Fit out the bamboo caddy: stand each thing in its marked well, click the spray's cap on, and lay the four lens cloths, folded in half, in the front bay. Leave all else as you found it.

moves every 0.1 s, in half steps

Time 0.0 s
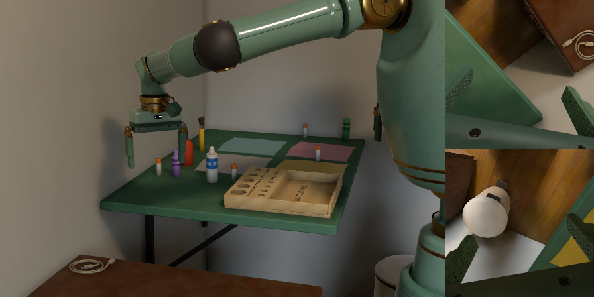C515 R623604670500600500407500463110e695538674 L463602595500600500407500463110e499528535

hold
R503492497496500499500 L504488501
R504482494491500497500 L511472501
R507470489483500493500 L520452502
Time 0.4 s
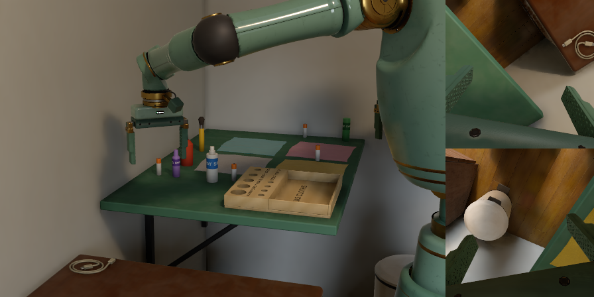C515 R624602670502600496407500463110e695537675 L464598595500600500407500463110e499525534

R506462487478500490500 L527440506e482374510
R508456485475500489500 L537436509e488350523
R510456484474500490500 L552438511e500374519
R513458483476500491500 L574450514
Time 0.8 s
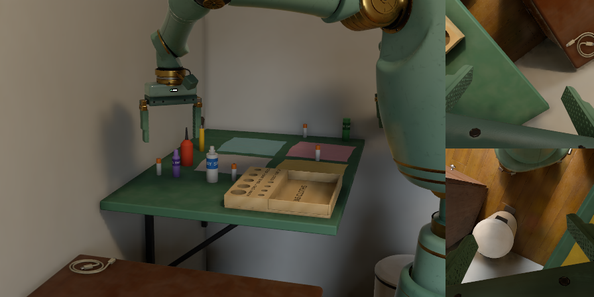C515 R625594667508598481407500463110e693531677 L471587597499600500407499463110e497499537

R511464482479500492500 L592468517
R511470482482500491500 L600484518
R510474484483500493500 L603488519
R510472486485500492500 L605486519
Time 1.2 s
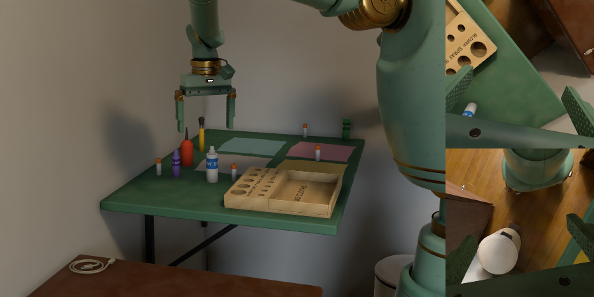C515 R627587663513593466407500463110e692527678 L494582601499600500407499463110e498489539

R512472484485500492500 L605484521
R511472482484500495500 L604484521
R511474482484500495500 L598488523
R512474484483500493500 L595490526
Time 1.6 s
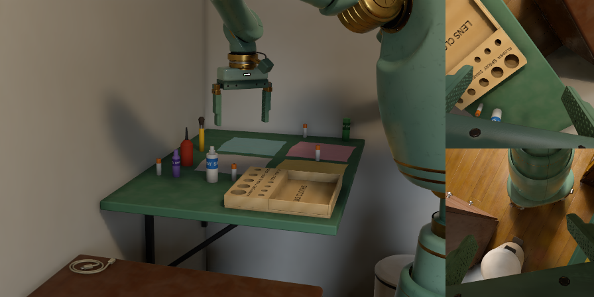C515 R630581660518588456407500463110e692523679 L515579605499600500407499463110e498486546

R513474483485500492500 L597488526
R513474483486500494500 L598488525
R512474484486500494500 L594490524
R510478484486500494500 L583494522
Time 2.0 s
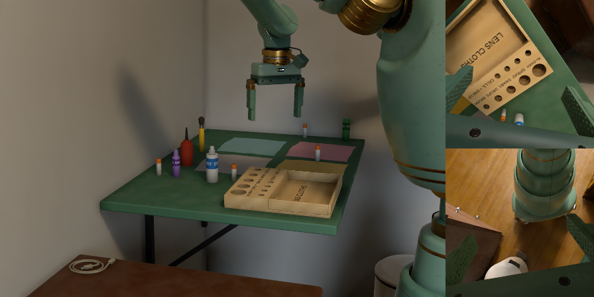C515 R632576656521582447407500463110e692520680 L534577610499600499407499463110e500478563

R505482488490500495500 L564494517
R504488492493500498500 L545494511e511492541
R503494495496500499500 L523496505
R501498497
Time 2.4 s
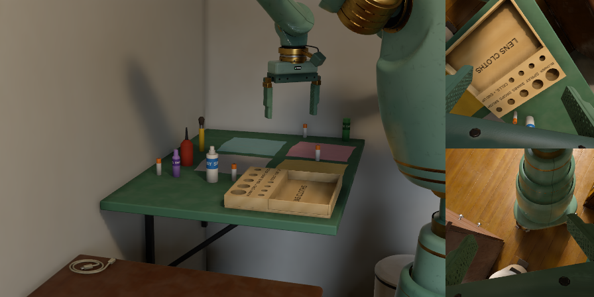C515 R633574655522579443407500463110e692519680 L542577612499600500407499463110e502475574

L501500502
hold
B500500501
B501499505
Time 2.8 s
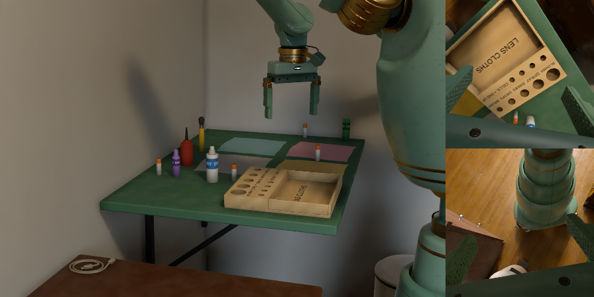C515 R633574655523579443407500463110e691519680 L542577612500600500407500463110e502475574

B502497512
B503495519
B504493527
B505492534
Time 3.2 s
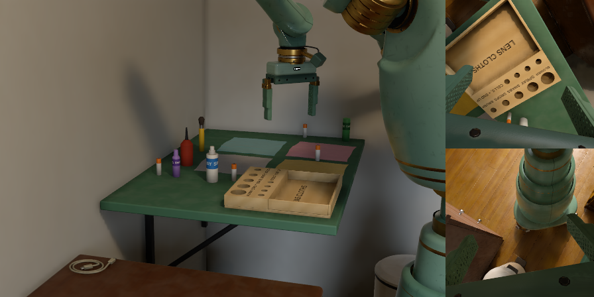C515 R629574657526579445410500457110e687519684 L541577609500600500410500457110e504475569

B507490542
B508489549
B509487555
B510486560
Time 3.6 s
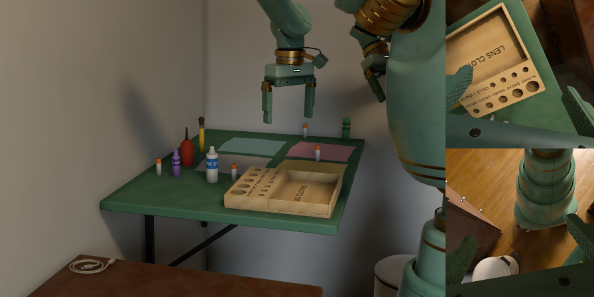C515 R619574661534579449417500444110e673519696 L539577600500600500417500444110e508475556

B511485566
B511483571
B512482575
B513482579
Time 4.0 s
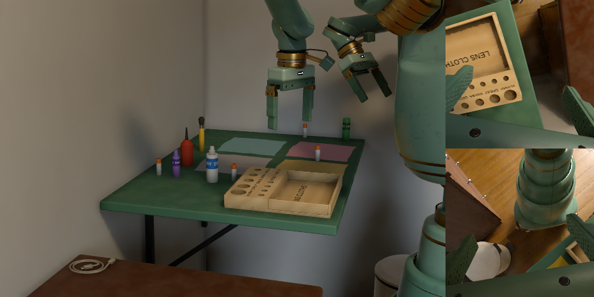C515 R604574663544579457431500428110e651519708 L539577587500600500430500428110e517475538

B514481582
B514480585
B514480586
B515480587
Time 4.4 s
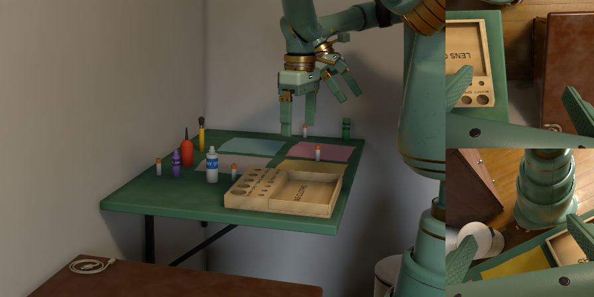C515 R587574662553579469450500413110e622519717 L542577572500600500450500413110e533475519

B515480588
B515480587
B514480586
B514481584
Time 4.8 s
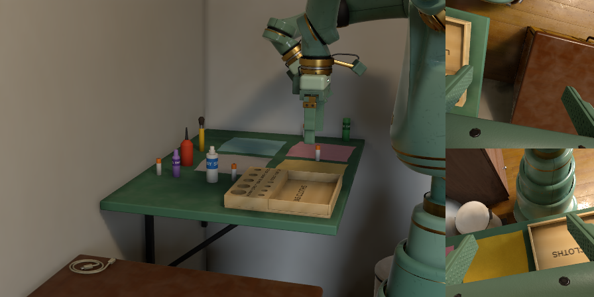C515 R570574657559579484474500404110e589519719 L549577558500600500474500404110e554475505

B513481582
B513482578
B512483575
B512484570
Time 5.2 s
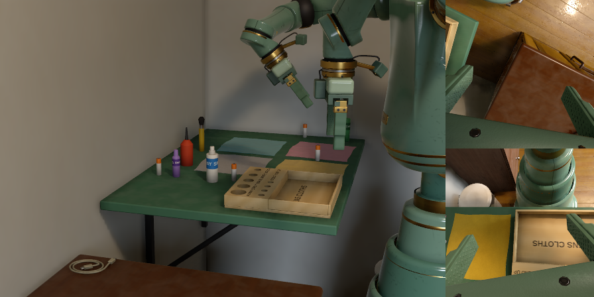C515 R556574648561579497496500400110e561519713 L558577548500600500496500400110e575475496

B511484565
B510486560
B508487554
B507489547
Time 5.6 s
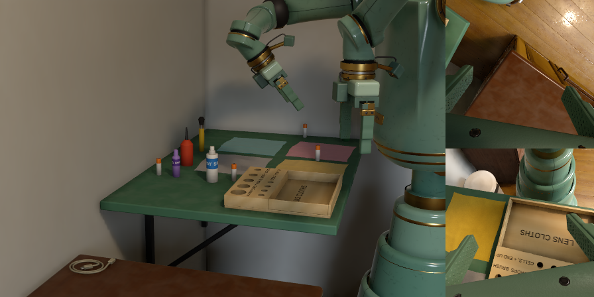C515 R547574640561579508513500401110e540519704 L566577542500600500513500401110e592475494

B507490541
B506492534
B504494526
B503496518
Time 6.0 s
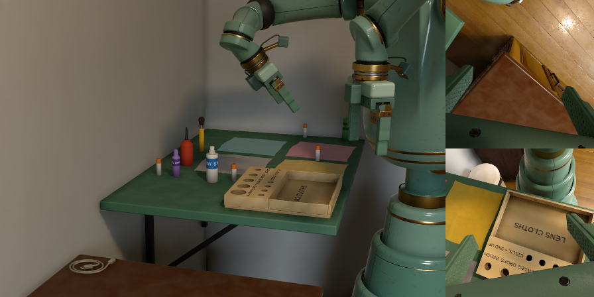C515 R543574635560579513522500402110e529519697 L571577539500600500522500402110e603475493

B501497511
hold
hold
hold
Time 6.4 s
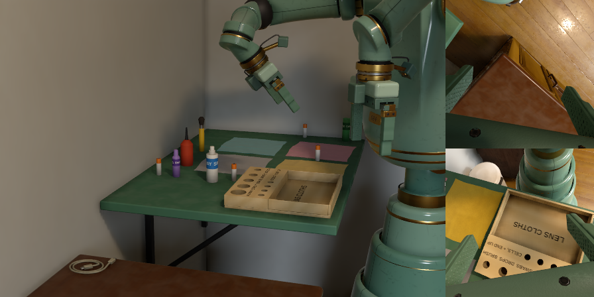C515 R543574634560579514523500403110e527519696 L572577538500600500523500403110e605475493

hold
R500502500 L500502500e496494506
R500514500e492492496 L501514502e481484521
R500530500e487494494 L500530500e471484534
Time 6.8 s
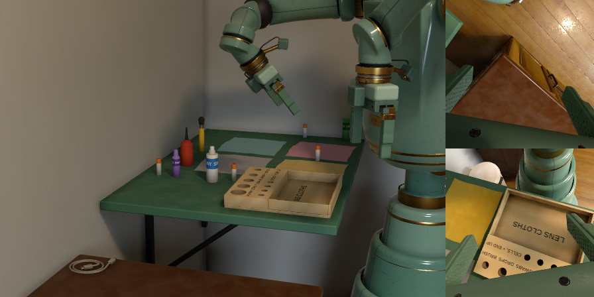C515 R543576634560579514523500403110e527518696 L572579539500600500523500403110e603474495

R498544501e486506494 L500544500e465496536
R500554500e486520494 L500554500e460510534
R500552500e487526494 L500552500e462516531
R501542502e489528497 L500544500501500497500e464508537
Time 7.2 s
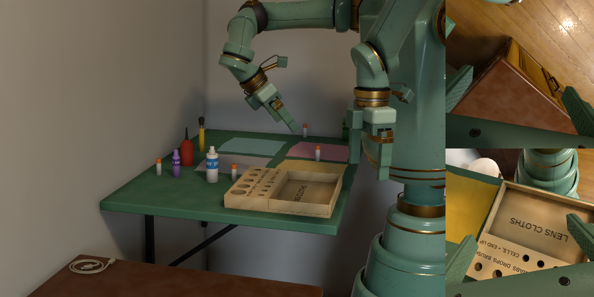C515 R543587634560579514523500403110e524522694 L572590538500600500523500403110e595475502

R500536500e489526497 L498540501e469512533
R503538501e487524498 L497544499501500497500e475528519
R502530499e487520498 L499538498e489536504
R500514500e491506499 L499520498499500498500e500524500
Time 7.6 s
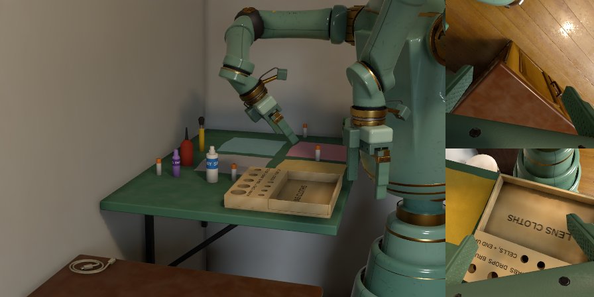C515 R543594634560579514523500403110e521527694 L571598538502600501523500403110e590480507

Le502508499
R503498501
hold
L500502500
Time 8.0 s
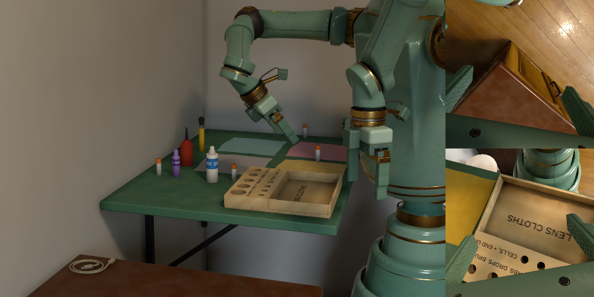C515 R543594634560579514523500403110e521526694 L571598538502600500523500403110e590481507

R498500501500500500494
R492502509499500504500
R483504518497500511483
R471510528496500520500
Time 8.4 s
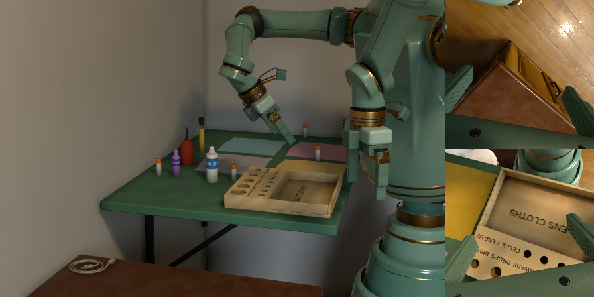C515 R540594637555582513523500403099e521526696 L571598538502600500523500403110e590481507

R462514538494500527471
R455516544493500530500
R452516547491500532487
R448514548492500534500
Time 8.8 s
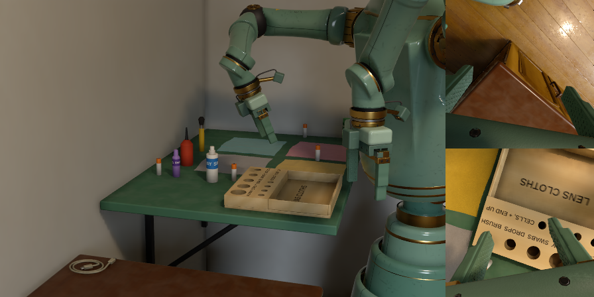C515 R531598646536593508523500403068e525525707 L571598538502600500523500403110e590481507

R446514547493500536487
R444514549493500536500
R445514551492500534488
R447514551492500534500
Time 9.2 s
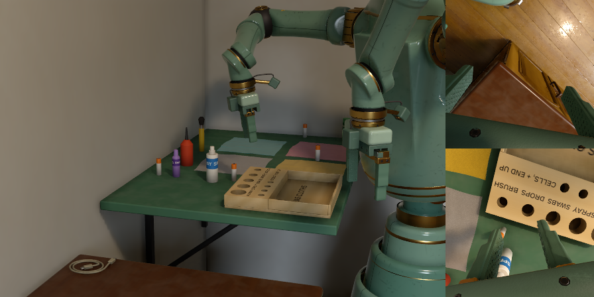C515 R519601657512599503523500403043e532527720 L571598538502600500523500403110e590481507

R450514546492500534493
R461518536495500529500
R471522528495500525500
R481532521
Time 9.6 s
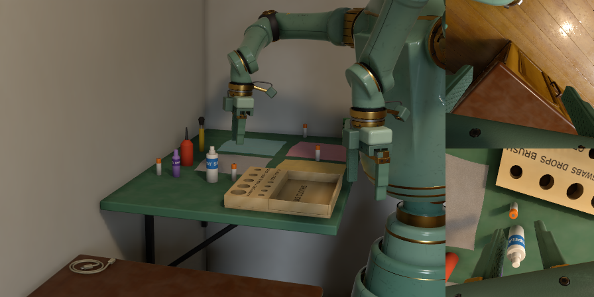C515 R511605664492600498523500403036e539530729 L571598538502600500523500403110e590481507

R488544516
R493548511501500502500
R497544505
R501528502
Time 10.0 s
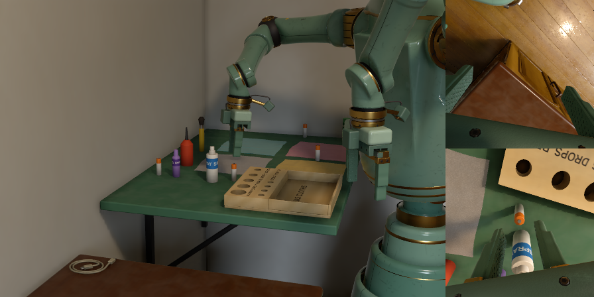C515 R510614666491600499523501403036e540534729 L571598538502600500523500403110e590481507

hold
hold
hold
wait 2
R499510498
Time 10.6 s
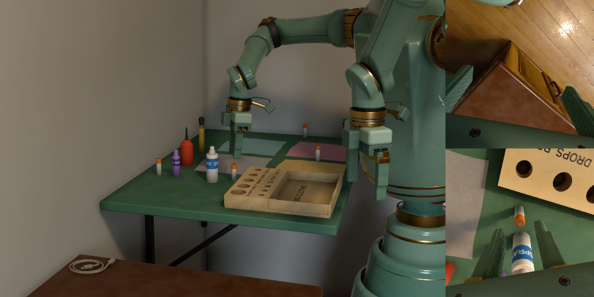C515 R510615666491600499523501403036e540535729 L571598538502600500523500403110e590481507

R499520498
R497528499
R496532501498500501500
R498532501
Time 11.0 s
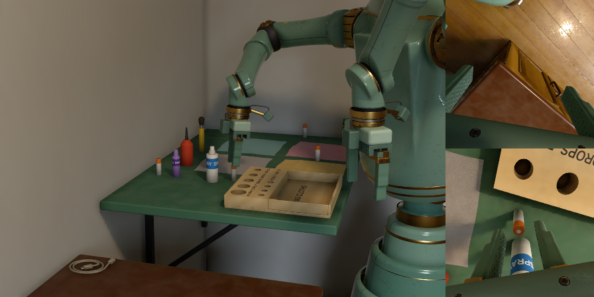C515 R509622666491600498523500403036e539538728 L571598538502600500523500403110e590481507

R501528502
hold
R502504499
hold
R500500500500500500495
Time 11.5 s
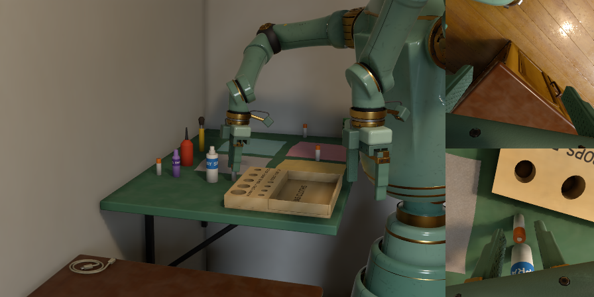C515 R510625666491600498523500403036e539540727 L571598538502600500523500403110e590481507

hold
R500500500500500500495
hold
R502498499500500500495
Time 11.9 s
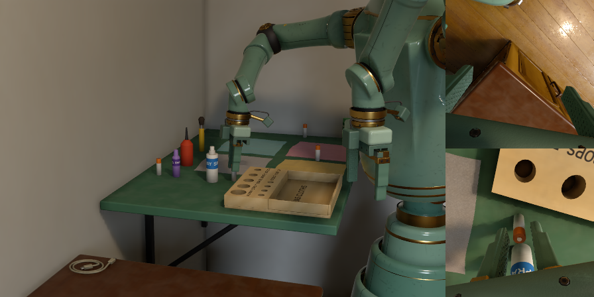C515 R509625666491600498523500403027e539540727 L571598538502600500523500403110e590481507

hold
R501498502500502500495
hold
R500500500500500500495
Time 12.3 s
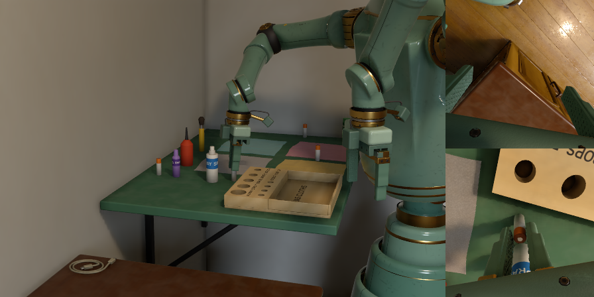C515 R510625666491600498522500402017e539539728 L571598538502600500523500403110e590481507

hold
R502500499500500500496
hold
R500500500500500500496
R500500500500500500505
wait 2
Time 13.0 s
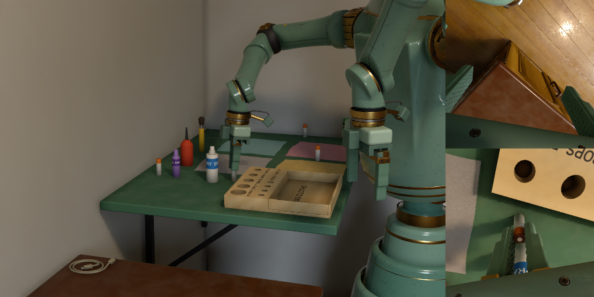C515 R510625666491600498522500403013e539540727 L571598538502600500523500403110e590481507

R500480500
R500456500
R499430498
R503420489
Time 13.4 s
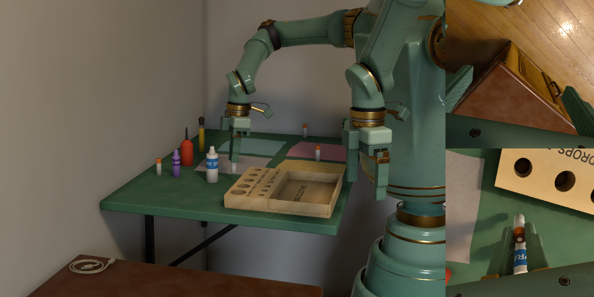C515 R509616665491600498522500403013e540536729 L571598538502600500523500403110e590481507

R513434456
R523458421e454476448
R527480401
R530492398
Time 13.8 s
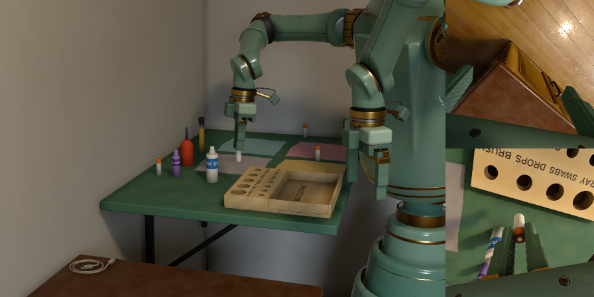C515 R513607652491600498522500402013e532531720 L571598538502600500523500403110e590481507

R532498397
R530500396
R528502397
R526504399
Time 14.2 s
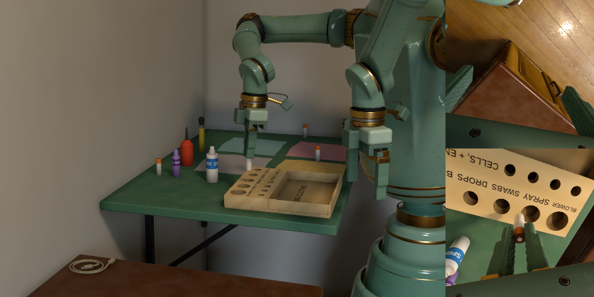C515 R518607633491600499522501402013e522531700 L571598538502600500523499403110e590481507

R524504406499498503500
R522504417
R518512438
R513522456
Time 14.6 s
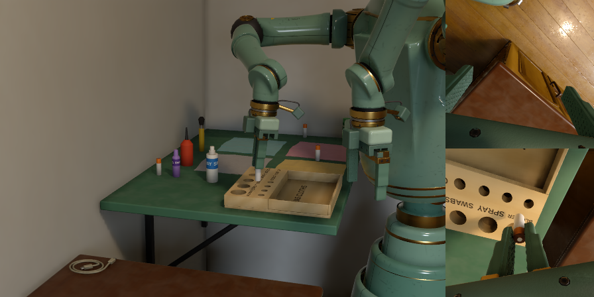C515 R523609613490599499523501403013e519533682 L571598538502600500523500403110e590481507

R505532477
R500534494
R499522503
hold
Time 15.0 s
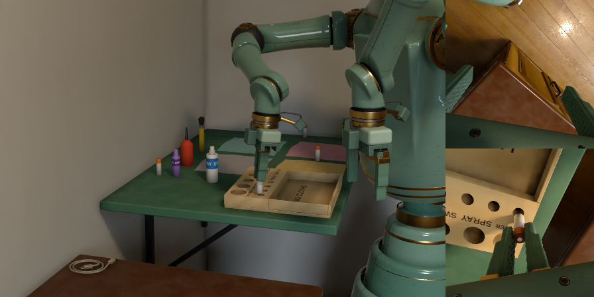C515 R524615610490599498523500403013e519537679 L571598538502600500523500403110e590481507

R500500500
hold
R503500501
R507502502
R511504501
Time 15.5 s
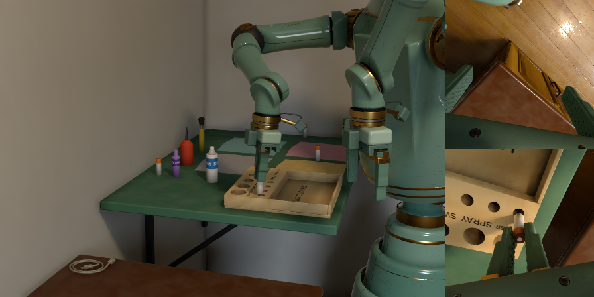C515 R524615610490599498523500403013e519537679 L571598538502600500523500403110e590481507

hold
R504500501
hold
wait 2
R500500500
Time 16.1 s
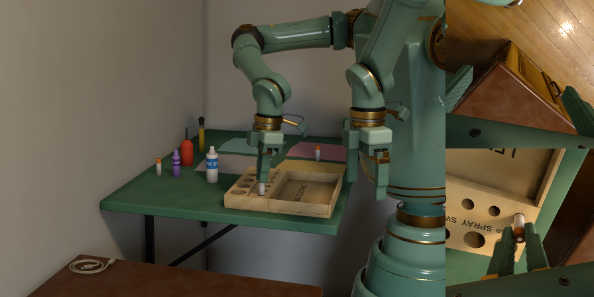C515 R525616610490599498523500403013e519538679 L571598538502600500523500403110e590481507

R498500501
hold
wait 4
R500502500
R498506501
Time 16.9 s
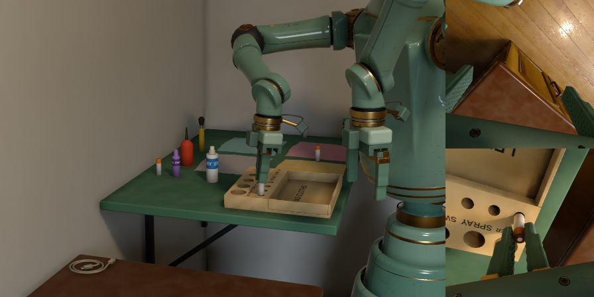C515 R525616610490599498523500403013e519538679 L571598538502600500523500403110e590481507

R498508501
R500508500
R500512500
R500520500
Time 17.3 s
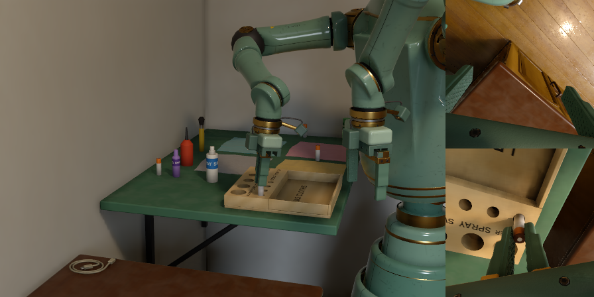C515 R524618610490599498523500403013e519539678 L571598538502600500523500403110e590481507

R503524501
R503524503
R501514502
hold
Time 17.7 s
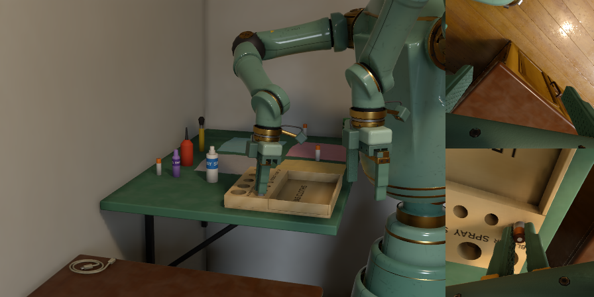C515 R525623610490599498523500403013e520542678 L571598538502600500523500403110e590481507

hold
R502500499500500500515
hold
hold
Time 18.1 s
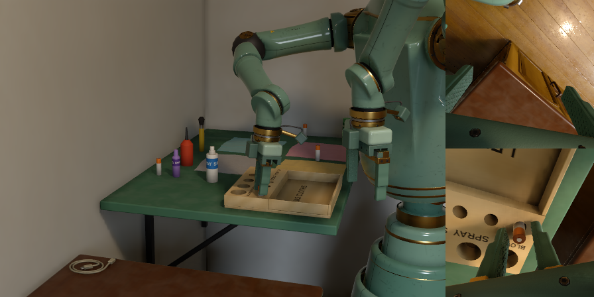C515 R525623610490599498523500403028e520543678 L571598538502600500523500403110e590481507

R501500502
hold
hold
hold
R500482500
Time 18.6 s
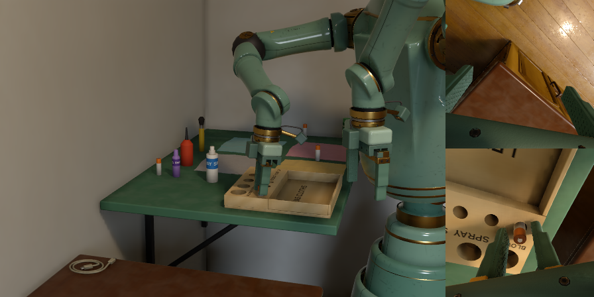C515 R525623610490599498523500403028e520543678 L571598538502600500523500403110e590481507

R502466499
R502448499
R501438504500502500500
R502444525499506496500
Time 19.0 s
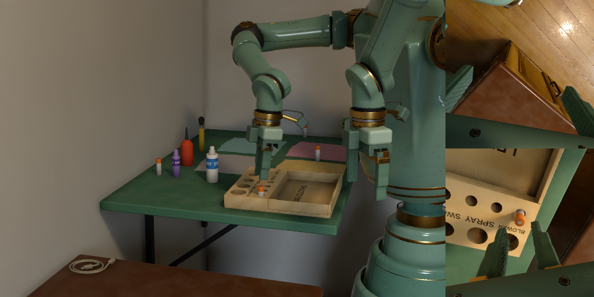C515 R525612611490599498522500402028e519536679 L571598538502600500523500403110e590481507

R508458550499512492504
R514478575501516489500
R517492591500520487500
R519502599500522487500
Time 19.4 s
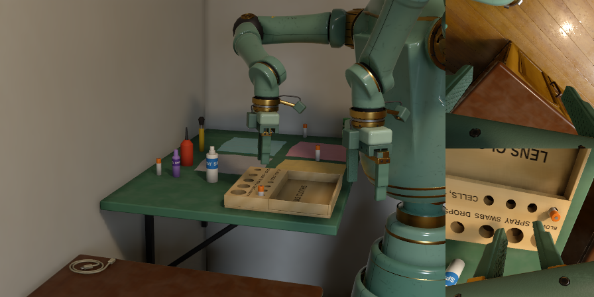C515 R527608624496600498512498401032e521531694 L571598538502600500523500403110e590481507

R518504601500522487500
R516506602500522487500
R514506601500522485504
R514508603500522485500
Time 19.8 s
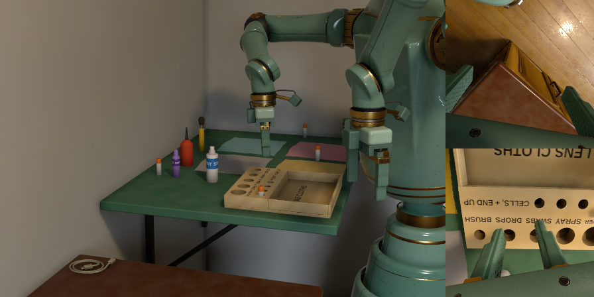C515 R531609648506600496494497400036e529531716 L571598538502600500523500403110e590481507

R514508603500522487500
R514506603500524487500
R512502601500524487500
R516500602500522485500
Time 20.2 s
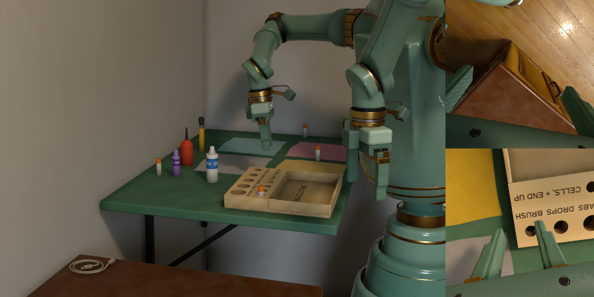C515 R533610666513599494479497402036e546532735 L571598538502600500523500403110e590481507

R522498600500522485500
R530498600500522485500
R536498598500524487500
R547500594501522489500
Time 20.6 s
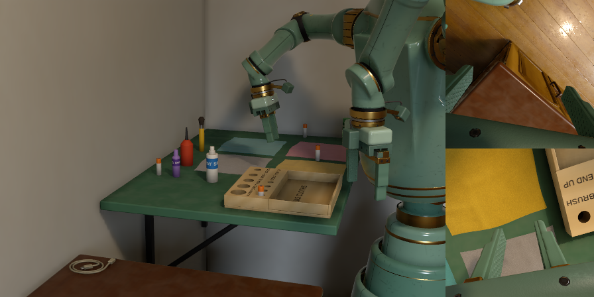C515 R539609687522597489463498407036e567532748 L571598538502600500523500403110e590481507

R555502587501520491500
R568500579503516495500
R576500572501516497500
R581500562502514499500e629496509
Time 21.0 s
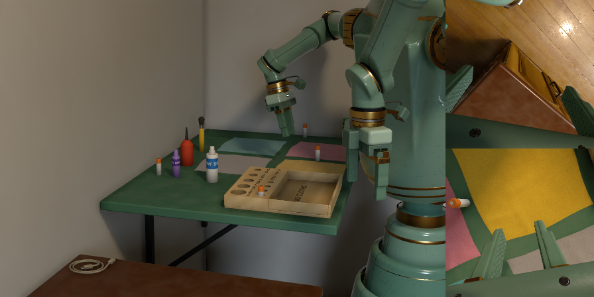C515 R554609705523596486450500414036e591531754 L571598538502600500523500403110e590481507

R585500555502514499500
R584498551502512499500
R580496548501512497500e617486479
R569498537499510498500
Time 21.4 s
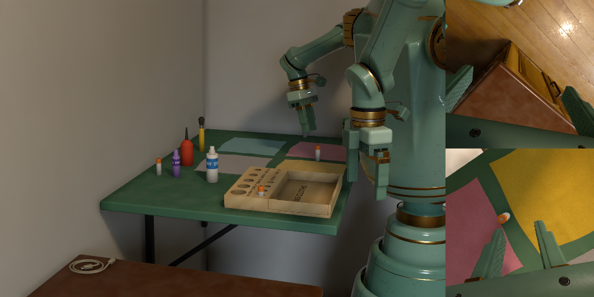C515 R570609714522596485443500418036e618529752 L571598538502600500523500403110e590481507

R552506525500508500500
R530516515
R513524508
R503526503e494512502
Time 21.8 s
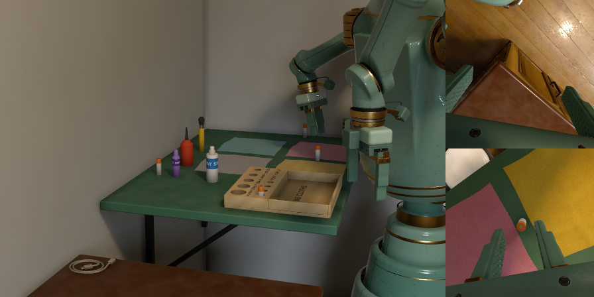C515 R577612718522596484440500420036e627528749 L571598538502600500523500403110e590481507

R501524502e494516502
R500516500
hold
hold
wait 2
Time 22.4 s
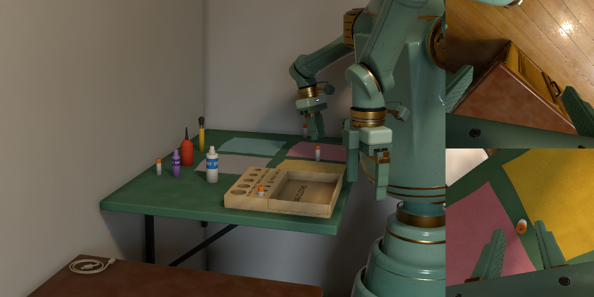C515 R577615718522596484440500420036e626530749 L571598538502600500523500403110e590481507

R502508499
R502516499
R502524499
R500528500
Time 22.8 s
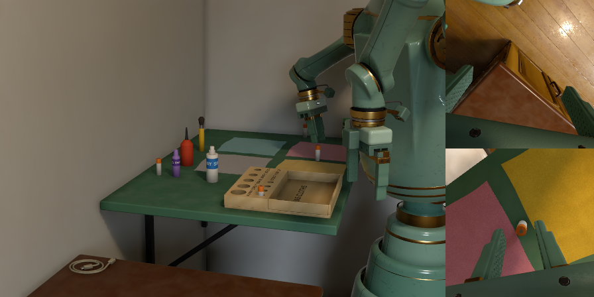C515 R577618718522596484440500420036e625531749 L571598538502600500523500403110e590481507

R501528502e492514502
R501522504e496516499
R501512502e500508500
Re500502500
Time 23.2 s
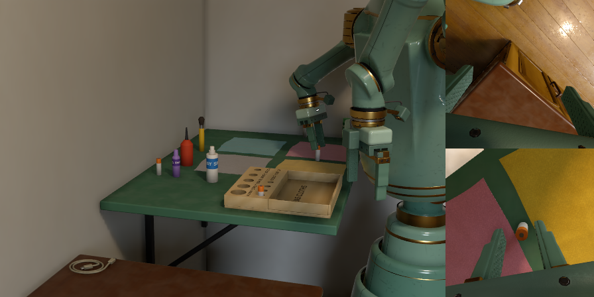C515 R577623718522596484440500420036e624534750 L571598538502600500523500403110e590481507

R500500500
R500500500500500500495
hold
R500500500500500500495
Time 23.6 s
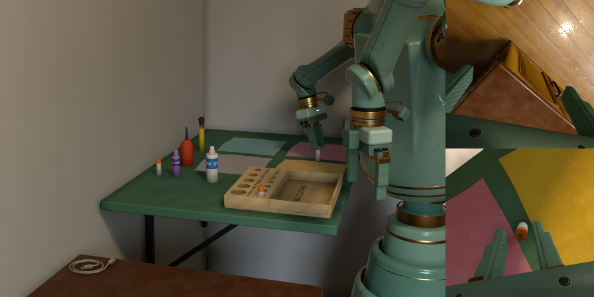C515 R577623718522596484440500420026e623534750 L571598538502600500523500403110e590481507

hold
R502500499500500500495
hold
R500498500500500500495
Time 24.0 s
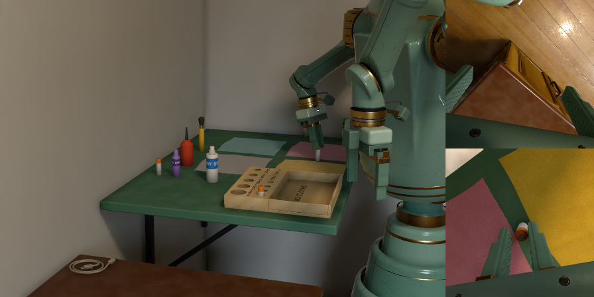C515 R577623718522596484440500420021e623534750 L571598538502600500523500403110e590481507

hold
R500500500500500500495
hold
R503500501500500500496
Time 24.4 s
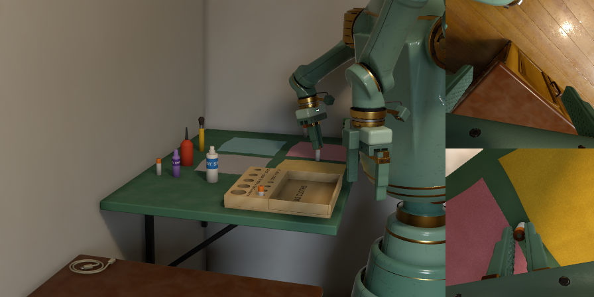C515 R577623718522596484440500420013e623534750 L571598538502600500523500403110e590481507

hold
R500500500500500500496
R500500500
hold
hold
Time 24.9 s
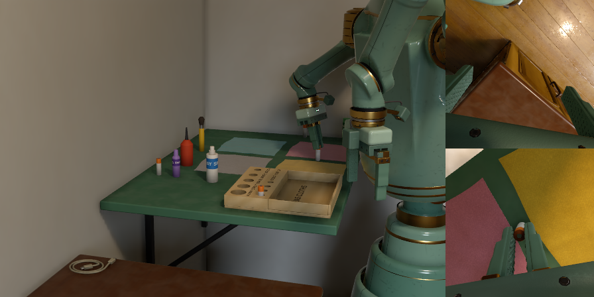C515 R577623718522596484440500420013e623534750 L571598538502600500523500403110e590481507

R500482500
R497464497e508486498
R486444490500498500500e500482500
R470436480500494500500e480478509
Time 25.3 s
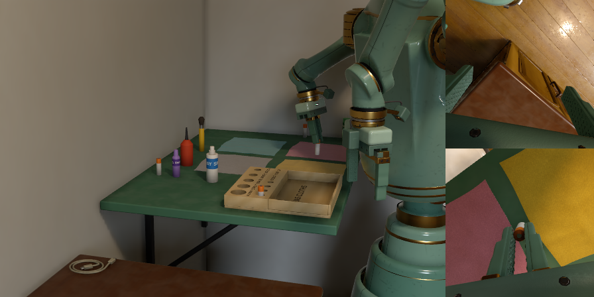C515 R576617717521596484440500420013e624531749 L571598538502600500523500403110e590481507

R445454467501490497500e430490523
R425480455501486497500e387506528
R411492451500484500500e370514521
R411490447498484501500
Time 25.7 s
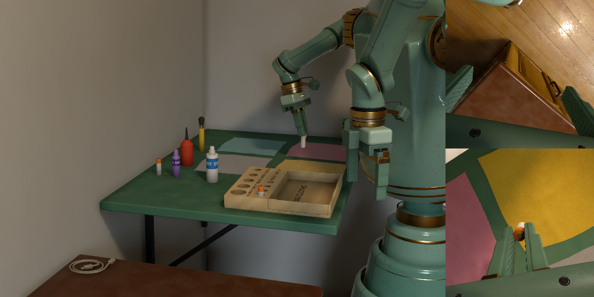C515 R562610709524596487448501415013e605531754 L571598538502600500523500403110e590481507

R416488443498484501500
R421490437501484502500
R427492429501482502500
R435494422500482500500
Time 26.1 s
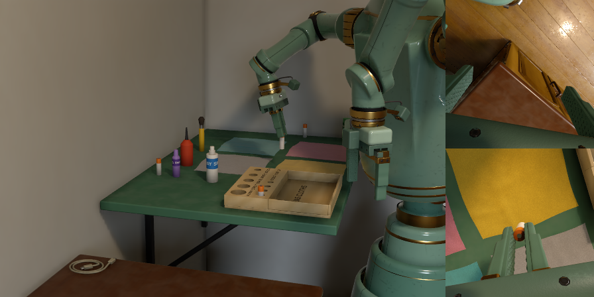C515 R545608696525596490459501409013e577531752 L571598538502600500523499403110e590481507

R450494415500482500500
R462494409499482503500
R474496405499482503500e399494440
R481498403498482501500
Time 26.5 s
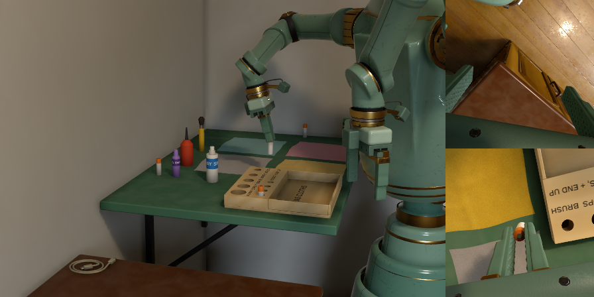C515 R537608680526596493470502405013e554531741 L571598538502600500523499403110e590481507

R485496402500482500500
R488496399500484500500
R489496401498484501500
R489496401498484501500
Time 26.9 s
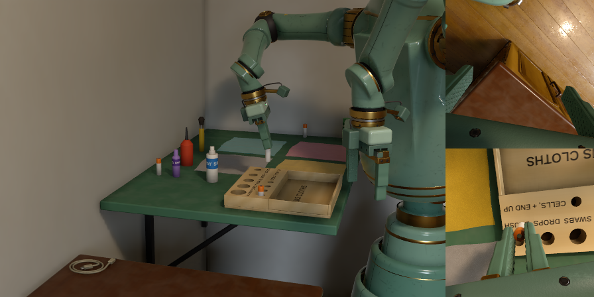C515 R533607657527596497484502401013e535531724 L571598538502600500523499403110e590481507

R486498399498484501500
R481500397500482500500
R481498397500482500500
R485496400498484501500
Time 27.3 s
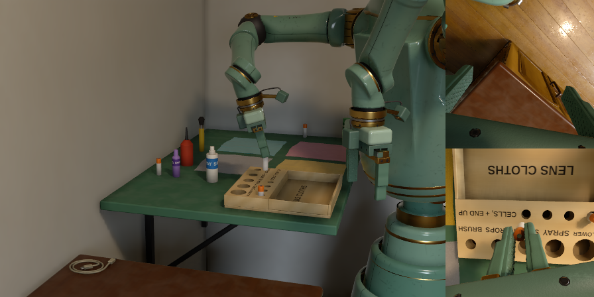C515 R530607638528596501495503400013e523531702 L571598538502600500523499403110e590481507

R489494413498486501500
R492498429498488501500
R495508453499492503500
R498518473499496503500
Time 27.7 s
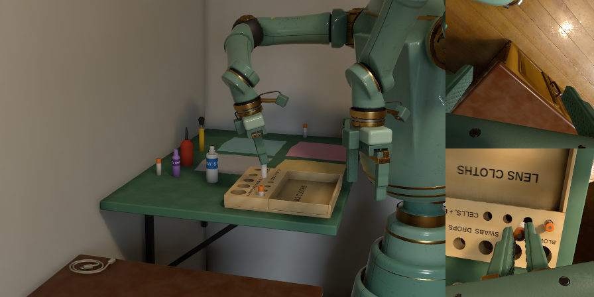C515 R528607621528596503505502400013e519532687 L571598538502600500523500403110e590481507

R499524490
R499524498
R501520502500500500500
R503512501
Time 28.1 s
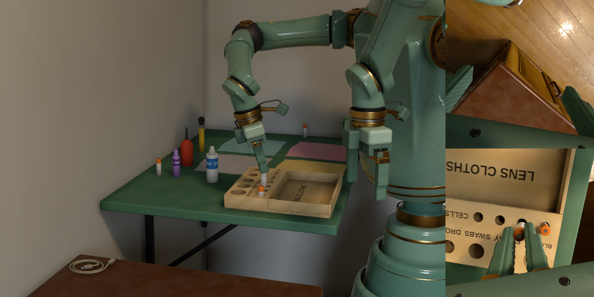C515 R527612618527596503506502400013e519536685 L571598538502600500523500403110e590481507

R502508499
R502508499
hold
R501502502
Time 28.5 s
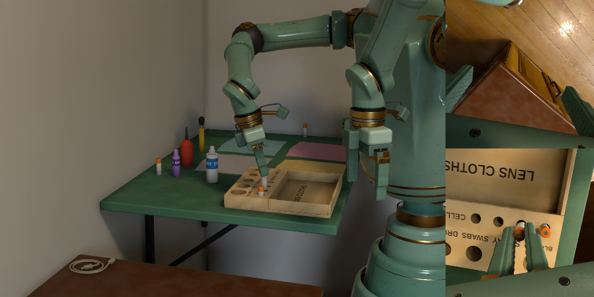C515 R528614618527596503506502400013e520537684 L571598538502600500523500403110e590481507

hold
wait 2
R502502499
hold
R503502501
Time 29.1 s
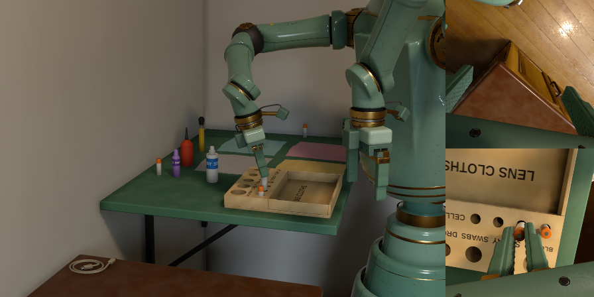C515 R528614618527596503506502400013e520537684 L571598538502600500523500403110e590481507

R503502501
R503504501
hold
hold
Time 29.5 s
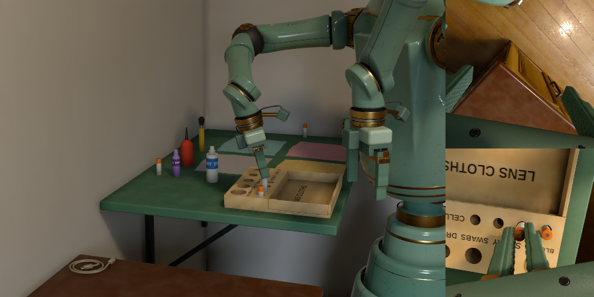C515 R528615619527596503506502400013e520538684 L571598538502600500523500403110e590481507

hold
R501500502
R499502503
R501506502
R501508502
R500514500
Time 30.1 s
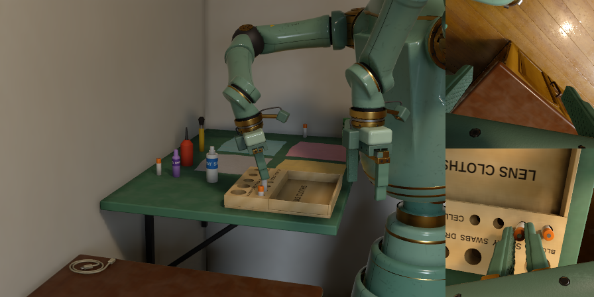C515 R528616619527596504506502400013e520538684 L571598538502600500523500403110e590481507

R500518500
R500524500
R502526499
R502516499
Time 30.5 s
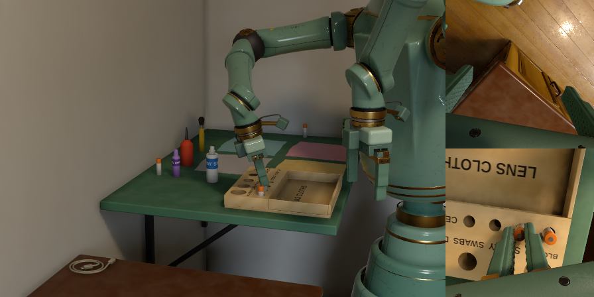C515 R528621619527596504506502400013e520541684 L571598538502600500523500403110e590481507

hold
hold
R500504500500500500514
R500504500500500500507
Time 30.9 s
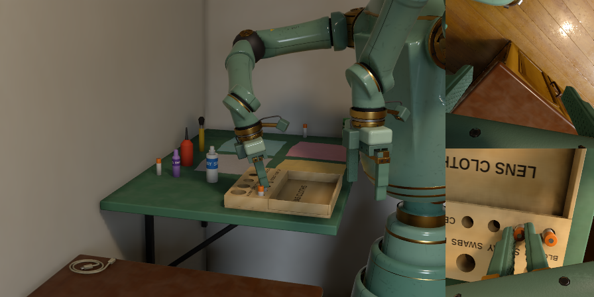C515 R528621619527596503506502400017e520542683 L571598538502600500523500403110e590481507

R502502499
hold
hold
hold
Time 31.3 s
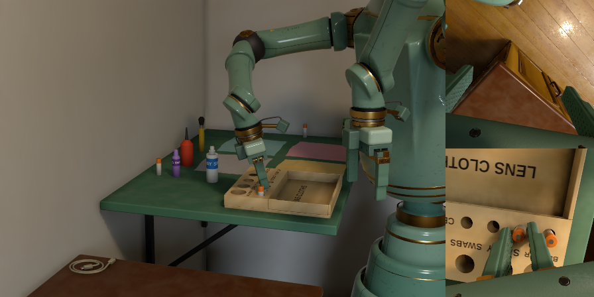C515 R528622619527596504506502400020e520542683 L571598538502600500523500403110e590481507

R500482500
R498462501
R499444503
R499438511500502500504
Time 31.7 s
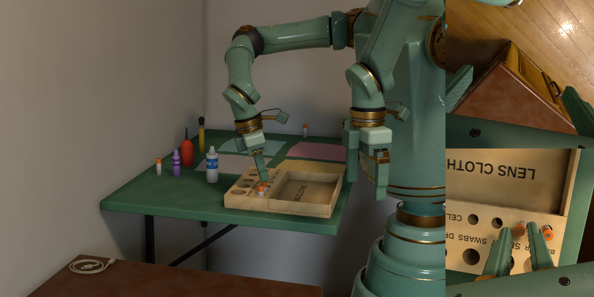C515 R528615619527596503506502400020e520538685 L571598538502600500523500403110e590481507

R500446532501508502500
R501460554504516505500
R500480580505524509500
R500496597506530511500
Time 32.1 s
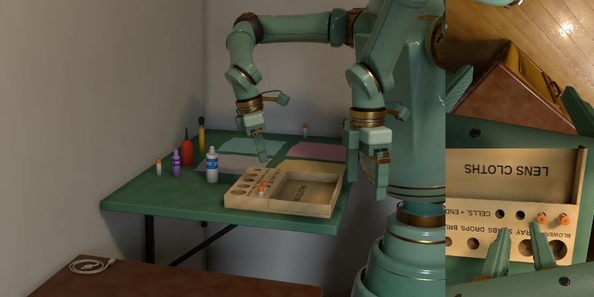C515 R527607629523597502495503400024e521530696 L571598538502600500523500403110e590481507

R500502605505532509500
R499500608506532511504
R501498609506532511500
R504494610506532511500
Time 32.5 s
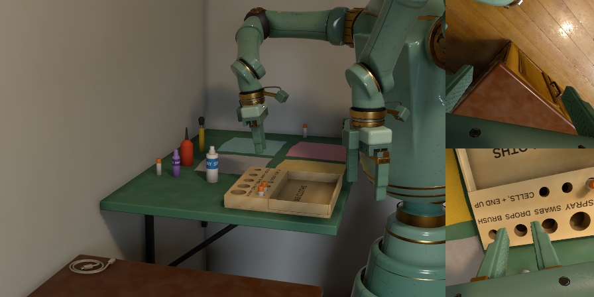C515 R527607651516599500472505404028e531527718 L571598538502600500523500403110e590481507

R502494611506532511500
R498496610506532511504
R497496608506530511500
R499498608506530511500
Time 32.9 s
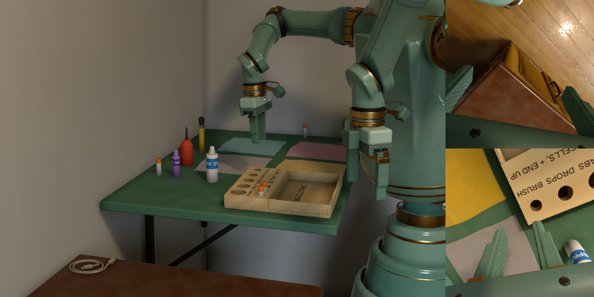C515 R528606674508600500450504413032e548528737 L571598538502600500523500403110e590481507

R503498608506532511500
R508500609507534510505
R512504608508534512500
R515506606508532512500
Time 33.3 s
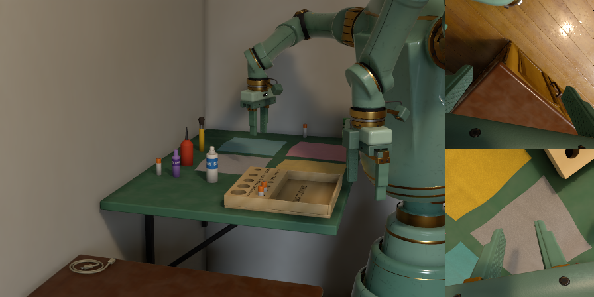C515 R529606696500600503431502428037e571531750 L571598538502600500523500403110e590481507

R522504606507532510500
R526502605509532508500e609518518
R531502603513532506500
R537502602516532503500
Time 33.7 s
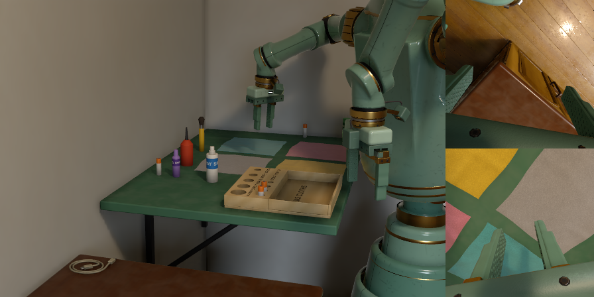C515 R534606717495599509416501446037e593534754 L571598538502600500523500403110e590481507

R541500602515532501500
R546500603515530501500e584510494
R550500597513530502500
R553500592514530504500
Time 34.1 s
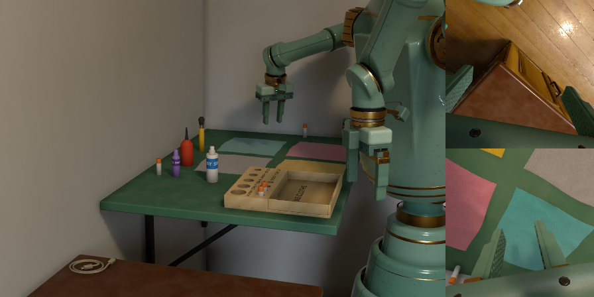C515 R542607736497598518407504463037e611536753 L571598538502600500523500403110e590481507

R555500594516530503500e570500484
R557500599515530501500e565504481
R557502599513530502500e556506480
R557504597513532502500e548508480
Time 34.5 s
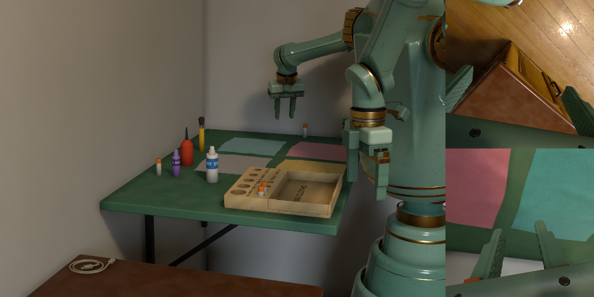C515 R555607758500596529401504488037e625536749 L571598538502600500523500403110e590481507

R557502599513530502500e543504482
R553500600513530502500e533504485
R552500595514530504500e525504488
R550500585513528502500e518508490
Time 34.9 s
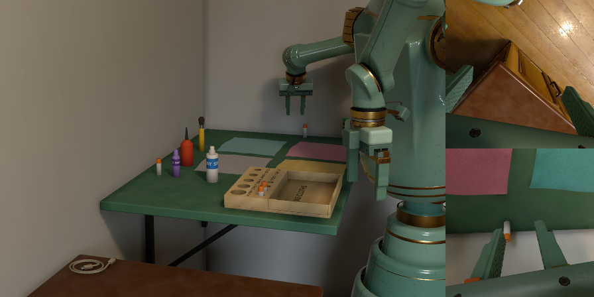C515 R566607776505593536400503507037e632537745 L571598538502600500523500403110e590481507

R540502565511522503500e514508491
R530506549509516501500e505508496
R518512536e503510497
R510516526e501512497
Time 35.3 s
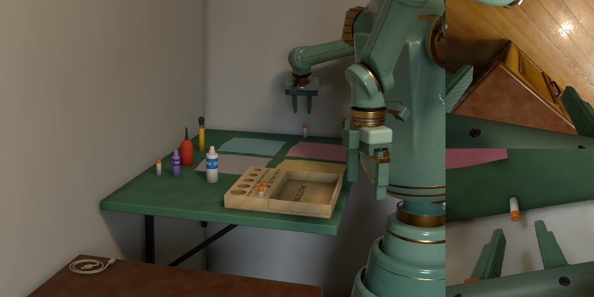C515 R574609790510591541403501522037e634539744 L571598538502600500523500403110e590481507

R509522520
R506522519
R506522517
R504520513
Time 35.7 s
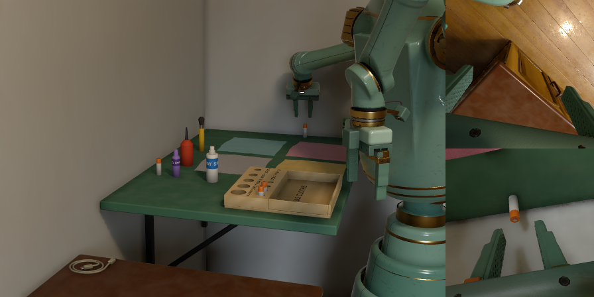C515 R575614794510591541402501522037e633542744 L571598538502600500523500403110e590481507

R502512508
R501504504
hold
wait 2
R504506505500502500500
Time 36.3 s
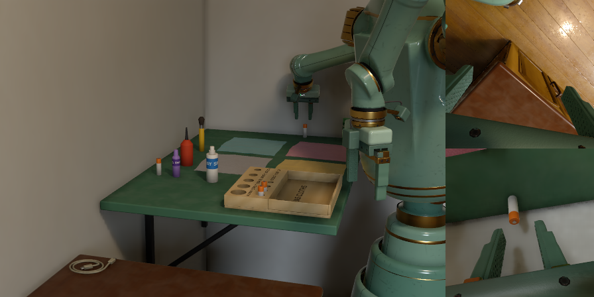C515 R576615795510591541402501522037e633542744 L571598538502600500523500403110e590481507

R507514510e495494504
R509522510e492486507
R508528506
R505532503501500502500
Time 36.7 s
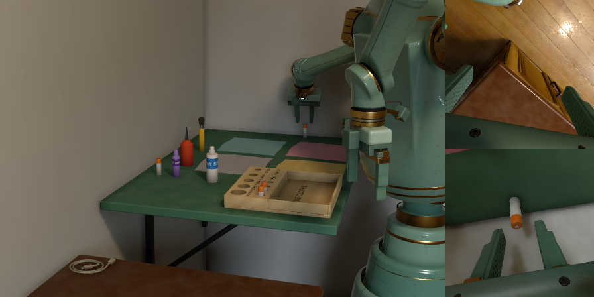C515 R577620797510591541403501523037e631541745 L571598538502600500523500403110e590481507

R503530501
R502518499
hold
hold
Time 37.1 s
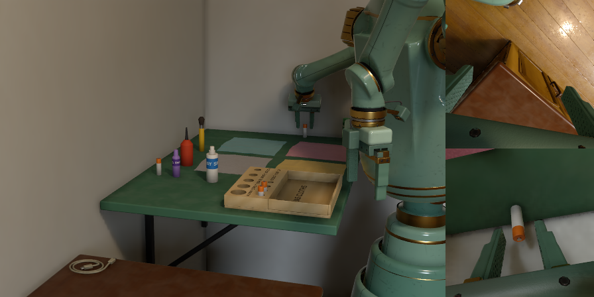C515 R577624797510590541403500523037e631543745 L571598538502600500523500403110e590481507

R500500500500500500495
hold
hold
R502498499500500500495
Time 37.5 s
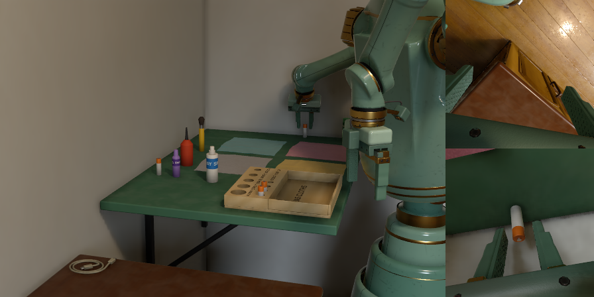C515 R577624797510590541403500523032e631543745 L571598538502600500523500403110e590481507

hold
R500500500500500500495
R500500500
R500500500500500500495
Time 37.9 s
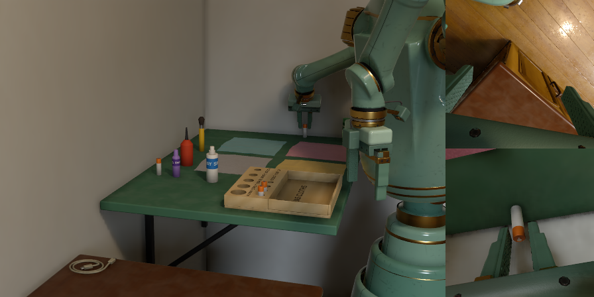C515 R577624797510590541403500523022e631543745 L571598538502600500523500403110e590481507

hold
R500498500500500500495
hold
R500500500500500500496
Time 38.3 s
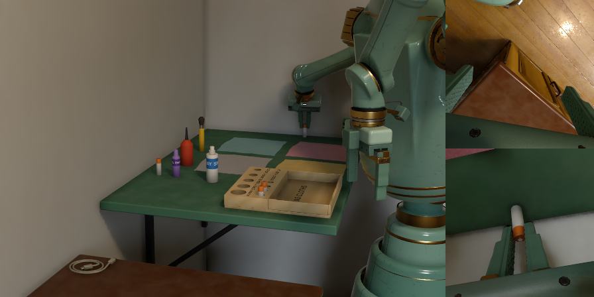C515 R577624797510590541403500523013e631543745 L571598538502600500523500403110e590481507

hold
R502500499500500500496
R500498500500500500505
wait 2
R502500499
hold
R502496499
R500478500
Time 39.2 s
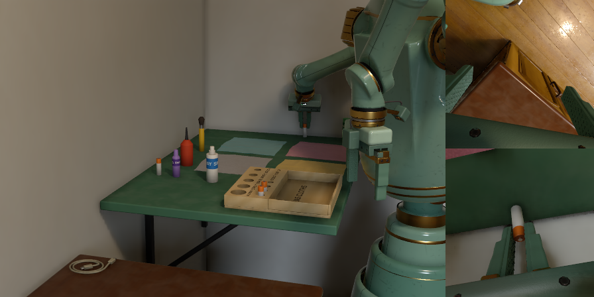C515 R578623797510591541403500523013e631543745 L571598538502600500523500403110e590481507

R499458496e510482499
R494438489e514474498
R484430478500496500500e512470498
R464448455500490500500e501478502
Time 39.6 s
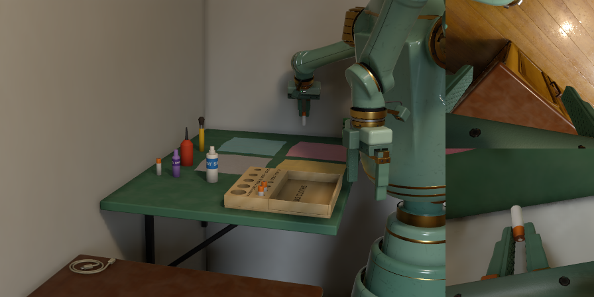C515 R575611793509590542402500521013e633537745 L571598538502600500523500403110e590481507

R443474434500486500500e484484509
R431494423500484500500e469492516
R430502420500482500500e462494519
R432504421500482500500e454500519
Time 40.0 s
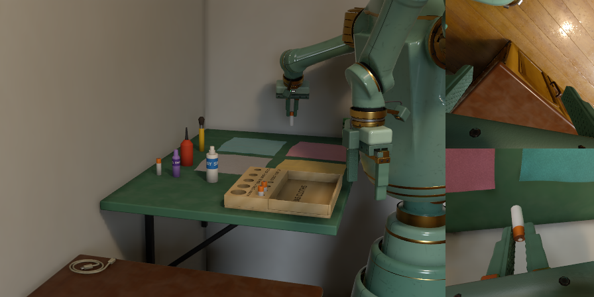C515 R561609777504590543400500509013e628535748 L571598538502600500523500403110e590481507

R432506421497482499500e445504520
R430504420498484501500e437502520
R430500420498484501500e431494520
R432496419500482500500e426494518
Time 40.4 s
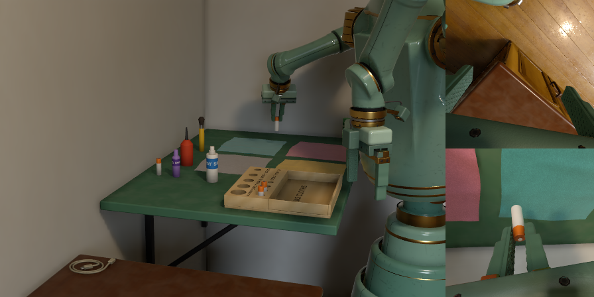C515 R547610761499590543400500497013e616535752 L571598538502600500523500403110e590481507

R432496419500482500500e418498514
R431496417498484501500e415498511
R431494417498484501500
R431496422500482500500
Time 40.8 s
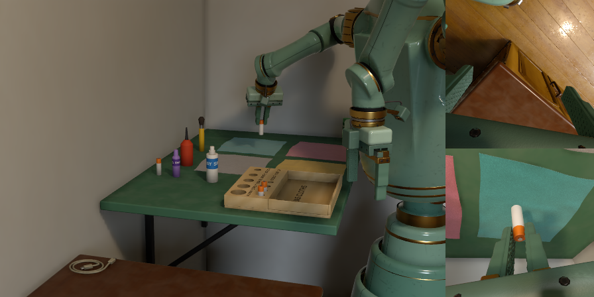C515 R532609744493590542401500485013e597534754 L571598538502600500523500403110e590481507

R429498424500482500500
R433498423498482501500
R440496418498482501500
R450496411498482501500
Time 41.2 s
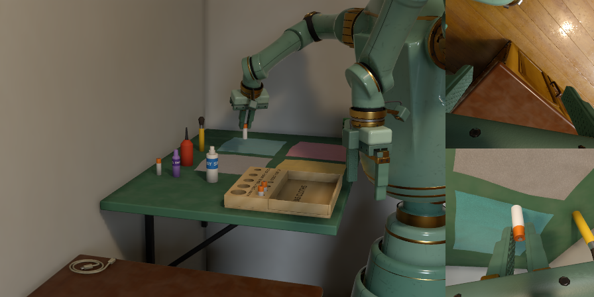C515 R519609727488590541404500472013e576532752 L571598538502600500523500403110e590481507

R458498402498482501500
R466500400498476501500
R476502400500470500500e423492462
R488502399500468500500e425490457
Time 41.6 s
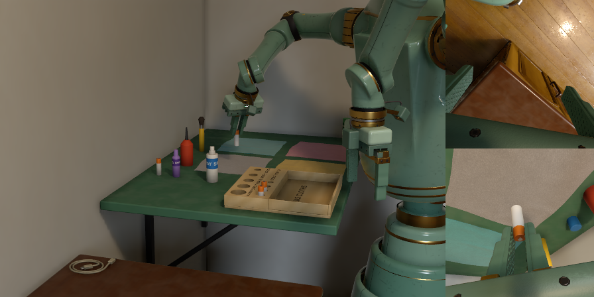C515 R512609706481590538411500455013e558531744 L571598538502600500523499403110e590481507

R496500396498468501500e430492453
R502498396498468501500e437498453
R507496399498466501500e439498446
R514496399500466500500
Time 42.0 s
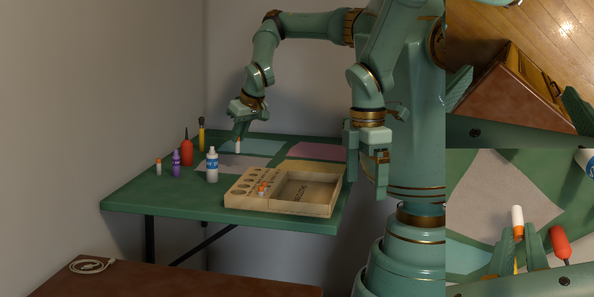C515 R513609685472590532424500435013e544530734 L571598538502600500523499403110e590481507

R516496398498468501500
R519498397498466501500
R521500396497464499500e456534434
R526500397499464498500e469570443
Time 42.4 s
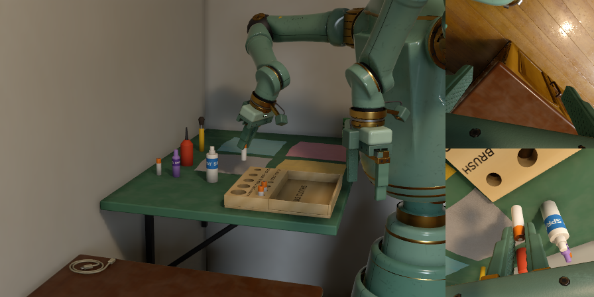C515 R517609663465591524442500418013e532532720 L571598538502600500523500403110e590481507

R529500400500464500500e476578445
R529498400498464501500e475558435
R529496402498464501500
R531494408498464501500
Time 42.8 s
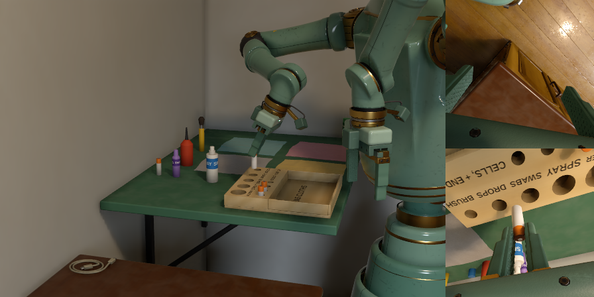C515 R522608645461591515462499407013e526544706 L571598538502600500523500403110e590481507

R532494416498464501500
R528494430498468501500
R523498446500474500500
R516508465500484500500
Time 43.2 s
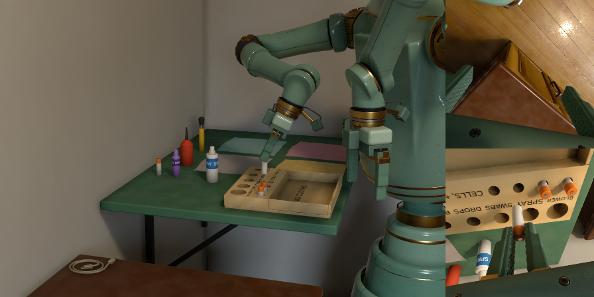C515 R528608629458591505486499401013e522546693 L571598538502600500523500403110e590481507

R510516480500492500500
R506522492
R504522501
R503518503
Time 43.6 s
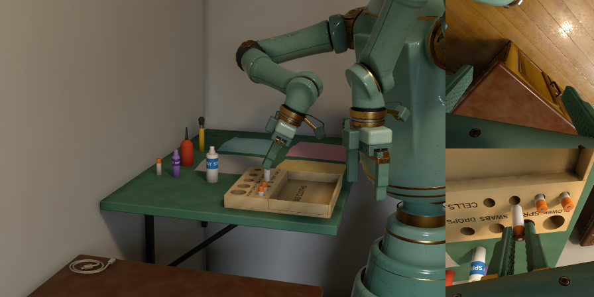C515 R529612627458591504488499401013e523549690 L571598538502600500523500403110e590481507

R501510502
R500508500
R499506498
hold
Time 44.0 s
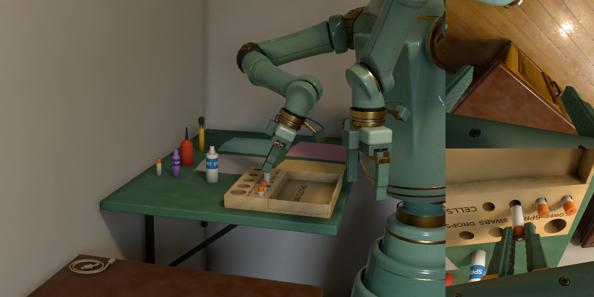C515 R529614627458591504488499401013e523551690 L571598538502600500523500403110e590481507

R502500499
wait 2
R503500501
R503502501
R503504501
R502504499
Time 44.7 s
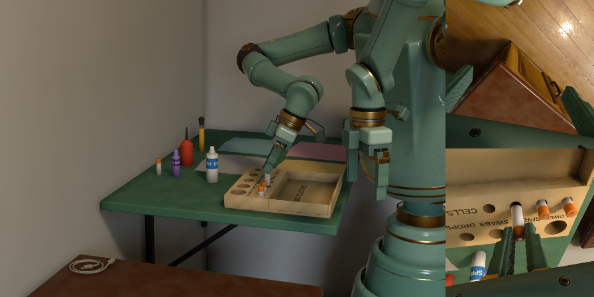C515 R529615627458591504488499401013e523551690 L571598538502600500523500403110e590481507

R500504500
R501502502
hold
hold
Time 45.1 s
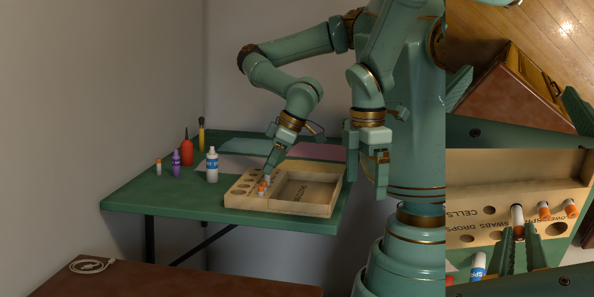C515 R529615627458591504488499401013e524552690 L571598538502600500523500403110e590481507

hold
R500502500
R500504500
R500506500
R500508500
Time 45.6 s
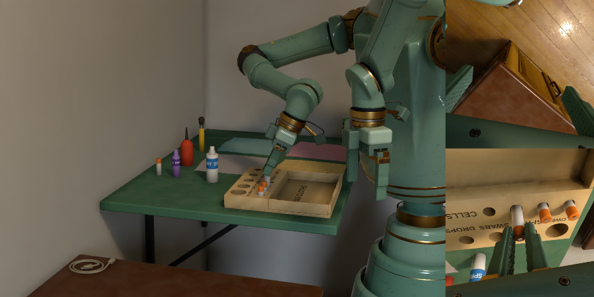C515 R529616627458591504488499401013e524553690 L571598538502600500523500403110e590481507

R500514500
R498518501
R498522501
R501524502
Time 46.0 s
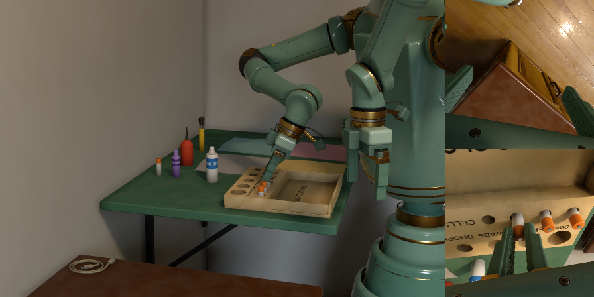C515 R529621627458591504488499401013e525555691 L571598538502600500523500403110e590481507

R501516502
hold
hold
R500502500498500501515
R498502501498500501507
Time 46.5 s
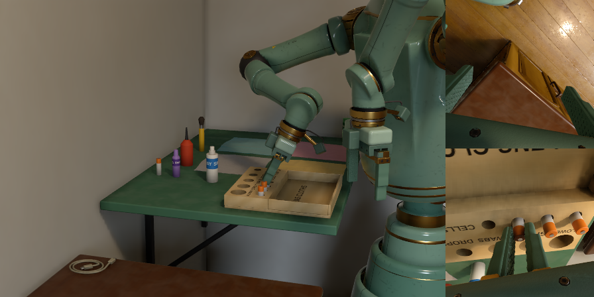C515 R529622627458591504488499401013e525556691 L571598538502600500523500403110e590481507

R500502500500500500500
R500498500
hold
hold
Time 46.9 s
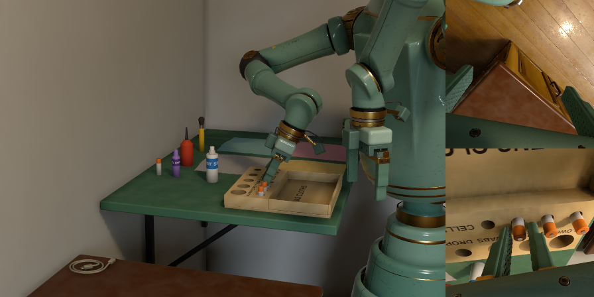C515 R529622627458591504488499401020e525556691 L571598538502600500523500403110e590481507

hold
R502482499
R503464501
R501448502
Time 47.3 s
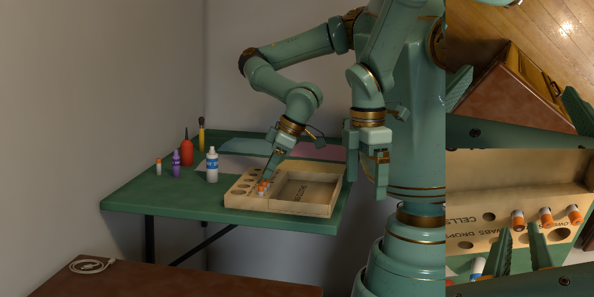C515 R529617628458591504488499401020e525554691 L571598538502600500523500403110e590481507

R498442507500502500505
R495450529499510496500
R489466556499518492500
R482484581498526488500
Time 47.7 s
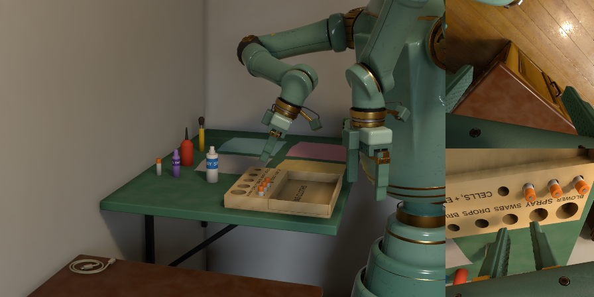C515 R527608635462592506480498402025e524546697 L571598538502600500523500403110e590481507

R476494594498530486503
R474498603498532486500
R479496604498530488500
R489498602498530488500
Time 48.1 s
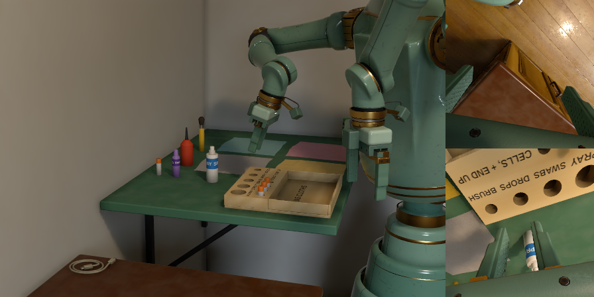C515 R523608657473596511458499409028e533542719 L571598538502600500523500403110e590481507

R497500602496530489507
R502498604498530492500
R503496606496530495504
R507496605496530495500
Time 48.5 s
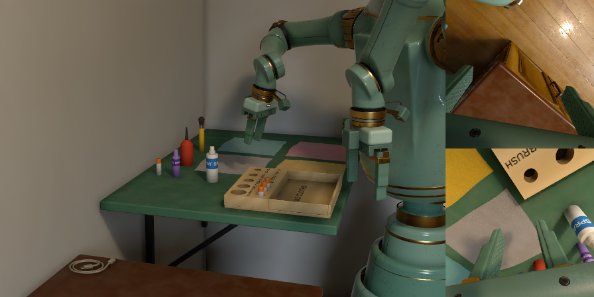C515 R523607676481597513442499419039e549538737 L571598538502600500523500403110e590481507

R512496603496530495504
R517494604496528495500
R519490605496528495504
R525492603496528495500
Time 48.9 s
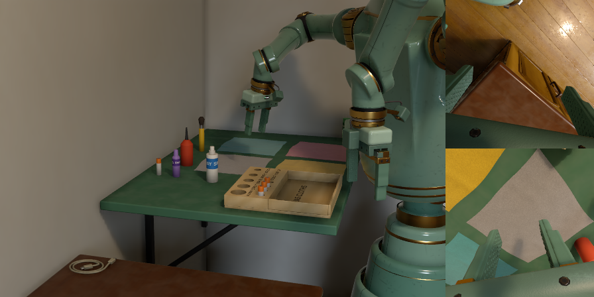C515 R526606698487598513426499433047e570532749 L571598538502600500523500403110e590481507

R532496599496528495500
R538496597499528496500
R542494598499528498500
R553496594502528499500e597474507
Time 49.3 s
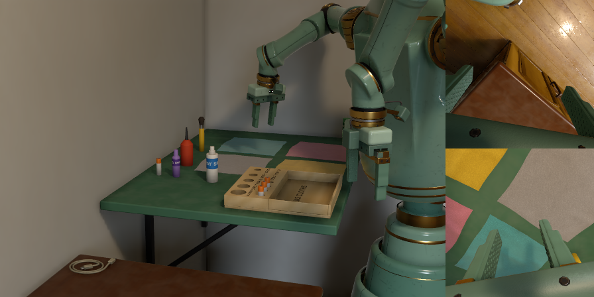C515 R533605718492599513414500449047e590525754 L571598538502600500523500403110e590481507

R562498589504526501505e594478499
R566498582506524500500e591478494
R566498580506524500500e587480489
R568496575507524502497e587480483
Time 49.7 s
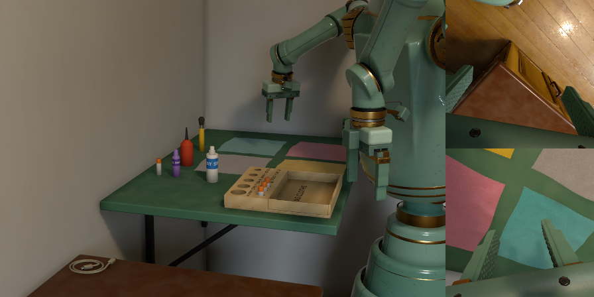C515 R548605738495598518405501468051e610521753 L571598538502600500523500403110e590481507

R571492572507524502500e589478477
R577490570506524500500e586480472
R579492569506524500500e580482468
R581494568506526500500e575484465
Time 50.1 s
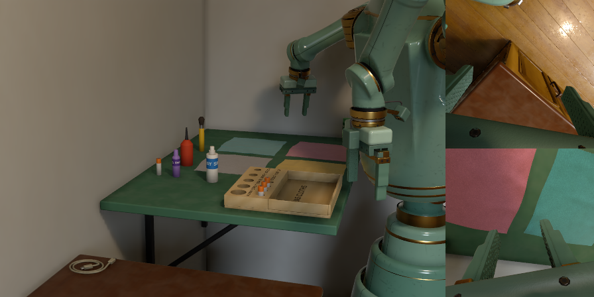C515 R565603752497597523401501485049e628517747 L571598538502600500523500403110e590481507

R579496569507526502500e568488463
R580496567507524502500e553474464
R585494563508522499500e533448466
R592494557510522499500e517428467
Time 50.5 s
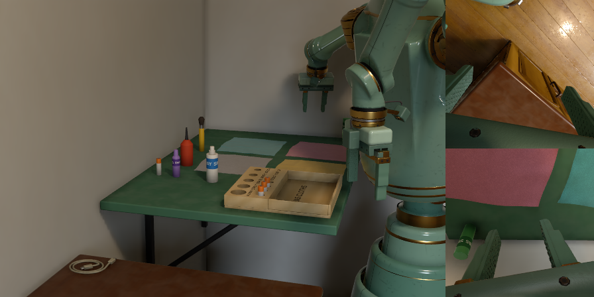C515 R582602766501596528400501502049e639511739 L571598538502600500523500403110e590481507

R594494552510522499500e493412473
R596498545510520499500e470410480
R593502540510518499500e462426487
R578504534508518499500e468452491
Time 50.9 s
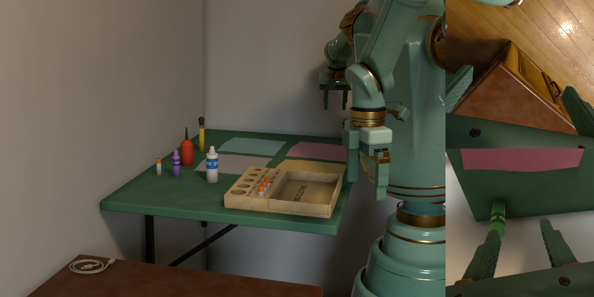C515 R599602774506594534401501515049e635494735 L571598538502600500523500403110e590481507

R559502527506514500500e474472498
R540506521504508499500e482488504
R528514514502504499500e488502508
R516520512502502499500e491510511
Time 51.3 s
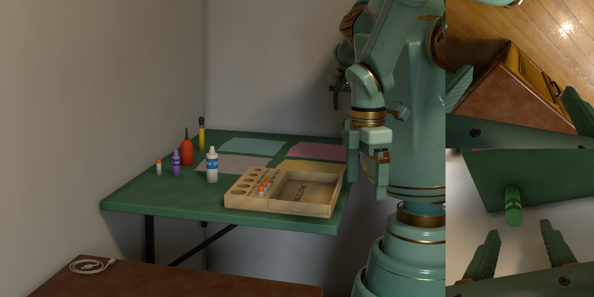C515 R609604779508593536402500522049e631490735 L571598538502600500523500403110e590481507

R512522511e490514514
R511522513e490514514
R508520512e490514514
R504512507
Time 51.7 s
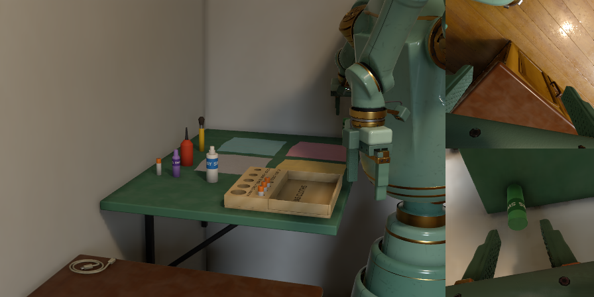C515 R611609781509593537403500522049e629493738 L571598538502600500523500403110e590481507

R501504502
hold
hold
R503508503
R504520505e491514511
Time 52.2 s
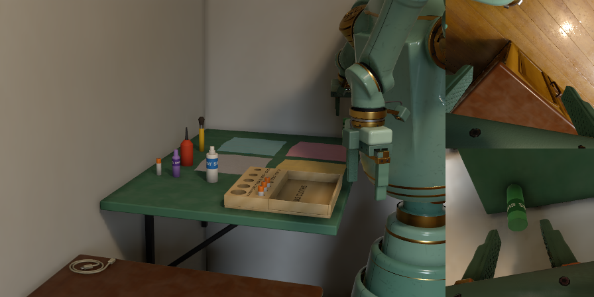C515 R611610782509593537403500522049e629494739 L571598538502600500523500403110e590481507

R504530505e487522517
R501534502
R500534500
R501530497
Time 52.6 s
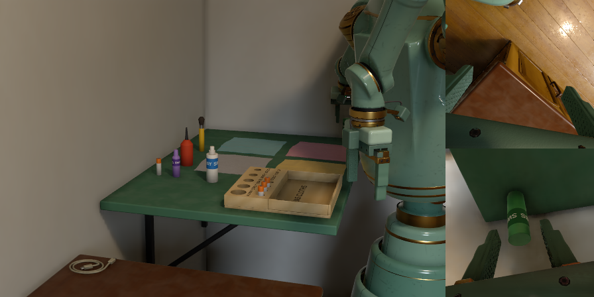C515 R612617782509593537403500522049e628500742 L571598538502600500523500403110e590481507

R502518499
R500506500
hold
hold
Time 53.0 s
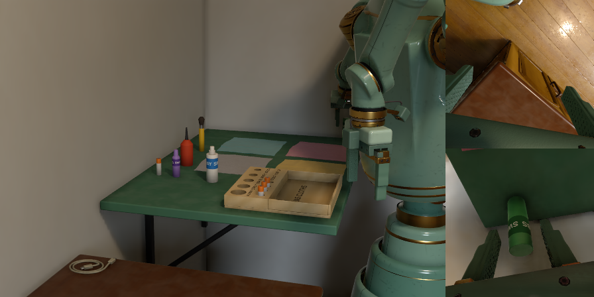C515 R612619782509593537403500522049e629502743 L571598538502600500523500403110e590481507

R500498500500500500495
hold
R500500500
R500500500500500500495
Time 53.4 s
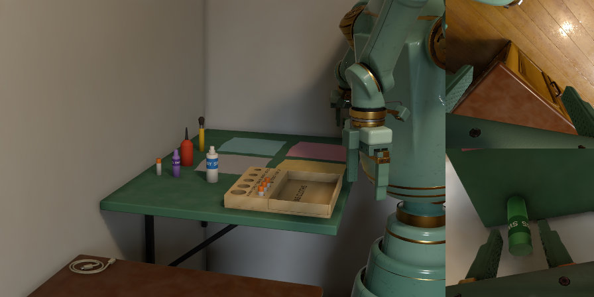C515 R612619782509593537403500522044e629502743 L571598538502600500523500403110e590481507

hold
R502500499500500500495
hold
R500500500500500500495
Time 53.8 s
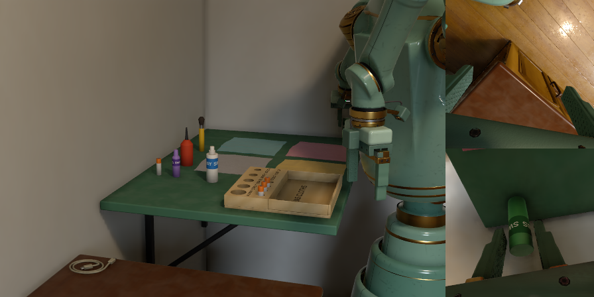C515 R612619782509593537403500522029e629502743 L571598538502600500523500403110e590481507

hold
R500498500500500500495
hold
R500500500500500500495
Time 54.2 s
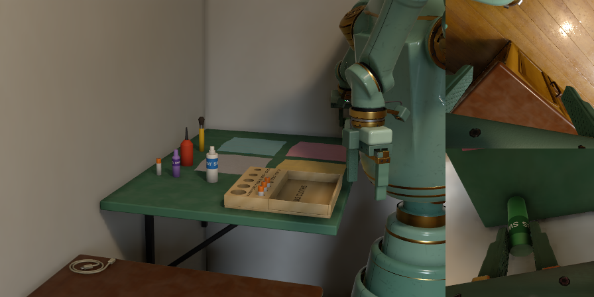C515 R612619782509593537403500522025e629502743 L571598538502600500523500403110e590481507

R500500500
hold
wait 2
R500478500
R498456501
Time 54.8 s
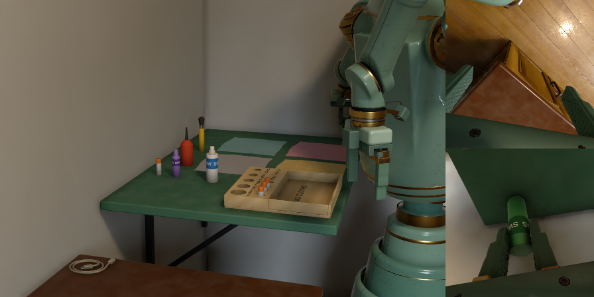C515 R612618782509593537403500522025e629501742 L571598538502600500523500403110e590481507

R490436495e463432484
R474430490500498500500e448426481
R443450480500494500500e450448489
R416476473500490500500e458480501
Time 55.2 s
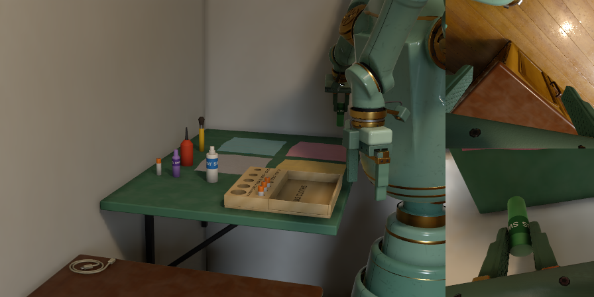C515 R603605779508592537402501520025e620488739 L571598538502600500523500403110e590481507

R402494469500488500500e464500512
R400500465500488500500
R403498460500488500500
R403496453500488500500
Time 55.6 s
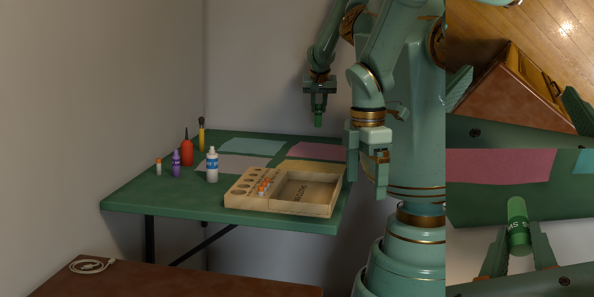C515 R585604773506592538401501512025e612488742 L571598538502600500523499403110e590481507

R402496452499488503500
R402498450499486503500
R405498447500484500500e462526519
R408500443500480500500
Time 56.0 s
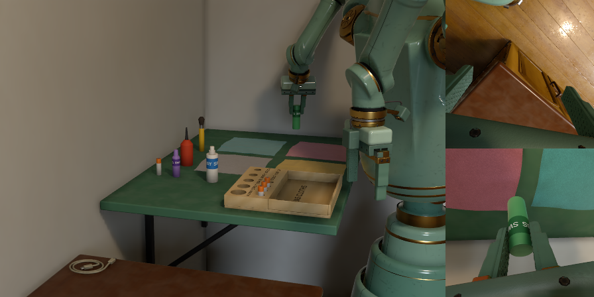C515 R565604762502593538400501502025e603492745 L571598538502600500523500403110e590481507

R411500438501480502500
R413500433501480502500
R417502430500480500500
R421504431498478501500
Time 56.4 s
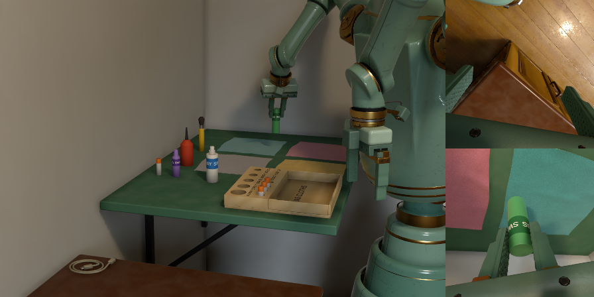C515 R544604747496593538401501486025e593500749 L571598538502600500523500403110e590481507

R423504430498478501500
R422502428501480502500
R418502428501480502500
R420502427500480500500
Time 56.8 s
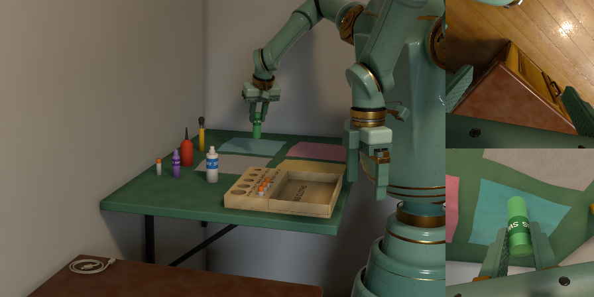C515 R528605732490593536404501471025e582513751 L571598538502600500523500403110e590481507

R431500423500478500500
R445496419501476502500
R457496413499472503500
R466498408498466501500
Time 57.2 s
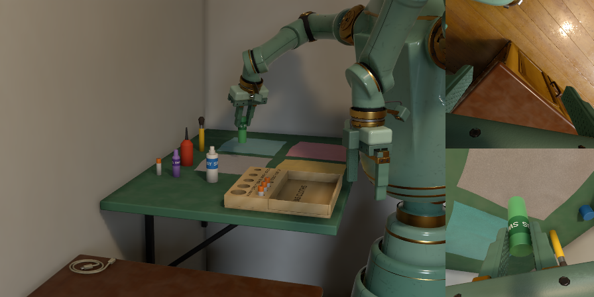C515 R516604715483593533411500454025e572532750 L571598538502600500523500403110e590481507

R473498402500462500500e454576475
R481498395501462502500
R492496389501462502500
R500496389500462500500
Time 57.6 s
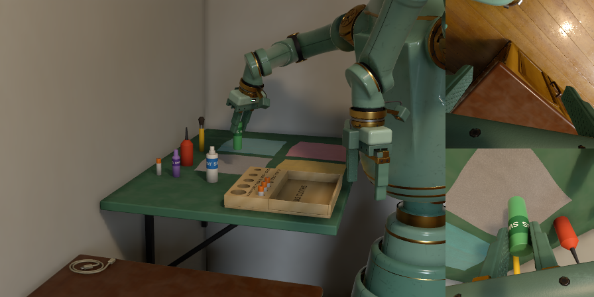C515 R513604693474593528427500431025e562548743 L571598538502600500523500403110e590481507

R501498392500462500500e445552448
R502502396498464501500e449546445
R505500399498466501500
R512498400498468501500
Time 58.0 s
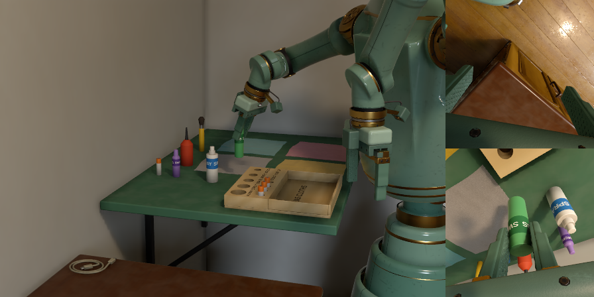C515 R514604671468593520447500415025e551558732 L571598538502600500523499403110e590481507

R516496398500468500500
R518496393500468500500
R517496396500468500500
R516496405498470501500
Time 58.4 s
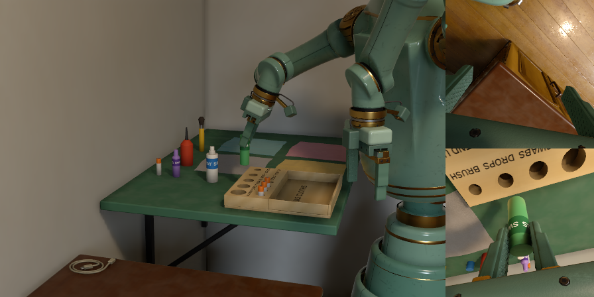C515 R517603649464593512468500405025e540565716 L571598538502600500523500403110e590481507

R514502426497474499500
R511508450498482501500
R507518475500490500500
R503522489
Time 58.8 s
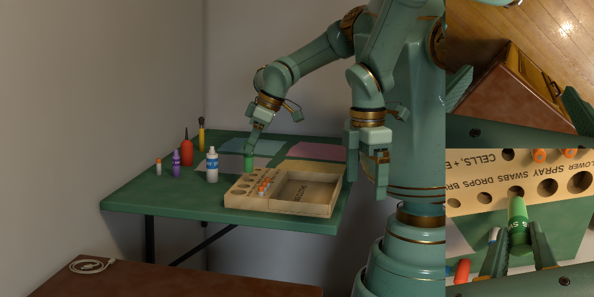C515 R518606640463593508479500402025e537568707 L571598538502600500523500403110e590481507

R501520497
R502516499
R501512502
R501510502
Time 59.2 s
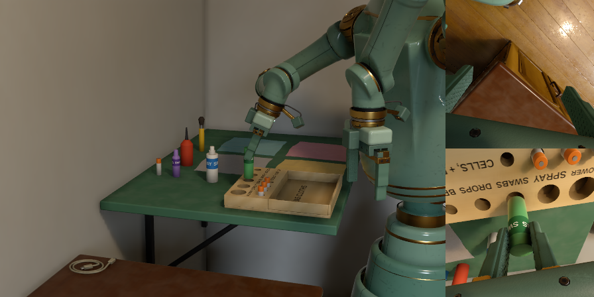C515 R518609640463593508479500402025e539571707 L571598538502600500523500403110e590481507

hold
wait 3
R500500500
R500502500
R500504500
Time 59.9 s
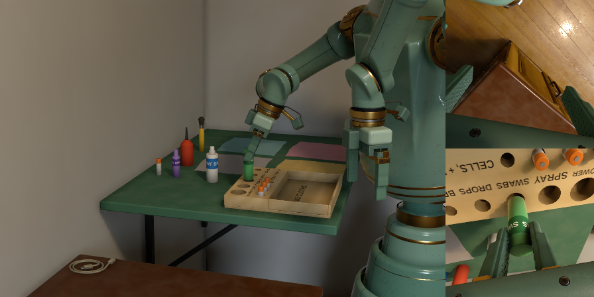C515 R518610640463593508479500402025e540572707 L571598538502600500523500403110e590481507

hold
R500502500
R501504502
R501506502
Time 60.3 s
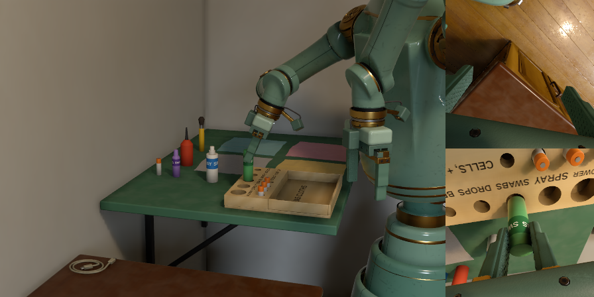C515 R518611640463593508479500402025e540572707 L571598538502600500523500403110e590481507

R500506500
R500506500
R500508500
R501516502
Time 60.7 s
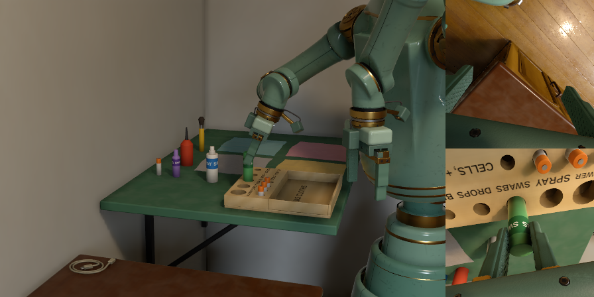C515 R518612640463593508479500402025e541573707 L571598538502600500523500403110e590481507

R500522500
R500524500
R501520502
R501512502
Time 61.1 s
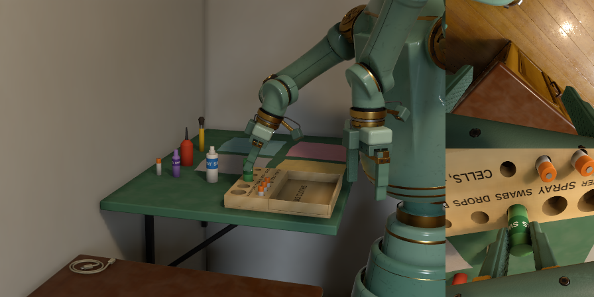C515 R518617640463593508479500402025e543576708 L571598538502600500523500403110e590481507

hold
hold
R500502500500500500515
R500502500500500500511
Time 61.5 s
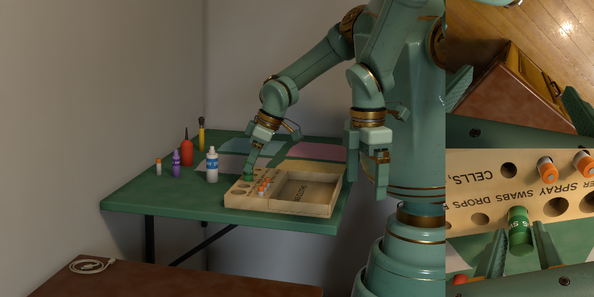C515 R518618640463593508479500402037e543576708 L571598538502600500523500403110e590481507

hold
hold
hold
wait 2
R503484501
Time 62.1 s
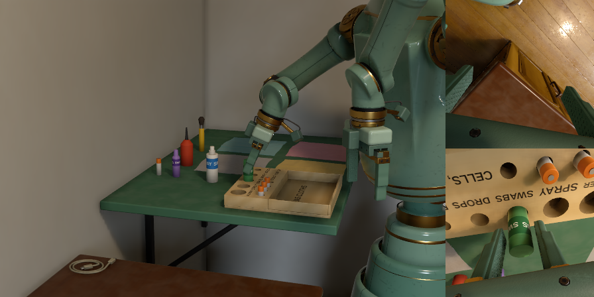C515 R518618640463593508479500402036e543576708 L571598538502600500523500403110e590481507

R503466501
R503448501
R503438501499500498505
R492444509501494496500e482468508
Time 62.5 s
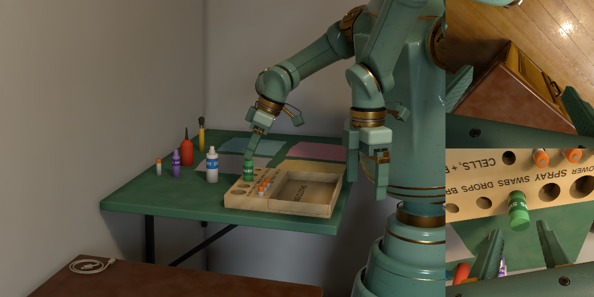C515 R518606640463593507480499402041e539571708 L571598538502600500523500403110e590481507

R479460519501486491500
R462480533502478487500
R451494545501472485504
R450502552501470483500
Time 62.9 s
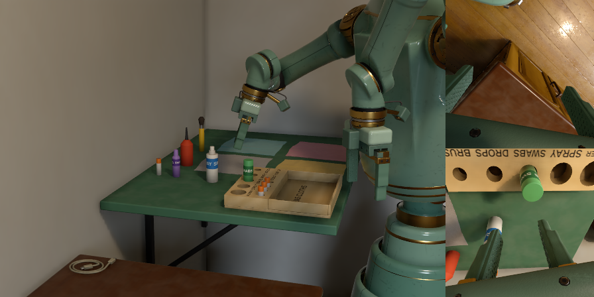C515 R510603648472596502497502400045e541567714 L571598538502600500523500403110e590481507

R453502555501468483503
R453500555501468483500
R450500552501468483503e510494518
R454504546501470485500e504500507
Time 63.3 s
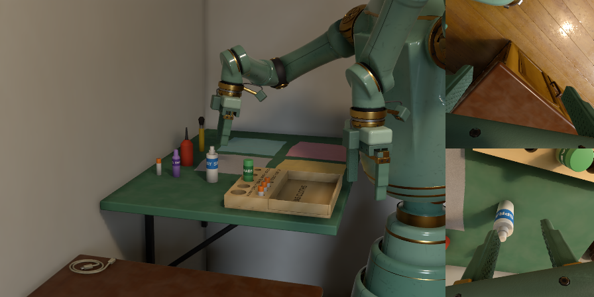C515 R500603659485599498520501402051e544565721 L571598538502600500523500403110e590481507

R462510539502474487500
R474518529501482491500
R483528520501490496500
R493538511501496497500
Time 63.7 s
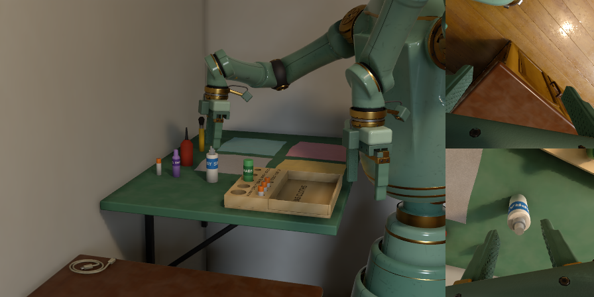C515 R495607665491600497531500405051e545566721 L571598538502600500523500403110e590481507

R499542504
R500538500
R501532497
R501524497
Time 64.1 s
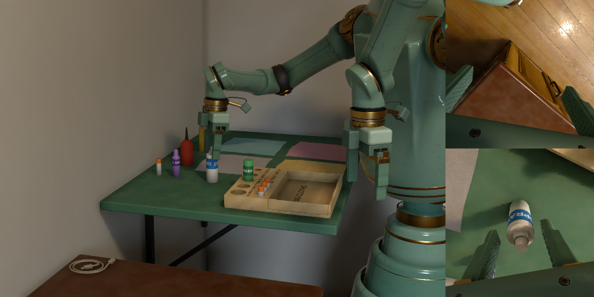C515 R495616665492600497531500405051e547570720 L571598538502600500523500403110e590481507

R501516497
R499512498
R499510498
R500506500
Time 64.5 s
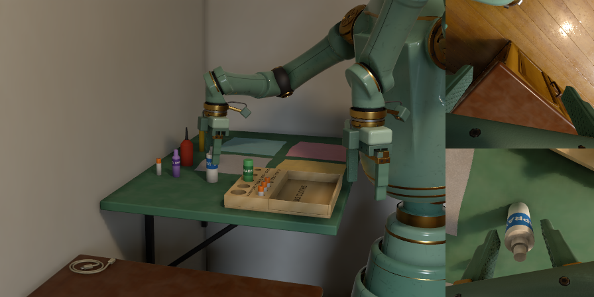C515 R494619664492600497531500405051e547571719 L571598538502600500523500403110e590481507

hold
hold
R500498500500500500495
hold
R502500499500500500495
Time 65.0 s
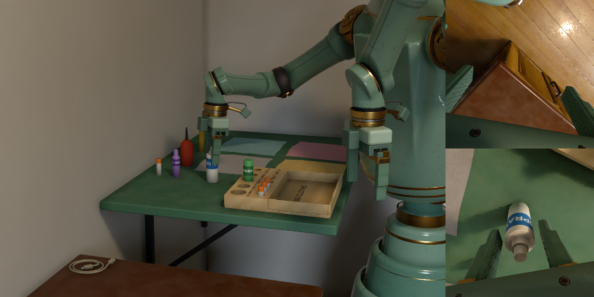C515 R494619665492600497531500405046e547572719 L571598538502600500523500403110e590481507

hold
R502500499500500500495
R500498500
R500498500500500500495
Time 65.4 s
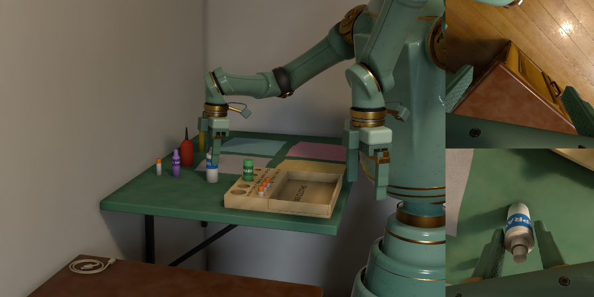C515 R494619664492600497531500405035e547572719 L571598538502600500523500403110e590481507

hold
R500500500501500502495
hold
R501500502500500500500
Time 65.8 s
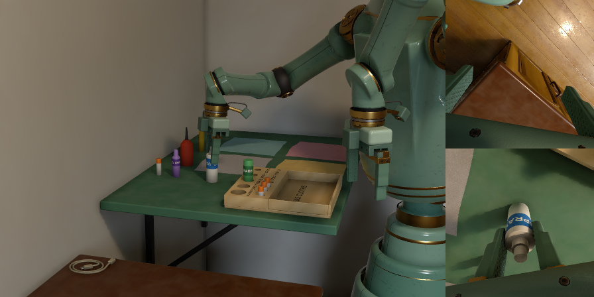C515 R494619664491600497531500405031e548572719 L571598538502600500523500403110e590481507

hold
hold
hold
R502482499
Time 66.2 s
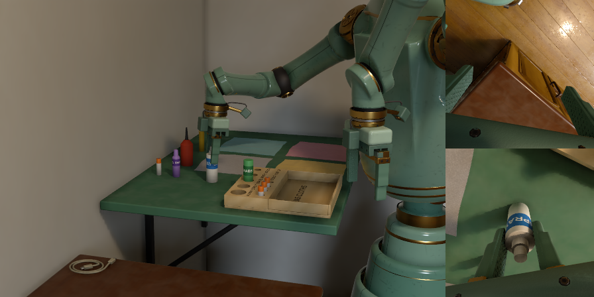C515 R494619664491600497531500405030e548572719 L571598538502600500523500403110e590481507

R502462499
R501442491
R503434478500498500500e476476491
R508450447500494500500e469488470
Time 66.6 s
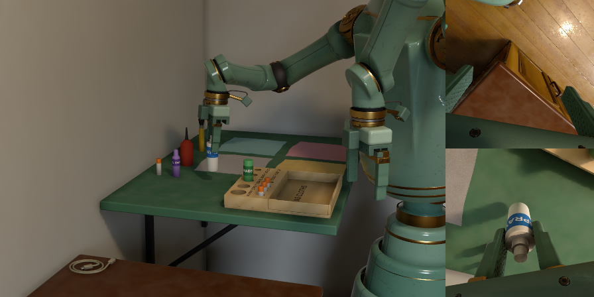C515 R495609663491600497531500405030e544567719 L571598538502600500523500403110e590481507

R513474418499490498500e464502448
R517490404499486498500
R522492405500486500500
R536492411498488501500
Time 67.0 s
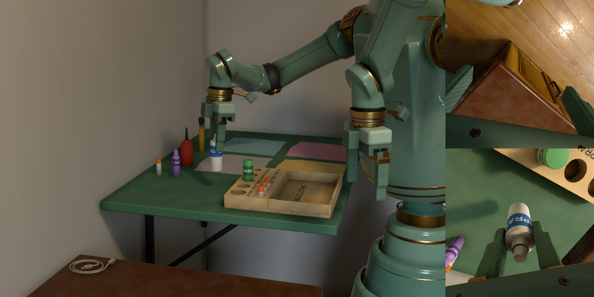C515 R498605644492600497539500408030e537568707 L571598538503600500523500403110e590481507

R552490420498490501500
R563492435500490500500e488506464
R566494451500492500500
R555502468499494498500
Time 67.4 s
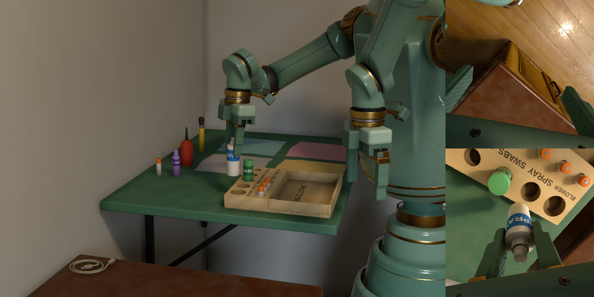C515 R510604630492600496546500411030e534568699 L571598538502600500523500403110e590481507

R538508481
R520516491
R506518498
R499516503
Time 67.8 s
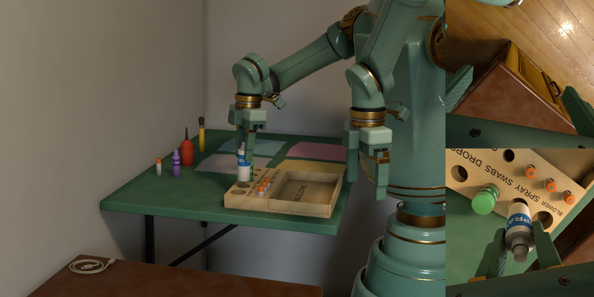C515 R515607627493600496547500412030e534570698 L571598538502600500523500403110e590481507

R499510503
R500506500
R500506500
hold
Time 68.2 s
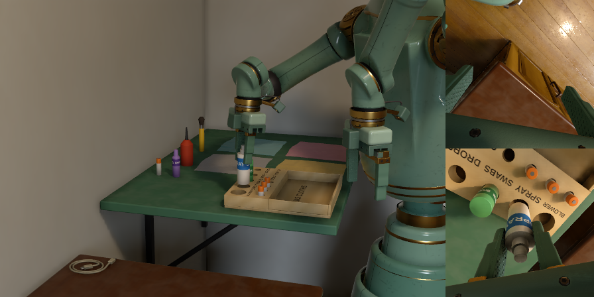C515 R515609628493600496547500412030e535571698 L571598538502600500523500403110e590481507

hold
hold
R503500501
hold
R502502499
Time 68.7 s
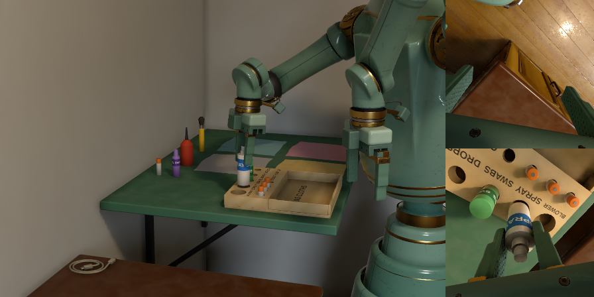C515 R515609628493600496547500412030e536572698 L571598538502600500523500403110e590481507

R502502499
R502502499
R500502500
R500502500
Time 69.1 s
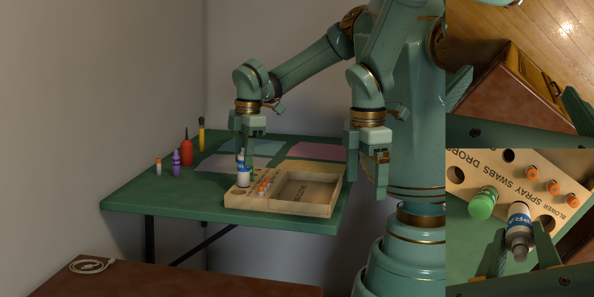C515 R515610628493600496547500412030e536572698 L571598538502600500523500403110e590481507

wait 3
R503500501
hold
R503502501
R501504502
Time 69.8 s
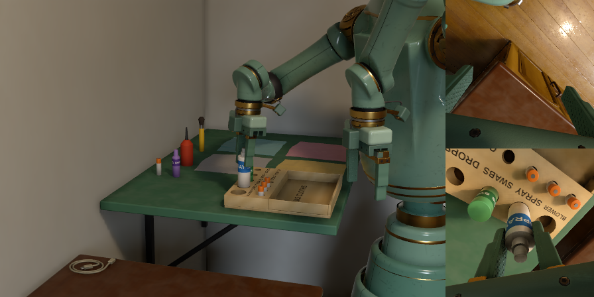C515 R515611628493600496547500412030e536573698 L571598538502600500523500403110e590481507

R501506502
R501506502
R500512500
R499518498e513520496
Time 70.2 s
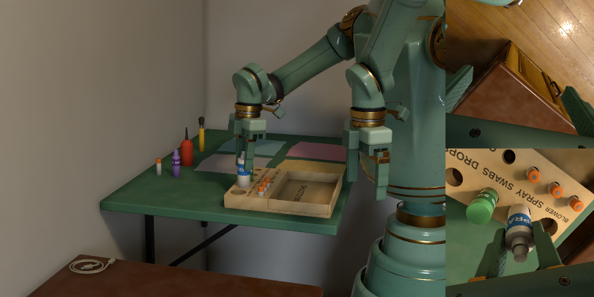C515 R515612628493600496547500412030e537574698 L571598538502600500523500403110e590481507

R502524499
R503522501
R503514501
hold
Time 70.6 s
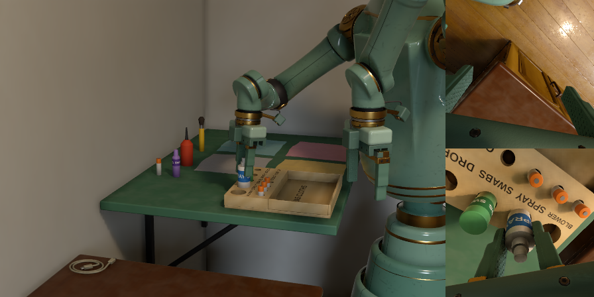C515 R515617628493600496547500412030e540577698 L571598538502600500523500403110e590481507

hold
R500498500
R500498500500500500514
R500498500500500500509
hold
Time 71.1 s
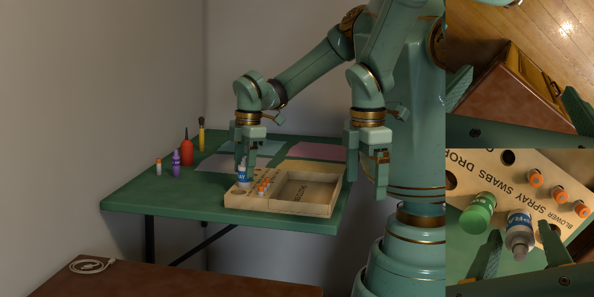C515 R515617628493600496547500412044e540577698 L571598538502600500523500403110e590481507

hold
hold
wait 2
R501484502
R501468502
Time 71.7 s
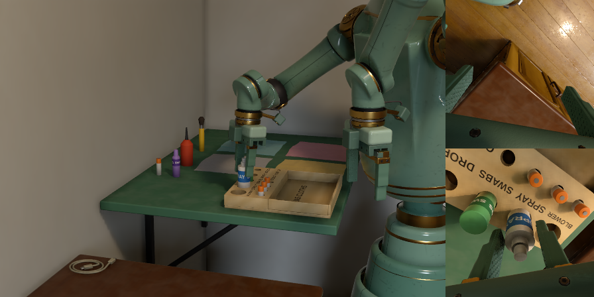C515 R515616628493600496547500412039e539577698 L571598538502600500523500403110e590481507

R501450502
R501440502
R494436506
R484444516500504500500
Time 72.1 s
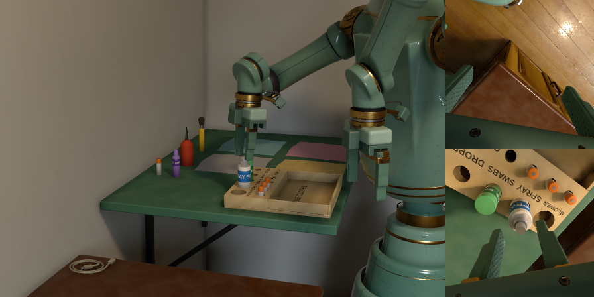C515 R515606628492600496547500412039e534568699 L571598538502600500523500403110e590481507

R464468537499510503500e498480526
R445494558499514503504e516500537
R437512566499518503500e520508538
R435514565499518504500e519506534
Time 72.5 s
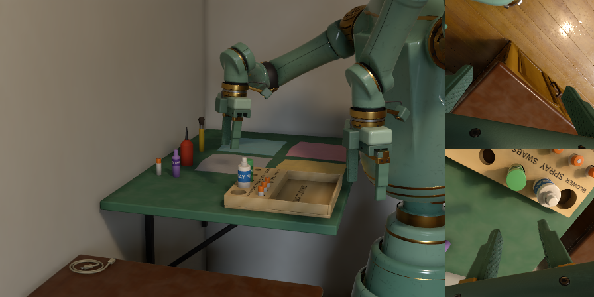C515 R505601639490599495538500408043e535566706 L571598538502600500523500403110e590481507

R432514564499518504500e517506526
R429510565499518504500e516502522
R432512568499520504500e512502519
R432510570500520506500e512500517
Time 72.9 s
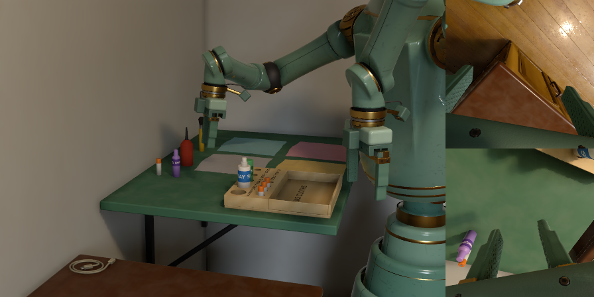C515 R490604652488599496525500403043e538567711 L571598538502600500523500403110e590481507

R431512573502518506500e509500514
R429510573500518506500e502498508
R432512568499518504500e501500502
R436510563499516504500
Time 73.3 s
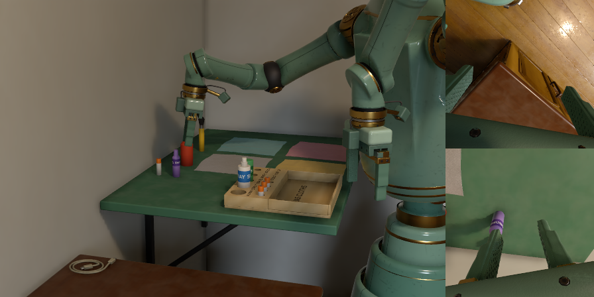C515 R476607667485599498512500401043e539567713 L571598538502600500523500403110e590481507

R448510548499512504500
R462512533501510504500
R476518518
R488524508
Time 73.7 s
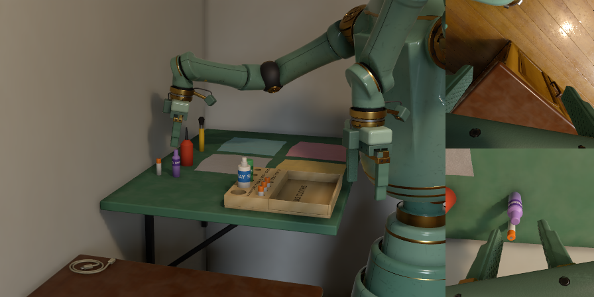C515 R468609675483599499505500400043e538567711 L571598538502600500523500403110e590481507

R497526503
R501522502
R500514500
hold
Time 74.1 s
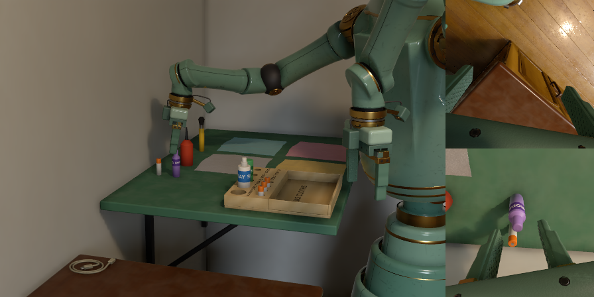C515 R467614676483598499505500400043e539568710 L571598538502600500523500403110e590481507

hold
hold
hold
R507508502
R509518501
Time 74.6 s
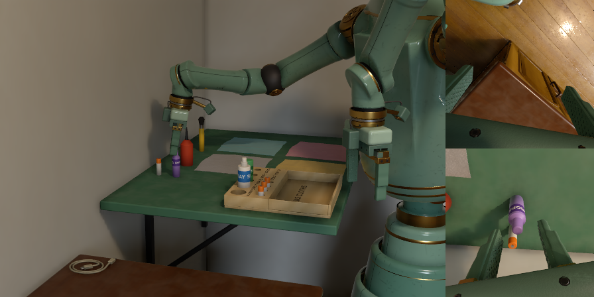C515 R467616676483598500505500400043e539569711 L571598538502600500523500403110e590481507

R509526501499500503500
R506530500
R504532501
R502528499
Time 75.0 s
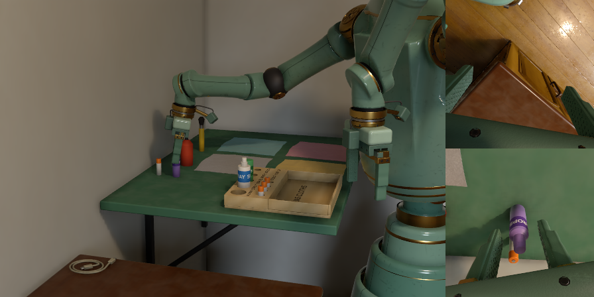C515 R468622676482598499505500400043e541571711 L571598538502600500523500403110e590481507

R502518499
hold
hold
R500498500500500500495
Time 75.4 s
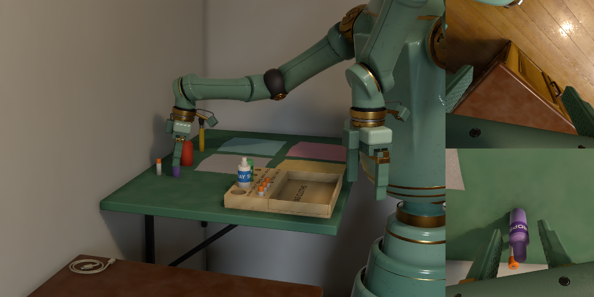C515 R468624676482598499505500400043e542572711 L571598538502600500523500403110e590481507

hold
R500498500500500500495
hold
R500498500500500500495
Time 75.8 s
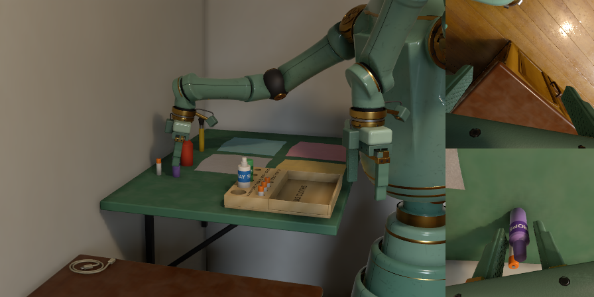C515 R468624676482598499505500400028e542572710 L571598538502600500523500403110e590481507

hold
R502500499500500500495
hold
R501500502500500500495
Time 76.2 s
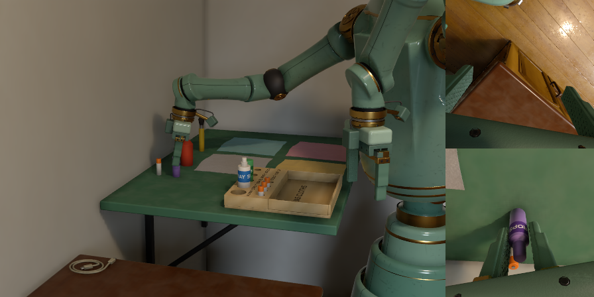C515 R468624676482598499505500400021e542572710 L571598538502600500523500403110e590481507

R500498500
R500498500500500500495
hold
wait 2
R502480499
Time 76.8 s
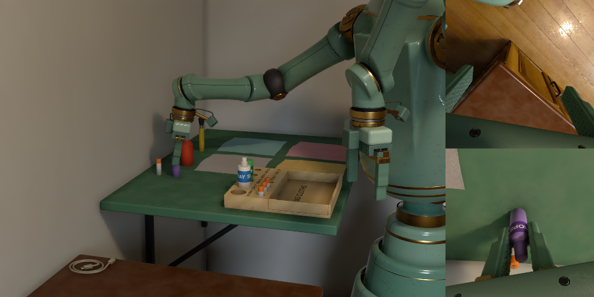C515 R468624676482598499505500400021e542572710 L571598538502600500523500403110e590481507

R504458499
R510436499
R524430496500498500500
R550448486499490498500
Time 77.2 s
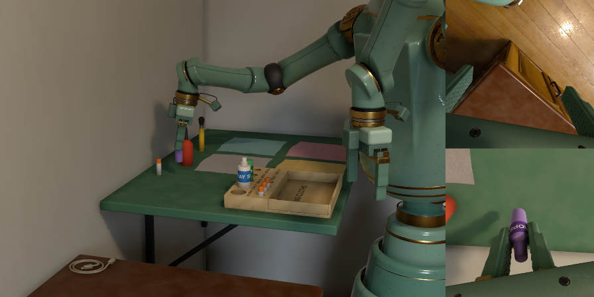C515 R471611675481598499507500400020e541568714 L571598538502600500523500403110e590481507

R576476475499484498500
R595494467499482498500
R600500464499482498500
R601500461499480498500
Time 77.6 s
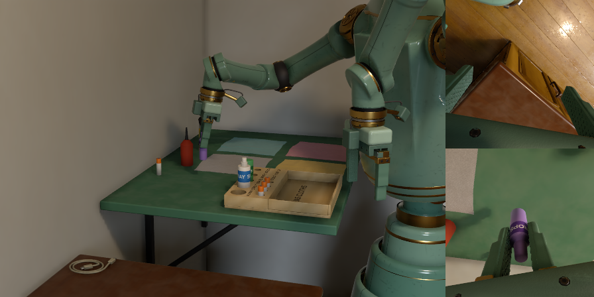C515 R490609668481598496519500402020e547568722 L571598538502600500523500403110e590481507

R601498461499480498500e526504523
R602494459499484496500e519506515
R599492455499486496500
R590494452499488498500
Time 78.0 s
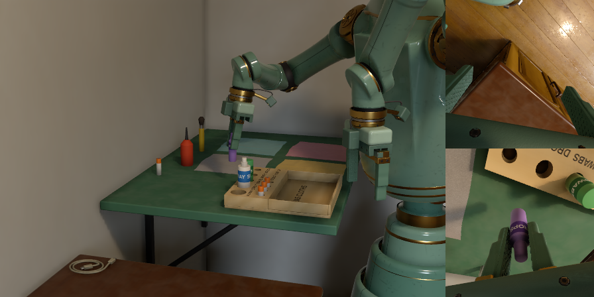C515 R511608659482598494531499405020e552568726 L571598538502600500523500403110e590481507

R578496456499490498500
R560502464499492498500
R543510476499494498500
R523518486499496498500
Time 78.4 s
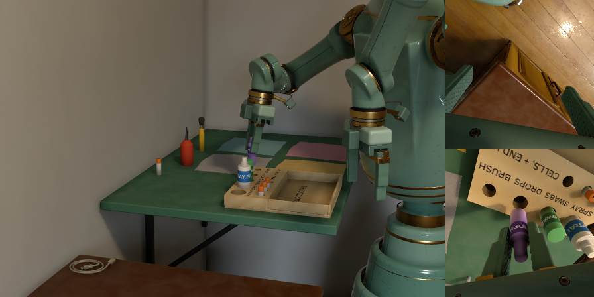C515 R522609653483598493535499406020e551570724 L571598538502600500523500403110e590481507

R510522493
R503518497
R501512497
R498508501
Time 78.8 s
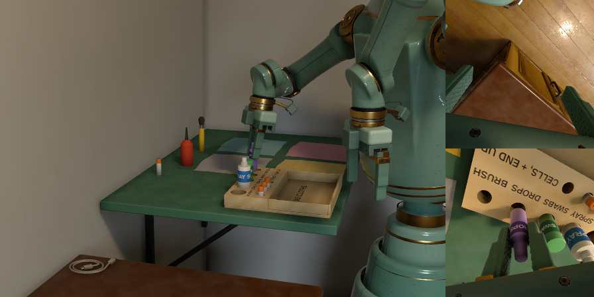C515 R522612652484598492536499407020e553572723 L571598538502600500523500403110e590481507

R498508501
hold
hold
hold
R502500499501500502500
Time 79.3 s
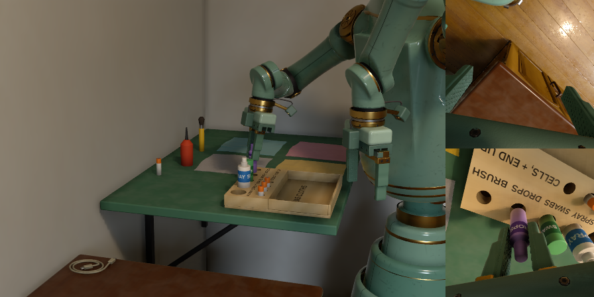C515 R522613652484598492536499407020e553573723 L571598538502600500523500403110e590481507

R503504501
R503506501
R503504501
R502504499
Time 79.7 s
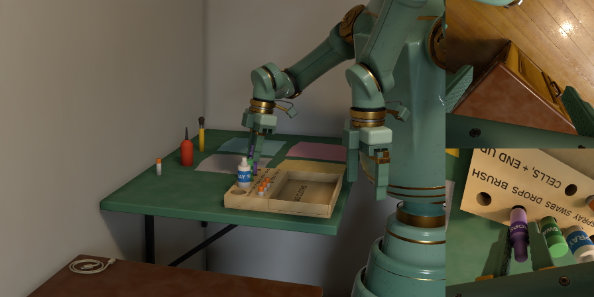C515 R522614652483598493536499407020e554573724 L571598538502600500523500403110e590481507

R502504499501500502500
R503504501
hold
hold
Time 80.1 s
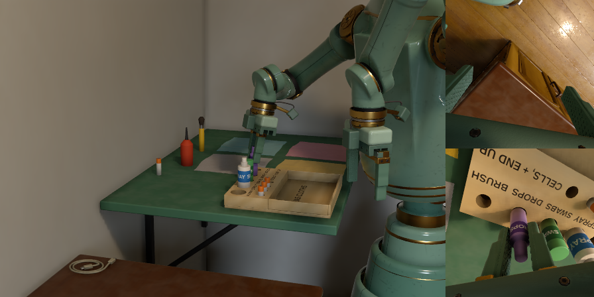C515 R522615652482598493536500407020e554574724 L571598538502600500523500403110e590481507

R500498500
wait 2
R500500500
R500502500
R502504499
R502504499
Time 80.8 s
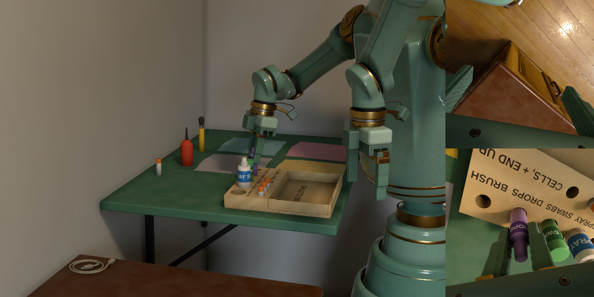C515 R522616652482598493536500407020e554574723 L571598538502600500523500403110e590481507

R502506499
R500508500
R500514500
R502520499
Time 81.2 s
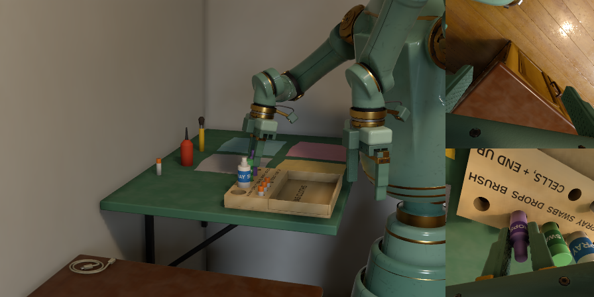C515 R522618652482598493536500407020e555575723 L571598538502600500523500403110e590481507

R502522499e513516494
R501520497
R502514499
R500504500
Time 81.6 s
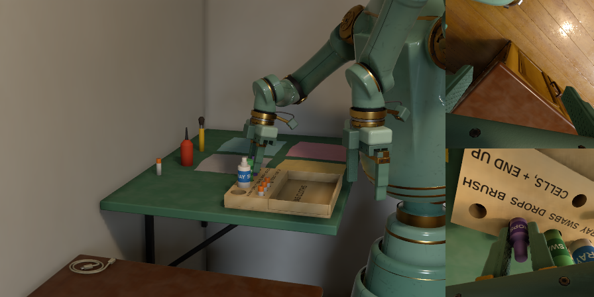C515 R522622652482598493536500407020e557578722 L571598538502600500523500403110e590481507

hold
hold
R500500500500500500515
R500500500500500500508
hold
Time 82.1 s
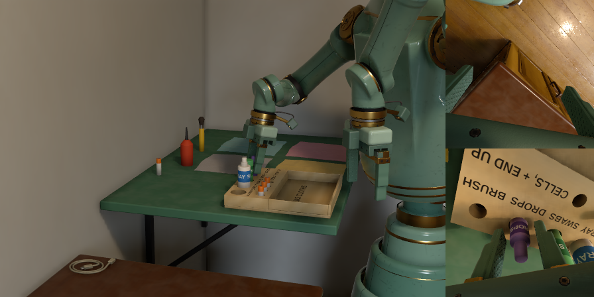C515 R522622652482598493536500407028e557578723 L571598538502600500523500403110e590481507

hold
hold
hold
R501484502
R501466502
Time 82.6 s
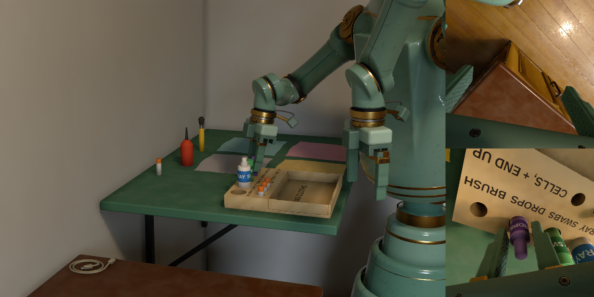C515 R522620652482598493536500407028e557577723 L571598538502600500523500403110e590481507

R498448501
R494440500
R481444506500504500500
R464456514500510500505
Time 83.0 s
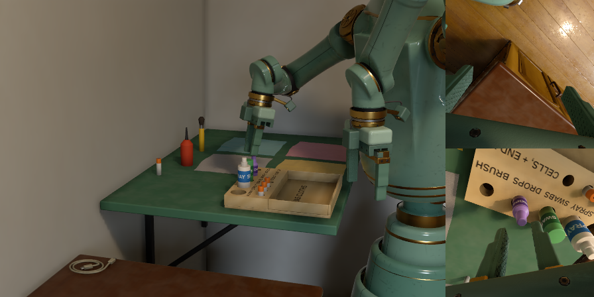C515 R520608653482598493534500406028e552571723 L571598538502600500523500403110e590481507

R441478525501516502500
R419496535501520502500e496496499
R410508541501522502500
R408510542499524504500
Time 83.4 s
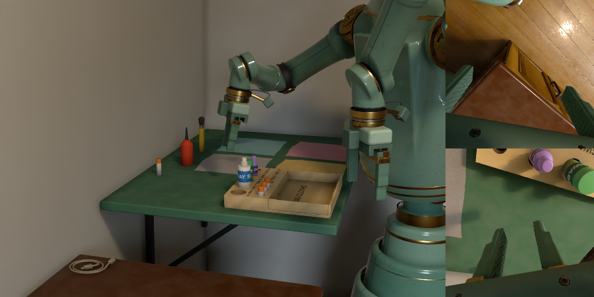C515 R505607659481598496522500402033e550569723 L571598538502600500523500403110e590481507

R406510541499524504500
R405508539499524504500
R407506538501524504500
R409504538502524506500
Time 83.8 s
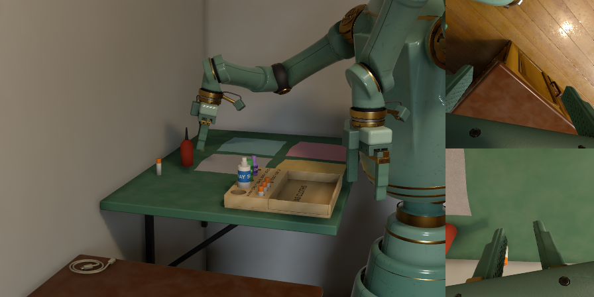C515 R483610668478598500503500400033e546569720 L571598538502600500523500403110e590481507

R412502539500524506500
R412504541500524506505
R412506541499524504500
R418508539501522504500
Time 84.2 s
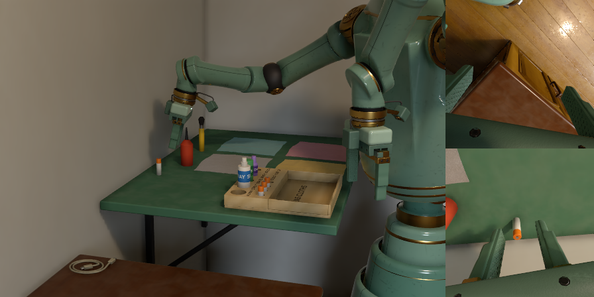C515 R465611677476597503485500401038e540568713 L571598538502600500523500403110e590481507

R434512530502518506497
R449520518502512506500
R470530510501506504500
R487538504
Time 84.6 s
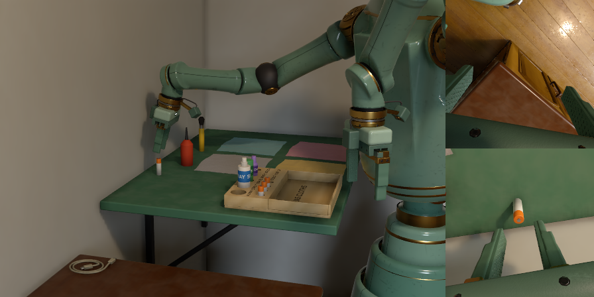C515 R456616680475597506478500403035e536567706 L571598538502600500523500403110e590481507

R498538501
R500532500
R499522498
R499516498
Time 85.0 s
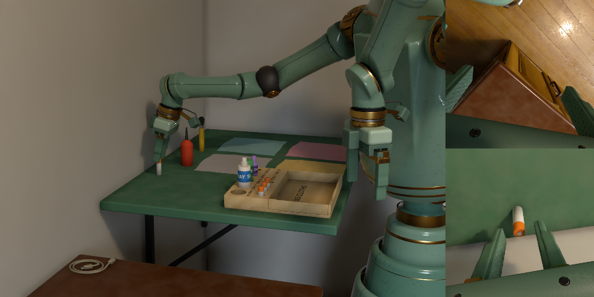C515 R456622680475597506478500402035e536569704 L571598538502600500523500403110e590481507

R500512500
R501512502
hold
hold
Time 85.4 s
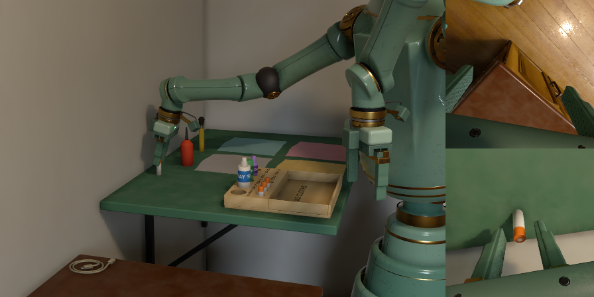C515 R455624680474596506478500402035e537570704 L571598538502600500523500403110e590481507

hold
R502498499500502500495
hold
hold
R500500500500500500495
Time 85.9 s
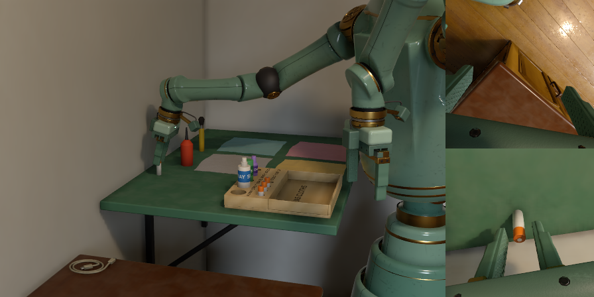C515 R456624680475596506477500403030e537570704 L571598538502600500523500403110e590481507

hold
R500498500500500500495
hold
R501498502500500500495
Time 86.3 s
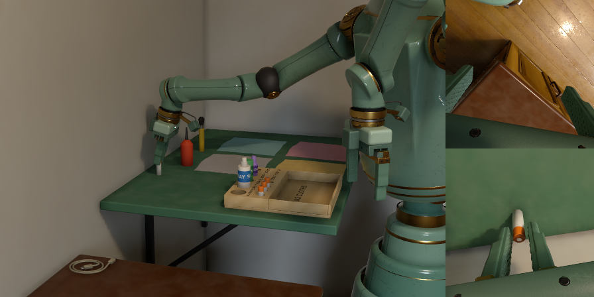C515 R455624680475597506477500403020e536570704 L571598538502600500523500403110e590481507

hold
R502500499500500500495
R502500499
R502500499500500500496
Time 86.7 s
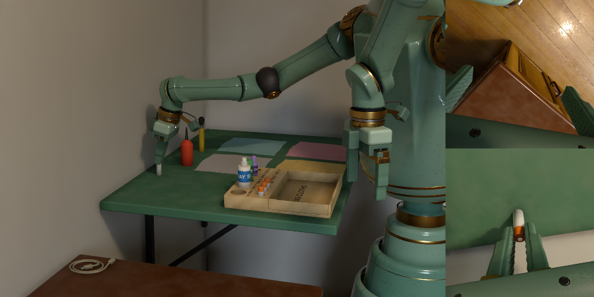C515 R456624680475596506477500403013e536570704 L571598538502600500523500403110e590481507

hold
R500500500500500500496
R500500500500500500505
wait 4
R498480501
R498456501
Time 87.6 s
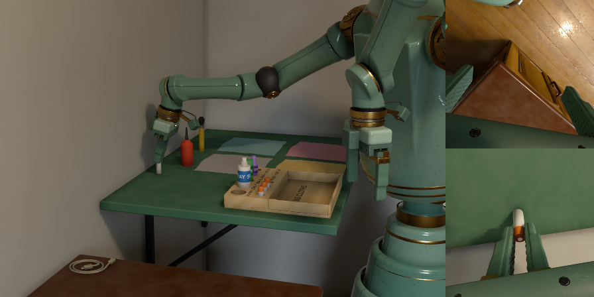C515 R455621680474596506477500403013e536569704 L571598538502600500523500403110e590481507

R507432496
R522422491500498500500
R549434476500494500500
R574454462499492498500
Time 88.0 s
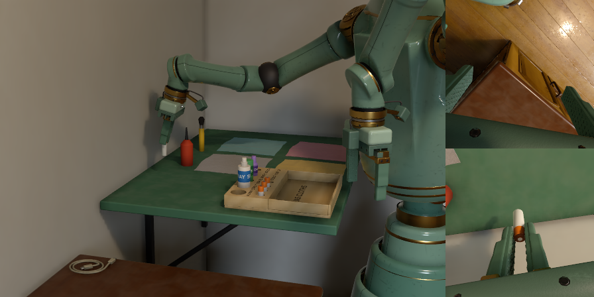C515 R462608677473596506480500402013e537567709 L571598538503600500523500403110e590481507

R587472451499490498500
R590478446499490498500
R592482447499490498500
R595482448501490496500
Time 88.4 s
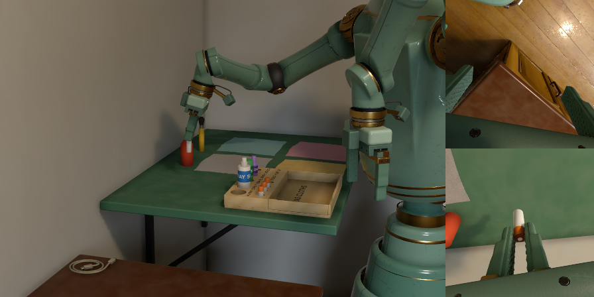C515 R478603667473596504486500401013e542568715 L571598538503600500523500403110e590481507

R595480450501490496500
R596482452499490498500
R595486448499490498500
R592490445499490498500e493500492
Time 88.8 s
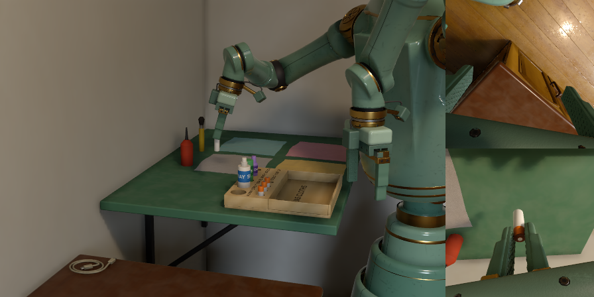C515 R500599655473596502494500400013e543566718 L571598538502600500523500403110e590481507

R591494443499490498500e488502483
R594498445499490498500e484500478
R592496445501490497500e478496471
R586496447499490498500
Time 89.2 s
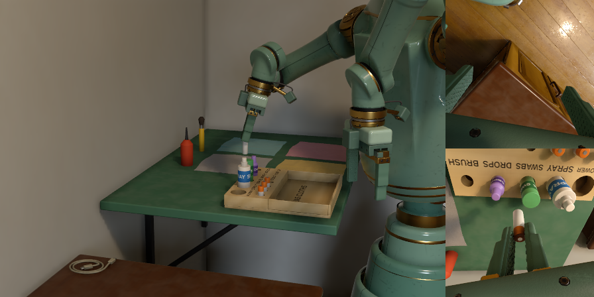C515 R518599644473596500501500400013e540567714 L571598538502600500523500403110e590481507

R576498448499492498500e467482462
R567502455499494498500e466480460
R549512470499496498500
R532522483499496498500
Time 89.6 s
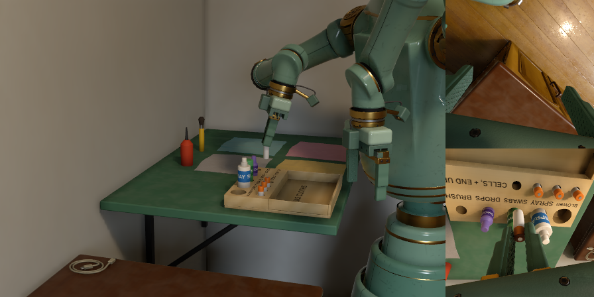C515 R529600637474596499504500400013e535564707 L571598538503600500523500403110e590481507

R519530494
R510532499
R504534501
R503534501
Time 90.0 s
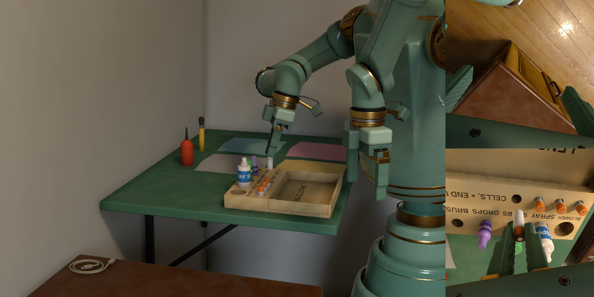C515 R532607636474597499505500400013e538570706 L571598538502600500523500403110e590481507

R503532501
R501528502
R501520502
R500512500e513514500
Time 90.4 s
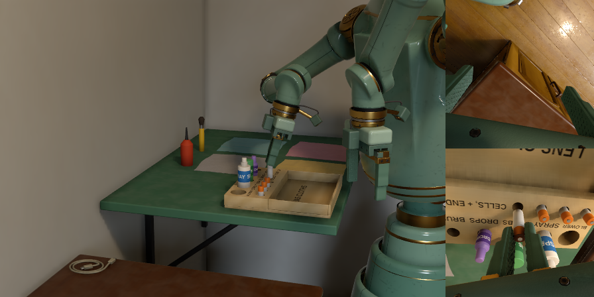C515 R532613636474597499505500400013e542574707 L571598538502600500523500403110e590481507

R502508499
R502506499
hold
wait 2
R500502500
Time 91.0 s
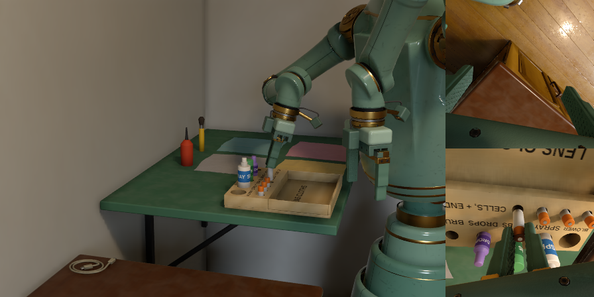C515 R532614636474597499505500400013e543576707 L571598538502600500523500403110e590481507

R502504499
R503506501
hold
R500502500
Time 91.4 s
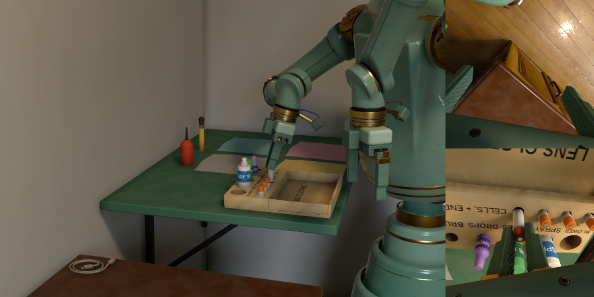C515 R532615636474597499505500400013e544576708 L571598538502600500523500403110e590481507

R500500500
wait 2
R502500499
R502502499
R502504499
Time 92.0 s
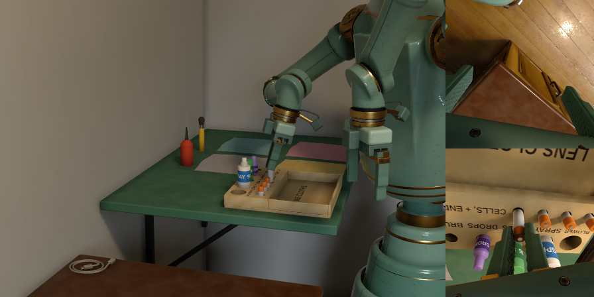C515 R532615636474597499505500400013e544577708 L571598538502600500523500403110e590481507

R502506499
R502506499
R500508500
R500514500
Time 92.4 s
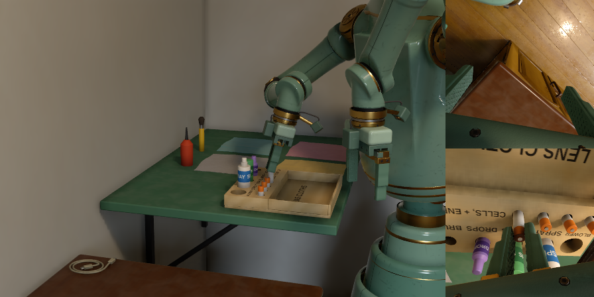C515 R533617636474597499505500400013e545577708 L571598538502600500523500403110e590481507

R501522502
R501524502
R500520500
R500512500
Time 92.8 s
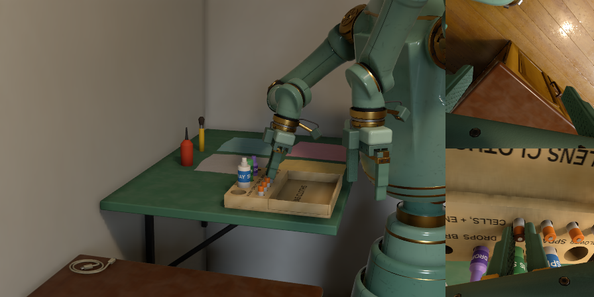C515 R532622636474597499505500400013e547580708 L571598538502600500523500403110e590481507

hold
hold
R500502500500500500515
R500502500500500500507
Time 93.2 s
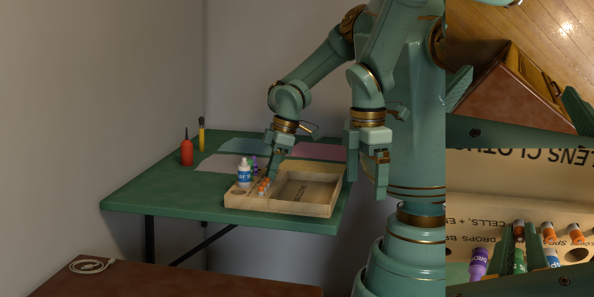C515 R532622636474597499505500400024e548580708 L571598538502600500523500403110e590481507

hold
hold
hold
hold
R501480502
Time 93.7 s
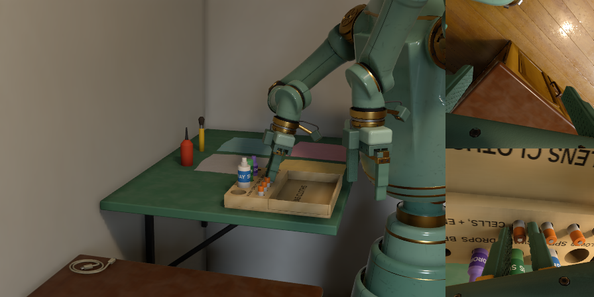C515 R532622636474597499505500400020e548580708 L571598538502600500523500403110e590481507

R503462501
R503446501
R501438502502500499505
R490436509
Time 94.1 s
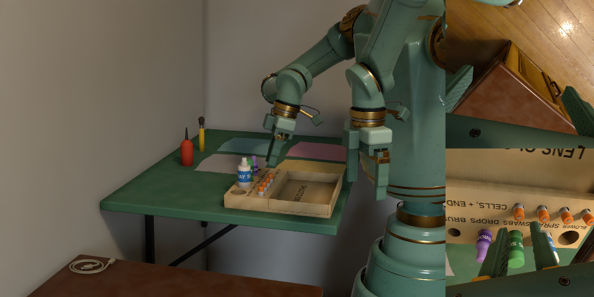C515 R532610636474597499506500400025e542575707 L571598538502600500523500403110e590481507

R478442522
R455462544e503472543
R440480561499500498507
R430486577
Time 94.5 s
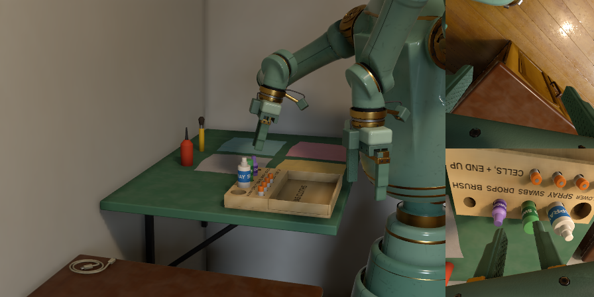C515 R522603646475597499506500400032e542568715 L571598538502600500523500403110e590481507

R426482583500500500505
R426484585500502500500
R428490582501504497504e530476549
R432494581501504496500e524480536
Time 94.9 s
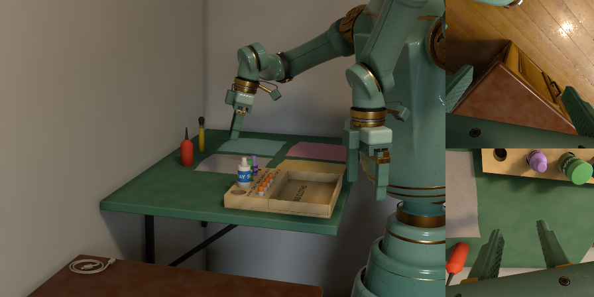C515 R507601664477597499504500400041e549562728 L571598538502600500523500403110e590481507

R433494580500504494504e519480527
R438496581499504492500e514480523
R440496580501504491505e507480517
R438498581502504493500e503486510
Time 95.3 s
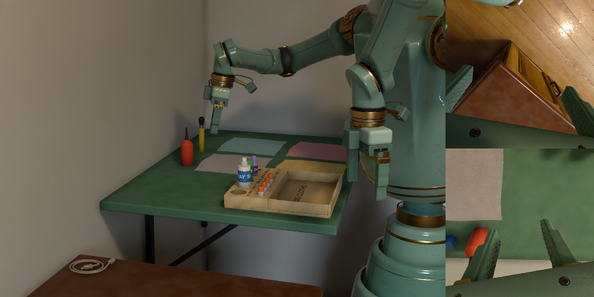C515 R494600681483599500501500400050e552558733 L571598538502600500523500403110e590481507

R436496582500504494504e499490503
R436498582500506494500e492496496
R438496581502506493503
R444498573502504493500
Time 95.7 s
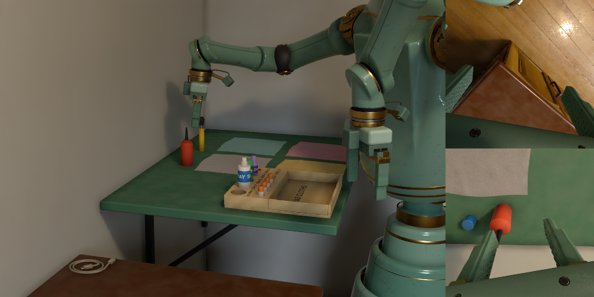C515 R482600696488599500498500400057e550556732 L571598538502600500523500403110e590481507

R453502562500502494500
R469520541501502497500
R486538523
R498546507
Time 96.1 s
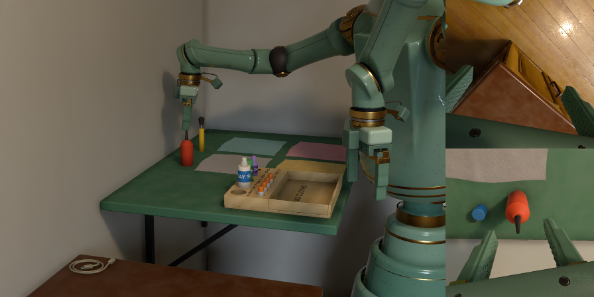C515 R475605706491600500497500400057e547557730 L571598538502600500523500403110e590481507

R503546501
R502546499
R501546502
R501542502
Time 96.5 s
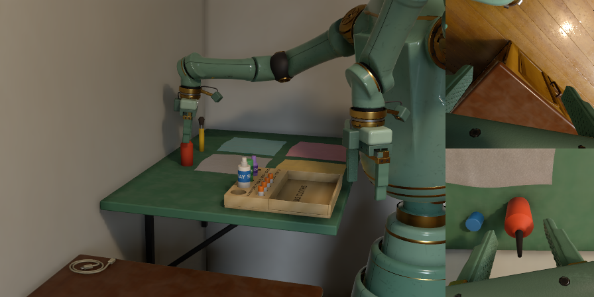C515 R475615706491600500497500400057e549561728 L571598538502600500523500403110e590481507

R502538499
R501526497
R501518497
R501514497
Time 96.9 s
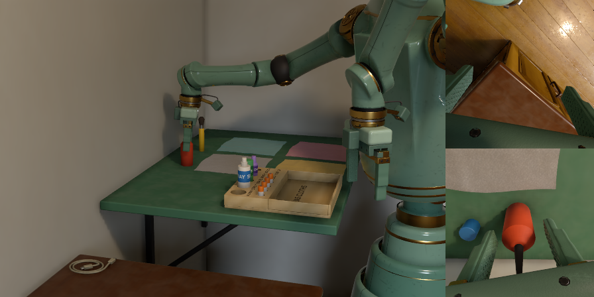C515 R475620706491600501497500400057e549564727 L571598538502600500523500403110e590481507

R502514499
R500508500
R500502500
hold
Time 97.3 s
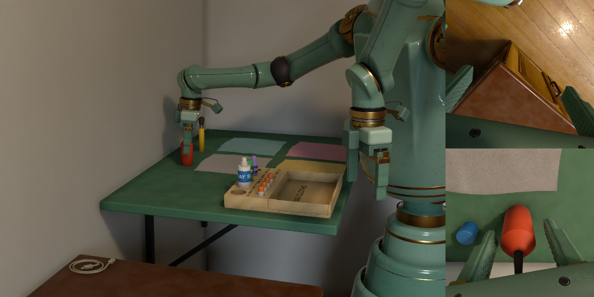C515 R475622705491600500497500400057e549564727 L571598538502600500523500403110e590481507

R500500500500500500495
hold
R500498500500500500495
hold
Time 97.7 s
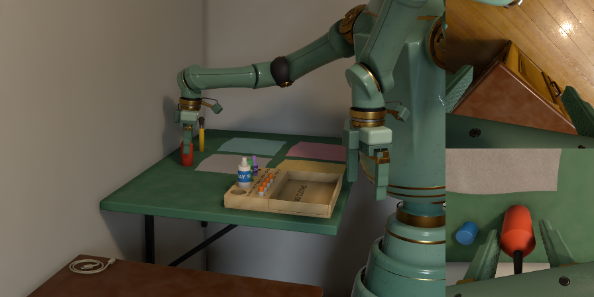C515 R475622705491600500497500400047e549564726 L571598538502600500523500403110e590481507

R502498499500500500495
hold
R502500499500500500495
hold
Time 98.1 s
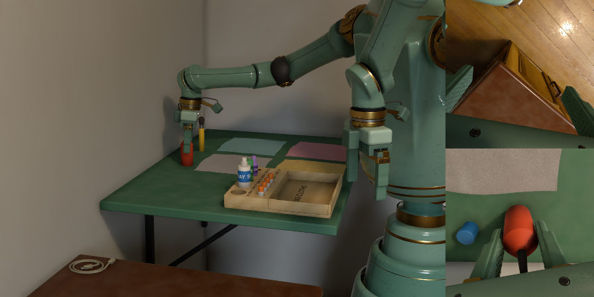C515 R475622705491600501497500400038e549564726 L571598538502600500523500403110e590481507

R500500500500500500495
hold
hold
hold
R500482500
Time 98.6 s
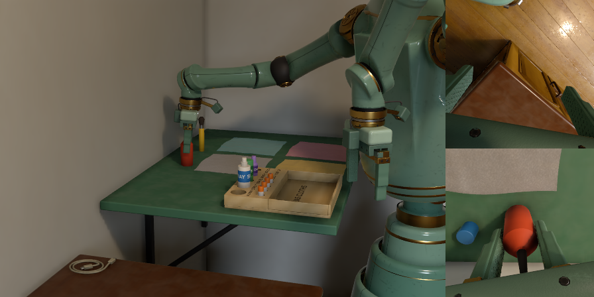C515 R475622705491600501497500400037e549564726 L571598538502600500523500403110e590481507

R500460500
R499436492
R503426478500496500500
R508446447500488500500
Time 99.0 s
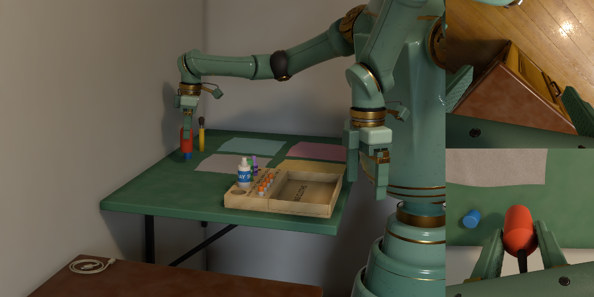C515 R475609702490600501499500400037e548560728 L571598538502600500523500403110e590481507

R515476415499482498500
R520494399499480498500
R522496398500480500500e481520466
R523498400500480500500e479522461
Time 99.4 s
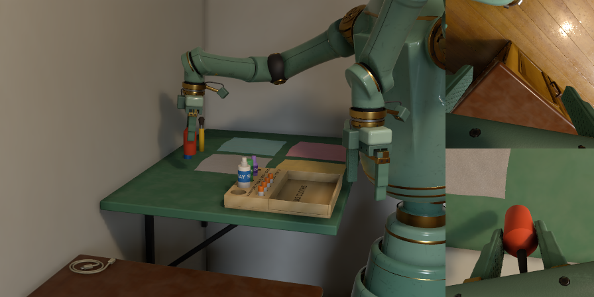C515 R479607682491600499513501401037e544562723 L571598538502600500523500403110e590481507

R522500398500478500500
R520498399498478501500
R518498400497480499500
R516498400499480498500
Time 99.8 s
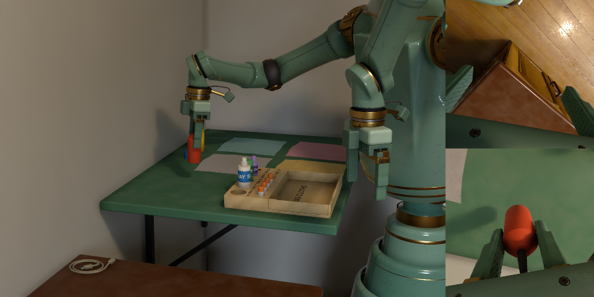C515 R483607663491600498526500403037e539565714 L571598538502600500523500403110e590481507

R516500400500480500500
R520496399498478501500e477514436
R523494402498476501500e481512435
R530496404500476500500e484510438
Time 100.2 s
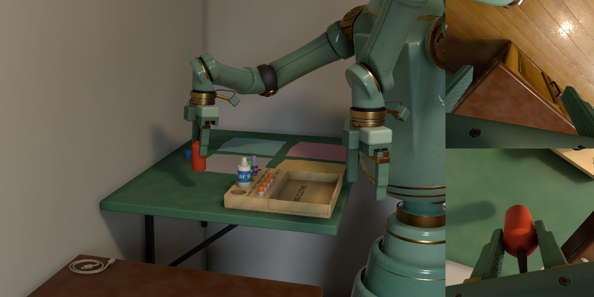C515 R487607640492600496543500410037e534567701 L571598538503600500523500403110e590481507

R540500407500478500500
R552500414500480500500
R563496423498484501500
R575496438498486501500
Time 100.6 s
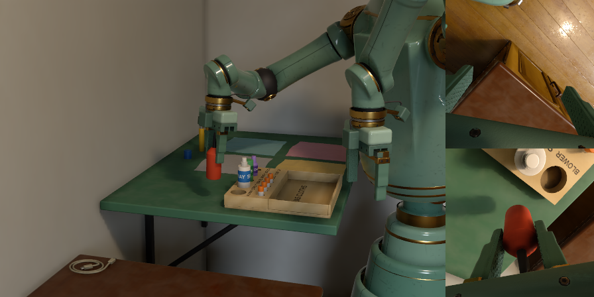C515 R498607622492600495555500416037e531569690 L571598538503600500523500403110e590481507

R577500452500486500500
R565504466499488498500e505514484
R550508478499490498500
R528514489
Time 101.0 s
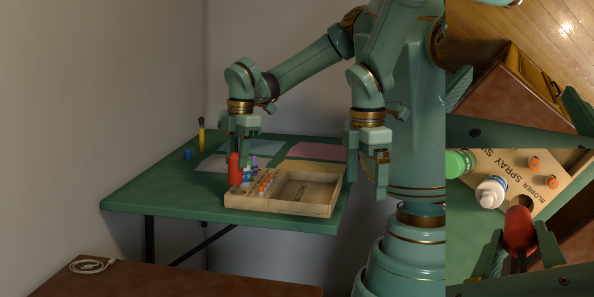C515 R510608616492600494561500421037e532571687 L571598538502600500523500403110e590481507

R513518494
R503516497
R502514499
R501510502
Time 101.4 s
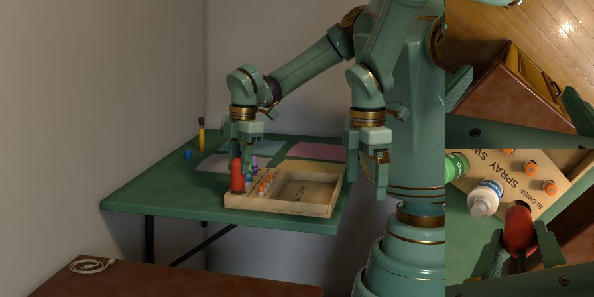C515 R511612615493600494562500421037e534573686 L571598538502600500523500403110e590481507

R501508502
hold
hold
hold
R502502499499500498500
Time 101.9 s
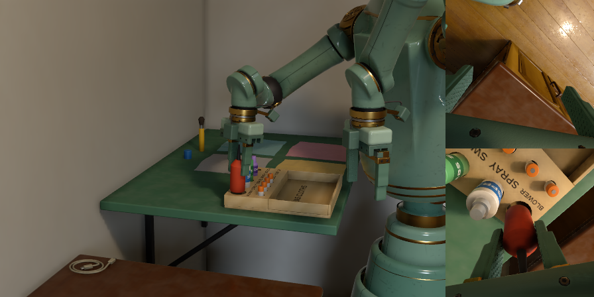C515 R511612615493600494561500421037e534574686 L571598538502600500523500403110e590481507

R501504502499500496500
R501504502496500495505
R500504500
R500502500497500499500
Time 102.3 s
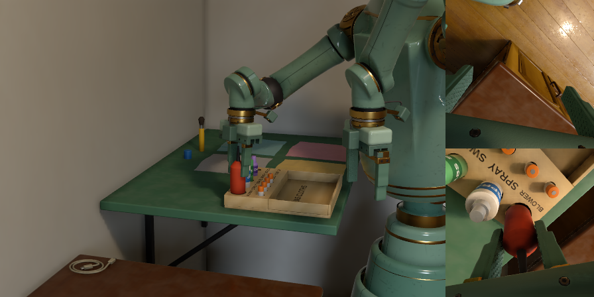C515 R511613616495600492561497421037e535575687 L571598538502600500523500403110e590481507

hold
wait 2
R502500499
R504502499
R504504499
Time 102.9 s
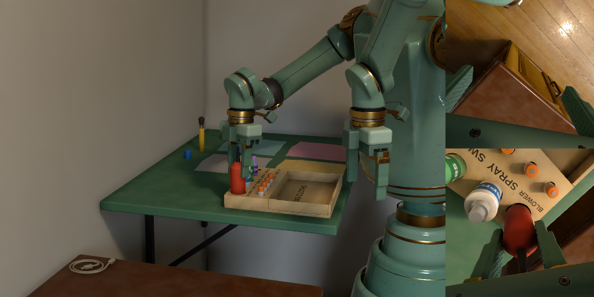C515 R511614615496600492561496421037e535575687 L571598538502600500523500403110e590481507

R502504499
R500504500
R501506502
R501512502
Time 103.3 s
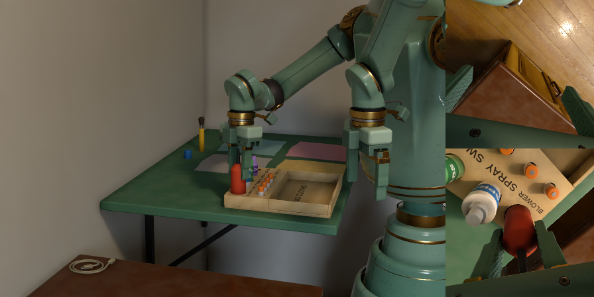C515 R511615615496600492561496421037e536576687 L571598538502600500523500403110e590481507

R503520501
R502524499
R500524500
R500516500
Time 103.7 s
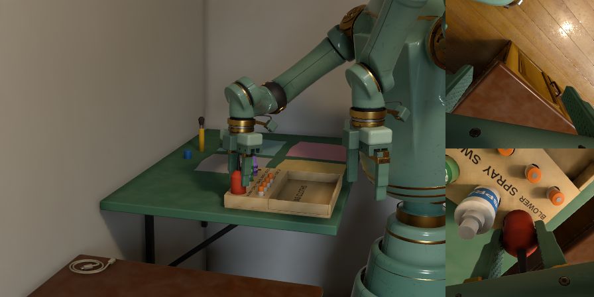C515 R511620615496600492561496421037e538578687 L571598538502600500523500403110e590481507

hold
hold
hold
R503504501499500498514
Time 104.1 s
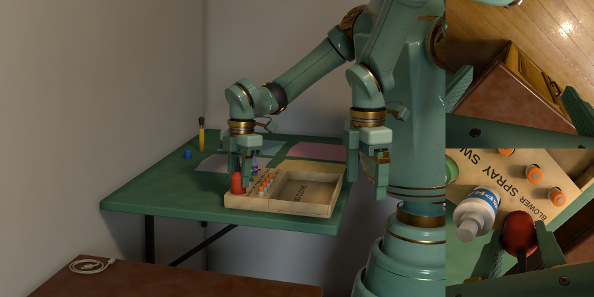C515 R511620615495600492561497421037e538578687 L571598538502600500523500403110e590481507

R503504501499500498509
hold
R500498500
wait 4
R500498500
hold
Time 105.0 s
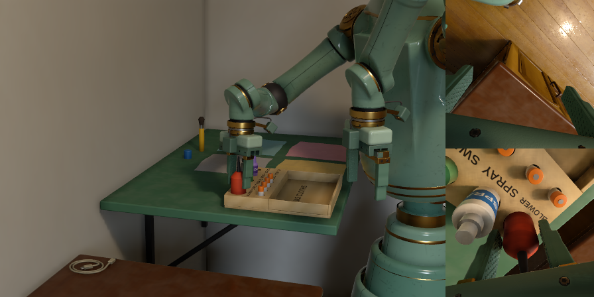C515 R511620615496600492561496421046e538579687 L571598538502600500523500403110e590481507

hold
R502498499
hold
R502496499
R501484502
R501466502e489488499
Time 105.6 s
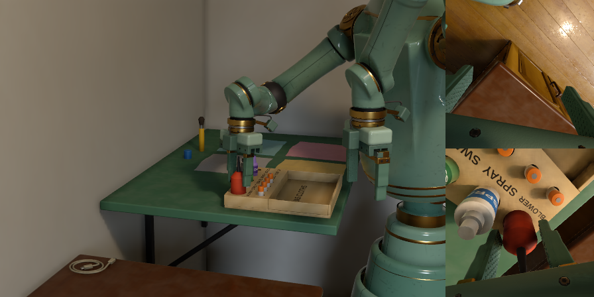C515 R511618616496600492561496421046e537578687 L571598538502600500523500403110e590481507

R500448500
R499434498
R498430501
R499432509
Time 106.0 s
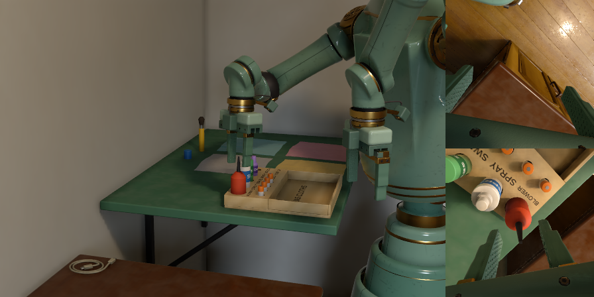C515 R511605616496600492561496421046e532571687 L571598538502600500523500403110e590481507

R494446533501508502500
R486462561499516504500e499474555
R481482586500522506500e516490575
R480496601500526506500e528494586
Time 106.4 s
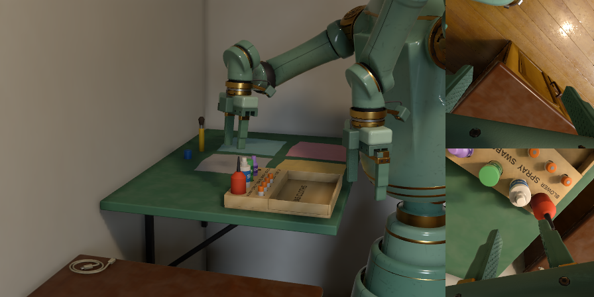C515 R508598629491599492552498414046e531565698 L571598538502600500523500403110e590481507

R477500606500528506500e533492590
R477498604500526506500e538488586
R477500604500526506500e541488581
R477500604500528506500e546486578
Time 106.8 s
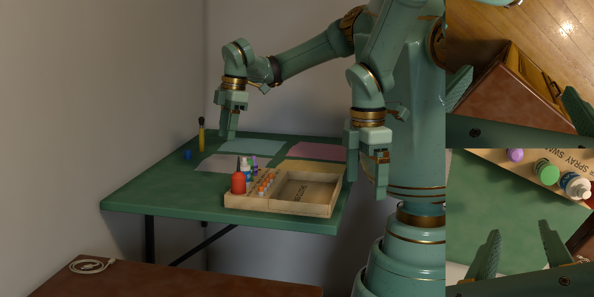C515 R504598651485599494534499406046e539563716 L571598538502600500523500403110e590481507

R479502604500528506500
R478502602501526508500
R479502604500526506500
R479500605500526506500
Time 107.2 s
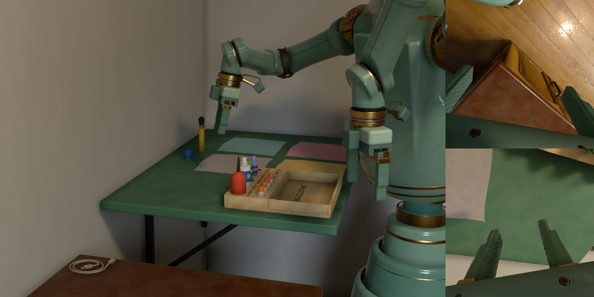C515 R499599673479598497515500401046e550558731 L571598538502600500523500403110e590481507

R477500606502524506500
R476502609502522506500
R476502609502522506500
R477502610500522506500
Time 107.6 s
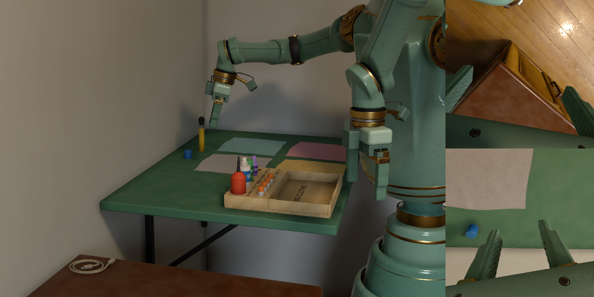C515 R494599695475597501498501400046e560550742 L571598538502600500523500403110e590481507

R479502610500522506500
R478504608502522508500
R479502605502522508500
R481500605502522506500
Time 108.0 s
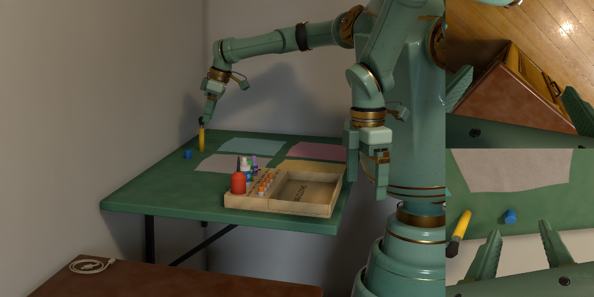C515 R490600718471596506482501402046e568539748 L571598538502600500523500403110e590481507

R483502604502522506500
R486504601502522506500
R486504595500520506500
R485502585500516506500
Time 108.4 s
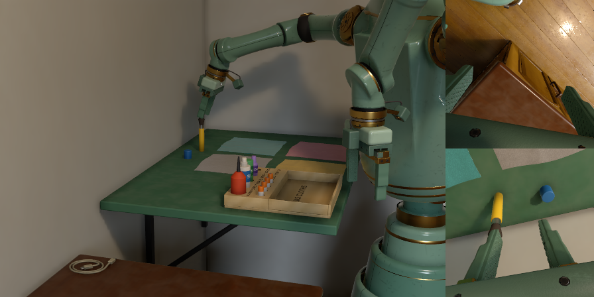C515 R486601739469594511468500405046e571533750 L571598538502600500523500403110e590481507

R487508563501512504500
R491514543501510502500
R497520522
R499524511503502501500
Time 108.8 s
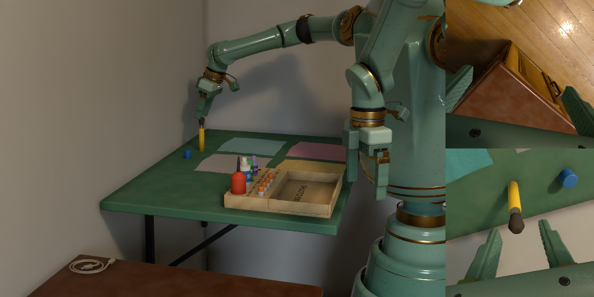C515 R485604747468594512463500407046e571534750 L571598538502600500523500403110e590481507

R501526504
R503528501
R502528499
R499528498
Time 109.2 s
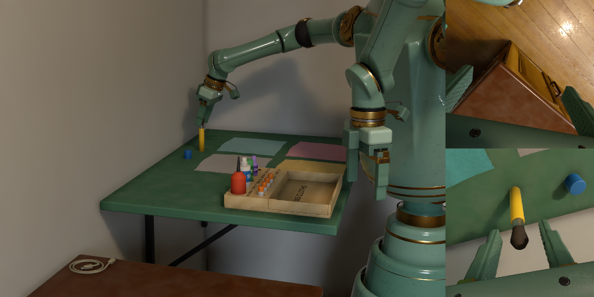C515 R485610747468594513463500407046e570537749 L571598538502600500523500403110e590481507

R498528501
R498528501
R501518502
hold
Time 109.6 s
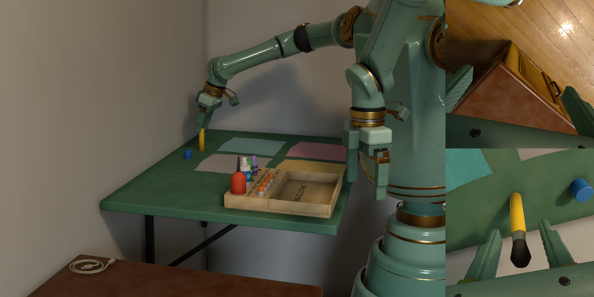C515 R485615747468594513463500407046e570540749 L571598538502600500523500403110e590481507

hold
hold
R502508499
R502518499498500501500
R502526499
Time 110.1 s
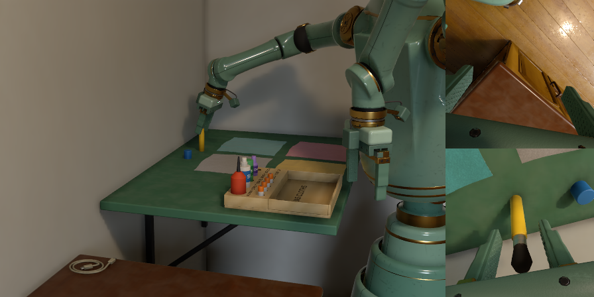C515 R485617747468594513463500407046e570541748 L571598538502600500523500403110e590481507

R500526500
R499518498
hold
hold
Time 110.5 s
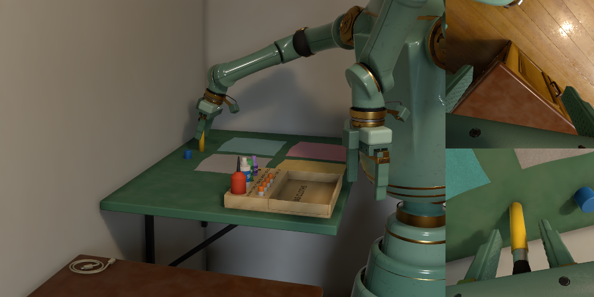C515 R485621747468594513463500407046e569544748 L571598538502600500523500403110e590481507

hold
R501498502500500500495
hold
R500498500500500500495
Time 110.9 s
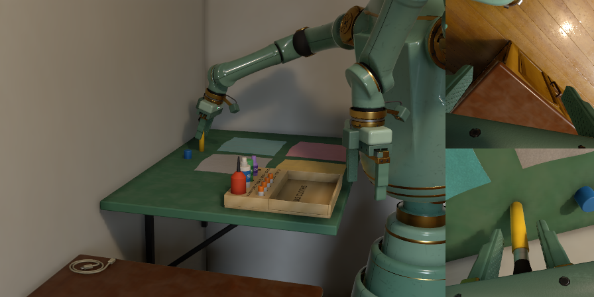C515 R485621747468594513463500407035e569544748 L571598538502600500523500403110e590481507

hold
R502500499500500500495
hold
R500500500500500500495
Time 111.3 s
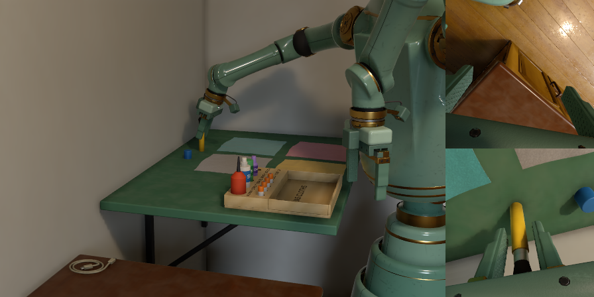C515 R485621747468594513463500407025e569544748 L571598538502600500523500403110e590481507

R500498500
R500498500500500500495
hold
R502500499500500500495
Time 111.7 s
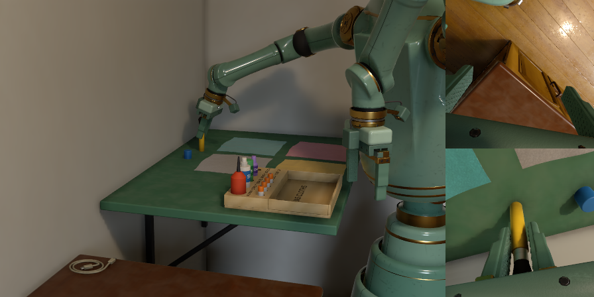C515 R485621747468594513462500407017e569544748 L571598538502600500523500403110e590481507

hold
R500498500500500500495
hold
hold
hold
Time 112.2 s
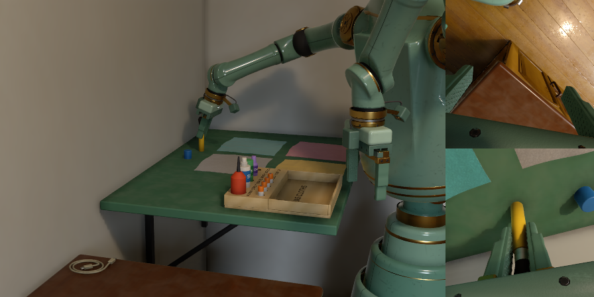C515 R485621747468594513463500407017e569544748 L571598538502600500523500403110e590481507

R504480499
R504458494
R508440480
R512436460
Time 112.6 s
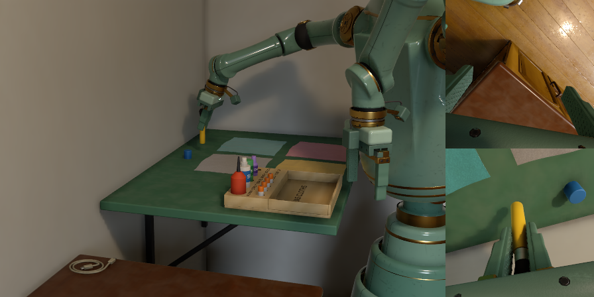C515 R486612744468594513462500407017e570538749 L571598538502600500523500403110e590481507

R523456434
R533482414
R539500406
R541502405
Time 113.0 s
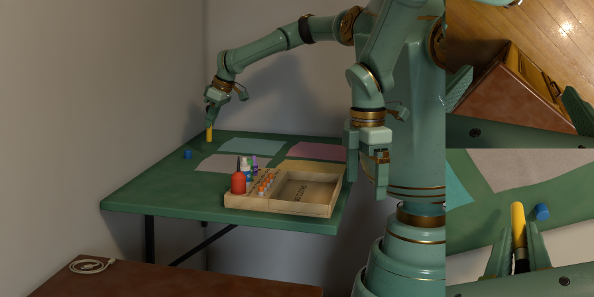C515 R492608727468594513462500407017e571534750 L571598538503600500523500403110e590481507

R542500402
R544498402500502500500
R543498400
R541498400
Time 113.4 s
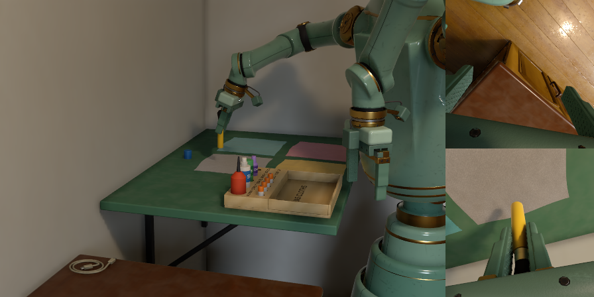C515 R501608706468594513461500408017e570540749 L571598538502600500523500403110e590481507

R540500401
R544502402
R547502403
R550498406
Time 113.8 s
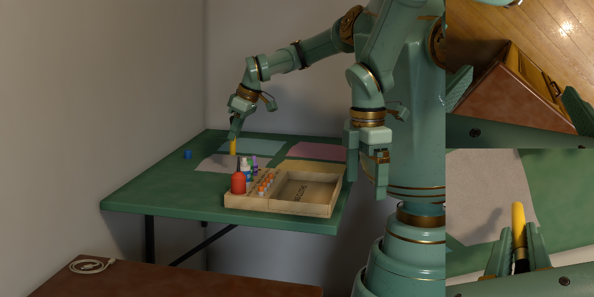C515 R510608686468594513462500408017e564553743 L571598538502600500523500403110e590481507

R553496409
R557496415
R554498428
R549502442
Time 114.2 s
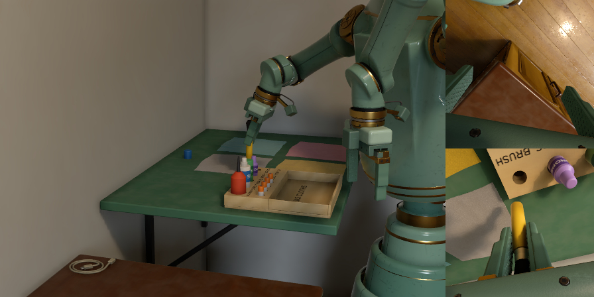C515 R521607669468594513462500408017e557565733 L571598538502600500523500403110e590481507

R536506461499502498500
R524508476
R513510489
R505510496
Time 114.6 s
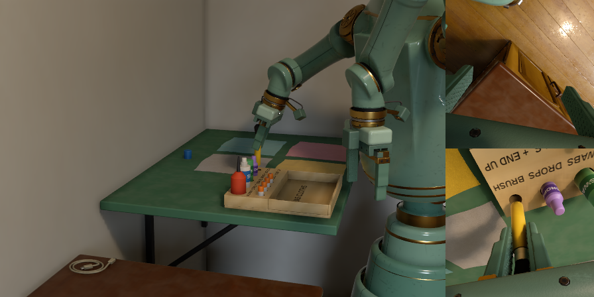C515 R526609664468594513461500408017e554569728 L571598538502600500523500403110e590481507

R500508500
R500508500
Re508510499
hold
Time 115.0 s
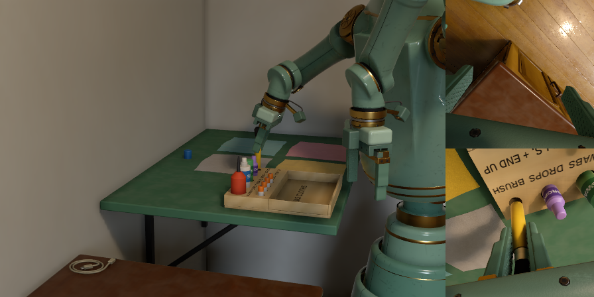C515 R526611664469594513461500408017e555570728 L571598538502600500523500403110e590481507

hold
hold
R500502500
R500504500
R502506499
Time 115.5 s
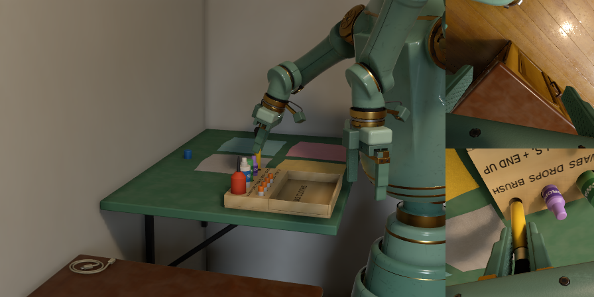C515 R526611664469594513461500408017e556571728 L571598538502600500523500403110e590481507

R502506499
R501504502
R501504502
hold
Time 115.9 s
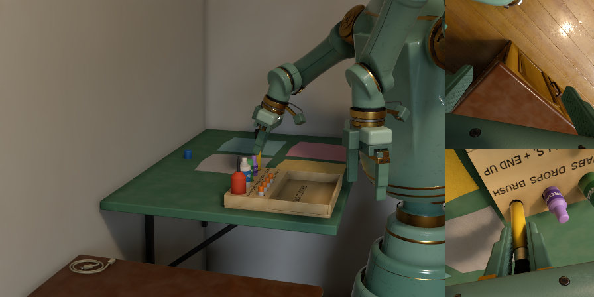C515 R526612664469594513461500408017e556571728 L571598538502600500523500403110e590481507

hold
hold
R503500501
hold
R502502499
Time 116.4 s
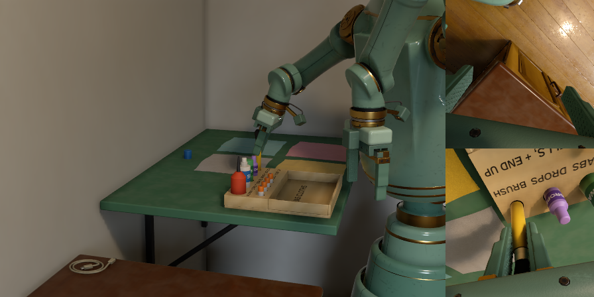C515 R526613665468594513461500408017e557571728 L571598538502600500523500403110e590481507

R502504499
R502508499
R503510501
R502514499
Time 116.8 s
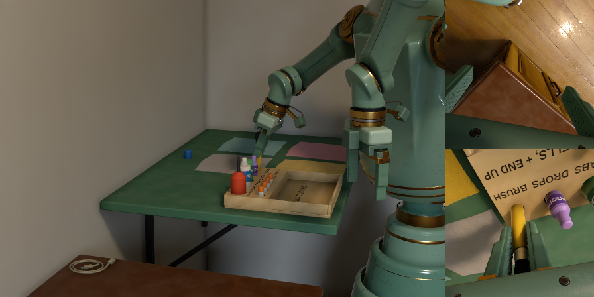C515 R526615665469594513461500408017e557572728 L571598538502600500523500403110e590481507

R500518500
R501522502
R503520501
R503512501
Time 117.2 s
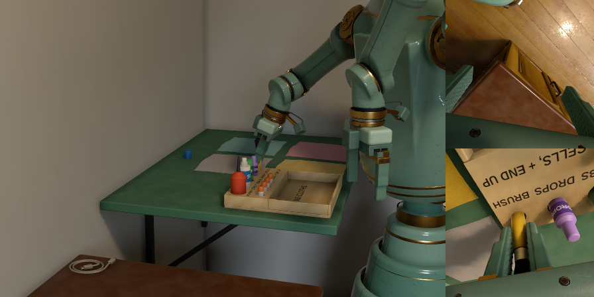C515 R526619665469594513461500408017e559573728 L571598538502600500523500403110e590481507

hold
hold
R501502502500500500519
hold
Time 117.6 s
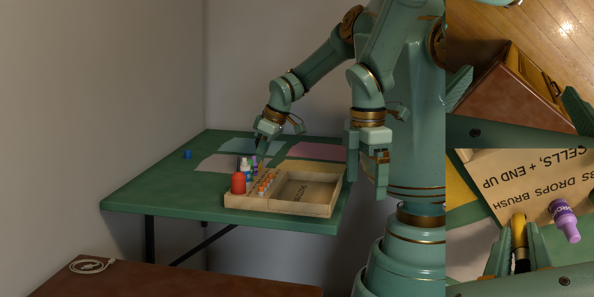C515 R526619665468594513461500408018e560574728 L571598538502600500523500403110e590481507

hold
hold
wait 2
R502482499
R502464499
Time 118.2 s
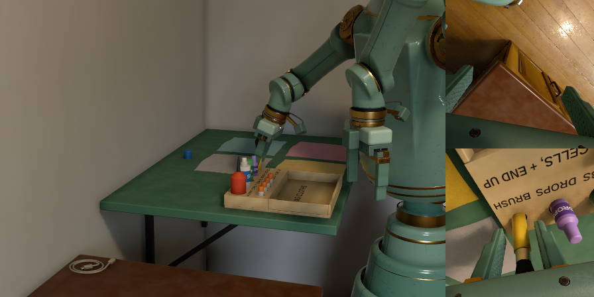C515 R526618665468594513461500408036e559573728 L571598538502600500523500403110e590481507

R500450500499500498500
R496444499498498494500
R491436499495496485500
R484432503492494475505
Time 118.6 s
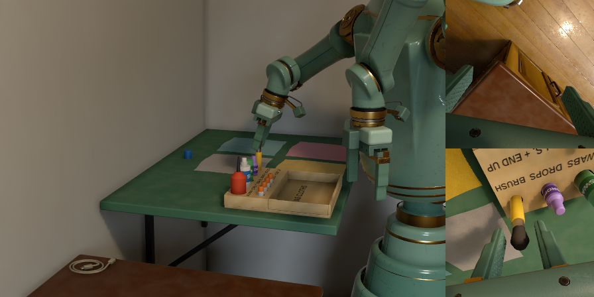C515 R526607665472596511462500407036e554567729 L571598538502600500523500403110e590481507

R468450525493494477500
R453476549494494483500e516472529
R443496571496494489500e535484537
R438504583498494494500e539484536
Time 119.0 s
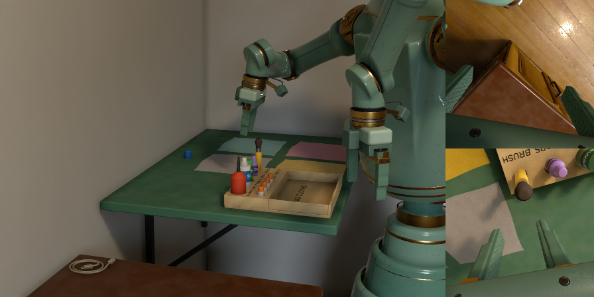C515 R517600673485599506467500406041e555560734 L571598538502600500523500403110e590481507

R435508584499494496500e533484529
R434510582499494496504e523490520
R433516580499496498500e516500510
R433524580500496500500
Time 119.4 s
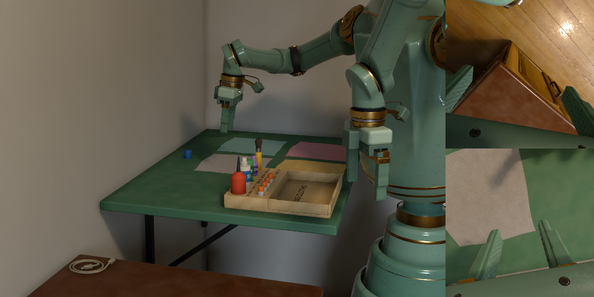C515 R503603691488599504470500404045e561558739 L571598538502600500523500403110e590481507

R433528580
R433528580500498500500
R435528578502498499500
R439528577502498499500
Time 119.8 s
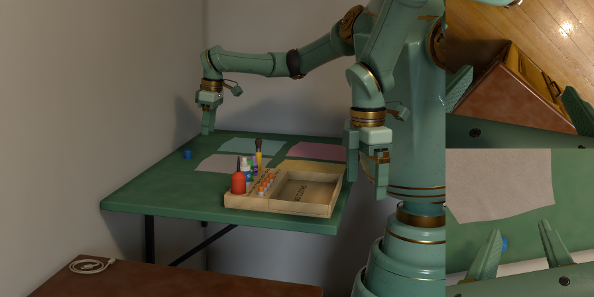C515 R489608708490599503472500404045e560560737 L571598538502600500523500403110e590481507

R440530574
R442530569501498502500
R453532555
R464536539
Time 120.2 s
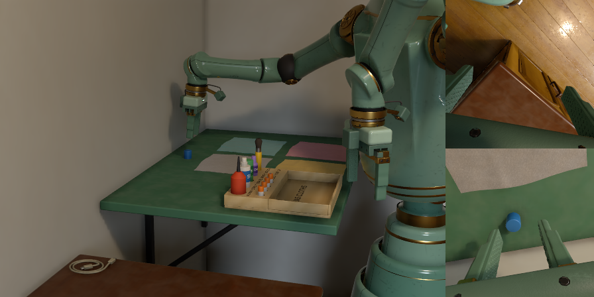C515 R478615722490599502474499404045e555564732 L571598538502600500523500403110e590481507

R480542521503500501500
R492546507
R498544501
R502538499
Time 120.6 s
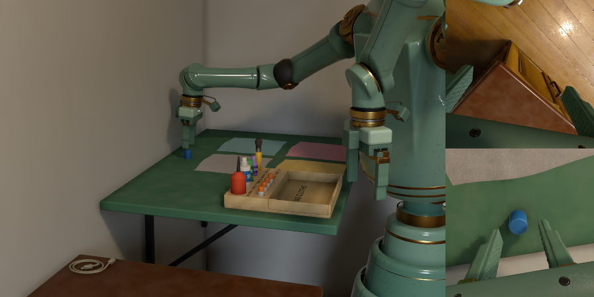C515 R475624725490599503474500404045e553567728 L571598538502600500523500403110e590481507

R502526499
R500518500
R499514498
R499514498
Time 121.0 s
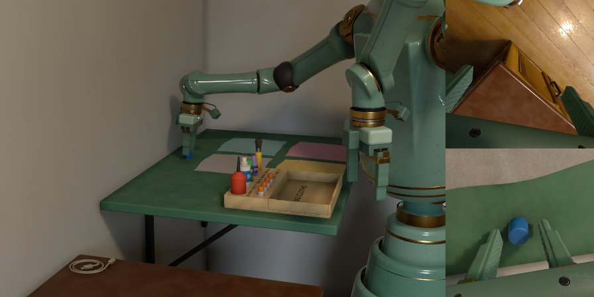C515 R475629725490599503474500403045e553569726 L571598538502600500523500403110e590481507

R500508500
hold
R500498500
R500500500500500500460
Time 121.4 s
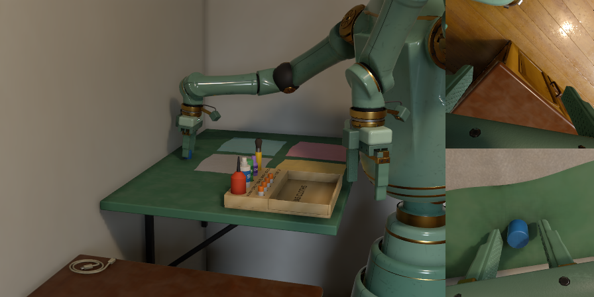C515 R475630725490599503474500404044e552569726 L571598538502600500523500403110e590481507

R500500500500500500460
R500498500500498500469
hold
R502498499500500500500
hold
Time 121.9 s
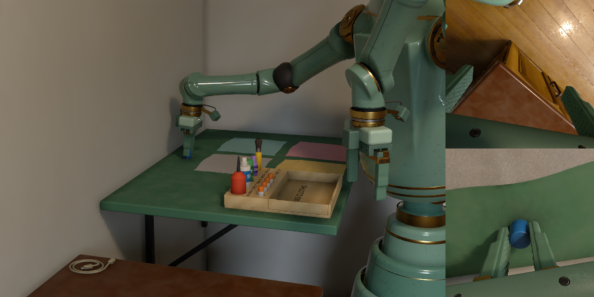C515 R475630725490599503474500403023e552569726 L571598538502600500523500403110e590481507

hold
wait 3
R501480502
R500460500e502494508
R505440488500498500500
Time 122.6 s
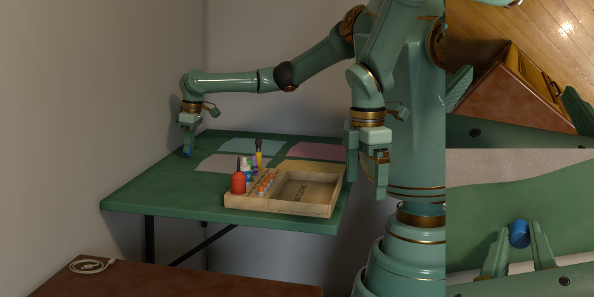C515 R475627725490599503474500403023e553568727 L571598538502600500523500403110e590481507

R509434470500494500500
R517444442500490500500
R524462417499484498500
R524472404499482498500
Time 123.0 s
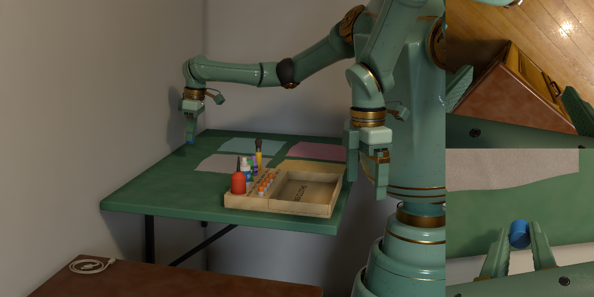C515 R477616716489599503479501402023e554566729 L571598538502600500523500403110e590481507

R521472401499480498500
R523472400497480499500
R524474400497482499500
R525472402499482498500
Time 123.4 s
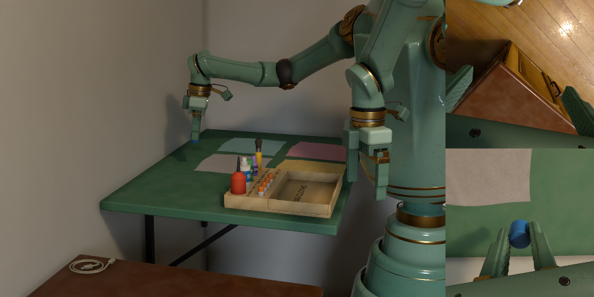C515 R482610696489599501493500400023e551567727 L571598538503600500523500403110e590481507

R524472404500480500500e476506470
R525470408500480500500e475506468
R526472410499482498500
R526472410499482498500
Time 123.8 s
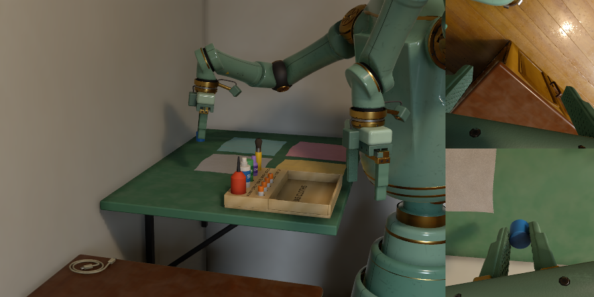C515 R487603674489599500508501400023e545567721 L571598538502600500523500403110e590481507

R529474407500480500500
R537476406498480501500
R543476406497480499500e469498457
R548480409499482498500e471498455
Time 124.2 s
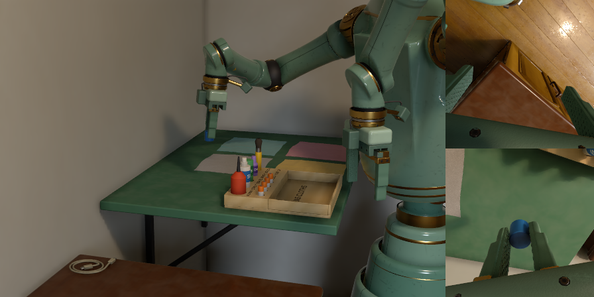C515 R493599657489599498520501402023e539566713 L571598538502600500523500403110e590481507

R554484413500484500500e473496454
R562488419500486500500e476494457
R568490424499486498500e478494459
R563496434499486498500e481496460
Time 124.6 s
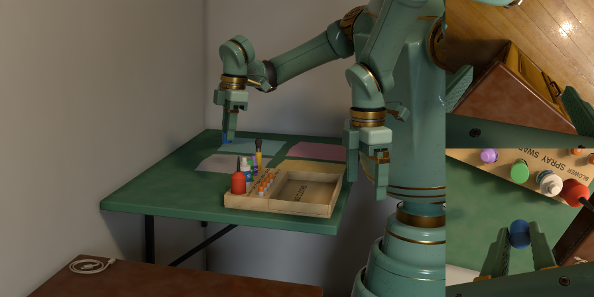C515 R505596639489599498531501405023e533565704 L571598538502600500523500403110e590481507

R552500445499488498500e486500464
R538506462499492498500e493506473
R526510477500496500500
R513514489500498500500
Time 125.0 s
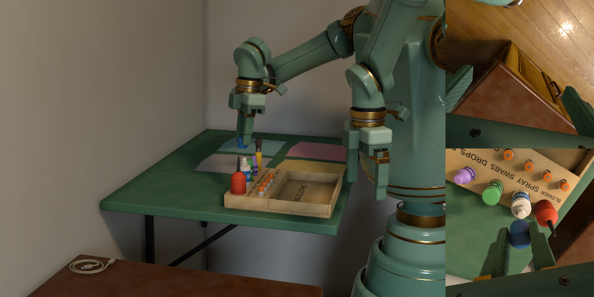C515 R515597628490599497538501408023e531565698 L571598538502600500523500403110e590481507

R503518497
R498516501
R500510500
R500506500
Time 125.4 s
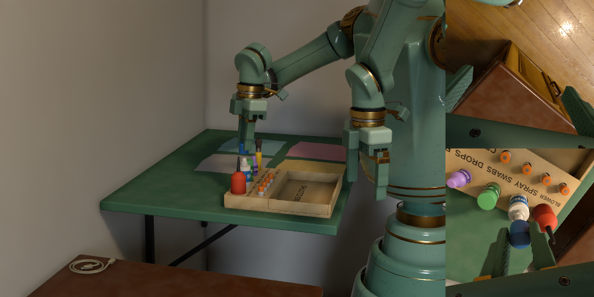C515 R515600628490599497539501408023e533568697 L571598538502600500523500403110e590481507

R500504500
hold
hold
R501500502
hold
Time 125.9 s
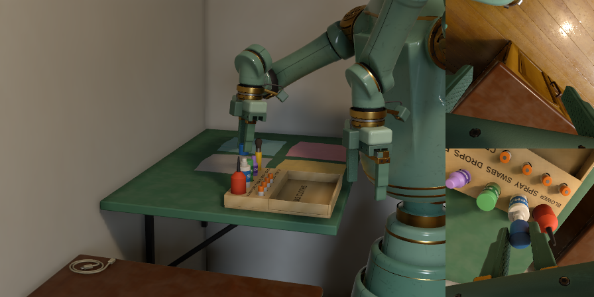C515 R515601628490599497539501408023e533569697 L571598538502600500523500403110e590481507

hold
R500502500
R501508502
R503510501
R503510501
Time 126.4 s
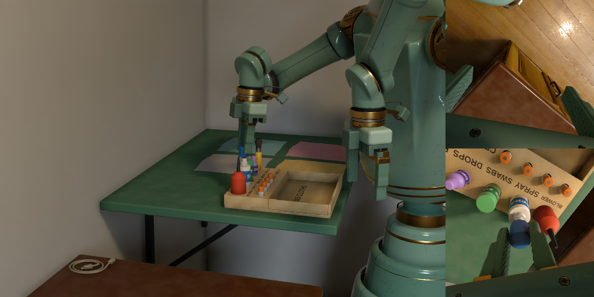C515 R515602628490599497539501408023e534570697 L571598538502600500523500403110e590481507

R500512500
R500514500
R500514500
R500512500e512516498
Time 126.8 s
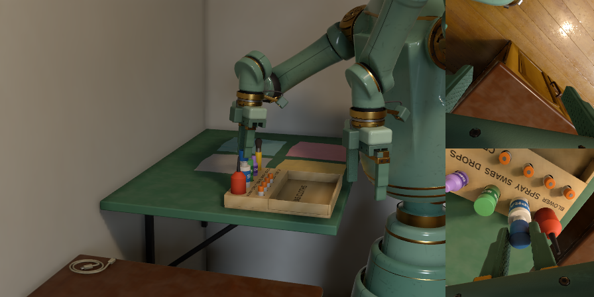C515 R515605628490599497539501408023e535572697 L571598538502600500523500403110e590481507

R500506500
hold
hold
R503500501
R503502501
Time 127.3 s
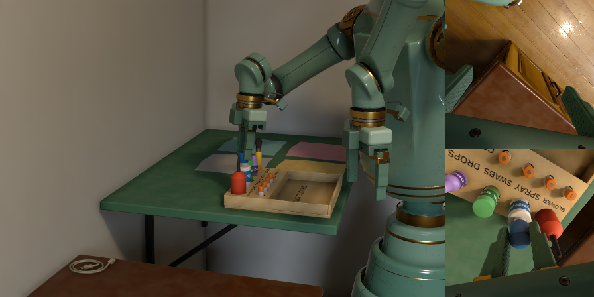C515 R515606628490599497539501408023e536573697 L571598538502600500523500403110e590481507

R503504501
R503508501
R503510501
R501512502
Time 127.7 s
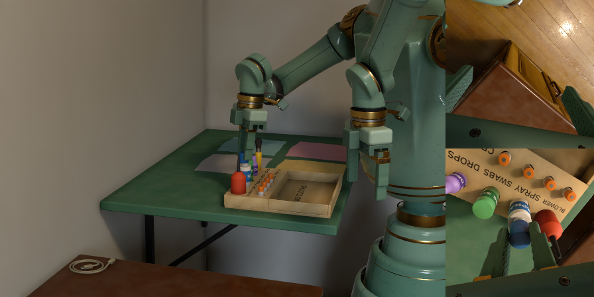C515 R515606628490599497539501408023e537573697 L571598538502600500523500403110e590481507

R500516500
R501518502
R501516502
R501508502
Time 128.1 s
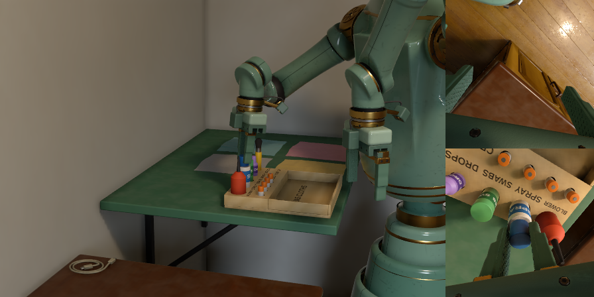C515 R515608628490599497539501408023e538575697 L571598538502600500523500403110e590481507

R501510502
R500512500
hold
R501512502
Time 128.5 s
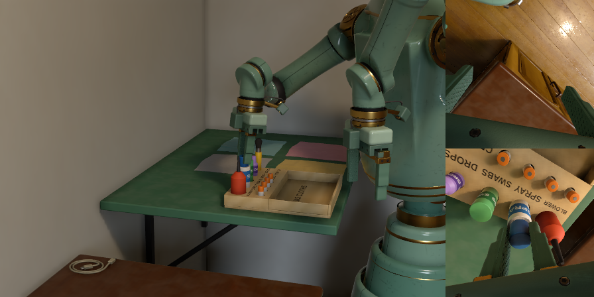C515 R515609628489599496539501408023e538575697 L571598538502600500523500403110e590481507

hold
hold
R501514502500500500500
R501516502
R501518502501500502500
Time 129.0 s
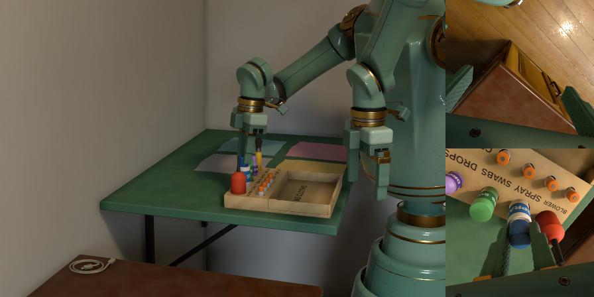C515 R515609628488599496539501408023e538576697 L572598538502600500523500403110e590481507

R501520502
R501522502501500502500
R501522502
hold
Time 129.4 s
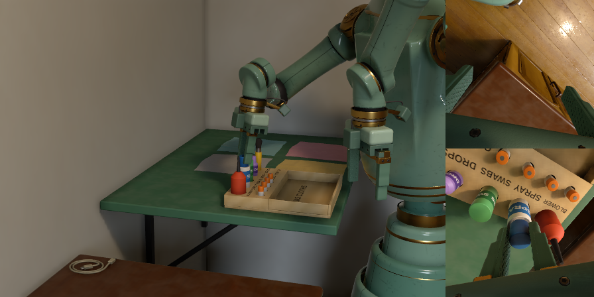C515 R515609628486599495539501408023e539576697 L572598538502600500523500403110e590481507

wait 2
R501518502
R501512502
R501508502
R501504502
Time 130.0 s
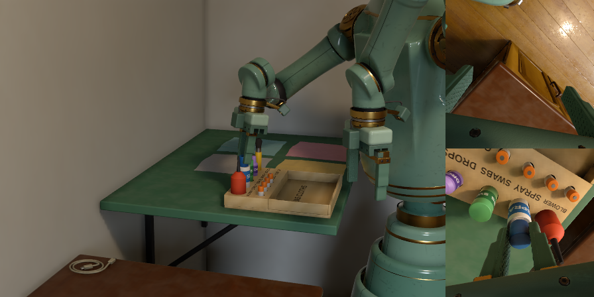C515 R515609628486599495539501408023e539576698 L571598538502600500523500403110e590481507

R501498502502500499500
R503494501
R503490501
R503488501
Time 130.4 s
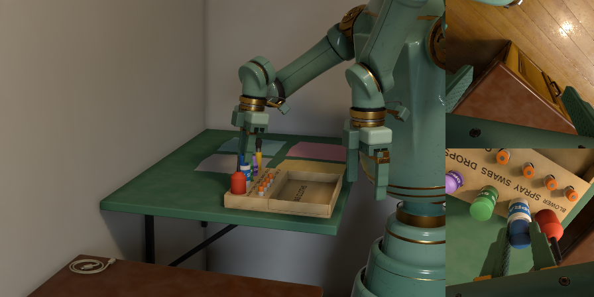C515 R515607628486599495539501408023e538575698 L571598538502600500523500403110e590481507

R501490502
hold
hold
hold
R501504502e505510496
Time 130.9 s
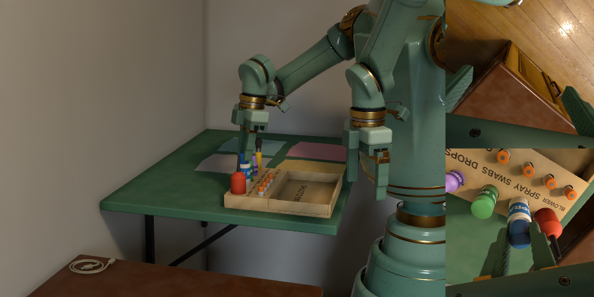C515 R515607628486599495539501408023e537574698 L571598538502600500523500403110e590481507

R501510502
R501512502
R501510502
R501508502
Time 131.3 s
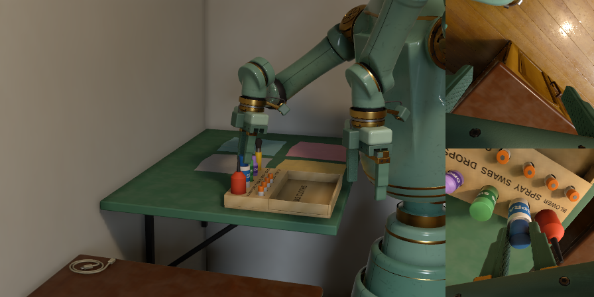C515 R515609628486599495539501408023e539577697 L571598538502600500523500403110e590481507

hold
hold
hold
R501504502502500499518
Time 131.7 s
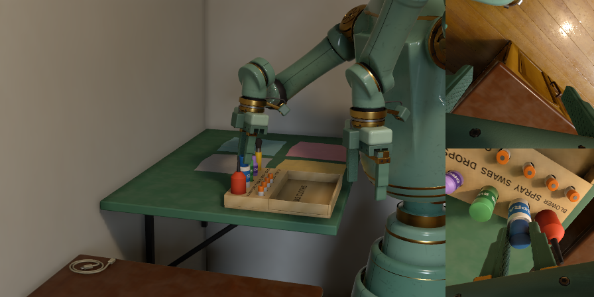C515 R515609628486599495539501408024e539577697 L571598538502600500523500403110e590481507

hold
hold
hold
hold
hold
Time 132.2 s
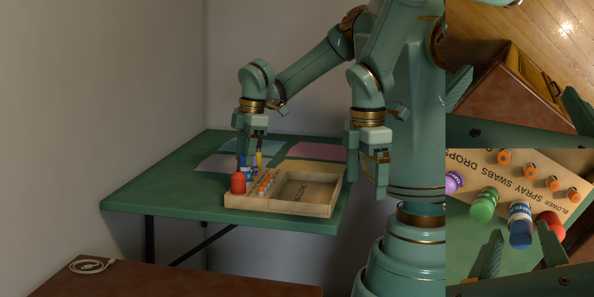C515 R515609628486599496539502408041e539577697 L571598538502600500523500403110e590481507

R501494502e489474510 L501494502
R501478502e470424524 L503480501e505482503
R501460502e464386526 L502462499e511466503
R501448502498500501500e473378519 L502452499e516456503
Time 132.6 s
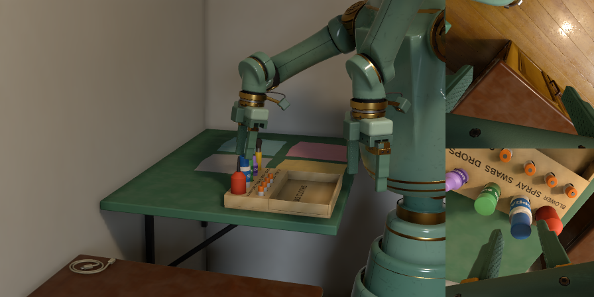C515 R515604628486599496539502408041e534563701 L571593538502600500523500403110e591477507

R502446499e481388512 L502450499e516454503
R500454500e488402508 L500454500e511458503
R500468500e495418504 L500466500e501466502
R501486502499500498500e496442501 Le494484500
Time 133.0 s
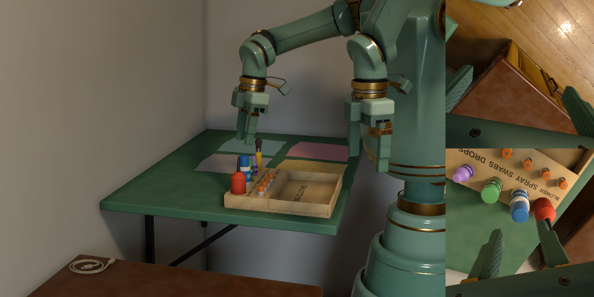C515 R515595628486599496539502408041e531543702 L571584538502600500523500403110e594468508

hold
hold
L498498501
hold
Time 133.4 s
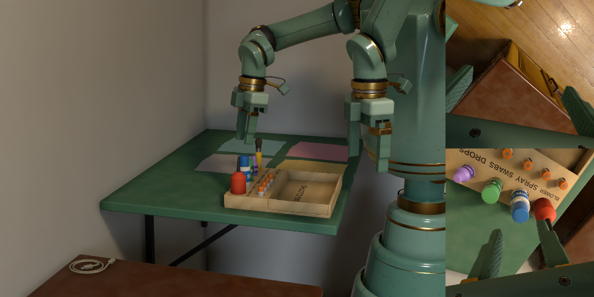C515 R515595628486599496539501408041e531539703 L571585538503600500523500403110e593468508

hold
B500500495
B500501485
B500503473
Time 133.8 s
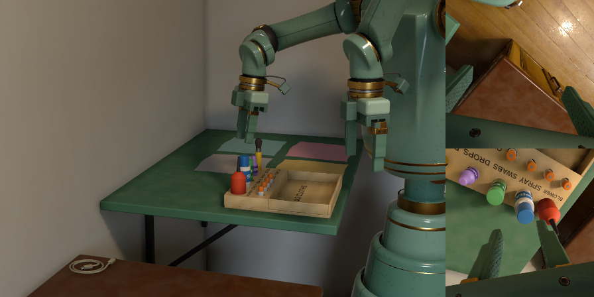C515 R515595631486599496536501407041e533539704 L569585540502600500520500402110e591468508

B499504461
B499504450
B499505440
B499506433
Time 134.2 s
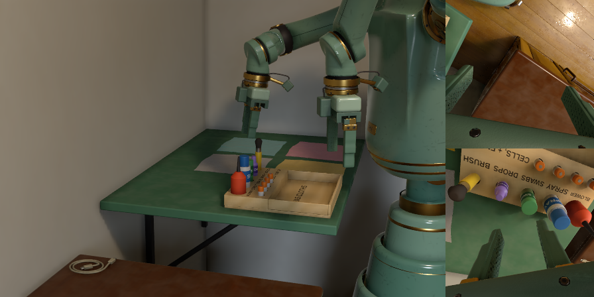C515 R518595644486599498524501403041e546539715 L560585546502600500508500400110e576468513

B499506426
B499507422
B499507419
B499507419
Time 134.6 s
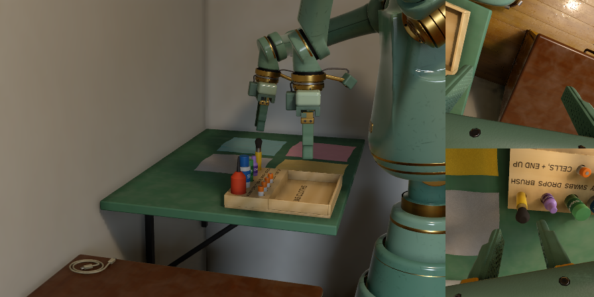C515 R529595668486599501499501400041e569539729 L544585563502600499482500402110e554468525

B499507421
B499507424
B499506429
B499505436
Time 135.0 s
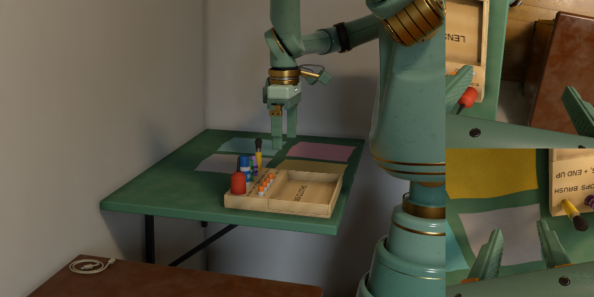C515 R540595684486599504480501402041e595539736 L535585578502600499464500407110e536468541

B499505445
B500504456
R499498498 B500503467
B500502479
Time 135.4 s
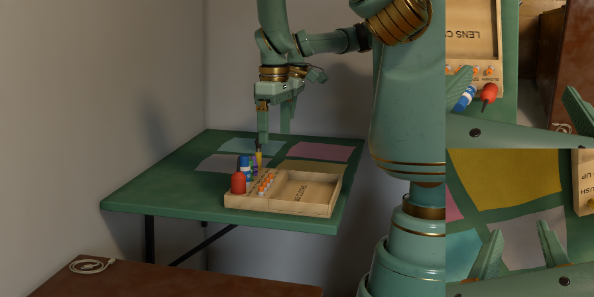C515 R550595694487599506467501406041e612539738 L531585590502600498452500413110e526468553

B500501491
hold
hold
hold
L499500498500502500500
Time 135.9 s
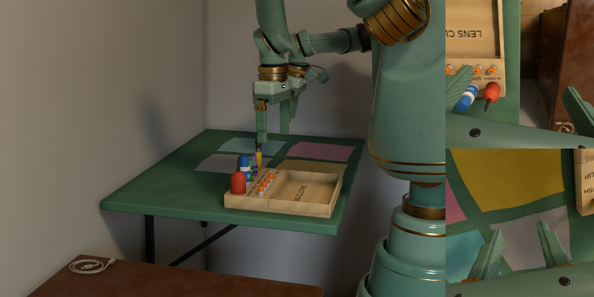C515 R551595695487599506465501406041e614539738 L530585591502600498450500413110e525468554

L495500497501504502500
L490500495499506504500
L487502492500508506500
L484502490500512506500
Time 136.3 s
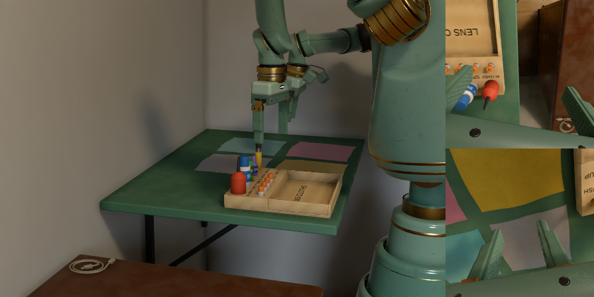C515 R551595695487599506465501406041e613539738 L528585590499600498447498415110e525468553

L479504488501516508500
L475504487499518511500
L472504484499520511500
L467502483498522513500
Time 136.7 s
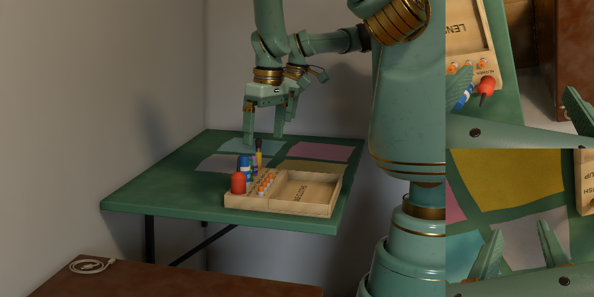C515 R551595695487599506465501406041e613539738 L523586587493600499436494423110e525469551

L464502480499526515500e503502484
L464504478497528516500e502502487
L462504479497530518500e501504485
L457502478496532520500e502506480
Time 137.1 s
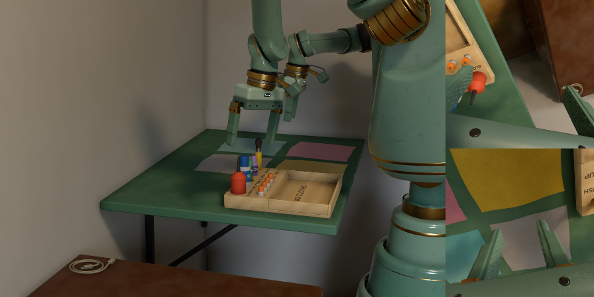C515 R551595695487599506465501406041e613539738 L516587584483599499425487435110e526470547

L457502476496536520500e503506478
L457502476494538521500e503508476
L457500476492540521500e503510476
L457500476491542524500e502510474
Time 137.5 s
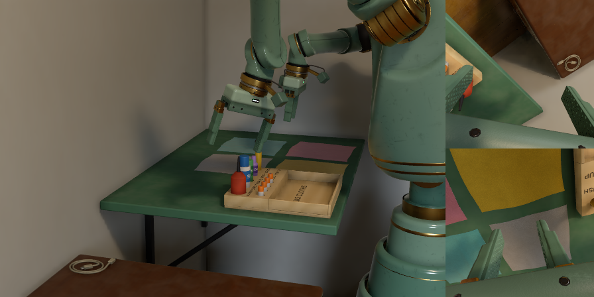C515 R551595695487599506465501406041e613539738 L506587578468595503412471461110e526471543

L457498478491546524500e504510473
L460498479490548526500e505512469
L464496480488548527500e505514469
L469498481488550527500e505516471
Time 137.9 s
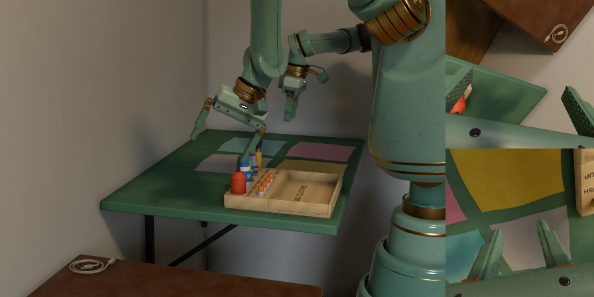C515 R551595695487599506465501406041e614539738 L497587574453588510412453495110e527474537

L472496484486552528500e507516470
L477498488484554528500e507518468
L483496493485556530500e508518466
L492498494485558530500e509520468
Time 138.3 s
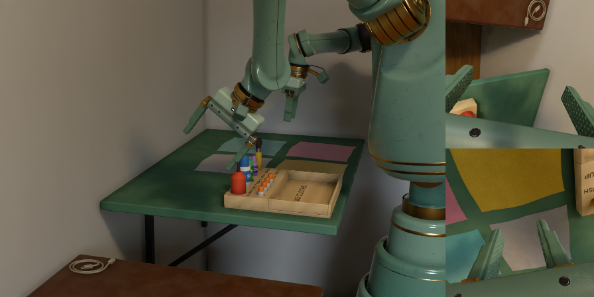C515 R551595695487599506465501406041e613539738 L492587572442579522429438533110e529477530

L501498496485558530500e510520467
L509498501487558531500
L516498505490558533500e513524462
L525500507491556532500e514526464
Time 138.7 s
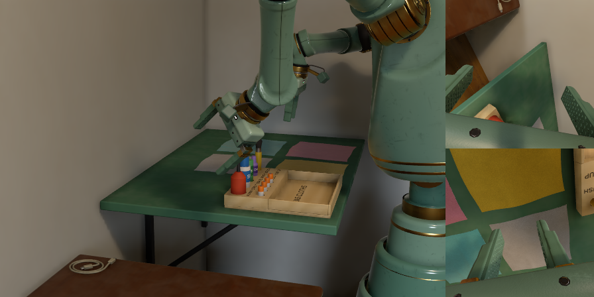C515 R551595695487599506465501406041e613539738 L492586572439569538459431560110e531482523

L533498512497552530500e517530461
L543498516503550530500e523536453
L552498519511546528500e526544450
L563498526518542524500e530550448
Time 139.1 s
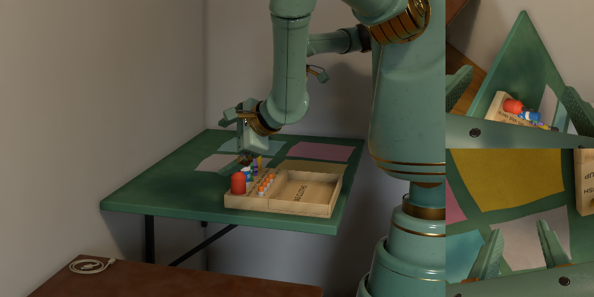C515 R551595695487599506465501406041e613539738 L502586575444554562505427568110e535489514

L572496534525540519500e532558450
L583494543532538515500e535570451
L596490555544536511500e535588453
L592480576560526504500e534614462
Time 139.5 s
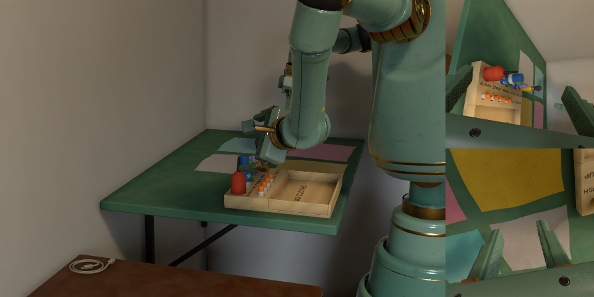C515 R551595695487599506465501406041e614539738 L519585584459531586530416545110e542503504

L543466587572502489500
L466456578573470472500
L413460551561450461500e500596513
L397476525549446455500e486568523
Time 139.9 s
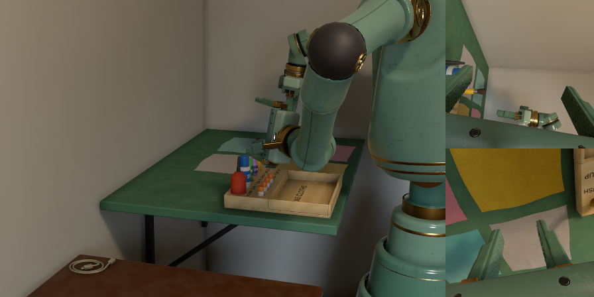C515 R551595695487599506465501406041e613539738 L516577598447495585513401503110e546528502

L399490514542448453500e481556527
L412504507537450450500e482552529
L427514509532454450500e481548531
L439522513530460448500e478542535
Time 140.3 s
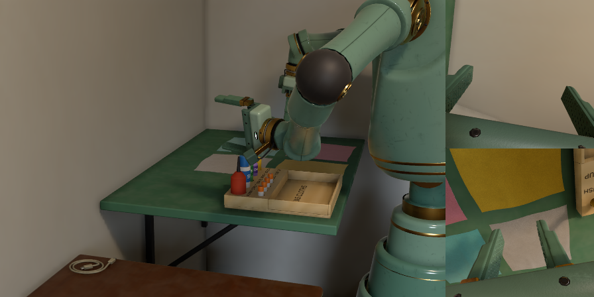C515 R551595695487599506465501406041e613539738 L498577601420498560483405475110e542539508

L453530517526464450500e474536538
L466534524523468448500e471532541
L480536530521472447500e470528543
L495536537517478448500e469524546
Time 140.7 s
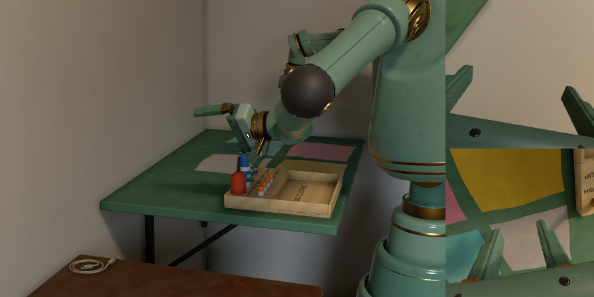C515 R551595695487599506465501406041e613539738 L490583605412517544462419455110e536546516

L508536544513482450500e469520548
L518532549509486451500e469516548
L529528550507490451500e467510548
L539524550504494453500e467506548
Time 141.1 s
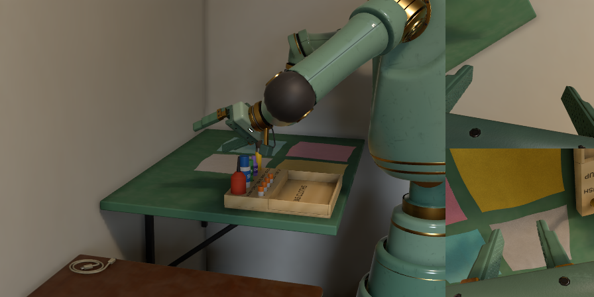C515 R551595695487599506465501406041e613539738 L492591615418544537443441442110e530549526

L546520550500498456500e469502548
L551514549499500458500e472498549
L556510545497502459500e471496547
L560506542494506462500e473492547
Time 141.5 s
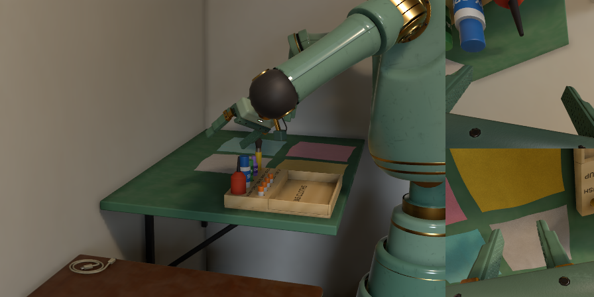C515 R551595695487599506465501406041e613539738 L502595625435567536429462441110e524550536

L560502537493508465500e475490546
L563496532491508467500e476486543
L565494525490510470500e478486543
L562490522489510472500e479484540
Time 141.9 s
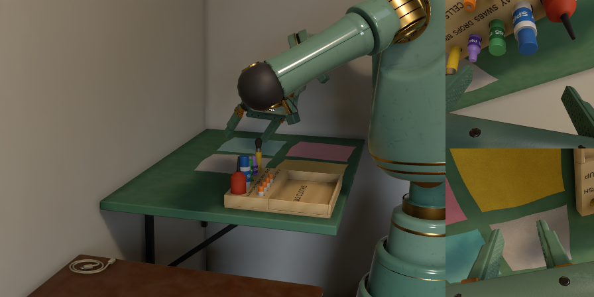C515 R551595695487599506465501406041e613539738 L515595633455582535418478447110e519547546

L558490517488510475500e481484540
L556488511488510476500e484484537
L555488508487512479500e485484532
L549486503488512481500
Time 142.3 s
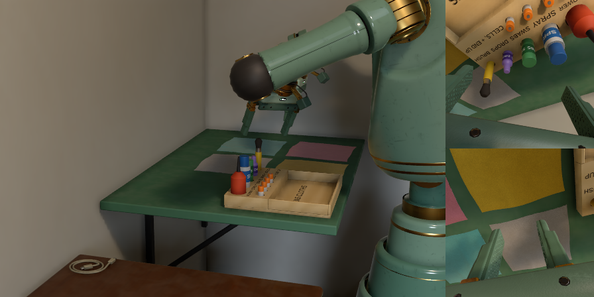C515 R551595695487599506465501406041e613539738 L528593636473592530412489455110e515544553

L544486500488510483500
L540488500489508487500
L535488499490508489500
L533488498490508489500
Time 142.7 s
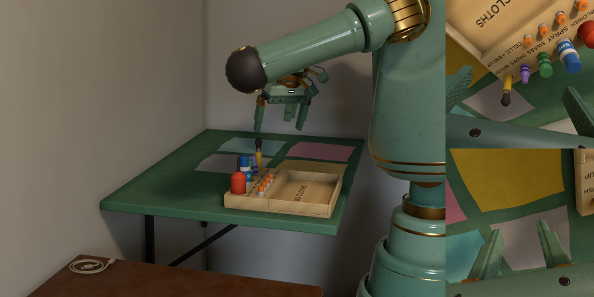C515 R551595695487599506465501406041e613539738 L537590636486596523407496463110e514541559

L526488496491508490500
L522490495493506492500
L518492496494506496500
L514494498495504497500
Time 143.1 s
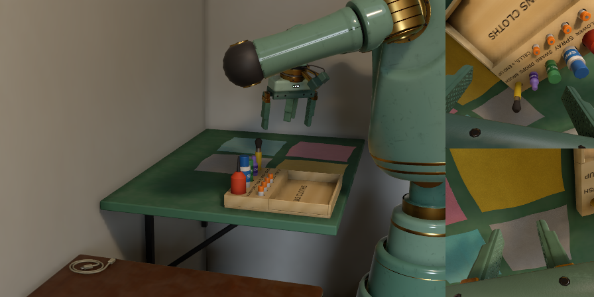C515 R551595695487599506465501406041e613539738 L542588635493598518405499467110e512539562

L510496497497502497500
L506498498
hold
hold
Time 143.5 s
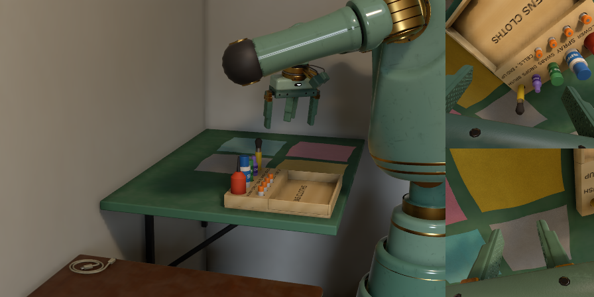C515 R551595695487599506465501406041e613539738 L544588635494598517405500468110e512538563

R503500503500492500500 L504502505500502500500
R506502504500484500500 L506506511500506500493
R511504507500476500500 L509510516502508499500
R513504508500470500500 L511512520503510501494
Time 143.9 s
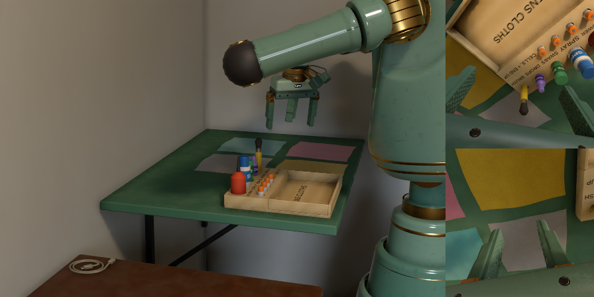C515 R552596696487599505475501403041e616540739 L545589637495598517404500472103e513539564

R516506510499466503500 L510514524503512501500
R516506510499464503500 L511516528503514501495
R516508512500464500500 L512516530504514501500
R518508511500462500500 L513516527504512499495
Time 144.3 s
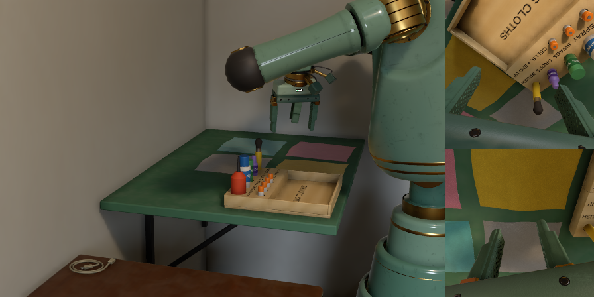C515 R555597698485599500501500400041e621541741 L547592642496598520402500481092e514543569

R516508512500462500500 L512516525502512499500
R516508510500464500500 L513516527503512501495
R516510512500464500500 L513516527503512501500
R514510510498462501500 L512516525504512501494
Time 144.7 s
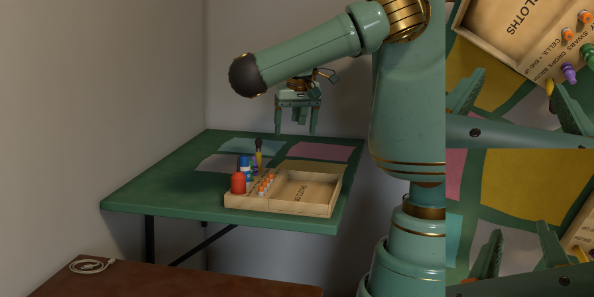C515 R559599701485599496528500404041e627542742 L549596648498598521401500489082e516547574

R513510508498462501500 L514518525504514501500
R514510506501464502500 L514518525504514501495
R514510506501464502500 L512518525503512501500
R514512506500464500504 L512520525502512499494
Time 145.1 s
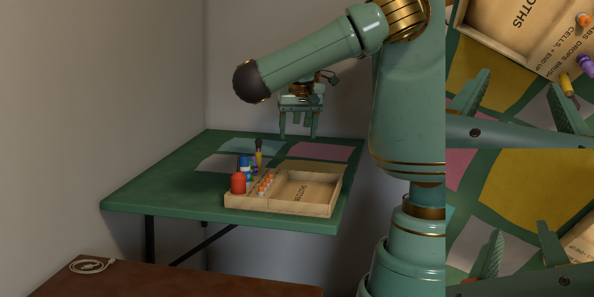C515 R561601702486599493550500413041e631543743 L552599653499597523400500498071e518550578

R516516505498462501500 L514524531504514499500
R519518507498462501500 L517526539504516501495e522530522
R521520506499464503500 L520526542504516501500
R520522504497464503500 L522526543506516500495
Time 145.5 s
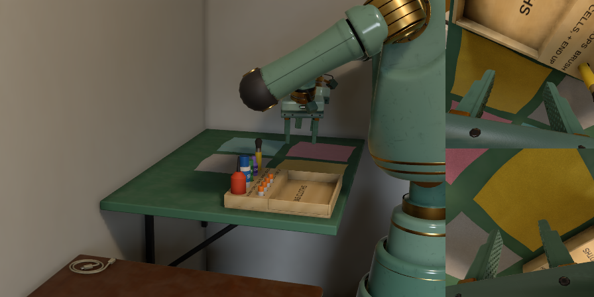C515 R565605704488599487573500432045e635544743 L555605661503597525401500510060e522556583

R521528501496462501500 L522528543506518500500
R521528500498462501500 L522528543506518498494
R518528496499464503500 L521530539504516499500
R515524495497466503500 L519530534504516501497
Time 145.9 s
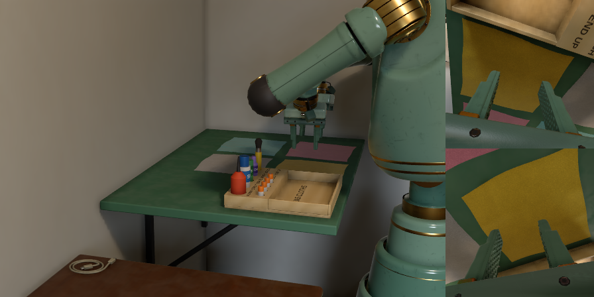C515 R569611704491598483589500454045e638546743 L560612670507596528403500522049e527560589

R511520496496470501500 L516526524504514501500
R508516498498478501500 L512522517504510499500
R508522498500488500500 L508524512
R510530499 L506528511502502499500
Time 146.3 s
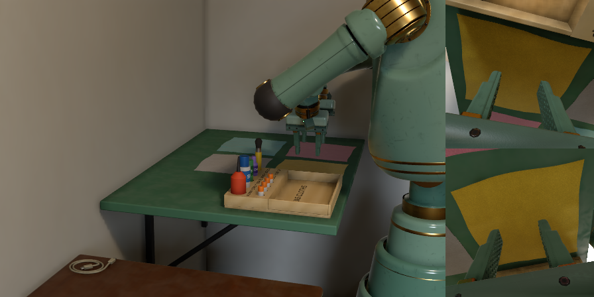C515 R571616703494598480595500470045e639548742 L562617675509595529404500530046e530563592

R508532499 L504532507
R506532498 L502534506
R501532497 L501534502
R501532497 L498532501
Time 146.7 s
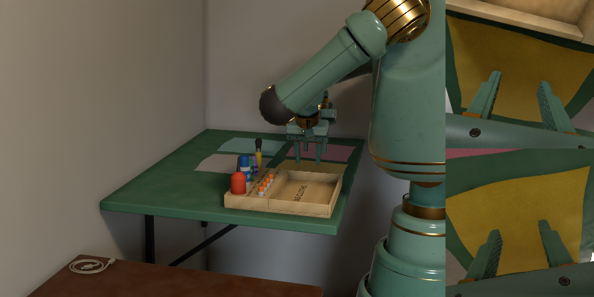C515 R572622703494598480595500470045e640551741 L563623676509595530405500530046e533566592

R500532500 L499532498
R500530500 L499528498
R500520500 L500518500
hold
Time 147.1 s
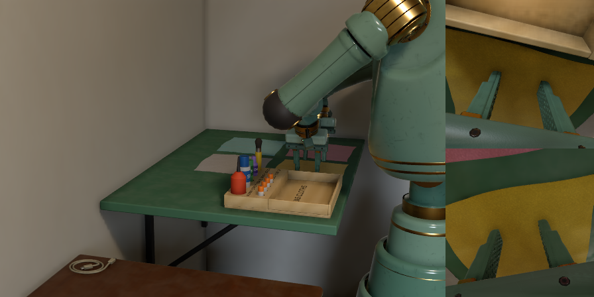C515 R572629703494598480595500470045e639554739 L562630676509595530405500530046e535568592

hold
hold
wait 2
R503498501
hold
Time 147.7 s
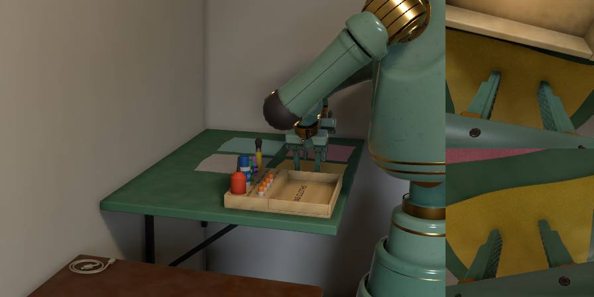C515 R572629703494598480595500470045e640554739 L563630676509595530405500530046e535568592

hold
R500500500
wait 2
R499504498 L501502497
R499508498 L501504497
R500510500 L501508497
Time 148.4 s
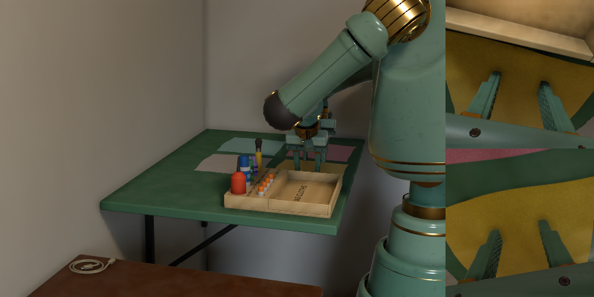C515 R572630703494598480595500470045e639554739 L563631676509595530405500530046e536568591

R500510500 L500508500
R500510500 L500508500
R500510500 L500508500
L500506500
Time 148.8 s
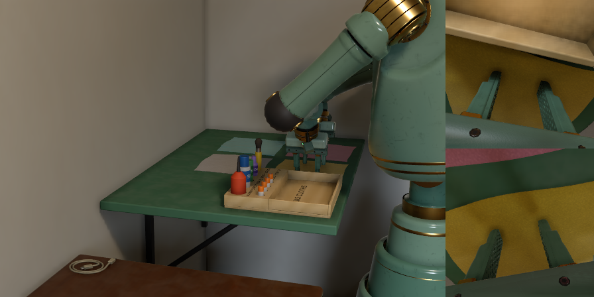C515 R572632703494598480595500470045e639555738 L563633676509595530405500530046e536569591

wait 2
R500502500 L500502500
R500504500
L500504500
R502506499 L502506499
R502506499500500500494 L502506499500500500494
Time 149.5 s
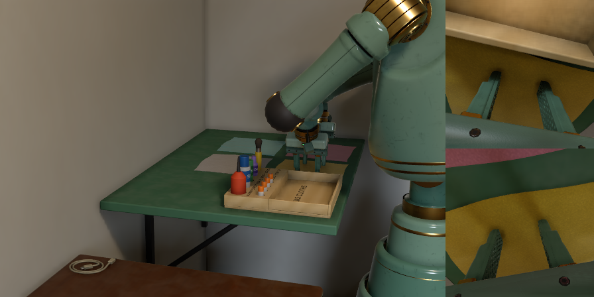C515 R572632703493598480595500470044e639555738 L563633676509595530405500530046e536569591

hold
hold
hold
R500506500500500500493 L499506498500500500493
hold
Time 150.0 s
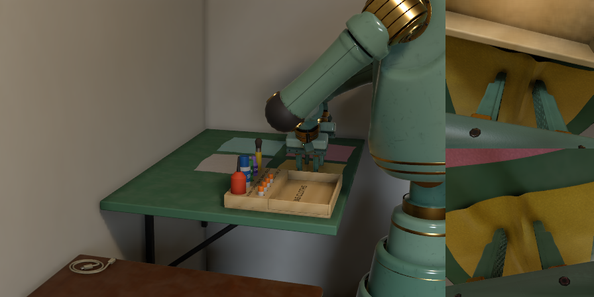C515 R572632703493598480595500470033e639555738 L563633676509595530405500530034e536569591

L497506499500500500497
hold
R500506500500500500493 L497506499498500501495
hold
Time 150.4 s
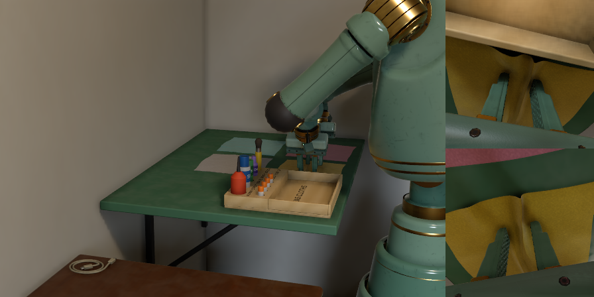C515 R572632703493598480595500470027e639555738 L563633676510595530405500530028e536569591

R500506500500500500497
hold
R500506500500500500494 L500506500500500500493
hold
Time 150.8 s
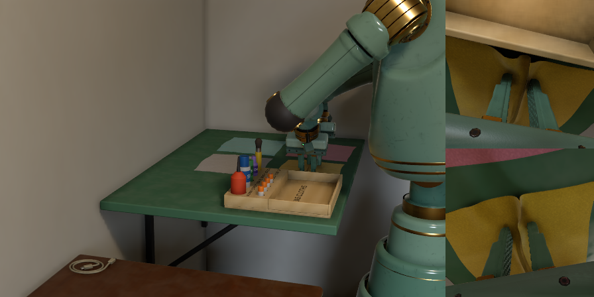C515 R572632703493598480595500470020e639555738 L563633676510595530405500531021e536569591

L499506498500498500497
hold
R502506499500498500493 L497506499498500501495
hold
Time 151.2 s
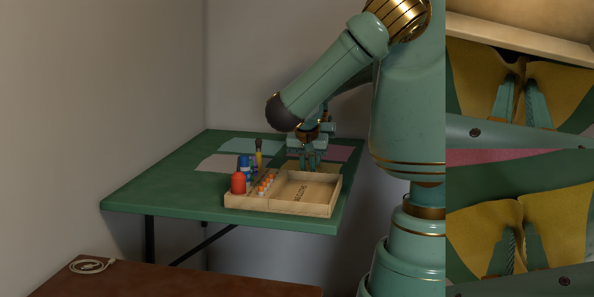C515 R572632703493598480595500470013e639555738 L563633676510595530405500530015e536569591

R500506500500500500500 L498506501500500500497
hold
R500506500500500500495 L497506499500500500496
hold
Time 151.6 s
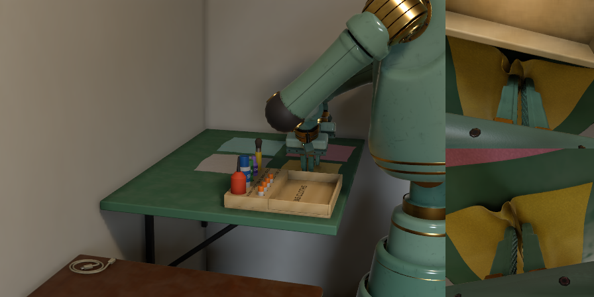C515 R572632703493598480595500470008e639555738 L563633676510595530405500530007e536569591

R501506502500500500497
hold
L499506498499500503495
hold
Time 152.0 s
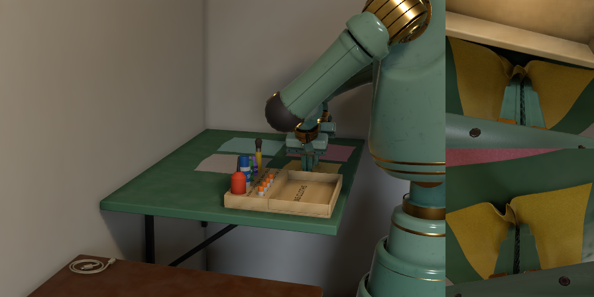C515 R572632703493598480595501470002e639555738 L563633676510595530405500530002e536569591

hold
hold
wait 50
R500496500 L500496500
R500486500 L500486500
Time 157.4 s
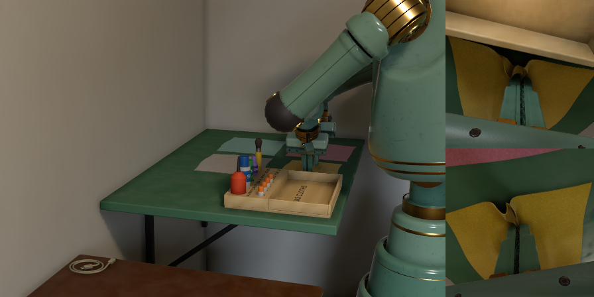C515 R572632703493598480595500470002e639555738 L563632676509595530405499530002e536569591

R500476500 L500476500
R499472498500500500495 L499472498
R500470500 L501472497
R501470502 L502470499
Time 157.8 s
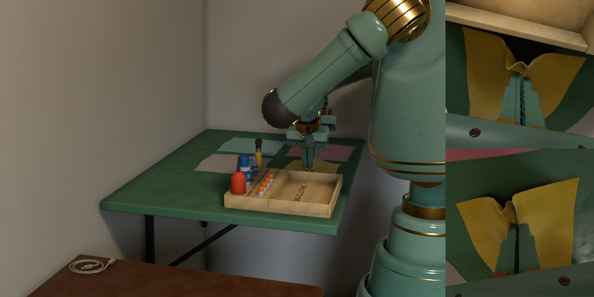C515 R572626703493598480595501470001e640553740 L563627676509595530405499530002e534567591

R500466500 L502464499
R499460498 L502456499
R499454498 L499452498499498498500
R502450499 L499450498
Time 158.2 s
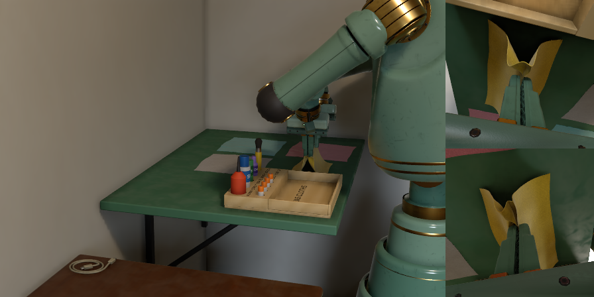C515 R572617703493598480595501470001e640549742 L563617676509595530404500530002e532564592

R502448499500498500500 L502448499
R502448499 L504448499
R501448502 L502450499
R498450501 L500452500
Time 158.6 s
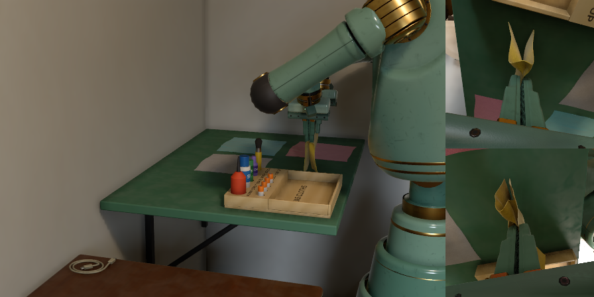C515 R572606703493598480596501471001e640544744 L563607676509595530404500529002e528559594

R500454500499498498500 L500454500500498500500
R502460499 L501460502
R502476499 L501474502
hold
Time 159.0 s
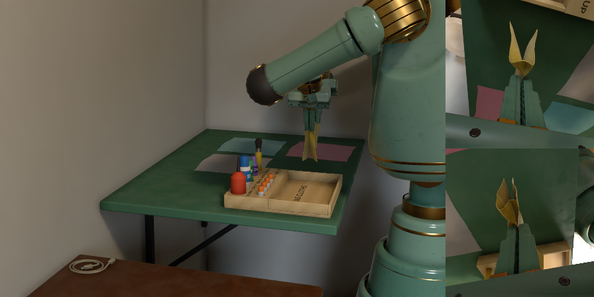C515 R572600703494598480596500472001e640540745 L563600676509595530404500529002e526555595

hold
hold
hold
hold
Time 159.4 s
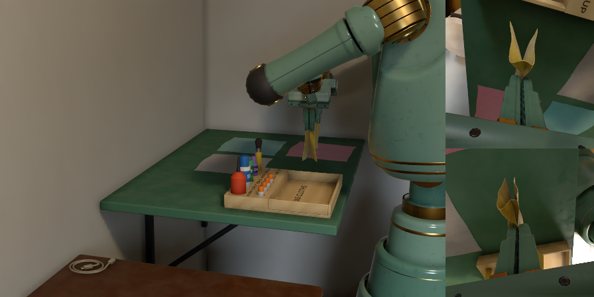C515 R572600703494598480596500472001e640540745 L563600676509595530404500529002e526554595

hold
hold
hold
hold
hold
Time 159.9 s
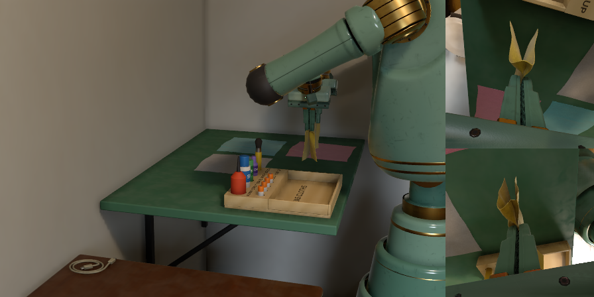C515 R572600703494598480596500472001e640540745 L563600676509595530404500529002e526554595

hold
hold
R491498484 L493498483
R481496466 L483498466
R472496446 L472498446
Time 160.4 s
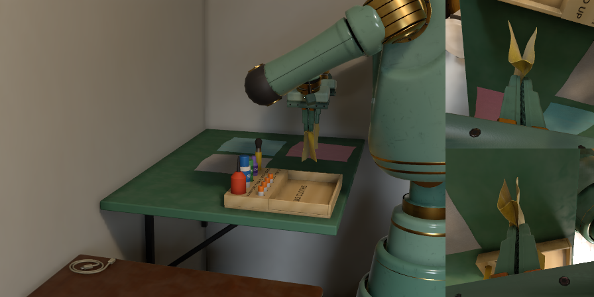C515 R570600700494598480596500472001e637541745 L561600673509595530404500529002e524554592

R468498433 L466500435
R466500427 L466500427
R464498428 L465500425
R464496428 L465498423e486496418
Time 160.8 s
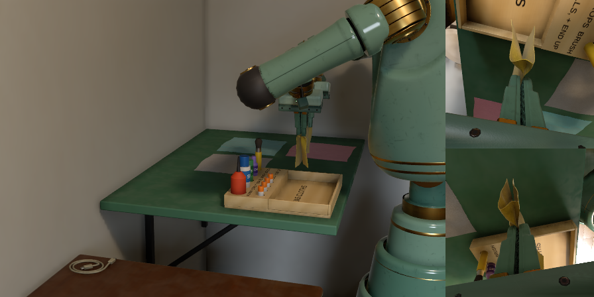C515 R564599688494598480596500472001e623545740 L555600660509595531404500529002e519553576

R463496426 L463496424e492494416
R465496423 L465496423
R465494423 L467496423
R469494424 L467500424
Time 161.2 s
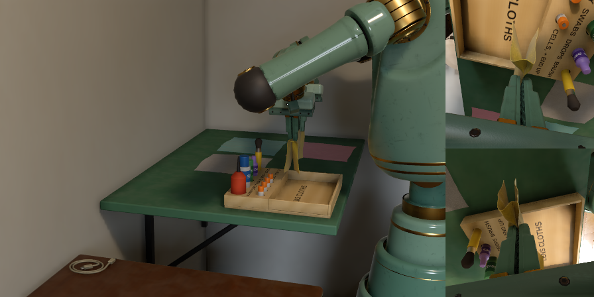C515 R556599672494598480596500472001e609547732 L547599644509595531404500529002e518551558

R471498423 L468504426
R473500423e447514446 L470504428
R474502424 L472504427
R478508431 L477506434
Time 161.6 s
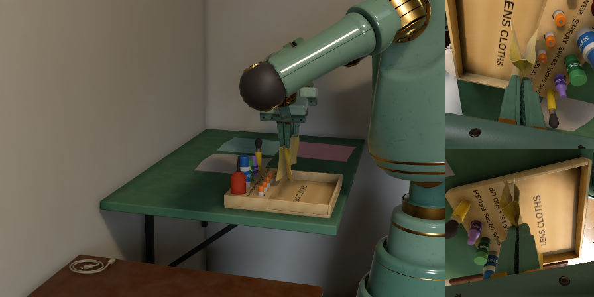C515 R549599654495598480596500472001e597549721 L540600627509595530404500529002e521546540

R482514445 L480510445
R491520465 L486518464
R496526482 L496526480
R500530494 L504530492
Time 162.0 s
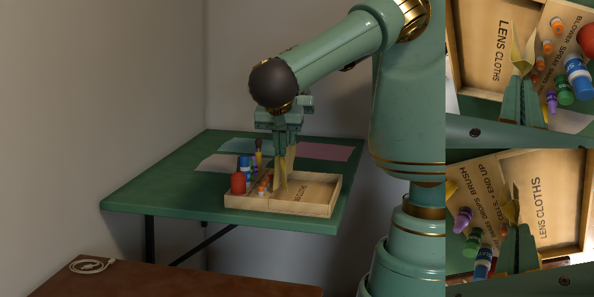C515 R546603646494598480596500472001e593552714 L537603619509595530404500529002e524544531

R506530498 L507532496
R512528498 L513528496
R516522497 L520522496
R520518496 L522518495
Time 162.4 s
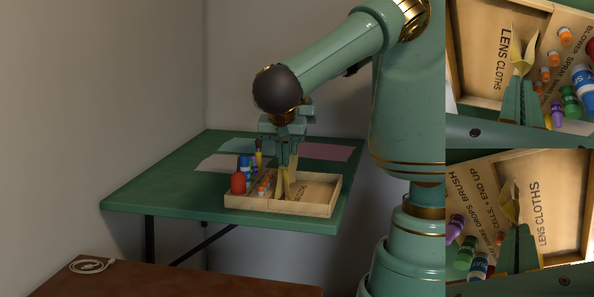C515 R548609645494598480596500472001e595555714 L539609618509595530404500529002e526547530

R520518496 L522518495
R521520493 L522520495
R521520493 L523520495
R522518495 L521518493
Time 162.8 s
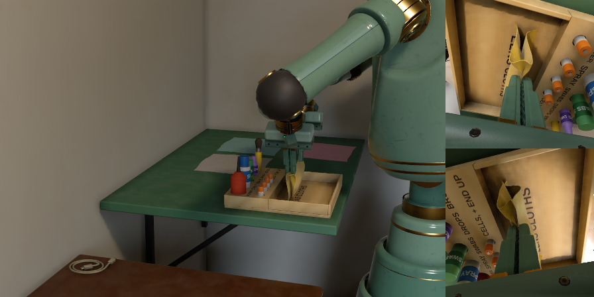C515 R552613644494598480596500472001e597558714 L544614617509595530404500529002e528550530

R522518495 L518518492
R522518495 L518520492
R522518495 L520520491
R522518495 L521520493
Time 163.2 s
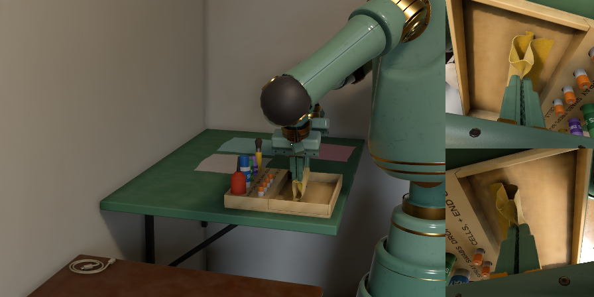C515 R556617643494598480596500472001e600561714 L548618615509595530404500529002e530552529

R522518495 L518518492
R519518494 L517518493
R519520494 L517520493
R517522494 L517522494
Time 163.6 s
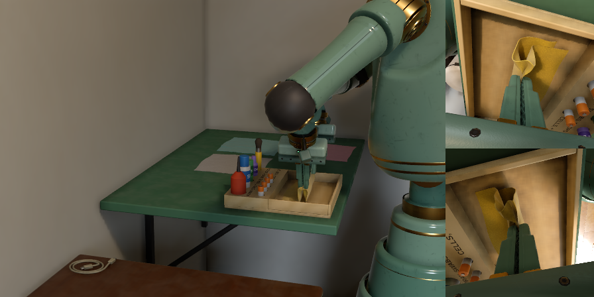C515 R560621641494598480596500472001e602563713 L551622614509595530404500529002e532554528

R516522497 L519522494
R516522497 L519522494
R518522498 L518522492
R518522498 L518522492
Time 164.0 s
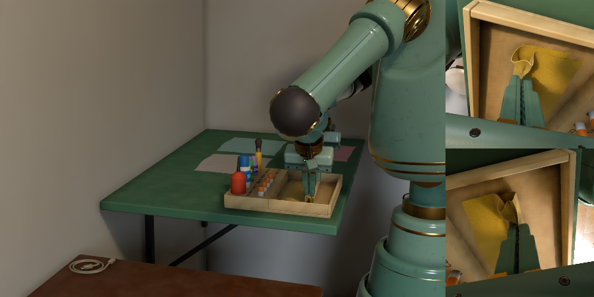C515 R564626641494598480596500472001e605566713 L555627613509595530404500529002e534557528

R518520496 L517520493
R510512499 L510512493
hold
hold
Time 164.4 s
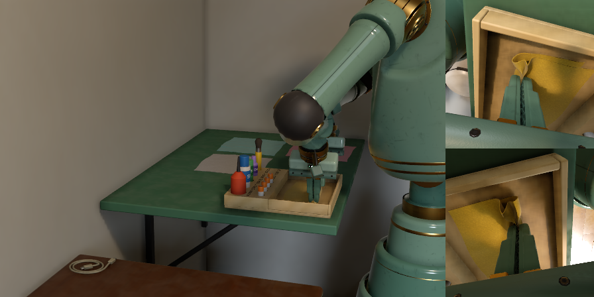C515 R566629640494598479596500472001e607568712 L558630612509595531404500529002e535558527

hold
R501500502500500500526 L499500498498500501526
hold
hold
hold
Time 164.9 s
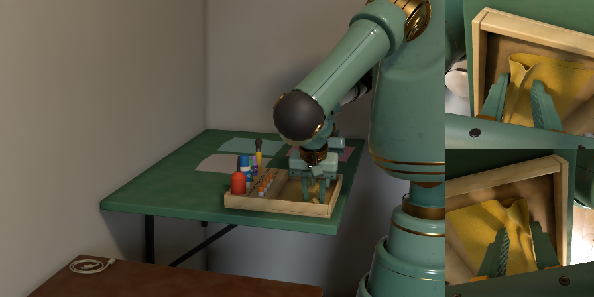C515 R566629640494598479596500472027e607568713 L557630612509595530404500529028e535558528

R500498500
R500492500 L502492499
R500486500 L503484501
R502480499 L503478501
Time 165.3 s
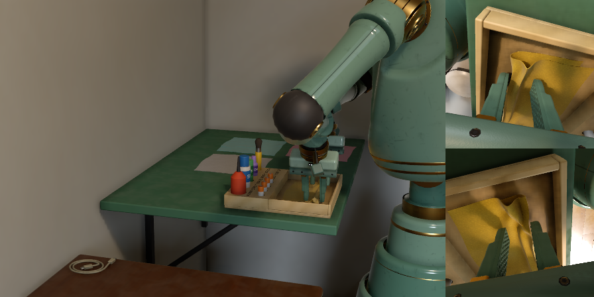C515 R566627640494598479596500472027e606567713 L558628612509595530404500529028e535558527

R501476497500500500506 L501472502500500500506
R496464499 L494462502
R487452500500500500509 L485452505500500500509
R479442500e474476504 L477446507
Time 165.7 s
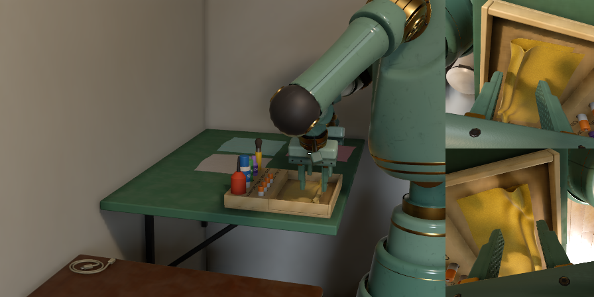C515 R565620640494598479596500472040e604564714 L556621612509595530404500529042e533555527

R472440505502500499505 L473440509500500500505
R473444507 L476444510
R477452507500500500500 L478454509
R485470507 L487472504
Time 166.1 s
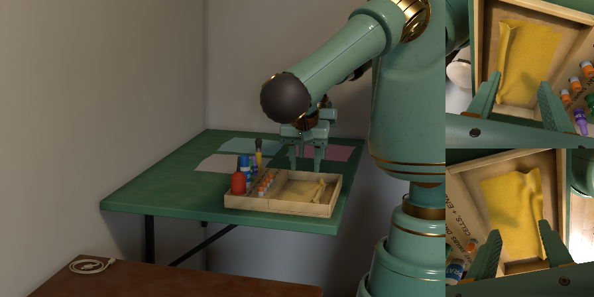C515 R560610641494598480596500472045e598558715 L552610614509595530404500529047e529550528

R493488504 L494488502
hold
hold
R506500519500500500505
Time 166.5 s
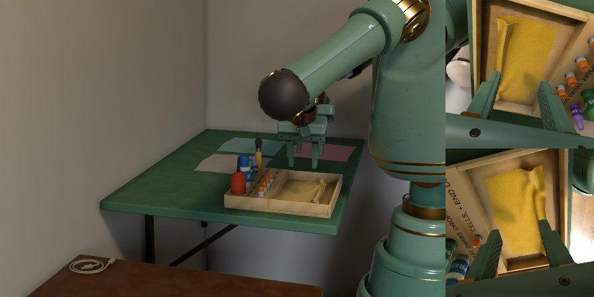C515 R559607642494598480596500472045e597557716 L550608614509595530404500529047e528549528

R512500542
R516502568
R519502584500500500505
R521500596
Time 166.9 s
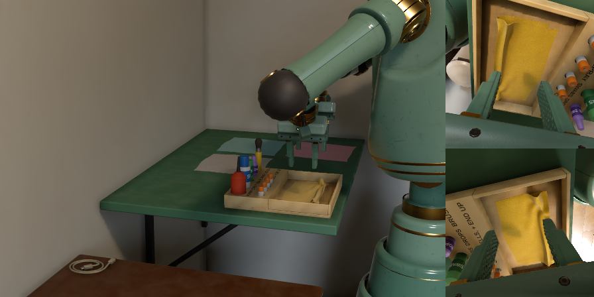C515 R561608652494598480596500471056e606555725 L550608614509595530404500529047e528549528

R522500602500500500504
R521502605
R521506605502500499503e580484546
R522510602
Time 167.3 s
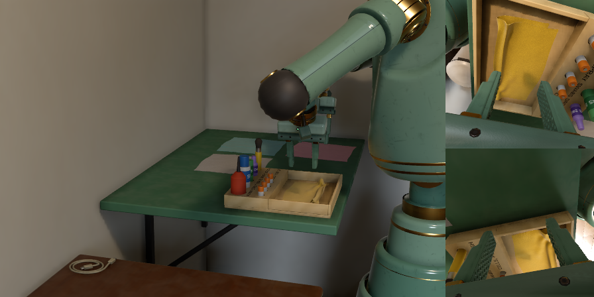C515 R566608676493598479596500471063e622551737 L550608614509595530404500529047e528549528

R524514601500502500504
R522516600500504500500
R519520599500504500503
R521522598500504500500
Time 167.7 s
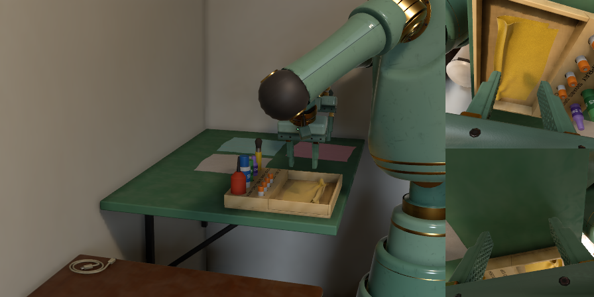C515 R571612697493598479595500470070e637547743 L550608614509595530404500529047e528549528

R524522600502504499503
R523524598502504499500
R519526593500504500500
R516528575500504500500
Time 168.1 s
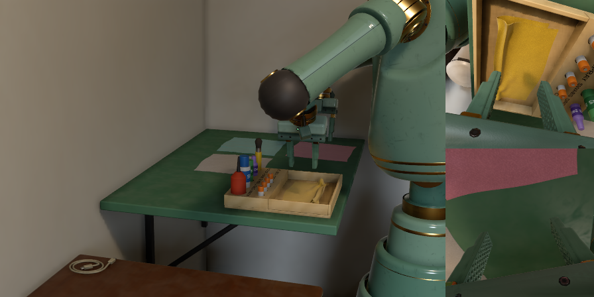C515 R575616715493598480595500468073e647544745 L550608614509595530404500529047e528549528

R511530553
R505536530
R502542514502502499505
R501542504
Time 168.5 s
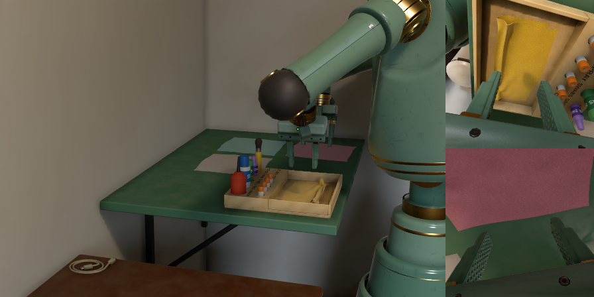C515 R577624725493598480594500466076e648546744 L550608614509595530404500529047e528549528

R501538502
R500522500501500502497
hold
hold
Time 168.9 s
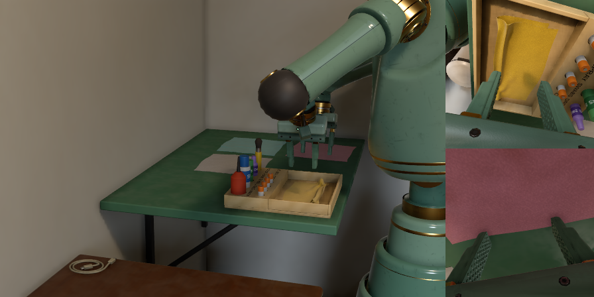C515 R577630726492598480594500466075e647548743 L550608614509595530404500529047e528549528

hold
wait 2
R503504501
R504508505
R504510505
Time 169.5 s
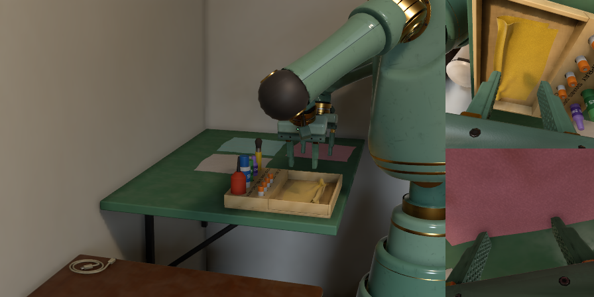C515 R577630726492598480594500466075e647548743 L550608614509595530404500529047e528549528

R502510506
R503510503
R504508501
R503506501
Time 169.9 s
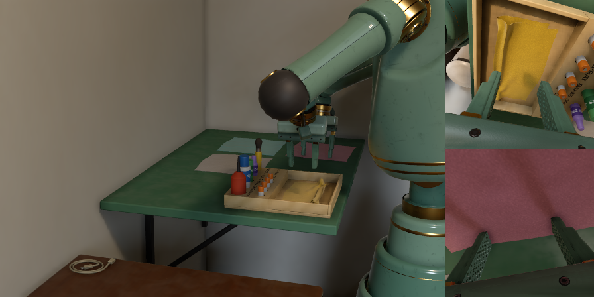C515 R577632727492598480594500466074e647549742 L550608614509595530404500529047e528549528

hold
hold
hold
R499504492
R496504482
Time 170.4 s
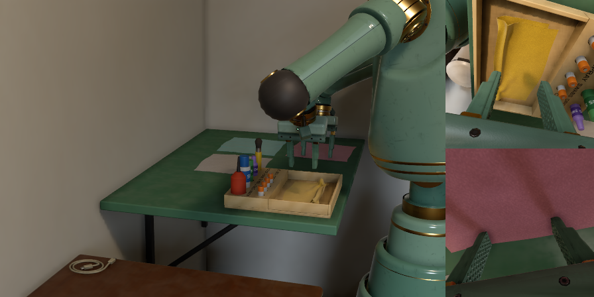C515 R577632727492598480594500466074e647549742 L550608614509595530404500529047e528549528

R492504469500498500500
R489504459
R488502456498498501500
R490502455498498501500
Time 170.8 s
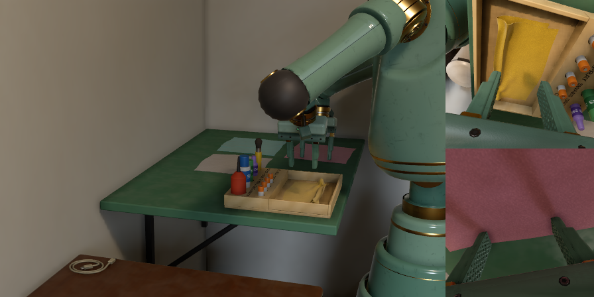C515 R575632720493598481594500467074e645551741 L550608614509595530404500529047e528549528

R489502453
R490502451
R488502451498498501500
R488504451
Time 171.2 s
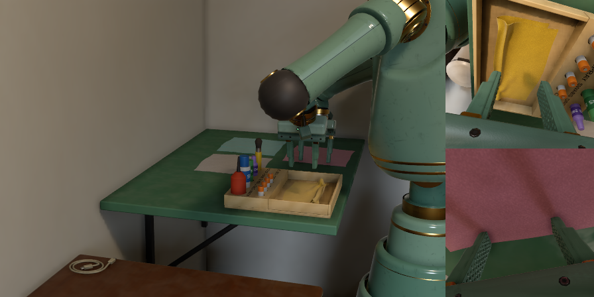C515 R574632713493598480595500467074e642553740 L550608614509595530404500529047e528549528

R488504451500498500500
R488504451
R488504451498498501500
R489504453
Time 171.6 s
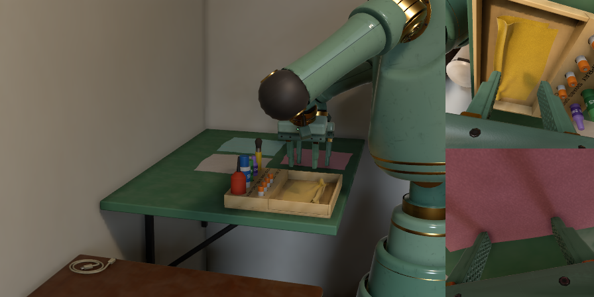C515 R571632703494598481595500469074e638556738 L550608614509595530404500529047e528549528

R488504456498498501500
R487504454
R488504451498498501500
R488502449
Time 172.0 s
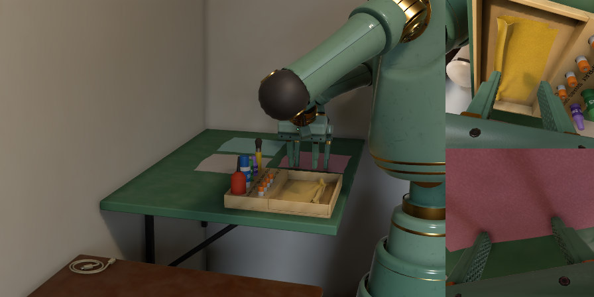C515 R568632696494598481595500470074e634558736 L550608614509595530404500529047e528549528

R490502451498498501500
R492500456
R495500472
hold
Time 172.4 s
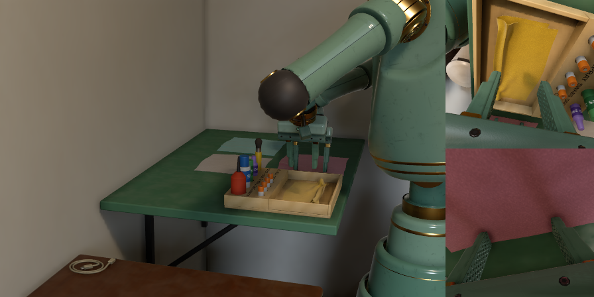C515 R566632687494598480596500471074e630560733 L550608614509595530404500529047e528549528

hold
hold
R502490499500498500500 L503498516
R504478501500498500497 L507496534
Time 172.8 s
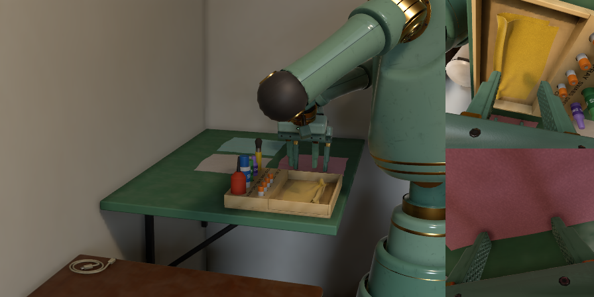C515 R567631686494598480596500472075e630560733 L551608616509595530404500528047e528550529

R502468508 L513496555
R503466516500500500496 L516498570
R507470527 L517502587
R510476539500500500494 L519504597
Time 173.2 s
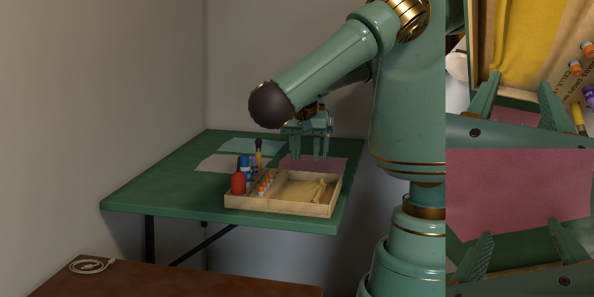C515 R568624691494598480596501472061e631556736 L554608632509595530404500529047e525557545

R515478546 L520502601
R516478549500500500495 L522498600
R517478551 L522500602
R516480549500500500494 L521506605
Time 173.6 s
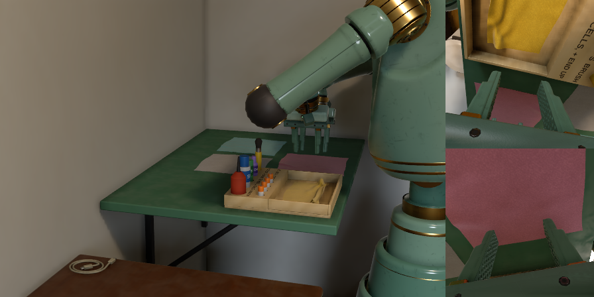C515 R571620701493598480596501472050e638551741 L558609653509595529404500529047e524562569

R515484546 L523510604
R514488544 L522512602
R515490546 L522518600
R516490549499500498496 L524526600
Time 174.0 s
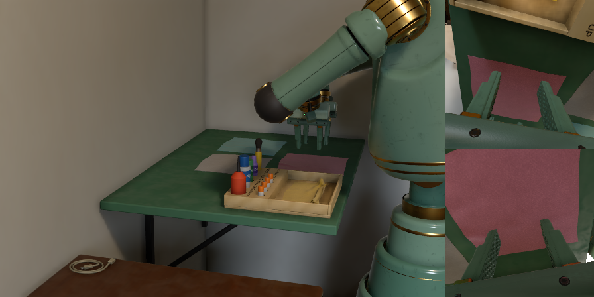C515 R574618711493598480596501472046e643547743 L563612675509595529404500529047e530564590

R514494550 L524528595
R512498544 L524526587
R509500535 L518520568
R508498525 L511516547
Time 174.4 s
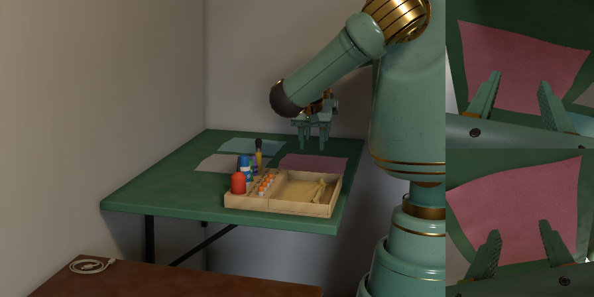C515 R576617719494598479596500472046e647544745 L567617690509595529404500529047e540564606

R504498511 L504508524
hold
hold
hold
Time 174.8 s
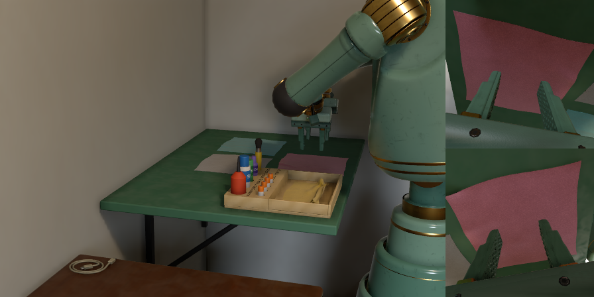C515 R576617720494598480596500472046e648544745 L568618693509595530404500529047e542564608

R501512502 L499514498
R501526502 L499528498
R501538502 L498542501
R499544504 L497546503500498500500
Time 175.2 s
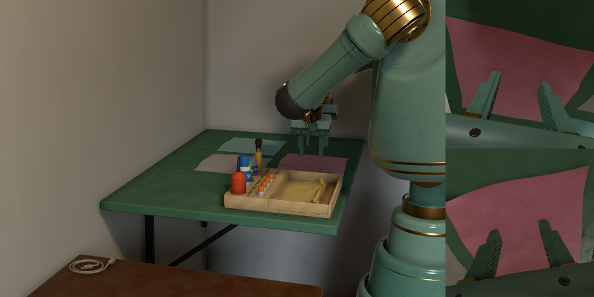C515 R576622721494598480596500472046e647546744 L568623694509595530404500529047e544566608

R499544504501498502500 L499544503
R497536505 L502536499
R499526503 L501526497
R500516500 L499516498
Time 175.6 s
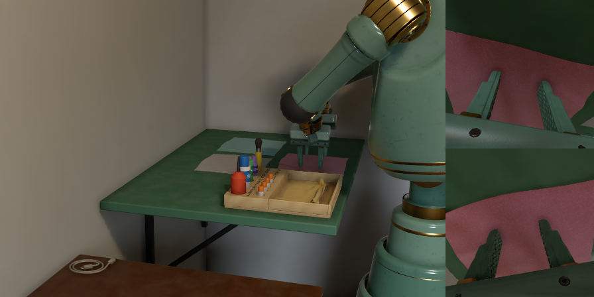C515 R576630722494598480596500473046e646549742 L567632694508595530404500528047e547568608

R499514498 L500512500
R501512497 L501512502
R502508499 L501508502
hold
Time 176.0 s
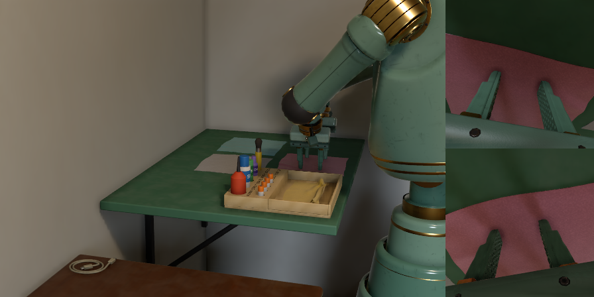C515 R576632721494598480596501473046e645551741 L567633694508595530404500528047e547568608

hold
R500500500500500500494 L502506499500500500495
L500504500
L500504500500498500497
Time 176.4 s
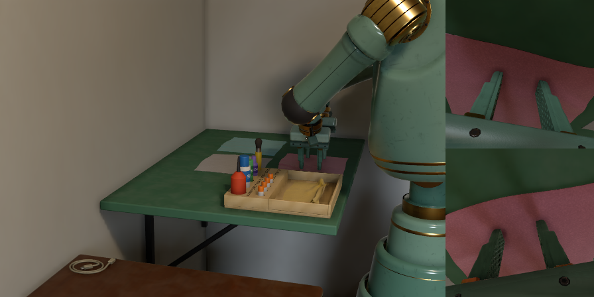C515 R576632721494598480596500473040e645551741 L567633694508595530404500528040e547568608

hold
hold
R501500502500500500495 L500504500500500500497
hold
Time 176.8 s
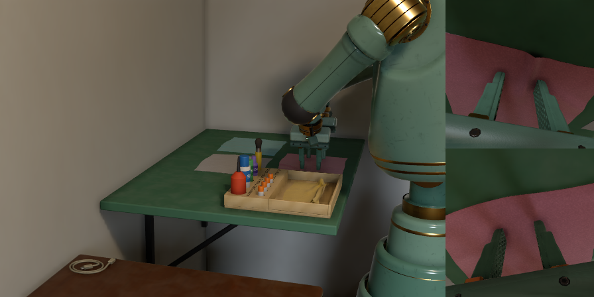C515 R576632721494598480596500473035e645551741 L567633694508595530404500527037e547568608

L499504498500500500497
R500502500500500500495 L499504498500500500494
hold
R500500500500500500495 L499502496500500500494
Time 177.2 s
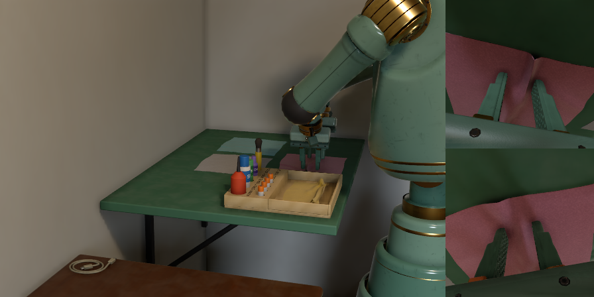C515 R576632722494598480596500473030e645551741 L567633694508595530404500527032e547568608

hold
R500502500500500500497
hold
hold
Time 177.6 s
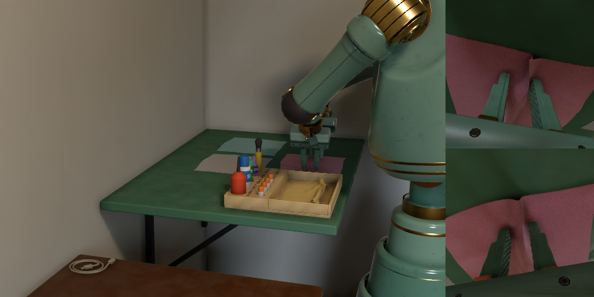C515 R576632722494598480596500473023e645551741 L567633694509595530404500528026e547569608

R500502500500500500497 L499502496500500500495
L501502496
hold
hold
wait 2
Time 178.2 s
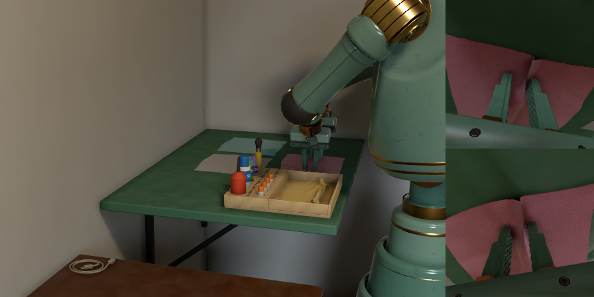C515 R576632722494598479596500473020e645551741 L567633693508595531404500528021e547569607

R500502500500500500495 L499502498498500501495
hold
hold
hold
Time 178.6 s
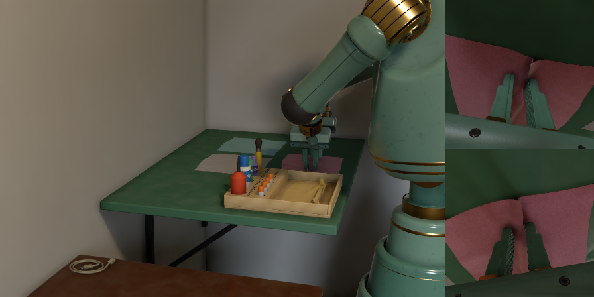C515 R576632722494598479596500473015e645551741 L567633693508595530404500528016e547569607

R499502498500500500495 L499502498500500500495
hold
R499502498500500500497 L499502498500500500497
hold
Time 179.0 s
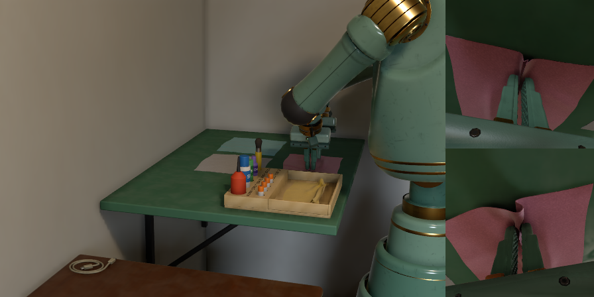C515 R576632722494598479596500473007e645551741 L567633693508595530404500528007e547569607

R500502500500500500497 L499504498500500500497
hold
hold
L499504498498500501500
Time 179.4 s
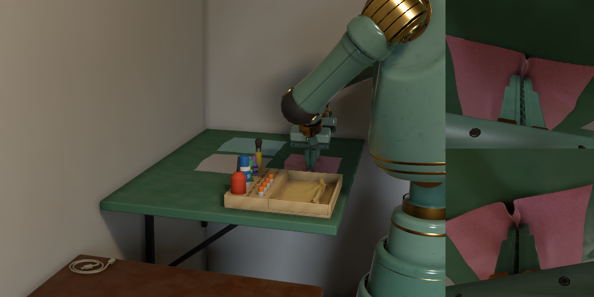C515 R576632722494598479596500473001e645551741 L567633693509595531404500528002e547569607

hold
hold
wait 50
R500494500 L497492499
R499484498 L497482499
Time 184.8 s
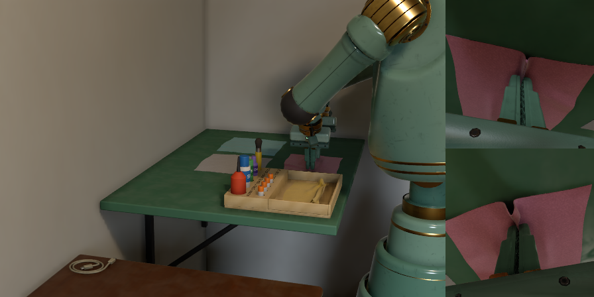C515 R576631722494598479596500473001e645551741 L567632693508595530404500528002e547569607

R499474498 L500474500
R501470497 L502470499
R500468500 L502468499
R500468500 L500466500
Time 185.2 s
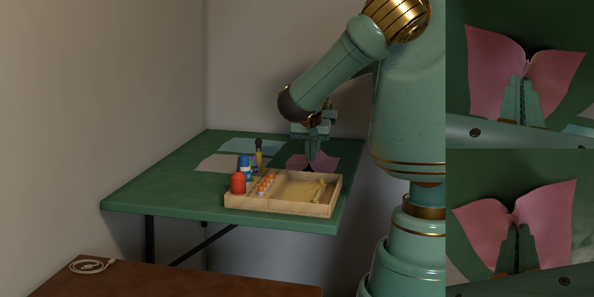C515 R576625721494598480596500473001e646548743 L567626693508595530404500528002e545567607

R499460498 L500460500
R499450498 L497450499
R499444498 L499444496
R499446498 L501444496
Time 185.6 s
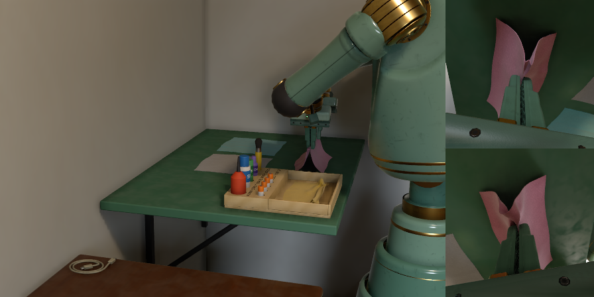C515 R576616721494598480596501472001e648544745 L567617693508595530404500528002e541564607

R499444496 L501444497
R501442496 L502444499
R499444490 L499444492
R494448481 L496448480
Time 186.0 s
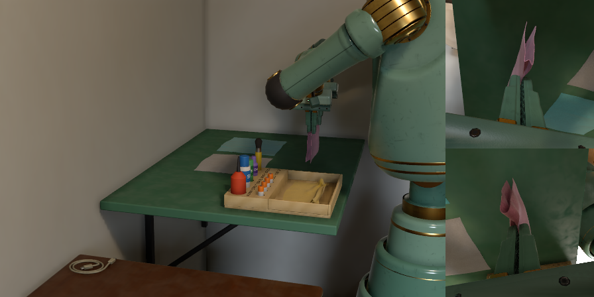C515 R575603720494598480596501473001e649539746 L567604692508595530404499528002e538560608

R484460463 L485460459
R477472442 L475472441
R471486430 L470484428
R470494428 L470494421
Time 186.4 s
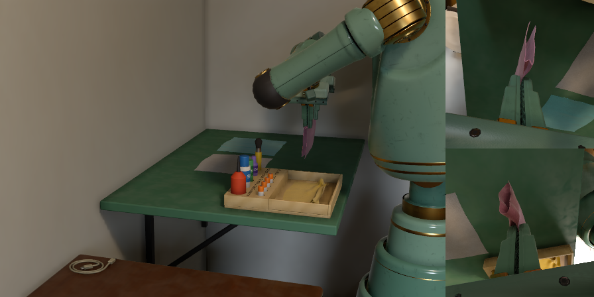C515 R570598708494598479596500473001e642539746 L562598679508595531404499528002e530557599

R472498425 L470500421
R471498423 L471500423
R470496421500502500500 L471500423
R470494419 L469500422e481500420
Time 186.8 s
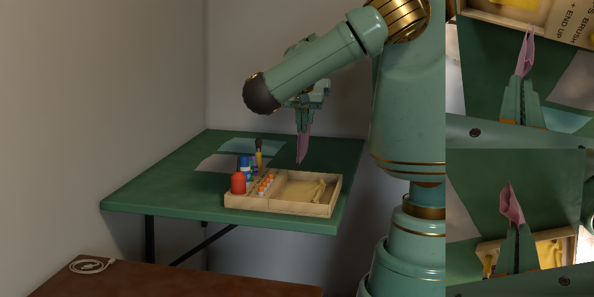C515 R565598694494598480596500472001e629542743 L556598665508595531404499528002e523557583

R467494418 L468500420498502501500e486500416
R465496419 L468500420
R469500422 L469498422
R472502425 L469498424
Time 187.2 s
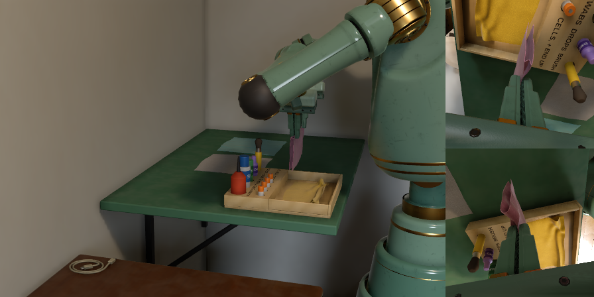C515 R558598677494598480596500472001e615545736 L549598649508595530404499528002e521556565

R475502430 L472500427
R476500432 L472502431
R477500434 L472500433
R477498436 L472500433
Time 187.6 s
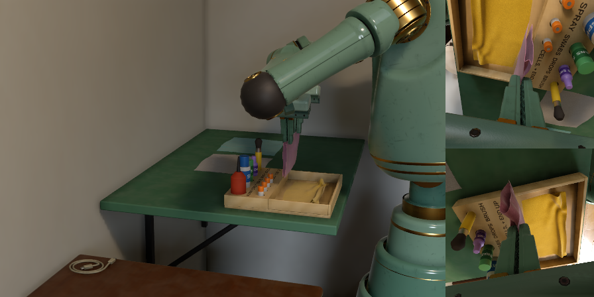C515 R552598661494598480596500472001e603547728 L542598633508595530404499528002e521553548

R475500435 L474502433
R473502435 L474504433
R476502445 L477502442
R480500456 L485500454
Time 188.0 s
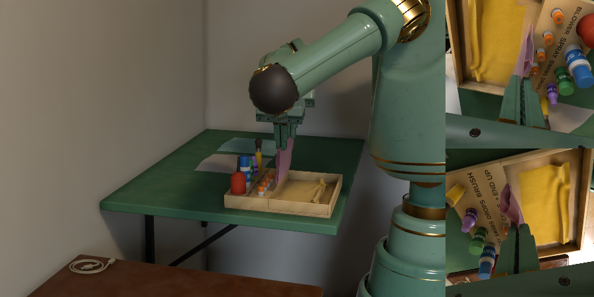C515 R546598648494598480596500472001e593547718 L537599620508595530404499528002e524547533

R490498476 L492500475
R498498492 L497500490
hold
hold
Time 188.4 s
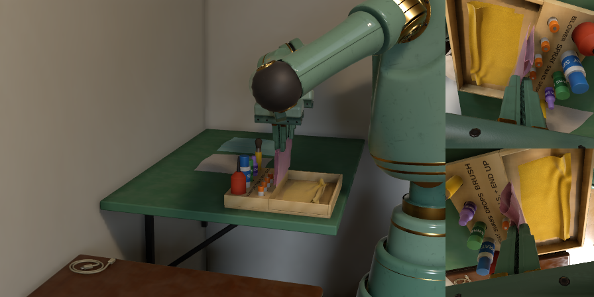C515 R545598646494598479596500472001e591547716 L537599618508595530404499528002e525545529

hold
R504510501 L504510501
R509522501 L506522500
R510530499 L508530498
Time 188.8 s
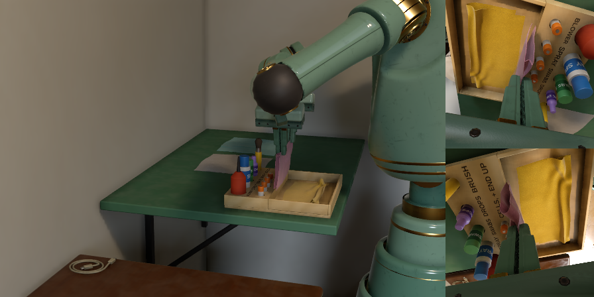C515 R546601646494598479596500472001e592549716 L537602618508595530404500528002e526546530

R510528497 L510532497
R511526496 L513528496
R514524498 L516524497
R517522494 L518520496
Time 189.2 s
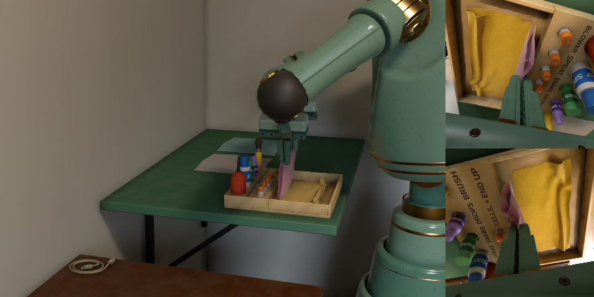C515 R549607645494598479596500472001e594552715 L540608617508595530404499528002e528549529

R520520491 L520518496
R520518491 L522516495
R521518493 L520516496
R521518493 L519516494
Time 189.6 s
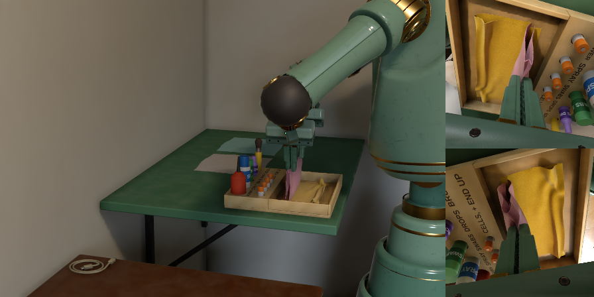C515 R553611644494598480596500472001e596555715 L544611616508595530404499528002e530552529

R521518493 L519516494
R520518491 L521516493
R521518493 L521516493
R520518496 L521518493
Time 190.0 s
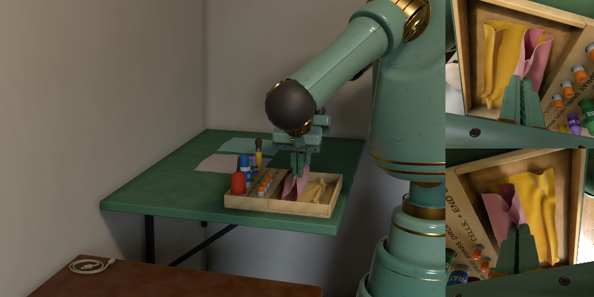C515 R557615642494598479596500472001e598558715 L548615615508595530404499528002e531554528

R520518496 L520518496
R520516496 L522518495
R519516494 L521518493
R517518494 L519518494
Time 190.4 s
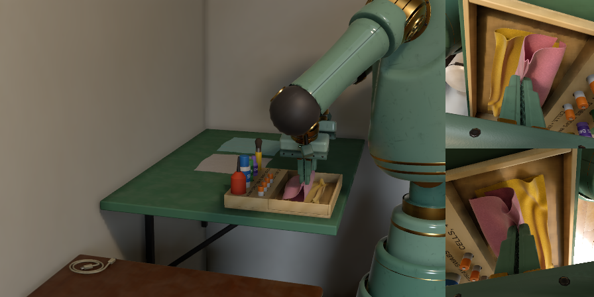C515 R561619641494598479596500472001e600561715 L552619614508595530404499528002e534556527

R517520494 L517520494
R516520497 L515522495
R514520498 L515522495
R514520498 L513520496
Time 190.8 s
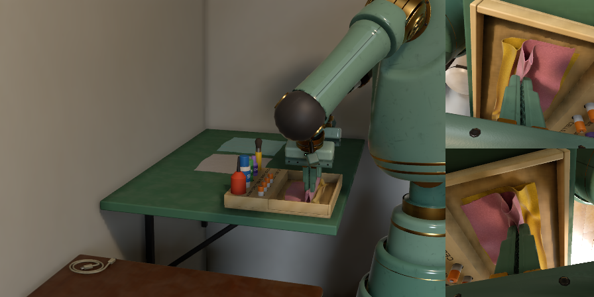C515 R563622641494598479596500472001e603563714 L555623613508595530404499528002e536558527

R514522498 L516520497
R516522497 L516522497
R515522495 L513520496
R510512497 L509512495
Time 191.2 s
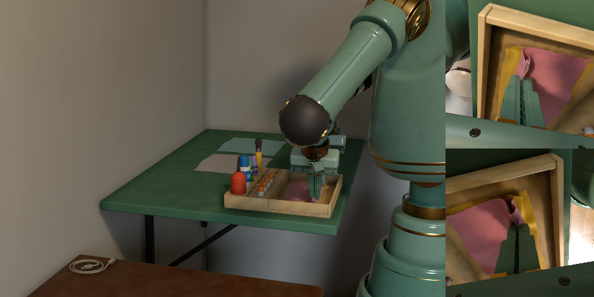C515 R567628640494598480596500472001e605566713 L558628612508595530404499528002e538561527

R504504499 L504504499
hold
hold
R500500500500500500526 L502498499500500500526
hold
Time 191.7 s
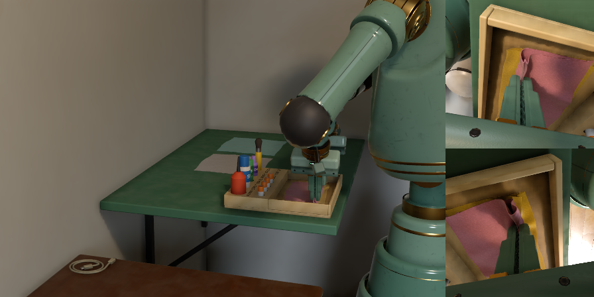C515 R567628640494598479596500472009e605566713 L558628612508595530404499528010e538561527

L500500500
R502498499
L500498500
R502492499 L499490498
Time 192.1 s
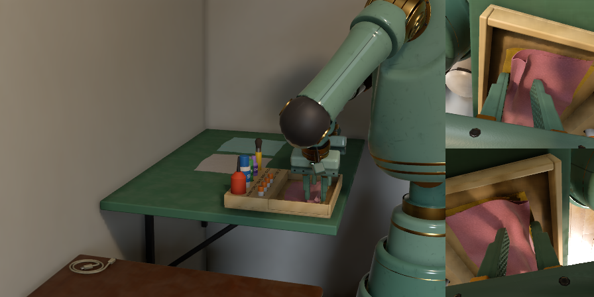C515 R567628640494598479596500472027e605566713 L558628612508595530404499528028e538561527

R502484499 L499482498
R502476499 L501478497
R500472500500500500505 L501472497500500500505
R492464502 L494464502
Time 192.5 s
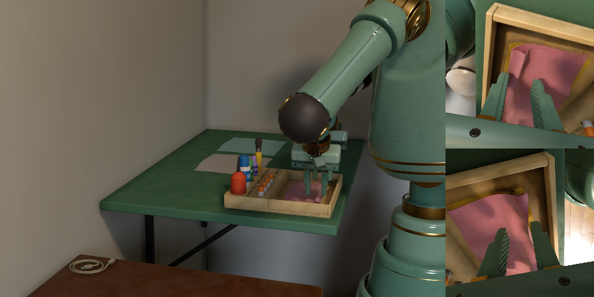C515 R567623640494598479596500472027e604565714 L558624611508595530404499528032e537559526

R485454505500500500513 L485456507500500500509
R477444507 L478448509
R473442507502500499505e474468504 L474442510499500498505
R475448506 L476448510
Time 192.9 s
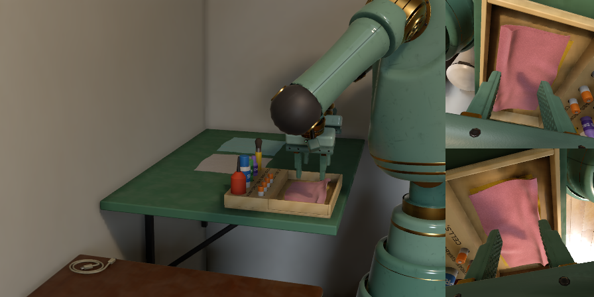C515 R563613641493598480596501472045e599559716 L554613613508595530404500528046e533555527

R480458504 L481460506
R488476502 L490478503
hold
R500500500
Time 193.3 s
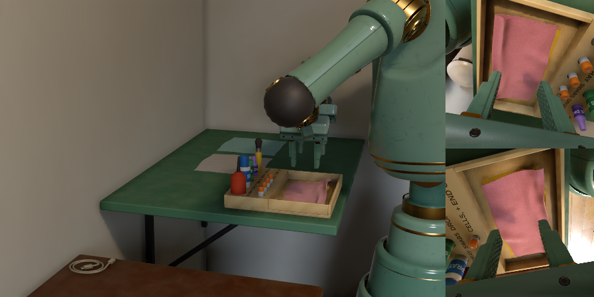C515 R560607642494598480596500472045e597555716 L552608614509595530404500528046e531552527

hold
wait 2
R500500515500508500504
R499500530500516500500
R497498543498524501500
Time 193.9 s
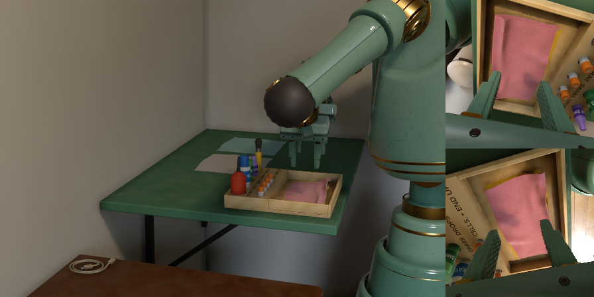C515 R560607644493598480594500466049e598555718 L552608614509595530404500528046e531552527

R496500552500530500503
R496500558500536500500
R494500561500538500500
R495500563500538500500
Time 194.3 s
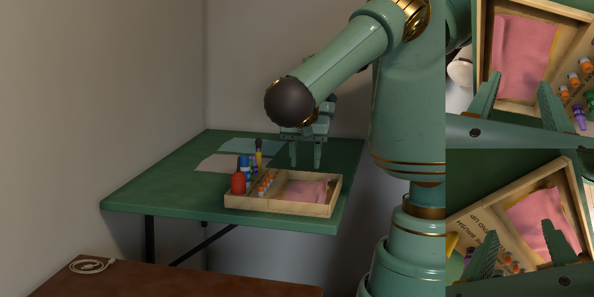C515 R559607656488598482583500444052e605553726 L552608614509595530404500528046e531552527

R494500565500538500505
R489500564500538500500
R484502562500538500503
R479508557502538499500
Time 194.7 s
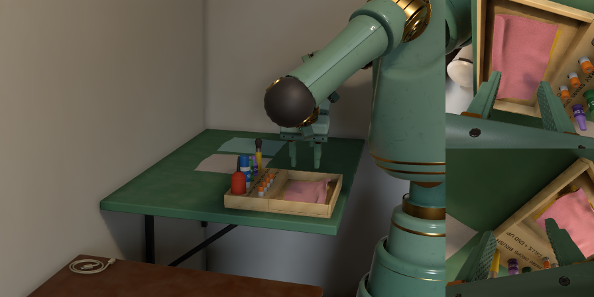C515 R557607669484598486565500424060e612551732 L552608614509595530404500528046e531552527

R474512555500538500503
R464514552501538502500
R459512549501538502500
R453514544501538502500
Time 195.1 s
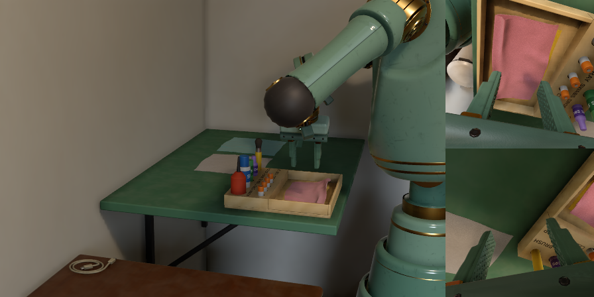C515 R550610680480598491541500409063e614551733 L552608614509595530404500528046e531552527

R451518543501538502505
R451522543501538502500
R451520545499538504503
R452520547499538504500
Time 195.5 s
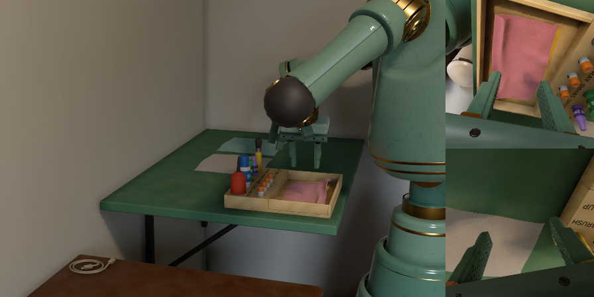C515 R539615690477597497515500401071e612552731 L552608614509595530404500528046e531552527

R454520546501538502500
R457520541501536502500
R459520536501534502503
R467526529501530502500
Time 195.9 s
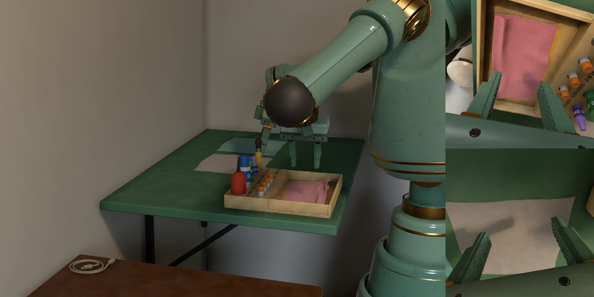C515 R530619699477597503488500401074e608554727 L552608614509595530404500528046e531552527

R477534520501524502500
R489542510501518502500
R497544503501514502500
R501536497501508502500
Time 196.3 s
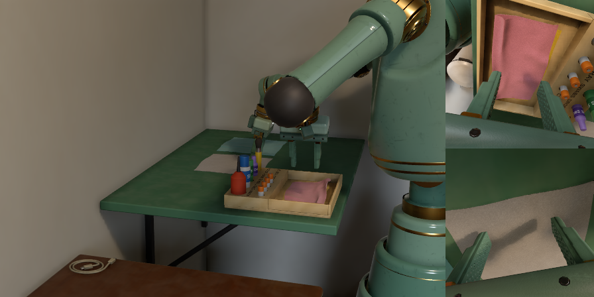C515 R527627702477597506473500404074e605557723 L552608614509595530404500528046e531552527

R501524497501504502500
R501518497
R500516500
hold
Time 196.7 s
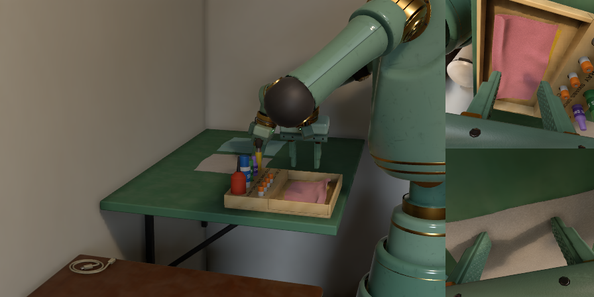C515 R527632702476597507472500404074e605559721 L552608614509595530404500528046e531552527

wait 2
L500500500
R500502500500500500500
R504502501
R511502501
R523504499
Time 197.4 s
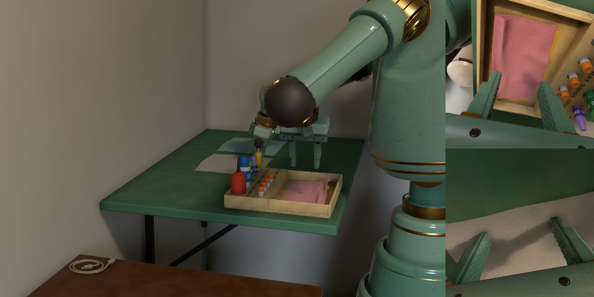C515 R527632702476597507472500404074e606559721 L552608614509595530404500528046e531552527

R534504495
R544504494
R548504493
R551504494
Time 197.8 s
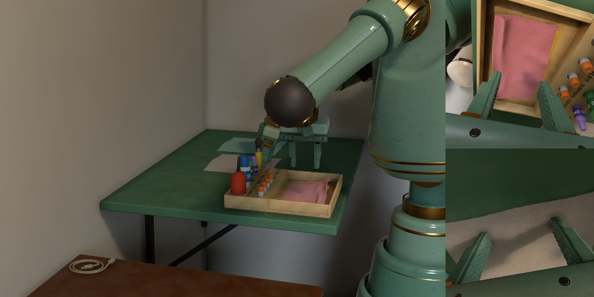C515 R534632701476597507472500404074e612560725 L552608614509595530404500528046e531552527

R551504494
R551502494
R551502494
R548502493
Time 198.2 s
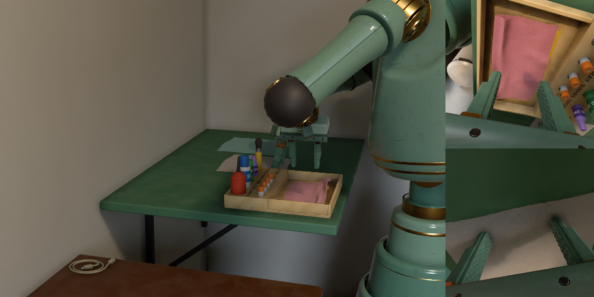C515 R545632699476597507472500404074e619561729 L552608614509595530404500528046e531552527

R546502494
R546502494
R546502492
R548502491
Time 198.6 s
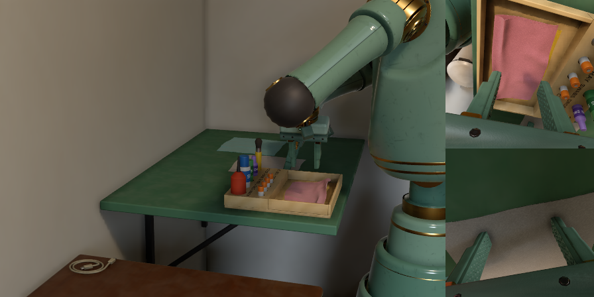C515 R553632698476597507472500404074e626561731 L552608614509595530404500528046e531552527

R549502490
R548502493
R549502495
R549504495
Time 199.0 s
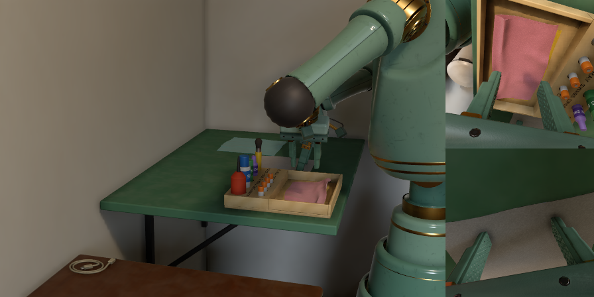C515 R562632697476597507472500404074e633561733 L552608614509595530404500528046e531552527

R548504493
R550502492
R550502492
R548500493
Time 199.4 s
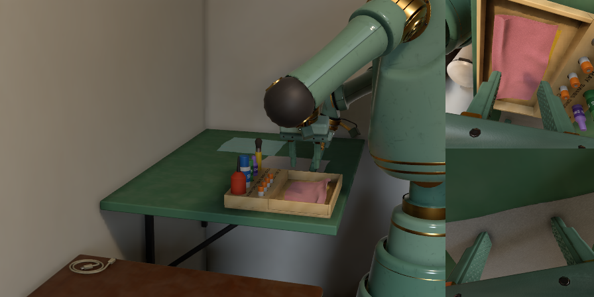C515 R572632695476597507472500404074e640560735 L552608614509595530404500528046e531552527

R548500491e524492509
R543500490
R538500494
R524500496
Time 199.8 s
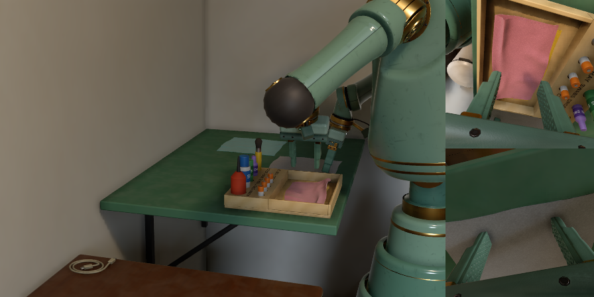C515 R581632693476597507472500404074e645559736 L552608614509595530404500528046e531552527

R510500499
hold
hold
R500490500500498500500 L502500512
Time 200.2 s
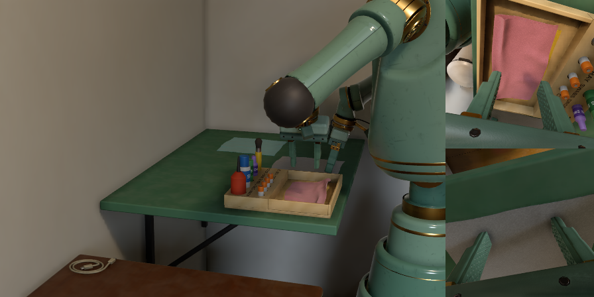C515 R582632693476597507472500404074e646559737 L552608614509595530404500528046e531552527

R501478502500496500497 L504500524
R497472505500490500500 L504500532
R496474508500486500500 L503500537
R492480509499478498500 L505500541
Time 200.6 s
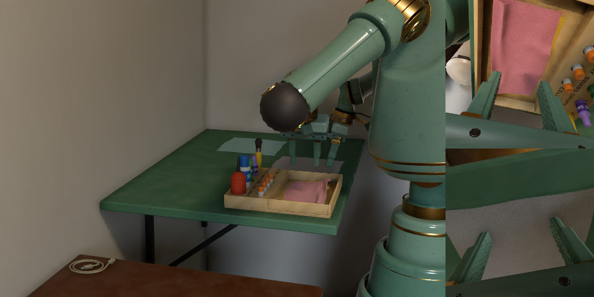C515 R582627694476597506478500402071e646556738 L552608620509595530404500528046e529556534

R490486509499472498497 L503498543
R491490511502466499507 L503500547
R492490513502464499497 L501502550
R492490513500464500500 L503502549
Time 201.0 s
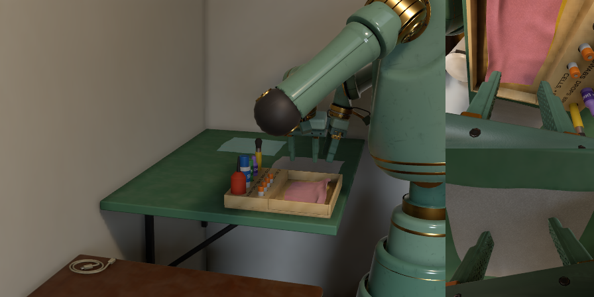C515 R580625696476597501501501400065e646552741 L553608630509595530404500528046e527560545

R492488513500464500500 L506502546e501522550
R492488513499464498500 L505500547
R490488514499464498495 L505498547
R490490514500464500500 L505498547
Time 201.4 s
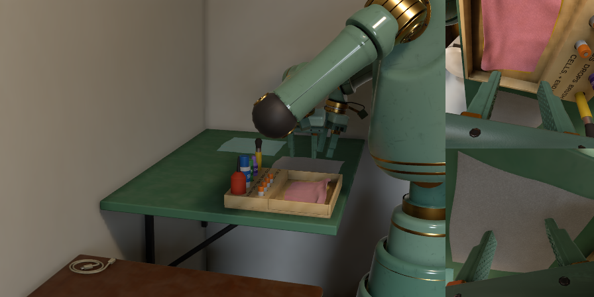C515 R578623699478597494527500404060e646548743 L554609640509595529404500528046e527564555

R492492515502464499497 L510500549
R492490515502464499500 L510500551
R492490515499464498500 L508500550
R490490516499464498500 L507502548
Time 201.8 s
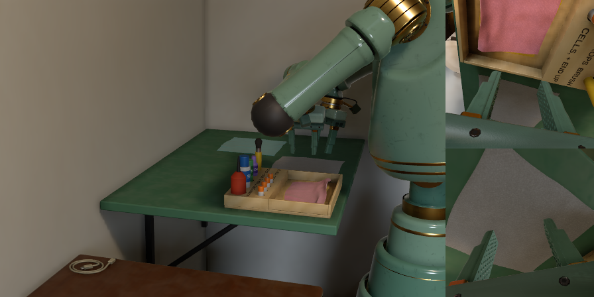C515 R576621703480597489551501414057e645545744 L555609650509595529404500528046e527566567

R490492516500464500495 L507502548
R492492515500464500500 L505500549
R494492514502464499497 L503500549
R494492513502464499500 L503504549
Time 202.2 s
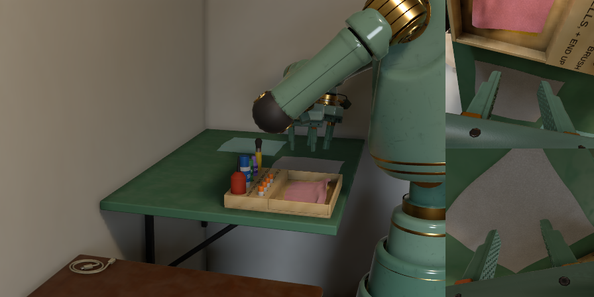C515 R574619706484598485572501431049e644543745 L557609661509595529404500528046e529566577

R493492511499464498500 L506508551
R490492516499464498500 L511514560503502501500
R490492522500464500497 L514522571
R490494522500466500507 L515526573500502500500
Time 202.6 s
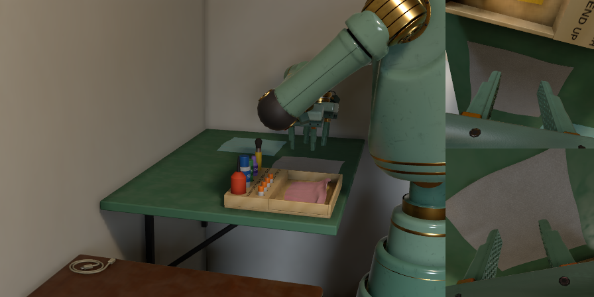C515 R572618709489598482586500449046e642542745 L558612671509595530404500529046e533567588

R492496520500470500500 L515526565500502500500
R492498515500476500500 L512520549
R495498510500482500500 L509516535
R498498507 L506510519
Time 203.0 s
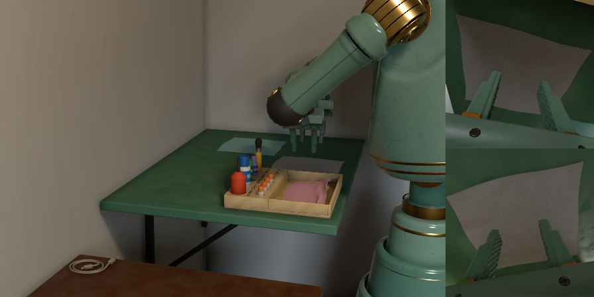C515 R571617713493598479595500469046e640541745 L561617685510595529405500530046e538568599

R501500502503498501503
hold
R502500499500500500496 L499498498
hold
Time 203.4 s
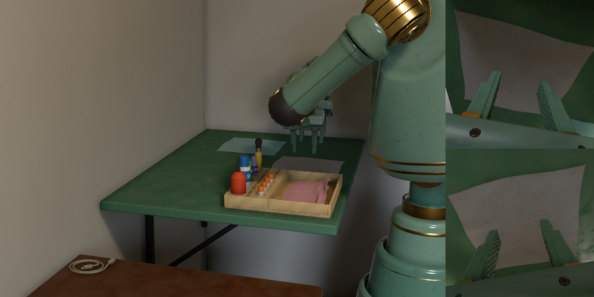C515 R571617713493598480595500470049e640541745 L561618685509595530405500530046e539568599

hold
R502512499 L500512500
R502526499 L503526501
R500540500 L503540501
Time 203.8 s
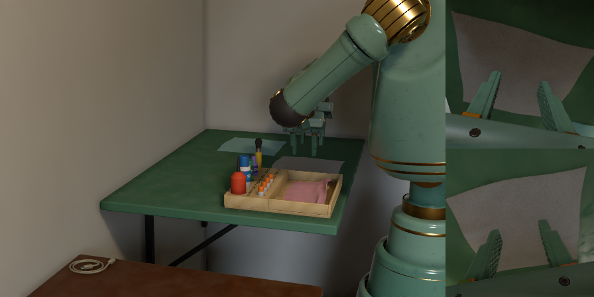C515 R571620713494598480595500470045e639543745 L561621686509595530405500530046e540569599

R501544502e491514492 L503546501500502500500
R501544504 L500546500
R499536504 L498538501
R500526500 L500526500
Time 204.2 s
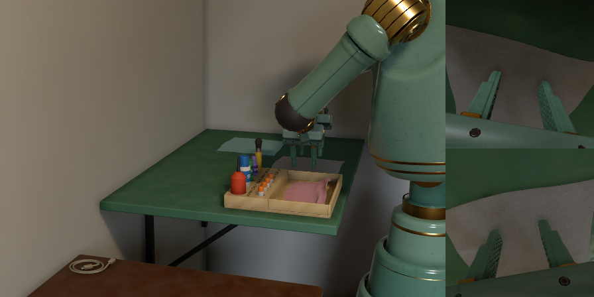C515 R571629714494598480595500470045e638546743 L561630686510595529405500531046e543571599

R499516496500502500500 L500516500
R499514498 L497512499
R499512498 L497514497
hold
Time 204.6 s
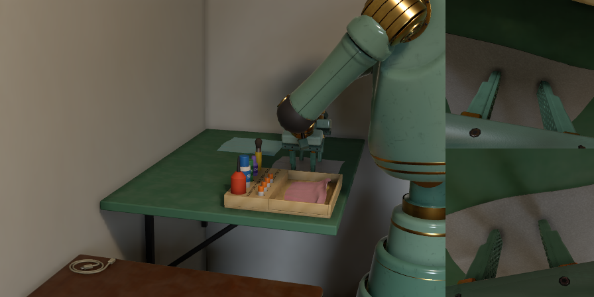C515 R571632714493598480595500469045e637548742 L561633686510595530405500531046e544572599

hold
hold
R499502498500500500490 L499506498500500500490
hold
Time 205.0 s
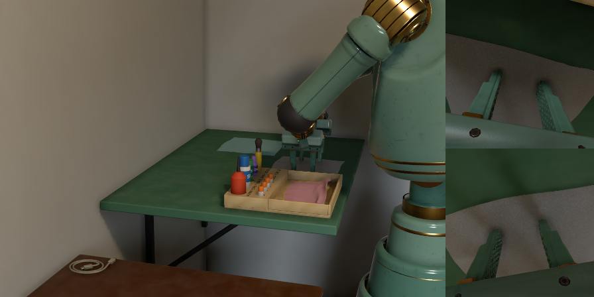C515 R571632714493598480595500469042e637548742 L561633686509595530405500531037e544572599

L499506498500500500497
R500502500500500500497
hold
hold
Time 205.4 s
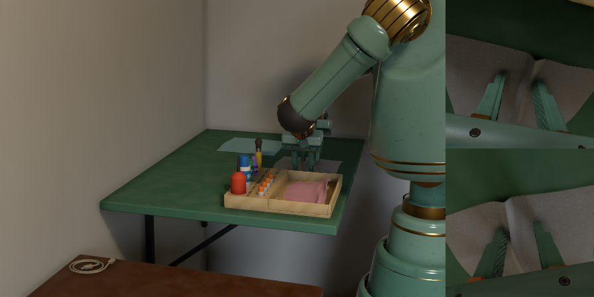C515 R570632714493598480595500469033e637548742 L561633686510595530405500531034e544572599

R500502500500500500490 L499506498498500501490
hold
hold
R500502500500500500490 L499506498500500500490
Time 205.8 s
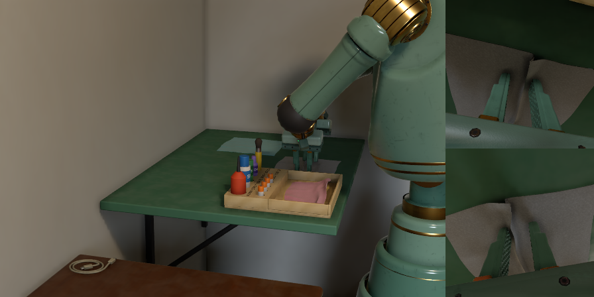C515 R570632714493598480595500469023e637548742 L561633686509595530405500531025e544572599

L499506498500500500490
R500502500500500500497 L499506498498500501497
hold
R500502500498500501494 L499506498500500500494
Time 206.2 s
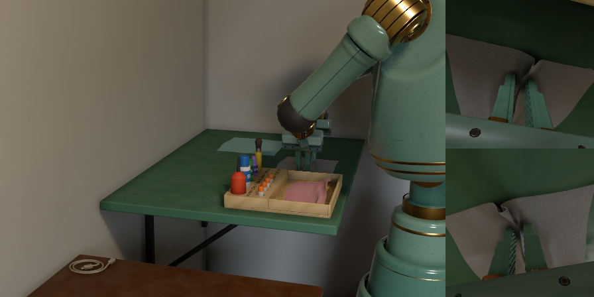C515 R570632714493598480595500469011e637548742 L561633686509595530405500531013e544572599

R500502500498500501494 L499506498500500500493
R502502499500500500500
hold
hold
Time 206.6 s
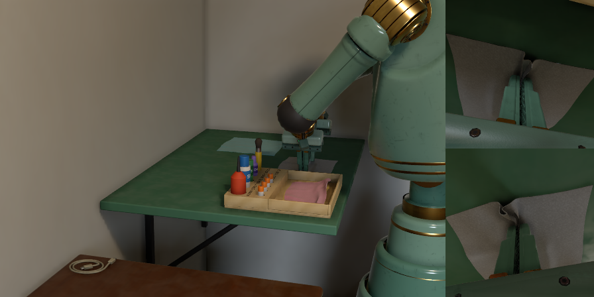C515 R570632714493598480595501469002e637548742 L561633686510595530405500531003e544572599

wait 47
R500494500 L499496498
R501484502 L499486498
R503476501 L500476500500500500495
R504472501 L497472499
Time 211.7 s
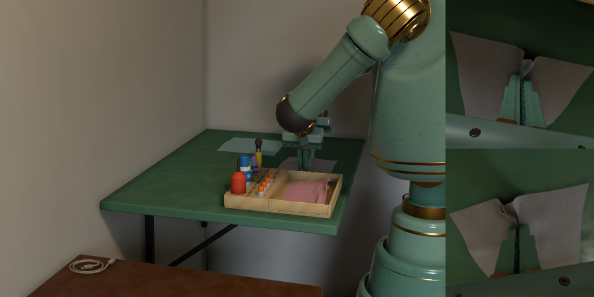C515 R570630714493598480595501469002e638546743 L561631686510595530405500531003e543571599

R502472499 L497472499
R500472500 L497472499
R500464500499500498500 L504464499499500498500
R501454497499500496500 L506454498499500496500
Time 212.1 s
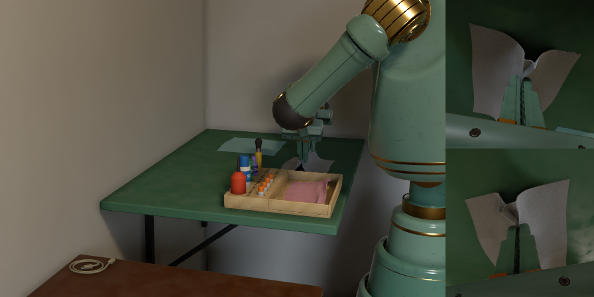C515 R571624714493598480595500469002e639543744 L561625686510595530405500531002e541570599

R503450497498500494500 L505446496496500495500
R503448497498500494500 L503444495496500495500
R504448494498500494500 L503442495498500494500
R504446494500500494500 L503444495498500494500
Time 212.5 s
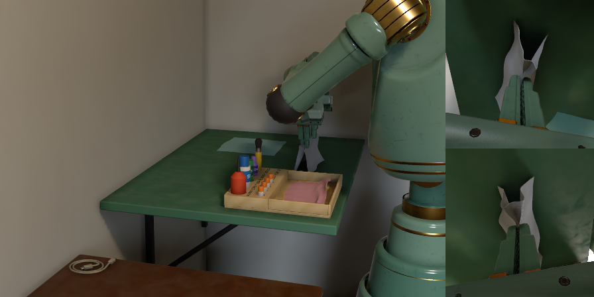C515 R571613713497598478595497469002e639538746 L562612685513595529405504531002e537566599

R502444493500500494500 L502444493498500494500
R500444487498498494500 L501446489498500494500e484484501
R502450472498498492500 L500452475498500492500
R500458456497500490500 L503462457497500490500
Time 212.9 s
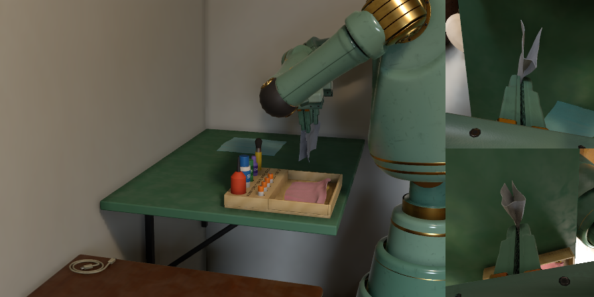C515 R572601710501597478595492470002e637534747 L562601682517595528405508531002e533562599

R499472439496500489500 L502476441497500490500
R499486427496498489500 L499490427496500489500
R498496423496498489500 L498498421494498489500
R496500422496498489500 L499500418494498489500
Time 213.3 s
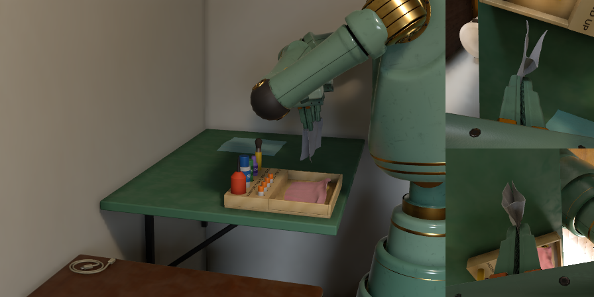C515 R571597696508597476594484470002e628534746 L562598668524594526406516530002e527562587

R498500421496498489500 L501500420494500489500
R500498420497498490500 L501498420496500489500e491504425
R503498419495500491500 L501498420496500489500e494504424
R503498417495500491500 L504498421496498489500
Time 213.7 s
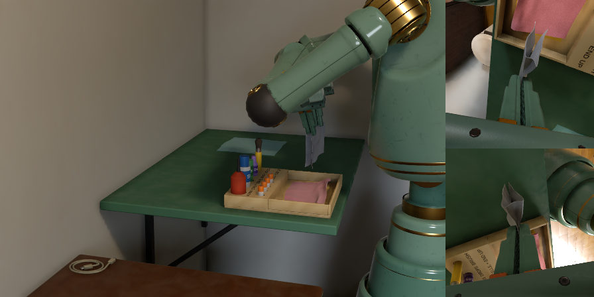C515 R571597679516595473593477472002e616535741 L561598652530592524407523529002e525562571

R501498418497500490500 L504500421494498489500
R496498423497498490500 L503502423497500490500
R494500428 L499504425498500492500
R494500430499500496500 L496502428498500494500
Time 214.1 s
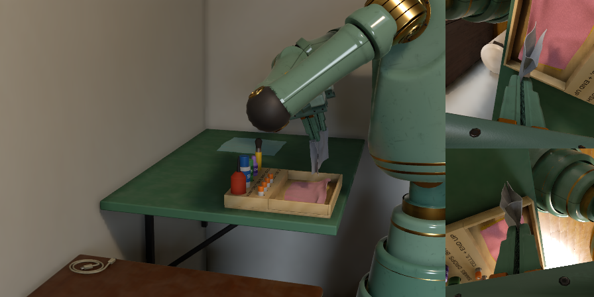C515 R570597663522593472592470473002e604537733 L562598636536591522408529527002e525561555

R496500430499500496500 L494502430
R496500430497500497500 L494502430499500496500
R495500432497500497500 L491502432496500495500
R492498435 L489502434e520478431
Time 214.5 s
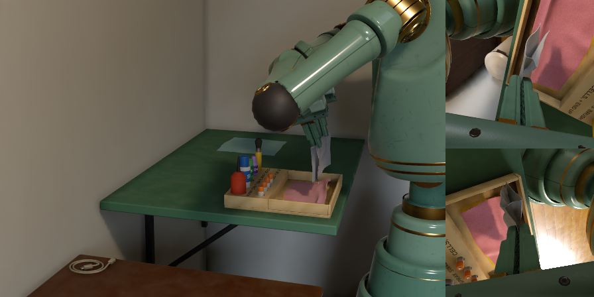C515 R569598649525592471591467473002e594539725 L560598621538590521409532527002e527556539

R493498446499500498500 L492502444499500496500
R497500457499500498500 L497502457
R500502475 L499500477
L499500492
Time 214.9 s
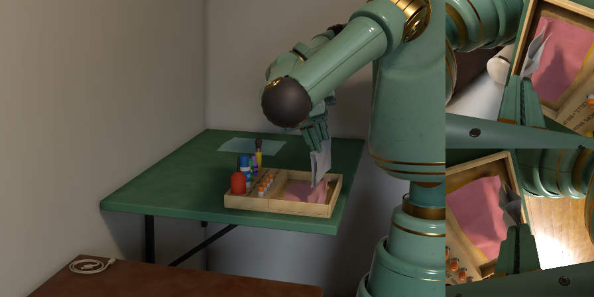C515 R568598639526592471590466473002e589540718 L559598612540589521410534527002e530552529

hold
hold
R500498500
hold
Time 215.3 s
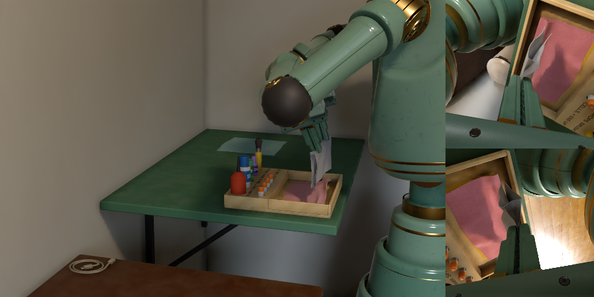C515 R568598639526592470590466473002e589540718 L559599612540589521410534527002e530552529

hold
hold
hold
hold
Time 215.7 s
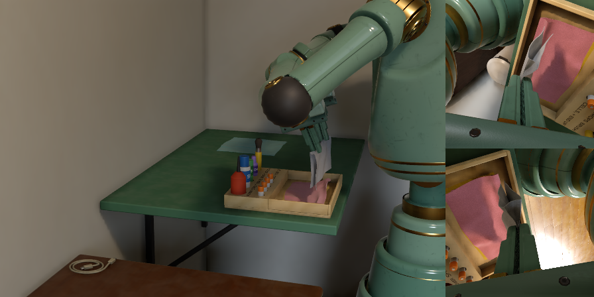C515 R568598639526592470590466473002e589540718 L559599612540589521410534527002e530552529

hold
hold
hold
hold
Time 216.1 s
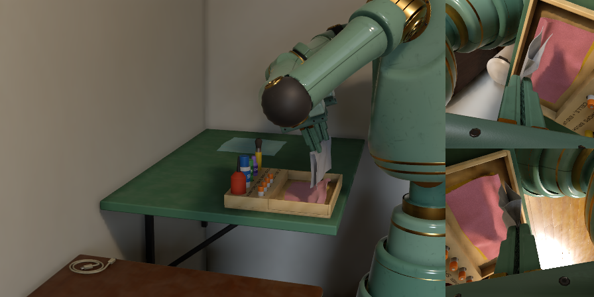C515 R568598640526592470590466473002e589540718 L559599612540589521410534527002e530552529

hold
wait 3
R498510501 L500508500
R496522501501500502500 L498518501
R494528502 L496526501501500502500
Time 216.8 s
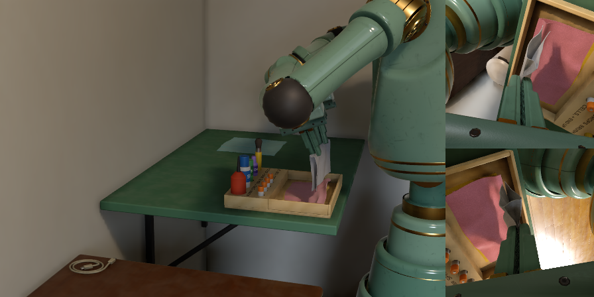C515 R567600640525592471590466473002e589541718 L558600612540589521410534527002e530553529

R490528503501500504500 L494528500501500504500
R489528504502500506500 L490526501502500506500
R485524505502500508500 L485522505502500508500
R483520506503500510500 L483520506503500510500
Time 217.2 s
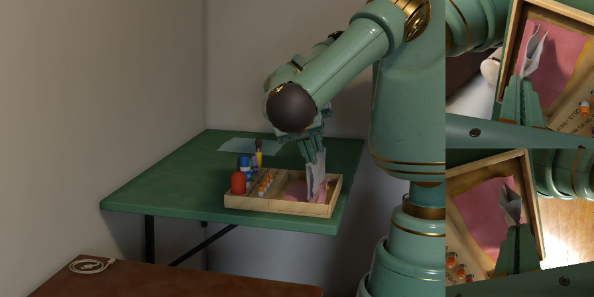C515 R564606641522594472592471473002e590544717 L556606613536591522408529527002e532555528

R483520506501500510500 L483520506501500510500
R482520504501500510500 L485522505501500510500
R481520506503500510500 L483522506503500510500
R480520504503500510500 L483522506503500510500
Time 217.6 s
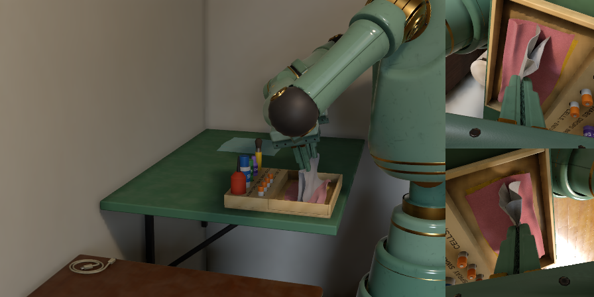C515 R561610642516595473593477473002e591547716 L552611614530592523407523528002e533557529

R482522504503500510500 L482520504503500510500
R483520506502500508500 L483520506502500508500
R485520505502500508500 L483520506502500508500
R485520505503500510500 L483520506503500510500
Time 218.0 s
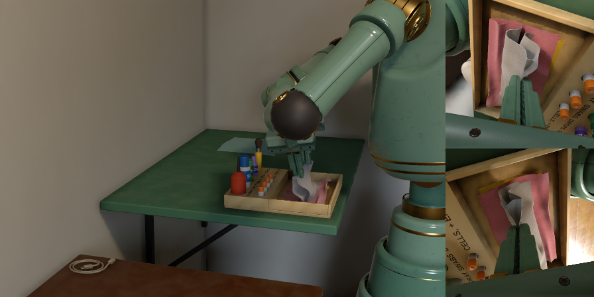C515 R556615643510596475595483472002e591549715 L548616615524594525406517529002e534559529

R485522505503500510500 L483520506503500510500
R485522505503502510500 L485520505503500510500
R487522504503502510500 L484522503503500510500
R489522504501500510500 L486524502503500510500
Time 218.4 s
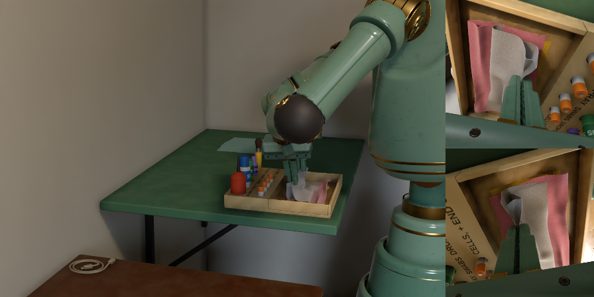C515 R553620644503597477595490471002e592552714 L544620616518595527405510529002e536560529

R488522502501500510500 L488524502503500510500
R488524502503500510500 L490524503503500510500
R490524501503500510500 L491522505503500510500
R489522504503500510500 L490522503502498508500
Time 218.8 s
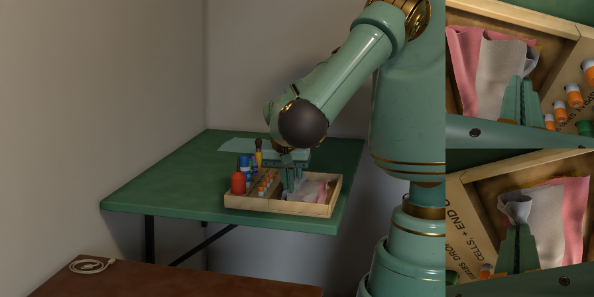C515 R551625644497598479596497472002e594555713 L542625617512595529404503529002e538562529

R489520506502500508500 L490522501502498508500
R495512504502500506500 L492514501502500506500
R499504503
hold
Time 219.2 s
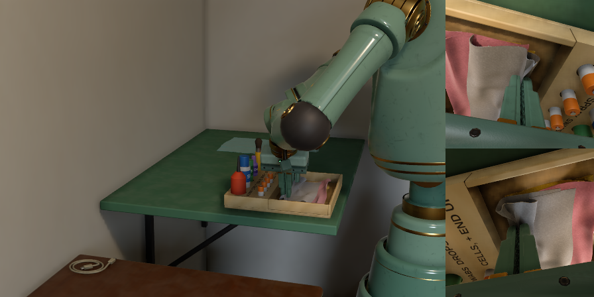C515 R550627645494598480596500472002e594556712 L541628617509595530404500529002e539564529

hold
hold
R502488499 L504488499
R504478499 L506478500
R506470498 L506470500
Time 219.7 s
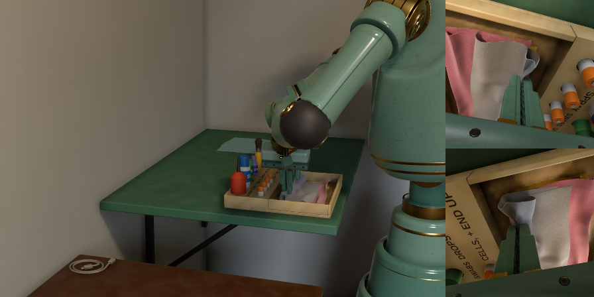C515 R550625645494598480596500472002e594555713 L542625617509595530404500529002e539563529

R508468498 L508466498
R510466497 L508464498
R511466494 L508464498
R515466493499500496500 L513464496499500496500
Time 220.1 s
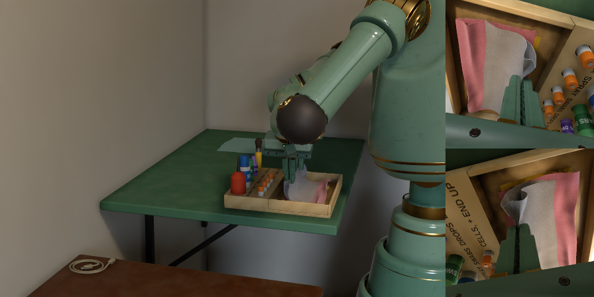C515 R552617644494598480596500472002e593552715 L543618616509595530404500529002e537560528

R517464494498500492500 L517464494498500494500
R519464494497500490500 L522462495498500492500
R521464493497500490500 L525462494497500490500
R525466492497500490500 L527464491496500489500
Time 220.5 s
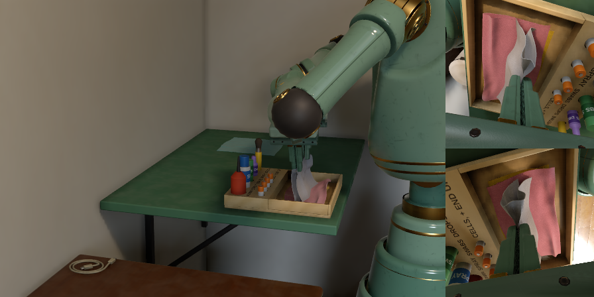C515 R556610643500597478596494471002e592547717 L548610615515595528404506528002e535557528

R527466493496500489500 L527468491496500489500
R534466493497500484500 L531468492496500487500
R535468491496498482500 L535470491495500485500
R536478488494500483500 L536480488494502483500
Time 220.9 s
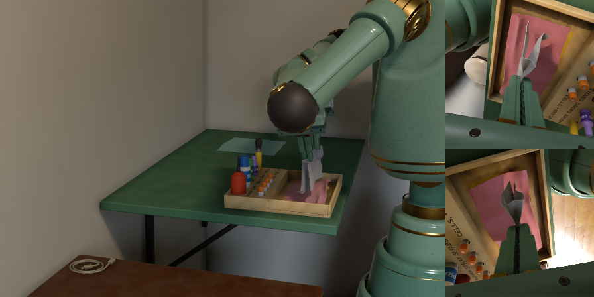C515 R563603641510596475594483472002e590543718 L554604613524594525405516528002e532555527

R536488486495500485500 L534490489494502483500
R534496489496500487500 L532498490495500485500
R529500493496500487500 L529500493496500489500
R518502496 L518502496498500492500
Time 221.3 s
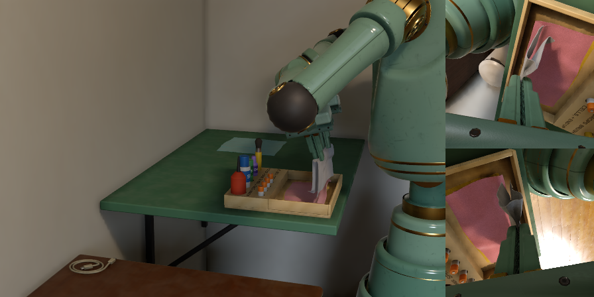C515 R569603639518594472593474472002e591543718 L560603611532592523407526528002e532554527

L508500498
R502500499
hold
hold
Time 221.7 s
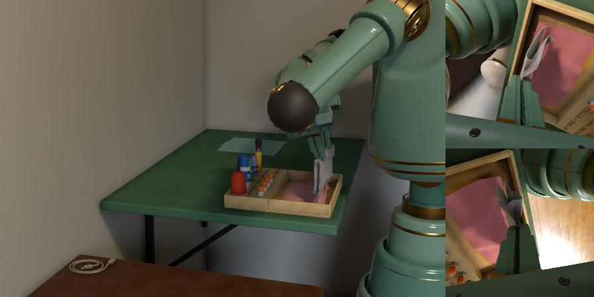C515 R570603639519594472592473472002e591543718 L561603611534592522408527528002e532554527

hold
hold
hold
hold
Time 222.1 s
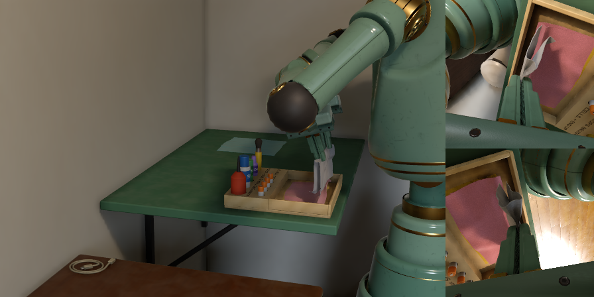C515 R570603639519594472592473472002e591543718 L561603611534592522408527528002e532554527

hold
hold
hold
hold
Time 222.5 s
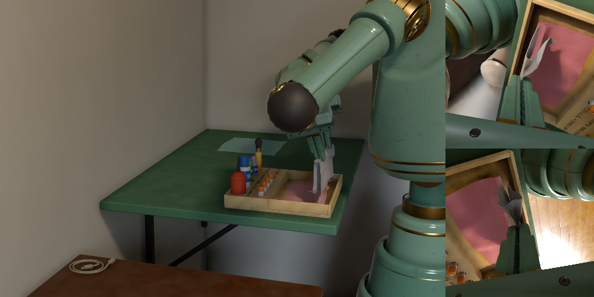C515 R570603639519594472592473472002e591543718 L561603611534592522408527528002e532554527

hold
hold
hold
hold
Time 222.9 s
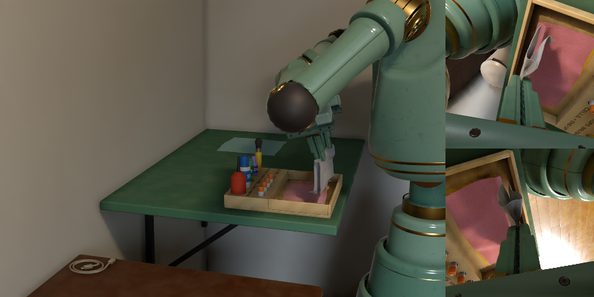C515 R570603639519594472592473472002e591543718 L561603611534592522408527528002e532554527

hold
hold
hold
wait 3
R502494499499500496500 L502494499499500496500
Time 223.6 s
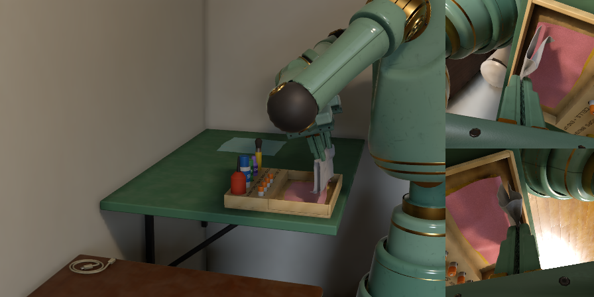C515 R570603639520594472592473472002e591543718 L561603611534591522408528528002e532554527

R502488499498500494500 L504490499498500494500
R501484497498498492500 L504486499499500490500e498500501
R505484496497498490500 L506484498499500490500
R510486497496500489500 L510486497497500490500
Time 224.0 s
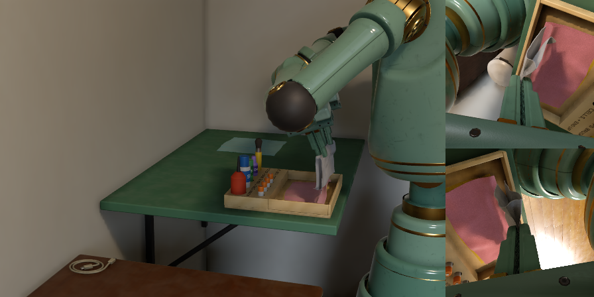C515 R570600638525592470591467474002e590542718 L562601611539590521410533527002e532554527

R511490496499500490500 L511490496497500490500
R508496498500500494500
hold
hold
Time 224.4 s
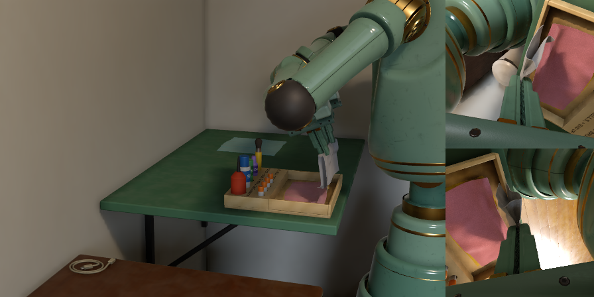C515 R571599638529591470589463474002e589541718 L563600610543588520411537527002e531554528

L502500499
hold
hold
hold
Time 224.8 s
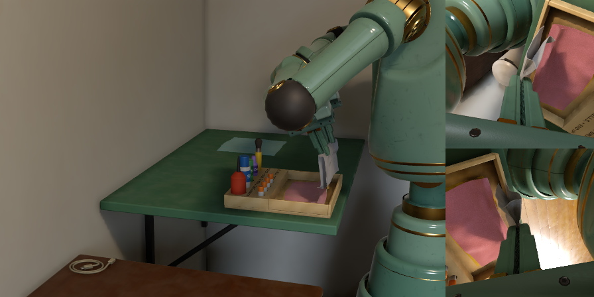C515 R571599638529591470589463474002e589541718 L563600610543588520411537527002e531554528

hold
hold
hold
hold
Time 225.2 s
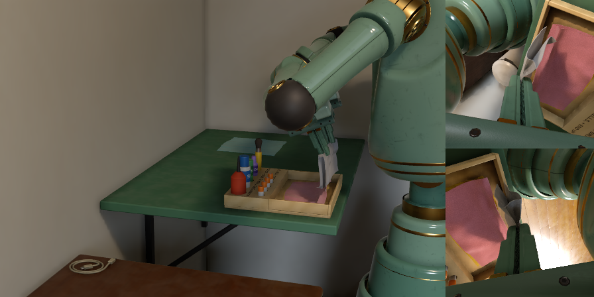C515 R571599638529591470589463474002e589541718 L563600610543588520411537527002e531554528

hold
hold
hold
hold
hold
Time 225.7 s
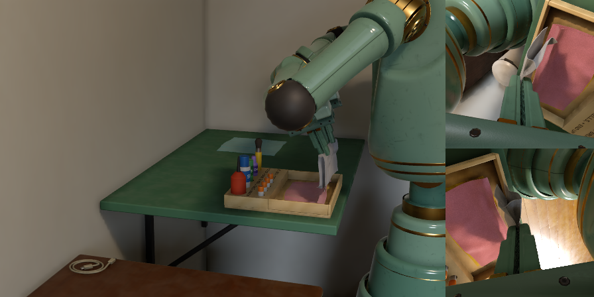C515 R571599638529591470589463474002e589541718 L563600610543588520411537527002e531554528

hold
R487500506500500506500 L486500502502500506500
R472500511502500514500 L471500507502500514500
R456500514507500521500 L456498512504500520500
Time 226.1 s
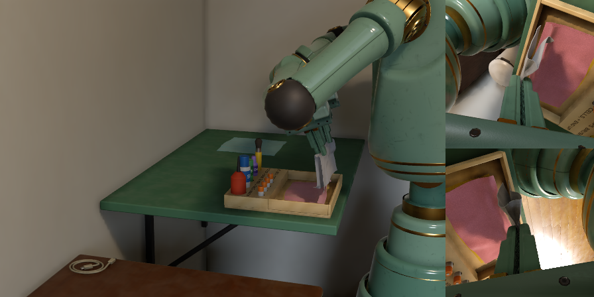C515 R570599639526592470590465474002e589541718 L561600611540589521410534527002e531553528

R449498517508500525500 L448498515508500525500
R448500515508500525500 L446500515508500525500
R454502513507500523500 L452500513507500523500
R459502511506500519500 L458502512504500520500
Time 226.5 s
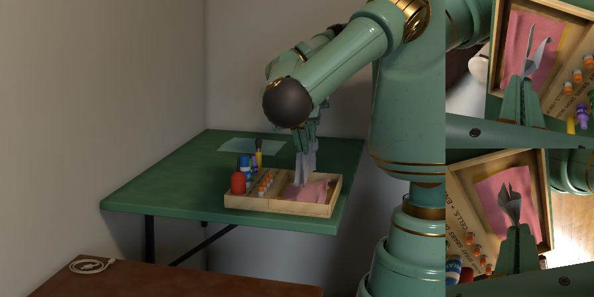C515 R558599642509597476595484472002e588539718 L549600614524594526406516529002e530552528

R462502512504500518500 L461504510504500518500
R462506512504500518500 L464508512506500517500
R464510514506502517500e506514498 L466510511506500517500
R475516508504502513500 L475516508504498513500
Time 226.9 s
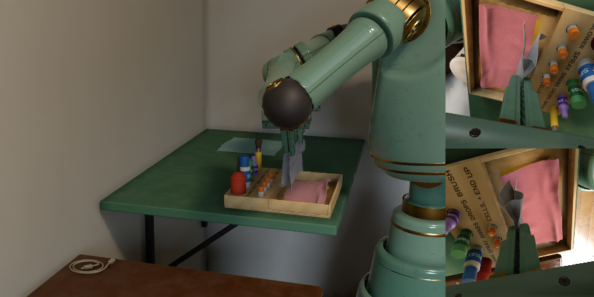C515 R551600644498598478596495472002e589540718 L542601616514595528404505529002e530553529

R484522503502500508500 L485522505
R492528501 L494528502501500504500
R497532499 L500530500
R505528496501500502500 L505528496
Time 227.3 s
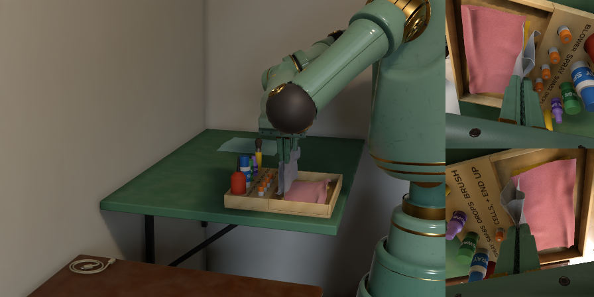C515 R548606645494598480596500472002e590545716 L539607617509595530404500529002e532556529

R511524496 L511526494501500502500
R516520497501500504500 L515522495501500504500
R518520496501500504500 L520518496501500504500
R519520494502500506500 L519516494502500506500
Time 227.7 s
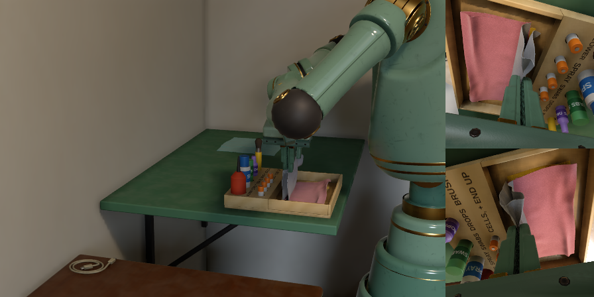C515 R551611644492598480596502472002e592548716 L542612616507595531404498529002e535558527

R519518494502500506500 L518518492502500506500
R520518496502500508500 L519518494502500508500
R522516495502500508500 L518516496502500508500
R522516495502500508500 L520516496501500508500
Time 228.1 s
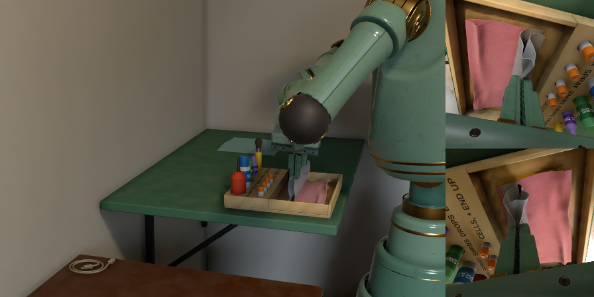C515 R555615643487598482596507472002e594551717 L546616615503595532405493529002e538560526

R522516495502500508500 L521516493501500508500
R522518495502500508500 L521518493503500510500
R520516496502500508500 L521518493502500508500
R518516496502500508500 L519516494502500508500
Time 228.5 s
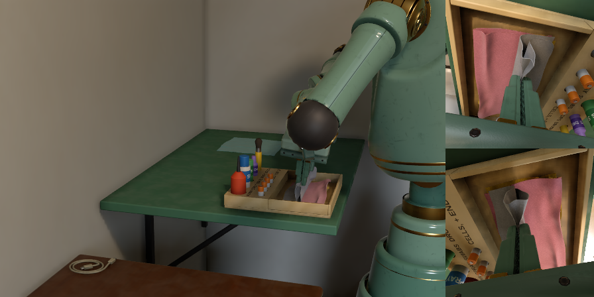C515 R559619642482597483595513472002e596555717 L550620614497594533405487529002e542562524

R516514497502500508500 L515514495502500508500
R514514498502500508500 L513514496502500508500
R511516496502500508500 L513514496502500508500
R511516496502500508500 L513516496502500508500
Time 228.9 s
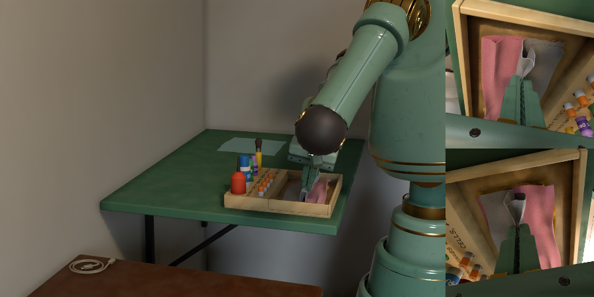C515 R562622641476596485594519472002e599558716 L553623613492593535406481528002e545564523

R514516498502500506500 L513516496502500508500
R514516498502500506500 L513516496501500508500
R514516498502500508500 L513514496500500506500
R510510497 L510508497501498504500
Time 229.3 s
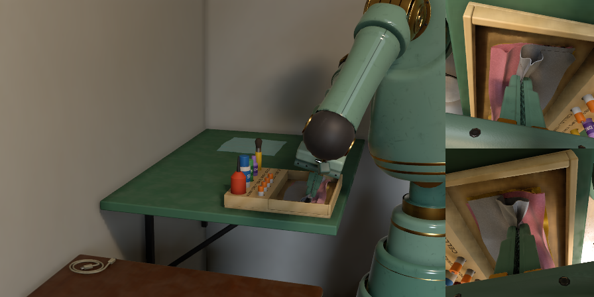C515 R564625641473595486593523472002e601561716 L555626612488592536407477528002e549566522

hold
L500500500500500500500
hold
hold
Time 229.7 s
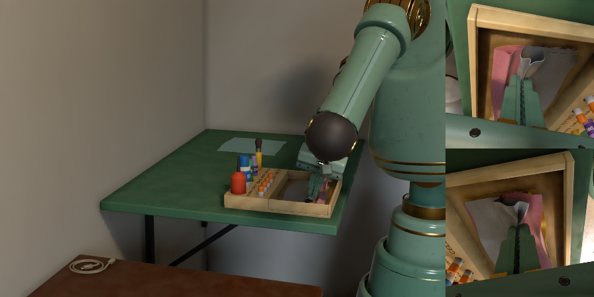C515 R565626640471595487593524473002e602562715 L556627612487592536407476528002e550567522

R502500499500500500522 L500498500500500500522
hold
hold
hold
R500498500
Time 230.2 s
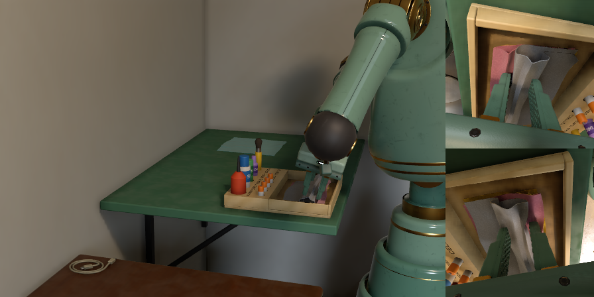C515 R565626640471595487593524473024e602562715 L556626612487592536407476528024e549567522

R502490499499500496500 L502492499499500496500
R502482499497500490500 L502484499497500490500
R502476499496500487500 L500478500496500487500
R500472500495500485503 L500476500495500485504
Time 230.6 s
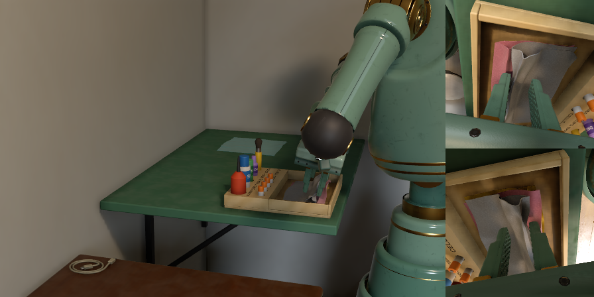C515 R565624640475596485594520472024e600559716 L556624612491593535406480528024e547565522

R497466499494500483500 L498468501495500485500
R492460501495500485515 L494462500495500485512
R483452506498500486500 L482452504495500485500
R475448508498500486507 L475444506496500487507
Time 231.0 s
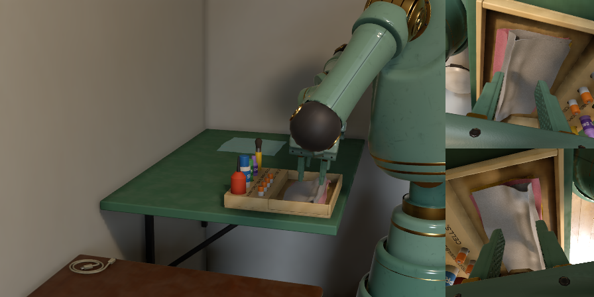C515 R564617640486597482596509472039e596553717 L555617612501595532404492528040e542562524

R473452509496500489500 L475450508496500489500
R478462505497500490500 L482462508497500490500
R489478504498500494500 L491480505
L496492501
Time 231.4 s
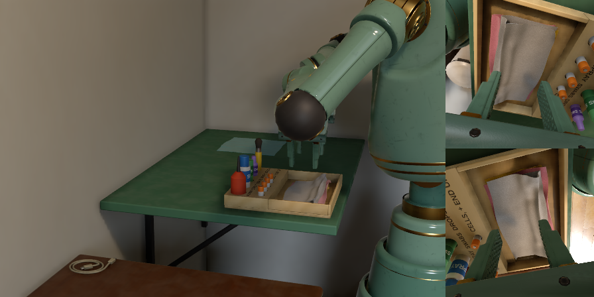C515 R559607642493598480596501472046e592546718 L551608614508595530404500528046e536558526

hold
R502500499
R501500502500502500500
R501500516500506500500
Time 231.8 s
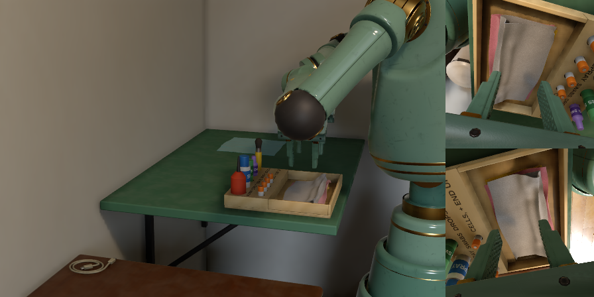C515 R559607642494598480596500471046e592546718 L550608614509595530404500529046e536558526

R498502534500514500503
R496502554500522500500
R495502569500528500500
R494500580500534500500
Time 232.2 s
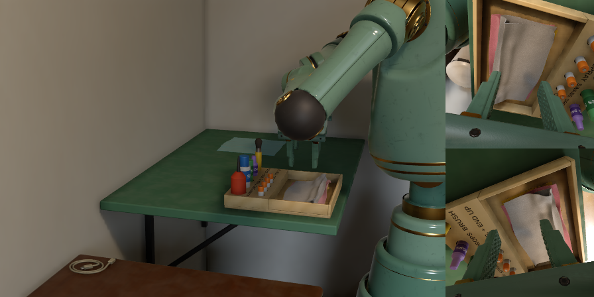C515 R558608655490598481589500455049e598545725 L550608614509595530404500529046e536558526

R493496584500536500505
R493496584500536500500
R494496586500536500500
R497500587500536500500
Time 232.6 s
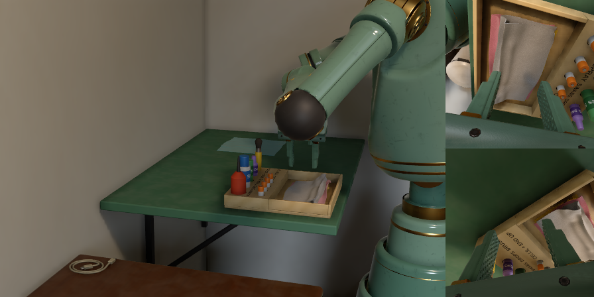C515 R557607673486598484574500433054e609542735 L550608614509595530404500529046e536558526

R497502589502536499505
R497504589502536499500
R493504590500536500503
R490506592501536502500
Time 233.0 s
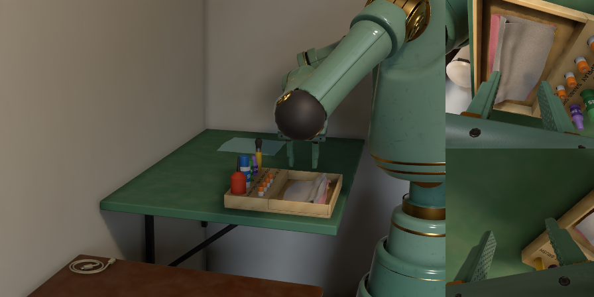C515 R556608689483598488557500418062e620540741 L550608614509595530404500529046e536558526

R483508592501536502500
R479514591501536502500
R477518591501536502505
R478522593501536502500
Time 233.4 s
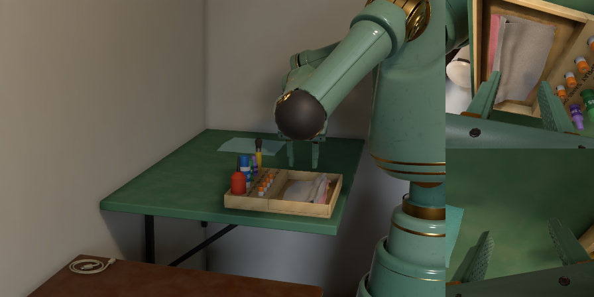C515 R551611711479597493530500405067e626539743 L550608614509595530404500529046e536558526

R477522591501536502500
R475520592501536502500
R475518592501536502505
R473518591501536502500
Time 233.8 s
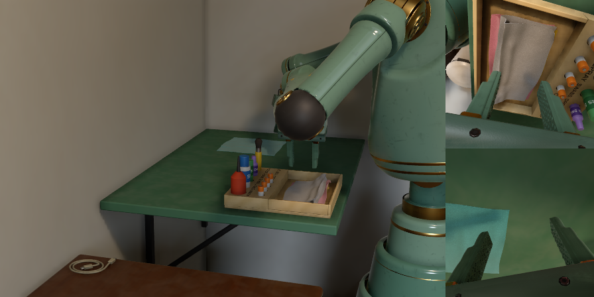C515 R546616730477597499505500400072e627540743 L550608614508595530404500529046e536558526

R471518585501534502500
R473518578501534504500
R477522571501532504500
R481528552501526502500
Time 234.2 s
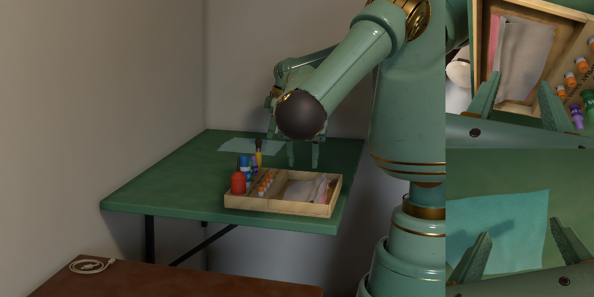C515 R541620746476597504481500402072e623542741 L550608614508595530404500529046e536558526

R488536533501520502506
R494542514503516501500
R501542504502514499496
R501532497
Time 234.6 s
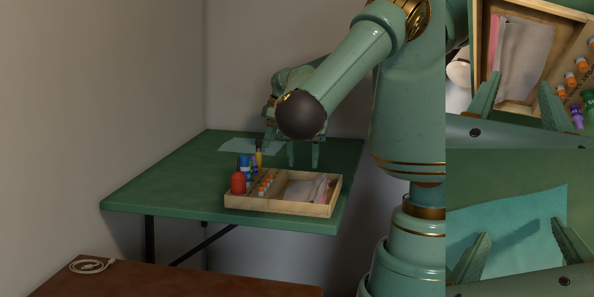C515 R540629750477597507470500405074e619546738 L550608614508595530404500529046e536558526

R501522497500504500500
R499516498
R499514498
R499508498
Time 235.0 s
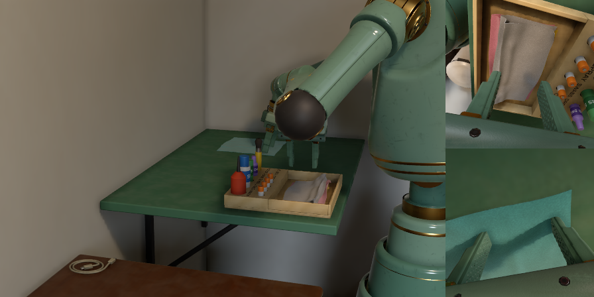C515 R540632749477597508469500405074e618548736 L550608614509595530404500529046e536558526

hold
R502502499
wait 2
R504502494
R511502488
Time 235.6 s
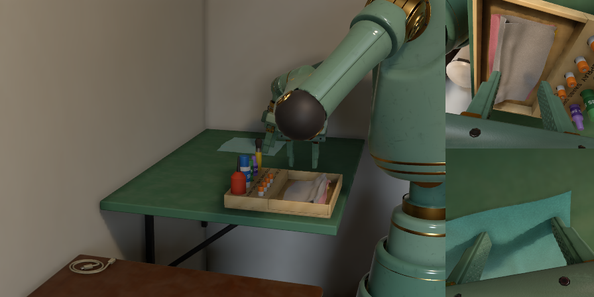C515 R541632749477597508469500405074e618549736 L550608614509595530404500529046e536558526

R518502477
R523502467
R529502459
R532502456500498500500
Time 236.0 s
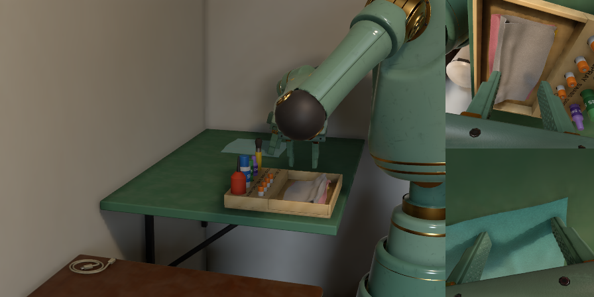C515 R545632742477597508469500405074e622548738 L550608614509595530404500529046e536558526

R533502458e525494513
R531502459
R530502457
R531502454
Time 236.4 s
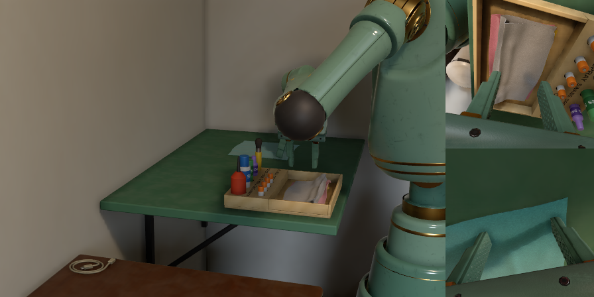C515 R550632735476597508469500405074e628547741 L550608614509595530404500529046e536558526

R532502456
R532502456
R531502459
R533502460499498498500
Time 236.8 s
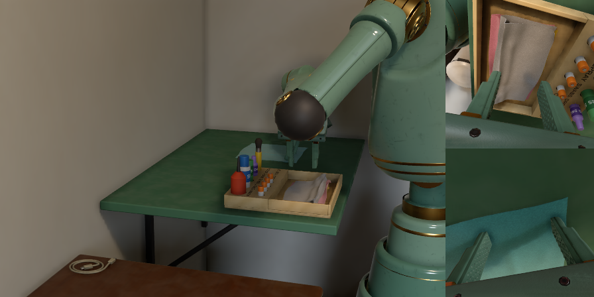C515 R556632726476597508469500405074e632548741 L550608614509595530404500529046e536558526

R533504460
R531504460
R529504459
R528502455
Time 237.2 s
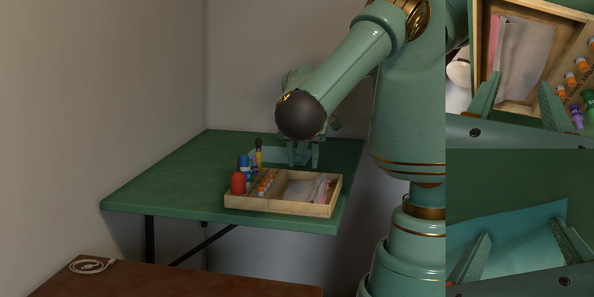C515 R562632719476597508470500405074e635549742 L550608614509595530404500529046e536558526

R530502455500498500500
R530502457
R531502459
R531504459499498498500
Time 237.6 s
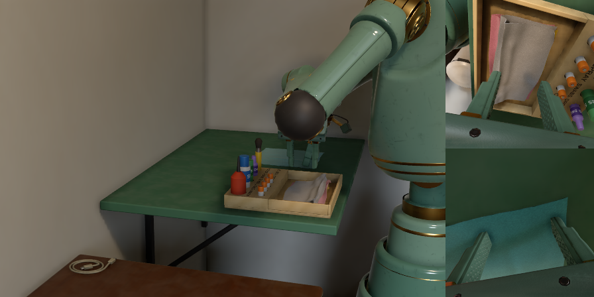C515 R569632709476597508470500405074e637550741 L550608614509595530404500529046e536558526

R531504459e503506497
R532504456e501506496
R532504456
R532504456
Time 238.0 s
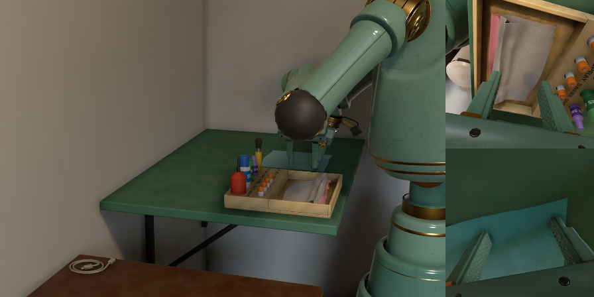C515 R574632701476597508471500404074e638552740 L550608614509595530404500529046e536558526

R530504457
R531504459
R529504461499498498500
R526506464
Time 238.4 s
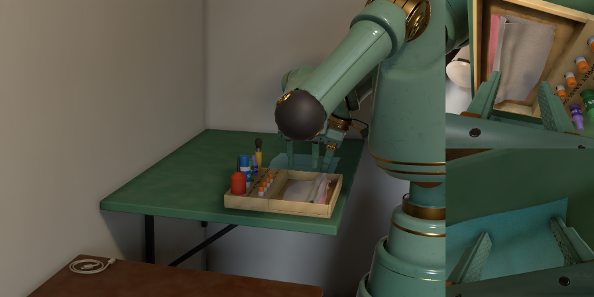C515 R579632694476597508471500404074e640555739 L550608614509595530404500529046e536558526

R517506476
hold
hold
hold
R505492496499496498500 L504500513
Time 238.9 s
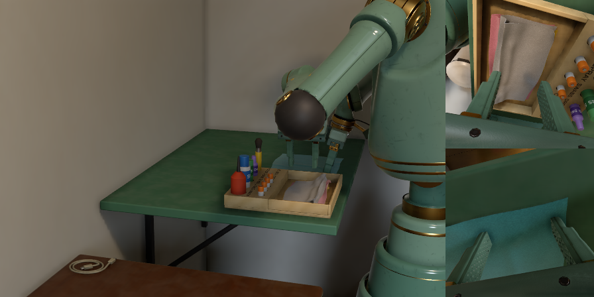C515 R581632692476597508471500404074e640556738 L550608614509595530404500529046e536558526

R503478497499494498500 L509500527
R497470505500492500497 L509500535
R495472510500486500500 L508500537
R494478513500478500500 L505500541e498528545
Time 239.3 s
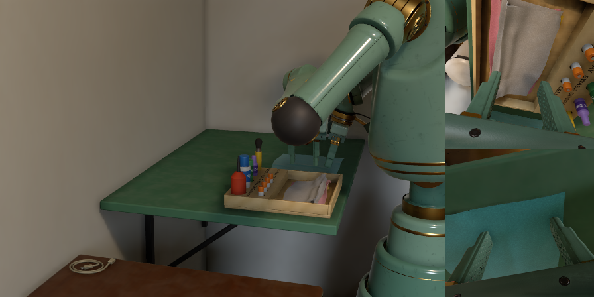C515 R581628692476597506476500403071e640553740 L552608619509595530404500529046e535563534

R492484515501472497497 L504498545
R493488519501468497500 L505500553
R492490521500464500500 L506502559
R492492521500462500500 L509502560
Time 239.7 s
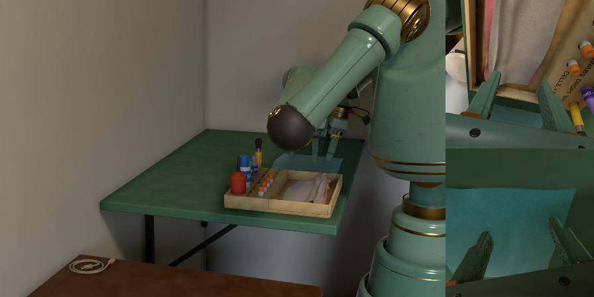C515 R579625695476597502497501400068e642548743 L553608630509595529404500529046e534568546

R492490521499462498495 L510502556
R493490523499464498500 L509502554
R493488523500464500497 L510502556
R495490523502464499500e501474510 L510502556
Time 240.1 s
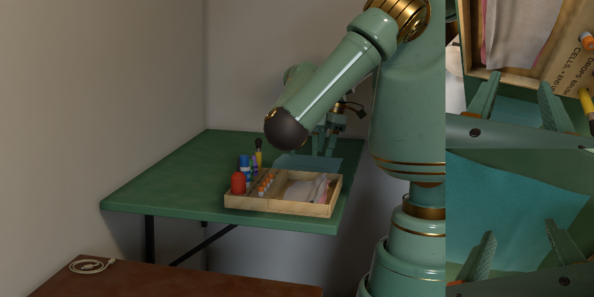C515 R577623701477597494527500404060e643543745 L555609643509595529404500529046e533571559

R495490523502464499497 L510500556
R492490521500464500500 L508498556
R492492521499462498500 L508498556
R493492523501462497500 L508500558e513508555
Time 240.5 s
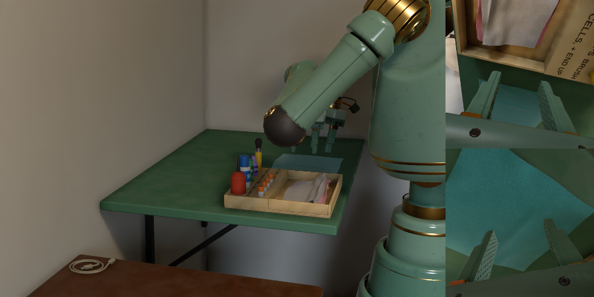C515 R576621706480597489552501414057e643539746 L557609655509595529404500529046e534572571

R493490523502464499495 L508502558e516508556
R494488521500464500500 L508502558
R497490522500464500497 L508500558
R495492523499462498500 L508502558
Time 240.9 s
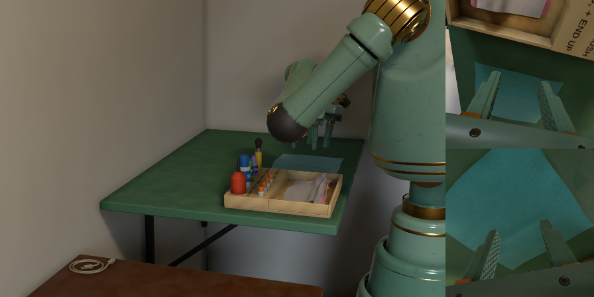C515 R575619710484598484572501431049e643536747 L558610668509595529404500529046e537573583

R493492525501462497500 L509506560
R492492526502464499500 L511512566
R493494530500464500497 L512516570
R495496529500466500500 L514522571
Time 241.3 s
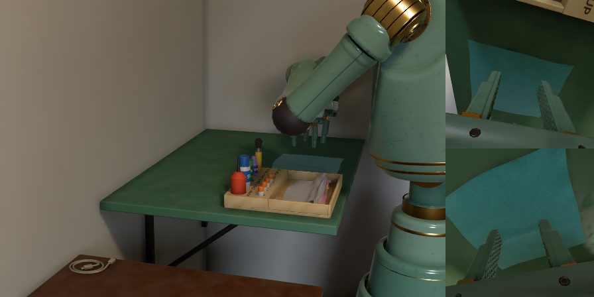C515 R573617716490598481588500453046e641535747 L560612681509595529404500529046e542572596

R494498527500468500500 L515526567
R496498520500474500500 L513524553
R496498514500482500500 L510518537
R498498507 L506510517
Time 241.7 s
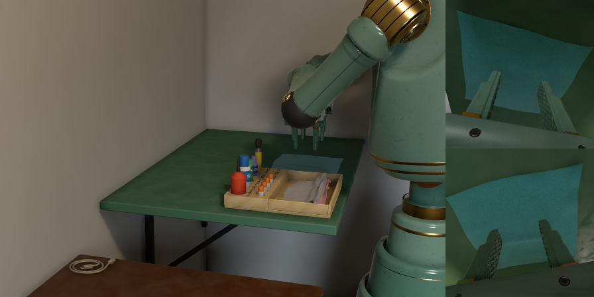C515 R572617721494598479596500470046e640534747 L563617693509595529404500529046e548570606

L502504506
hold
hold
R502512499500500500503 L499512498502500499503
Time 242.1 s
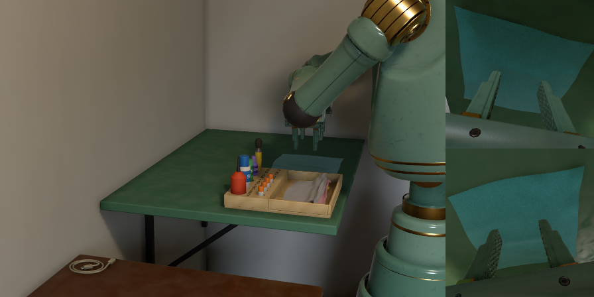C515 R572617721494598480596500471046e640534747 L563618694508595529404500529046e548570606

R502526499500500500496 L497526499502500499497
R501538497 L496540499500502500500
R501544497501500502494 L497546499
R499542498501502502500 L499544498
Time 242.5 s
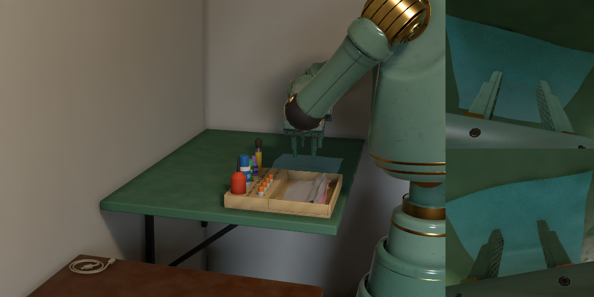C515 R572625721494598479596500471042e638538746 L563625694509595530404500530043e550572606

R497534499 L499536498
R498526501 L499526498
R501520502 L502518499500500500503
R503516501 L500514500
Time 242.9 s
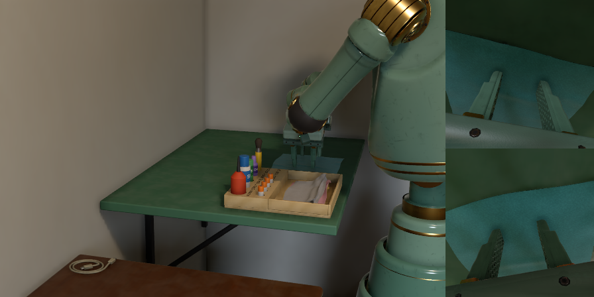C515 R572631721493598480596500471042e637541745 L563632693509595529404500530045e551573605

R501512502 L500510500
L499506498500500500496
R500502500
L499504498500500500500
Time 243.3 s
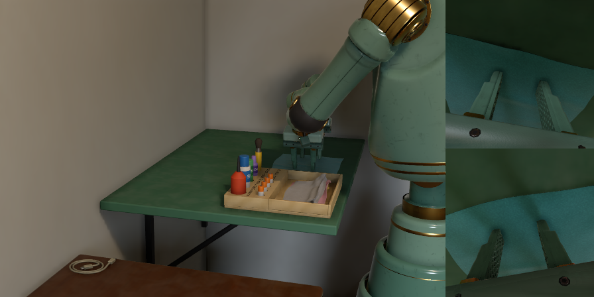C515 R572632721493598480596501471042e637542745 L563633693509595530405500530043e552573606

R500502500500500500497
R500502500500500500490
hold
R500502500500500500509
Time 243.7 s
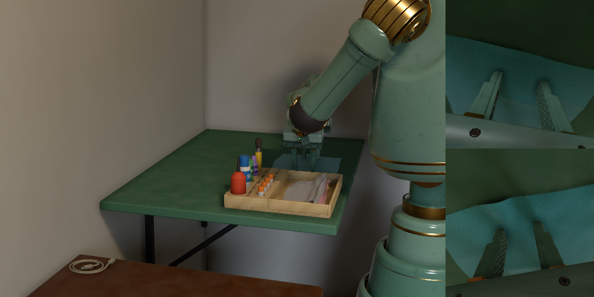C515 R572632721493598480596500471032e637542745 L563633693509595530405500530043e552573605

hold
hold
hold
R500502500500500500495 L499504498500500500494
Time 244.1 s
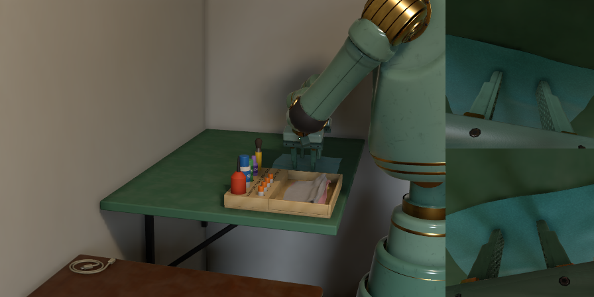C515 R572632721493598480596500471041e636542745 L563633693509595530405500530043e552573605

hold
L499504498500500500497
R502502499500500500497
hold
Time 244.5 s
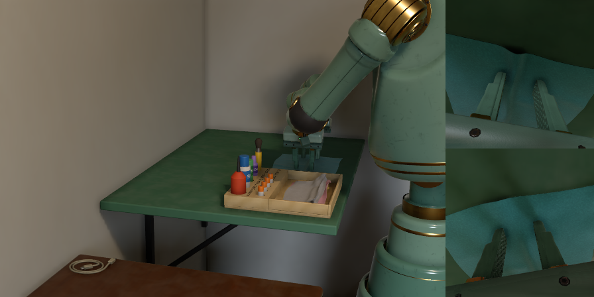C515 R572632721493598480596500471034e636542745 L563633693509595530405500530035e552573605

hold
R502502499500500500496 L497504499498500501496
hold
R500502500500500500497 L497504499500500500497
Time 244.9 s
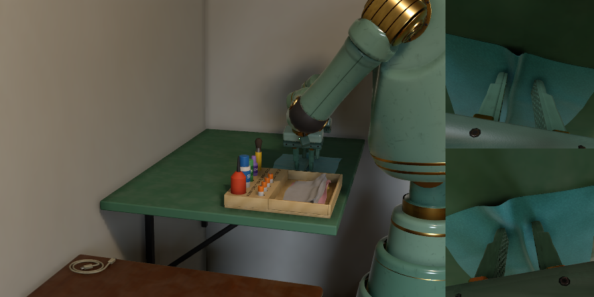C515 R572632721493598480596501471030e637542745 L563633693509595530405500530031e552573605

hold
hold
R500502500500500500496 L500504500498500501496
hold
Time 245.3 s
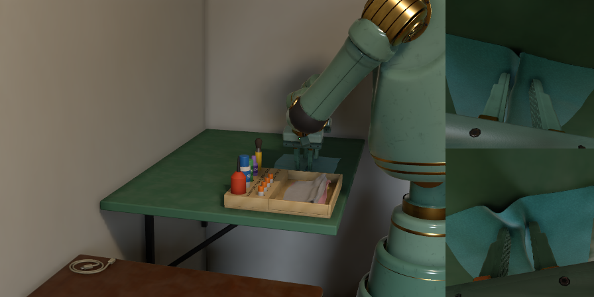C515 R572632721493598480596500471024e636542745 L563633693509595530405500530025e552573605

L499502498500500500497
hold
hold
R500502500500500500494 L500504500498500501496
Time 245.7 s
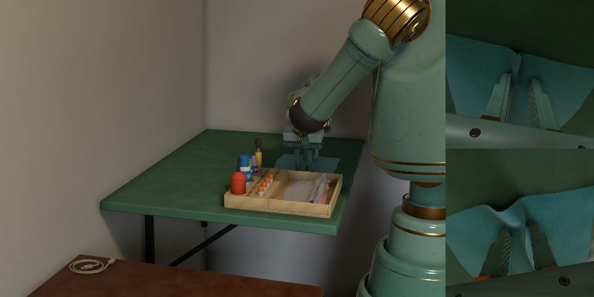C515 R572632721493598480596500471024e636542745 L563633693509595530405500530023e552573605

hold
R502502499500500500497 L500502500500500500497
hold
hold
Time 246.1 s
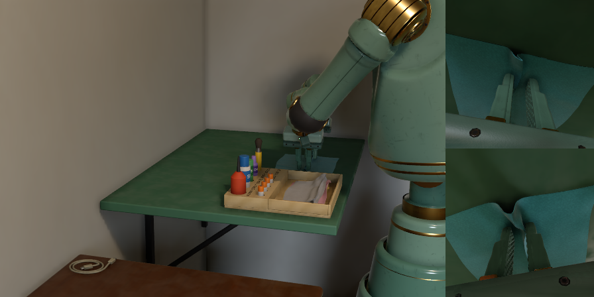C515 R572632721493598480596500471015e636542745 L563633693509595530405500530017e552573605

R500502500500500500497 L499504498500500500496
R500502500500500500497
R500502500500500500497 L499504498500500500497
hold
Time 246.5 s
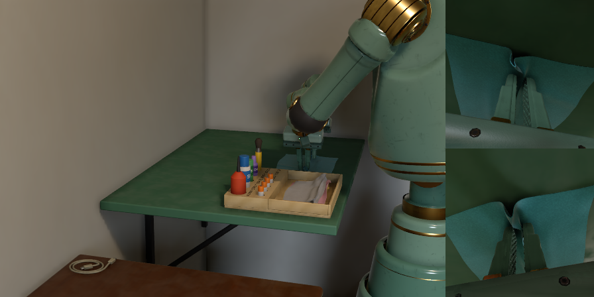C515 R572632721493598480596501471010e636542745 L563633693509595530405500530010e552573605

hold
R502502499500500500497 L497504499498500501497
hold
L497504499500498500504
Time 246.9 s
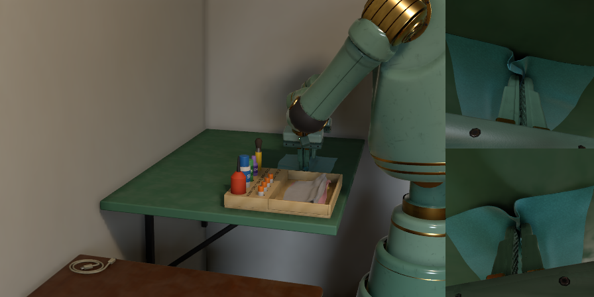C515 R572632721493598480596501471006e637542745 L563633693509595530405500530004e552573605

hold
L499504498500500500495
hold
hold
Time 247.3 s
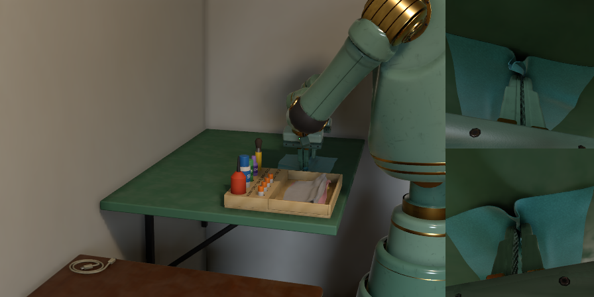C515 R572632721493598480596501471006e637542745 L563633693510595530405500530002e552573605

hold
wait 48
R500498500 L500500500
R500496500e494494502 L500498500
R500494500500500500495 L500494500
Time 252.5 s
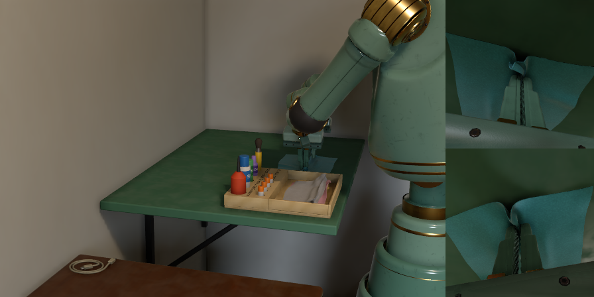C515 R572632721493598480596500471005e636542745 L563633693509595530405500530002e552573605

R500490500 L502490499
R502486499 L501484497
R502480499 L501478497
R500476500 L499476498
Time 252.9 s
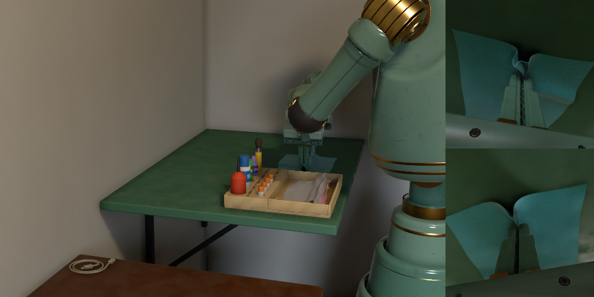C515 R572629721493598480596501471001e637540745 L563630693509595530405500530002e551573605

R500474500 L501476497
R501484502 L501484497
hold
hold
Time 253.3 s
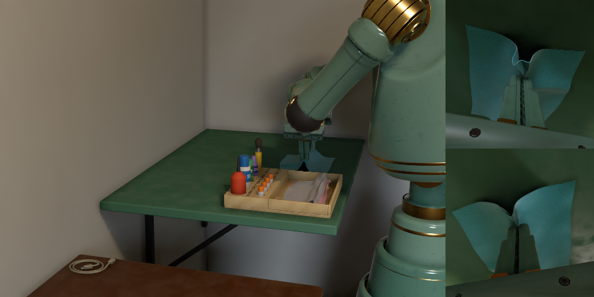C515 R572626721493598480596501471001e638538746 L563626693509595530405500530002e550573605

hold
R499484498 L500486500
R499468496 L500470500
R499456498 L500458500
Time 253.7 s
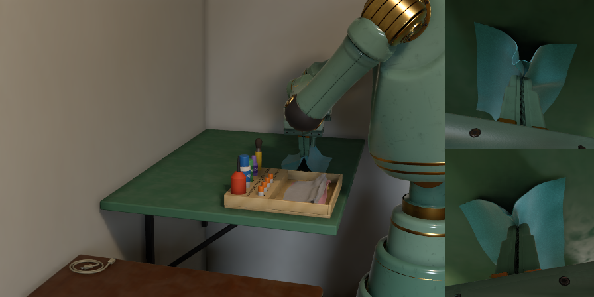C515 R572623721493598480596501471001e638537747 L563624693509595530405500530002e549572605

R499452496 L499452498
R499448496 L501448497
R499448496 L501448497498500501500
R499450496 L500448500
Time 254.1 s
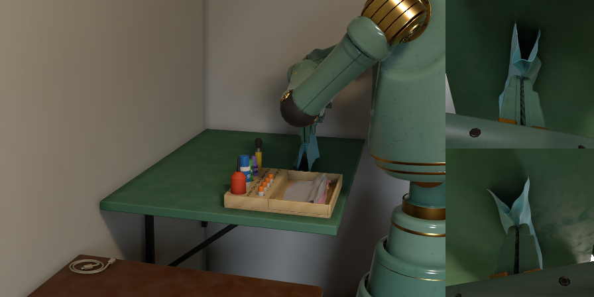C515 R571611721493598480596501471001e640532748 L563612693509595530404500530002e546570606

R499454496 L501450502
R500456494 L499450498
R496456489 L498450488
R491460471 L495458470
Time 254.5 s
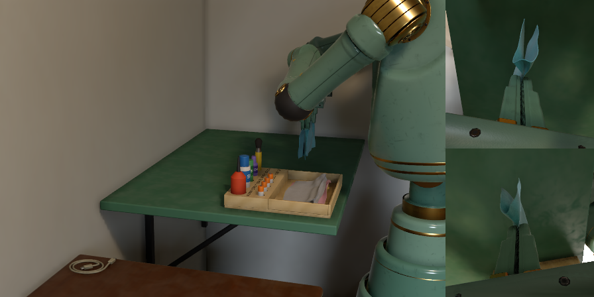C515 R571602719493598480596501471001e641528749 L562602691509595530404500530002e543566607

R485468454 L490468455
R482482437e459490496 L485482440
R481492428e451498493 L480492431
R480496426 L478498425
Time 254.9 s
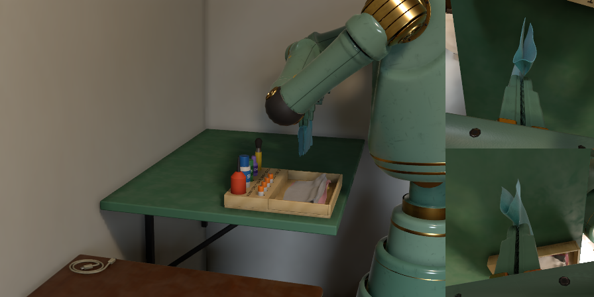C515 R567599706493598480596500471001e634527748 L559598679509595530404500530002e537567598

R482496426 L477500423e477512430
R483494428 L477498423e480510426
R482494430 L477498423
R480494431 L478498425
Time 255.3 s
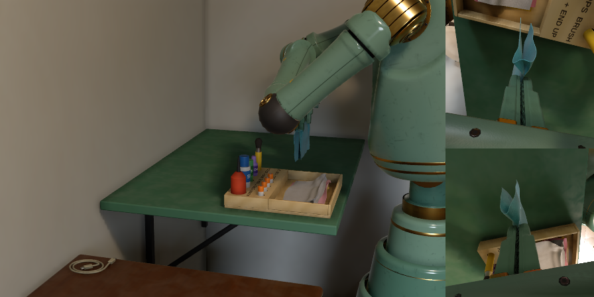C515 R563598691494598480596500471001e624528745 L554597663509595530404499530002e532568583

R479498427 L479500427500498500500
R479498427500498500500 L480500426
R479498427 L480502426
R480498431 L481502428497500499500e498496427
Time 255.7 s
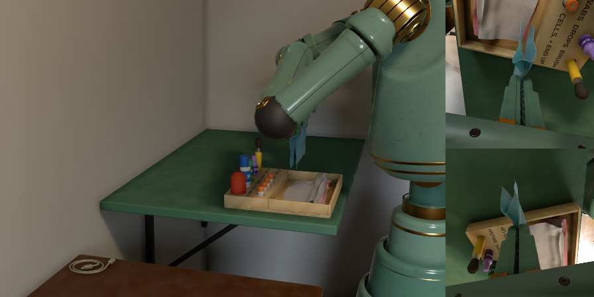C515 R558597676494598480596500472001e611529740 L549597648508595530404499529002e529567567

R480498433 L480502433
R481498435 L481504435
R482502437 L482504437
R484504438 L482504437
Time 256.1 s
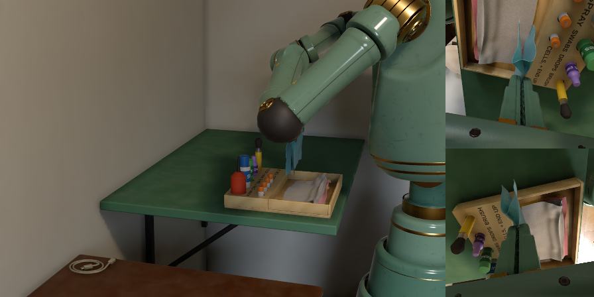C515 R554598662494598480596500472001e599531732 L545598635509595530404500529002e530566552

R486504437 L480502437
R487502439 L482504437
R485500440 L487506439e520482431
R483500447 L489506445e520484439
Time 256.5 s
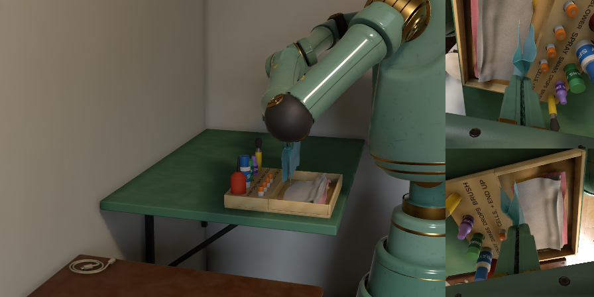C515 R551598650494598480596500472001e590532723 L542599622509595530404500529002e532561536

R486500456 L490504455
R492500475 L492502475
hold
hold
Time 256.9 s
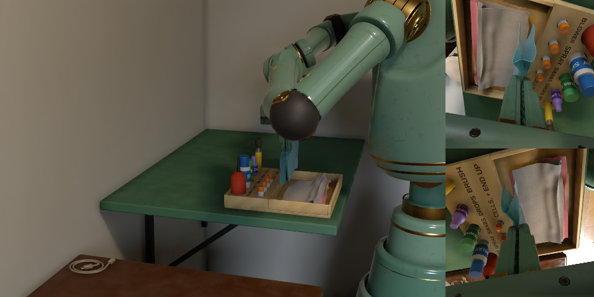C515 R549598645494598480596500472001e586532718 L540599617509595530404500529002e534559530

L502498499
hold
hold
R500500500
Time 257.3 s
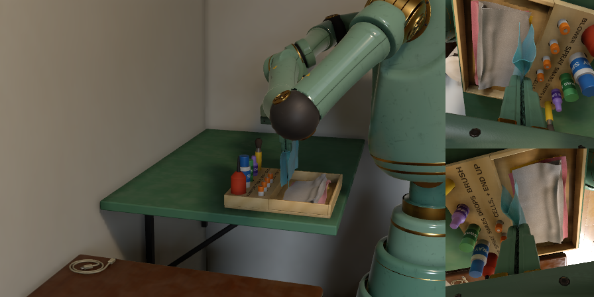C515 R549598645494598480596500472001e587532719 L540599617509595530404500529002e534559530

hold
L500500500
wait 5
R502510499 L500510500
R502522499 L500520500
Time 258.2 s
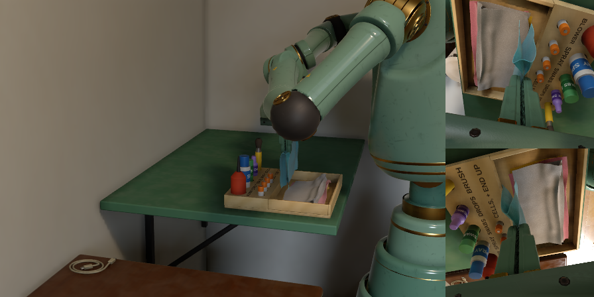C515 R549600645494598480596500472001e587533718 L540601617509595529404500529002e534559530

R502530499 L500526500
R500532500 L502528499
R504532499 L505530496
R507530496 L505528496501500502500
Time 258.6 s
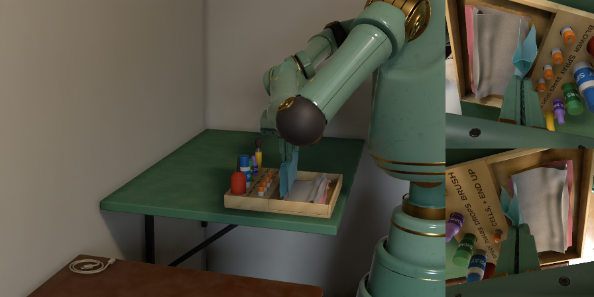C515 R549607645494598480596500472001e587537717 L541607617509595530404500529002e537561529

R511524496501500502500 L511522496
R515520495 L518520496501500502500
R520518496501500504500 L520518498501500504500
R520516496 L520518498
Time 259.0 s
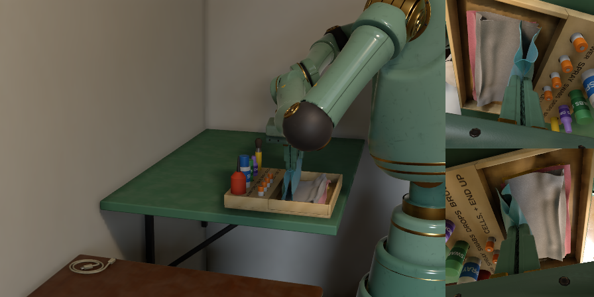C515 R552611644493598480596502472001e588541717 L543611616507595530404498529002e540563528

R519516494501500504500 L518518496501500504500
R519516494502500506500 L517516494502500506500
R521514493502500506500 L518516492502500506500
R522514495502500506500 L520516491502500506500
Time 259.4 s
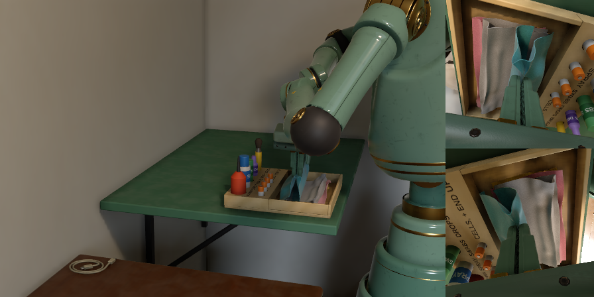C515 R556614643489598481596505472001e590544717 L547615615504595531404495529002e543565526

R522514495502500506500 L520516491502500506500
R519514494502500506500 L519516494502500506500
R517514494502500506500 L519516494502500506500
R518514496502500506500 L517514494502500508500
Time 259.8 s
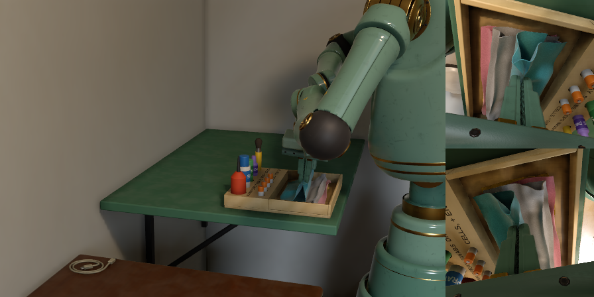C515 R560618642485597483595510472001e591546717 L551619614500595533405490529002e547567524

R518514496502500508500 L517512494502500508500
R518514496502500508500 L516510497502500506500
R517514494502500506500 L515512495502500506500
R513514494500500506500 L513514496502500508500
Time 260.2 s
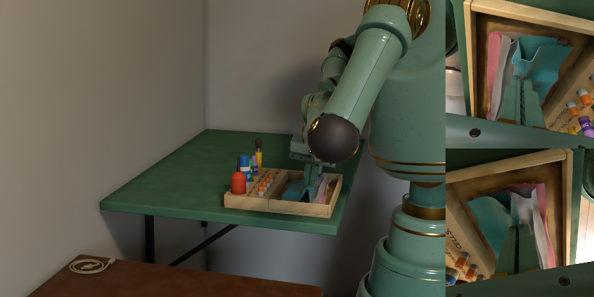C515 R564621641480597484595515472001e593550717 L555621613496594534405485529002e551568522

R515514493501500508500 L515514495502500508500
R517514494502500508500 L515512495502500506500
R515512495502500506500 L517512494502500506500
R515512495502500506500 L515512495502500506500
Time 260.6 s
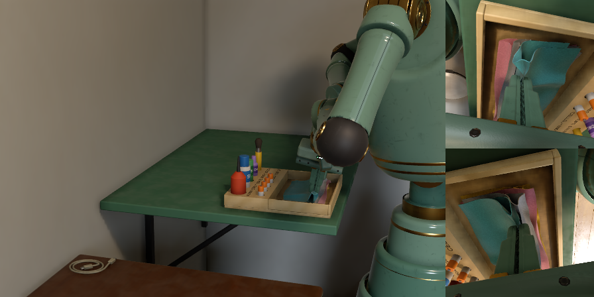C515 R567624639476596485594520472001e595553716 L558624612491593535406480528002e555569521

hold
L504502499501500502500
hold
hold
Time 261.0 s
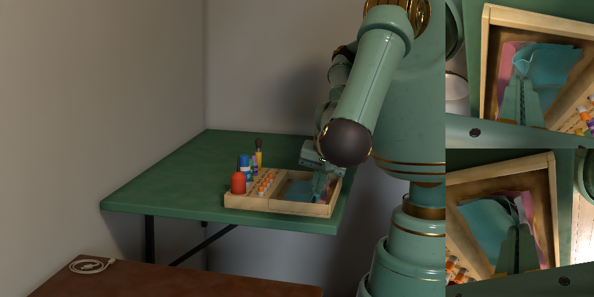C515 R568624639474596485594521472001e596555716 L558625612490593536406479528002e556569520

R502500499500500500522 L500500500500500500522
hold
hold
R500498500
L502498499
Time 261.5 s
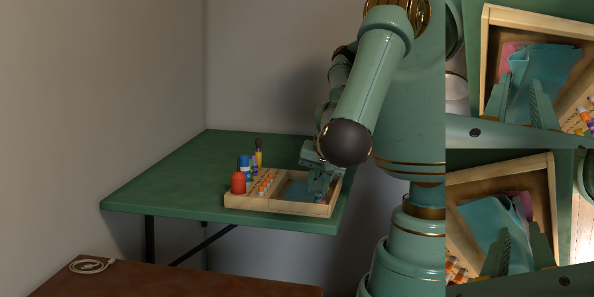C515 R568624639474596485594521472023e596555716 L558625612490593536406479528024e556569520

R499492503499500496500 L502492499499500496500
R499486503497500490500 L502486499497500490500
R499478503496500487500 L501480502496500487500
R497476503494500483505 L497474503494500483505
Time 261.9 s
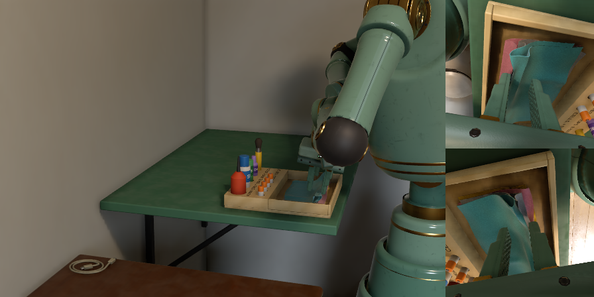C515 R568622640480597484595515472023e595552717 L559622612495594534405485529024e554569521

R490472503494500483500 L492470502494500483500
R484468503498500486512 L487466504495500485513
R475462506499500490500 L475462506497500490500
R467456509498500492512 L465456509498500494512
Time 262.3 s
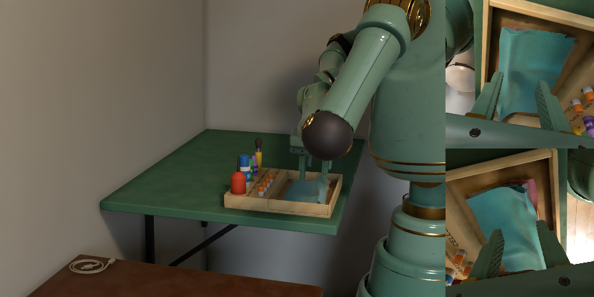C515 R565616640489598481596505472040e591545718 L556616612505595531404495529041e547566523

R463452510498500494500 L462454512498500494500
R463454510499500496507 L464456514498500494507
R467460509499500496500 L470462510
R473470507 L475468508499500498500e481492512
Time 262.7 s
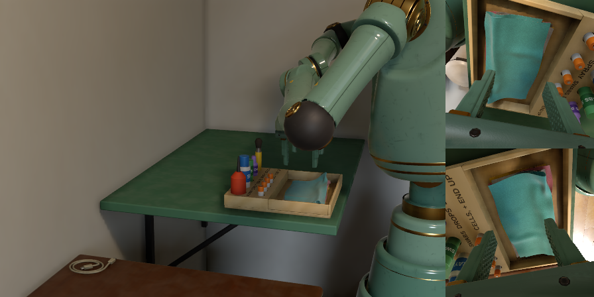C515 R557606643493598480596501471059e588538718 L548606615508595530404499529060e540562527

R485482505 L487482504
hold
L500498500
hold
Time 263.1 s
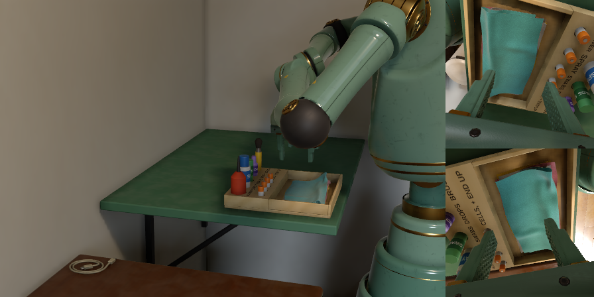C515 R555604643494598480596500472059e588536719 L546604615509595530404500529060e539562528

hold
hold
R502486512498500501504 L492488494500500500504
R500472527498500501510 L479474488502500499510
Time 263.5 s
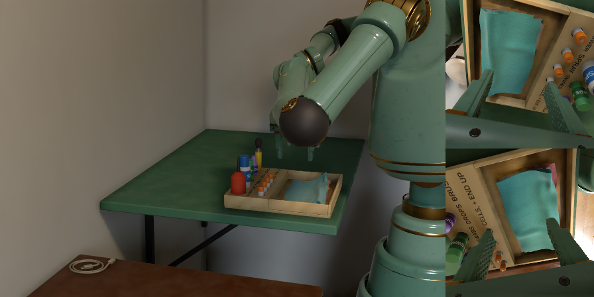C515 R555603644493598479596500471064e588536720 L546603615509595530404500529064e538561527

R499456542496500501500 L465458478504500499500
R499448551494500502508 L456448468504500499508
R503448562492500501500 L452446457504500499500
R506452572492500501510 L454452448504500499510
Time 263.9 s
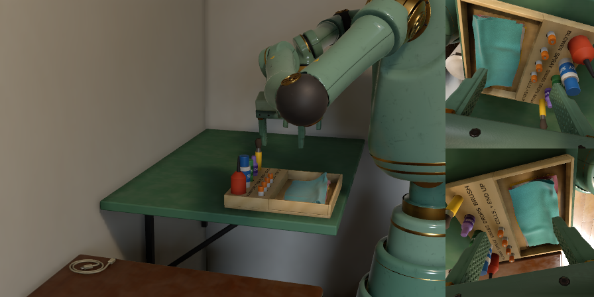C515 R555593655492597476596500471077e596529729 L537593609509594533404499529078e536549519

R508460577492500502500 L458464440504500499500
R509468579492500502509 L463474436506500498510
R509476581492500502500 L468478433505500496500
R512478582492500502509 L470480432506500498508
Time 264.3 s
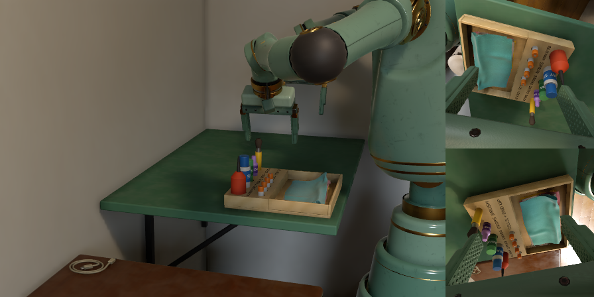C515 R557585673490595469596501471106e611526740 L528587594511593536404500529106e540529506

R512480582492500501500 L468480435504500499500
R513482578492500501504 L470480438504500499504
R509486562494500502500 L475482449504500499500
R508490544496500501500 L481486462
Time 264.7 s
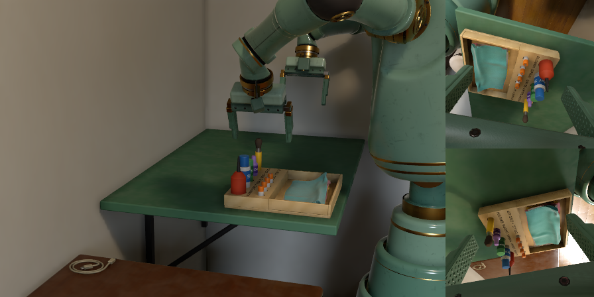C515 R559582688489593464596500471109e625524746 L522583582511591539404500529110e545503502

R505494522 L491492478
hold
L499500498500500500500
hold
hold
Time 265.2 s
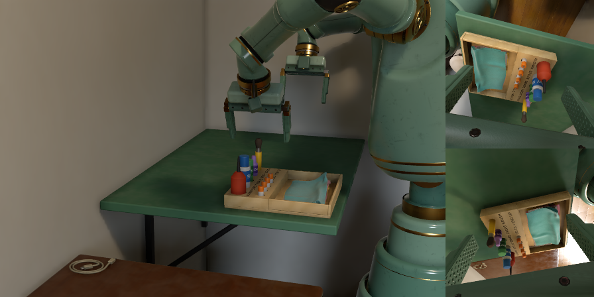C515 R560581690489593464596500471109e627524747 L521582580512591539404500529110e546499502

hold
hold
L503500501
hold
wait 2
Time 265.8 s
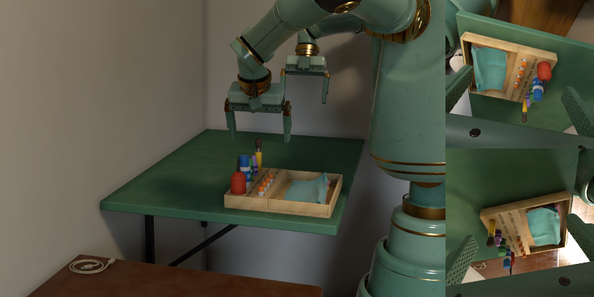C515 R559581690489593464596500471109e627524747 L521582581512591539404500529110e546499502

hold
hold
hold
hold
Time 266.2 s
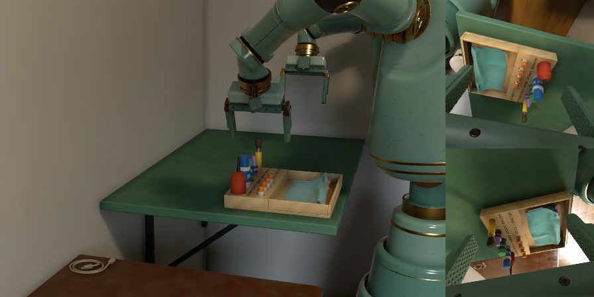C515 R559581690489593464596500471109e627524747 L521582581512591539404500529110e546499502

hold
hold
hold
hold
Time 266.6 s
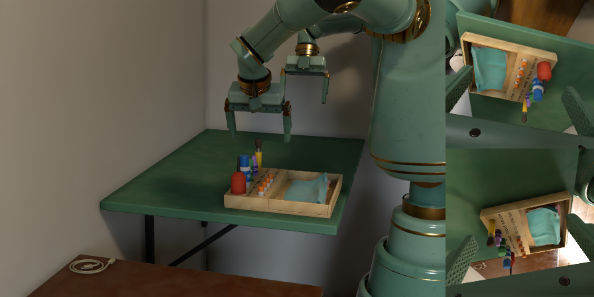C515 R559581690489593464596500471109e627524747 L521582581512591539404500529110e546499502

done
